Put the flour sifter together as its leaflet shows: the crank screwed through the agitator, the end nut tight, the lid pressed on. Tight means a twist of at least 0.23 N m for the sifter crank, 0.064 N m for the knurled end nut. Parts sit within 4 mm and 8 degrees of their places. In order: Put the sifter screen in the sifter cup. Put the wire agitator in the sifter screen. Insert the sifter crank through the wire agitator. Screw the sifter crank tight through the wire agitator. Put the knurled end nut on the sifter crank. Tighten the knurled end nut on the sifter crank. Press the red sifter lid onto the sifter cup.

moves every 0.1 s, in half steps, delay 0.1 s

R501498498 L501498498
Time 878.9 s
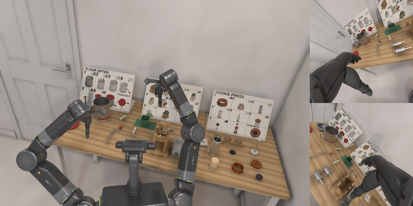C535 R521681521500600500483500599096t515488623i521606624m504606625r487607622l472604602e566693468 L433700472500600500517500401096t515512623i521394624m504394625r487393622l472396602e384703422

R502494496 L502494496
R503482493502500501500e501484494 L502482495e502488496
R502468490e502470486 L504468491502500501500e502474495
R503454488e501454483 L505456489e501462492
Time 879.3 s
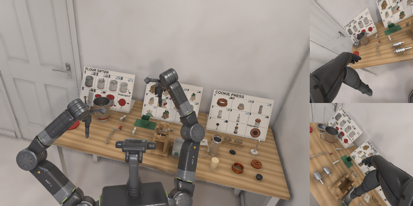C535 R521679521500600500483500599096t515488623i521606624m504606625r487607622l472604602e565692467 L433698472500600500517500401096t515512623i521394624m504394625r487393622l472396602e384702422

R504450491e497448481 L504450491502500501500e502458495
R502442495e488442477 L502444496e508454497
R500444500e484442477 L500444500e509454500
R500446500502500501500e487444481 L500446500e507456499
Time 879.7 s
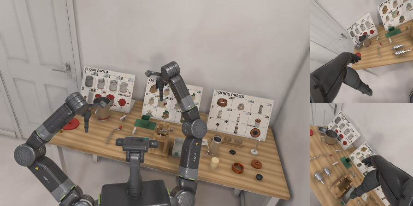C535 R522668519500600500483500599096t515488623i521606624m504606625r487607622l472604602e565681463 L433687470500600501517501401096t515512623i521394624m504394625r487393622l472396602e385693421

R502454501e492450483 L500452500e506458496
R503456499e493454486 L503458499e504462495
R501458498e490454487 L503458499e503462497
R501458498e492454488 L501458498e503462497
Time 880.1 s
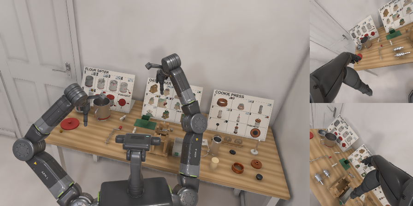C535 R521659520499600501483499599096t515488623i521606624m504606625r487607622l472604602e562670459 L433678470500600501517501401096t515512623i521394624m504394625r487393622l472396602e387684420

R503456499e489454486 L501456498e503462497
R503458499e490456489 L503458499e503462497
R502458501e488456488 L503456499e505462498
R502460501500500500500e490456489 L502458501e503462497
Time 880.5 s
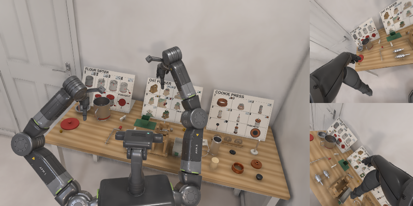C535 R521650520499600501483499599096t515488623i521606624m504606625r487607622l472604602e560661456 L433669471500600501517501401096t515512623i521394624m504394625r487393622l472396602e388676419

R503460499e490456489 L500460500e503464497
R500460500e488456488 L500460500e503464497
R500462500500500500500e489458491 L502460501e503464497
R502460501e485456489 L502458501e505462498
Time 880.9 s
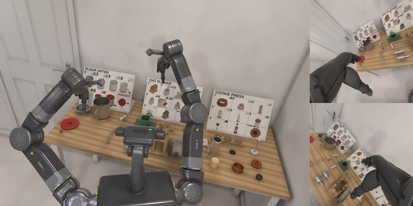C535 R521642520499600501483499599096t515488623i521606624m504606625r487607622l472604602e558652453 L433661471500600501516501401096t515512623i521394624m504394625r487393622l472396602e389668419

R502462501e486458492 L503460499e503462499
R502460501e486458492 L503462499e503464499
R502464501500500500500e492460494 L502464501500500500500e503464499
R502472501e507464499 L502470501e499468497
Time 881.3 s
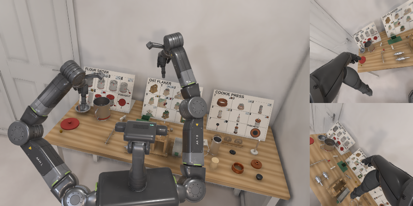C535 R521634521499600500483500599096t515488623i521606624m504606625r487607622l472604602e555643451 L433653471500600501517501401096t515512623i521394624m504394625r487393622l472396602e389661418

R502482501e512476503 L502482501e496478498
Re507490503
R503500499 L503498499498500499500
R502498496500500500500
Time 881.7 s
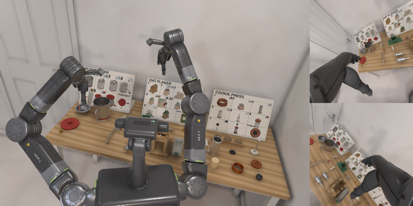C535 R521632522500600500483500599096t515488623i521606624m504606625r487607622l472604602e556638451 L433651472500600501517501401096t515512623i521394624m504394625r487393622l472396602e389656418

L502494496
hold
hold
B500500496
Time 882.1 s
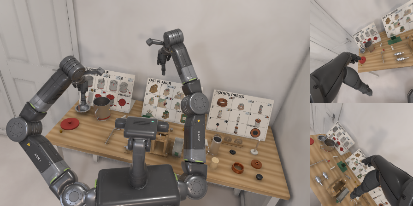C535 R521632521500600500483500599096t515488623i521606624m504606625r487607622l472604602e556638451 L433650472500600500517500401096t515512623i521394624m504394625r487393622l472396602e389656418

B502499487
B503498474
B505497462
B506496451
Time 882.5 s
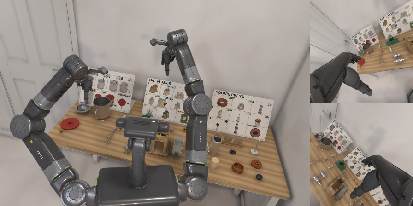C535 R528632521500600500488500599096t515488623i521606624m504606625r487607622l472604602e559638450 L438650476500600500511500401096t515512623i521394624m504394625r487393622l472396602e391656423

B507495441
B507494434
B508494428
B509493423
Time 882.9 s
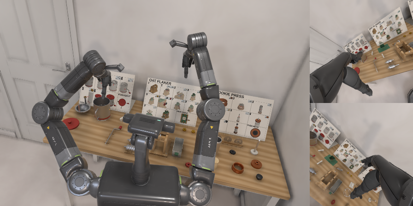C535 R556632518500600500506500600096t515488623i521606624m504606625r487607622l472604602e572638442 L458650490500600500494500400096t515512623i521394624m504394625r487393622l472396602e402656444

B509493421
B509493421
R503498497 B509494424
B509494428
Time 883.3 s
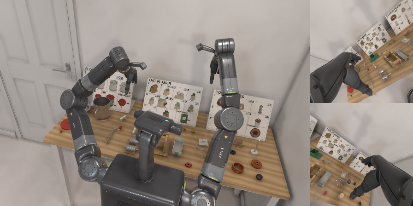C535 R588632506500600500529500596096t515488623i521606624m504606625r487607622l472604602e587638429 L487650501500600500471500404096t515512623i521394624m504394625r487393622l472396602e421656469

B508495434
B506495443
B505496452
B504497463
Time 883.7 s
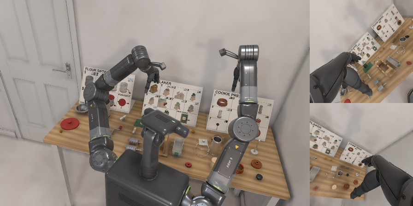C535 R612632491500600500546500589096t515488623i521606624m504606625r487607622l472604602e597638415 L512650505500600500454500411096t515512623i521394624m504394625r487393622l472396602e443656487

B503498475
B502499488
hold
hold
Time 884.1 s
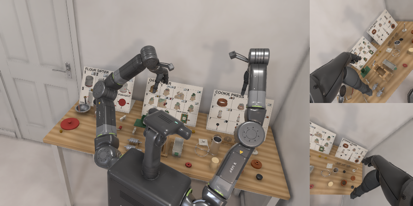C535 R620632484499600500552500586096t515488623i521606624m504606625r487607622l472604602e600638409 L521650505500600500448500415096t515512623i521394624m504394625r487393622l472396602e452656493

hold
hold
hold
hold
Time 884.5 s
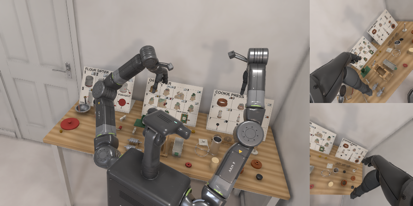C535 R619632485500600500552500586096t515488623i521606624m504606625r487607622l472604602e600638409 L520650505500600500448500415096t515512623i521394624m504394625r487393622l472396602e452656493

hold
Li501500500r500513502l500503502
Li502500500m501500500r501546492l502524507
Li502500500m502500500r502561468l506556494
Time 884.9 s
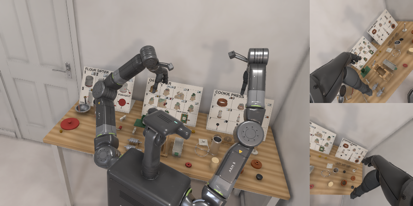C535 R620632485500600500552500586096t515488623i521606624m504606625r487607622l472604602e600638409 L520650505500600500448500415096t515512623i522395624m504394625r488402623l472398604e452656493

Lr502548450l507560465
Lr502520459l504536454
Ll501508468
Ll500499486
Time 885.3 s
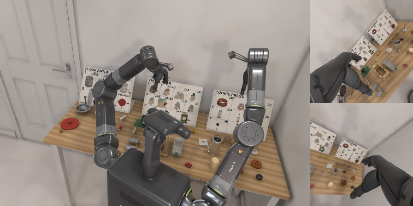C535 R620632485500600500552500586096t515488623i521606624m504606625r487607622l472604602e600638409 L520650505500600500448500415096t515512623i523394624m506394625r490460573l478462568e452656493

Lt500499500i500502501m500501500r500499494
L512512497t500497501i500503501e496498498
L528530497503498499500t500499500e491496496
L547552499t500495501i501505500m500505500e490492493
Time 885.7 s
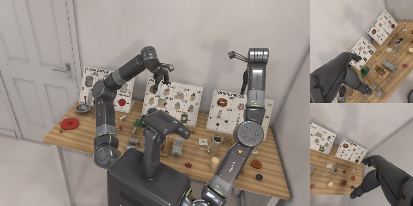C535 R619632485500600500552500586096t515488623i521606624m504606625r487607622l472604602e600638409 L522652505500600500448500415096t515511623i523397625m506395625r490460566l478461560e452656493

L561568501503496499500t500494501i501505500m500506500e495488491
L569578502503496497500t500494501i500505500e509496500
L572580501503496497500t500495500i500505500m500506500e526508511
L574582502503496497500t500491500i500505500m500510500e538518517
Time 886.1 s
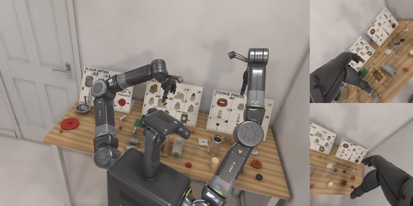C535 R620632485500600500552500586096t515488623i521606624m504606625r487607622l472604602e600638409 L534666506501600502450502413088t515505625i524403625m506400625r490460566l478461560e451655492

L574584502503496497500i500506500m500506500
L574584502505496498500t500493499i500505500m500505500
L572582501505496498500i500506500m500506500
L572578501503496497500t500496500i500505500m500511500
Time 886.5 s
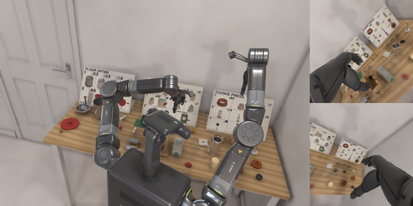C535 R620632485500600500552500586096t515488623i521606624m504606625r487607622l472604602e600638409 L550684507502600505453505412071t515495624i524410625m506409625r490460566l478461560e461659495

L572576501503496497500t500495500i500506500m501506500
L572576501503496497500t500490500i500509500m501507500e562522508
L574578502505496498500t500489500i500506500m500506500e564524504
L570578505505496498500t500489500i500508500m500511500e565530502
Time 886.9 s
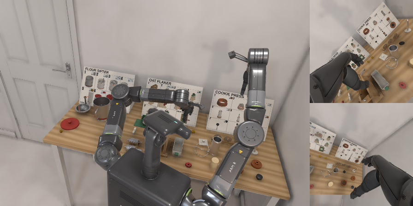C535 R620632485500600500552500586096t515488623i521606624m504606625r487607622l472604602e600638409 L565700508503600507456507411053t515487624i524420625m507419625r490460566l478461560e473664498

L567582506503496497500t500491500i500506500m500506500e565538502
L565580502503496497500t500492500i500510500m500505500e564538500
L564582498503496497500t500497500i500506500m500505500e565540496
L561584496505498498500t500497500i500505500m500505500e564544493
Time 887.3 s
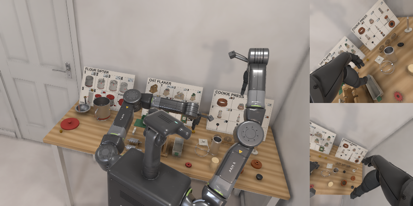C535 R620632485500600500552500586096t515488623i521606624m504606625r487607622l472604602e600638409 L579717509504599509458510410033t515476625i524429625m506428625r490460566l478461560e487671498

L557590499505498498500t500496500i500505500m500505500e560550492
L548594501503496497500i500505500m500505500e552552492
Re502500501 L534596502503496497500i500502500m500502500e540556494
L521588503t500492498i499504499m500504499r500500499l500499499e530554496
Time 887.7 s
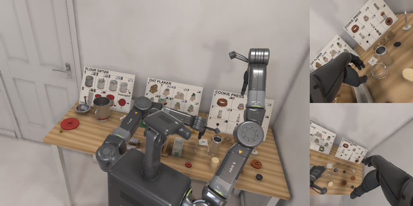C535 R620632485500600500552500586096t515488623i521606624m504606625r487607622l472604602e599638409 L590736509504599512460513409023t515472625i524435625m506434625r490460566l478461560e499680496

Re503500499 L514572502t500498500i500502500m500502500r500501500e522542494
L507546499501498498500t500494498i500504499m500503499r500500499
L501516498t500503500i501499500m500500501r500500501
L499502497501500498500t500502500i500499500
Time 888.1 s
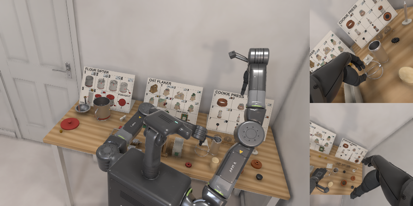C535 R620632485500600500552500586096t515488623i521606624m504606625r487607622l472604602e600638409 L593749510505599513462514409014t515467623i524438625m506437625r490460565l478461559e504689495

Lt500503501
hold
Lm500500499
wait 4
L496496498
L495494498
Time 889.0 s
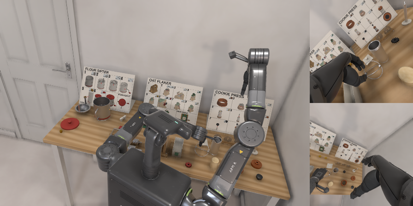C535 R620632485500600500552500586096t515488623i521606624m504606625r487607622l472604602e600638409 L593749510505599513461514409019t515470624i524437625m506436625r490460566l478460559e504689495

hold
hold
L498498499
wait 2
L503516497500502500500
L511540496500506500500
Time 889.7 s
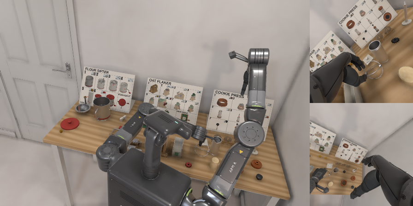C535 R620632485500600500552500586096t515488623i521606624m504606625r487607622l472604602e600638409 L593749510505599513461514409019t515470624i524437625m506436625r490460566l478460559e504689495

L511554496
L507550499
L504542502500502500500e509522495
L503538503e506518496
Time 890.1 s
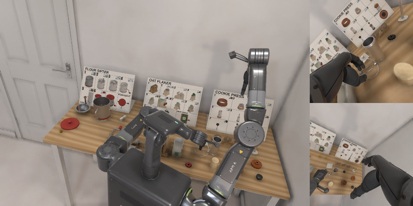C535 R620632485500600500552500586096t515488623i521606624m504606625r487607622l472604602e600638409 L595758509505599513459514410019t515470624i524437625m506436625r490460566l478460559e506695495

L501524503
hold
L497498501501500498500
hold
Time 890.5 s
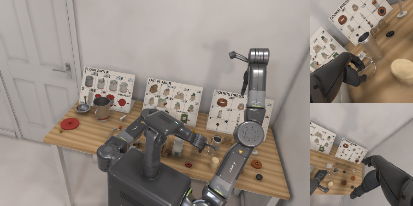C535 R620632485500600500552500586096t515488623i521606624m504606625r487607622l472604602e600638409 L596764510505599513458514410019t515470624i524437625m506436625r490460566l478460559e507698494

Lt500496500i500504500m500504500
hold
Lt500496500i500504500m500504500
Lt500496500i500504500m500504500
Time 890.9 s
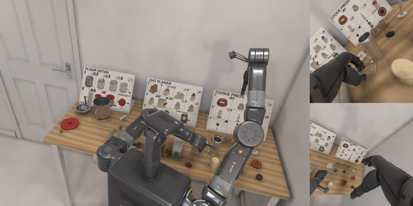C535 R620632485500600500552500586096t515488623i521606624m504606625r487607622l472604602e600638409 L596764510506599513458514410013t515467624i524440625m506439625r490460566l478460559e507698494

Li500504500m500504500
Lt500496500i500504500m500504500
Lt499496500i500505500m500505500
Lt499496500i500505500m500505500
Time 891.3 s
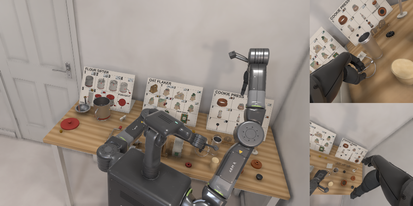C535 R620632485500600500552500586096t515488623i521606624m504606625r487607622l472604602e600638409 L596764510506599513458514410004t516463624i524444625m506444625r490460566l478460559e507698494

Lt500496500i500504500m500504500
Lt500498500i500501500m500501500
Lt501496499i499503499m500502499r500500498l501500499
Lt501495499m500503499r500500497l501500498
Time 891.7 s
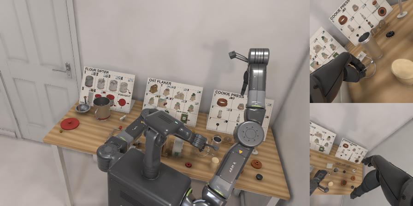C535 R620632485500600500552500586096t515488623i521606624m504606625r487607622l472604602e600638409 L596764510506599513458514410000t515459624i524449626m506448625r490460566l478460559e507698494

Lr500500497l500500497
Lr500500497
Ll500500498
L498494499i500503499r500499498
L502486505497500501500
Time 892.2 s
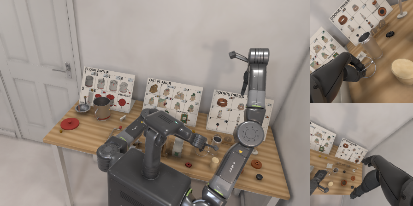C535 R620632485500600500552500586096t515488623i521606624m504606625r487607622l472604602e600638409 L596764510506599513458514410000t515459625i523449625m507449625r490460562l478460556e507698494

L505476513495500502500
L508468521495500502500
L509458524495500502500
L509442524492500503500
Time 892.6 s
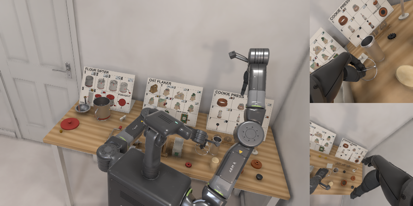C535 R620632485500600500552500586096t515488623i521606624m504606625r487607622l472604602e600638409 L597760513504599510458511410000t515459625i524450625m507449625r490459561l478460555e507696494

L506424520492500503500e504462495
L501404512494500504500e502450495
L498388504495500502500e502444495
L498386499495500502500e499446493
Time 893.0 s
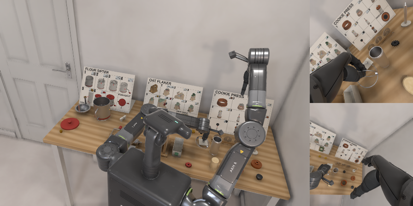C535 R620632485500600500552500586096t515488623i521606624m504606625r487607622l472604602e600638408 L599743516502600505458505409000t515459625i524450625m507449625r490459561l478460555e508689493

L493388501495500502500e498448490
Re497500503 L481394498495502502500e489450495
L461410498e469456506
L435436498497504501500e443466521
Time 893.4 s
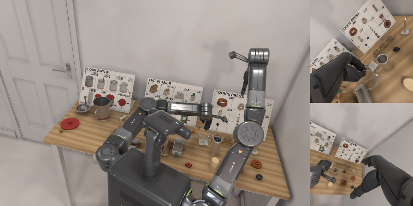C535 R620632485500600500552500586096t515488623i521606624m504606625r487607622l472604602e599638409 L597722516501600501457501410000t515459625i524450625m507449625r490459561l478460555e506678492

L415464500e419480530
L407478503499504502500e410488530
L404486504499506502500e407494527
L407488503500506500500e407498522
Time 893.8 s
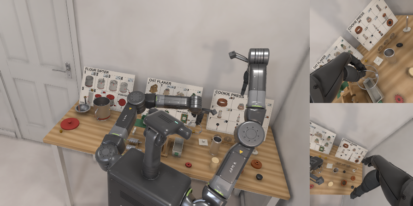C535 R620632485500600500552500586096t515488623i521606624m504606625r487607622l472604602e600638409 L580715516500600501455501411000t515459625i524450625m507449625r490459561l478460555e492673497

L405488502500506500500e405500517
L406490500e407502512
L404490499497504501500e407504507
L406488500497506501500e405506502
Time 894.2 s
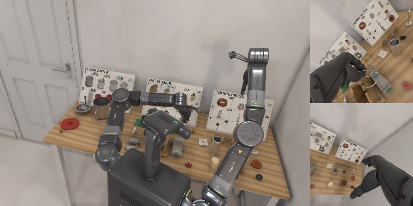C535 R620632485500600500552500586096t515488623i521606624m504606625r487607622l472604602e600638409 L561713517500600501452501412000t515459625i524450625m507449625r490459561l478460555e472673501

L412492501499506502500e412508496
L426494500e426508494
L445494500500504500500
L472494499
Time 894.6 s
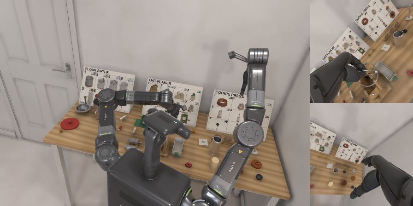C535 R619632485500600500552500586096t515488623i521606624m504606625r487607622l472604602e600638409 L544711518500600501449501414000t515459625i524450625m507449625r490459561l478460555e454674500

hold
L502498496499500502500
hold
L501496498
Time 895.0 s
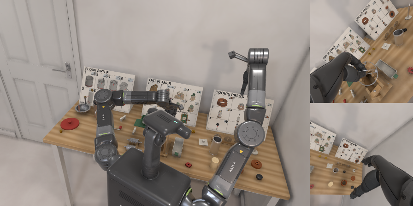C535 R620632485500600500552500586096t515488623i521606624m504606625r487607622l472604602e600638409 L542711518500600500448500415000t515459625i524450625m507449625r490459561l478460555e450675500

hold
hold
hold
hold
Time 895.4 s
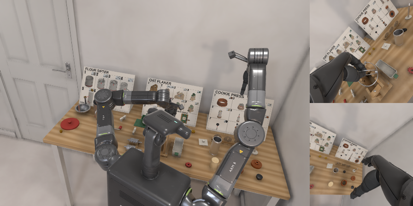C535 R620632485500600500552500586096t515488623i521606624m504606625r487607622l472604602e600638409 L542711518500600500448500415000t515459625i524450625m507449625r490459561l478460555e450674500

hold
hold
L502498496
hold
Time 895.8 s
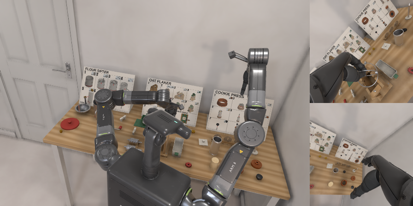C535 R620632485500600500552500586096t515488623i521606624m504606625r487607622l472604602e600638409 L542711518500600500448500415000t515459625i524450625m507449625r490459561l478460555e450674500

hold
hold
hold
B500504501
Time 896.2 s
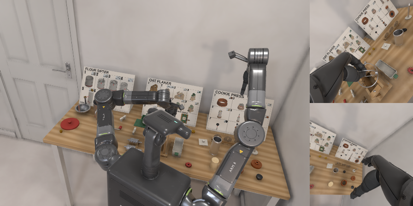C535 R620632485500600500552500586096t515488623i521606624m504606625r487607622l472604602e600638409 L542711518500600500448500415000t515459625i524450625m507449625r490459561l478460555e451674500

B501511504
B502518506
B502524509
B502530511
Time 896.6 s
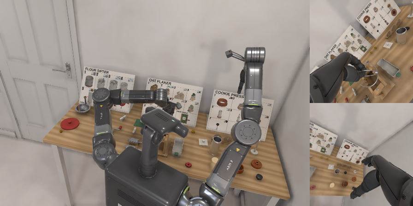C535 R615632489499600500550500586096t515488623i521606624m504606625r487607622l472604602e597638412 L537711521500600500449500414000t515459625i524450625m507449625r490459561l478460555e446674502

B503537513
B503542514
B503547516
B504552518
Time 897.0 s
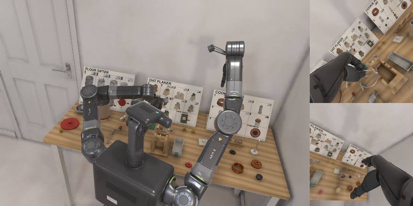C535 R597632503500600500547500588096t515488623i521606624m504606625r487607622l472604602e584638424 L518711531500600500452500412000t515459625i524450625m507449625r490459561l478460555e430674508

B504556520
B504558521
B504562522
B504564522
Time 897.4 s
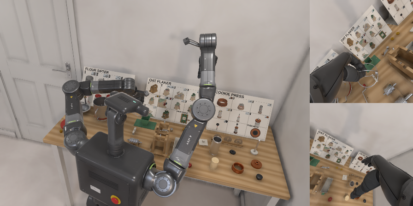C535 R570632521500600500542500591096t515488623i521606624m504606625r487607622l472604602e562638441 L490711545500600500458500409000t515459625i524450625m507449625r490459561l478460555e404674516

B504566523
B505566524
B505566524
B504566523
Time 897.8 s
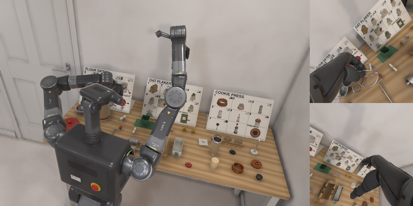C535 R537632541500600500535500594096t515488623i521606624m504606625r487607622l472604602e536638460 L455711559500600500464500407000t515459625i524450625m507449625r490459561l478460555e373674524

B504565523
B504561522
B504560521
B504556520
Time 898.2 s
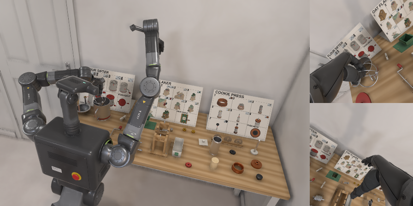C535 R504632558500600500529500596096t515488623i521606624m504606625r487607622l472604602e508638477 L421711570500600500470500404000t515459625i524450625m507449625r490459561l478460555e341674530

B504553519
B503547517
B503543515
B503537513
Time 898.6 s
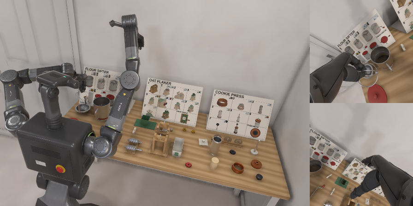C535 R477632570500600500524500597096t515488623i521606624m504606625r487607622l472604602e485638490 L394712578500600500476500403000t515459625i524450625m507449625r490459561l478460555e315674533

B503531511
B502525509
B501518506
B501512504
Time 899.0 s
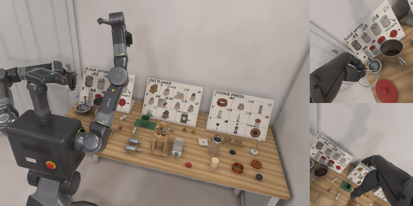C535 R461632576500600500521500598096t515488623i521606624m504606625r487607622l472604602e470638497 L378711581500600500479500402000t515459625i524450625m507449625r490459561l478460555e299674535

hold
hold
hold
L475496498500498500500
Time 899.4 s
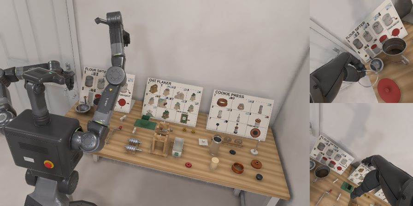C535 R460632576500600500520500598096t515488623i521606624m504606625r487607622l472604602e467638498 L376711582500600500479500402000t515459625i524450625m507449625r490459561l478460555e295674535

L442494498500494500500
L410494500500492500500
L398494499500492500500
L390494502500492500500
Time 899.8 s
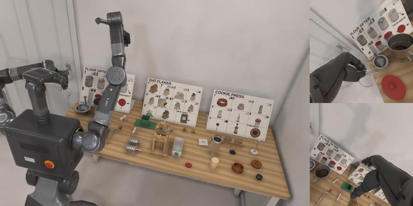C535 R459632577500600500520500598096t515488623i521606624m504606625r487607622l472604602e467638498 L363711582500600500483500401000t515459625i524450625m507449625r490459561l478460555e288676530

L394492503500490500500e436516443
Re499500502 L395490504500490500500
L394490501500490500500
L391494500499490502500
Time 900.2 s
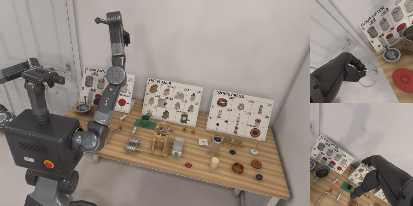C535 R459632577500600500520500598096t515488623i521606624m504606625r487607622l472604602e467638498 L341710583500600500490500401000t515459625i524450625m507449625r490459561l478460555e274680519

L391490500501490503500
L393490501502490501500
L396490502500490500500
L412492501499492502500
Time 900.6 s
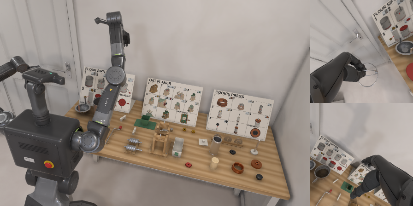C535 R459632576500600500520500598096t515488623i521606624m504606625r487607622l472604602e467638498 L318709583500600501497501400000t515459625i524450625m507449625r490459561l478460555e265686507

L433492499499494502500
L464494497
L488496497
hold
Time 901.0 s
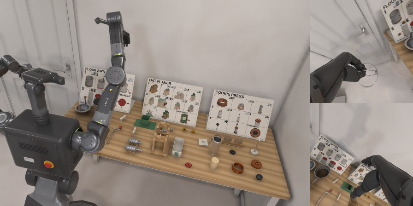C535 R459632576500600500520500598096t515488623i521606624m504606625r487607622l472604602e467638498 L306708584500600500500500400000t515459625i524450625m507449625r490459561l478460555e262688501

hold
hold
Rm500499500
Ri498500500m500485500r500492501l500499501
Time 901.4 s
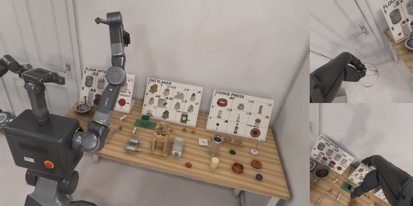C535 R459632577500600500520500598096t515488623i521606624m504606625r487607622l472604602e467638498 L306708584500600500500500400000t515459625i524450625m507449625r490459561l478460555e262688501

Ri496500500m500453485r500462496l502480507
Ri495500500m501446465r502438471l505448498
Rm502460454r502448450l507438471
Ri498500500m502483465r503475452l505460452
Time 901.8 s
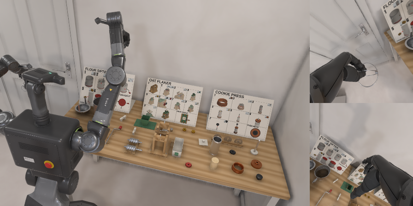C535 R459632577500600500520500598076t515488623i517605624m505553600r488552605l475564606e467638498 L306708584500600500500500400000t515459625i524450625m507449625r490459561l478460555e262688501

Rr501496474
Rl500501483
Rm500500499r500500498l501500498
Rr500500499l501500498
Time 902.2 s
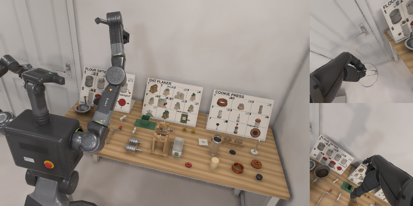C535 R459632576500600500520500598072t515488623i515605624m506543575r490540567l478539561e467638498 L306708584500600500500500400000t515459625i524450625m507449625r490459561l478460555e262688501

R498500499501500503500
R495504502500500504500
R486508507500500509500l500501499
R479512513501500513500
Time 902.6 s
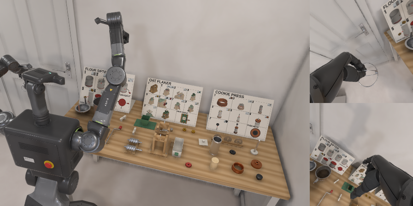C535 R458632577498600500520500598072t515488623i515606624m506543575r490540566l479539560e467638499 L306708584500600500500500400000t515459625i524450625m507449625r490459561l478460555e262688501

R471516516501500518500
R466520518500502524500
R459520519500502529500
R452524520499502532500e508516512
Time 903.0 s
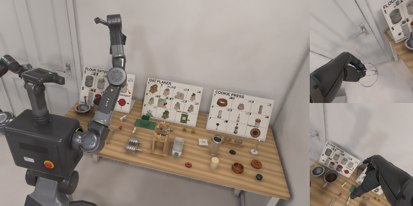C535 R451636581484599500521503598072t515488623i515606624m506543575r490540566l479539559e467641501 L306708584500600500500500400000t515459625i524450625m507449625r490459561l478460555e262688501

R443524521497504536500e508518512
R438526521495506541500e508522517
R433526518492506547500e509528519
R429526517488506552500e509532519
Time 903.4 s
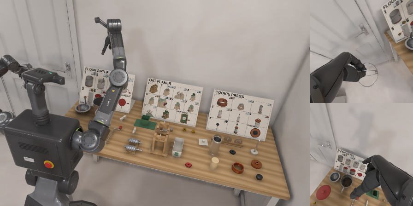C535 R437641586459591499522511597072t515488623i515606624m506543575r490540566l479539559e469645504 L306708584500600500500500400000t515459625i524450625m507449625r490459561l478460555e262688501

R424522513484506556500e510534522
R422518507479508558500e510536522
R422516503472510562500e512540523
R423512501466510568500e512542523
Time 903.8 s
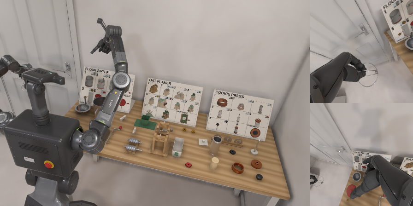C535 R420645588427567491518532593072t515488623i515606624m506543575r490540566l479539559e471651508 L306708584500600500500500400000t515459625i524450625m507449625r490459561l478460555e262688501

R426506498459512569500
R431502493449512571500
R437496490442510573500
R445492491435508574500e511552520
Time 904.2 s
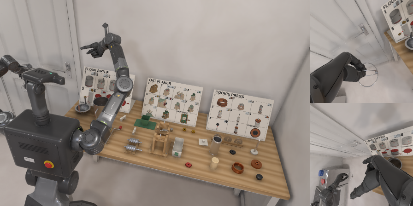C535 R404645588403520485502565576072t515488623i515606624m506543575r490540566l479539559e473661513 L306708584500600500500500400000t515459625i524450625m507449625r490459561l478460555e262688501

R454488491426506572500e511550516
R465488491416504570500
R476488494410500570500
R486488496404496569500
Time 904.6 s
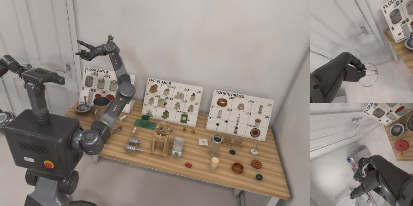C535 R394641587407464494464587534072t515488623i515606624m506543575r490540566l479539559e476672516 L306708584500600500500500400000t515459625i524450625m507449625r490459561l478460555e262688501

R496492500398492568500
R504496502392486566500e512562507
R511502505388478564500 Le499496497
R516510507386470561500
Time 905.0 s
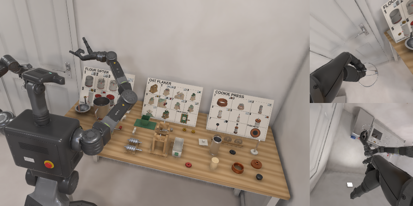C535 R394639589432433530427561471072t515488623i515606624m506543575r490540566l479539559e478685518 L306708584500600500500500400000t515459625i524450625m507449625r490459561l478460555e262688501

R519516511384464560500
R520524513381460561500
R518530514384456560500
R512536516384454560500
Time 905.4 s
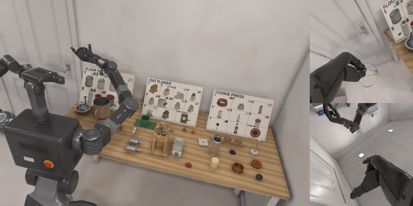C535 R398643594446449567430483431072t515488623i515606624m506543575r490540566l479539559e480698518 L306708584500600500500500400000t515459625i524450625m507449625r490459561l478460555e262688501

R500546520383452557500
R483556523380452554500e489552500
R459570528379456547500e481542503
R435582528384464536500e474526508
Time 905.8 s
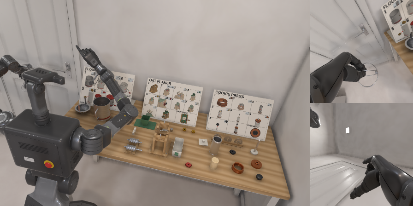C535 R396655599434488574472412461072t515488623i515606624m506543575r490540566l479539559e479709517 L306708584500600500500500400000t515459625i524450625m507449625r490459561l478460555e262688501

R417590525393476520500e469506510
R411594518406488504500
R413594510420498493500
R420600502428506484500e463478519
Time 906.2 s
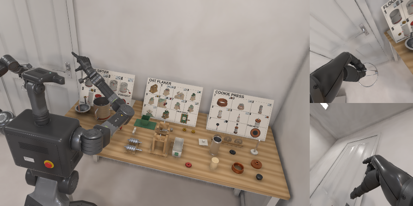C535 R379676604423529557485405529072t515488623i515606624m506543575r490540566l479539559e474711519 L306708584500600500500500400000t515459625i524450625m507449625r490459561l478460555e262688501

R432598496438512477500e464472517
R446594494445518476500e465468515
R459592489450522474500e463466514
R474592484453524473500e464468512
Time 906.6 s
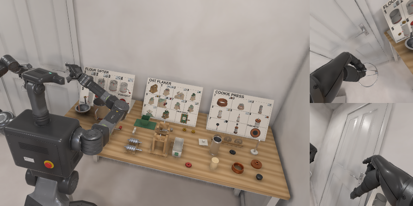C535 R366698603434562543478429567072t515488623i515606624m506543575r490540566l479539559e467707522 L306708584500600500500500400000t515459625i524450625m507449625r490459561l478460555e262688501

R487584481459526473500e465468511
R496576479464528473500e465470509
R505570478468530473500e465470509
R512562477474530475500e466472507 Le498496495
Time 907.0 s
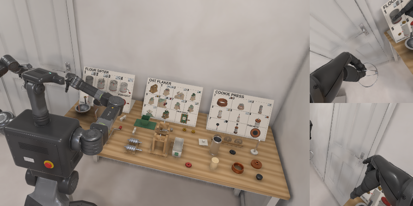C535 R364716599455583533482456588072t515488623i515606624m506543575r490540566l479539559e460701524 L306708584499600500500500400000t515459625i524450625m507449625r490459561l478460555e262688501

R519552478478530475500e468474503
R523542477482530477500e471476502
R528538477486528478500e472480503
R529534480489528480500e474482504
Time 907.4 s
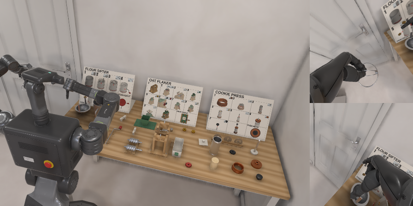C535 R368727595475593527496471596072t515488623i515606624m506543575r490540566l479539559e455696525 L306708584500600500500500400000t515459625i524450625m507449625r490459561l478460555e262687501

R529524480491526481500e475480502
R528520482493524482500e475484502
R525510483496522485500e476484500
R524512485497520488500e480490500
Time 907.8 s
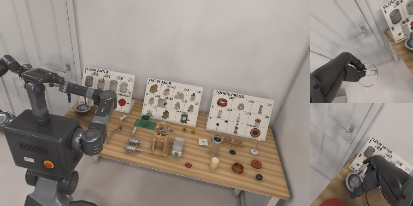C535 R374733592492597525510476597072t515488623i515606624m506543575r490540566l479539559e451692526 L306708584500600500500500400000t515459625i524450625m507449625r490459561l478460555e262688501

R522506486499516488500e485490500
R519506487499512488500e485492500
R513502490500510491500
R510498493500508496500
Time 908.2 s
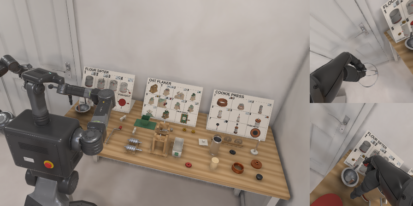C535 R379735589503597524519476595072t515488623i515606624m506543575r490540566l479539559e448691526 L306708584500600500500500400000t515459625i524450625m507449625r490459561l478460555e262688501

R507502494499504497500
hold
hold
hold
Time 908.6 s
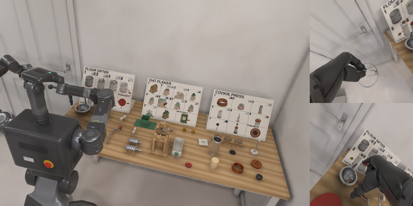C535 R380735589505597524521476595072t515488623i515606624m506543575r490540566l479539559e447690526 L306708584500600500500500400000t515459625i524450625m507449625r490459561l478460555e262687501

hold
R502496496
R502494495
hold
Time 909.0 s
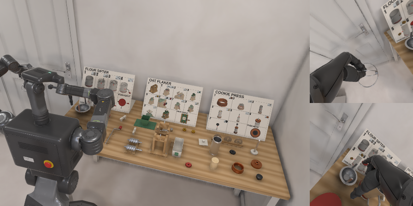C535 R379735589505597524521476595072t515488623i515606624m506543575r490540566l479539559e447690526 L306708584500600500500500400000t515459625i524450625m507449625r490459561l478460555e262687501

hold
hold
R503504499t500505501i500496501
R504512500t500507502i500493502e495518502
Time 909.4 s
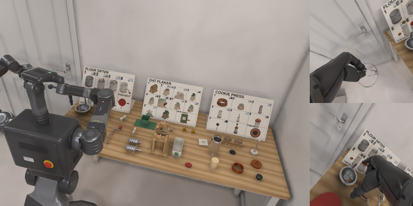C535 R380735588505597524521476595071t515488623i515605624m506543575r490540566l479539559e447690526 L306708584500600500500500400000t515459625i524450625m507449625r490459561l478460555e262687501

R504518502t500508501i500492501
R505522504500502500500t500509500i500491500
R505524504t500511500i500488500
R503526503t500510500i500488500e496528500
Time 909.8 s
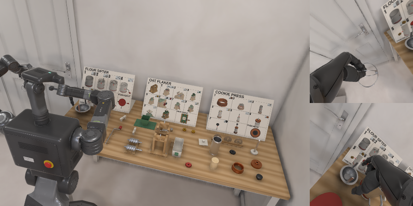C535 R380739590505597523522476595054t515499625i515593625m506543575r490540566l479539559e447693526 L306708584500600500500500400000t515459625i524450625m507449625r490459561l478460555e262687501

R503524503t500512500i500487500
R505526504t500511500i500488500
R505528504t500510500i500488500e496530498
R505534504t500509500i500488500e496544498
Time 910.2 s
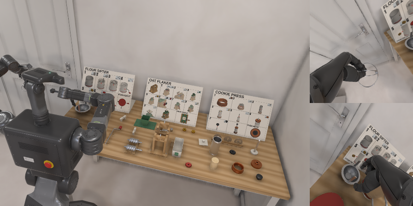C535 R381745591505597523522476595032t515513625i515577625m506543575r490540566l479539559e447698526 L306708584500600500500500400000t515459625i524450625m507449625r490459561l478460555e262687501

R506536507t500509500i500490500
R506532507t500509500i500495500
R503524503t500501499i500497499
R502518501t501507498i501490498m500500498r500500498l500500499
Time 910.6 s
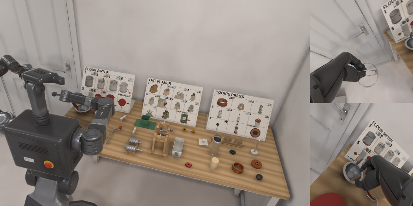C535 R381752593505597523522476595016t515524625i516567626m506543575r490540566l479539559e447705526 L306708584500600500500500400000t515459625i524450625m507449625r490459561l478460555e262688501

R502510501t500504500i500499500m500500499r500500499l500500501
Rt499503501i499502501r500500501l500500501
Rt499499500i499502500m500500501r500500501
Rt500506498i500492498m500500499r500500499l500500498
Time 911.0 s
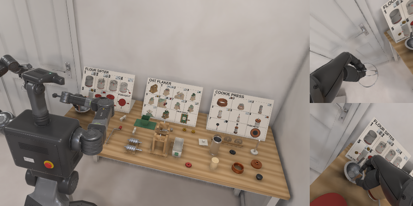C535 R381754593505597523522476595012t515527624i516564625m506544574r490540566l479539560e446707525 L306708584500600500500500400000t515459625i524450625m507449625r490459561l478460555e262688501

Rt500503500i500498500m500500501r500500499l501500500
Rt500503501i500499501r500500501
Rt500501501i500499501m500500501r500500501l500500501
Rt500504500i500496500
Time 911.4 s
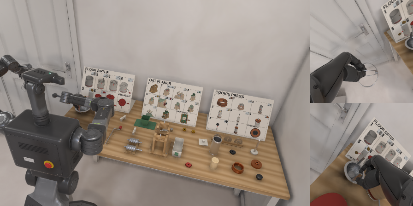C535 R381754593505597523522476595007t515531624i516561625m506543574r490540566l479539560e446707525 L306708584500600500500500400000t515459625i524450625m507449625r490459561l478460555e262688501

Rt500505500i501495500
Rt500505500i501496500
Rt500504500i501496500
Rt500505500i500496500
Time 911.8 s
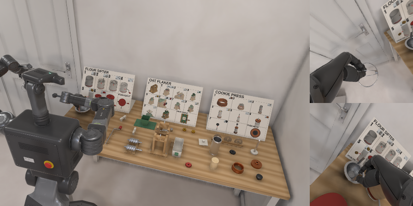C535 R381754593505597523522476595000t515536624i517556625m506543574r490540566l478539560e446707525 L306708584500600500500500400000t515459625i524450625m507449625r490459561l478460555e262688501

Rt500504500i500496500
Rt500502500
Rt500507497i501492497m500500499r500500499l500500499
Rt502515494i503485493m500500497r500500497l501500497
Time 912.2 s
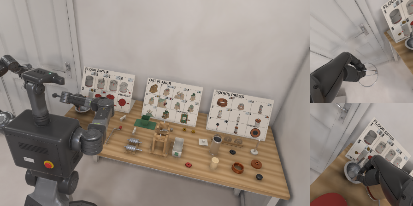C535 R381754593505597523522476595000t515538625i516553626m506543574r490540566l478539560e446707525 L306708584500600500500500400000t515459625i524450625m507449625r490459561l478460555e262688501

Rt502520492i504481491
Rt502519492m500500497r500500497l501501497
Rm500500497r500500497l501500497
R502490496m500500497r500500497l500500498
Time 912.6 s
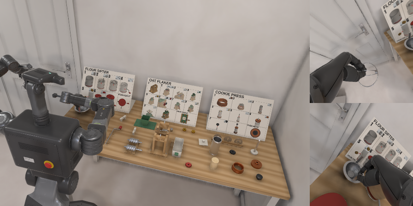C535 R381754593505597523522476595000t515540624i517552625m506544571r490540563l479540556e446707525 L306708584500600500500500400000t515459625i524450625m507449625r490459561l478460555e262688501

R502476496m500500497r500500497l500500498
R503454497
R506432496t503518493m500500497r500501497l500501498
R508414497e505452502
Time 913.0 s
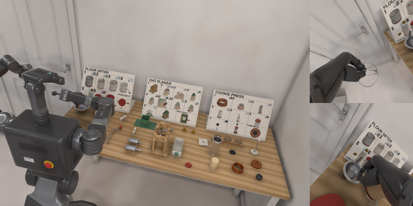C535 R381749593505597523522476595000t515540624i517552625m506544567r490540559l479540554e447705526 L306708584500600500500500400000t515459625i524450625m507449625r490459561l478460555e262688501

R511402494m500500497l500501498e508446501
R516398494r499501499e511444500
R525396493e517434497
R539404491500498500500m500501498r500501499l500501499e532428492
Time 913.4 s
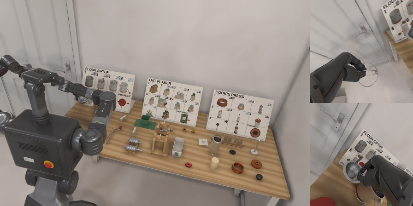C535 R384729592505597523522476595000t515540624i517552625m506544564r490541557l478541552e449695526 L306708584500600500500500400000t515459625i524450625m507449625r490459561l478460555e262688501

R561416485e556440488
R581444479500498500500e574466485
R594468476r499502499e588486480
R601484475500498500500e592500475
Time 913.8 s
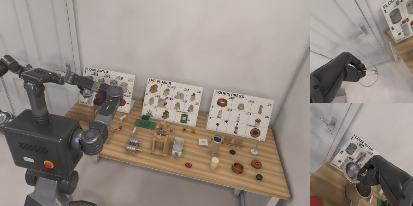C535 R397715589505597524520476595000t515540624i517552625m506545563r490542556l478542551e461683524 L306708584500600500500500400000t515459625i524450625m507449625r490459561l478460555e262688501

R601496475e591518472
R591506477
R572518481
R547516488500498500500
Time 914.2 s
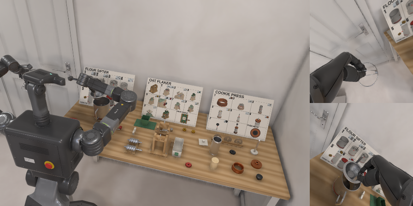C535 R416715585505597524520476595000t515540624i517552625m506545563r489543556l478542551e479686518 L306708584500600500500500400000t515459625i524450625m507449625r490459561l478460555e262689501

hold
R506502496
hold
hold
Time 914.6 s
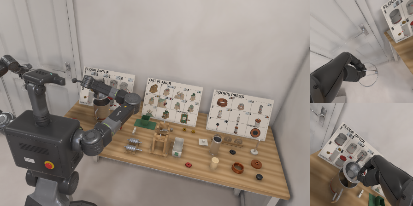C535 R420717584504597524519476595000t515540624i517552625m506545563r489543556l478542551e485688515 L306708584500600500500500400000t515459625i524450625m507449625r490459561l478460555e262689501

hold
hold
hold
hold
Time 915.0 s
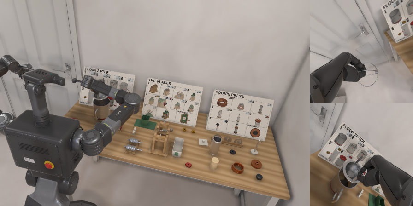C535 R420717584504597524519476595000t515540624i517552625m506545563r489543556l478542551e485688515 L306708584500600500500500400000t515459625i524450625m507449625r490459561l478460555e262688501

R501510498503510499500
R501524498503518499500
R500536500503516499500
R502536501502510501500
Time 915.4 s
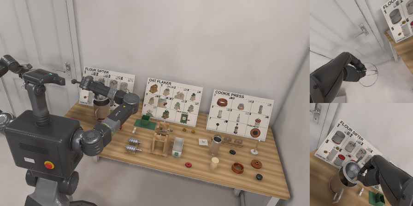C535 R420721584507597524526475593000t515540624i517552625m506545563r489543556l478542551e483689516 L306708584500600500500500400000t515459625i524450625m507449625r490459561l478460555e262688501

R504538500
R503536497
R502524496
hold
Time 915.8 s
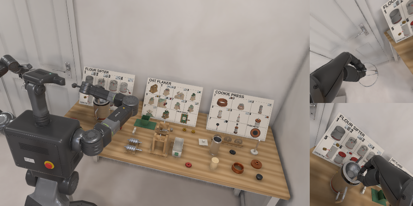C535 R420729585507597524529475592000t515540624i517552625m506545563r489543556l478542551e483694517 L306708584500600500500500400000t515459625i524450625m507449625r490459561l478460555e262688501

hold
hold
hold
hold
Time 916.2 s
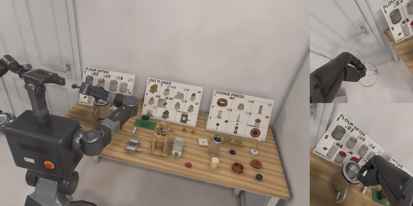C535 R420729585507597525529474592000t515540624i517552625m506545563r489543556l478542551e482694517 L306708584500600500500500400000t515459625i524450625m507449625r490459561l478460555e262688501

hold
R502500496
R502502496
R502510496
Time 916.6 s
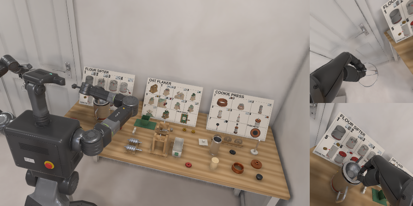C535 R420729584507597525529474592000t515540624i517552625m506545563r489543556l478542551e482694517 L306708584500600500500500400000t515459625i524450625m507449625r490459561l478460555e262688501

R502514496
R502522496t504518493
R502524496e497506501
R500532496
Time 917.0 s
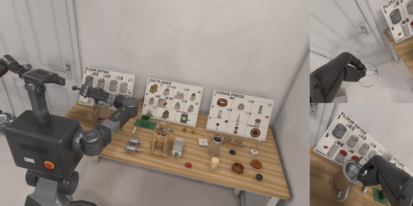C535 R420733584507597524529474592000t515540624i517552625m506545563r489543556l478542551e483696517 L306708584500600500500500400000t515459625i524450625m507449625r490459561l478460555e262688501

R499532497
R501532498
R503524499
R502514496
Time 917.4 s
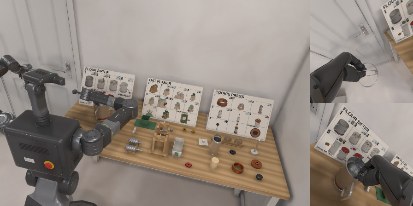C535 R420740584507597525529474592000t515540624i517552625m506545563r489543556l478542551e482699517 L306708584500600500500500400000t515459625i524450625m507449625r490459561l478460555e262688501

R502504496t503514495i503486494
Rt501504498i501495498
Rt500499500i499500500
Rt500498500i499501500
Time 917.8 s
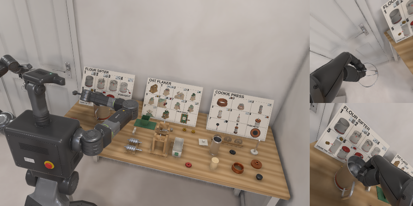C535 R420741584507597525529474592000t515540623i517553626m506545563r489543556l478542551e483700517 L306708584500600500500500400000t515459625i524450625m507449625r490459561l478460555e262688501

Rt500498500i499501499
Rt500497500i500501499
Rt500496500i499501499
Rt500496501i500501500
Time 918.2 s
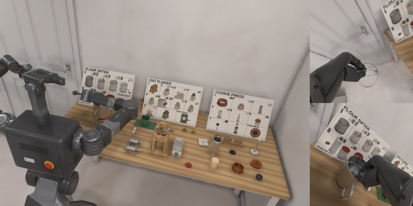C535 R420741584507597525529474592000t515538623i516556625m506545563r489543556l478542551e483700517 L306708584500600500500500400000t515459625i524450625m507449625r490459561l478460555e262688501

Rt500496501
Rt500496501
hold
Rt500496501
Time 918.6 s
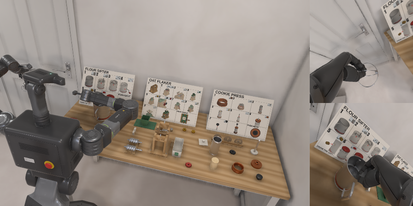C535 R420741584507597525529474592000t515537623i516556625m506545563r489543556l478542551e483700517 L306708584500600500500500400000t515459625i524450625m507449625r490459561l478460555e262688501

hold
hold
R503474503t501496501
R504450511
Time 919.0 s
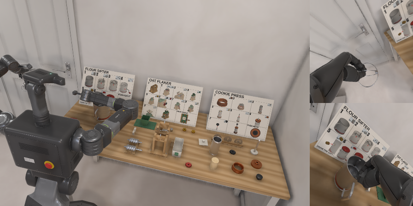C535 R420741584507597524529474592000t515536623i516556625m506545563r489543556l478542551e483700517 L306708584500600500500500400000t515459625i524450625m507449625r490459561l478460555e262688501

R507436514t500499501i500501500m500500502r500499502l500499501e495462502
R506442511t499501500i499502500m500499505r500498504l501498503
R504460506m500499508r501497505l501498506
Rm500500505r500499506l500499504
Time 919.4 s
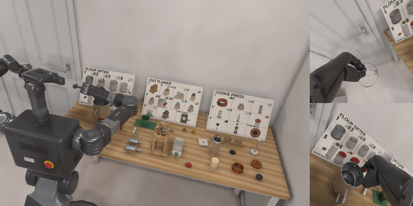C535 R421729587507597525529474592002t515534624i516558625m507544566r490541559l478540553e482694517 L306708584500600500500500400000t515459625i524450625m507449625r490459561l478460555e262688501

Ri500501500m500501504r500500504
Rm500500502r500501503l500500502
Rm500500502r500500502
Rm500500502r500500502
Rl501500501
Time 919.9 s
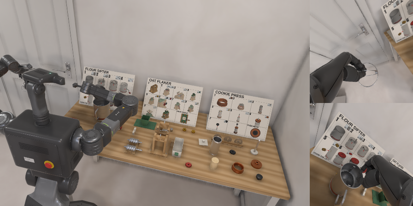C535 R421729587507597525529474592002t515535624i516559625m507544572r490541564l478540558e482694517 L306708584500600500500500400000t515459625i524450625m507449625r490459561l478460555e262688501

Rm500500502r500499501
Rl500500501
Rl500499501
hold
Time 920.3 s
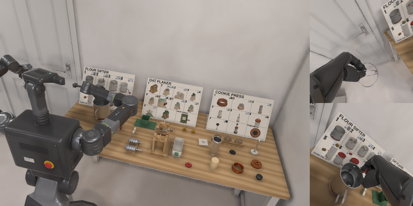C535 R421729587507597525529474592002t515535624i516559625m507544574r490540566l479539559e482694517 L306708584500600500500500400000t515459625i524450625m507449625r490459561l478460555e262688501

Rt500499501i500502501m500500501
Rt500489502i500514503m499500511
Rt500473503i502526503m498514535
Rt500462499i506535500m499537546
Rt500465496i507532496m501557536
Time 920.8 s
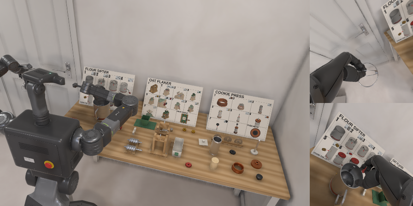C535 R421729587507597525529474592033t515516627i517579629m505549600r490540566l479539559e482694517 L306708584500600500500500400000t515459625i524450625m507449625r490459561l478460555e262688501

Ri506520496m502542515
Rm501525502
Rm500511499
hold
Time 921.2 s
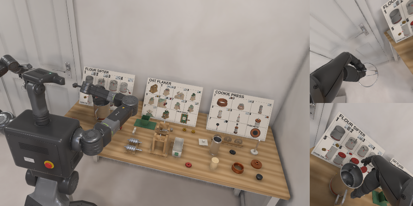C535 R421729587507597525529474592096t515488623i524605625m506602625r490540566l479539559e482694517 L306708584500600500500500400000t515459625i524450625m507449625r490459561l478460555e262688501

Rm500503500
hold
hold
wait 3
R512498492498490499500t500502501i500498501m500498500 L526498501
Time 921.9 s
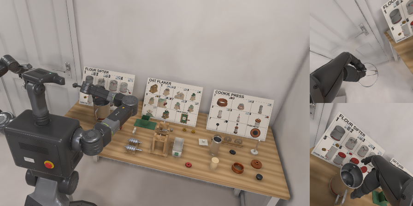C535 R421729587507597525529474592096t515488623i524606624m506606625r490540566l479539559e482694517 L306708584500600500500500400000t515459625i524450625m507449625r490459561l478460555e262688501

R524500486497480497500t500505502i500497501m500497500 L553500504501498498500
R538500479495472498500i500496501m500495500 L580502507
R544500474495466498500t500506501i500498500m500499500 L594504509501498498500
R547498473495462498500t500511502i500496501m500497501r500501498l500501499 L603504510501498498500
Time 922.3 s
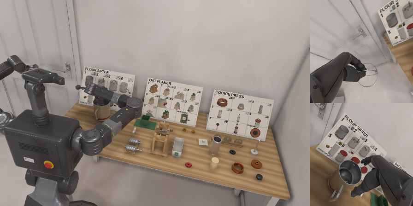C535 R425729585506597523514477596094t515492624i524602626m506602625r490540566l479539559e488694514 L317709585500600500501500400000t515459625i524450625m507449625r490459561l478460555e264686506

R546498475495462498500t500503500i500496500m500495500r500501500l501500500 L603504510502496496500
R544498474493462497500t500502499i500495500r500500501 L601504510
R544498474493462497500t500502499i500495500m500495500l500500501 L600504511502498496500e552478556
R544498474495462498500i500497500m500495500e549496448 L602506512502498496500e560476557
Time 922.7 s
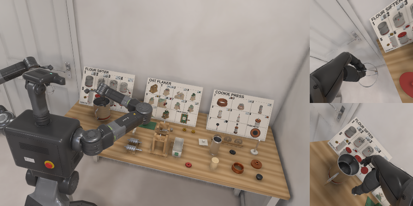C535 R434730579502598519487481597083t515499625i524596626m506598625r490540566l479539559e502695504 L338710588502600501503501400000t515459625i524450625m507449625r490459561l478460555e273682518

R547498473495462498500t500504500i500494500m500493500e545494448 L602508512e564480557
R545496472495462498500t500504500i500491500m500490500e540494450 L602506512501498498500e569482557
R545504472493462497500t500507500i500490500m500494500e534502454 L598510511499496497500e571486551
R542504475495462498500t500504500i500497500m500495500 L597508512500496496500e573488548
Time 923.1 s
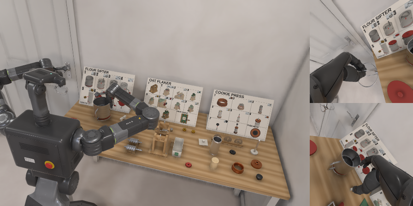C535 R443730574500599516461485591069t515504625i524587626m506588626r490540566l479539560e511694493 L359712591504600501505501400000t515459625i524450625m507449625r490459561l478460555e286678529

R539508476495462498500t500506500i500497500m500495500 L598508511502498496500e576492545
R537514477495462498500i500496500m500495500 L598506511502498496500e581492540
R536518479493462497500t500506500m500495500 L599506509502498496500e584494537
R533522480493462495500i500496500m500495500 L598506511502498496500e588494533
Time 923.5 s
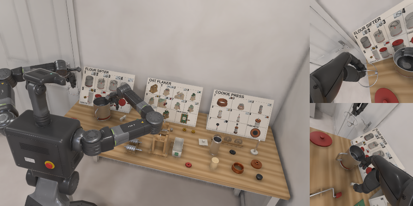C535 R451732569498599511438490578057t515510625i524582626m506582626r490540566l479539560e516696486 L379714594506600501507500400000t515459625i524450625m507449625r490459561l478460555e302676539

R530526482495460496500t500504500i500495500m500495500 L603502510502498496500
R527538484495462498500t500504500i500494500m500495500 L600504511
R524542486495462498500t500504500i500494500m500495500 L599502509502498496500
R518554488493462495500t500504500 L593506508502496496500
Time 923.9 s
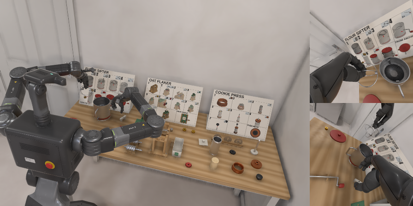C535 R458739566498600507419494559046t515515625i524576626m506576626r490540566l479539560e517699483 L400715596508600501508500400000t515459625i524450625m507449625r490459561l478460555e321675545

R513566490493460495500t500504500i500497500m500497500 L583508506e584502507
R507576490493460495500t500504500 L572512501e574502502
R504576491495462496500t500504499i500496499m500497499r500500499l500500499 L559516495e559506500
R501568492495468498500t501509498i499494498m500494498r500500497l500500497 L543520493501500498500e544510500
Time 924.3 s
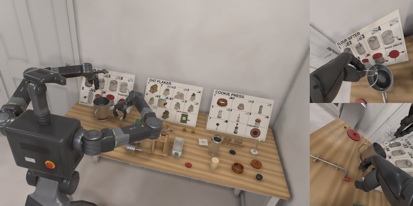C535 R461753564499600502406499534037t515520625i524572626m506572626r490540566l479539560e515705486 L417718597509600501510501400000t515459625i524450625m507449625r490459561l478460555e338676546

R502550495496476498500t500501500i500499500m500499500r500500499l501500500e485520520 L529514493
R500528496498486499500t500499501i500503501r500500501 L515508496
Rm500503501
L497500497
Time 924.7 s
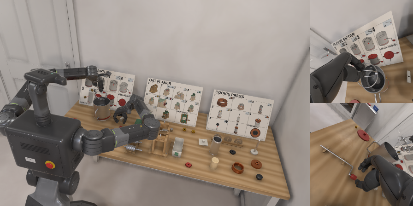C535 R462762563500600500402500520033t515522624i523571626m506570625r490540566l479539559e512710490 L423721597510600502510501400000t515459625i524450625m507449625r490459561l478460555e345676546

R498498499501500498500
hold
hold
hold
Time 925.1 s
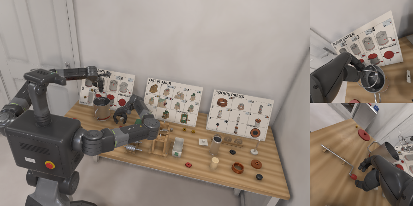C535 R462763563500600500402500520034t515522625i523572626m506571625r490540566l479539560e512710490 L423721597510600502510501400000t515459625i524450625m507449625r490459561l478460555e345677546

hold
hold
R496496498 L495496498
R494496499 L492496499
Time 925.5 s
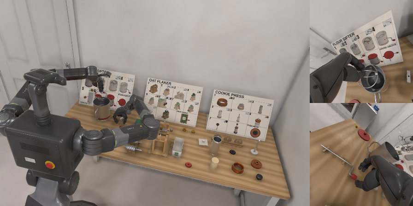C535 R462763563500600500402500520034t515522625i523572626m506571625r490540566l479539560e512710490 L423721597510600502510501400000t515459625i524450625m507449625r490459561l478460555e345677546

hold
hold
R498498499
hold
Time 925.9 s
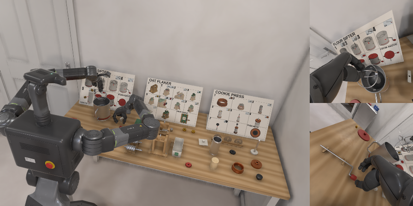C535 R461762563500600500402501520034t515522625i523572626m506571625r490540566l479539560e512710490 L422721597510600502510501400000t515459625i524450625m507449625r490459561l478460555e344677546

hold
R498518499
R498538499500502500500 L496498498
R498546499
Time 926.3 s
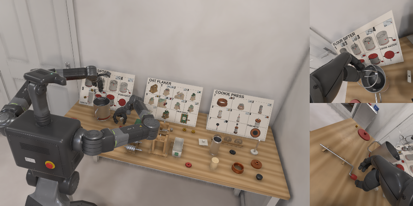C535 R461765564500600500402500520034t515522625i523572626m506571625r490540566l479539560e512710490 L423721597510600502510501400000t515459625i524450625m507449625r490459561l478460555e344677546

R499538497500502500500
R499530497
R500528496
R499516497
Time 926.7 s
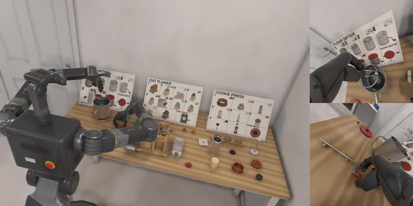C535 R461773564500600499402500521034t515522625i523572626m506571625r490540566l479539560e511714490 L422721597510600502510501400000t515459625i524450625m507449625r490459561l478460555e344677546

hold
hold
Rt500504500i500496500m500497500
Rt500510500i500490500m500492500
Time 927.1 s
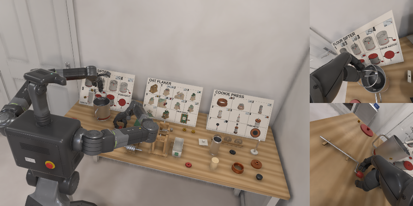C535 R462775563500600500402500521034t515522625i523571626m506571625r490540566l479539560e511715490 L422721597510600502510501400000t515459625i524450625m507449625r490459561l478460555e344677546

Rt500512500i500488500m500488500
Rt500509498i500495499m500496499r500500499l500500499
Rt502519494i499491497m500492497r500500497l500500498
Rt502522492i498490496m500492496l500500497
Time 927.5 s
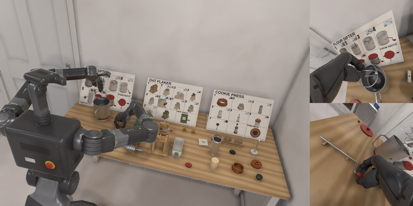C535 R461775563500600500402500521017t515531624i524563626m506563625r490540566l479539559e511715490 L422721597510600502510501400000t515459625i524450625m507449625r490459561l478460555e344677546

Rt503524491i498487495m500489495r500500497
Rt503524490i498486495m499488495r500500497l501500497
Rt503525490i498485495m499487495r500500497
Rm499488495r500500497l500501498
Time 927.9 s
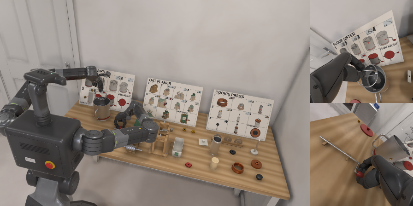C535 R462775563500600500402500521014t515533624i524562625m506562625r490540561l479539555e511715490 L422721597510600502510501400000t515459625i524450625m507449625r490459561l478460555e344677546

R498498499r500501497l500500498
Rt503524490i498487495m499489495l500500498
R496488498t502522492i498488496m499490496r500501498l500501498 L496500498499500502500
R496472498t502521492r500501498 L497506497500498504500
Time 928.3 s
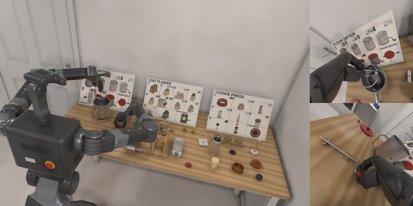C535 R462775563500600499402500521014t515533624i524562625m506562625r490541558l479540553e511716490 L422721597509600502510501400000t515459625i524450625m507449625r490459561l478460555e344677546

R496448500500504500500m500491496l500501499 L497512497499498508500
R496426498501508503500r499501499l500501499e514466493 L499518497500500511500
R499406497505516504500t502520493i499489496r499501499 L499520497500500511500
R501392498506524507500 L497522497499498508500
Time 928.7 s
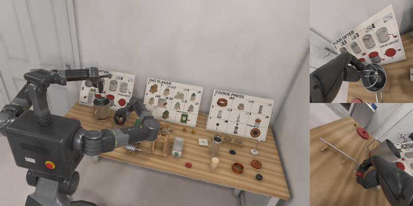C535 R461764564499600500403499525014t515533624i523562625m506562625r490542557l478541551e512712489 L422724597503600501510501401000t515459625i524450625m507449625r490459561l478460555e347677546

R506396501508530508500r500501499 L496522498499498506500
R514416502508536508500 L496526498
R521442503507538510500 L496526498
R526460505507538510500e520484461 L497526497
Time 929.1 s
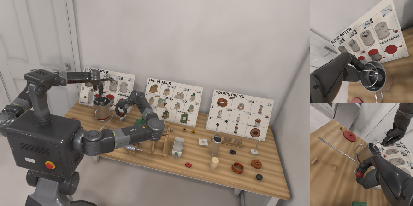C535 R463745564495600506412493546014t515533624i524562625m506562625r490543556l478542551e517705483 L422730596499600501511501401000t515459625i524450625m507449625r490459561l478460555e349680546

R528476506507536510500e518488460 L496524498
R530486507509536509500e518492460 L496524498
R531494505509538509500 L496528498
R531494505509538509500 L499526497
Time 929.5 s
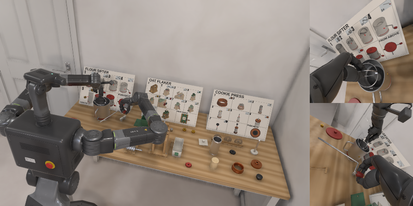C535 R470741566491599514427484567014t515533624i524562625m506562625r490543556l478542551e521702474 L422735596499600501511501401000t515459625i524450625m507449625r490459561l478460555e349682547

R530492507509538509500 L498524499
R533496506509538510500 L498526499
R534498508509538510500 L498526499
R534498508509538509500 L499524497
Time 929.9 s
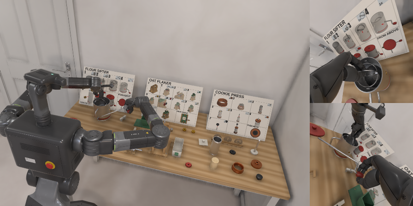C535 R477740568489597522449475582014t515533624i524562625m506562625r490543556l478542551e524702467 L422741596499600501511501401000t515459625i524450625m507449625r490459561l478460555e349686547

R532500507509538509500 L499520497
R530502507508538508500 L496518498
R527508508508538508500t503520493m500492497 L496514498
R525514509509538509500 L496512498
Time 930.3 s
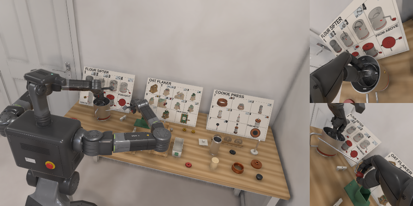C535 R484741570490595531474468591014t515533624i524562625m506562625r490543556l478542551e525702462 L422746596499600501511501401000t515459625i524450625m507449625r490459561l478460555e349689548

R519524506509538509500 L496510498
R514538504509538510500 L498510499
R505554502509536509500 L496510498
R495570502508532508500 L496508498
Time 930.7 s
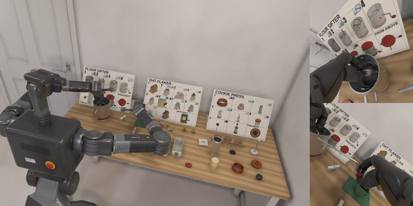C535 R488748572493592538501462592014t515533624i524562625m507562625r490543556l478542551e525706460 L422748596499600501511501401000t515459625i524450625m507449625r490459561l478460555e349690548

R488570501507526505500 L496506498
R487562501505520504500e489540515 L496506498
R491540500504514502500e491524511 Le503496499
hold
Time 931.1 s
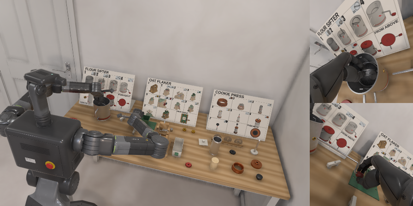C535 R486762573497590543518459589014t515533624i524562625m507562625r490543556l478542551e523715462 L422751596499600501511501401000t515459625i524450625m507449625r490459561l478460555e349692548

R496500498502502501500t504520493m499492497
hold
hold
hold
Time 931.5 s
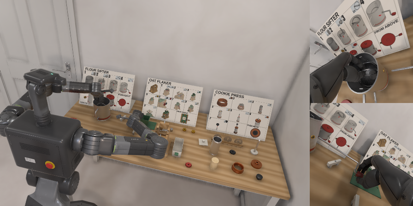C535 R486763573497590544520458588014t516533624i524562625m506562625r490543556l478542551e522717463 L422750596499600501511501401000t515459625i524450625m507449625r490459561l478460555e349691548

hold
hold
R488502501501504492500 L499494497500500496500
R480506506503508488500 L501490498500500489500
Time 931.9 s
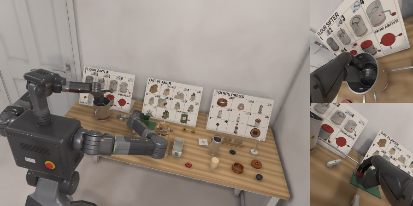C535 R486763573498590544520458588014t516533624i524562625m506562625r490543556l478542551e522717463 L422750596500600501511501401000t515459625i524450625m507449625r490459561l478460555e349691548

R473504508502508490500 L501490498500500485500
R477498507502504495500 L499492497500500485500
R486496502 L502494496500502489500
L499494497
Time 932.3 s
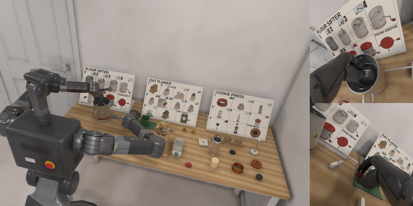C535 R482764575505589545521455587014t516533624i524562625m506562625r490543556l478542551e520720467 L423749596509600501511500401000t515459625i524450625m507449625r490459561l478460555e345691548

hold
hold
hold
hold
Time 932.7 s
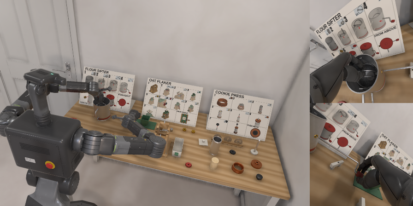C535 R482764574505589545521455587014t516533624i524562625m506562625r490543556l478542551e520721467 L423749596510600501510500401000t515459625i524450625m507449625r490459561l478460555e344691548

hold
hold
R496498498
R495498496500502500500
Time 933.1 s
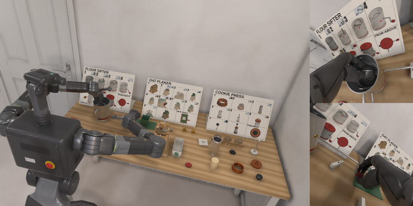C535 R482764574505589545521455587014t516533624i524562625m506562625r490543556l478542551e520721467 L423749596510600501510500401000t515459625i524450625m507449625r490459561l478460555e344691548

R493498495 L498498499
R493498495
R490498498 L498498499
R489498500501500498500 L497496501
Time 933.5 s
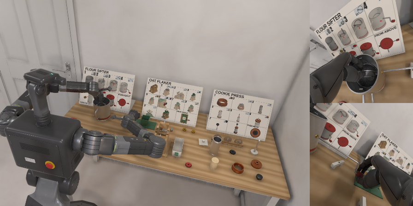C535 R481764574505589545522455587014t516533624i524562625m506562625r490543556l478542551e520721467 L423749596510600501510500401000t515459625i524450625m507449625r490459561l478460555e344691548

R487496501
R487496501 L498496499
R487496501
R489496500 L498498499
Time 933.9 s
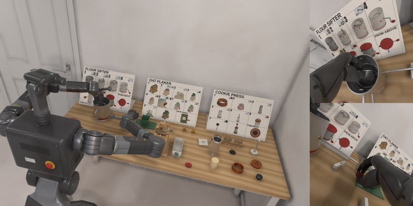C535 R479764574506589545522455587014t516533624i524562625m506562625r490543556l478542551e519722469 L423749597510600501510500401000t515459625i524450625m507449625r490459561l478460555e345691548

hold
R496498498
hold
hold
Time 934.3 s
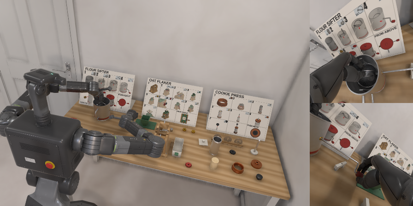C535 R478764574506589545522455587014t516533624i524562625m506562625r490543556l478542551e519722469 L423749597510600501510500401000t515459625i524450625m507449625r490459561l478460555e345691548

hold
Rt504521492
hold
hold
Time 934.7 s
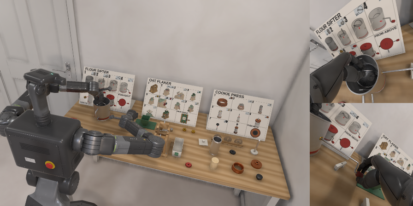C535 R478764574506589545522455587014t516533624i524562625m506562625r490543556l478542551e519722469 L423749597510600501510500401000t515459625i524450625m507449625r490459561l478460555e345692548

R497496501
hold
R492496503502498501500
R489496504
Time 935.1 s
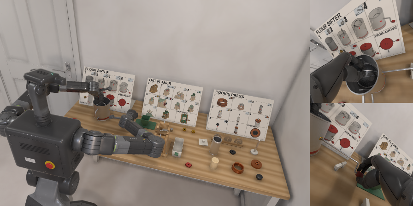C535 R478764575506589545521455587014t516533624i524562625m506562625r490543556l478542551e519722470 L423749597510600501510500401000t515459625i524450625m507449625r490459561l478460555e345692548

R488496503
R486496502
R484496502
R484498502
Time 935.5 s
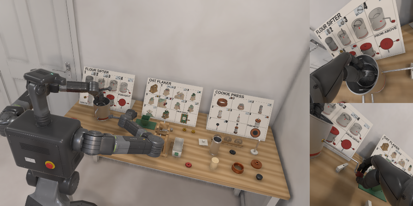C535 R476764576505589546521454586014t516533624i524562625m506562625r490543556l478542551e518723471 L423749597510600501510500401000t515459625i524450625m507449625r490459561l478460555e345692548

R487496501
R488496501
R491496500
hold
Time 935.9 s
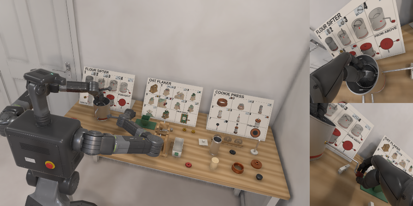C535 R474764576505589546521454586014t516533624i524562625m506562625r490543556l478542551e517724472 L423749597510600501510500401000t515459625i524450625m507449625r490459561l478460555e345692548

hold
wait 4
R503496497
R509496495
R512496492
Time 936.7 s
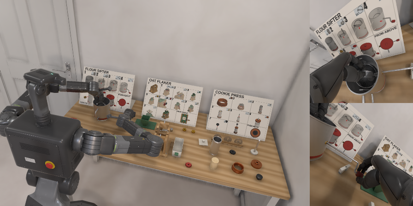C535 R474764576505589546521454586014t516533624i524562625m506562625r490543556l478542551e517724472 L423749597510600501510500401000t515459625i524450625m507449625r490459561l478460555e345692548

R512498492498502499500
R511496494 L495498498500504500500
R509496495 L490500498502508501500
L488500497503510499500
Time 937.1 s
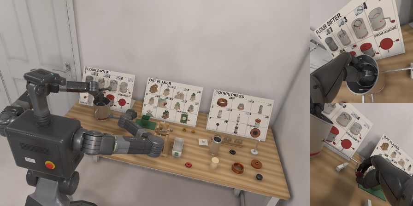C535 R477764575506589545521455587014t516533624i524562625m506562625r490543556l478542551e518723471 L423749597510600501510500400000t515459625i524450625m507449625r490459561l478460555e344692548

R499498497 L488502497501510498500
L490500498500510500500
L490500498500510500500
L494500499500508500500
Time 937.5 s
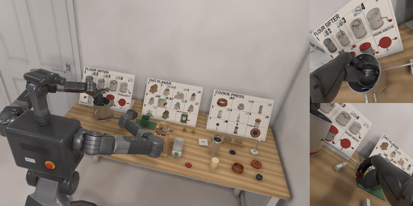C535 R477764575506589545521455587014t516533624i524562625m506562625r490543556l478542551e518723470 L421749596510599501502500400000t515458625i524450625m507449625r490459561l478460555e341692549

R498496499
L499498497
hold
hold
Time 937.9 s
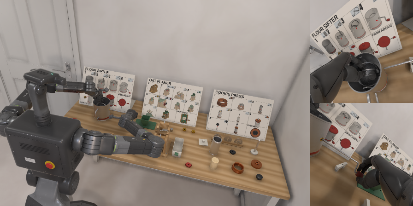C535 R478764575506589545521455587014t516533624i524562625m506562625r490543556l478542551e518723470 L421750597510600500499500400000t515458625i524450625m507449625r490459561l478460555e339692549

hold
hold
R500498496 L499498497500498500500
R502498495 L502500496501496503500
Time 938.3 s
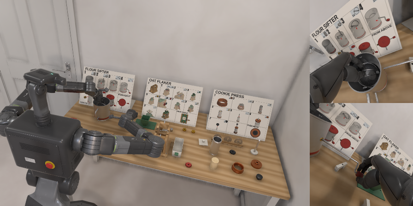C535 R478764575506589545521455587014t516533624i524562625m506562625r490543556l478542551e518723470 L421750596510600500499500400000t515459625i524450625m507449625r490459561l478460555e339692549

L504502495
L504502495501498503500
L501502498499498502500
L501502498498498504500
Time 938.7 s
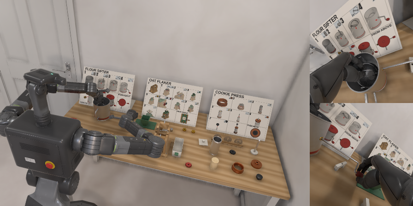C535 R478764575506589545521455587014t516533624i524562625m506562625r490543556l478542551e519723469 L422750596508600501501501400000t515459625i524450625m507449625r490459561l478460555e342692549

L501502498499498502500
hold
Lt500499499i499499500m499500499r500500501l500500501
Lt500504500i500494501m500495500r500500502l500500502
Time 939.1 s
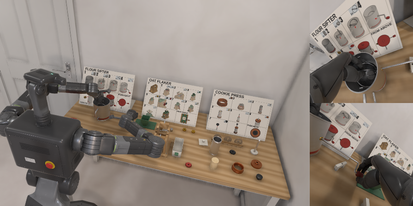C535 R478764575506589545521455587014t516533624i524562625m506562625r490543556l478542551e519723469 L423751596507600500502500400000t515458625i524450625m507449625r490459561l478460555e343693549

Lt500507500i501493500m500491500r500499503l501501503
Lt500507500i500492500r500500502l501501503
Lr500500502l500500502
hold
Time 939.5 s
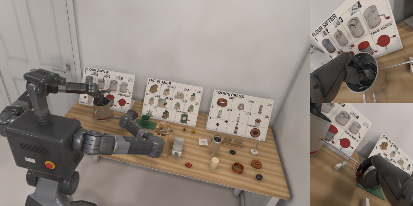C535 R478764575506589545521455587014t516533624i524562625m506562625r490543556l478542551e519723469 L422751596507600500502500400007t515464624i524443625m507442625r490459564l479461558e343693549

Lr500501501l500500501
Lr500501501
Rt503522492i497488496m499491496
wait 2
L500498496504500506500
L504498495505498513500
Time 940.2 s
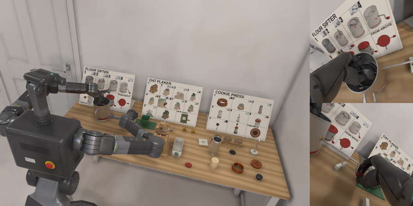C535 R478764575506589545521455587014t515533624i523562625m506562625r490543556l478542551e519723469 L422751596507600500502500400011t515466624i524440625m507440625r490460566l479461560e343693549

L507496494507498518500
L509498495508498521500e550486491
L508500497507498523500
L510500498507498523500
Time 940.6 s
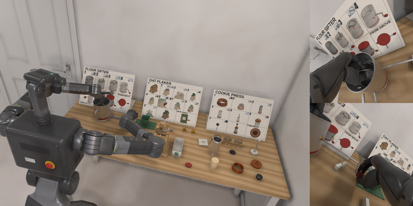C535 R478764575506589545521455587014t515533624i523562625m506562625r490543556l478542551e519723469 L423751596495600505503505400011t515466624i524440625m507440625r490460566l479461560e350691548

L508502497508498521500
L506500496508498517500e539510491
hold
L499498497
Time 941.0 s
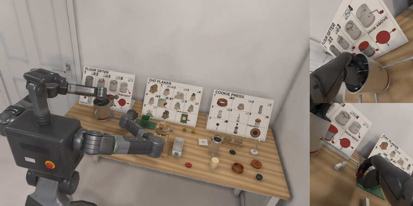C535 R478764575506589545521455587014t515533624i523562625m506562625r490543556l478542551e519723469 L425752595481598510503511401011t515466624i524440625m507440625r490460566l479461560e359691545

L498496499500500500500
Lt500498500i500503500m500503500
Lt500495500i500505500m500505500
Li500505500m500505500
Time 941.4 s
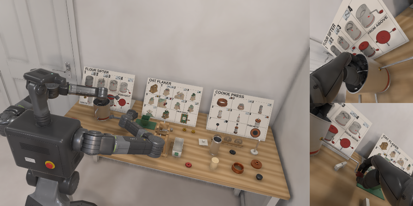C535 R478764575506589545521455587014t515533624i523562625m506562625r490543556l478542551e519723469 L425752596480597510503511401010t515466624i524440625m507441625r490460566l479461560e360691545

Lt500496500i500506500m500505500
Lt500496500i500506500m500505500
Lt500496500
Lt500498499m500501499
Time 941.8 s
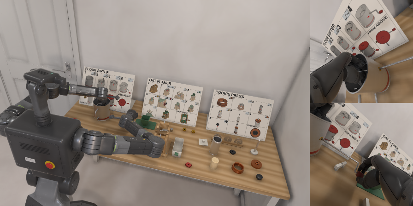C535 R478764575506589545521455587014t515533624i523562625m506562625r490543556l478542551e519723469 L425752595479597510503511401000t515460624i524447626m507447625r490460566l479461560e360691545

Lt500495499i499503499m499503499r500500498l500499498
Lr500500497
Lt500495499m500503499l501500497
Lt500496499r500499498l501500498
hold
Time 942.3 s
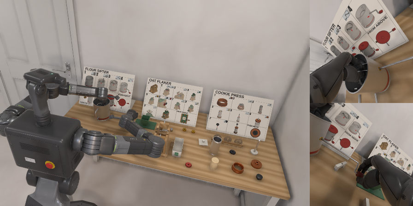C535 R478764575506589545521455587014t515533624i523562625m506562625r490543556l478542551e519723469 L425752595480597510503511401000t515458625i524449626m506450625r490460563l479461557e360691545

L496496498
Rt503522491i499489496 L495494498499500497500
L494490499497500492500
L492488499497500488500
L488490501497500483500
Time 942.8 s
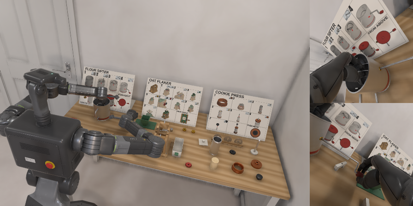C535 R478764575506589545521455587014t515533624i524562625m506562625r490543556l478542551e519723469 L425751595482598509504510401000t515459625i524449626m507450625r490459562l479460556e359691546

Rt503523491i498488496m500490496 L488492501495500481500
Rt503524491 L486494502494500480500
L486496502494500480500
L487496501493498482500
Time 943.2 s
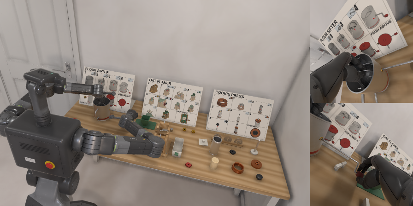C535 R478764575506589545521455587014t515533624i524562625m506562625r490543556l478542551e519723469 L424750596494600506505506400000t515459625i524449626m507450625r490459562l479460556e351691547

L488496501495498482500
L488496501496500485500
L490498502497500488500
hold
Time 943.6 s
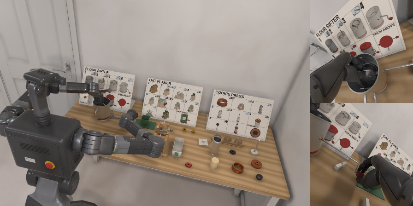C535 R478764575506589545521455587014t515533624i524562625m506562625r490543556l478542551e519723469 L422750597506600502506502400000t515459625i524449626m507450625r490459562l479460556e344693549

L496498498499500497500
Rt503523491
hold
Lt500495498i499503499
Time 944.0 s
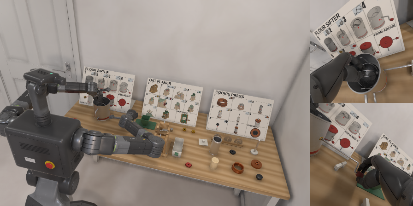C535 R478764575506589545521455587014t515533624i524562625m506562625r490543556l478542551e519723469 L422750597509600501506500400000t515459625i524449626m507450625r490459562l479460556e342694549

Li499504499
Lr500500499l500500499
hold
hold
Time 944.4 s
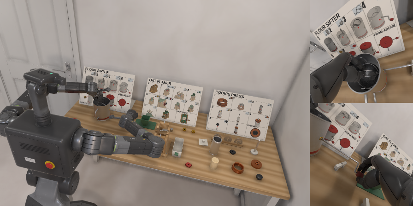C535 R478764575506589545521455587014t515533624i524562625m506562625r490543556l478542551e519723469 L422750597509600501506500400000t515459624i523450626m507450625r490459562l479460556e342694549

L501480498
L504460500
L504442500e503468497
Re503496503 L501436498e503464497
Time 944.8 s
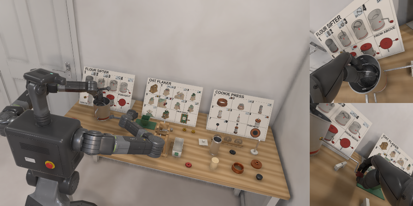C535 R478764575506589545521455587014t515533624i524562625m506562625r490543556l478542551e519723469 L422746597509600501506500400000t515459624i523451625m507450625r490459561l479460555e342692549

L496432498e502464496
L498432499
L496458498
L499480497
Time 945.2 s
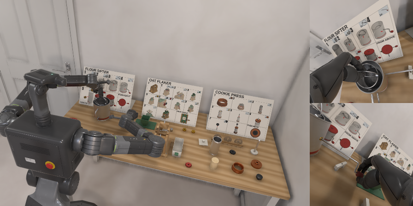C535 R478764575506589545522455587014t515533624i524562625m506562625r490543556l478542551e519722470 L422734597509600501506500400000t515459624i523451625m507450625r490459561l479460555e343685548

hold
hold
hold
hold
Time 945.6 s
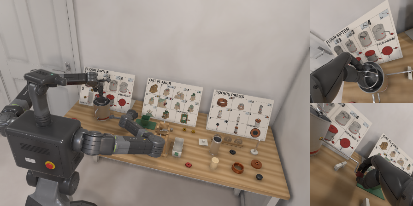C535 R478764575506589545522455587014t515533624i524562625m506562625r490543556l478542551e519722470 L423731597509600501506500400000t515459624i523451625m507450625r490459561l479460555e343684548

L496498498
hold
hold
hold
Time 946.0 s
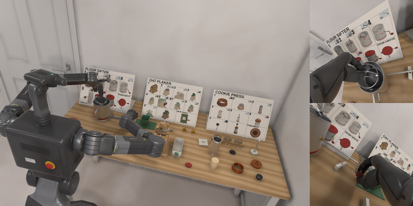C535 R478764575506589545521455587014t515533624i524562625m506562625r490543556l478542551e519722470 L423731597509600501506500400000t515459624i523451625m507450625r490459561l479460555e343684548

L499512497501498498500
L499526497501496498500
L497542497500492500500
L497550497500492500500
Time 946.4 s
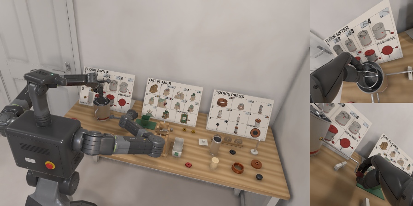C535 R478764575506589545521455587014t515533624i524562625m506562625r490543556l478542551e519722470 L423734597510600501507501400000t515459624i523451625m507450625r490459561l479460555e343686548

L499554497500492500500
L498550499500492500500e511522500
L498538499
L496526498
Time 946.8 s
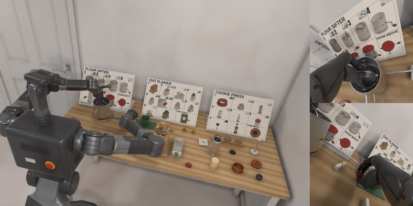C535 R478764575506589545521455587014t515533624i524562625m506562625r490543556l478542551e519722470 L423745597509600501513500401000t515459624i523451625m507450625r490459561l479460555e345691548

L492512499
L488502501
L488496501
L491496500
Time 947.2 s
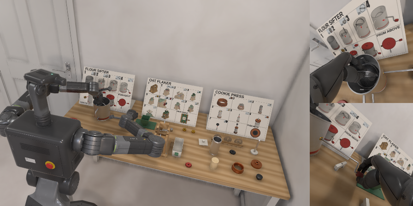C535 R478764575506589545521455587014t515533624i524562625m506562625r490543556l478542551e519722470 L422749597509600502514500401000t515459624i523451625m507450625r490459561l479460555e344693549

hold
hold
hold
hold
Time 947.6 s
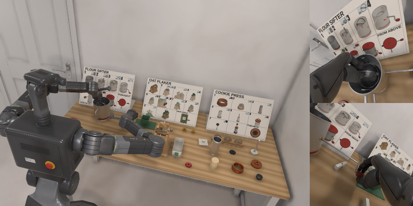C535 R478764575506589545521455587014t515533624i524562625m506562625r490543556l478542551e519722470 L421749597509600502514500401000t515459624i523451625m507450625r490459561l479460555e344693549

hold
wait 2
R494496499
R491496500
R486496502 L498498499
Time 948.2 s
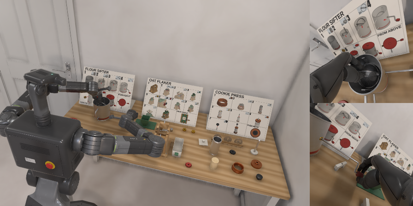C535 R478764575506589545522455587014t515533624i524562625m506562625r490543556l478542551e519722470 L421749597509600502514500401000t515459624i523451625m507450625r490459561l479460555e344693549

R488496503
L500498500
R496496498
hold
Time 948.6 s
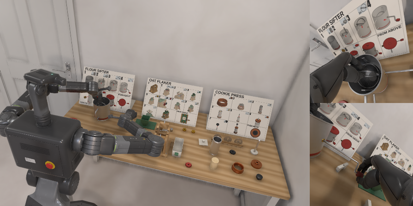C535 R476764575506589545521455587014t515533624i524562625m506562625r490543556l478542551e518723471 L421749597509600502514500401000t515459624i523451625m507450625r490459561l479460555e344693549

L496496498
R498498499
hold
hold
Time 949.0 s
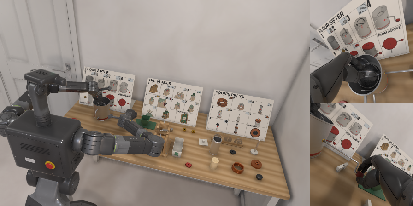C535 R476764575506589545521455587014t515533624i524562625m506562625r490543556l478542551e518723471 L421749598509600502514500401000t515459624i523451625m507450625r490459561l479460555e344693549

hold
R497498497 L498498499500496500500
R497498497502500501500 L498498499500492500500
hold
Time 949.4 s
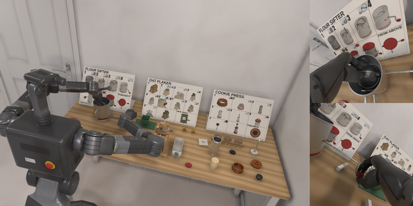C535 R476764575506589545521455587014t515533624i524562625m506562625r490543556l478542551e518723471 L421749598509600502515500401000t515459624i523451625m507450625r490459561l479460555e344693549

hold
R495496498
hold
R491498500
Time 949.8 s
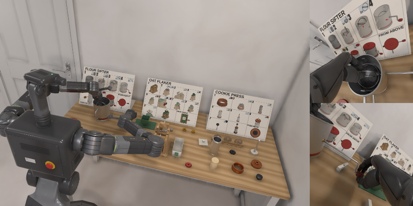C535 R476764575505589545522454586014t515533624i524562625m506562625r490543556l478542551e518723471 L421749598509600502517500401000t515459624i523451625m507450625r490459561l479460555e345693549

R491498500
R490498502
R488496501
R488496501
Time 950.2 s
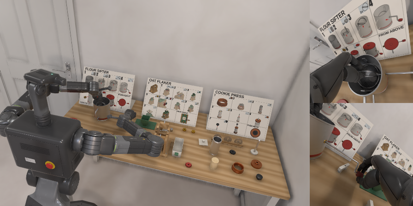C535 R474764576505589545522455586014t515533624i524562625m506562625r490543556l478542551e518724472 L421749598509600502517500401000t515459624i523451625m507450625r490459561l479460555e345693549

R488496501
R491498500
R494498499
hold
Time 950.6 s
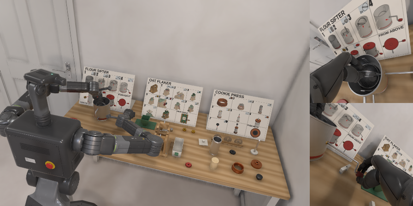C535 R473764576505589545522454586014t515533624i524562625m506562625r490543556l478542551e517724473 L421749598509600502517500401000t515459624i523451625m507450625r490459561l479460555e345693549

hold
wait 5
R491496500 L497498497
R485496500
R479496502 L497500497501504498500
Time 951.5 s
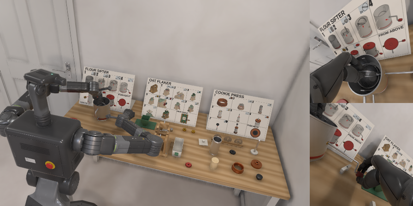C535 R472764576505589545522455586014t515533624i524562625m506562625r490543556l478542551e517725473 L421749597509600502517500401000t515459624i523451625m507450625r490459561l479460555e345693549

R477496503 L496502498501506498500
R474498504 L497502497500506500500
R477498503 L499500497500504500500
R477498503 L499502497500506500500
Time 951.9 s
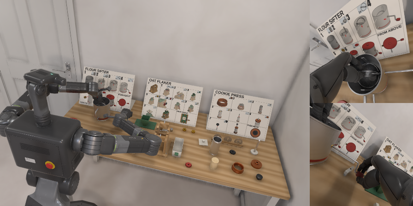C535 R468764577505589545522455586014t515533624i524562625m506562625r490543556l478542551e515726476 L421750597509600502514500401000t515459624i523451625m507450625r490459561l479460555e344693549

R477496503
R474496504 L496502498500504500500
R474498504e490500517 L496500498500504500500
R477498503
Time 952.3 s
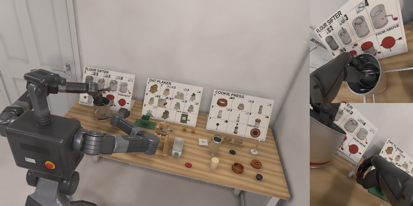C535 R463764578505589545522454586014t515533624i524562625m506562625r490543556l478542551e513728479 L421750597509600501511500401000t515459624i523451625m507450625r490459561l479460555e343694549

R478496501
R480496500 L499498497
R485496500
hold
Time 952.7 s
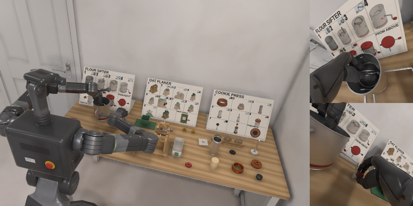C535 R459764579505589545522455586014t515533624i524562625m506562625r490543556l478542551e511728482 L421751597509600501510500400000t515459624i523451625m507450625r490459561l479460555e343694549

R494498499
Ri498489497
hold
hold
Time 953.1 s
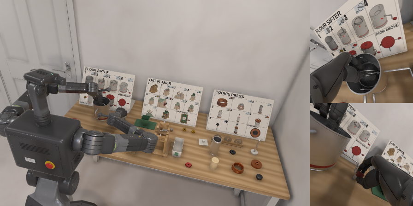C535 R459764579505589545522455586014t515533624i523562625m506562625r490543556l478542551e510729483 L421751597509600501510500400000t515459624i523451625m507450625r490459561l479460555e343694549

hold
Rt503522492
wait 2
Rt503521492i499490496m499491496 L496498498501500503500
L497498497499500506500
R496496498 L499498497
R496496500t503522492i499489497m500490496
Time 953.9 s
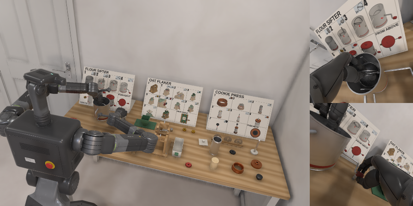C535 R459764579505589545522454586014t515533624i524562625m506562625r490543556l478542551e510729483 L421751597507600501510500400000t515459624i523451625m507450625r490459561l479460555e344694549

R493496501t503523491
R490496502t503524491 L496498498
R488496501t503523491
R488496501
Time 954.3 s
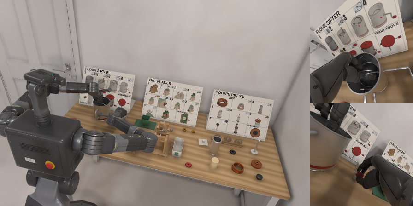C535 R458764579505589545522455586014t516533624i524562626m507562625r490543556l478542551e510729483 L421751597506600501510500400000t515459624i523451625m507450625r490459561l479460555e344693549

R487496501t503522492
R487498499
R487498499t503521492m499491496
R488498501
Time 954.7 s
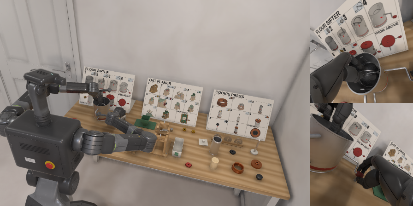C535 R456764580505589545522454586014t516533624i524562626m507562625r490543556l478542551e508730485 L421751597506600501510500400000t515459624i523451625m507450625r490459561l479460555e344693549

R488498501t502520493i498490497
R489498500
R492498499
hold
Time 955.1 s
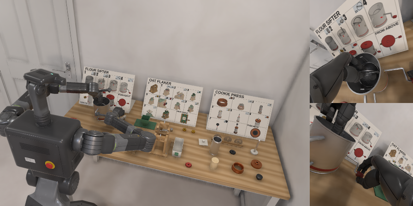C535 R454764580505589546522454586014t516533624i524562626m506562625r490543556l478542551e507730486 L421751597507600501510500400000t515459624i523451625m507450625r490459561l479460555e344693549

R496496498
hold
hold
hold
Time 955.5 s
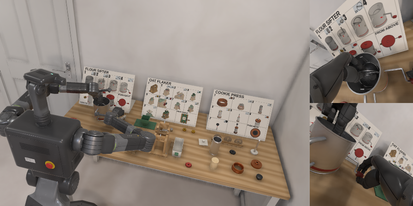C535 R453764580505589545522455586014t516533624i524562626m506562625r490543556l478542551e507731486 L421751597506600501510500400000t515459624i523451625m507450625r490459561l479460555e344693549

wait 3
R496498500500498500500
R493496501
R492496503501498498500
R493496501501498498500
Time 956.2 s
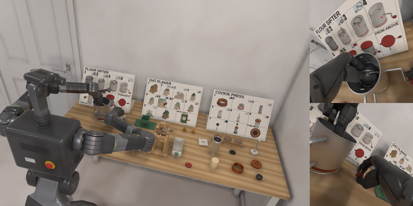C535 R453764580505589545521455587014t516533624i524562626m506562625r490543556l478542551e507731486 L421751597506600501510500400000t515459624i523451625m507450625r490459561l479460555e344693549

R496498500
hold
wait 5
R496496498
R494496499
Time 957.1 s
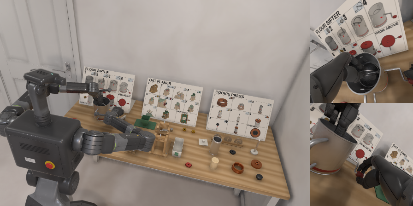C535 R452764581505589546520454587014t516533624i524562626m506562625r490543556l478542551e507731487 L421751597506600501510500400000t515459624i523451625m507450625r490459561l479460555e344693549

R491496500
R491498500
R491498500
R492498499
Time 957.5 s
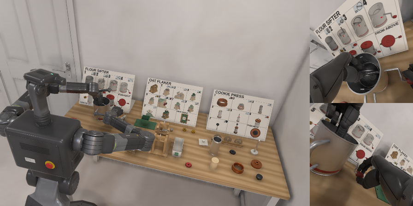C535 R451764581505589546520454587014t516533624i524562626m506562625r490543556l478542551e506731487 L421751597506600501510500400000t515459624i523451625m507450625r490459561l479460555e344693549

R490496498
R489496500
R491498500
R493498501
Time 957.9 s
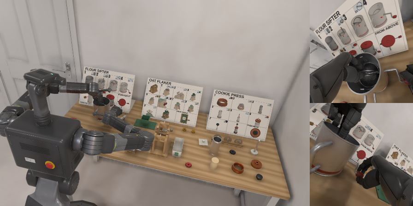C535 R450764581505589546520454587014t516533624i524562626m506562625r490543556l478542551e505731488 L421751597506600501510500400000t515459624i523451625m507450625r490459561l479460555e344693549

hold
hold
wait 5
R498496499493500501500 L497496497
R498492499486500502500
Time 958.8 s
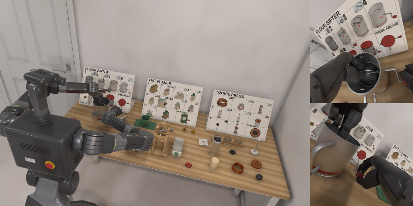C535 R449764581505589546520454587014t516533624i524562626m506562625r490543556l478542551e505732489 L421751597506600501510500400000t515459624i523451625m507450625r490459561l479460555e344693549

R498490499481500505500e502474516 L496496494
R498488499475500507500i498489496m500492497 L497498492
R497486501471500507500 L497498492
R495486502472500505500 L496498494
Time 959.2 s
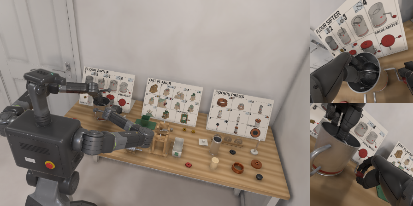C535 R449763581502594534521466592014t516533624i524562626m506562625r490543556l478542551e505727492 L421751596507600501510500400000t515459624i523451625m507450625r490459561l479460555e344693549

R493488501476500505500
R491490500483500503500 L497498497
R491494500
R491496500
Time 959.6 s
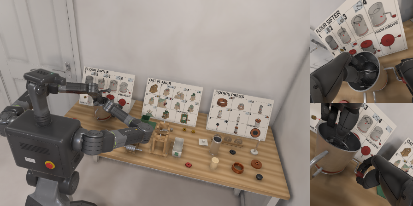C535 R448761581499598517522483596014t515533624i524562625m507562625r490543556l478542551e503723496 L421751596507600501510500400000t515459624i523451625m507450625r490459561l479460555e343693549

R494498499500500500500
R494496499t502521492
R494496499
R494496499
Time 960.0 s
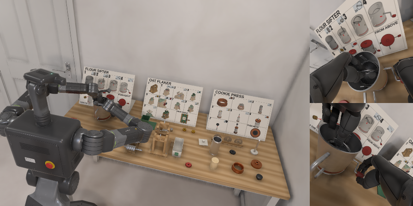C535 R447761581498599516522484596014t515533624i524562625m507562625r490543556l478542551e502723497 L421751595506600501510500400000t515459624i523451625m507450625r490459561l479460555e343693549

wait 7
Lt501498500i500499500m500501500r500500502l500500502
Lt501500500i500498500m500499500
L496488498t500505500i500494500m500494500l500501502
L496474498t500500499i501494501m500498500r500500502l500500502
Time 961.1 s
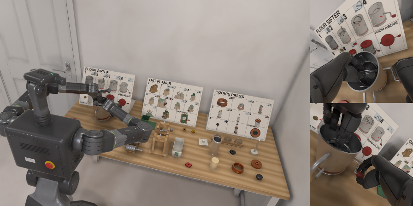C535 R447761582498599516522484596014t515533624i524562625m507562625r490543556l478542551e502723497 L421751595507600501510500400000t515460625i523451625m507449625r491459563l479460557e343693549

L497460501502504501500t500504500i500494500m500494500
L499454506501510503500t501500500i500498500m499500500r499500502e501474498
L502456516500518504500t501504500i500495500m499496499l500500501e501474498
Re502496501 L504464526500526504500t500501500i500497500m500498500
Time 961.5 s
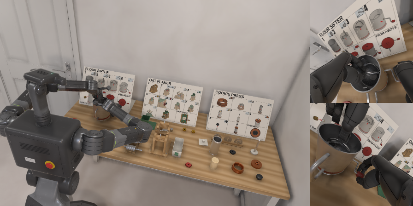C535 R447761582498599516522484596014t515533624i524562625m507562625r490543556l478542551e502723497 L421745596506600501507501400005t515463625i523445626m506444625r490459565l478461559e343690548

L502472529499530506500
L502468529502530505500t500498500i500501500m500501500
L501476522502526505500t500499500
L498480519501520503500
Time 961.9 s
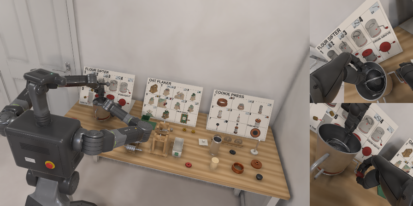C535 R447761582498599516522484596014t515533624i524562625m507562625r490543556l478542551e502723497 L422738602502600500487500401008t515464625i523442626m506442625r490459565l478461559e343687548

L498488510
L498496504500504500500
L499498497
Rt503522492
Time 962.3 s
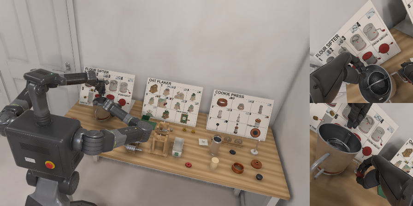C535 R447761582498599516522484596014t515533624i524562625m507562625r490543556l478542551e502723497 L422736605500600500478500402007t515464625i523443626m506442625r490459565l478461559e343686548

hold
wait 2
Rt502511497i499494499m500495499
Rt499500500i500499500m500499500
Rt500499500i500501500m500501500
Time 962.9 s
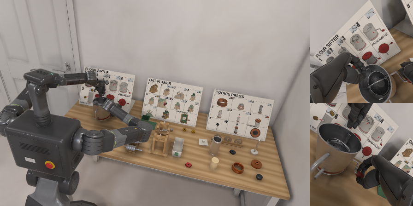C535 R447761582498599516522484596015t515533624i524562626m507562625r490543556l478542551e502723497 L422736605500600500478500403007t515464625i523443626m506442625r490459565l478461559e343686548

Rt500499500i500502500m500502500
Rt500499500i500502500m500503500
Rt500498500i500503500m500503500
Rt500492500i500508500m500508500r500500503l500498502
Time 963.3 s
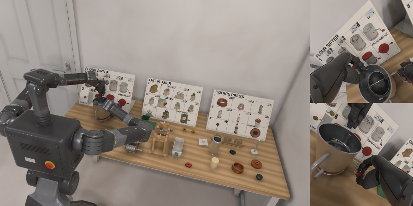C535 R447761582498599516522484596019t515530624i524564626m507565625r490543556l478542551e502723497 L422736605500600500478500402007t515464625i523443626m506442625r490459565l478461559e343686548

Rt500492500m500506500r500499504l501497503
Rt500494500r500498507l501498505
hold
Rm500501500r500501503l500500503
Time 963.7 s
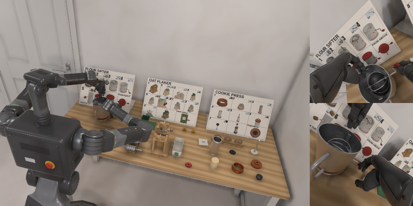C535 R447761582498599516522484596034t515523624i524572626m507572625r490541560l479539554e502723497 L422736605500600500478500402007t515464625i523443626m506442625r490459565l478461559e343686548

Rr500500502
R503492497r500500502l500500502
R510484493r500499502
R520474494500502504500l500500502
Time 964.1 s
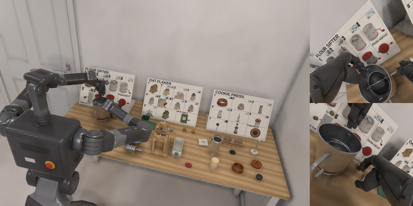C535 R447761581498599516522484596036t515522624i524572626m507572625r490541564l479539558e502723497 L422736605500600500478500402007t515464625i523443626m506442625r490459565l478461559e343687548

R530468496499508508500r500499501
R533470504498514514500
R531484514497520521500
R523498521498522525500
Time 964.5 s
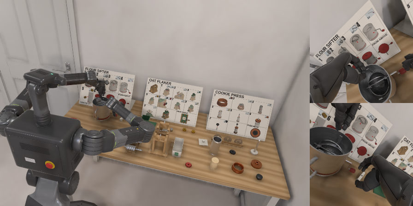C535 R452755581494599516528486595036t515522624i524572626m507572625r490540566l478539560e505721495 L422736604500600500478500403007t515464625i523443626m506442625r490459565l478461559e343686548

R520504524497524527500
R518502523499524528500
R520502524499526526500
R520502524498524525500
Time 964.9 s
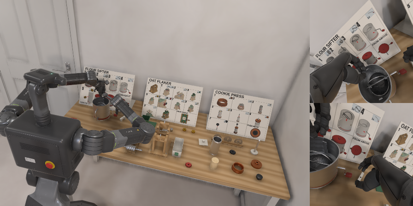C535 R457756586478596516545495589036t515522624i524572626m507572625r490540566l478539560e505722494 L422736605500600500478500402007t515464625i523443626m506442625r490459565l478461559e343687548

R518502523497524527500
R520504524497524527500
R521504522498524525500
R519504521498522523500
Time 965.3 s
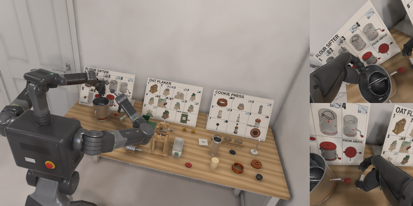C535 R461757591463591519559507580036t515522624i524572626m507572625r490540566l478539560e504725494 L422736604500600500478500403007t515464625i523443626m506442625r490459565l478461559e343686548

R514502517500520520500e496502505
R509502510499514513500
R503498503499506506500
hold
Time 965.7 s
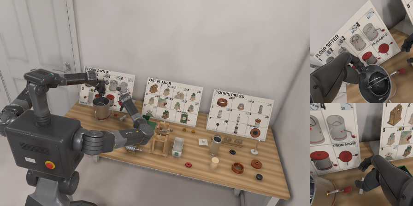C535 R464758595454585524568517571036t515522624i524572626m507572625r490540566l478539560e503725495 L422736605500600500478500402007t515464625i523443626m506442625r490459565l478461559e343687548

hold
hold
hold
hold
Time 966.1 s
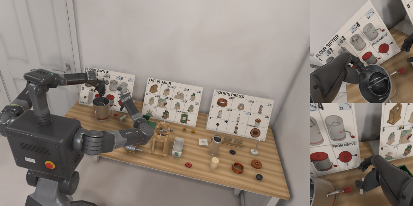C535 R464758596453585524568518571036t515522624i524572626m507572625r490540566l478539560e503725495 L422736604500600500478500402007t515464625i523443626m506442625r490459565l478461559e343687548

Rt515506500i500510500m500505501r500500501
Rt540525493i502535496m500522503r500499515l500499506
Rt550545478i503558482m499555495r497525547l497506528
Rt535559462i502553475m498569479r493577547l487542543
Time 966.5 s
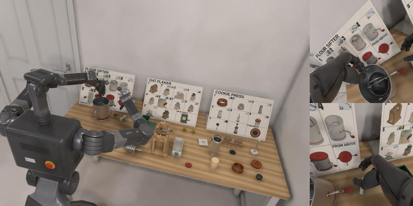C535 R464758596453585524568518571039t533529624i525586626m507580627r490539570l478538561e503725495 L422736605500600500478500402007t515464625i523443626m506442625r490459565l478461559e343687548

Rt501560456i500534477m498552475r493597517l478576522
Rt487540469i500514487m498524482r496578482l485574496
Rt490516488i500504496m499504496r500526486l496537487
Rt500498502i496490510m499491508r500505495l501509493
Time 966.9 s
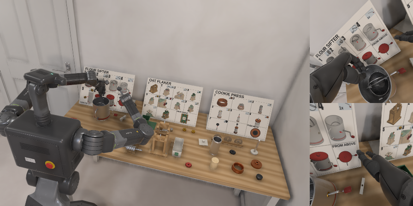C535 R464758596453585524568518571032t563599577i526641600m505650605r483634608l459609597e503725495 L422736605500600500478500402007t515464625i523443626m506442625r490459565l478461559e343687548

Rt498485510i491461526m499452522r500480512l501497502
Rt488472513i491429527m500410502r503431511l507462513
Rt475461507i495427515m502412467r507407477l515428495
Rt469459496i499447500m503447452r507430453l516431467
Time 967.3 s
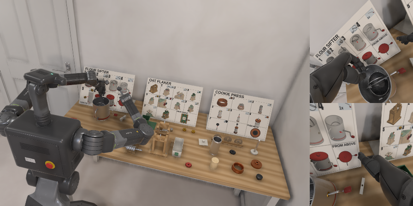C535 R464758596453585524568518571000t555588586i518603625m503596626r484610618l462606598e503725495 L422736604500600500478500403007t515464625i523443626m506442625r490459565l478461559e343687548

Rt477471493r504473455l503464459
Rt487486494i501489497l504492474
Rt493494498m500499494r500500492l503500491
R498498499t497499497m500500496 L499500497503500499500t500499500m500501500
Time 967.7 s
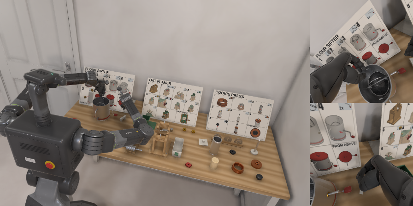C535 R464758596453585524568518571000t526546584i517550625m506544578r490540569l476539563e503725495 L422736604500600500478500403007t515464625i523443626m506442625r490459565l478461559e343687548

R497500501495506502500t499499498l502500498 L501510492510500498500
R497502503490510507500t499500498 L505522485519498497500i500501500m500502500
R494502504484516511500t499500498 L507536479526498496500t500499500m500501500
R492502503481520513500 L508542477527498494500
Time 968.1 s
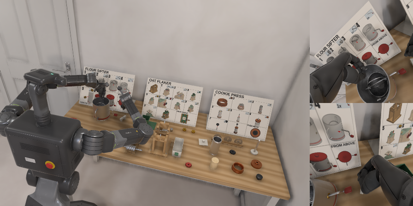C535 R464758596452585523570521568000t523543582i518546624m506544574r490540566l478538560e502725496 L423738604501600507478507403005t515463625i523443626m506443625r490459565l478461559e342687548

R489504504479522513500t499501499 L506546481520498494500
R492506503479522513500 L501544487
R492506503479520513500 L496536489497500501500e504514500
R492504503478520514500 L496526485488500503500
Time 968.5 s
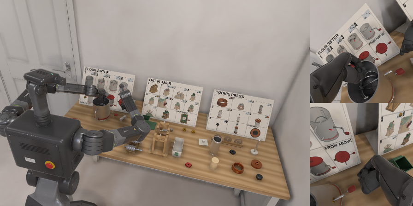C535 R462760597447583519576537553000t522544581i518546624m506544574r490540566l478538559e497725501 L425747601504598521480521404004t515462625i523444626m506444625r490459565l478461559e340693549

R492504503478522514500 L495516482483500503500
R492508503478522514500 L494518480483500503500
R492506503479522513500 L495518487486500502500
R492506503479520513500 L494522493488500501500
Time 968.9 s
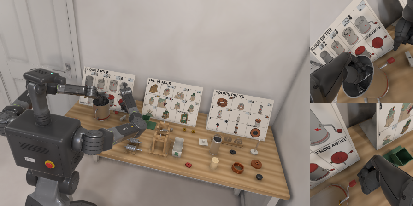C535 R461761598441579515578552535000t521544581i518546624m506544574r490540566l478538559e492723506 L424752597502599511480511403004t515462625i523444626m506444625r490459565l478461559e341694549

R492506503479520513500 L497524497490500502500
R492506503479520513500 L498528499490500502500
R495506502482518512500 L498528499492500503500t500504501m501496502
R497504503485514509500 L499530497493500501500t500506501m501494502
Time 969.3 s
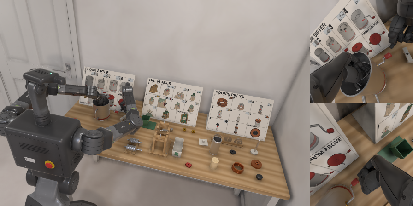C535 R460763598435575512576563515000t521544581i518546624m506544574r490540566l478538559e485721511 L424756597501600504480504402000t515457623i523444626m506449623r490459565l478461559e342696549

R497502501491508505500 Lt499508502m501493503
L498526495t499510502m501491504
Lt499511502m501490504
Lt499512502
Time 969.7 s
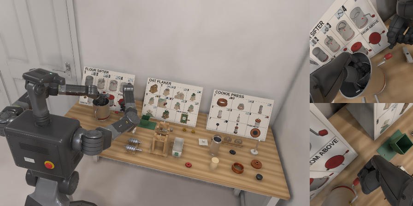C535 R459764599433573511574567505000t521544581i518546624m506544574r490540566l478538559e482719513 L424756597501600502480502402000t516457623i523444626m506450623r490459565l478461559e343697549

Lt499513503m501489504
Lm501488504
Lt499514503m501487505
Lt499515503m501486505
Lt499516503m501485505
Lm501484505
Lt499517502m501483505
Lt499518502m501482505
Lt499519503m501480506
R502498501 Lt498520503m501479506
Lt499521504m501477507
R499498502 Lt499522503m501476507
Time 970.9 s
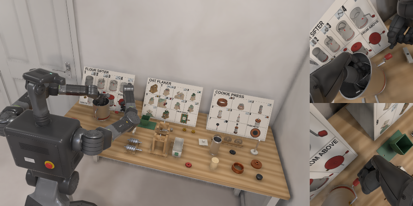C535 R459764599433573511574567505000t521544581i518546624m506544574r490540566l478538559e482719514 L424756597500600502480502402000t515458623i523444626m506452622r490459565l478461559e343697549

Lm501475507
Lt499523504m501474508
Lt499524504m501473508
R493496501502502501500 Lt499524504m501471508
R481492503502504501500 Lt499526503m502471507
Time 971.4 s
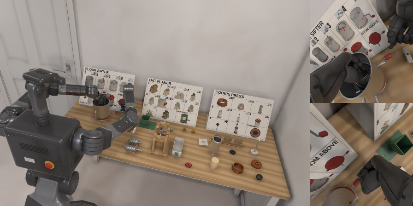C535 R459764599433573511574567505000t521544581i518546624m506544574r490540566l478538559e482719514 L424756597500600502480502402000t515458623i523444626m506451623r490459565l478461559e343697549

R472490505 Lm502470507
R466494507 Lt499527504m502468508
R470504504500498500500 L497526492497502501500t499528504m502467508
R477514497498496499500 Lt499529504
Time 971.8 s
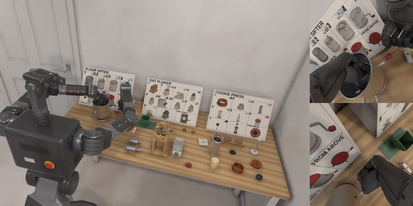C535 R454763600433573513574567505000t521544581i518546624m506544574r490540566l478538559e480719515 L424756597500600502480502402000t515459624i523444626m506451623r490459565l478461559e343697549

R483520484496494498500 Lt499529503m502467508
R485522469495492498500 Lt499530503
R486520459494490499500 Lt500530502
R482512451497492501500i499502501e535526474
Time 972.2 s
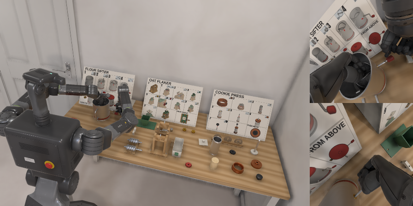C535 R450767596433574508575566506000t521544580i518547624m506544574r490540566l478538559e479722514 L424756597500600502480502402000t515459624i523444626m506451623r490459565l478461559e343697549

R486502448502494501500 Lt500530502e502508501
R489494445 Lm501467507
R492484448504500502500 Lt500530503
R496478455507504503500i500499500 Lm501467507
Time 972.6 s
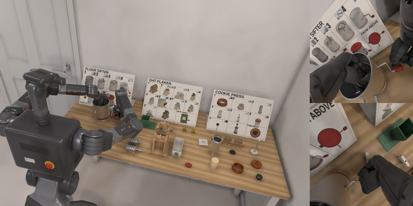C535 R448767586433574506574566509000t521544580i517549625m506544574r490540566l478538559e487727508 L424756597500600502480502402000t515460623i523444626m506451623r490459565l478461559e343696549

R500466465510506502500 Lt501528503
R502456477510508502500 Lt501527504m501466508
R500448491510510502500
R500444504509512504500
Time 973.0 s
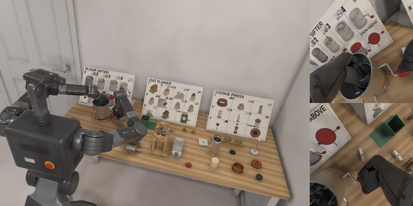C535 R448760580433572515574567510000t521544580i517549625m506544574r490540566l478538559e494729502 L424756597501600501479502402000t514461624i523444626m506451623r490459565l478461559e343696549

R503446519509512504500 Lt502526503
R505450533508512501500i501495499 Lt503526502
R507458544506510501500i501494498 Lt504526502i501500499
R507466553504508500500
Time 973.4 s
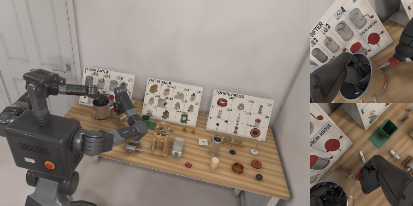C535 R449752584433570524574567508000t521544580i516558627m506544574r490540566l478538559e494727503 L424756597500600501479502402000t513461624i523445626m506451623r490459565l478461559e343696549

R510480557502506501500i502488497 Lt504527503i501499500
R509496554497502501500i502485496 Lt503527503
R512522547494498499500 Li500499501m501466507
R512536542492496499500i500499500 Lt503526503i500499501
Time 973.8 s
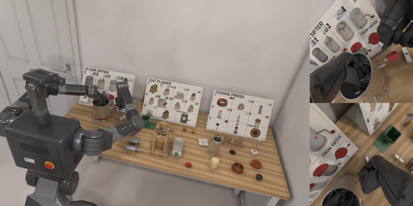C535 R451749595433570525573568505000t521544580i517547624m506544574r490540566l478538559e489722509 L424756597501600502479502402000t515461624i524445625m506449624r490459565l478461560e343696549

R507544534490494498500i500502501 Lt503525503
R501548522490492498500
R497550507490490498500
R495548496491488496500
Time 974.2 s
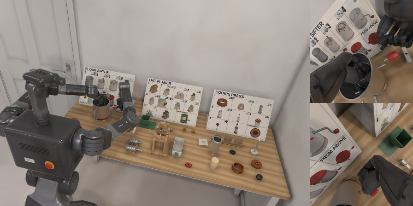C535 R452759600432572517573568505000t521544580i517548625m506544574r490540566l478538559e481720514 L424756597501600502479502402000t515461624i524444626m506449624r490459565l478461560e343696549

R491542485491488496500 Lt503524503
R485534474493490497500e509516491
R484524462496492498500
R486514452498492499500
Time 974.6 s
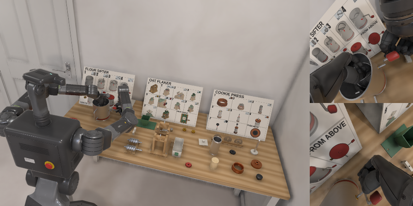C535 R450767596433574507574567507000t521544580i518548625m506544574r490540566l478538559e479722514 L424756597501600502479502402000t515461624i524444626m506449624r490459565l478461560e343696549

R488502449500494500500 Lt503524503
R489496447502498501500
R491486450505502502500t499500500 Lt503523503
R496476455508504501500
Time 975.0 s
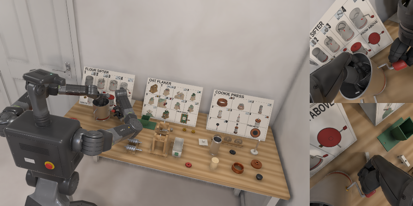C535 R448767586433574507574566509000t522545580i517548625m506544574r490540566l478538559e486728508 L424756597501600502479502402000t515461624i524444626m506449624r490459565l478461560e343696549

R500464465510506502500
R500456476512508503500
R500450491512510503500t498499501 Lt504522503
R499448506510512502500t499499500
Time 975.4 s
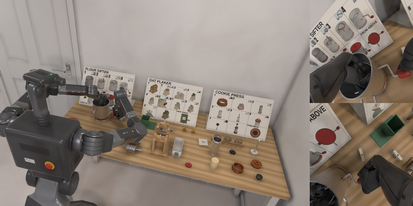C535 R448760580432572515574567510000t521545580i517548625m506544574r490540566l478538559e493730502 L424756596501600502479502402000t515461623i524444626m506449624r490459565l478461560e343696549

R501456513507508503500t500499500e507482505 Lt505522503
R498476510504504502500t501500500i500498499 L494528499
hold
Lt505522504
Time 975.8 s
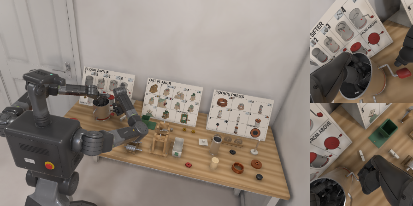C535 R448753581433571522573567509000t521544580i517547624m506544574r490540566l478538559e495727502 L424756596501600502479502402000t515460623i524444626m506448624r490459565l478461560e343696549

Ri500499500
Ri500500501
hold
R500502504
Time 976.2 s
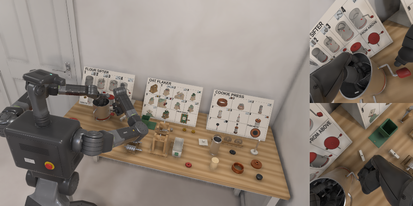C535 R448753581433571522573567510000t521544580i517547624m506544574r490540566l478538559e495727502 L424756596501600502479502402000t515461624i524444626m506448624r490459565l478461560e343696549

Lt505522503
R498502504 Lm500468506
Lt505523503
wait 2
R514496498 Lt505524502
R526494490501500503500
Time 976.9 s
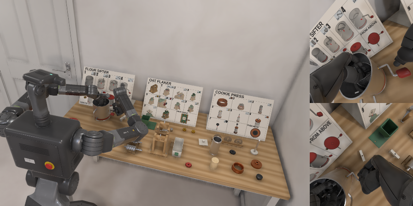C535 R448753581433571522573567510000t521544580i518547624m506544574r490540566l478538559e495727502 L424756596501600502479502402000t515461624i524444626m506448624r490459565l478461560e343696549

R531494474505496509500 Lt505525503
R523498462512492516500
R511502459518488523500 Lt505525504
R499508458519486526500 Lt505525503
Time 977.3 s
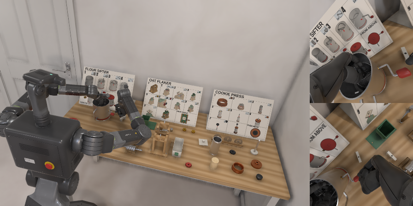C535 R453752577428566523569571514000t521544580i518547624m506544574r490540566l478538559e501729495 L424756596501600502479502402000t515461624i524444626m506448624r490459565l478461560e343696549

R489510460518486528500
R488510464518488528500
R488508468518490523500
R492506474514492517500 Lm499467507
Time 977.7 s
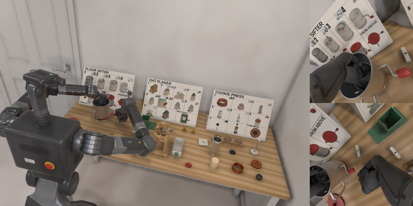C535 R451753568415547524553579530000t521544580i518547624m506544574r490540566l478538559e508736480 L424756596501600502479502402000t515460624i524444626m506448624r490459565l478461560e343696549

R496504485507494510500
Lt506526503
Lt505526503
Lm500468506
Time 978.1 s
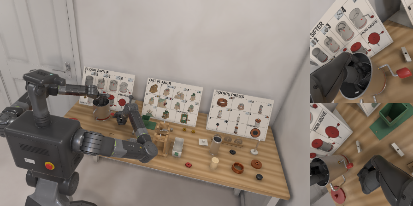C535 R450754564411539523545581538000t521544580i518547624m506544574r490540566l478538559e509738474 L424756596501600502479502402000t516461624i524444626m506448625r490459565l478461560e343696549

R498500504500500500500
Rt502502501i499505502m500500501 Lt504526503m501468506
Rt512512506i497532505m499499515r500499507l500500501
Rt524527508i500564496m498529545r498508533l499500514 Lt503526503
Rt530538503i506581476m498582543r495549553l491523541 Lm501468506
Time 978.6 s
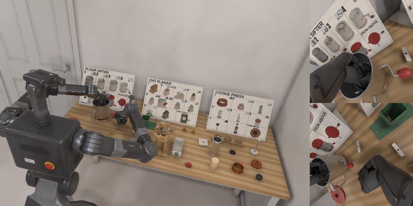C535 R450754564411539523545581538000t525548583i516557627m506543579r490540567l478538560e509738474 L424756597501600502479502402000t517461624i524444626m506448624r490459565l478461560e343696549

Rt524542492i511564468m499601512r492593531l482565536 Lt502526503
Rt511535483i509536474m500574485r493590499l482581508 Lm502468506
Rr498552480
Rt496508493i502503496m500506495l499521487 Lt501525502
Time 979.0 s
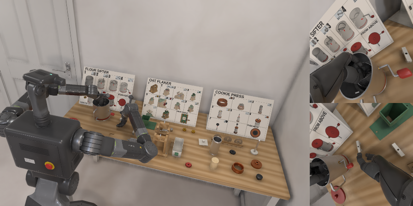C535 R450754564411539523545581538029t560595581i525638604m504641613r482625614l461598602e509739474 L424756597501600502480502402000t517461624i524444626m506448624r490459565l478461560e343696549

Rt499496506i502497503m500480512r502494504
Rt495488514i503484513m501424514r504446519l503478513
Rt487482517i503480514m501398475r507405493l512435509 Lt500526503
Rt478481513i502479512m501423441r506414452l517422476 Lt500526503m502467507
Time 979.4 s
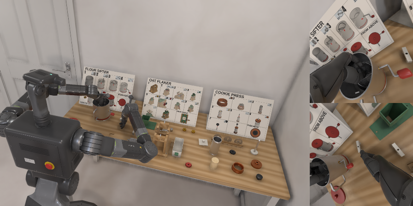C535 R450754564411539523545581538011t555598582i527633608m504617624r484622614l461614593e509738474 L424756597501600502480502402000t517460623i524444626m506448624r490459565l478461560e343696549

Ri501488505r506456443l512447453
Rt490493503i500495501r501492467l508483462 Lt499525503
Rt497497500i499496501m500500494
Rt500498500i500502498m500501498r500501494l501501495
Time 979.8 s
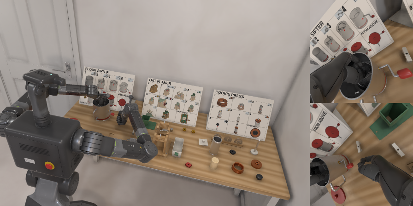C535 R450754564411539523545581537000t534580595i529608623m505540566r490537565l477537560e509738474 L424756597500600502480502402000t517461624i524444626m506448624r490459565l478461560e343696549

R490502509t500499499i501504497r500501495l500501496 Lt499524503
R472504518i501505497r500500498l500501497 Lt498524503
R456504524i501505497r500500499
R452502525i500504497
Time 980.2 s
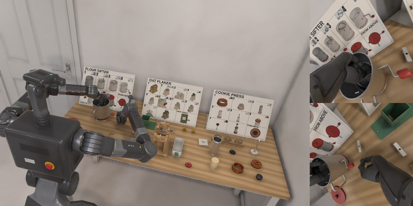C535 R448754565411539523545581537000t533578594i528606624m505541564r490537559l478537555e508739476 L424756597500600502480502402000t516461624i524444626m506448624r490459565l478461560e343696549

R458498516i500504497
R468492508500502500500i500504497 Lt498523503
R480482500i501504497
R491472496i501504497
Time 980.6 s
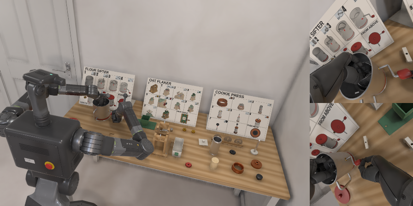C535 R440754568411539523545581537000t533578594i528606624m505541564r490537559l478538555e504741481 L424756597500600502480502402000t516461624i524444626m506448624r490459565l478461560e343696549

R496460498i501503497e507480510 Lt498523503
R499452506
R505450519
R508456532i502501498 Lt497523503
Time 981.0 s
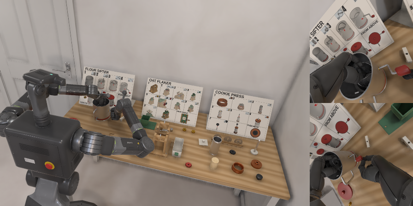C535 R439747568411539524545581537000t533578594i527610622m505541564r490537559l478538555e505738483 L424756597500600502480502402000t516460624i524444626m506448625r490459565l478461560e343696549

R510462542
R514474548i503501499 Lt497523503
R517488551i503503499
R519502552 Lt496523503
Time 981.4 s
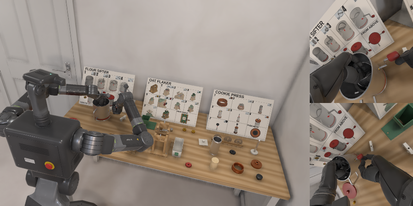C535 R441739575411539523545582537000t533578594i528610620m505541564r490537559l478538555e503734490 L424756597500600502481502402000t516460624i524444626m506447625r490459565l478461560e344696549

R518516549
R514530543
R511542535i501501500
R507550525
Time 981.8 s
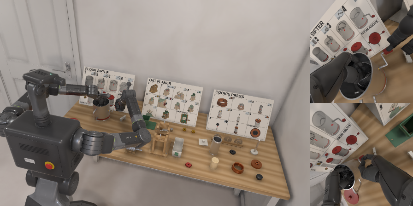C535 R445741585411539523545581537000t533578594i530610620m505541564r490537559l478538555e499732495 L424756597500600502481502402000t516460624i524444626m506447625r490459565l478461560e344696549

R501556512 Lm503469506
R496556498i499500500
R490550487i498499501
R487544475
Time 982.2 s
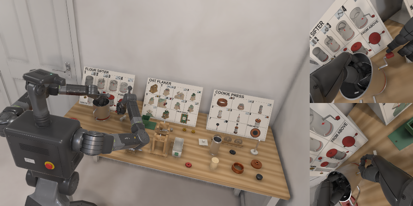C535 R446752587411539523545581537000t533578594i531610620m505541564r490537559l478538555e497736494 L424756597500600502481502402000t516461624i524444626m506447625r490459565l478461560e344696549

R483534464i498499501
R480526456i497499501 Lt496523503
R481512454e519510467
R480498452i497498501 Lt497523502
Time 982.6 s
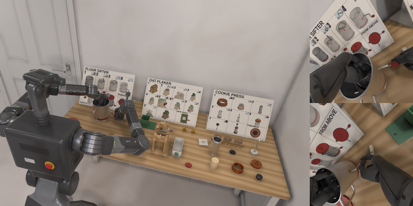C535 R443759580411539524545581537000t533578594i530611621m505541564r490537559l478538555e499741487 L424756597500600501481501402000t515461624i524444626m506447625r490459565l478461560e344696549

R482484453 Lt498523502
R482472457
R486472472
R492482488i499497501
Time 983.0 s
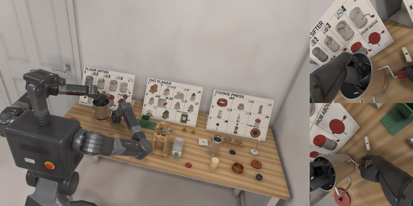C535 R440757571411539524545581537000t533578594i528611621m505541564r490537559l478538555e503742482 L424756597500600501480501402001t514461624i524444626m506447625r490459565l478461560e343696549

Lm502469506
Ri499496501 Lt499524503
Ri500496501
R496496500 Lt500524502
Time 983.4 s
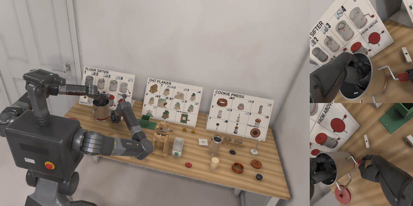C535 R439755569411539524545581537000t533578594i528611621m505541564r490537559l478538555e504741481 L424756597500600501480501402002t514462624i524444626m506447625r490459565l478461560e343696549

R492474492500504500500 Lm501469506
R491452485500506500500 Lt501524502
R493440490i500495502
R498444504
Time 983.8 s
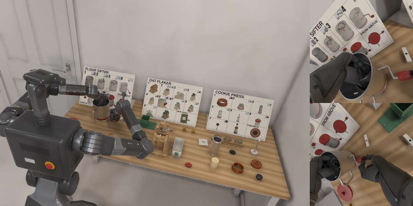C535 R438749567411539526546581536000t533578594i528611621m505541564r490537559l478538555e504740481 L424756597500600501480501402000t514461624i524444626m506447625r490459565l478461560e343696549

R505448519500500500500 Lt501525503
R509456530
R512468538i502500500 Lt501525503
R516480544
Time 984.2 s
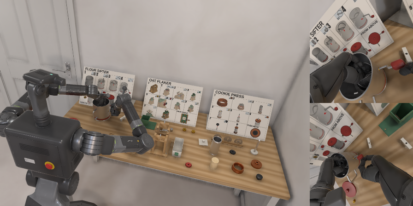C535 R439739571411538526546582536000t533578594i527606623m505541564r490537559l478538555e504736486 L424756597500600502480502402000t515461624i524444626m506447625r490459565l478461560e343696549

R517494547i503502500
R518502549i503503499 Lt502524503
R517514547i502504499
R514524541i501506498
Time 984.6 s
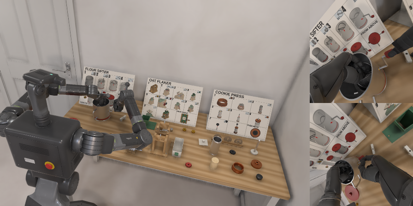C535 R443738580411538526546582536000t533578594i529604623m505541564r490537559l478538555e501733492 L424756597500600502480502402000t515461624i524444626m506447625r490459565l478461560e343696549

R510536533i501505498
R507542525i500505498
R502530514i500506498
R501512507i500506498 Lt502524503
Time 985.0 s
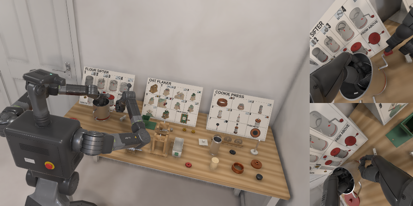C535 R445745586411538526546581536000t533578594i530607622m505541564r490537559l478538555e499734494 L424756597500600502480502402000t515461624i524444626m506447625r490459565l478461560e343696549

Ri499506498
hold
Ri499504498 Lm502470506
Lt502523503
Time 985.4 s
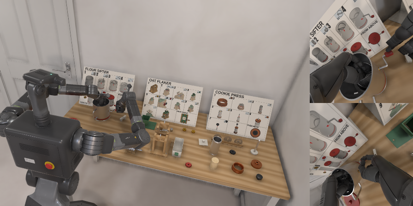C535 R445745586411538526546581536000t533578594i530612621m505541564r490537559l478538555e498735494 L424756597500600502480502402000t515461624i524444626m506447625r490459565l478461560e343696549

Ri499502499
hold
Ri498501500
Ri498500500
hold
R497506501i498500500
R496516500i499499500 Lm501470506
R496522500498500499500
R496520500 Lt502522503
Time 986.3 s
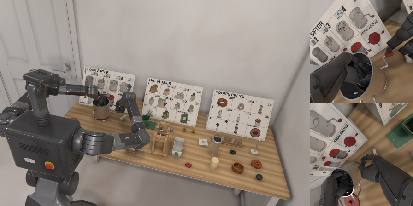C535 R445747586412539526546581536000t533578594i529612620m505541564r490537559l478538555e498735494 L424756597500600502480502402000t515461624i524444626m506447624r490459565l478461560e343696549

R496516500i498499501
R498516499i498499501 Lm501469506
R498516499
R498516499i498499501
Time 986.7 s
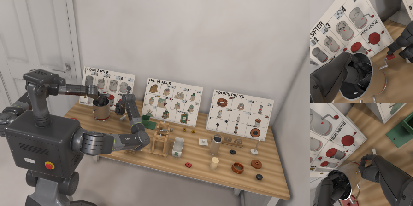C535 R445750586412539526546581536000t533578594i529611621m505541564r490537559l478538555e498737493 L424756597500600501479502402000t515461624i524444626m506447624r490459565l478461560e343696549

R496512498
Re505496498
Ri500501499
hold
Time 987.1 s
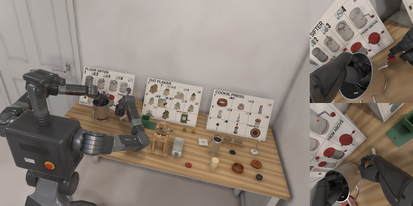C535 R445753585412539526546581536000t533578594i528610622m505541564r490537559l478538555e498737492 L424756597500600501479502402000t515461624i524444626m506447624r490459565l478461560e343696549

hold
Ri500499500 Lt501522503
Ri500499500
hold
Lm501469506
Ri500501500
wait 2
R496508498i501500500
R496516494
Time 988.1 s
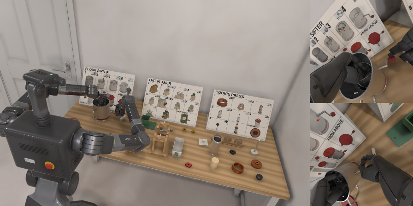C535 R445753585412539526546581536000t533578594i528610621m505541564r490537559l478538555e498737492 L424756597500600502479502402000t515461624i524444626m506447624r490459565l478461560e343696549

R494520489
R495520487i499501500 Lm501468506
R495512491
R496506498
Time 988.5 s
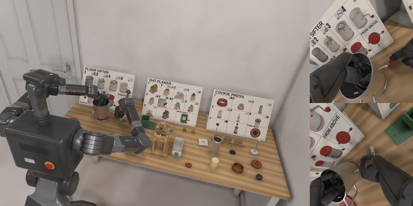C535 R444756583412539526546581536000t533578594i530609622m505541564r490537559l478538555e499739490 L424756597500600501479502402000t515460624i524444626m506447624r490459565l478461560e343696549

Ri498501500
hold
hold
Ri498502499
hold
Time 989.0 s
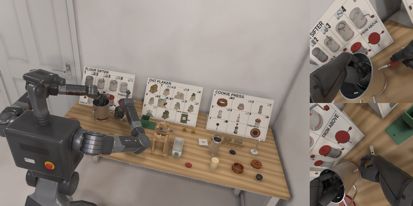C535 R444756583412539526546581536000t533578594i529610622m505541564r490537559l478538555e499739490 L424756597500600501480502402000t515460624i524444626m506447624r490459565l478461560e343696549

Lt502522503
Ri499501499
Ri499500500
hold
R497508492
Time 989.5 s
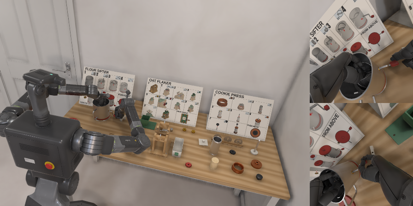C535 R444756583412539526546581536000t533578594i528611621m505541564r490537559l478538555e499739490 L424756597500600501479502402000t515460624i524444626m506447624r490459565l478461560e343696549

R490520478i499500500
R484524462 Lm501467507
R481516454 Lt502523503
R481496454
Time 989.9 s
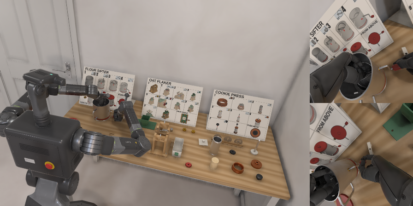C535 R442760577412539526546581536000t533578594i529611621m505541564r490537559l478538555e500741486 L424756597500600501479501402000t515460624i524444626m506446625r490459565l478461560e343696549

R482482457i499499500 Lm502468506
R483470464i498497501
R486458472
R489448484500498500500i499496502
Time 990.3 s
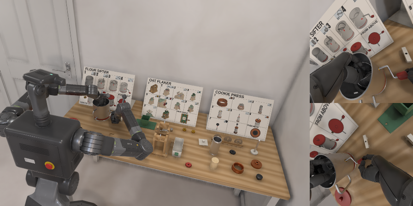C535 R439756569412539526546581535000t533578594i528613620m505541564r490537559l478538555e503742481 L424756597500600501480501402000t516460624i524444626m506446625r490459565l478461560e343696549

R493442495i500496502 Lm501469505
R499444508i501495502
R504450521i502495502 Lt501523503
R509456535i502495502
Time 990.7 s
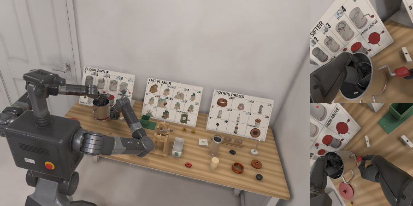C535 R438745568412539526546581536000t533578594i527611621m505541564r490537559l478538555e504738483 L424756597500600501480502402000t516460624i524444626m506446625r490459565l478461560e343696549

R513464541i502495501
R515476546i503497501
R517488551
R517504551i503500500
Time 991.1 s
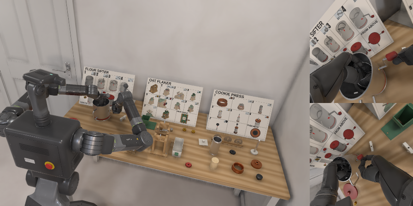C535 R441739576411539525546581536000t533578594i528606623m505541564r490537559l478538555e502734490 L424756597500600502480502402000t516460623i524444626m506446625r490459565l478461560e343696549

R516520549500500500500i502502499
R514532543
R511540535i501504499
R507536523
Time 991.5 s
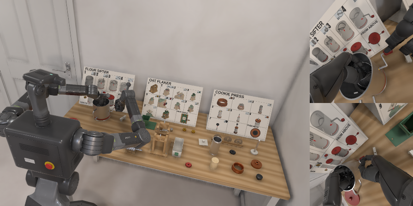C535 R444743585411539525546581536000t533578594i529604623m505541564r490537559l478538555e499733494 L424756597500600502480502402000t516460623i524444626m506446625r490459565l478461560e343696549

R504520511i501505498
Ri500506498
R499500502i499506498 Lt500523503m502468506
Ri499505498
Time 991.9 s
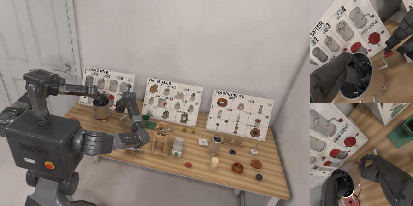C535 R445746587411539525546581536000t533578594i531609622m505541564r490537559l478538555e498734495 L424756597500600501480502402000t516460623i524444626m506446625r490459565l478461560e343696549

Ri498503499
hold
Ri498501500
Ri498500500
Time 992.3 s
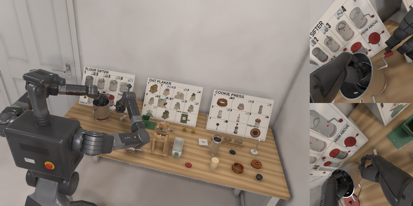C535 R445746587411539525546581536000t533578594i530612621m505541564r490537559l478538555e498734495 L424756597500600501480501402000t516460623i524444626m506446625r490459565l478461560e343696549

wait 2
R495508496i498499500
R491514491
R491518491i497498501
R493518497
R495518498i496497502
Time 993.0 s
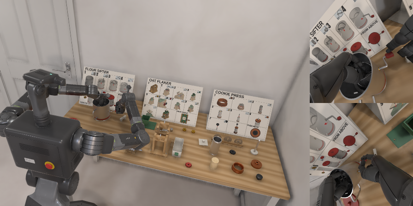C535 R445748586412539526546581537000t533578594i531613620m505541564r490537559l478538555e498736494 L424756597500600501480501402000t515460623i524444626m506446625r490459565l478461560e343696549

R495516498i495495502
R495514498
R493516497i495495502
R493512497i495495502
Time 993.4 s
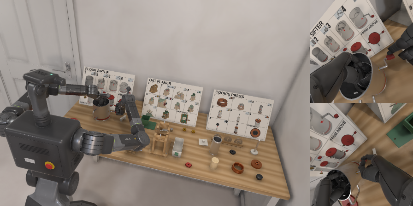C535 R445751586412539526546581537000t533578594i530612620m505541564r490537559l478538555e498737493 L424756597500600501480501402000t516460623i524444626m506446625r490459565l478461560e343696549

Ri494495502 Lm501467507
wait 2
Ri494495502
Lm501469505
hold
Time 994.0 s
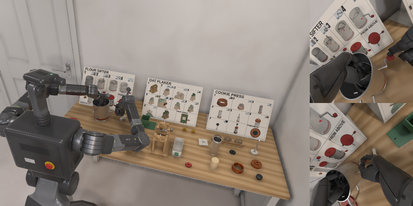C535 R445752586412539526547580537000t533578594i529610621m505541564r490537559l478538555e498738492 L424756597500600501480501402000t515459623i524444626m506446625r490459565l478461560e343696549

hold
R493508497i494495501
R493512497e503498497 Lm502469505
R493514497
R493512497i494495502 Lm502470505
R491512496495500502500i494495502
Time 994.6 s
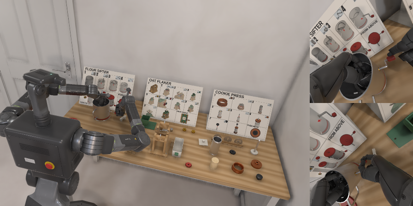C535 R445753586412539526547580537000t533578594i529608621m505541564r490537559l478538555e498737492 L424756597500600501480501402000t515460623i524444626m506446625r490459565l478461560e343696549

Lt501523504
Ri494497501
Ri494498501 Lt502523503m501469506
hold
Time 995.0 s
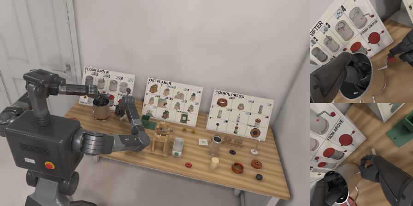C535 R445754585412540527547580537000t533578594i528607622m505541564r490537559l478538555e498737492 L424756597500600501480501402001t515461624i524444626m506446625r490459565l478461560e343696549

Ri495499501
Ri495499500
Ri495500500
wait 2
R493510497i496500500
R493514497
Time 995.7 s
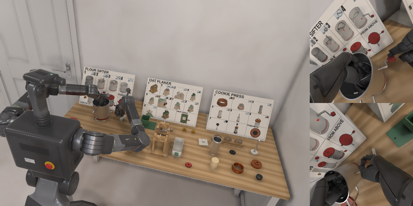C535 R445753585412540527547580537000t533578594i528609622m505541564r490537559l478538555e498737492 L424756597500600501480501402000t515460623i524444626m506446625r490459565l478461560e343696549

R492516494
R492516494 Lt502524504
Ri495501500
Ri495502500
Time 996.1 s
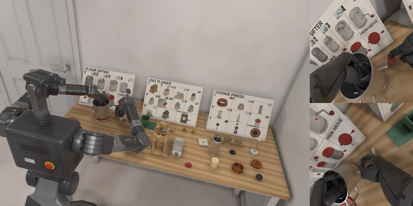C535 R445755585412540527547580537000t533578594i529608622m505541564r490537559l478538555e499738491 L424756597500600500480501402000t515460624i524444626m506446625r490459565l478461560e343696549

Lt503523503
Ri494503499
Lt503524503
hold
Lt503525502
Ri494503498
Ri494504498
Lt502527503
L495528498
R494506499i493503499
R495496502
R497484503
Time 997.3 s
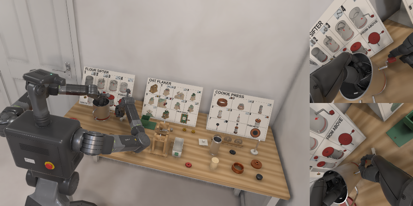C535 R444754585412540527547580537000t533578594i529609621m505541564r490537559l478538555e498738491 L424756597500600500479501402000t515460623i524444626m506446625r490459565l478461560e343696549

R503472503
R518464499i496500500 L495526498
R537462490i500499501 L495522498
R547460482501494492500i505498501 L495516498t502526503
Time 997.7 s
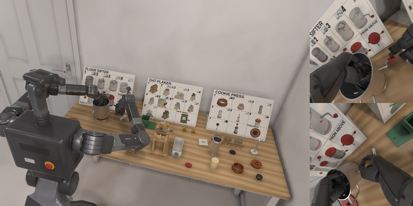C535 R446750585412539525546581536000t533578594i523612620m505541564r490537559l478538555e499736492 L424756597501600501479501402000t516460624i524444626m506446625r490459565l478461560e343696549

R551456474507484475500i506498501 L495510498
R541456472511476461500 L495504498
R527464475512472453500 L496498498
R514470478513470451500 L496492498
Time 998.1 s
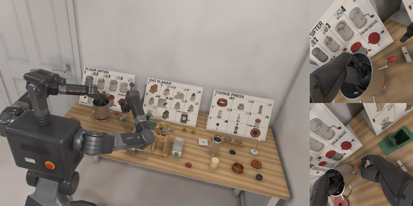C535 R456742580416551519554572543000t533578594i528610621m505541564r490537559l478538555e505729490 L424756596500600501479501402002t517461624i524444626m506446625r490459565l478461560e343696549

R512472477513470451500 L496488498
R513472475513470451500 L496482498t499521502
R511474474513470451500 L495478498t497517502
R508474473513470451500 L495468498t496501500i499501499m500500499
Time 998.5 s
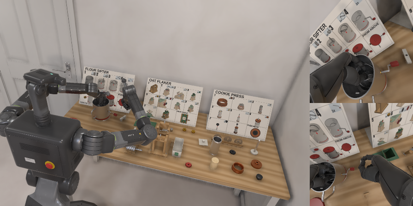C535 R460737575436576510564546561000t533578594i529610621m505541564r490537559l478538555e508722491 L424752597500600501480501402017t519470625i524444626m507432629r490459565l478461560e343694549

R508474473513472451500 L495462498t497490498i499502499m500511496r500500499l501500499e498476499
R509474474513470451500 L497456501500502500500t498487497m500514495r500500497l501500497
R510476472513470451500 L497456503500504500500t500490498
R510478472513470451500 L497456512500510500500t500496499r500500497l500500497
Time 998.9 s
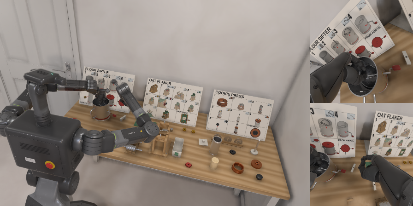C535 R463733570464593507560518578000t533578594i529610621m505541564r490537559l478538555e510716490 L423746597500600501479501402008t516465624i523446625m507438626r490459564l479461558e342690549

R508478473513470451500 L496458524500518500500l500499498
R507480475511474455500e515476487 L495464531500522500500t499501501i501498501m500503501r500500504l500500503
R505482478510478463500 L493472530500520500500t500499500i500501500m499500500r500500503l500501503
R503488484507484475500 L496482520501514498500t500501501i500499501m500500501r500500504l500501503
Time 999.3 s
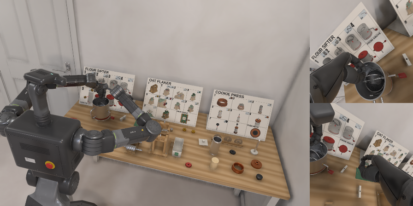C535 R467729565495599512545492589000t533578594i529610621m505541564r490537559l478538555e513712488 L423738601499600501469500405003t515461624i523445625m507442624r490460563l479460556e341687548

L496490509501508498500i500499500m500501500
Ll500500501
hold
hold
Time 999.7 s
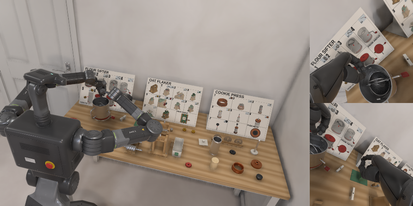C535 R468728563505599515537484592000t533578594i529610621m505541564r490537559l478538555e514710486 L423735604500600501462501407004t515462625i524444625m506444625r490460566l479461559e340687548

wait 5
R497496497
R496496494
hold
hold
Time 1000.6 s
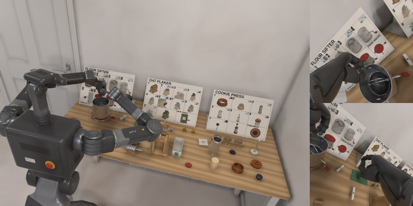C535 R468727563505599514537485592000t533578594i529610621m505541564r490537559l478538555e514710486 L423736604500600501462501407004t515462625i524444625m506444625r490460566l479461560e340687548

R498498499
hold
Lt500501500i500499500
Lt499509502i500489503m499505496
Lt500523503i499478504m499514480
Lt501533502i494460500m499515462
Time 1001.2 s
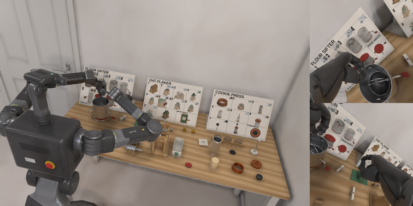C535 R468727563505599514537485592000t533578594i529610621m505541564r490537559l478538555e514710486 L423736604500600501462501407007t515465625i524441626m506445624r490460566l479461560e340687548

Lt501534498i494469498m501506458
Lt501521498i495481497m501499474
Lt500516496i496488496
Lt499510497m500498497
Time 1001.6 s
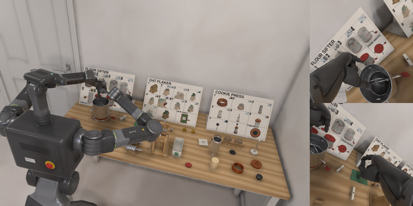C535 R468727563505599514537485592000t533578594i529610621m505541564r490537559l478538555e514710486 L423736604500600501462501407057t516502626i518402627m506458578r490460566l479461560e340687548

Lm500499498
hold
hold
hold
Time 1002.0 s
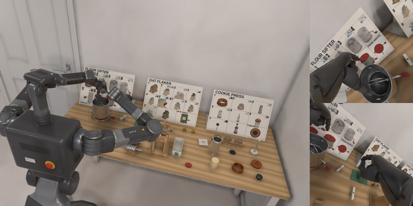C535 R468727563505599514537485592000t533578594i529610621m505541564r490537559l478538555e514710486 L423736604500600501462501407072t515512623i515394623m506457575r490460566l479461560e340687548

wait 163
R479500488 L473496486500498496500t501496502i500505502
R460502478 L447496472498496490500t501492502i500509502
R436504467 L417492461498494486500t500491501i500509501e395498495
R425506462501500498500e474508534 L403492453497492483500t500492500i500508500e382498485
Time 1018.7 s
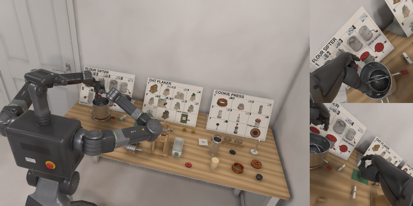C535 R465728561505599514537485592000t533578594i529610621m505541564r490537559l478538555e513711488 L418735601503600500464501407066t515509624i515399625m506457575r490460566l479461560e333688548

R421508461e469506541 L398498444494490480500t500491500i500509500e373506475
R422504463502500501500e466490542 L403500437494490480500
R423510462500498500500e466478546 L408518431492490479500t500494499i500510500
R422504463e462460551 L415520430493490477500t500490500i500512500
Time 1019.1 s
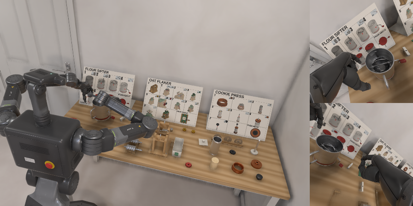C535 R449730554505599515537484591000t533578594i529610621m505541564r490537559l478538555e507712496 L399735591516599498470503405049t515497625i515411625m506457575r490460566l479461560e308688544

R422506463e455456552 L420532428493490475500t500489500i500510500
R420506464500500500500e447452555 L424542425493488475500t500490500
R419510475e438452556 L427546422493488475500t500491500i500505500
R420518493e433454553 L430548421492488474500t500491500i500505500
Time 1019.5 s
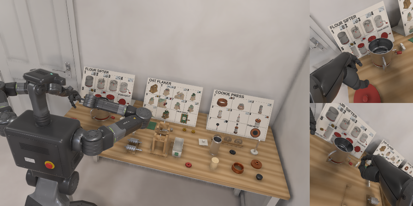C535 R433731546506599516536483592000t533578594i529610621m505541564r490537559l478538555e498703506 L383741576533594497478504402032t515486625i515423626m506457575r490460566l479461560e286695532

R426520515500500500500e431454546 L432546422493488475500t500496500i500505500
R433522534e435452537 L435546425495490476500t500496500i500505500
R438524547e438454532 L439548431494490478500t500499500i500501500
R443524554e440470528 L441550441494492480500t500495499i500505499m500500498r500500498l500500499
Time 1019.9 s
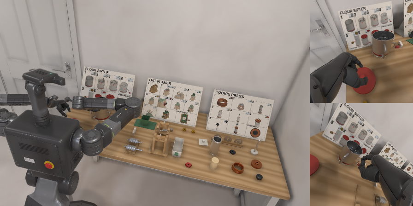C535 R418736549506598516536483592000t533578594i529610621m505541564r490537559l478538555e485693516 L369751561549587497487503401021t515479625i516428626m506457575r490460566l479461560e268701513

R446524557e443496525 L443554446495492482500t500498500i500503500m500499500r501500500l500499500
R446524557e444512523 L443556451496492485500t500497499i500503499m500500499r500500499l500500499
R455520548 L453548457497494488500t500496499i500503499m500500498r500500498l500500498
R467518536 L464540467498496490500t499500500i499500500m500500501r500500501l500500501
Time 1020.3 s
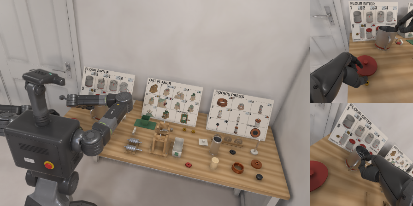C535 R406741560506599516536483592000t533578594i529610621m505541564r490537559l478538555e472690521 L358761550561580497494501400017t515475624i516432625m506456574r490460566l479461559e259701495

R482508521 L480522480r500500501l500500501
hold
hold
hold
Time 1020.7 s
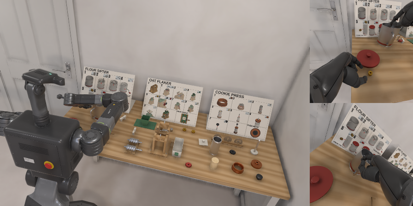C535 R401744566506599516536483592000t533578594i529610621m505541564r490537559l478538555e467692523 L352767545564577498496500400016t515475624i515432625m506457574r490460566l479461559e257700489

hold
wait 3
L503498499
R505500498 L507498499
hold
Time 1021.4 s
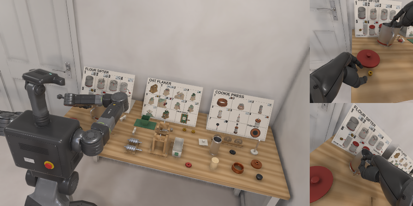C535 R401744565506599516536483592000t533578594i529610621m505541564r490537559l478538555e467693523 L353767546564577497496500400016t515475624i515432625m506457574r490460566l479461559e257700489

R504498500
hold
R503498499
hold
R503504499
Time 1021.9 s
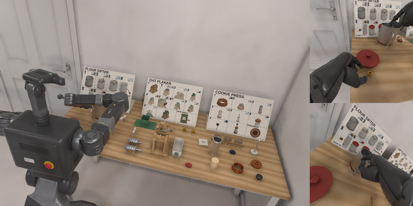C535 R401744566506599516536483592000t533578594i529610621m505541564r490537559l478538555e468693523 L353767546564577497496500400016t515475624i515432625m506457574r490460566l479461559e257701489

R504518500
R506532501
R511544500
R514546498
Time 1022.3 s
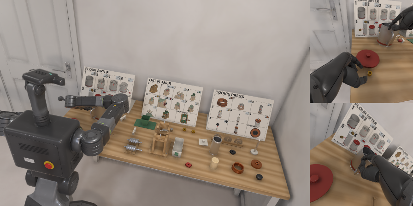C535 R402748566506599516536483592000t533578594i529610621m505541564r490537559l478538555e468695523 L353767545564577497496500400016t515475624i515432625m506457574r490460566l479461559e257701489

R522534490e515512496
R528514486
R531500483501500498500 L503498499
R531498483
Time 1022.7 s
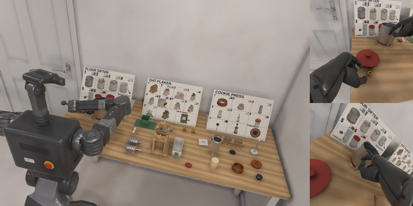C535 R406754564506598516536483592000t533578594i529610621m505541564r490537559l478538555e471698522 L353767546564577497496500400016t515475624i515432625m506457574r490460566l479461559e257701489

R530500482
R529500484 L506502501
R528500486 L522514501
R526496490 L534526502
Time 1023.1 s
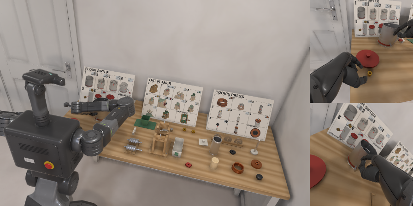C535 R412754561507598517536482592000t533578594i529610621m505541564r490537559l478538555e477698520 L354767546564577498496501400016t515475624i515432625m506457574r490460566l479461559e257701490

R521488492 L536530503
R516472494i499500500 L531526503500498500500
R510454498e509468495 L524524500
R513442499500498500500e517460490 L519518497
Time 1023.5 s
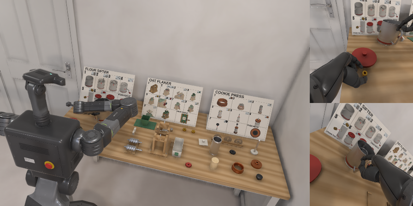C535 R416751559507598516536482592000t533578594i529610621m505541564r490537559l478538555e481697518 L361774546564577498496500400016t515475624i515432625m506457574r490460566l479461559e260706498

R540440498500492500500e547462473 L512508499500500500500
R572444495500488500500e576468451
R590448494500488500500e593470434 L503500499
R589450496499488502500
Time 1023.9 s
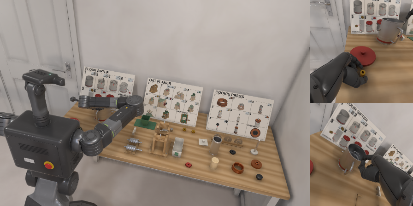C535 R425740559506598517531482594000t533578594i528610621m505541564r490537559l478538555e490689512 L362775546564577498496500400016t515475624i515432625m506457574r490460566l479461559e262709501

R576460496499490502500
R555472498500492500500
R529480500
R511492500 Lt499500500
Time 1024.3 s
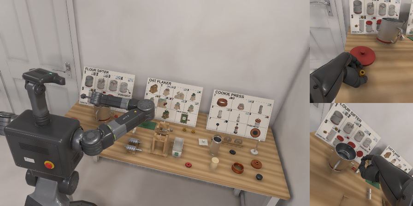C535 R439732559504598517524482595000t533578594i528610621m505541564r490537559l478538555e505686499 L363775546564577498496500400016t515475624i515432625m506456574r490460566l479461559e262708501

hold
hold
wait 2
L496496498
L493496497t499498500i500502500
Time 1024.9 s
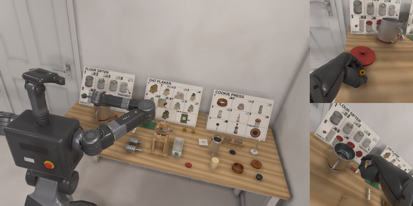C535 R439732559504598517524482595000t533578594i528610621m505541564r490537559l478538555e506686498 L362775546564577498496500400016t516475624i515432625m506456574r490460566l479461559e262708501

Lt499495500i500504500
L499496497i500504500
Lt500496500i500504500
Lt500496500i500504500
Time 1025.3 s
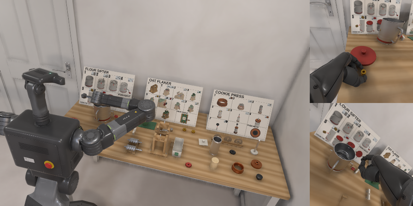C535 R439732559504598517524482595000t533578594i528610621m505541564r490537559l478538555e506686498 L361775546564577498496500400011t515471624i515435625m506456574r490460566l479461559e262707500

Lt500496500i500505500
Lt500496500i500505500
Lt500498499i500502499
Lt501494498i501506498m500500498r500500498l500500499
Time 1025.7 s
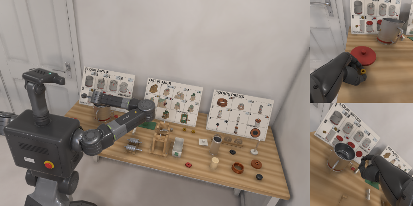C535 R439732559504598517524482595000t533578594i528610621m505541564r490537559l478538555e506686498 L361775546564577498496500400006t515468625i515438626m506456575r490460566l479461559e262707500

Lt501493498i501507498m500500497r500500497l501500497
Lt501493498m500500497r500500497
Lm500500497r500500497l501500497
Lt501493498m500500497r500500497
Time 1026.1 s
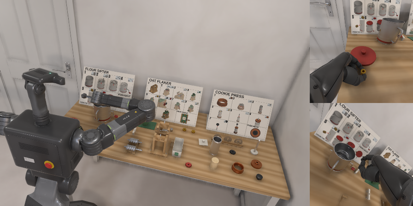C535 R439732559504598517524482595000t533578594i528610621m505541564r490537559l478538555e506686498 L361775546564577498496500400005t515467624i515439625m506456572r490460563l479461557e262707500

Lm500500497r500500497l500500498
hold
Li501507498m500500497r500499498l500499498
L503496499500500509500
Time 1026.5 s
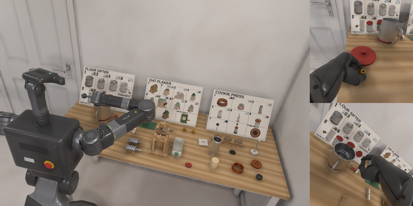C535 R439732559504598517524482595000t533578594i528610621m505541564r490537559l478538555e506686498 L361775546564577498496500400005t515467624i515439626m507456569r490460560l479461554e262707500

L504490500501500522500
L509486500501500542500m500500497r500499498l500499499
L513486499502500560500
L519488497503502573500
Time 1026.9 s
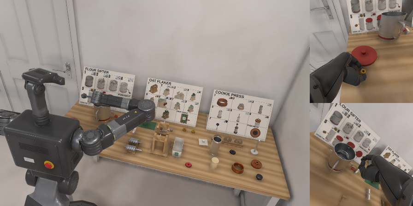C535 R439732559504598517524482595000t533578594i528610621m505541564r490537559l478538555e506686498 L362774546548588498496500400005t515467624i515439626m507456565r490458558l479459553e264707504

L519492497503502582500e610516638
L519496497503500582500e635510640
L516498498503500578500e645506621
L514498498504500565500e632506587
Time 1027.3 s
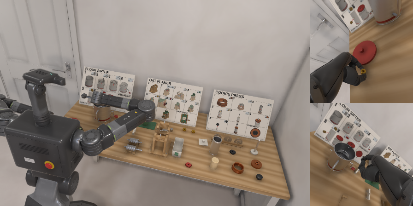C535 R439732559504598517524483595000t533578594i528610621m505541564r490537559l478538555e506686498 L363774546495600500496500400005t515467624i515439626m507456564r490458557l479459552e283710528

L510502498502500549500e600508555
L506504496502500529500e563506530
L503506497
Lt500497499i500504499
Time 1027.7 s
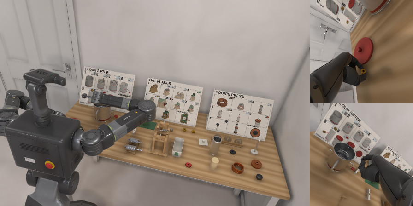C535 R440732559504598517524483595000t533578594i528610621m505541564r490537559l478538555e506686498 L364774546466594501496500400005t515467624i515439626m507456564r490458557l479459552e304712541

Lt500501500i500500501
Li500499500
Lt500501500i500498500
Lt500502500i500498499
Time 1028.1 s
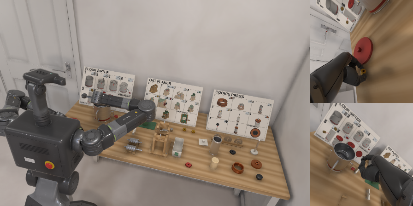C535 R440732559504598517524483595000t533578594i528610621m505541564r490537559l478538555e506686498 L364774546466594502495500400007t515468624i515438626m507456564r490458557l479459552e305712541

R499498497 Lt500502500
Li499498500m500500501r500500501l500500501
Lm500502504r500501504l500501504
L498498499499500488500i500499500m500501507l500501503
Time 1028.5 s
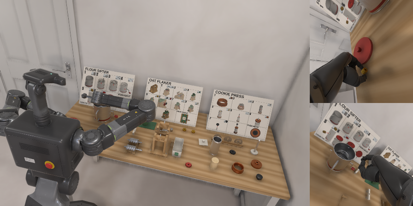C535 R440732559504598517524483595000t533578594i528610621m505541564r490537559l478538555e506686498 L364775546466594502496500400010t515470624i515435626m507456565r490458558l479459553e305712541

L494498499497500466500l500500503
L490496498498500445500m500500504r500500502l500500503
L488498497498500429500r500500502l500500502
L487498499497500427500m500500502r500500502l500500502
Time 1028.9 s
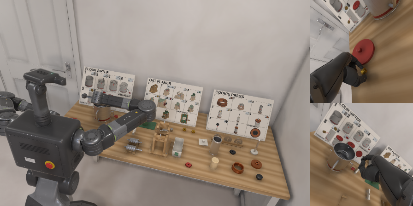C535 R440732559504598517524483595000t533578594i528610621m505541564r490537559l478538555e506686498 L364775546492600500496500400010t515470624i515435626m507457571r490459562l478460557e293712535

L487500499498500431500r500500502l500500501
L492498499499500447500m499499502r500500502
Lr500501502l501501501
L502498501500500491500
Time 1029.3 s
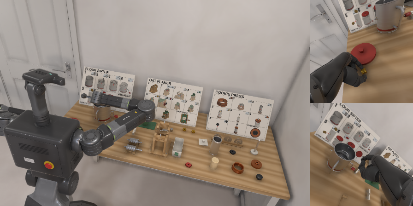C535 R439732559504598517524482595000t533578594i528610621m505541564r490537559l478538555e506686498 L363775546533595499495500400010t515470624i515435626m506457573r490459565l478460559e271711515

Ll500501501
hold
hold
L499498497
Lt500498501i500503500
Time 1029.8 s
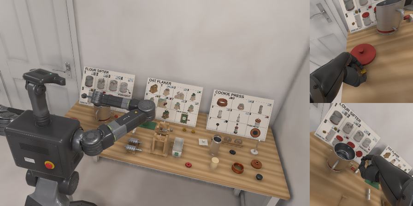C535 R439732559504598517524483595000t533578594i528610621m505541564r490537559l478538555e506686498 L363775546534594498495500400010t515470624i515435626m506457574r490460566l479461560e269710513

Lt500496500i500505500
Lt500496500i500506500
Lt500495500i500506500
Lt501496499i501505499
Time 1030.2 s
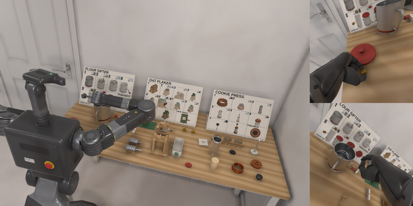C535 R439732559504598517524482595000t533578594i528610621m505541564r490537559l478538555e506686498 L363775546534594498495500400006t515468624i515438626m506457574r490460566l478461560e269710513

Lt501488496i502512495m500500498r500499498l500500498
Lt502481493i503518492m500500497r500500497l501500497
Lt502480492i503519492r500500497
Lt502480493m500500497r500500497l501499497
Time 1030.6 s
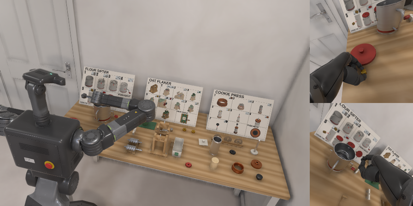C535 R439732559504598517524482595000t533578594i528610621m505541564r490537559l478538555e506686498 L363775546534594498495500400004t515467624i516440625m506456572r490460564l479461558e269710513

Lm500500497r500500497
Lm500500497r500500497l500500498
Lt503480493m500500497r500500497l500500498
hold
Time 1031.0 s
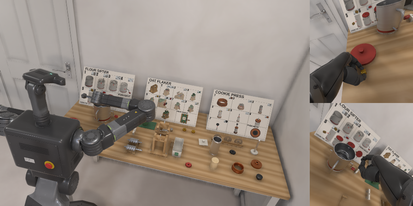C535 R439732559504598517524482595000t533578594i528610621m505541564r490537559l478538555e506686498 L363775546534594498495500400004t514467624i516440625m506456569r490460560l479460555e269710513

Lm500500497r500499498l500499498
L501488498e500490504
Re500494500 L502472501m500500497r500499498l500499498
L509454515
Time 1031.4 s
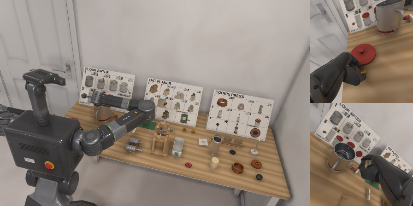C535 R439732559504598517524483595000t533578594i528610621m505541564r490537559l478538555e506686498 L363774546534594498495500400004t514467624i516440625m506456565r490459558l479459552e269710513

L522444538500504500500
L538442563500508500500i503518493m500499499r499499499l500499499
L546448579500510500500
L551456588500508500500e545478553
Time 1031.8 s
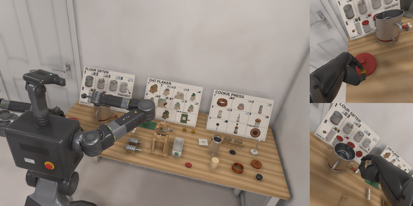C535 R439732559504598517524482595000t533578594i528610621m505541564r490537559l478538555e506685498 L368763555534594497492500400004t514467624i516440625m506455563r490458556l478458551e272706517

L551464588502508501500e549480552
L551474584503508499500e552484551
L550488579500506500500
L551492577500506500500
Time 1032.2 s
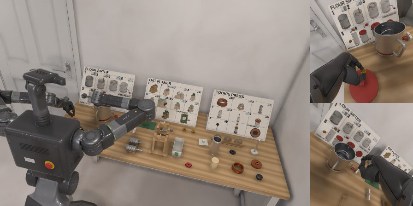C535 R439732559504598517524483595000t533578594i528610621m505541564r490537559l478538555e506685498 L378757573534594495486500401004t514467624i516440625m506455563r490458556l478458551e281702528

L554492576503506499500
L552498575503506499500
L551500573e564498537
L552502571502504501500
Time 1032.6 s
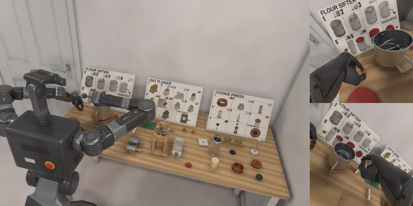C535 R440732559504598517524483595000t533578594i528610621m505541564r490537559l478538555e506685498 L389757589533594494482500402004t514467624i516440625m506455563r490458556l478458551e293702537

L552502560502504501500
L548506539
L537506514501502498500
L522506499
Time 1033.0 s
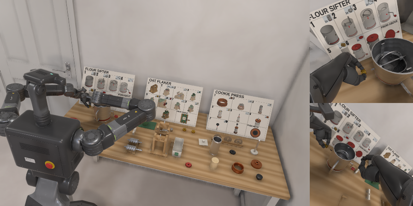C535 R440732559504598517524483595000t533578594i528610621m505541564r490537559l478538555e506685498 L399758600533594493479500402004t514467624i516440625m506455563r490458556l478458551e307702544

L509502495
hold
hold
hold
hold
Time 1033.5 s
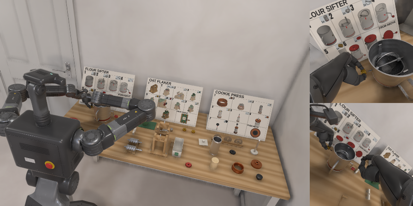C535 R440732559504598517524483595000t533578594i528610621m505541564r490537559l478538555e506685498 L402759599534594493479500402004t514467624i516440625m506455563r490458556l478458551e309703544

hold
Lt504480493r500499500
hold
hold
hold
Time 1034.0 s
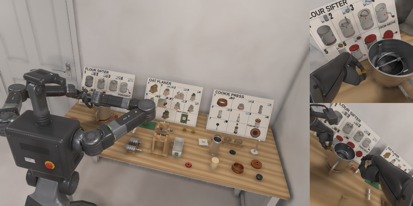C535 R440732559504598517524483595000t533578594i528610621m505541564r490537559l478538555e506685498 L402759599534594493479500402004t515467624i516440625m506455563r490457556l478458551e309703544

hold
L496498498
hold
hold
hold
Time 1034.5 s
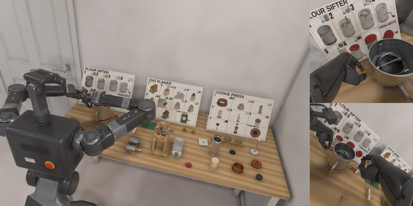C535 R440732559504598517524483595000t533578594i528610621m505541564r490537559l478538555e506685498 L401759600534594493479500402004t515467624i516440625m506455563r490457556l478458551e309703544

L502496496
L502496495
L503496493
L503496493
hold
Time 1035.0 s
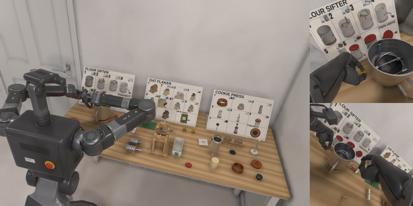C535 R440732559504598517524483595000t533578594i528610621m505541564r490537559l478538555e506685498 L402759599533594493479500402004t515467624i516440625m506455563r490457556l478458551e309703544

hold
L501498498
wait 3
L502498496
L504498495
L507500494
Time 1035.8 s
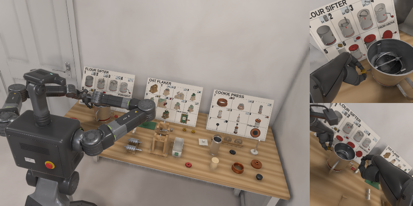C535 R440732559504598517524483595000t533578594i528610621m505541564r490537559l478538555e506685498 L402759599534594493479500402004t515467624i516440625m506455563r490457556l478458551e309703544

L509498495
L511498496
L511496496
L511498494
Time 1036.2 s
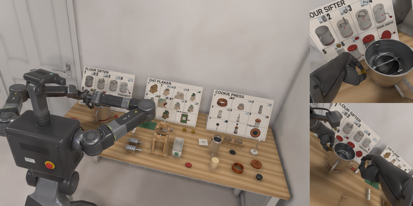C535 R440732559504598517524483595000t533578594i528610621m505541564r490537559l478538555e506685498 L404759598534594493479500402004t515467624i516440625m506455563r490457556l478458551e310704545

L511498494
hold
hold
hold
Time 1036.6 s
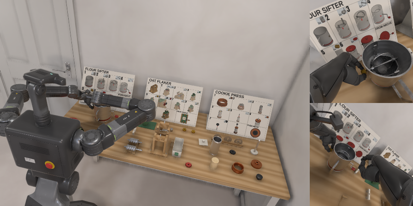C535 R440732559504598517524483595000t533578594i528610621m505541564r490537559l478538555e506685498 L406759597533594493479500402004t515466624i516440625m506455563r490457556l478458551e312704545

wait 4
R507502505496506509500
R513504515491514520500
R523508521486520531500
R526512525483524538500
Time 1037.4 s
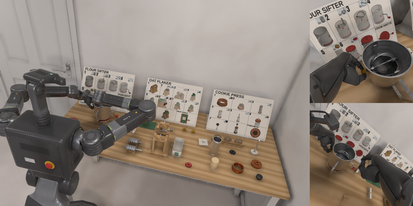C535 R440733560499599514529487595000t533578594i528610621m505541564r490537559l478538555e507686497 L406759597534594493479500402004t515466624i516440625m506455563r490457556l478458551e312704545

R529514528482526540500
R529512528484528541500
R527512527484528541500
R526514529481526542500
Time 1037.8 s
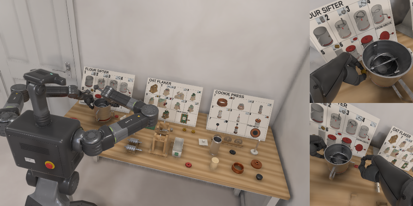C535 R445735566473596505547509588000t533578594i528610621m505541564r490537559l478538555e510691494 L406759597533594493479500402004t515466624i516440625m506455563r490457556l478458551e312704545

R524518530481526542500 Lt502480492
R521522531482528540500
R517526531484528541500
R514530532484526541500e497526501
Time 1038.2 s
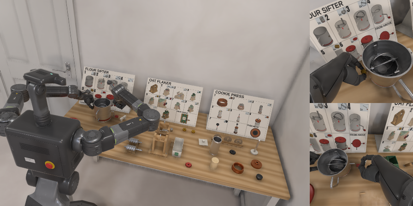C535 R449739572446584500556535575000t533578594i528610621m505541564r490537559l478538555e512697492 L406759597533594493479500402004t515466624i516440625m506455563r490457556l478458551e312704545

R511536533482526540500
R509536535482526540500
R504540535482528540500
R502538536485528539500
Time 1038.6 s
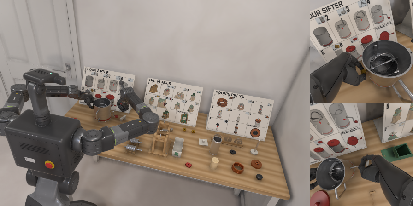C535 R451746579424565503554560558000t533578594i528610621m505541564r490537559l478538555e511703493 L406759597533594493479500402004t515466624i516440625m506455563r490457556l478458551e312703545

R501532531486524536500
R498526523488518527500
R489518510494510515500
R477516497
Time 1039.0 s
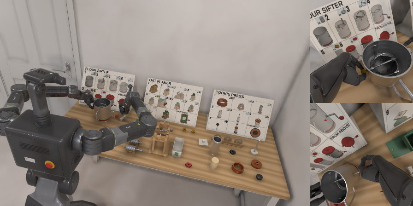C535 R451752586412546510545578543000t533578594i528610621m505541564r490537559l478538555e508711495 L406759597533594493479500402004t515466624i516440625m506455563r490457556l478458551e312703545

R476516485
R482520477
R488520468
R490520463
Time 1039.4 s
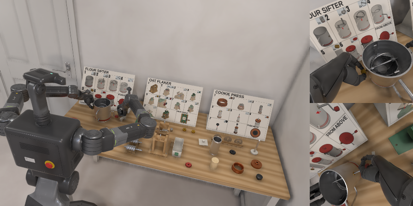C535 R447756585411544512545580541000t533578594i528610621m505541564r490537559l478538555e508713494 L406759597534594493479500402004t515466624i516440625m506455563r490457556l478458551e312703545

R492512455e520500474
R491500452e523494473
R493490451e523490473
R493482456
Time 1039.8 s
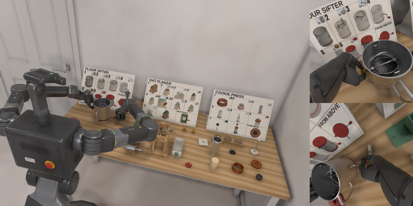C535 R445759576411544512545579541000t533578594i529610621m505541564r490537559l478538555e512713489 L406759597534594493479500402004t515466623i516440625m506455563r490457556l478458551e312704545

R492474459i500499500
R490466467
R493458477
R495452487
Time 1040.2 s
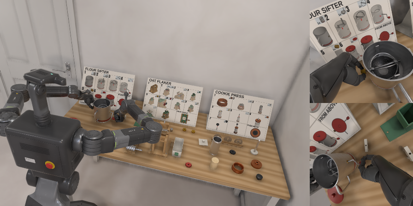C535 R444755569411544512545579541000t533578594i529610621m505541564r490537559l478538555e516711484 L406759597533594493479500402004t514466623i516440625m506455563r490457556l478458551e312704545

R498450499
R500452509
R500470509
R499488502
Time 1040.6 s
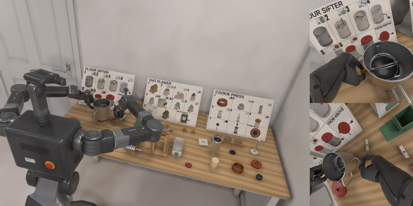C535 R444745568411544512545579541000t533578594i529609621m505541564r490537559l478538555e516708484 L406759597533594493479500402004t513466623i516440625m506455563r490457556l478458551e312704545

Lt505481494
hold
hold
hold
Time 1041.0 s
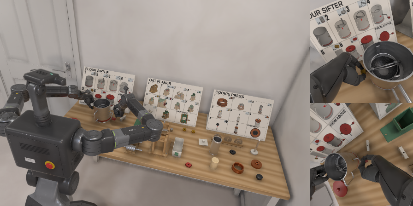C535 R444744568411544512545579541000t533578594i529609621m505541564r490537559l478538555e516707484 L406759597533594493479500402004t514466624i516440625m506455563r490457556l478458551e312704545

hold
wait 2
R496498498
hold
hold
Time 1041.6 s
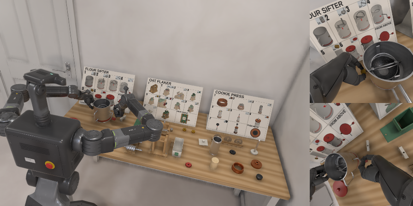C535 R444744568411544512545580541000t533578594i529609621m505541564r490537559l478538555e516707484 L406759597533594493479500402004t514466624i516440625m506455563r490457556l478458551e312704545

R496496498
hold
hold
Lt503490497i502509497
Lt499500500i500501500
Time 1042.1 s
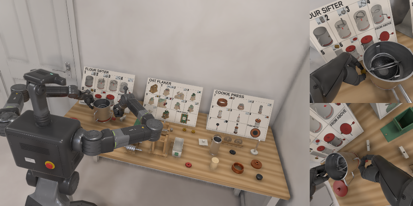C535 R443744568411544512545580541000t533578594i529609621m505541564r490537559l478538555e516707485 L406759597533594493479500402004t514466624i516440625m506455563r490457556l478458551e312704545

Lt500501500i500499500
Lt500501500i499499500
Lt501502500i500498500
Lt501502500i500497500
Lt501509500i500491500m500502503r500500503l500501503
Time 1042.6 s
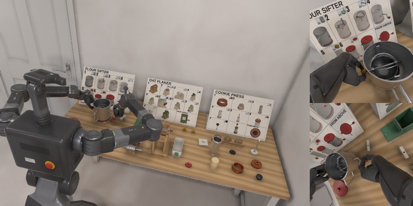C535 R443744569411544512545579541000t533578594i529609621m505541564r490537559l478538555e516707485 L406759597533594493479500402008t513469624i515438626m506455563r490457556l478458551e312704545

Lt501507500i499493500m500502505r500501504
Lm500501508r500502507l501502506
Li500499500l500501503
Lm500500502r500499503l501502503
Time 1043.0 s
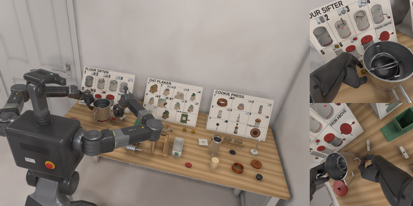C535 R443744569411544512545580541000t533578594i529609621m505541564r490537559l478538555e516707485 L406759597533594493479500402018t514476624i515430626m506457568r490459560l478460554e312704545

Lm500500502r500500502l501501503
R503492497 L496494500m500500502r500500502
R513478495 L490488502r500501502e496488498
R522462494502496495500 L484482502m500499502l500500501
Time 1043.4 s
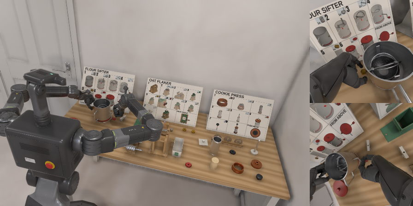C535 R444744568411544512545580541000t533578594i529609621m505541564r490537559l478538555e516707484 L406759597533594493479500402018t514476624i515429626m506457572r490459565l479461558e312704545

R531452494504490486500 L479478502502500501500
R531458499508484477500 L473480488507500505500
R525466507511478470500 L464478469513502510500
R517478510512474464500 L457486448519506517500
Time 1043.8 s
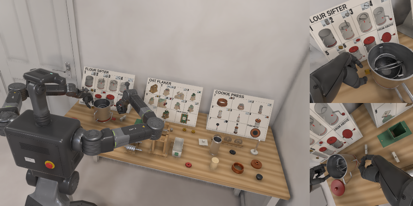C535 R450736568414551508548574546000t533578594i529609621m505541564r490537559l478538555e517702483 L402755597532595495479502402019t514476624i515429626m506456574r490459566l479461559e309701544

R513482510512474464500 L453494438523506521500
R515482511512474464500 L454500431525506522500e462490483
R515484511512474464500 L456502426527508523500e467492485
R515484511511476465500e490474517 L461504430523508521500e473498486
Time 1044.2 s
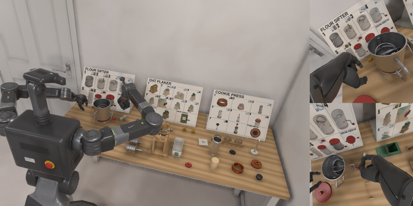C535 R454733570429570498555557561000t533578594i529609621m505541564r490537559l478538555e515698487 L393754586520598509474514404019t514476624i515429626m506456574r490459566l479461559e300699541

R512488507510480472500 L468504440521506518500e481502489
R507488505508488482500 L478500460515504511500
R503498499502494490500
R501498498 L496500494
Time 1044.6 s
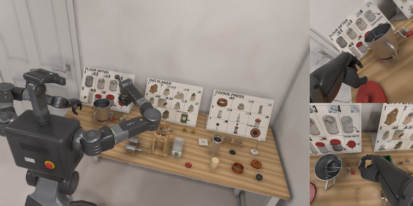C535 R457731572445583495555541572000t533578594i529609621m505541564r490537559l478538555e513694490 L386754575509597523468525409019t514476624i515429626m506456574r490459566l479461559e295699538

hold
hold
Lt501500500
Lt515495500i500489500m500501504r500500502
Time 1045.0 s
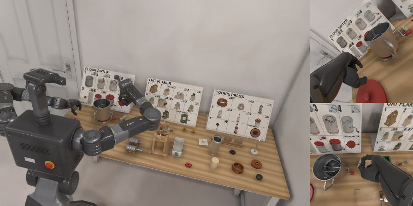C535 R458731572446584494555541573000t533578594i529609621m505541564r490537559l478538555e513693490 L385755575508597524468525409019t514476624i515429626m506456574r490459566l479461559e295699538

Lt540475492i500465496m498491530r500502515l500501504
Lt550455477i504446485m496449551r497477547l496492529
Lt535441461i508447477m498404531r492426547l487458544
Lt500442457i509464478m500407499r493396511l477425524
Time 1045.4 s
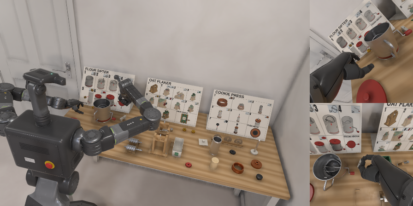C535 R457731572446584494555541573000t533578594i529609621m505541564r490537559l478538555e513693490 L385755575508597524468525409024t564445611i517384617m503428621r488451602l480459580e295699538

Lt488462471i507484487l484430498
Lt492485487i504496496m501484488r500475487l494467489
Lt498499500i502504504m501502501r501499499l500490493
Lt496509511i502511510m500549519r502529516l501505504
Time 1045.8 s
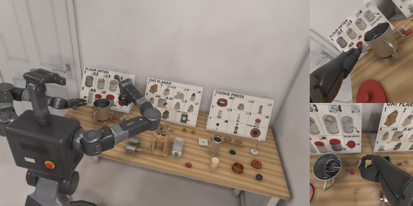C535 R458731572446584494555541573000t533578594i529609621m505541564r490537559l478538555e513693490 L385755575508597524468525409027t560398575i526360601m504353608r483362604l458386593e295699538

Lt488515517i503522517m501596497r505578508l508542512
Lt479519515i503519513m501593456r506596467l517575489
Lt479514509m500553442r505566443l517565459
Lt487508502i500510505r502521450l514530454
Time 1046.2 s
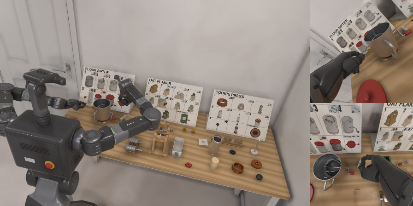C535 R458731572446584494555541573000t533578594i529609621m505541564r490537559l478538555e513693490 L385755575508597524468525409000t542415593i529382618m505457590r489457595l469450595e295699538

Lt494502499i499508503l505504475
Lt499502500m500500494r500499493l500500494
Lt500502501m500499495l500500498
Rt499493509i499500501m500499504 Ll500500498
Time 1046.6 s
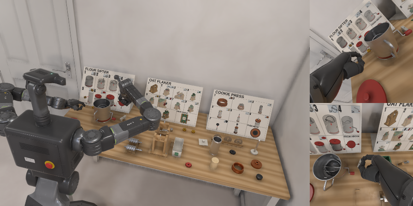C535 R458731572446584494555541573000t533578594i529609621m505541564r490537559l478538555e513693490 L385755575508597524468525409000t533420594i529391621m505461566r490463560l478463558e295699538

Rt497473524i498499502m500499522r500501501 Lr500500499
Rt490436532i496497503m500526553r500501504l500500502 Lt499501500l501500498
Rt487427521i496496502m501559554r500502506l501501504
Rt486443506m501558534r500502506 Ll500499499
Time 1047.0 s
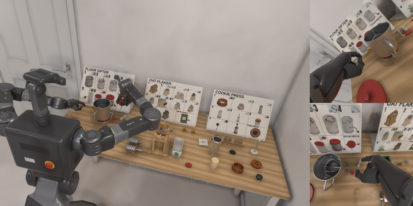C535 R458731572446584494555541573028t527536625i526608623m505550606r490538561l478538556e513693490 L385755575508597524468525409000t533422595i529391621m505460564r490463559l478463555e295699538

Rt490466496m501537508l501501503
Rt495484496m500518500
hold
hold
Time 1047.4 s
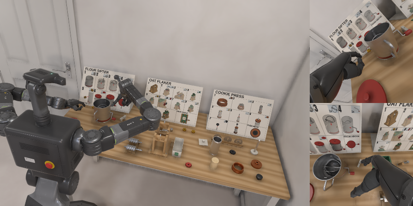C535 R458731572446584494555541573096t515489624i524603625m506604626r490540566l479539559e513693490 L385755575508597524468525409000t532422595i529391621m505460564r490463559l478463555e295699538

hold
hold
R484496506503496493500t500505501i500501500m500499500
R467496516506490485500t500510501i500497500m500495500
R449498526508484477500
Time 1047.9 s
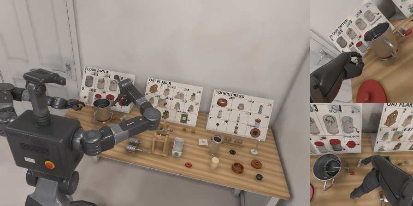C535 R457731572447585494555539573096t515489623i524603625m506606626r490540566l479539559e512693491 L385755574508597524468525409000t532422595i529391621m505460564r490463559l478463555e295699538

R443500530509480474500t500506501i500496500m500496500
R438502532510480472500t500506500i500496500m500496500
R439500530511480470500t500506500i500495500m500496500
R439500530511480470500i500496500m500496500
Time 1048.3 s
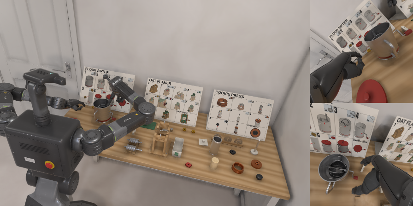C535 R447732578463593494551525582084t515499625i523597626m506600626r490540566l479539559e504691501 L385755575508597524468525409000t532422595i529391621m505460564r490463559l478463555e295699538

R441500531510478472500t500505500i500496500m500496500e440478548
R441502531508480471500t500506500i500496500m500495500
R441502529510480472500i500496500m500495500
R447502525509482475500t500504500i500496500m501495500
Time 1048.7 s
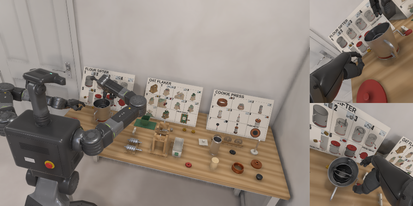C535 R435732585484599496542510590072t515506624i523592626m506595626r490540566l479539559e492687511 L385754575508597524468525409000t532422595i529391621m505460564r490463559l478463555e295699538

R461500520509486480500t500504500i500496500m501495500 L501498498
R478498510505492489500t500504500i500496500m500495500
Rt500504500i500496500m500495500
Rt500503500i500496500m500495500
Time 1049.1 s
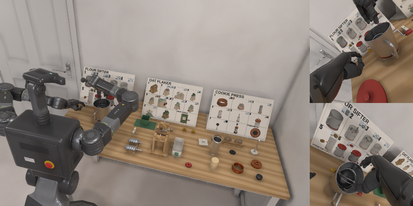C535 R427733590499600500533500594061t515512624i523587626m507588626r490540566l479539559e482686516 L385755575508597523468525409000t532422595i529391621m505460564r490463559l478463555e295699538

Rt500503500i500496500m500495500
Rt500503500i500496500m500495500
Rt500503500i500495500m500495500
Rt500503500i500495500m500495500
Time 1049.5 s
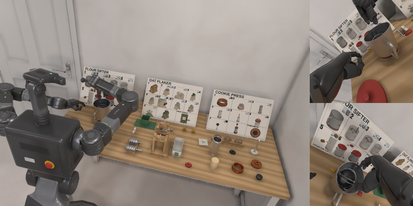C535 R427733590499600500533500594051t515515624i523582626m506582626r490540566l479539559e482686516 L385755575508597524468525409000t532422595i529391621m505460564r490463559l478463555e295699538

Rt500503500i500495500m500495500
Rt500503500i500495500m500495500
Rt500503500i500495500m500494500
Rt500504500i500495500m500494500
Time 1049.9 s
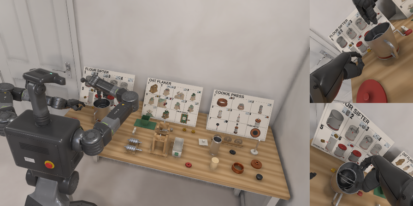C535 R427733590499600500533500594042t515519624i523575626m506576626r490540566l479539559e482686516 L385755575508597524468525409000t532422595i529391621m505460564r490463559l478463555e295699538

Rt500504500i500495500m500494500
Rt500504500i500494500m500494500
R503498497t500504500i500494500m500494500
Rt500504500i500494500m500494500
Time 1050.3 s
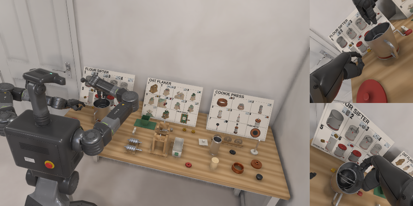C535 R427733590499600500533500594030t515523624i523569626m506568626r490540566l479539559e482686516 L385755575508597524468525409000t532422595i529391621m505460564r490463559l478463555e295699538

Rt500504500i500494500m500494500
Rt499505500i500494500m500494500
Rt499505500i500494500m500494500
Rt500505500i500495500
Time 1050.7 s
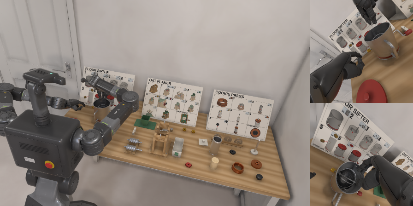C535 R427733590499600500533500594018t515528624i523561626m506560626r490540566l479539559e483686516 L385755575508597524468525409000t532422595i529391621m505460564r490463559l478463555e295699538

Rt500505500
Rt500505500
R501498498t500505500
R493510501501500498500t500504499i500498499m500497499r500500499 L507502499
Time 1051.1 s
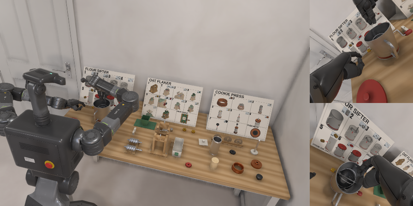C535 R427733590499600500533500594007t515534625i523556626m506556626r490540566l479539559e483686516 L385755575508597524468525409000t532422595i529391621m505460564r490463559l478463555e295699538

R487528505t500502500i501500500m500499500r499500500 L513506501
R480544506 L519510502
R478552510i500501500m500501500 L522512501
R484554506498500499500e480522511 L527514499
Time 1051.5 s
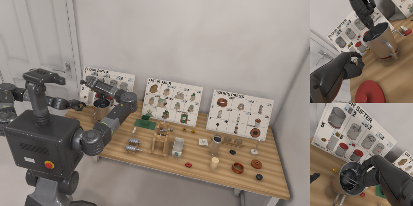C535 R425738591499600501533500594003t515538624i524556626m506555625r490540566l479539560e480689518 L387756575508597523468525409000t532422595i529391621m505460564r490463559l478463555e297700539

R493550501r501500500 L527514499
R501540498 L525514498499500502500
R503536497 L524514500
R503530497 L523516503
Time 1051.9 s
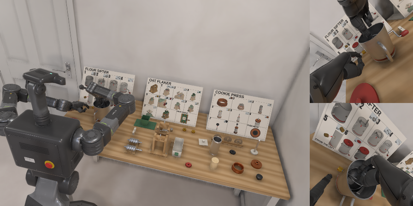C535 R423749592500600499533501594003t515538625i524556625m506556625r490540566l479539560e477693520 L392759575508597523468524409000t532422595i529391621m505460564r490463559l478463555e303702542

R502528496 L518518508
R500526496 L513518510
R499526497 L508516512
R500528496500500500500 L506514511e509504504
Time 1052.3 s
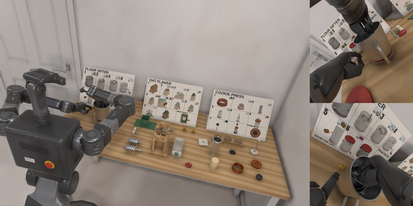C535 R423755592500600500533500594000t515540624i524556625m506554624r490540566l479539560e477697520 L396763577507597523468524409000t532422595i529391621m505460564r490463559l478463555e307705543

R500528496t500495501m500505502 L505512509e507502503
Rm500506502 L502506505
R501524494t500492502m501508503
R501524494t500491502m501509503
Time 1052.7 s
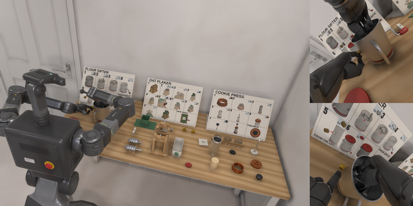C535 R423756592500600501533499594000t515543623i524556625m506550623r490540566l479539560e477698520 L397766579507597523468524409000t532422595i529391621m505460564r490463559l478463555e308706544

Rt500490502m501510504
Rt500489502m501512504
Rt500488502m501513504
Rt500486503m501514505
Rt500485503m501515505
Rt500484503m501516505
Rt500483503m501517505
Rt500482503m501519506
Rt500481503m501520506
Rt500480504m501521507
Rt500479504m501522507 L502500501
Rt500478504m501523507 L504500502
Rt500477503m501524506
Rt500476504m501526507
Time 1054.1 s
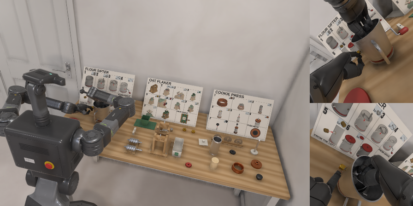C535 R423756592500600501533499594000t515542623i524556625m506550623r490540566l479539560e477698520 L397766579507597523468524409000t532422595i529391621m505460564r490463559l478463555e308706544

Rt500475504m501527507
Rt500474504m501528507
Rt501474503m501529507 L500496504
Rt501473503m501530507 L504492515501500498500
Rt501472503m501531507 L506492522
Rt501471504m501532507 L507498523
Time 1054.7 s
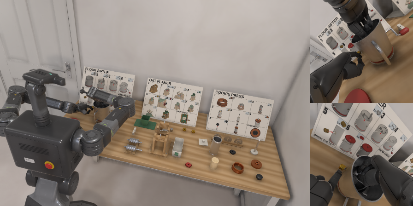C535 R423756592500600501533499594000t515542623i524556625m506550623r490540566l479539560e477698520 L397766580508597523468525409000t532422595i529391621m505460564r490463559l478463555e308706544

Rt501470504m502533507 L506508520i500498499
L505518518
L504524515
Rt500470503m502533507 L505530513i501491498
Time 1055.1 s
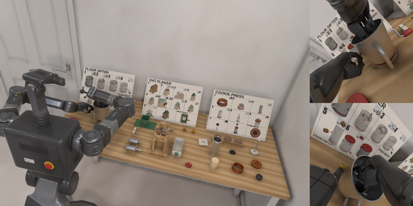C535 R423756592500600502534499594000t516542623i524556625m506551624r490540566l479539560e477698520 L398767583509597524467525409000t532422595i528399623m505460564r490463559l478463555e309707544

Rt500469503 L504528515i501490497e512508503
L504528515i501490497
L504526515i501490496
L506526516i501489496
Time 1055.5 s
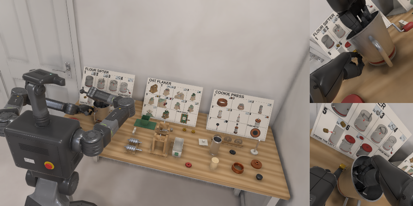C535 R423756592500600501534499594000t516543623i524556625m506551624r490540566l479539560e477698520 L399773585509597524467525409000t532422595i529394623m505460564r490463559l478463555e311709544

Rm501534507 L504522511
L501516498i500494497
L495504482i500496498
L489476471i499504501
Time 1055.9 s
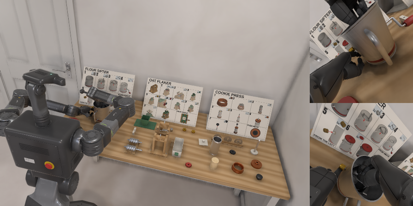C535 R423756592500600501534499594000t516543623i524556625m506551624r490540566l479539560e477698520 L400777586508597524468525409000t532422595i530383619m505460564r490463559l478463555e312712544

L487452470i499507503e478470499
Rm502534507e500504500 L489440471i499507503
L493450482
L503464503
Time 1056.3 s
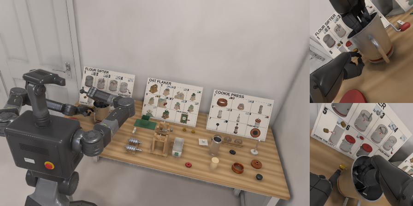C535 R423756592500600501534499594000t516543623i524556625m506551624r490540566l479539560e477698520 L397770580508597524468525409000t532422595i529389621m505460564r490463559l478463555e309708544

Rm502535507 L507486518
L510496522
L509506519
L508516517
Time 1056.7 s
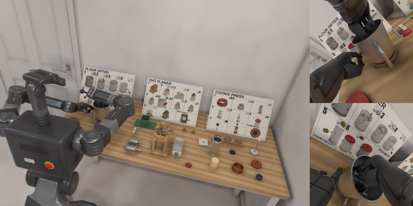C535 R423756592500600501534499594000t516543623i524556625m506551624r490540566l479539560e477697520 L398766582508597523468525409000t532422595i528394623m505460564r490463559l478463555e309706544

L507524514i501495498
Rt500468504 L505528513
L506530516i501493498
L507528514i501492497
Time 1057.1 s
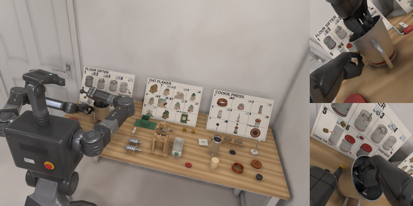C535 R423756592500600502534499594000t516543623i524556625m506551624r490540566l479539560e477697520 L399770584508597524467525409000t532422595i528396623m505460564r490463559l478463555e310708544

L505528513i501492497
L505526513i501493497e510508502
L503524508i501493497
Rm501535507 L499518497
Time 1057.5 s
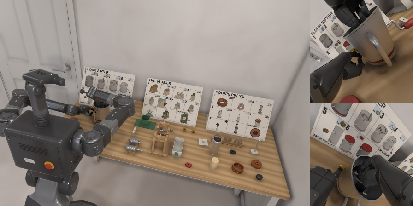C535 R423756592500600501534499594000t516542623i524556625m506551624r490540566l479539560e477697520 L400775586508597524468525409000t532422595i529389621m505460564r490463559l478463555e312712544

L494502484i500498499
L492476473i499504501
Rm501536508 L491452470i499505502
L491442470e483466499
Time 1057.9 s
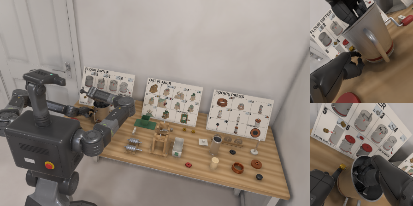C535 R423756592500600501534499594000t516542623i524556625m506551624r490540566l479539560e477697520 L399776584508597524468525409000t532422595i529386620m505460564r490463559l478463555e311712544

L493452477
Rm502535507 L497474488
hold
hold
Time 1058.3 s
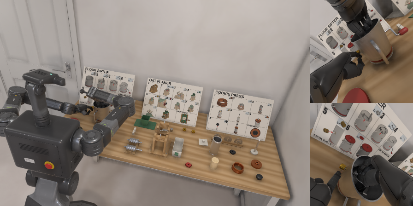C535 R423756592500600501534499594000t516542623i524556625m506552625r490540566l479539560e477697520 L397767579508597524468525409000t532422595i529390621m505460564r490463559l478463555e308707544

L502498501
Rm502534506
L507494510
L510488517
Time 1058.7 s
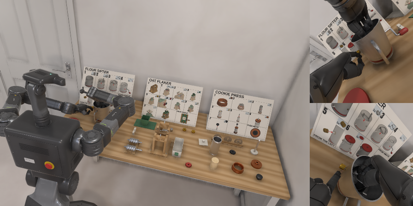C535 R423756592500600501534499594000t516542623i524556625m506552625r490540566l479539560e477697520 L397766579508597523468525409000t532422595i529390621m505460564r490463559l478463555e308707544

L510492522
Rm502534506 L508500521
L507512518
Rm501533506 L506520516
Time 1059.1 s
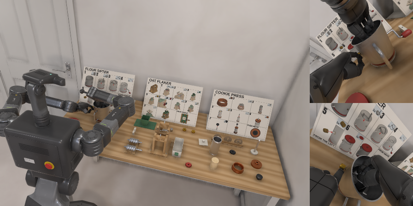C535 R423756592500600501534499594000t516542623i524556625m506551624r490540566l479539560e477697520 L399766582508597523467525409000t532422595i528396623m505460564r490463559l478463555e309706544

L505526513i500494498
L502528514i501493498
L502528516i501492497e508508501
L502530514i501492497
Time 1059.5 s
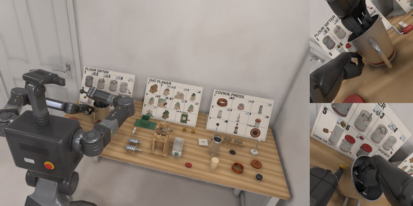C535 R423756592500600502534499594000t516542623i524556625m506551624r490540566l479539560e477697520 L399771584508597524467525409000t532422595i528395623m505460564r490463559l478463555e311709544

Rm502534507 L504528515i501492497
L504526511i501492496
L501522503i500493497
L496514489
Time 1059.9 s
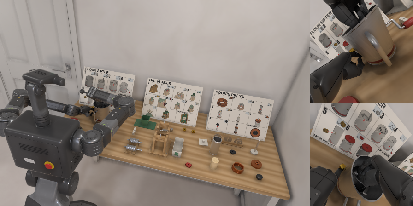C535 R423756592500600501534499594000t516542623i524556625m506551624r490540566l479539560e477697520 L400776586509597524467525409000t532422595i529387620m505460564r490463559l478463555e312712544

L490490478i499500500
L487462470i500505502
L490444469i500506502e480466500
L492442473e485462500
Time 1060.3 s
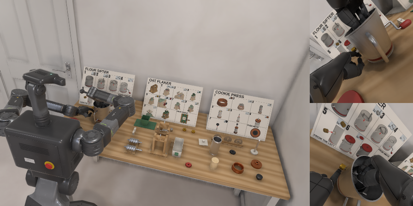C535 R423756592500600501534499594000t516542623i524556625m506551624r490540566l479539560e477697520 L398773582509597524468525409000t532422595i529387620m505460564r490463559l478463555e310711544

L499456493
L508474512
L510494522
Rm502535507 L508502521
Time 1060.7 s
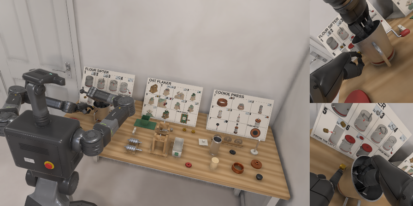C535 R423756592500600501534499594000t516542623i524556625m506551624r490540566l479539560e477697520 L398765581508597524468525409000t532422595i529391621m505460564r490463559l478463555e308706544

Rt499469503 L505512518i500499500
L506520516
L506528516i500494498
Rt499468504 L504532515i500493498
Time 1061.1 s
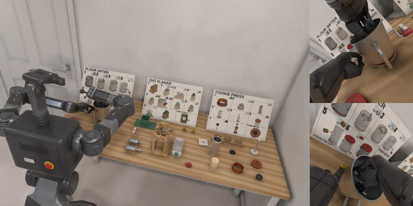C535 R423756592500600502534499594000t516543622i524556625m506551624r490540566l479539560e477697520 L399768583509597524467525409000t532422595i528397624m505460564r490463559l478463555e310707544

L504530515
L504528515i500492497
L503528512i500493497e510508502
L504526511i501493497
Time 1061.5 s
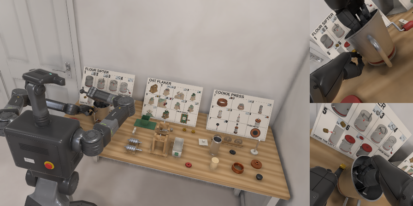C535 R423756592500600501534499594000t516543622i524556625m506551624r490540566l479539560e477697520 L400774585508597524467525409000t532422595i528392622m505460564r490463559l478463555e311711544

L501522503i501494498
L498516490
Rt499468504 L493490477i500502501
Rm501535507 L489462471i499505502
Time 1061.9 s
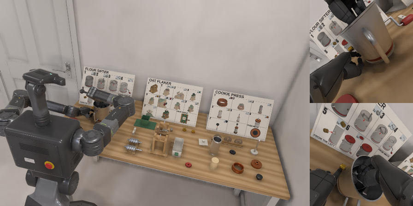C535 R423756592500600501534499594000t516543623i524556625m506551624r490540566l479539560e477697520 L399778585508597524468525409000t532422595i529385620m505460564r490463559l478463555e312713544

L490444469
L490444474e483466499
L499456493i500501500
L506472511
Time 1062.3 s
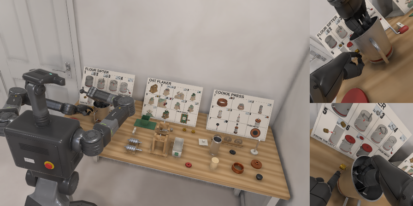C535 R423756592500600501534499594000t516542623i524556625m506551624r490540566l479539560e477697520 L397767579509597524468525409000t532422595i528389621m505460564r490463559l478463555e308708543

L510492522
Rm502535507 L508502521
L507514518
L506520516
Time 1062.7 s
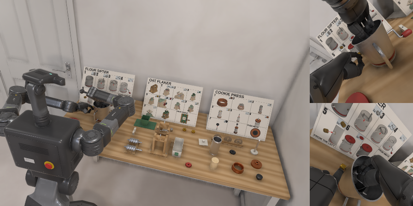C535 R423756592500600501534499594000t516542623i524556625m506551624r490540566l479539560e477697520 L398766582508597523468525409000t532422595i528395623m505460564r490463559l478463555e309706544

Rm502534507 L505526513
L505528513
L504520511i501493498
L503508508i501493497
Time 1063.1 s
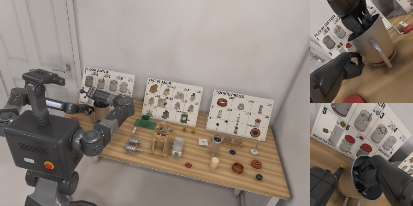C535 R423756592500600502534499594000t516542623i524556625m506552625r490540566l479539560e477697520 L399771584508597524467525409000t532422595i528394623m505460564r490463559l478463555e310709544

Li501493497
hold
Rm502533506 Li501492497
L503502508i501493497
L503512512i501493497
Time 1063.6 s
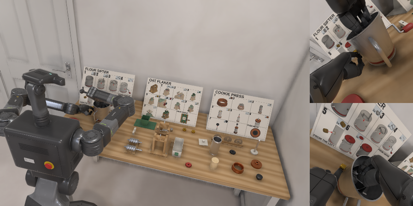C535 R423756592500600501534499594000t516542623i524556625m506552625r490540566l479539560e477697520 L399772584508597524467525409000t532422595i529391622m505460564r490463559l478463555e311710544

Rt498469503 L504522515i501493496e509504504
L504526515i500493496
L503524508
Rt498468504 L500518500i499497498
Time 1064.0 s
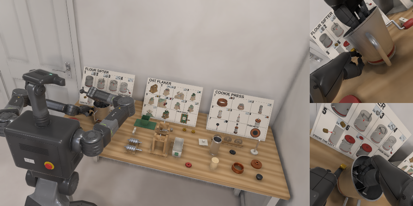C535 R423756592500600502534498594000t516543622i524556625m506552624r490540566l479539560e477697520 L400775586508597524467525409000t532422595i530387620m505460564r490463559l478463555e312711544

L495502487i500497498
L492474474i500504502
L490450469i500505503
L491442470i500505503
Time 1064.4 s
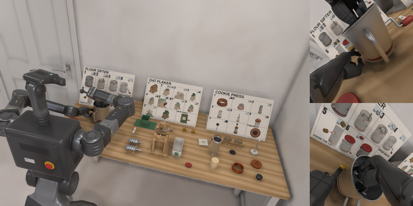C535 R423756592500600501534499594000t516543623i524556625m506551624r490540566l479539560e477697520 L399775584508597524468525409000t532422595i529384618m505460564r490463559l478463555e311712544

L494448480i500503502e487468499
L501466503e499472502
L507484518
L508500521
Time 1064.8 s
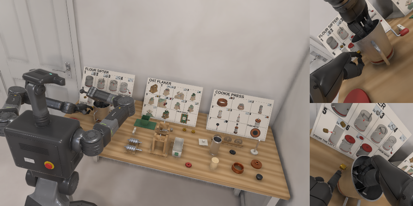C535 R423756592500600501534499594000t516543623i524556625m506551624r490540566l479539560e477697520 L397765580508597524468525409000t532422595i529390621m505460564r490463559l478463555e308706544

Rm502533506 L508508517
L506518516i500498499
L505524513i500497499
Rt498469504 L505528513i500496498
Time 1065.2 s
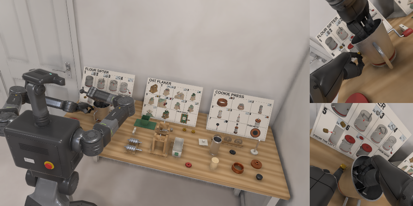C535 R423756592500600501534499594000t516543622i524556625m506551624r490540566l479539560e477697520 L398767583508597523468525409000t532422595i528396624m505460564r490463559l478463555e310707544

L505530513i500495498
L505528513i500494497
L505526513i500492497
L506526511i500492497
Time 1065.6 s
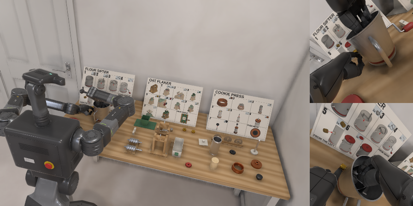C535 R423756592500600501534499594000t516542623i524556625m506551624r490540566l479539560e477697520 L399773585508597524467525409000t532422595i528394623m505460564r490463559l478463555e311710544

Rm502534507 L503524508
L499520497i500495498e502504501
L495504482i501498499
Rt498469503 L492476473i500503501
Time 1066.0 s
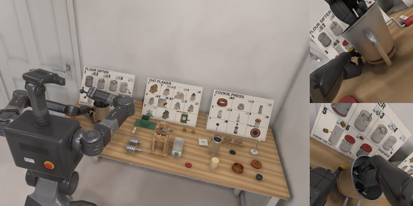C535 R423756592500600501534499594000t516542623i524556625m506551624r490540566l479539560e477697520 L399777586508597524468525409000t532422595i528386620m505460564r490463559l478463555e312713544

L491452472i500505502
L491444470
Rm503535507 L494450480
L504464502
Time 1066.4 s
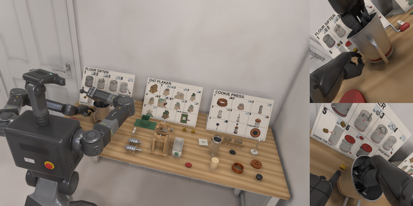C535 R423756592500600501534499594000t516543622i524556625m506551624r490540566l479539560e477697520 L398770580508597524468525409000t532422595i529390621m505460564r490463559l478463555e309709543

L507482518e507482505
L509496524
Rm502535507 L506506520
L506516516
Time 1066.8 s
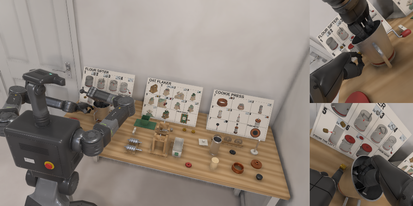C535 R423756592500600501534499594000t516543622i524556625m506551624r490540566l479539560e477697520 L398765582508597523468525409000t532422595i528394623m505460564r490463559l478463555e309706544

Rt497468504 L505524513
Rm502535507 L505530513
L506530516i501493498
L507528514i501492497
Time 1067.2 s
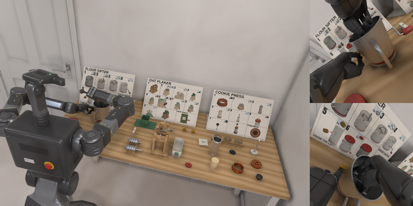C535 R423756592500600502534498594000t516543622i524556625m506552624r490540566l479539560e477697520 L399770584508597524467525409000t532422595i528396623m505460564r490463559l478463555e310709544

L505528513
L505528513i500494497
L502524510i500494497e508508501
L499520497
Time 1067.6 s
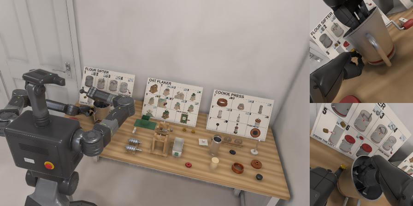C535 R423756592500600502534499594000t516543622i524556625m506552624r490540566l479539560e477697520 L400775586508597524467525409000t532422595i529390621m505460564r490463559l478463555e312712544

L494504484i500498499
Rm502534507 L489478471i500503501
L489452471i500504502
L491440470i500504502e481466498
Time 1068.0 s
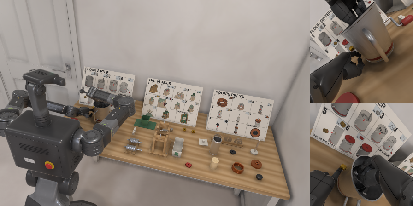C535 R423756592500600501534499594000t516543622i524556625m506552624r490540566l479539560e477697520 L399776584508597524468525409000t532422595i529386619m505460564r490463559l478463555e311712544

L495450476e487468501
L499472487
hold
Rm502533506
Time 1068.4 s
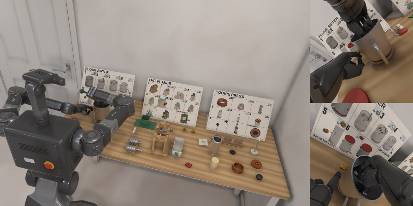C535 R423756592500600501534499594000t516543622i524556625m506552625r490540566l479539560e477697520 L397767579508597524468525409000t532422595i529390621m505460564r490463559l478463555e308707543

hold
Rt498469504
hold
Rt499469504 L502496505
L509490515
L513488521
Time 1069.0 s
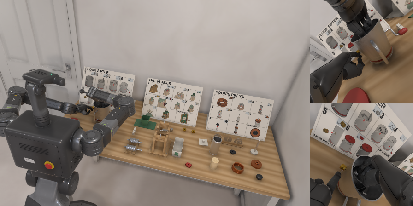C535 R423756592500600501534499594000t516543622i524556625m506552624r490540566l479539560e477697520 L397766579508597523468525409000t532422595i529390621m505460564r490463559l478463555e308707544

L510496522
L507506518
Rm502533506 L506518516
L505524513
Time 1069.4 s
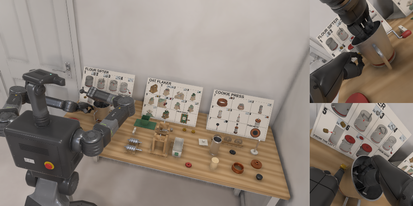C535 R423756592500600502534498594000t516543622i524556625m506552624r490540566l479539560e477697520 L399766582508597524468525409000t532422595i528396623m505460564r490463559l478463555e310707544

L503530512
Rt499468504 L503532517i500493498
L503532517i500492497
L504528515i500493497e510508502
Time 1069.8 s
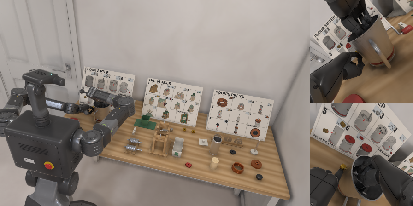C535 R423756592500600502534498594000t516543622i524556625m506552624r490540566l479539560e477697520 L400771584509597524467525409000t532422595i529394623m505460564r490463559l478463555e311710544

L503528512i500493497
L501524507i501493497
L498522499
L494504484i500501500
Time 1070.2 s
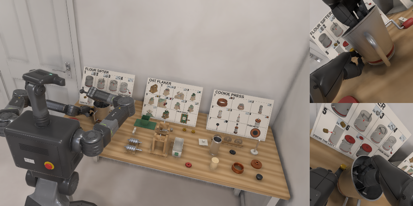C535 R423756592500600502534498594000t516542623i524556625m506551624r490540566l479539560e477697520 L400776586509597524468526409000t532422595i529387620m505460564r490463559l478463555e312713544

L491476472i500504502
L490452469i500504502
L493440471i500503501e483464499
L497446483e488466501
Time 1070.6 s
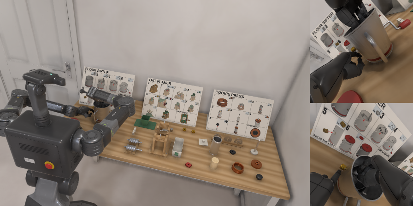C535 R423756592500600501534499594000t516542623i524556625m506551624r490540566l479539560e477697520 L398773582508597524468525409000t532422595i529389621m505460564r490463559l478463555e310711544

L503464503e498474504
Rm502534507 L505486518
L507496523
L505508518
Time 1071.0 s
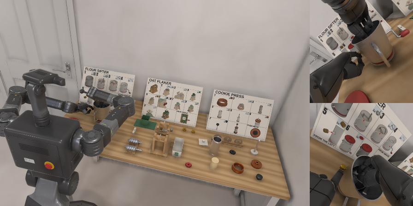C535 R423756592500600501534499594000t516542623i524556625m506551624r490540566l479539560e477697520 L398765581508597524468525409000t532422595i529391621m505460564r490463559l478463555e309706544

L504518515
L505524513i500493498
L504530515
L505534518
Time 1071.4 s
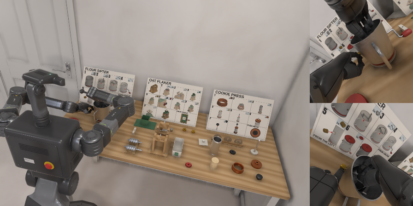C535 R423756592500600502534498594000t516542623i524556625m506552624r490540566l479539560e477697520 L399767583509597524467526409000t532422595i528395623m505460564r490463559l478463555e310708544

L505532518i500493497
L506528516i500493497
L505528513i501493497
L503524508
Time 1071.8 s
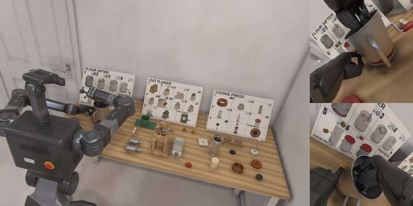C535 R423756592500600502534498594000t516542623i524556625m506552625r490540566l479539560e477697520 L400774585508597524467525409000t532422595i528391622m505460564r490463559l478463555e312712544

L499520497
L496504485i500500499e496496500
L492476474i500503501e487480501
Rm502533506 L489452471i500504502
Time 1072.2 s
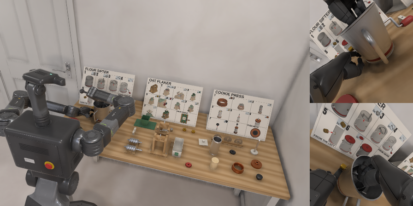C535 R423756592500600501534499594000t516542623i524556625m506552625r490540566l479539560e477697520 L400777585508597524468525409000t532422595i529386619m505460564r490463559l478463555e312713544

L489444471
L490452478
L496472489
hold
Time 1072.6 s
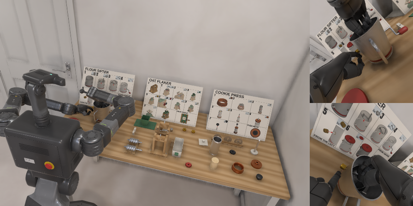C535 R423756592500600501534499594000t516542623i524556625m506552624r490540566l479539560e477697520 L397767579509597524468525409000t532422595i529390621m505460564r490463559l478463555e308708543

hold
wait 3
Rm502532506 L501502503
hold
hold
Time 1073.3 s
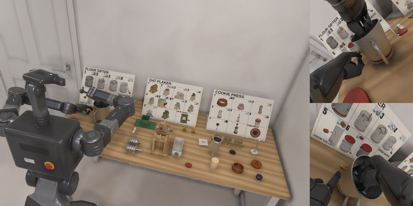C535 R423756592500600501534499594000t516542623i524556625m506552624r490540566l479539560e477697520 L397766579508597524468525409000t532422595i529390621m505460564r490463559l478463555e308708543

hold
L482496505490498487500
L463490510484496473500
L442482514476494456500e402494450
L432480516471492448500e394492438
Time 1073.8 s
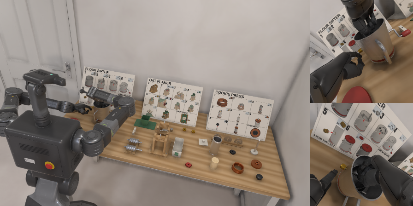C535 R423756592500600501534499594000t516542623i524556625m506552624r490540566l479539560e477697520 L394766579516597518471522407000t532422595i529390621m505460564r490463559l478463555e301708541

L428480519465490445500e402490435
L436484520462488448500e423490442
L457484527457484455500e458482466
L477488533451480463500
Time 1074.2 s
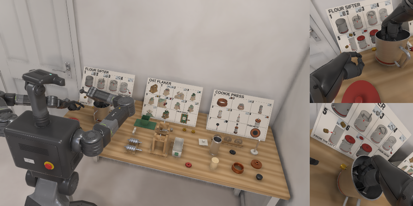C535 R423756592500600502534499594000t516542623i524556625m506552624r490540566l479539560e477697520 L382762582550587499483508402000t532422595i529390621m505460564r490463559l478463555e282706529

L502494536445480476500
L519496537442480483500
L529496533439480489500
L532498532439478490500
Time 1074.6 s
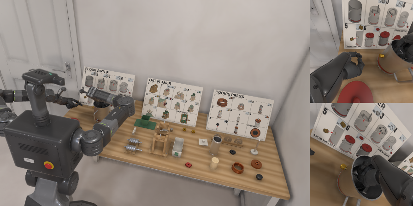C535 R423756592500600502534499594000t516542623i524556625m506552624r490540566l479539560e477697520 L381759588568570478496474404000t532422595i529390621m505460564r490463559l478463555e284702530

L532498532438480492500
L530500531438480492500
L531498529439480490500
L531500529439480490500
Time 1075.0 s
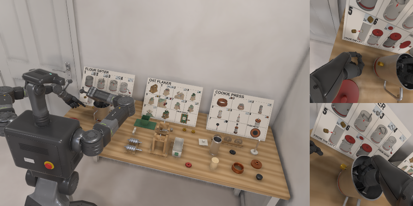C535 R423756592500600501534499594000t516542623i524556625m506552624r490540566l479539560e477697520 L387758594576552462506436424000t532422595i529390621m505460564r490463559l478463555e296704538

L532498532439480490500
Rm502533506 L530498531440480491500
L526500525449482493500
L521498518459486495500
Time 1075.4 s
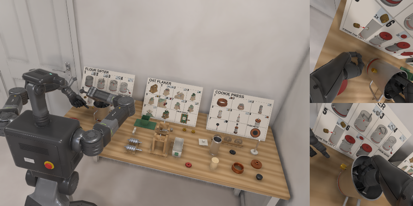C535 R423756592500600501534499594000t516542623i524556625m506552624r490540566l479539560e477697520 L393757599585528455509409459000t532422595i529390621m505460564r490463559l478463555e312709544

Rm502533507 L510498511477492497500
hold
hold
L502500501
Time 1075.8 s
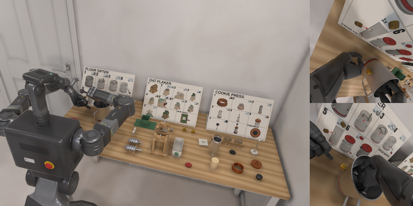C535 R423756592500600501534499594000t516542623i524556625m506552624r490540566l479539560e477697520 L396757602588517457508403478000t532422595i529390621m505460564r490463559l478463555e321711546

hold
Lt500501502i499500500m500500501
Lt499515515i498501501m500502512r500500501
Lt494544530i496503502m500490541l500500501
Lt489570528i496505503m500459556r500498505l501500501
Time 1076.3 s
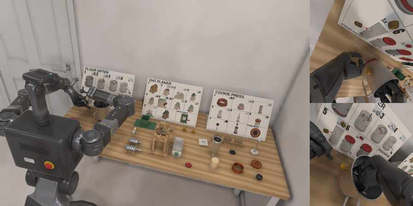C535 R423756592500600501534499594000t516542623i524556625m506552625r490540566l479539560e477697520 L396757602588518457508403477000t532430604i528390622m505462572r490463559l478462555e321711546

Lt487567514i497503502m501435544r500499504l501500502
Lt488549499m501445519l501499504
Lr500500502
Lt496511497m500490499r500499501
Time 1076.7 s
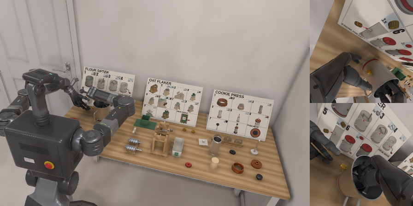C535 R423756592500600501534499594000t516542623i524556625m506552625r490540566l479539560e477697520 L396757602588518457508403477094t517506625i524394624m506399626r490462563l479462558e321711546

Rt500469503 Lr500499501l500499501
Lr500499501
Lt500490501i500506501m500507500r500499502
Rt500469504 L503500499t500489501i500511501m500513500
L504502500t500489501i500512501m500513501
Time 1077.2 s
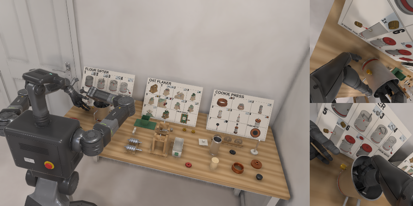C535 R423756592500600501534499594000t516542622i524556625m506552624r490540566l479539560e477697520 L396757602588518457508403477096t515510624i524396625m506395625r490460565l478461560e321711546

L506504501t500489500i500512500m500513500
L509504500t500488500i500512500m500512500
L512506497t500488500i500511500m500512500
L517508497t500488500i500511500m500512500
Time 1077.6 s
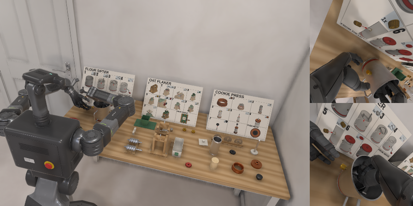C535 R423756592500600501534499594000t516541623i524556625m506552624r490540566l479539560e477697520 L397757602588518457508403477066t515494625i524413626m506413625r490460566l478461560e322711546

L518510499t500489500i500512500m500512500
Rm501532506 L518510499499502502500t500491500i500512500m500511500e518498504
L521510496t500492500i500506500m500505500e518498504
L527506494t500497500i500504500m500503500e514500502
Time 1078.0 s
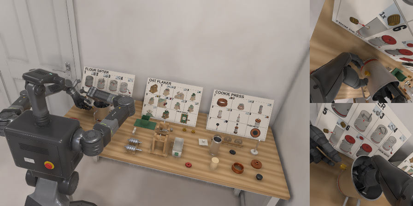C535 R423756592500600501534499594000t516541623i524556625m506552624r490540566l479539560e477697520 L400759601588518456509403477038t515480625i524428626m506428625r490460566l478461560e324712547

L527502492t500497500e508502501
L524502491t500497499i499504499m500503499r500500499e506500501
L521500492t500498500i500501500m500501500r499500500
Rm502533506 L515500496r499500500
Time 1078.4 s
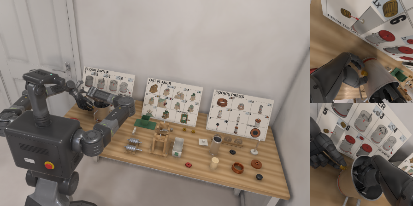C535 R423756592500600501534499594000t515541623i524556625m506552624r490540566l479539560e477697520 L405760600588518456509403477029t515475624i524432625m506432625r490460566l478461560e326712547

Lr500500501
Rt501470503m502533507
hold
Rm502534507
Rt501470504m502534507
Lt500501500
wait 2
L503500499
L502500501t500498500i500504500m500503500
Rt502471504 Lt500495500i500506500m500505500
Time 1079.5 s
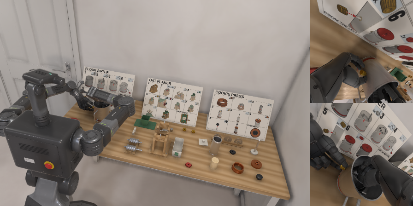C535 R423756592500600501534499594000t516542623i524556625m506551624r490540566l479539560e477697520 L406760599588518456509403477028t515475624i524432626m506432625r490460567l478461560e327712547

Rm502535507 Li500506500m500505500
Lt500495500i500506500m500505500
Lt500496500i500506500m500505500
Lt500501500i500506500m500505500
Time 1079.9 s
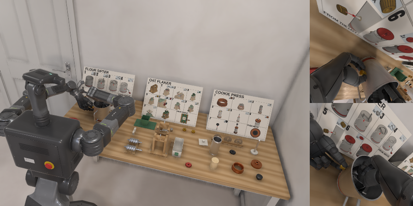C535 R423756592500600501534499594000t516542623i524556625m506552624r490540566l479539560e477697520 L406760599588518456509403477017t515470624i524439626m506438625r490460567l478461560e327712547

Li500507500m500505500
Li500507500m500500499
Rm502535507 Lt501493498i499503498m500503498r500500499
Lt502482495i498506496m500508496r500500497l501500498
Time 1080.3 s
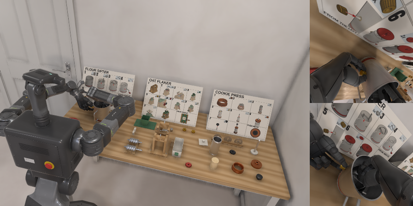C535 R423756592500600501534499594000t516542623i524556625m506552624r490540566l479539560e477697520 L406761599588518456509403477013t515471624i524446626m506441626r490460567l478461560e327712547

Lt503474491i497509494m500512494
Lt502481494i498506497m500511495r500500497l501500497
L499500502503500499500t501481494r500500497
L499500502518500493500m498512495r500500497l501500497
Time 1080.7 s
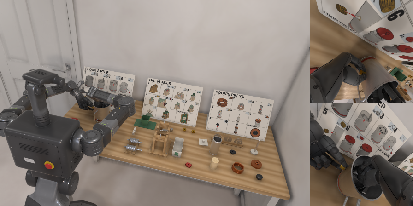C535 R423756592500600501534499594000t516542623i524556625m506552625r490540566l479539560e477697520 L407760599588518456509403477007t516467624i523450623m507441625r490460564l479461558e327712547

Rm502534506 L498500499534500487500r500500497
L498500499544500484500t501480492m499512494r500500497l500500498
L498498499542500484500t501477491i499508497m500513493r500499497l500500498
Rm502533506 L498498499528498491500t500475490i498509496m500514493l500500498
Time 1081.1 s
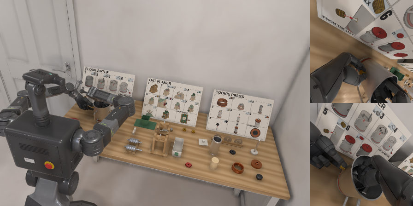C535 R423756592500600501534499594000t516542623i524556625m506552625r490540566l479539560e477697520 L407760599589520459501409458006t517467624i523449624m505442625r490460560l479461554e318714545

Lr500499498l500499498
Rm501533506 L499500502503500499500t497477490m500515492
Lr499499499
hold
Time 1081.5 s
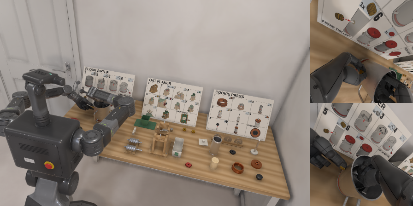C535 R423756592500600501534499594000t516542623i524556625m506552625r490540566l479539560e477697520 L406760599590521462497415447004t518465623i522449624m506442626r490459557l479460552e313715544

Lt496481492i498509496r500499499l500499499
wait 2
Lm498516491r499498499
Rm501533506
hold
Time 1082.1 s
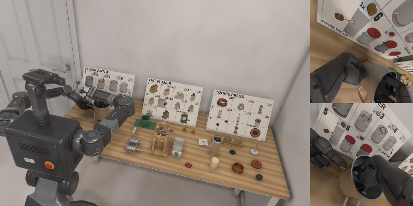C535 R423756592500600501533499594000t516542623i524556625m506552625r490540566l479539560e477697520 L406760599590520462497415447001t517462623i522450624m505442625r490457556l478459551e313715544

Lt496482492i499508496l500499500
hold
L497502501510500498500
L496502500526500492500t495482492i499504498
L496502498541500487500t495480492i499504499m502518490e460516482
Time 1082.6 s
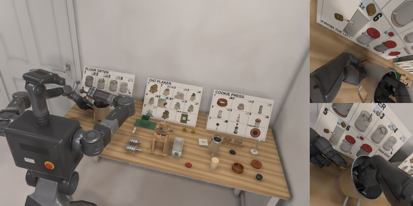C535 R423756592500600501533499594000t516542623i524556625m506552624r490540566l479539560e477697520 L407760599591520463496416445000t517462623i523453622m503443625r489457556l478458551e312716543

L495502498546500485500e459522480
Rm501532506 L496504498536500488500e469522482
L496506500520500494500t501478490i498507497m505513494
hold
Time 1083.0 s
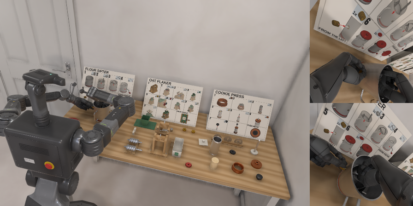C535 R423756592500600502533499594000t516542623i524556625m506552624r490540566l479539560e477697520 L406759599593520468489435425000t517461623i523454623m500444625r489457556l478458551e305719540

hold
Rt501470503 Lm501516491
hold
hold
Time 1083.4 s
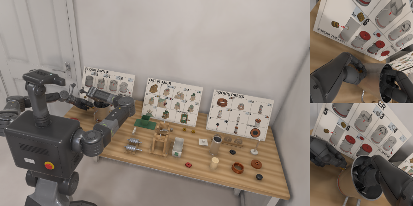C535 R423756592500600502533499594000t516542622i524556625m506552624r490540566l479539560e477697520 L406760599593521469488437423000t519461623i523454623m506442626r489457556l478458551e305720539

Rt501469504
Rt501470504 Li498505497m499518490
hold
hold
Rm500533506 L500500500500500500500t501476489i498503498m494520488
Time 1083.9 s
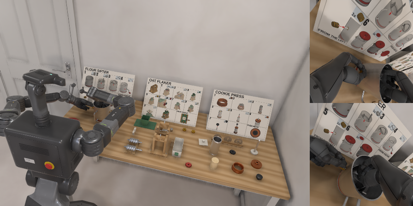C535 R423756592500600502533499594000t516542622i524556625m506552624r490540566l479539560e477697520 L406760599593521469488437423000t519462623i523455622m510442626r489457556l478458551e305720539

Rt502471504m500533506
Rm500533507
L500502500t503477490m497520489
Rm501534507 Lt503480492i499504499m497518490
Rt502472505 Lt502490496i500502499m500508496
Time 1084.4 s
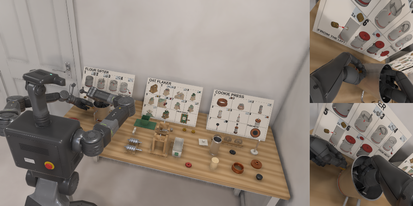C535 R423756592500600501533499594000t516543622i524556625m506552624r490540566l479539560e477697520 L406759599593520469488437423000t517462623i522454622m506442626r489457556l478458551e305720539

Lt500501500i500499500m504500500
Rt503472504 Li500498500m504499500
Rt503473504 Lt499502500i500497500m501499500
Lt499503500i500496500m501498499
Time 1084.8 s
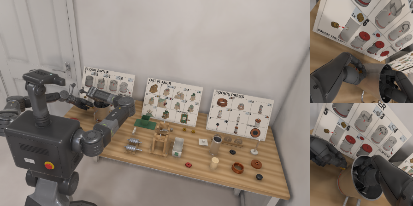C535 R423756592500600501533499594000t515542623i524556625m506552624r490540566l479539560e477697520 L406759599593520469488437423000t518462623i522454622m507440627r489457556l478458551e305720539

Rt503472504 Lt499505500i501495501m501497499
Lt499510501i502487502m500492499r500502504l501502503
Lt498509501i502482502m499493499r500501503l501503504
Li502478502m498496500r500502506l500501503
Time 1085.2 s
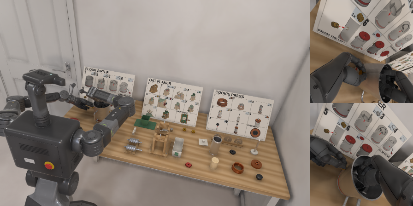C535 R423756592500600501533499594000t516542623i524556625m506552625r490540566l479539560e477697520 L406759599593520469488437423011t517468623i523448623m508436626r489457557l478458552e305720539

Li500490502l500500502
Rt503471504 Li500498501r500500504l500500502
Lr500500502
L501500503471500511500m500501500r500500502l500500502
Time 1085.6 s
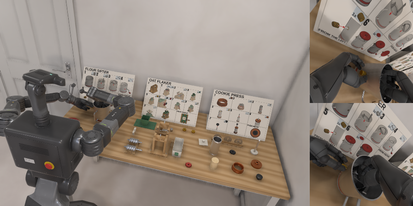C535 R423756592500600501533499594000t516542623i524556625m506552625r490540566l479539560e477697520 L406760599593521469488437423028t515474624i524430625m506431626r490459562l478460556e305720539

Rt504471504m502533506 L500506504431500527500r500500502
L501504507416500533500l501500502
L503504503423500530500r500500501
L503502503434500526500r500501501
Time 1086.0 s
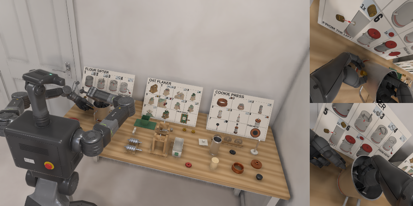C535 R423756592500600501533499594000t516542623i524556625m506552625r490540566l479539560e477697520 L406761599590520461499413451028t515474624i524432625m506432626r490459565l478460558e314715544

L504500502450500519500l500501501
L503498499474500510500
Rt503470503m501533506 Lt500496500i500505500m500506499
L500500500
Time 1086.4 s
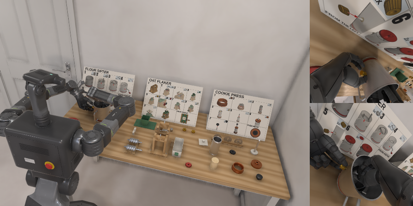C535 R423756592500600501533499594000t516542623i524556625m506552624r490540566l479539560e477697520 L406761599588517455511402484028t515474624i524432625m506432626r490460566l478461559e330713547

Rt503470504 Lt500496500i499505500m500505500
Lt500496500i499505500m500504500
Li500505500m500504500
Lt499501500i500505500m500505500
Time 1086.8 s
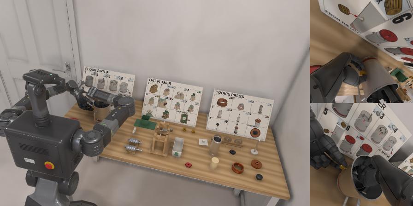C535 R423756592500600501533499594000t516542623i524556625m506552624r490540566l479539560e477697520 L406761599588517455511402484017t516470624i523438625m506439625r490460566l478461559e331713547

Rt503471504 Li500505500m499500500
Rm500533507 Li500505500m500499500
L502498501511500496500i500505500
L500498500532500488500i500505500e440496493
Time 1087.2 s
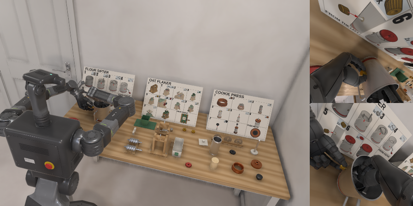C535 R423756592500600501533499594000t516542623i524556625m506552624r490540566l479539560e477697520 L406761599588517455511402484014t515471624i524444626m506440626r490460566l478461559e331713547

Rt503471504 L498498499549500482500t501489497i499504498m500506497r500500499l501500499e414500486
L499498497555500480500t502478493i498508496m499511495r500500497l501499498e414508482
L499498497544500484500t503471489i497511494m499514493l501499497
Rt503471504 L498500499524500491500t502474490m499514494r500500497
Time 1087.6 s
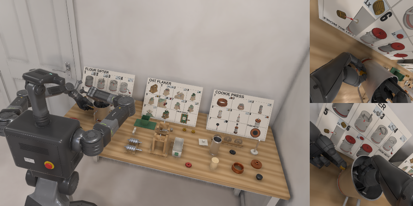C535 R423756592500600501533499594000t516542623i524556625m506552625r490540566l479539560e477697520 L406760600589520460501410457008t516468624i523449624m506441625r490460565l479461558e317713545

Lt500476490r500500497l500500498
Lm499515493l500500498
Rm501532506 Lr500500497l500500498
hold
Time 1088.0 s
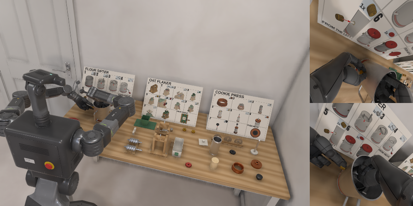C535 R423756592500600501533499594000t516542623i524556625m506552625r490540566l479539560e477697520 L406760599590521462497415447004t518465623i523450624m506441625r490460561l479460555e313714544

Lt498478491r500499497l500499498
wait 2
Rt503470504 Li498508496m499515492r500499498l500499498
hold
Lt497477491
Li498506498m500516492r500499499
L498504499503500499500
L498504499523500493500
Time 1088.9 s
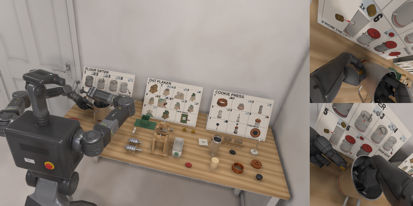C535 R423756592500600501533499594000t516542623i524556625m506552625r490540566l479539560e477697520 L406760599590520462497415447004t517465623i523451623m505441625r490458556l478458551e313714544

L498504499543500486500
L497504497555500480500t502477490i498510496m501515493r500499500
L497504497555500480500
Rm501532506 L499504497536500488500
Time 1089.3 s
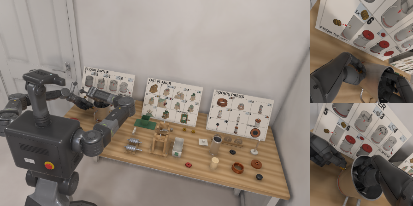C535 R423756592500600502533499594000t516542623i524556625m506552625r490540566l479539560e477697520 L406760599592521467490431428000t517462623i523452624m504442625r490457556l478458551e306719541

hold
hold
hold
hold
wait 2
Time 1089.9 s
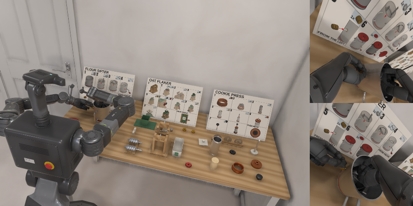C535 R423756592500600502533499594000t516542623i524556625m506552624r490540566l479539560e477697520 L406760599593520470486444418001t519462623i523451625m505442626r490457556l478458551e303723538

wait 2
Lt499488496i498505498m500507497
Lt500499500i500501500m500501500
Lt500501500i500499500m500499500
Rt504470503 Lt500502500i500499500m500498500
Lt499502500i500498500m500498500
Lt499503500i500497500m500497500
Rt504469504 Lt497510501i502486500m500492500r500502503l500501503
Lt496513500i501482500r500503504
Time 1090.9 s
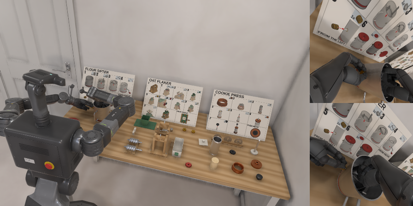C535 R423756592500600501533499594000t516543622i524556625m506552624r490540566l479539560e477697520 L406760599593520470487444418008t520466623i524447625m505439626r490457556l478458551e303723538

Lt495513500i499485499m501495499r500502506l501502506
Rt504470504 Lt497504500i499494500
Lt499498501i499500501m501499500l500500503
Lr500500502l500500502
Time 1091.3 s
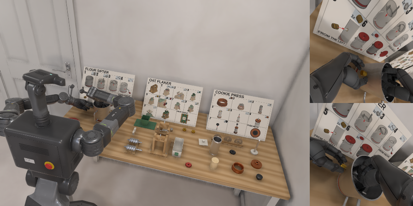C535 R423756592500600501533499594000t516543622i524556625m506552624r490540566l479539560e477697520 L406760599593521470487444418032t515478624i524431625m506432625r490460562l479461557e303723538

Rt504471505m501533507 Lr500500502l500500502
Lr500500502
L502500501479500508500r500500502
Rt504472504 L503502503439500523500e544446535
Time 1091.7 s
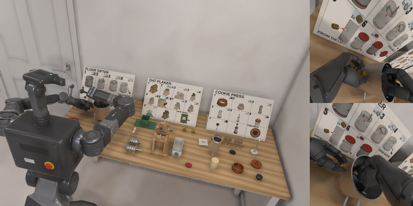C535 R423756592500600501533499594000t516542623i524556625m506552625r490540566l479539560e477697520 L406760599593521470487443419028t515475625i524432626m507432625r490460565l478461559e303723538

L504502506416500533500e575438544
L503502508416500533500e594454539
L503504503422500529500
Rt504471504 L502500501445500521500
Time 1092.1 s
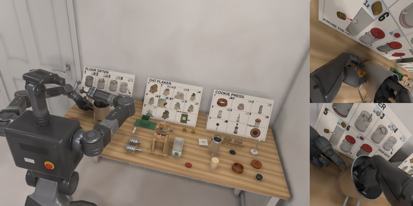C535 R423756592500600501533499594000t516542623i524556625m506553625r490540566l479539560e477697520 L406761599589520459502408461028t515475625i524432626m507432626r490460566l478460559e316714545

L503498499474500510500t500498500i500502500m500502500
Rm500532506 Lt500494500i500506500m500507500
Lt500494500i500506500m500506500
Lt500494500i500506500m500506500
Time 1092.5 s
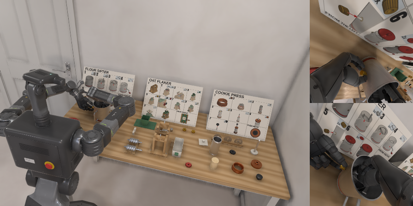C535 R423756592500600501533499594000t516542623i524556625m506552625r490540566l479539560e477697520 L406761599588518456509403478021t515471625i524436626m507436626r490460566l478460559e327712547

Rt504471503 Lt500498499i500502499m500501499
Rt504470503 Lt501490497i499504498m500504498r500500499
Rm501531506 Lt502481493i499508497m499508496r500500497l500500497
Lt503473489i498511496m499512495l501500497
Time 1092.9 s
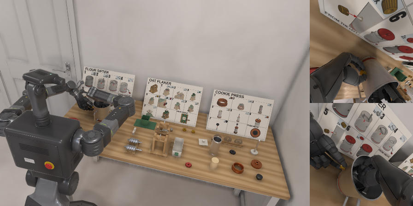C535 R423756592500600501533499594000t516542622i524556625m506552625r490540566l479539560e477697520 L406760599588518456509403478013t515468624i523441624m507440625r490460565l478460559e327712547

L499502502502500501500t503470487i498511496m499513494r500500497
L499504502515500496500m499514493r500500497l501499498
L499504502533500489500m499515493l500500498
L498504499547500483500t502473489i499506498r500500497l500500498
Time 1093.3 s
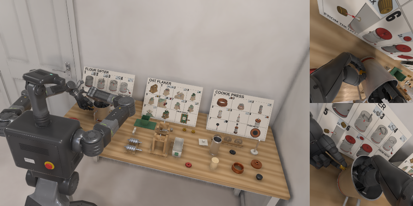C535 R423756592500600501533499594000t516542622i524556625m506552624r490540566l479539560e477697520 L406760599588519457506404471007t516465623i522447623m505440624r490460561l479460555e325712547

Rt504470504 L496504498549500482500t501475490i500504499m500513494l500500498
L496504498536500488500t500477490m501511494r500499497l500499498e450510484
L499504502518500495500t498479492m501510495l500499498
Lt496482493i499504498m500509496r500499498l500499498
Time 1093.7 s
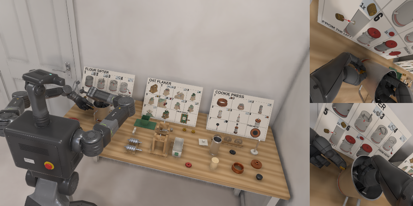C535 R423756592500600502533499594000t516542622i524556625m506552624r490540566l479539560e477697520 L406760599590521462496416446006t519465623i523445624m506441624r490459558l479459553e313715544

Lt495484494m500508496
L499504502t495484494i499503498r499499499l500499499
Lt495485494i499502499
Rm500531506 Lt495484494r500499499
Lt495483494i500504499r500499499
Lt495482493m499510495
Rt504471504
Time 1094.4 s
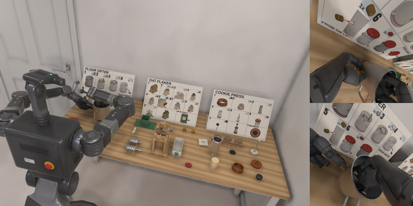C535 R423756592500600502533499594000t516542622i524556625m506552624r490540566l479539560e477697520 L406760599590521462496416445007t518465624i523446623m506441625r490457556l478458551e312714544

hold
hold
L498504499523500493500t495483494i499502499
L498504499547500483500
L496504498557498479500
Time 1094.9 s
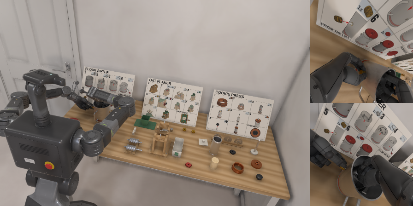C535 R423756592500600502533499594000t516542622i524556625m506552624r490540566l479539560e477697520 L406760599591521464493422437006t517465623i523446623m506441625r490457556l478458551e311715543

L496506498556498481500t493485494
L498504499536500488500t500484494i499504499m500508497
L498504499515500496500
Rm501532506 L499504502
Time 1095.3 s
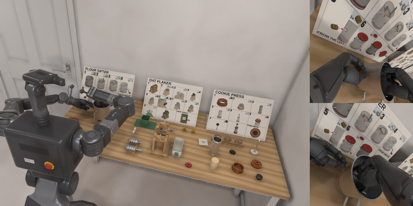C535 R423756592500600502533498594000t516542622i524556625m506552624r490540566l479539560e477697520 L406760599593520471486446417004t518462623i523446624m505442625r490457556l478458551e303723538

Lt498487495
Rt503472504 Lt498488496i499503499m500507497
Lt498490496
Lt497491497i500502499m500506497
hold
Lt497492497m500505497
Li500501500
hold
Lt497490496i499502499
Lm500506498
Lt498482492i499506497m500510495r500500501
Lt499474488i498510495m500514493
L499504502507500499500i498510496
Rt503473504 L499504502518500495500t499474487m500515492r500499499
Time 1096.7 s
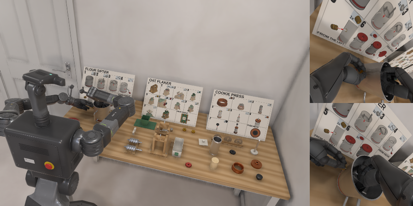C535 R423756592500600502533499594000t516543622i524556625m506552624r490540566l479539560e477697520 L406760599594520471486447416003t518462623i523447623m506442625r490457557l478458551e303724537

L499504502526498492500t499473487
L500506500529498489500
Rm501533506 L500504500531500490500
Rm501533506 L500504500531500490500
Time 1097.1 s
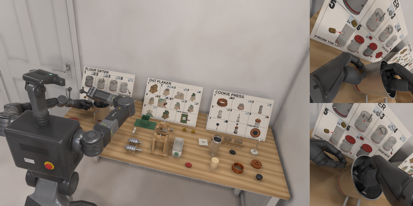C535 R423756592500600502533498594000t516543622i524556625m506552624r490540566l479539560e477697520 L406759599595518474483463409003t520462623i523447623m508442625r490457556l478458551e302730534

Rm501533507 L500504500526498492500
L502504501518498495500
L502504501512498497500
L502504501512498497500
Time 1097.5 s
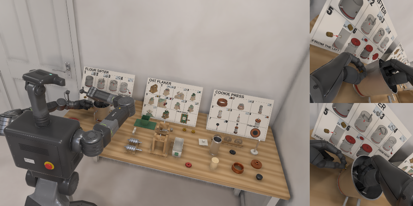C535 R423756592500600502533498594000t516543622i524556625m506553625r490540566l479539560e477697520 L406759599596517477481478404002t521462623i523447623m508442625r490457556l478458551e302738530

L502504501511498496500
L502504501510498498500t495474488
L502504501509498500500
hold
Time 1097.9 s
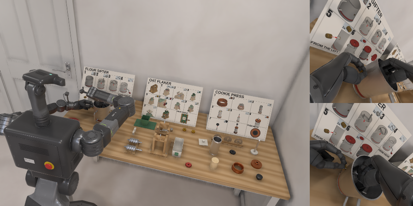C535 R423756592500600502533498594000t516543622i524556625m506553625r490540566l479539560e477697520 L406759599596516478481485403002t521461623i523447623m508442625r490457556l478458551e303742527

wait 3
Lt493474487i499508496
hold
Rt504473504
Rm500532506 Lt498474487i498508497m497514493
Rt504473505
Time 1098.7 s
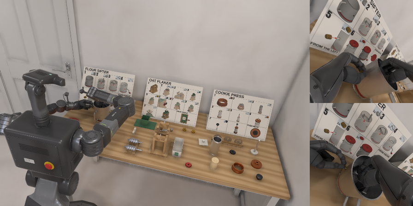C535 R423756592500600502533498594000t516543622i524556625m506553625r490540566l479539560e477697520 L406759599596516479481487403001t521461623i523449623m508442625r490457556l478458551e304743527

Rt504473505
hold
hold
Rm501531506 L501500503500500500500
Rt504473504
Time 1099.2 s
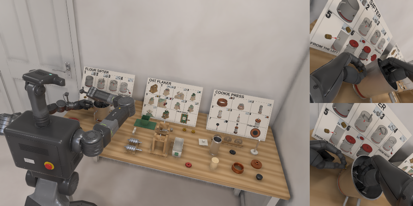C535 R423756592500600502533499594000t516543623i524556625m506553625r490540566l479539560e477697520 L406759598596516479481487403000t521460623i523449623m507441625r490457556l478458551e304743527

hold
Rt504473504 Lt498473487i498509496m499517492
Rt504472504 Lt499474488
Lt497480492i498504498m498513494r500501501l500501501
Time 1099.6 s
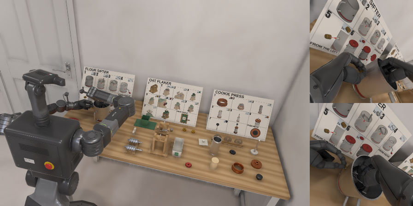C535 R423756592500600502533499594000t516542623i524556625m506553625r490540566l479539560e477697520 L406759598596516478480487403000t521460623i523450623m509441625r490457556l478458551e304744527

L502502501t496497498i500493501m497503497r500502504l501501504
Lt495513501i501487502m499493499r500501506l501502507
Rt504471504 Lt495517502i502482503m500490500r500502508l500501504
Rm500530505 Lt495517502i501486502m499489501
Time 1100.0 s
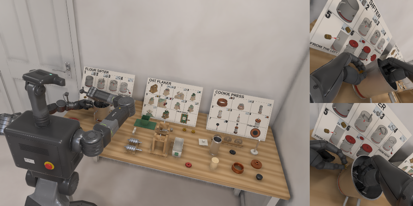C535 R423756592500600502533499594000t516542623i524556625m506553625r490540566l479539560e477697520 L406759598596516478480487403012t518466624i523441624m507437625r490458561l479460556e304743527

Lt498508500m499495500l500500502
Lt499501500i500498500m499499500r500500502l500500502
Rt503470503 Lt500498500
Ll500500501
Rt503470504m501532507 L501500503497500501500l501501501
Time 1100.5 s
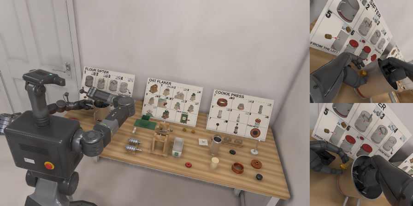C535 R423756592500600501533499594000t516542623i524556625m506552624r490540566l479539560e477697520 L406759598596516479481487403032t515477625i524430626m506430625r490460566l478460558e304744527

L492502508482502501500
L480506511460504502500
Rm501533507 L478508510445506502500
L485506509440508502500
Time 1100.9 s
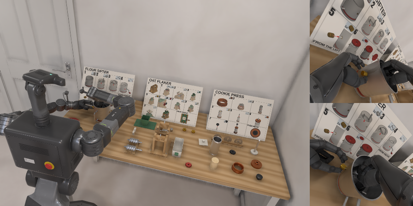C535 R423756592500600502533499594000t516542623i524556625m506552624r490540566l479539560e477697520 L404760599596514475479475405031t515476625i524430626m506430625r490460566l479461559e303740529

L493504506442508503500
L496502505444508504500
Rm501533507 L497502503460506502500
hold
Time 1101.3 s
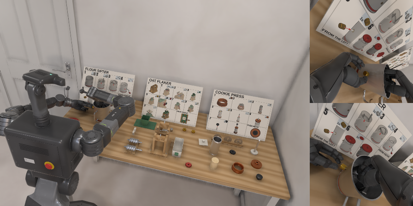C535 R423756592500600501533499594000t516542623i524556625m506552624r490540566l479539560e477697520 L401760600594503467476439425031t515476625i524430626m506430625r490460566l479461559e305733534

hold
Rt504470504m501533507
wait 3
L504502502
hold
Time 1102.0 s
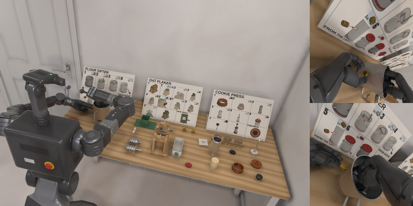C535 R423756592500600501533499594000t516542623i524556625m506553625r490540566l479539560e477697520 L401760600594500466475433430031t515476625i524430626m506430625r490460566l479461559e306733535

hold
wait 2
Lt500506501i499492502m500507496
Rm501532506 Lt500519502i497479502m499519482
Lt500529500i493471499m499526462
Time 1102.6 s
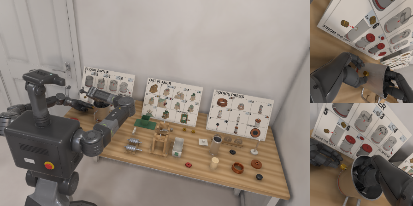C535 R423756592500600501533499594000t516542623i524556625m506553625r490540566l479539560e477697520 L401761600594500466475433430032t515477625i524428626m506432624r490460566l479461559e306733535

Lt500529497i493475496m500518460
Li494485496m501504474
Lm501501489
Lm501500495
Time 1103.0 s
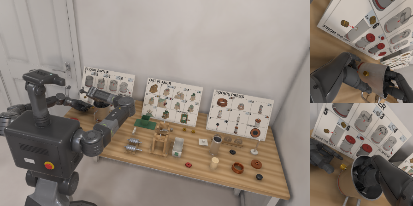C535 R423756592500600501533499594000t516542623i524556625m506553625r490540566l479539560e477697520 L401761600594500466475433430068t515509624i516396624m506457581r490460566l479461559e306733535

Lm500500496
Lt500496501i500504501
L504500500t500491501i500510502
Lt500487501i500512501
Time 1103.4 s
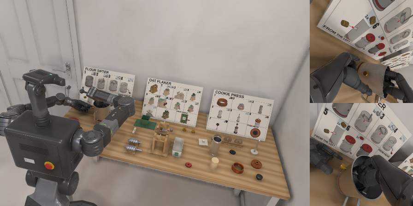C535 R423756592500600501533499594000t516542623i524556625m506553625r490540566l479539560e477697520 L401761600594500466475433430070t515511623i515396624m506456575r490460566l479461559e306733535

Rm501531506 L507500499t500488500i500514500
L507500499t500489500i500512500
L507500499t500488500i500512500e500492504
L510498498t500487500i500513500e500490504
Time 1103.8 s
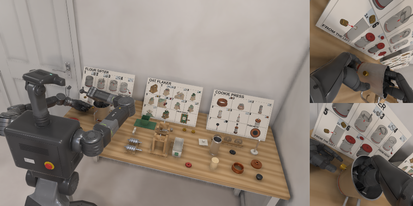C535 R423756592500600501533499594000t516542623i524556625m506552625r490540566l479539560e477697520 L402761600594500466475433430046t515495624i515413625m506456575r490460566l479461559e306733535

L510498498t500489500i500512500e501494503
L512498497t500490500i500512500e504500502
L512498497t500491500i500505500e504500502
L514498498t500496500e505500502
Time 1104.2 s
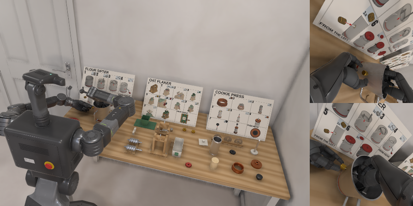C535 R423756592500600501533499594000t516542623i524556625m506552625r490540566l479539560e477697520 L403761599594500466475433430024t515481625i515428625m506456575r490460566l479461559e307732535

L512500499t501495499i501508499m500500499r500500499e504500502
L510502498499500502500t501500500i500501500m500500499e504502502
L508500497t500496499i500503499e502502501
L507500499t501488498i501509498m500500498r500500498l500500498e502500501
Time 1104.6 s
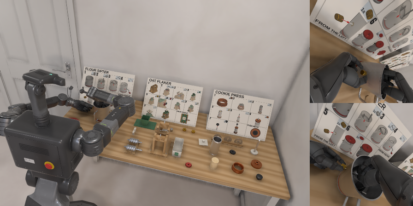C535 R423756592500600501533499594000t516542623i524556625m506552625r490540566l479539560e477697520 L406761599594501466475433430015t515475624i516434625m506456574r490460566l479461559e307732536

Lt499500500i499500500m500500501r499500500l500500501
Lt500503501i499496501r500500501l500500501
Lt500505501
hold
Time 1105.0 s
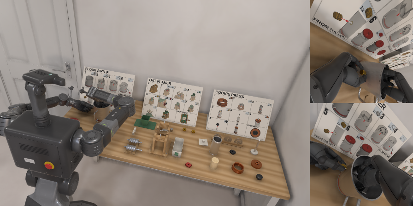C535 R423756592500600501533499594000t516542623i524556625m506552625r490540566l479539560e477697520 L406760598594501466475433430012t515472624i515435625m506457574r490460566l479461559e308732536

Rm500531506
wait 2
L498498499489500504500t500498500i500501500
L496498498480500506500t500494499i500505499m500500499r500500499l500500499
Rm501531506 L498498499484500506500t500498500i500502500r499500500l501500500
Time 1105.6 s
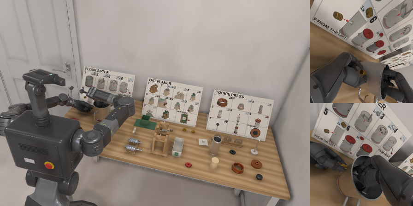C535 R423756592500600501533499594000t516542623i524556625m506552624r490540566l479539560e477697520 L406761598594501466476431432015t515474624i515432625m506456575r490460566l479461560e308731536

Lt500496499i500503499r500500499l500500499
Lt500502500i500499500m500500501r500500501l500500501
hold
hold
Rm501532506
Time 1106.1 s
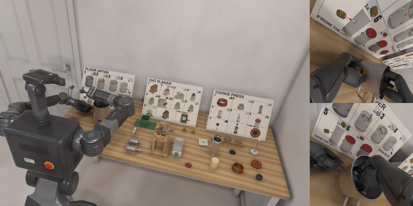C535 R423756592500600501533499594000t516542623i524556625m506552624r490540566l479539560e477697520 L406760598594501466478426437012t515472624i515434625m506457575r490460567l479461560e308729537

Lt500499501i500501501r500500499
Rm501532507 Lt500496501i500503501
Li500504500
Rm501533507 Lt500494500i500506500
Lt500494500i501506500
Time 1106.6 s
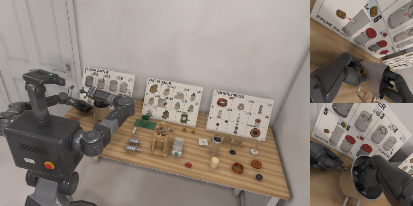C535 R423756592500600501533499594000t516542623i524556625m506552624r490540566l479539560e477697520 L406760598594501466478426437008t515469625i515437626m506457575r490460566l479461560e308729537

Lt500496500i500501500
Lt500494498i501506498m500500499l500500499
Lt501489496i502512496m500500497r500500497l501500497
Lt501485494i502516494
Lm500500497r500500497l501500497
Lt502484495i502516495m500500497r500500497l501500497
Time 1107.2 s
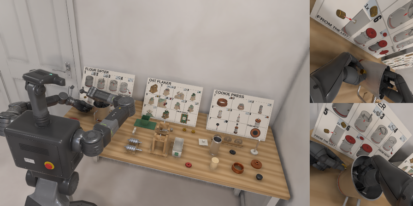C535 R423756592500600501533499594000t516542623i524556625m506552624r490540566l479539560e477697520 L406760598594501466478426437004t515466624i515440625m506456572r490460563l479461557e308729537

Lm500500497r500500497
Lm500500497r500500497l500500498
Lm500500497r500500497l500500498
hold
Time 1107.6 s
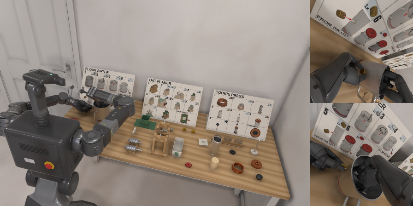C535 R423756592500600501533499594000t516542623i524556625m506552624r490540566l479539560e477697520 L406760598594501466478426437004t515466624i515440626m506456568r490460560l479461554e308729537

Rm501533507 Lm500500497r500499498l500499498
Rt503471504
Lm500500497
Lr499499499l500499499
hold
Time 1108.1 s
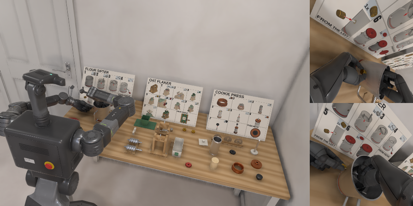C535 R423756592500600501533499594000t516542623i524556625m506553625r490540566l479539560e477697520 L406760598594501466478426437004t515466624i515440626m507456564r491459557l479460552e308729537

Lm500499499r500499499l500499499
hold
Lr500498499
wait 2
Lt501492498i501507498m500500501r500501501l500500501
Lt500504500i500496500m500500502r500501502l500501502
Lt500505500i500495500m500500503r500501503
Ll501501502
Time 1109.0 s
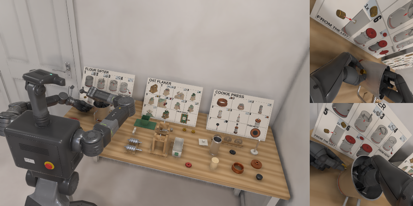C535 R423756592500600501533499594000t516542623i524556625m506553625r490540566l479539560e477697520 L406760598594501466478426437008t515468625i515437626m507455565r490458557l478459552e308729537

Lt501502500i499498500m500500502r500501502
Rm501532506 Lm500500502r500501502l501500502
Lt501498500i500502500
Lt501493499i501507499m500500502
Lt501485497i502515497r500500501
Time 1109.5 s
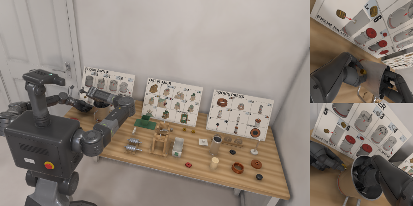C535 R423756592500600501533499594000t516542623i524556625m506553625r490540566l479539560e477697520 L406760598594501466478426437010t516470624i515436626m507455568r490459561l479460555e308729537

Lt501482495i503518495l500500501
Rt504470504 Lt497484495i503517495
Lt497484495i503517494r500500501
Lt498483495i503517494m500500501
hold
Lt499482495i503518494
Lt499481495i503518494
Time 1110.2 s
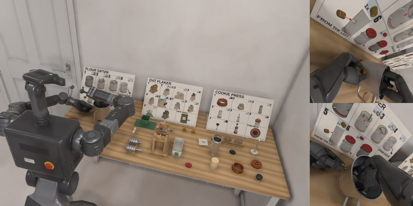C535 R423756592500600502533499594000t516542623i524556625m506552625r490540566l479539560e477697520 L406760598594501466478426437004t514466625i517440626m507455570r490459562l479460556e308729537

Rm500532506
Lt499480495i501519494
hold
Lt491497499i503501500
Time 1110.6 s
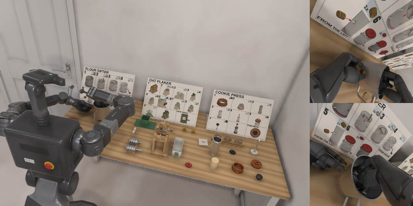C535 R423756592500600502533499594000t516542623i524556625m506552624r490540566l479539560e477697520 L406760598594501466478426437001t512465625i523443626m507455570r490459562l479460556e308729537

Lt489499499i504498500
Rm501532506 Lt490500499i504497500
Lt498502499i500496500
Lt506506500i494494500
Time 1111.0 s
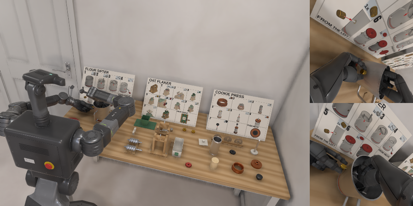C535 R423756592500600502533499594000t516542623i524556625m506552624r490540566l479539560e477697520 L406760598594501466478426437001t502464625i528442626m507455570r490459562l479460556e308729537

Lt512507500i489494500
Lt512505500i489496500
Lt508498499i494502499
Rm501533507 Lt503489497i499511497
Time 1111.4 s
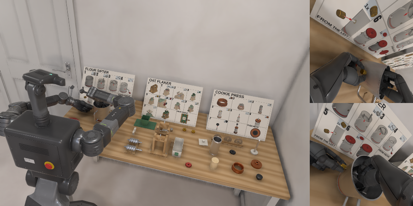C535 R423756592500600501533499594000t516542623i524556625m506552624r490540566l479539560e477697520 L406760598594501466478426437011t513471625i517435626m507455570r490459562l479460556e308729537

Lt501482496i502518496
Lt497483495i503518495
hold
Li503517494
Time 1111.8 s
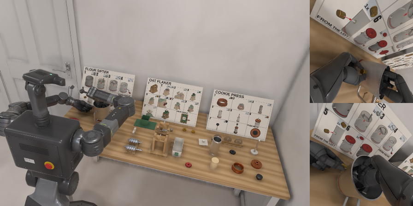C535 R423756592500600501533499594000t516542623i524556625m506552624r490540566l479539560e477697520 L406760598594501466478426437005t514466624i515439626m507455570r490459562l479460556e308729537

Lt499483495i503517494
Lt499482495i504518494
Lt499481495
Lt499481495i503518494
Lt499480495i501519493
Lt499480495
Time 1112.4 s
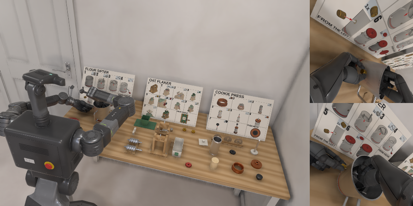C535 R423756592500600502533499594000t516542623i524556625m506552624r490540566l479539560e477697520 L405760598594501466478426437003t514466625i521440627m507455570r490459562l479460556e308729537

Lt502485497i498513496
Lt498490498i499508498
Lt491497498i503501499
L504504500t489499498i505498499
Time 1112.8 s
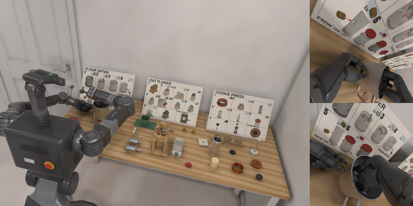C535 R423756592500600502533499594000t516542623i524556625m506552624r490540566l479539560e477697520 L405760598594501466477426437001t512465626i525444626m507455570r490459562l479460556e308729537

Lt492501499i502495500
Lt502505499i496493500
Lt509507500i490493500
Lt511505500i489495500
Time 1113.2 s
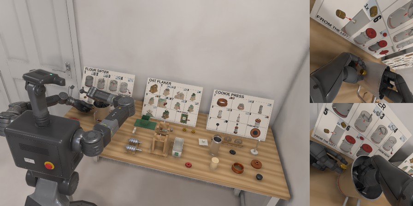C535 R423756592500600501533499594000t516542623i524556625m506552624r490540566l479539560e477697520 L406760598594501466478426437006t505467625i525438626m507455570r490459562l479460556e308729537

Lt499499500i501501500
Lt502501500i498500500m500501503r500500502l500500501
Lt504502500i497500500m499501504l500502503
Lt506501500i495500500m499501504r500500502
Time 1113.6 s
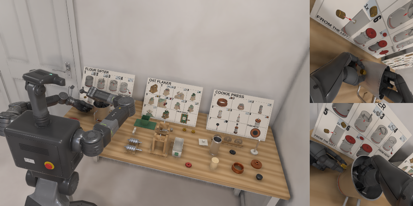C535 R423756592500600501533499594000t516542623i524556625m506552624r490540566l479539560e477697520 L406760598594501466478426437009t510470625i519436626m507456572r490459563l479460556e308729537

Lt503503500i497497500r500500502l500501502
hold
Ll500499501
L503500499r500500501
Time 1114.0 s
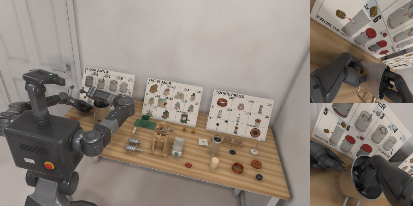C535 R423756592500600501533499594000t516542623i524556625m506552624r490540566l479539560e477697520 L406760598594501466478426437013t515473625i515434626m506456574r490459565l478461559e308729537

hold
hold
L502500501
L504500500
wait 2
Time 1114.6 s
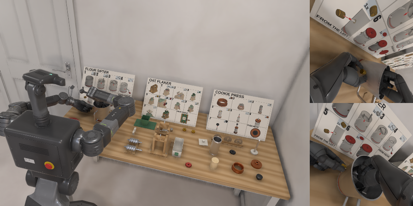C535 R423756592500600501533499594000t516542623i524556625m506552624r490540566l479539560e477697520 L406760598594501466478426437014t515473625i515433626m506456575r490459566l478461560e308729537

hold
L503500499
hold
L504500500
hold
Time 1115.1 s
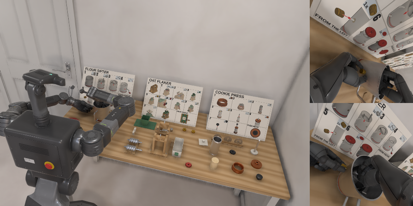C535 R423756592500600501533499594000t516542623i524556625m506552624r490540566l479539560e477697520 L407760598594501466478426437014t515473625i515433626m506456575r490459566l478461560e308729537

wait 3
Li500499499
L503498499
hold
L502498501
hold
Li500500501
hold
hold
L499500502
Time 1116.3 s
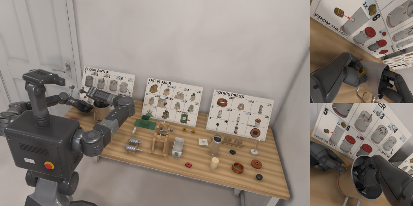C535 R423756592500600501533499594000t516542623i524556625m506552624r490540566l479539560e477697520 L407760598594501466478426437014t515473625i515433626m506456574r490459566l478461560e308729537

Li499500500
L497502503
hold
L497500503
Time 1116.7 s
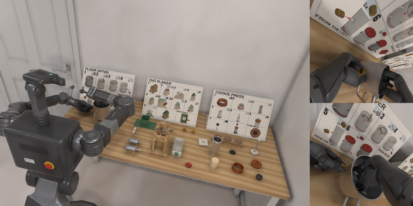C535 R423756592500600501533499594000t516542623i524556625m506552624r490540566l479539560e477697520 L406760598594501466478426437014t515473625i515433626m506456574r490459566l478461560e308729537

L499500502
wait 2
Rt503470503
hold
Lt500495500i500505500
Rt503469504 Lt500494500i501507500
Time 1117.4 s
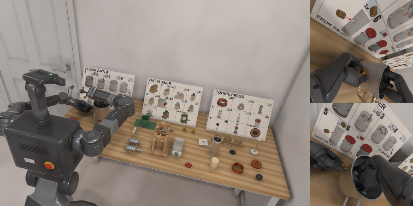C535 R423756592500600501533499594000t516543622i524556625m506552624r490540566l479539560e477697520 L406760598594501466478426437014t515473625i515433626m506456574r490459566l478461560e308729537

Lt500494500i501507500
Lt500494500i501507500
Rt503470504 Lt500497499i500502499
Rt503470505 Lt501495498i501507498m500500499r500500499
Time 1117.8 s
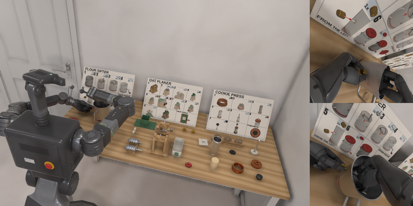C535 R423756592500600501533499594000t516543622i524556625m506552624r490540566l479539560e477697520 L406760598594501466478426437005t515467625i516438627m506456574r490459566l478461560e308729537

Lt501489496i502513495m500500497r500500497l501500497
Rt503471505 Lt502485495i503517494
Lm500500497r500500497
Rt504472504 Lm500500497r500500497l500500498
Lm500500497l500500498
Lm500500497r500500497l500500498
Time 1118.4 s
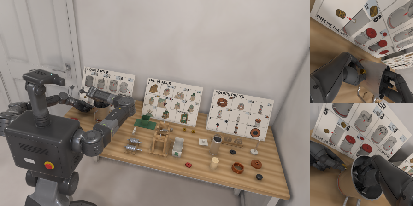C535 R423756592500600501533499594000t516542623i524556625m506553625r490540566l479539560e477697520 L406760598594501466478426437004t515466624i517439626m506456570r491460562l479461556e308729537

Lm500500497l501499498
Lm500500497r499500497l501499498
hold
Rm500532506 Lm500500497r500499498l500500498
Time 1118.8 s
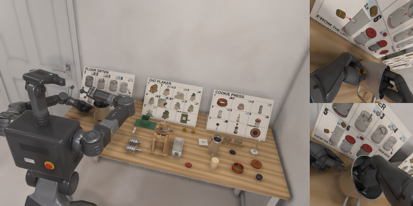C535 R423756592500600501533499594000t516542623i524556625m506553625r490540566l479539560e477697520 L406760598594501466478426437004t515466624i517439626m506456567r490460559l479460554e308729537

hold
hold
Lm500499498r499499499l500499499
hold
Rm501532506
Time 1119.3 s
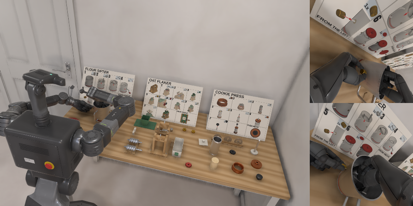C535 R423756592500600501533499594000t516542623i524556625m506552624r490540566l479539560e477697520 L406760598594501466478426437004t515466624i517439626m506455563r490458557l479459551e308729537

Lr500499499
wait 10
L502498501503500499500
Rm501533507 L502498501513500495500
L502498501524500491500
L500500500529500489500
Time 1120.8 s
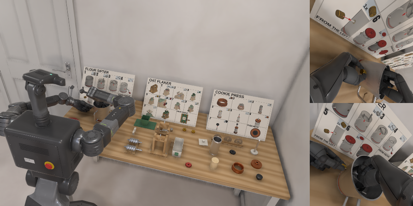C535 R423756592500600501533499594000t516542623i524556625m506552624r490540566l479539560e477697520 L406760598594501466477428434004t515466624i516439626m506455562r490457556l478459551e307730536

L502498501532500488500
L502498501532500488500
Rm501532506 L502498501532500488500t499486496l500499500
L502498501530500487500
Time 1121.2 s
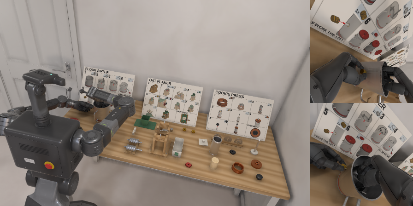C535 R423756592500600501533499594000t516542623i524556625m506553625r490540566l479539560e477697520 L406760598594501466472446421004t517466624i516439626m506455562r490457556l478459551e307737533

L502498501530500487500
L501502498528500491500t498488496i502515495
L500502500520500494500t498491497i501512496
L502502501513500495500t497490496i501513495
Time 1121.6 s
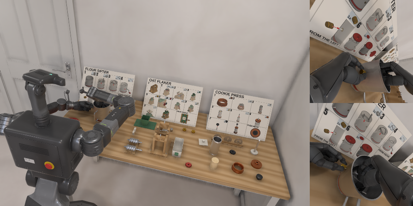C535 R423756592500600502533499594000t516542623i524556625m506553625r490540566l479539560e477697520 L406760598594501466468467411003t517465624i516440626m506455562r490457556l478458551e309744529

Rt503471504 L502502501511500496500t497488496i502515495
L500502500511500496500t498487495i503515495
Rm501531506 L500502500511500496500t497487495
L502502501511500496500
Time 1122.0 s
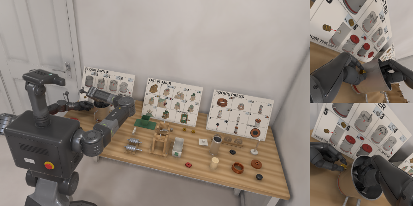C535 R423756592500600502533499594000t516542623i524556625m506553625r490540566l479539560e477697520 L406760598594501466467476409003t517465624i516440625m506455562r490457556l478458551e311747527

L502500501511500496500
L502500501511500496500
L501500503512500497500
L501500503518500493500t495487496
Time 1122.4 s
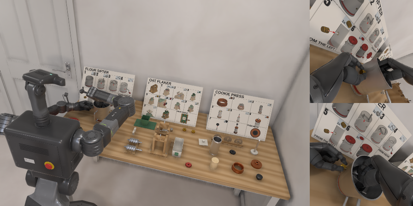C535 R423756592500600502533499594000t516542623i524556625m506553625r490540566l479539560e477697520 L406760598594500466467483407003t518465624i517440626m506455562r490457556l478458551e313749526

L502500501526500490500
L500502500531500490500
L502502501531500490500
Rm500531506 L502502501531500490500
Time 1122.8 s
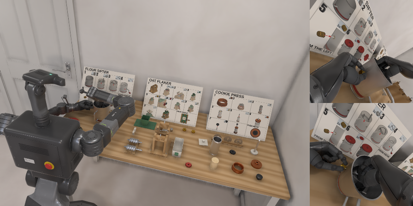C535 R423756592500600502533499594000t516542623i524556625m506553625r490540566l479539560e477697520 L406759598594501466466501406001t517465624i517442625m506455562r490457556l478458551e317753524

L501500503526500490500
L501502503516500494500
Lt501488496
Li500507497
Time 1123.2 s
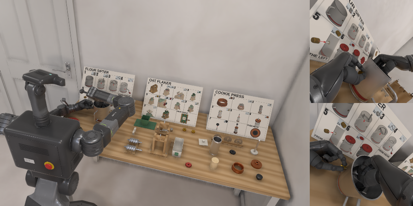C535 R423756592500600502533498594000t516542623i524556625m506553625r490540566l479539560e477697520 L406758598594500466466520408000t516464624i518447624m506455562r490457556l478458551e323756523

L501506503500500500500
Li500508497
Lt499490496i501509497
L501500503500500500500t499491497i502508497
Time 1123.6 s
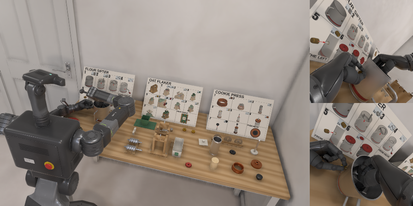C535 R423756592500600502533499594000t516542623i524556625m506553625r490540566l479539560e477697520 L406758598594500465466521408000t517462623i517447624m506455562r490457556l478458551e323756523

Rm501530505 Lt499496499i500503499
Lt500501500i500499500
Rm501531506 Lt500502500i499497500
Lt500503500i500497500
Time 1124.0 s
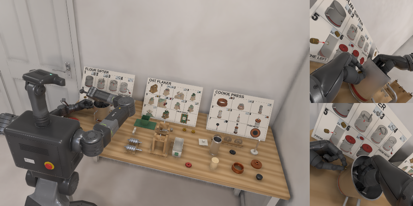C535 R423756592500600502533499594000t516542623i524556625m506552623r490540566l479539560e477697520 L406758598594500465466521408000t518462623i517447624m506455562r490457556l478458551e323756523

Lt499503500i499496500
Rt503471504m501532507 Lt499504500i499496500
Li499496500
hold
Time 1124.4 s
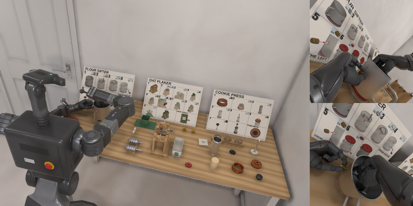C535 R423756592500600501533499594000t516542623i524556625m506552624r490540566l479539560e477697520 L406758598594500465466521408002t517466623i516443623m506455562r490457556l478458551e323756523

Rm501532507 L502500501i500498501
Rm501533507 Lt500501500m500500502r500501502l500501501
Li500499501r500502503
Lt499502501i499498501m500501507r500502506l501502505
Lt498502501i499497501m500501504l501501503
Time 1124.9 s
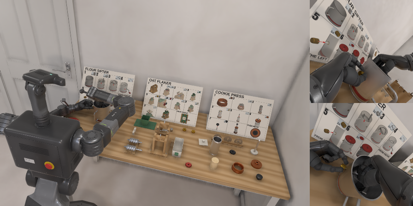C535 R423756592500600501533499594000t516542623i524556625m506552624r490540566l479539560e477697520 L406758598594500465466521408005t517467623i516440624m506455564r490459558l478459552e323756523

Rt503470504 Lt498502501m500501507l501502504
Lm500500505r500500502l501502503
Li500499500m500500505r500500502
Lr500500502l500500502
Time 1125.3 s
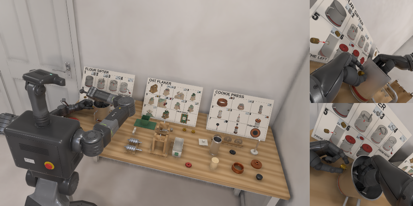C535 R423756592500600501533499594000t516542623i524556625m506552624r490540566l479539560e477697520 L406758598594500465466521408009t515470624i515437625m506457571r490460563l479461557e323756523

Lm500500502r500500502
Lr500500502
Rm501533507 Ll500499501
hold
Ll500500501
hold
L499500502
hold
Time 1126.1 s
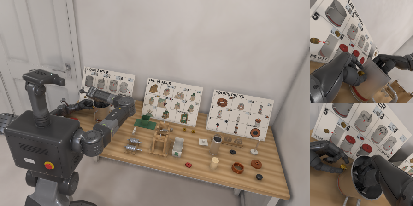C535 R423756592500600501533499594000t516542623i524556625m506553625r490540566l479539560e477697520 L406758598594500465466521408009t515470624i515436625m506457574r490460566l479461560e323756523

hold
hold
L502502501492500503500
Rm501532506 L501502498471500511500
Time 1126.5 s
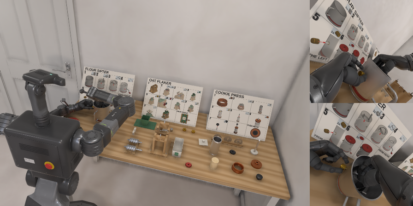C535 R423756592500600501533499594000t516542623i524556625m506553625r490540566l479539560e477697520 L406758598594500465466521408009t515470624i515436625m506457574r490460566l479461560e323756523

L499502497453500518500
L498502495443500521500
L500502496443500521500
L500502496445500520500
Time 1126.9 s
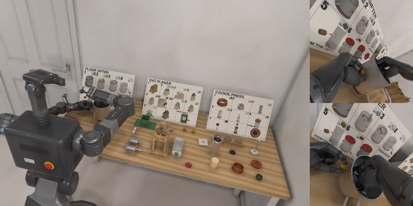C535 R423756592500600501533499594000t516542623i524556625m506553625r490540566l479539560e477697520 L406759597594500465466486407010t515470624i515435626m506457574r490460566l479461560e314752524

L499502497447500520500
L500504496446500522500
L502504496442500522500i499504499
L500506496439502523500i499505499
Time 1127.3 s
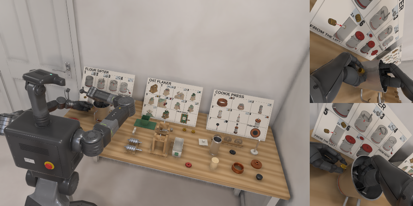C535 R423756592500600501533499594000t516542623i524556625m506553625r490540566l479539560e477697520 L405758597594500466471449419011t515470624i516432626m506456574r490460566l479461560e306741530

L502500501520500494500i499506499
Li499507499
Rm501532506 L501500498
Li500508498
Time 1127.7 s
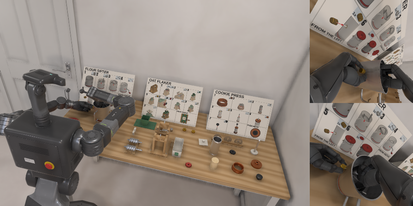C535 R423756592500600501533499594000t516542623i524556625m506553625r490540566l479539560e477697520 L405759597594500467471452417011t515470624i514433626m506456574r490460566l479461560e306741530

hold
L501498498509502495500i501509498
L501498498524502491500i501509498
L501498498534500487500i501510497
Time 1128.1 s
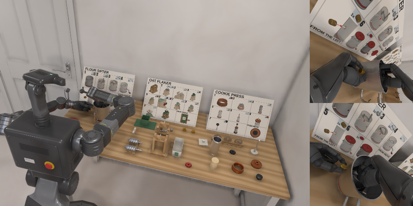C535 R423756592500600501533499594000t516542623i524556625m506552624r490540566l479539560e477697520 L405759597594500466470456416010t515470624i515433626m506456574r490460566l479461560e307742529

L503498499540500485500
Rm500532506 L503498499540500485500i501510497
L503496499540502485500
L501496498532500488500i501509498
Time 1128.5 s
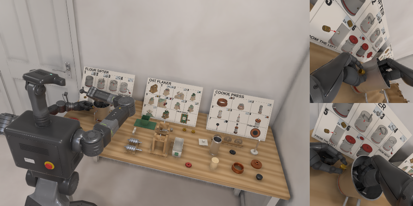C535 R423756592500600501533499594000t516542623i524556625m506552624r490540566l479539560e477697520 L405759597594500466467482407009t515470624i515436625m506456574r490460566l479461560e311750525

Rt504470503 L501498498517500492500
hold
hold
Rt504469504 Li500505499
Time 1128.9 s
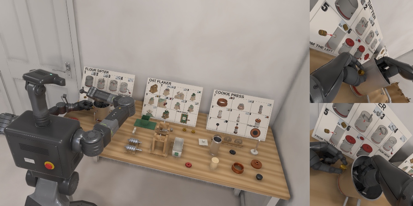C535 R423756592500600501533499594000t516543622i524556625m506552624r490540566l479539560e477697520 L405758597594500466466493406008t515470624i515438625m506456574r490460566l479461560e315754523

Rt504470504 Lt500497500i500502500
Lt500495500i500499500
Rt504470505 Lt500495500i500499500
Rt504471505 L502500501t500495500i500499500
Rt501489503i500499499m501511503 Lt500495500
Rt500499501i500497499m500503501r500500497l500500498 Lt500495500
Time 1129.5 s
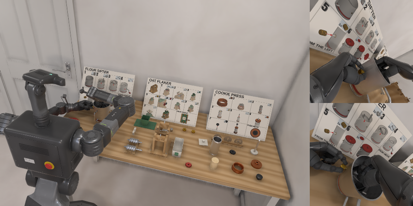C535 R423756592500600501533499594000t516542622i524556625m506552624r490540566l479539560e477697520 L405758597594499466466493406004t515465624i515436625m506456574r490460566l479461560e315754522

Rm500502501l500500497 Lt500495500
Rt500498501m500502501r500500497 Lt500499500i500501500
Ri499499500r500500497l500501498 Lt500495498i500505499m500500499r500500499l500500499
Rt499496501 Lt501494497i501507498m500500497r500500497l501500497
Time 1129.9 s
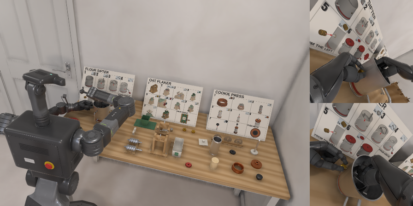C535 R423756592500600501533499594000t516545622i524555625m506550623r491540563l479539557e477697520 L405758597594499466466493406000t515461625i515436625m506456574r490460566l479461560e315754522

Rt499495502i500499500m500505502r499501499
Ri500499500 Lt500493498i501507499m500500497r500500497l501500497
Rr500501501l500500501 Li501506499m500500497r500500497l500500497
Rr500500502 Lt500492498i501507498m500500497
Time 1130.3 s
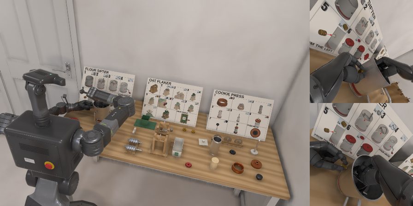C535 R423757592500600501533499594000t516545623i524555625m506550624r490541561l479540556e477697520 L405758597594499466466493406000t516461624i516439625m506456571r490460562l479461556e315754522

Rt499494501i500500499l500500502 Lm500500497r500500497l500499498
Rr500500502 Lm500500497l500499498
Lt500492497m500500497r500499498
Rm501505502r500500501 Lt500491497i501507498m500500497r500499498l500499498
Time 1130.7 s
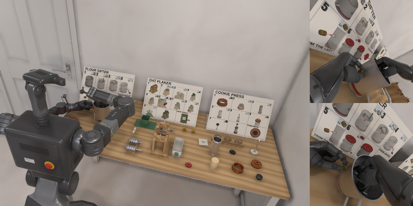C535 R423757592500600501533499594000t516545622i524556625m506550623r490541564l478540558e477697520 L405758597594499466466493406000t516461624i516439625m507456567r490460559l479460553e315754522

Ri500499501 Lm500500497
Ri500497501m501502502l501499501 Li501508498r500499498
Lt500491497m500499498l500499499
Rm500502501
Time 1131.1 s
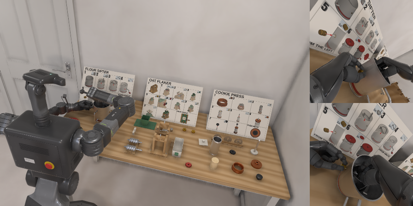C535 R423757592500600501533499594000t517545623i524555626m506550624r490541564l479539559e477697520 L405758597594499466466493406000t516460624i516439625m507456564r490459557l479459552e315754523

Lt500489496i501509497r499499499
Lt500488496i501510497
Lt500487495i501512496r500499499
Rr500500501 Lt501486495
Li502513496
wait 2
L501500498515500496500
L501498498539500487500
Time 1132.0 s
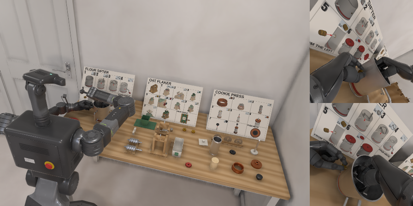C535 R423757593500600501533499594000t516544623i524554626m506549624r490540565l479539559e477697520 L405758597594499466466494406000t516460624i516440625m507455563r490457556l478458551e315754523

L501498498555500479500
L499498497563500477500
L500502496547500483500t499490496
L501500498
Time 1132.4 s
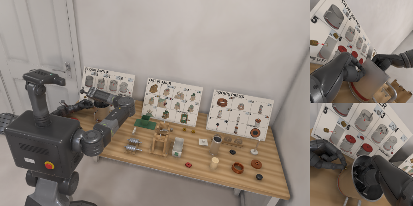C535 R423757593500600501533499594000t516544623i524554626m506549624r490540565l479539559e477697520 L405758597594500466468533411000t518455623i516445624m507455563r490457556l478458551e326758521

R500498500500500500500 L500498500502500501500t497503502i499498502m500501512r500502510l501503509
L500498500t497503502i500500502
R500500500i500501499m500505501 Li500502501
Rm500507501 Li501506499
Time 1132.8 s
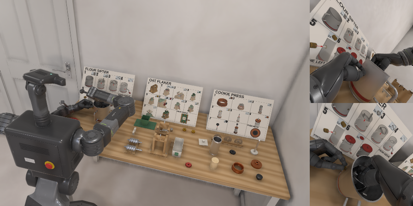C535 R423756593500600501533499594000t516542623i524554626m506549624r490540565l479539559e477697520 L405758597594500466468533412000t518456624i516443626m507456573r490459565l479461559e327758521

Lt498497499i501506498m499500500
Lt498494498i501508497m500500499r500500499l500499499
R501506498 L496494498503498503500t498500499i501502499
R501508498 L491486500505494509500t497512500i499492500r500501500
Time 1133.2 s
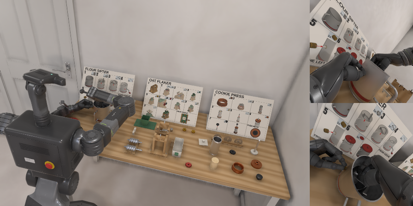C535 R423756593500600501533499594000t516543623i524555625m506549623r490540565l479539559e477697520 L405757597594500466468534412000t518456624i516446626m506456574r490459565l479461559e327758521

R502510496 L484478502510490517500t498519501i499486500m500500501l500500501
R502514496 L482474501514488524500t499517500i499487500r500500501
R503518497 L479476497518484530500
R503520499 L480482496520480535500
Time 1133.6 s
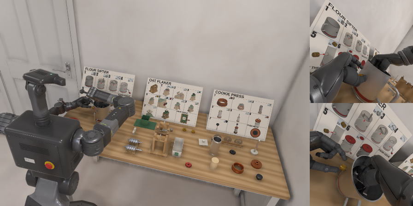C535 R423756593500600502533498594000t516544623i524555625m506549622r490540565l479539559e477697520 L402754598595515473469536412014t515473625i515433625m507456575r490460566l479461560e320758520

R502524496 L483484495522478538500
R502526496 L485486494522478538500
Rt499496502i499497500m501502503 L492490492521480536500e422440514
L498494495520480535500e426422524
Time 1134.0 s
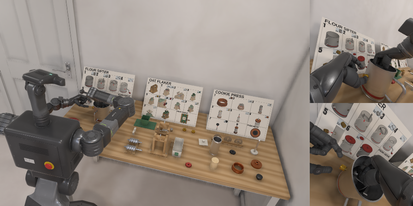C535 R423756593500600503533498594000t516544623i524555625m506549622r490540565l479539559e477698520 L398752597590543492472542413017t515476624i515431625m507456575r490460566l479461560e305753518

Ri500499500m501504502 L502496495518482530500e448432523
Ri500499500m500502501 L507498494514488524500e481472509
L511500496511490520500e507514494
L512502499511488520500e526542485
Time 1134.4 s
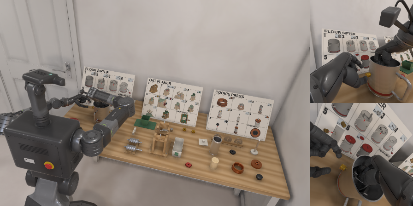C535 R423757593500600502533498594000t516544623i524554626m506550624r490540565l479539559e477698520 L398752596580560507473546416017t515476624i515431625m507456575r490460566l479461560e294741522

L516504498516484527500e545562476
L521508498520480535500
L525508498522478540500
L526508496522476540500
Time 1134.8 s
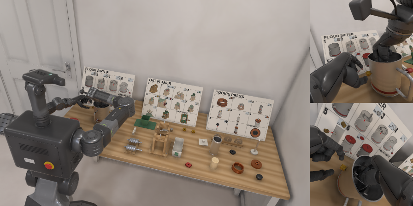C535 R423757593500600502533498594000t515544623i524554626m506549625r490540565l479539559e477698520 L401754596565572523473551418017t515476624i515431625m507456575r490460566l479461560e302751518

L523506497520480533500
L519506497516484527500
L511504500510490517500
L506502501
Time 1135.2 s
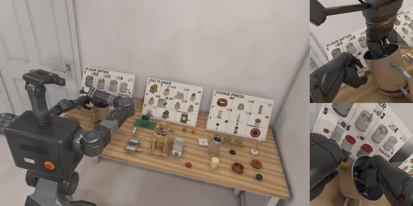C535 R423757593500600502533498594000t516544623i524554626m506549625r490540565l479539559e477698520 L404755595544580540472555421017t515476624i515431625m507456575r490460566l479461560e313758517

hold
hold
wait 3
L506506507493502501500t500499500i500501500
L510514511488502503500t500495499i500506499m500500499r500500499l500500499
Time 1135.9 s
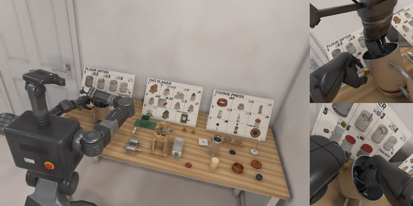C535 R423757593500600502533498594000t516544623i524554626m506549625r490540565l479539559e477698520 L404755595542581541472555421017t515476624i515431625m507456575r490460566l479461560e315759517

L514516513487500505500t500498500i500501500r499500500
L514516508491500505500t500497500i500503500
L511508505495500502500t499501501i499498501r500500501
L505506502497500501500m500500501l500500501
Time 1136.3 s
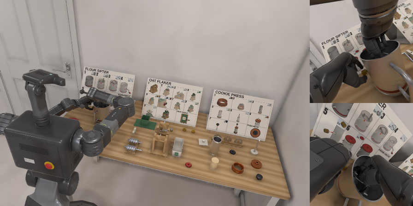C535 R423757593500600502533498594000t516544623i524554626m506549625r490540565l479539559e477698520 L406758597541585535470548418013t516473624i516434625m507456574r490460566l479461559e317757520

hold
hold
Lt500496500i500505500
Lt500494500i501508500
Lt500494500i501508500
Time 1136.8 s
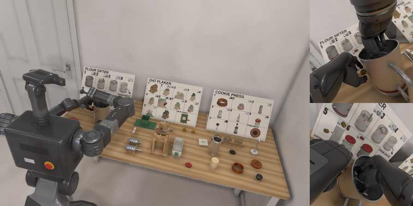C535 R423757593500600502533498594000t516544623i524554626m506549625r490540565l479539559e477698520 L407759597540585534470547417013t515473625i515434626m507456575r490460566l479461560e318757520

Lt500495500i501508500
Lt500498499i500504499
Lt501487496i502515495m500500498r500500498l500500498
Lt503476491i505525489m500500497r500500497
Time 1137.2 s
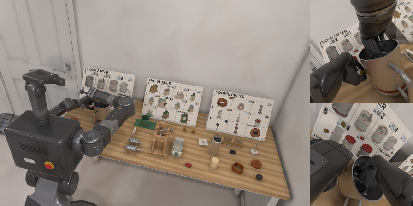C535 R423757593500600502533498594000t516544623i524554626m506549625r490540565l479539559e477698520 L407759597540585534470547417006t515469625i515440627m507456575r490460566l479461560e318757520

Lt503469487i506531484m500500497r500500497l501500497
Lm500500497r500500497
L500500500507500499500t503469486i506531484m500500497r500500497l501499497
L498500499513500495500m500500497r500500497
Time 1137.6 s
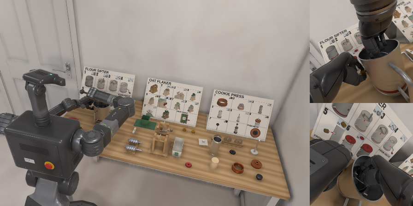C535 R423757593500600502533498594000t516544623i524554626m506549625r490540565l479539559e477698520 L407759597540585534470548417004t515468624i516442626m507456571r490460562l479461557e318757520

L499500497518500493500m500500497r500500497l500500498
L501500498518500493500m500500497r500499497l500500498
L500500500
Lm500500497r500499498l500499498
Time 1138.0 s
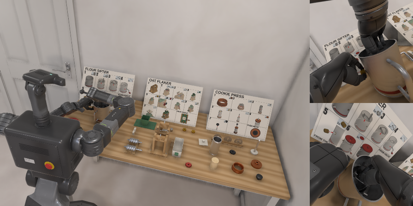C535 R423757593500600502533498594000t516544623i524554626m506549625r490540565l479539559e477698520 L407759597544579544472558424004t515467624i516442626m507456567r490459559l479460554e317760516

hold
Lt503470487m500500497r500499498l500499498
hold
hold
hold
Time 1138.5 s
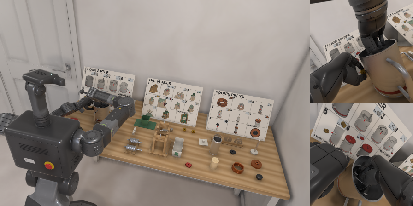C535 R423757593500600502533498594000t516544623i524554626m506549625r490540565l479539559e477698520 L407759597544578544472558424004t516467624i516442626m507456563r490458556l478459551e317761515

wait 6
L502498501505500498500
L500498500511500496500
L500498500513500495500
L500498500512500497500
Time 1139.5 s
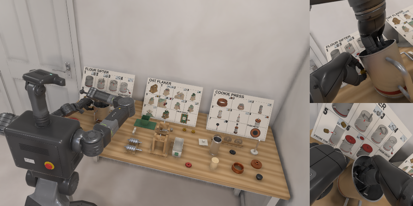C535 R423757593500600502533498594000t516544623i524554626m506549624r490540565l479539559e477698520 L407759597545576547473562426004t516467624i516442626m507456563r490458556l478459551e317762514

hold
L502498501
L502498501
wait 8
Lt501484495i503517494
Lt501500500i500501500
Lt500501500i500499500
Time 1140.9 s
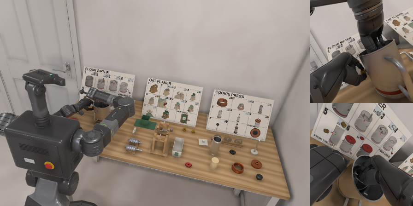C535 R423757593500600503533497594000t516544623i524554626m506549624r490540565l479539559e477698520 L407759597546573550474565429004t516467624i517441626m507456563r490458556l478459551e318764511

Lt500501500i499499500
Lt500501499i499498499
Lt500501499i499498499
Lt500507499i500491499m500500503r500501504l500500502
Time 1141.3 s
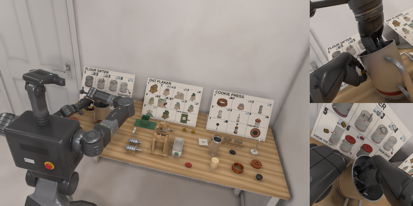C535 R423757593500600502533498594000t516544623i524554626m506549625r490540565l479539559e477698520 L407759597546573550474565429008t516470624i516439626m507456563r490458556l478459551e317764511

Lt499508500i499491500m500501504l500501503
Lt499505501i499494500m500502505r500503504l500502506
Lt500500501m499501507r500501505
R502520496 L495498502m499500506l500500503
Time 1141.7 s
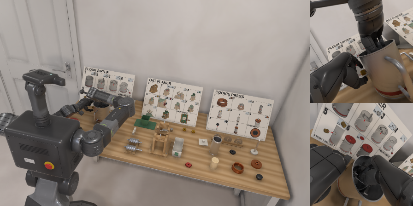C535 R423757593500600502533498594000t516544623i524554626m506549625r490540565l479539559e477698520 L407759597546573551474565429019t515478624i515431626m507457567r490460560l478460555e318764511

R501514498 L483490499m500499504r500499503l500500502
R501506498 L467480494t500499500r500500502
R501496498 L454472484497500503500m500499502r500500502l501501502
R502480496 L447474472487496510500
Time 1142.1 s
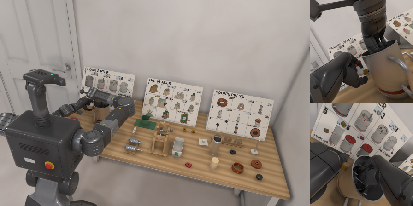C535 R423757593500600502533499594000t516544623i524554626m506549625r490540565l479539559e477698520 L404757596546573550474565429018t515476625i515430626m507457573r491460565l478460558e314763511

R502460496t499495501i500502500m500506501 L447478457475490517500e453468517
R502444496t499497500i500501499m500505500r500500501l500500501 L450484445468488523500
R502440496t500498500i500502500m500504500e501466498 L451488439465488526500
R501442498t500499500e499466497 L451492439462486527500
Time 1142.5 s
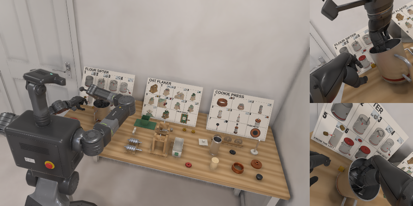C535 R423750593500600501533499594000t515539624i524555625m506554625r490540566l479539559e477695520 L392754589536584541472552419018t515476625i515430626m506456574r491460566l479461560e305757514

R502442501e499468497 L449496442462486527500
R507446494503500499500 L448504444462486527500
R518454484508502497500 L446516448462486527500
R523458477512502497500 L452520455465488526500
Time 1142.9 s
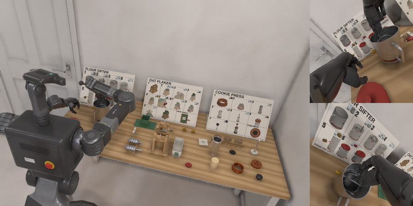C535 R423739593500600502533498594002t515538624i524556626m506556625r490540566l479539560e478688519 L381754576516597520474524407018t515476625i515430626m506456574r491460566l479461560e302752518

R521470477512502497500 L462522463471490522500
R514480482508500497500 L476520474480494515500
R506490492503500497500 L488510488
hold
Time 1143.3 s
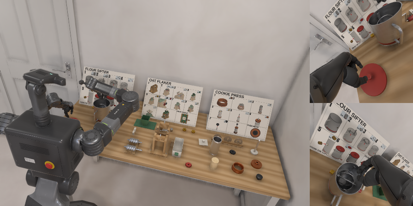C535 R427733589503599510534490593002t515538624i524556626m506556625r490540566l479539560e483685516 L372758568501600501479502402018t515476625i515430626m506456574r491460566l479461560e302750520

R499500497
hold
hold
hold
hold
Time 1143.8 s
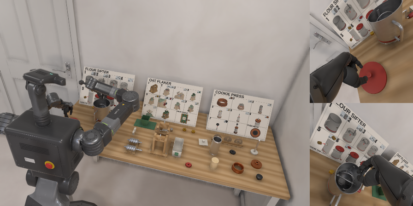C535 R427732589503599510534490593002t515538624i524556626m506556625r490540566l479539560e483685516 L371759568500600500479500402018t515476625i515430626m506456574r491460566l479461560e302750520

hold
hold
L502498495
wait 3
Lt500501500i500499500m500500501
Lt499509501i500490502m499499509
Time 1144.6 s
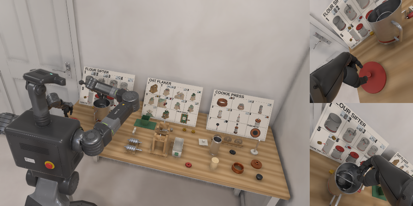C535 R427732589503599510534490593002t515538624i524556626m506556625r490540566l479539560e483685516 L372759568500600500479500402018t515476625i515430626m506456574r491460566l479461560e302750520

Lt499522502i504477502m498486535
Lt500528500i504474500m499463547
Lt501527497i507477497m499443538
Li506486496m502457515
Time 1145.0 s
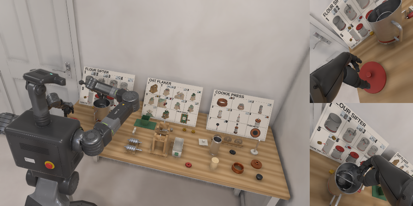C535 R427732589503599510534490593002t515538624i524556626m506556625r490540566l479539560e483685516 L372759568500600500479500402067t515500626i518404627m504433618r491460566l479461560e302750520

Li504493498m502474501
Lm501489499
hold
hold
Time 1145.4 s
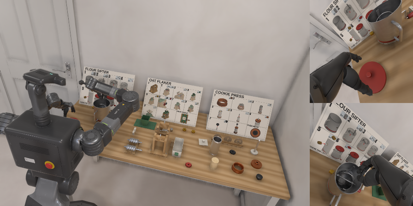C535 R427732589503599510534490593002t515538624i524556626m506556625r490540566l479539560e483685516 L372759568500600500479500402096t515512623i523395624m506395625r491460566l479461560e302750520

R518496488503500503500 L499504497t500495502i500502501m500502500
R538494478506500507500 L499512497t500492501i500508501m500508500
R558494467509500510500e570504456 L501518498499498502500t500487501i500511501m500512500
R567494462510500511500e579508445 L503522497t500488500i500512500m500512500
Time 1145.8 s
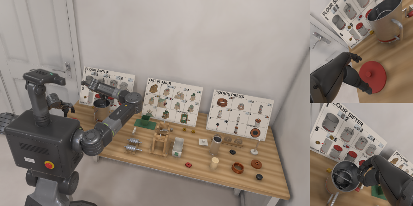C535 R432732586500599512534488593002t515538624i524556626m506556625r490540566l479539560e488686513 L371761568500600500479500402093t515507624i523401626m506400625r491460566l479461560e302750519

R574498461511500514500e580512437 L503524497i500511500m500512500e494506489
R575504463510500513500 L501524498i500511500m500512500e491504485
R574510465510500511500 L498520499t499497498i500512500m500512500e493502486
R573522464509500510500 L499526497t499492500i500511500m500506500e494510489
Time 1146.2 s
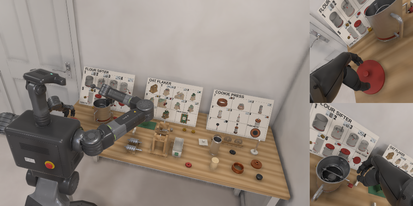C535 R446732579492598520536484592002t515538624i524556626m506556625r490540566l479539560e504688501 L372766568500600500480500402066t516496624i523415626m506416625r491460566l479461560e301751517

R570524465509500510500 L500522500t500487500i500505500m500505500
R567524466509500510500 L498520499t500488500i500505500m500505500
R558522469509500510500 L499518497t500491500m500505500
R544518476506500507500 L500512496t500497500m500504500
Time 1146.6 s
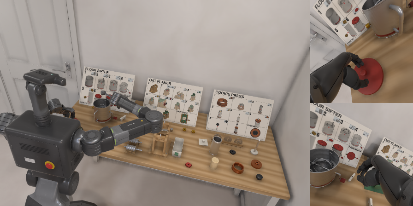C535 R460737573485595526537481591002t515538624i524556626m506556625r490540566l479539560e516694486 L372771568500600500480499402044t515483624i523424626m506423625r491460566l479461560e300753515

R524510486503500503500 L499506497t500501500m500501500
R509502495 Lt500496499i500504499m500503499r500500499l500500499
Lt500499500i500501500m500501500r499500500l500499500
Lt500497500i500501500m500502500
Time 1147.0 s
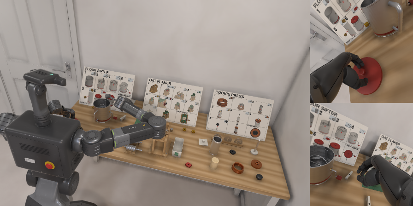C535 R465739571482594528537480591002t515538624i524556626m506556625r490540566l479539560e520696478 L372772567500600500480500402038t515480624i523428625m506427625r491460566l479461559e300754514

Lt500493499i500504499m500504499r500499498l500500499
Lt500496500i500505500m500504500r500500501l500501500
Lt500497500m500504500r500500501
Lt500498501i500503501m500503501l500500501
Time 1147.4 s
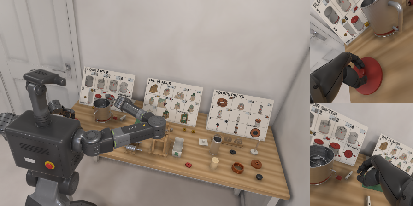C535 R465739571482594528537480591002t515538624i524556626m506556625r490540566l479539560e520696478 L372772567500600500480500402029t515475624i523432625m506431625r490460566l479461559e300754514

Lt500497500i500504500m500504500
Lt500497500i500505500m500505500
Lt500496500i500505500m501505500
Li500505500m501505500
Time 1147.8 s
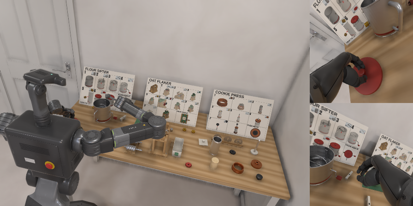C535 R465739571482594528537480591002t515538624i524556626m506556625r490540566l479539560e520696478 L372772567500600500480500402021t515472624i523436625m506436625r490460566l478461560e300754514

Lt500496500i500505500m501500500
Lt500501500m500499500
Lt500493498i500503498m499504498r500500499l501500499
Lt501487496i499505497m499507497r500500497l501500497
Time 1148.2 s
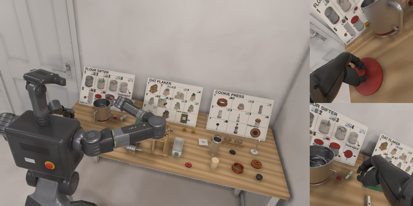C535 R465739571482594528537480591002t515538624i524556626m506556625r490540566l479539560e520696478 L372772567500600500480500402019t515472625i524440626m507436626r490460566l478461560e300754514

Lt501489497i499503498m500505498
Lt501489497i499504499m500505498r500500497l501500497
Lt501489497i499505499m500506498r500500497l501500497
Lr500500497
Lr500500497l500500498
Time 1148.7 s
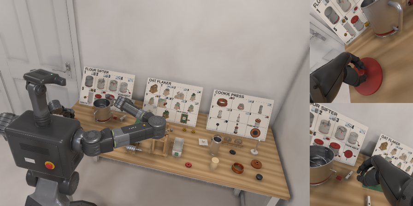C535 R465739571482594528537480591002t515538624i524556626m506556625r490540566l479539560e520696478 L372772567500600500480500402016t515470624i523440625m506438625r490460562l479461556e300754514

L498498499r500499497l500500498
hold
Lr500499498l500499498
L498498499
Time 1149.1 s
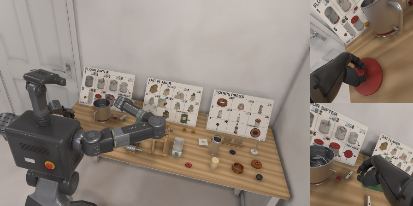C535 R465739571482594528537480591002t515538624i524556626m506556625r490540566l479539560e520696478 L372772567500600500480500402016t515470624i523441625m506438625r490459558l479460553e300754514

hold
Lr500499499l500499499
hold
hold
Lr499499499l500499499
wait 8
L498482499
L498464499
L502438501
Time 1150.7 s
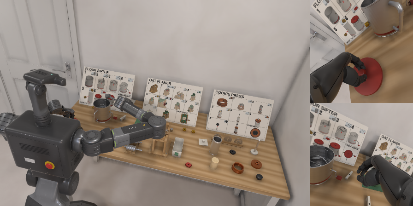C535 R465739571482594528537480591002t515538624i524556626m506556625r490540566l479539560e520696478 L371771568500600500480499402016t515470624i523441625m506438625r490458556l478458551e300754514

L504418500
L507400503502502501500
L509394504e523446563
L513390506500504500500e510418570
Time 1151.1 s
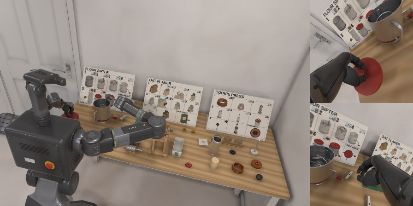C535 R465739571482594528537480591002t515538624i524556626m506556625r490540566l479539560e520696478 L372756568500600500479500402016t515470624i523441625m506438625r490458556l478458551e304749522

L517394505e504398570
L534404513498504499500t500488497r500499500e514392567
L552418521500504500500e526396560
R499498497 L573444532500506500500e541406551
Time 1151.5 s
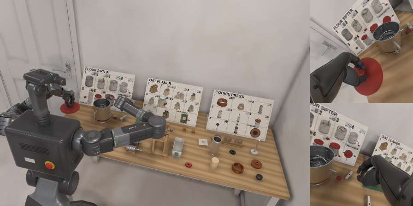C535 R465739571482594528537480591002t515538624i524556626m506556625r490540566l479539560e520696478 L377735570499600500477500403016t515470624i523441625m506438625r490457556l478458551e306730536

L587470541500506500500t501487496i499506498m499507497e555430539
L594490544501506498500t501485496i499507498m499508497e571460532
L597494543501506498500t501484495m500509497
L597498538501506498500i499508498
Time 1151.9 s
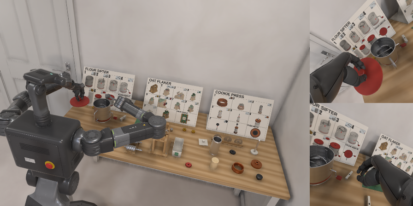C535 R465740571482594528538480591002t515538624i524556626m506556625r490540566l479539560e520696478 L394728578499600500473499404015t515469624i523441625m506438625r490457556l478458550e317715545

L597498538501506498500
L594506539501506498500
L589512541503506499500
L570528531
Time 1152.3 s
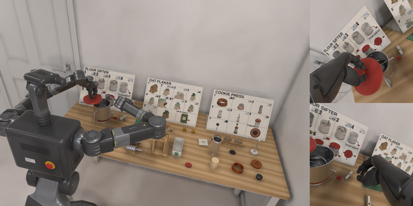C535 R465739571482594528537480591002t515538624i524556626m506556625r490540566l479539560e520696478 L414728586499600499469499405015t515469624i524441626m507438626r490457556l478458550e336712548

L546536520503504499500
L520530509
hold
hold
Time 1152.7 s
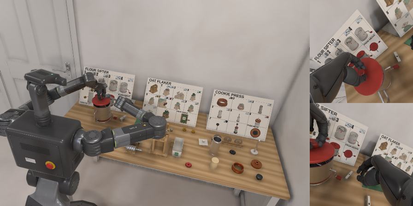C535 R465740571482594528538480591002t515538624i524556626m506556625r490540566l479539560e520696478 L425734592499600500467499406015t515469624i524441626m507438626r490457556l478458550e345712547

L496498498501500498500
hold
Lt502484495i498507497m499510496
hold
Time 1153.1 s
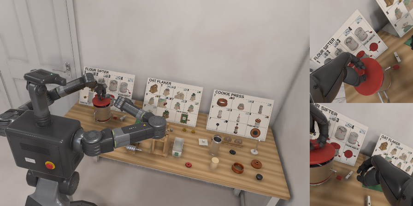C535 R465739571482594528537480591002t515538624i524556626m506556625r490540566l479539560e520696478 L425734592499600500466500406015t515469624i524441626m507438626r490457556l478458550e345713547

hold
hold
hold
L497498497
hold
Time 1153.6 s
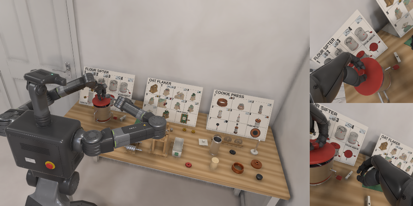C535 R465739571482594528537480591002t515538624i524556626m506556625r490540566l479539560e520696478 L425734592500600500466500406015t515469624i523441625m506438625r490457556l478458550e345713547

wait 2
L499504497
L499510497
L501516498
L501518498
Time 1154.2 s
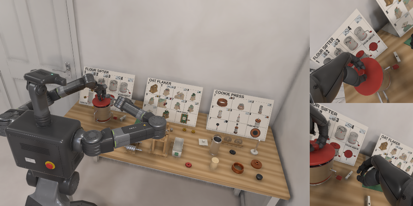C535 R465739571482594528537480591002t515538624i524556626m506556625r490540566l479539560e520696478 L425735591499600500466500406015t515469624i523441625m506438625r490457556l478458550e345714547

L499520497
L497520497
L496518498
L498516499
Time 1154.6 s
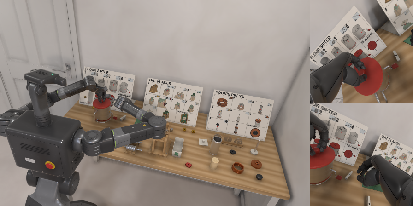C535 R465739571482594528537480591002t515538624i524556626m506556625r490540566l479539560e520696478 L425740591499600500466500406015t515469624i523441625m506438625r490457556l478458550e344716546

L498520499
L498524499
hold
L496522498
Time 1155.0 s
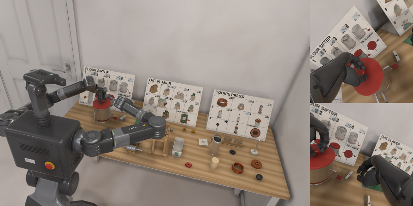C535 R465739570482594528537480591002t515538624i524556626m506556625r490540566l479539560e520696478 L425740591500600501466501406015t515470624i523442625m506439625r490457556l478458550e344717546

hold
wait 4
L496514498e496500500
L497504497
L497496497
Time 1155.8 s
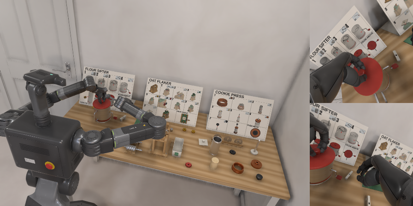C535 R465739570482594528537480591002t515538624i524556626m506556625r490540566l479539560e520696478 L425740591500600501466501406015t515470624i523442625m506439625r490457556l478458550e344717546

L497488497
L497488497
hold
hold
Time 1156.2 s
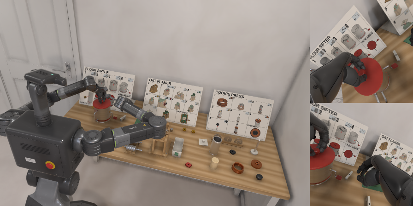C535 R465740571482594528537480591002t515538624i524556626m506556625r490540566l479539560e520696478 L425740591499600500466500406015t516470624i523441625m506439625r490457556l478458550e344716547

hold
hold
hold
hold
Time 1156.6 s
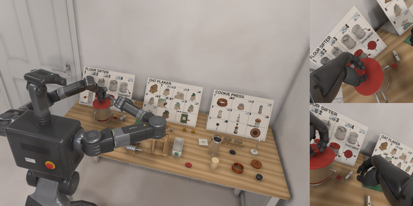C535 R465739571482594528537480591002t515538624i524556626m506556625r490540566l479539560e520696478 L425739591499600500467500406015t516470624i523441625m506439625r490457556l478458550e344716547

hold
L499498497
L498502499t500487496i499505498m500507497
Lt500496499i500502499m500502499
Lt500501500i500499500m500499500
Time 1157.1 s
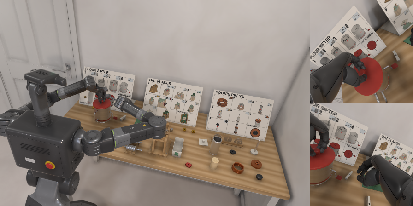C535 R465739571482594528537480591002t515538624i524556626m506556625r490540566l479539560e520696478 L425740591499600500466500406015t516470624i523441625m506439625r490457556l478458550e344716547

Lt500501500i500499500m500499500
Lt500502500i500498500m500498500
Lt500502500i500498500m500498500
Lt500505500i500492500m500494500r500501501l500501501
Lt500509500i500488500m500490500r500500503l501503503
Lt500507500i500489500r500502506l500501504
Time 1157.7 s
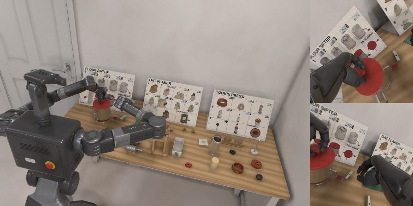C535 R465739571482594528537480591002t515538624i524556626m506556625r490540566l479539560e520696478 L425740591500600500466500406024t516474624i523437625m506434626r490457556l478458551e344716547

Lr500501503l501501503
Lr500503504l501501505
Lr500502504l501501504
L499496497l500500504
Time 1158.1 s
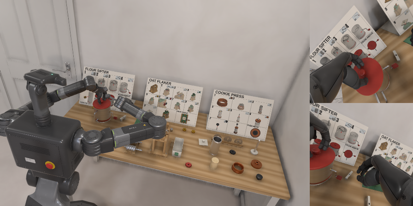C535 R465739571482594528537480591002t515538624i524556626m506556625r490540566l479539560e520696478 L425740591499600500466500406040t515481624i523426625m506426626r490459561l479461555e344716547

L499488497
L496478498r500499501
L494466499r500499501
L486458498
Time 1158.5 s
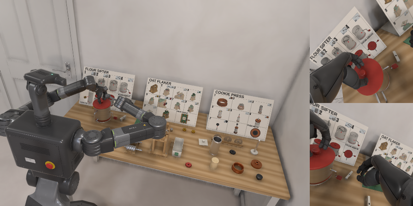C535 R465739571482594528537480591002t515538624i524556626m506556625r490540566l479539560e520696478 L425738591500600500466500406040t515481624i523426625m506426626r490460565l478461559e345715547

L459452493
L428454486
L403460481
L394466477e409496497
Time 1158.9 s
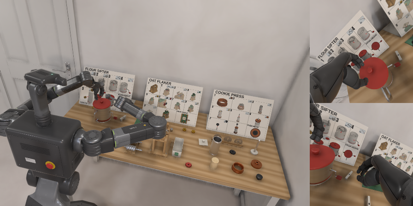C535 R465740571482594528537480591002t515538624i524556626m506556625r490540566l479539560e520696478 L418729590500600501467500406040t515481624i523426625m506426626r490460566l478461559e339712548

L392468476
L392468476
L394470477
L394470477
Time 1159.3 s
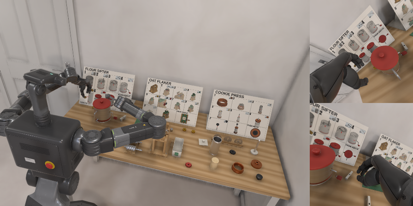C535 R465739571482594528537480591002t515538624i524556626m506556625r490540566l479539560e520696478 L397723586500600501467501406040t515481624i523426625m506426626r490460566l478461559e320712546

L409474479
L429480482
L459488489
L483494495
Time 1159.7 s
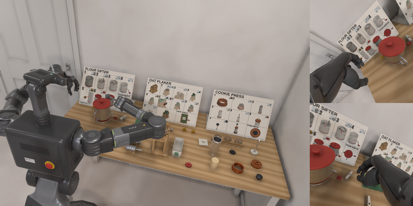C535 R465739571482594528537480591002t515538624i524556626m506556625r490540566l479539560e520696478 L379718582500600501467501406040t515481624i523426625m506426626r490460566l478461559e306711542

hold
hold
hold
hold
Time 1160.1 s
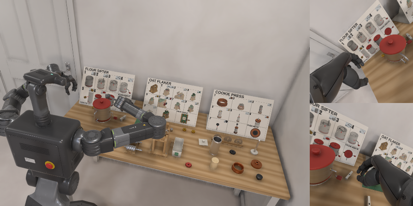C535 R465740571482594528537480591002t515538624i524556626m506556625r490540566l479539560e520696478 L377717581500600500466500406040t515481624i523426625m506426626r490460566l478461559e304711541

R500488489t500497500i500502500m500503500
R502476477
R502466466t500492500i500508500m500508500
R503460458t500498500i500503500m500502500
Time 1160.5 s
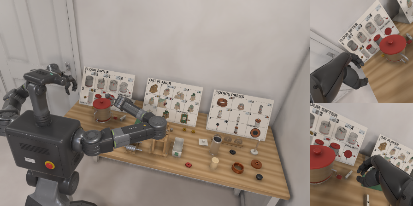C535 R465737568482594528537480591007t515536624i524558626m506558625r490540566l479539560e521696476 L377717582500600500466500406040t515481624i523426625m506426626r490460566l478461559e304711541

R502458457t500494500i500506500m500506500e512480468
R502458455t500498500i500502500m500502500e510480467 Le498496499
R502458455t500492500i500507500m500507500e511484465
R503456458t500498500i500502500m500501500
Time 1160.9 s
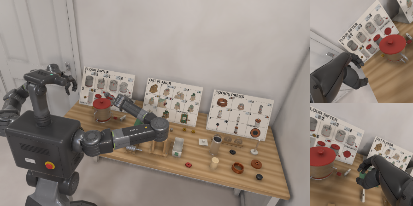C535 R466729559482594528538480590019t515530624i524564626m506564625r490540566l479539560e523692470 L377717581500600500466500406040t515481624i523426625m506426626r490460566l478461559e304711541

R504466462t500494500i500506500m500506500
R501470472t500490500i500510500m500510500
R498484484t500488500i500512500m500512500
R499492493t500491500
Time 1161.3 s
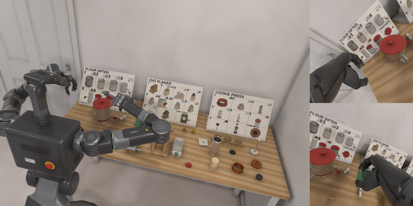C535 R467722553482594528537480591037t515521625i524573626m506573625r490540566l479539560e525690464 L377717581500600500466500406040t515481624i523426625m506426626r490460566l478461559e304711541

Rm500504500
hold
hold
hold
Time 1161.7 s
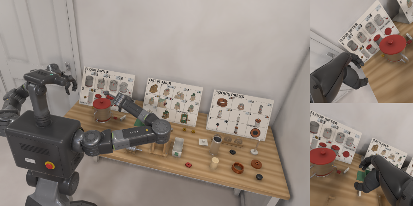C535 R467722552482594528537480591049t515515624i524579626m506579625r490540566l479539560e525690463 L377717581500600500466500406040t515481624i523426625m506426626r490460566l478461559e304711541

hold
hold
hold
hold
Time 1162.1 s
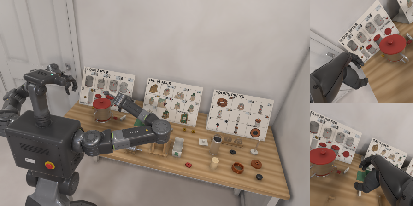C535 R467722552482594528537480591049t515515624i524579626m506579625r490540566l479539560e525690463 L377717581500600500466500406040t515481624i523426625m506426626r490460566l478461559e304711541

hold
hold
hold
hold
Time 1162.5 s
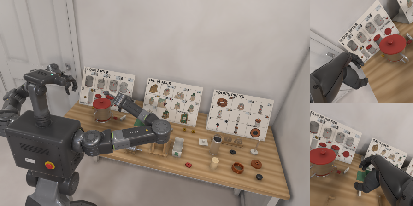C535 R467722552482594528537480591049t515515625i524579626m506579625r490540566l479539560e525690463 L377717581500600500466500406040t515481624i523426625m506426626r490460566l478461559e304711541

done
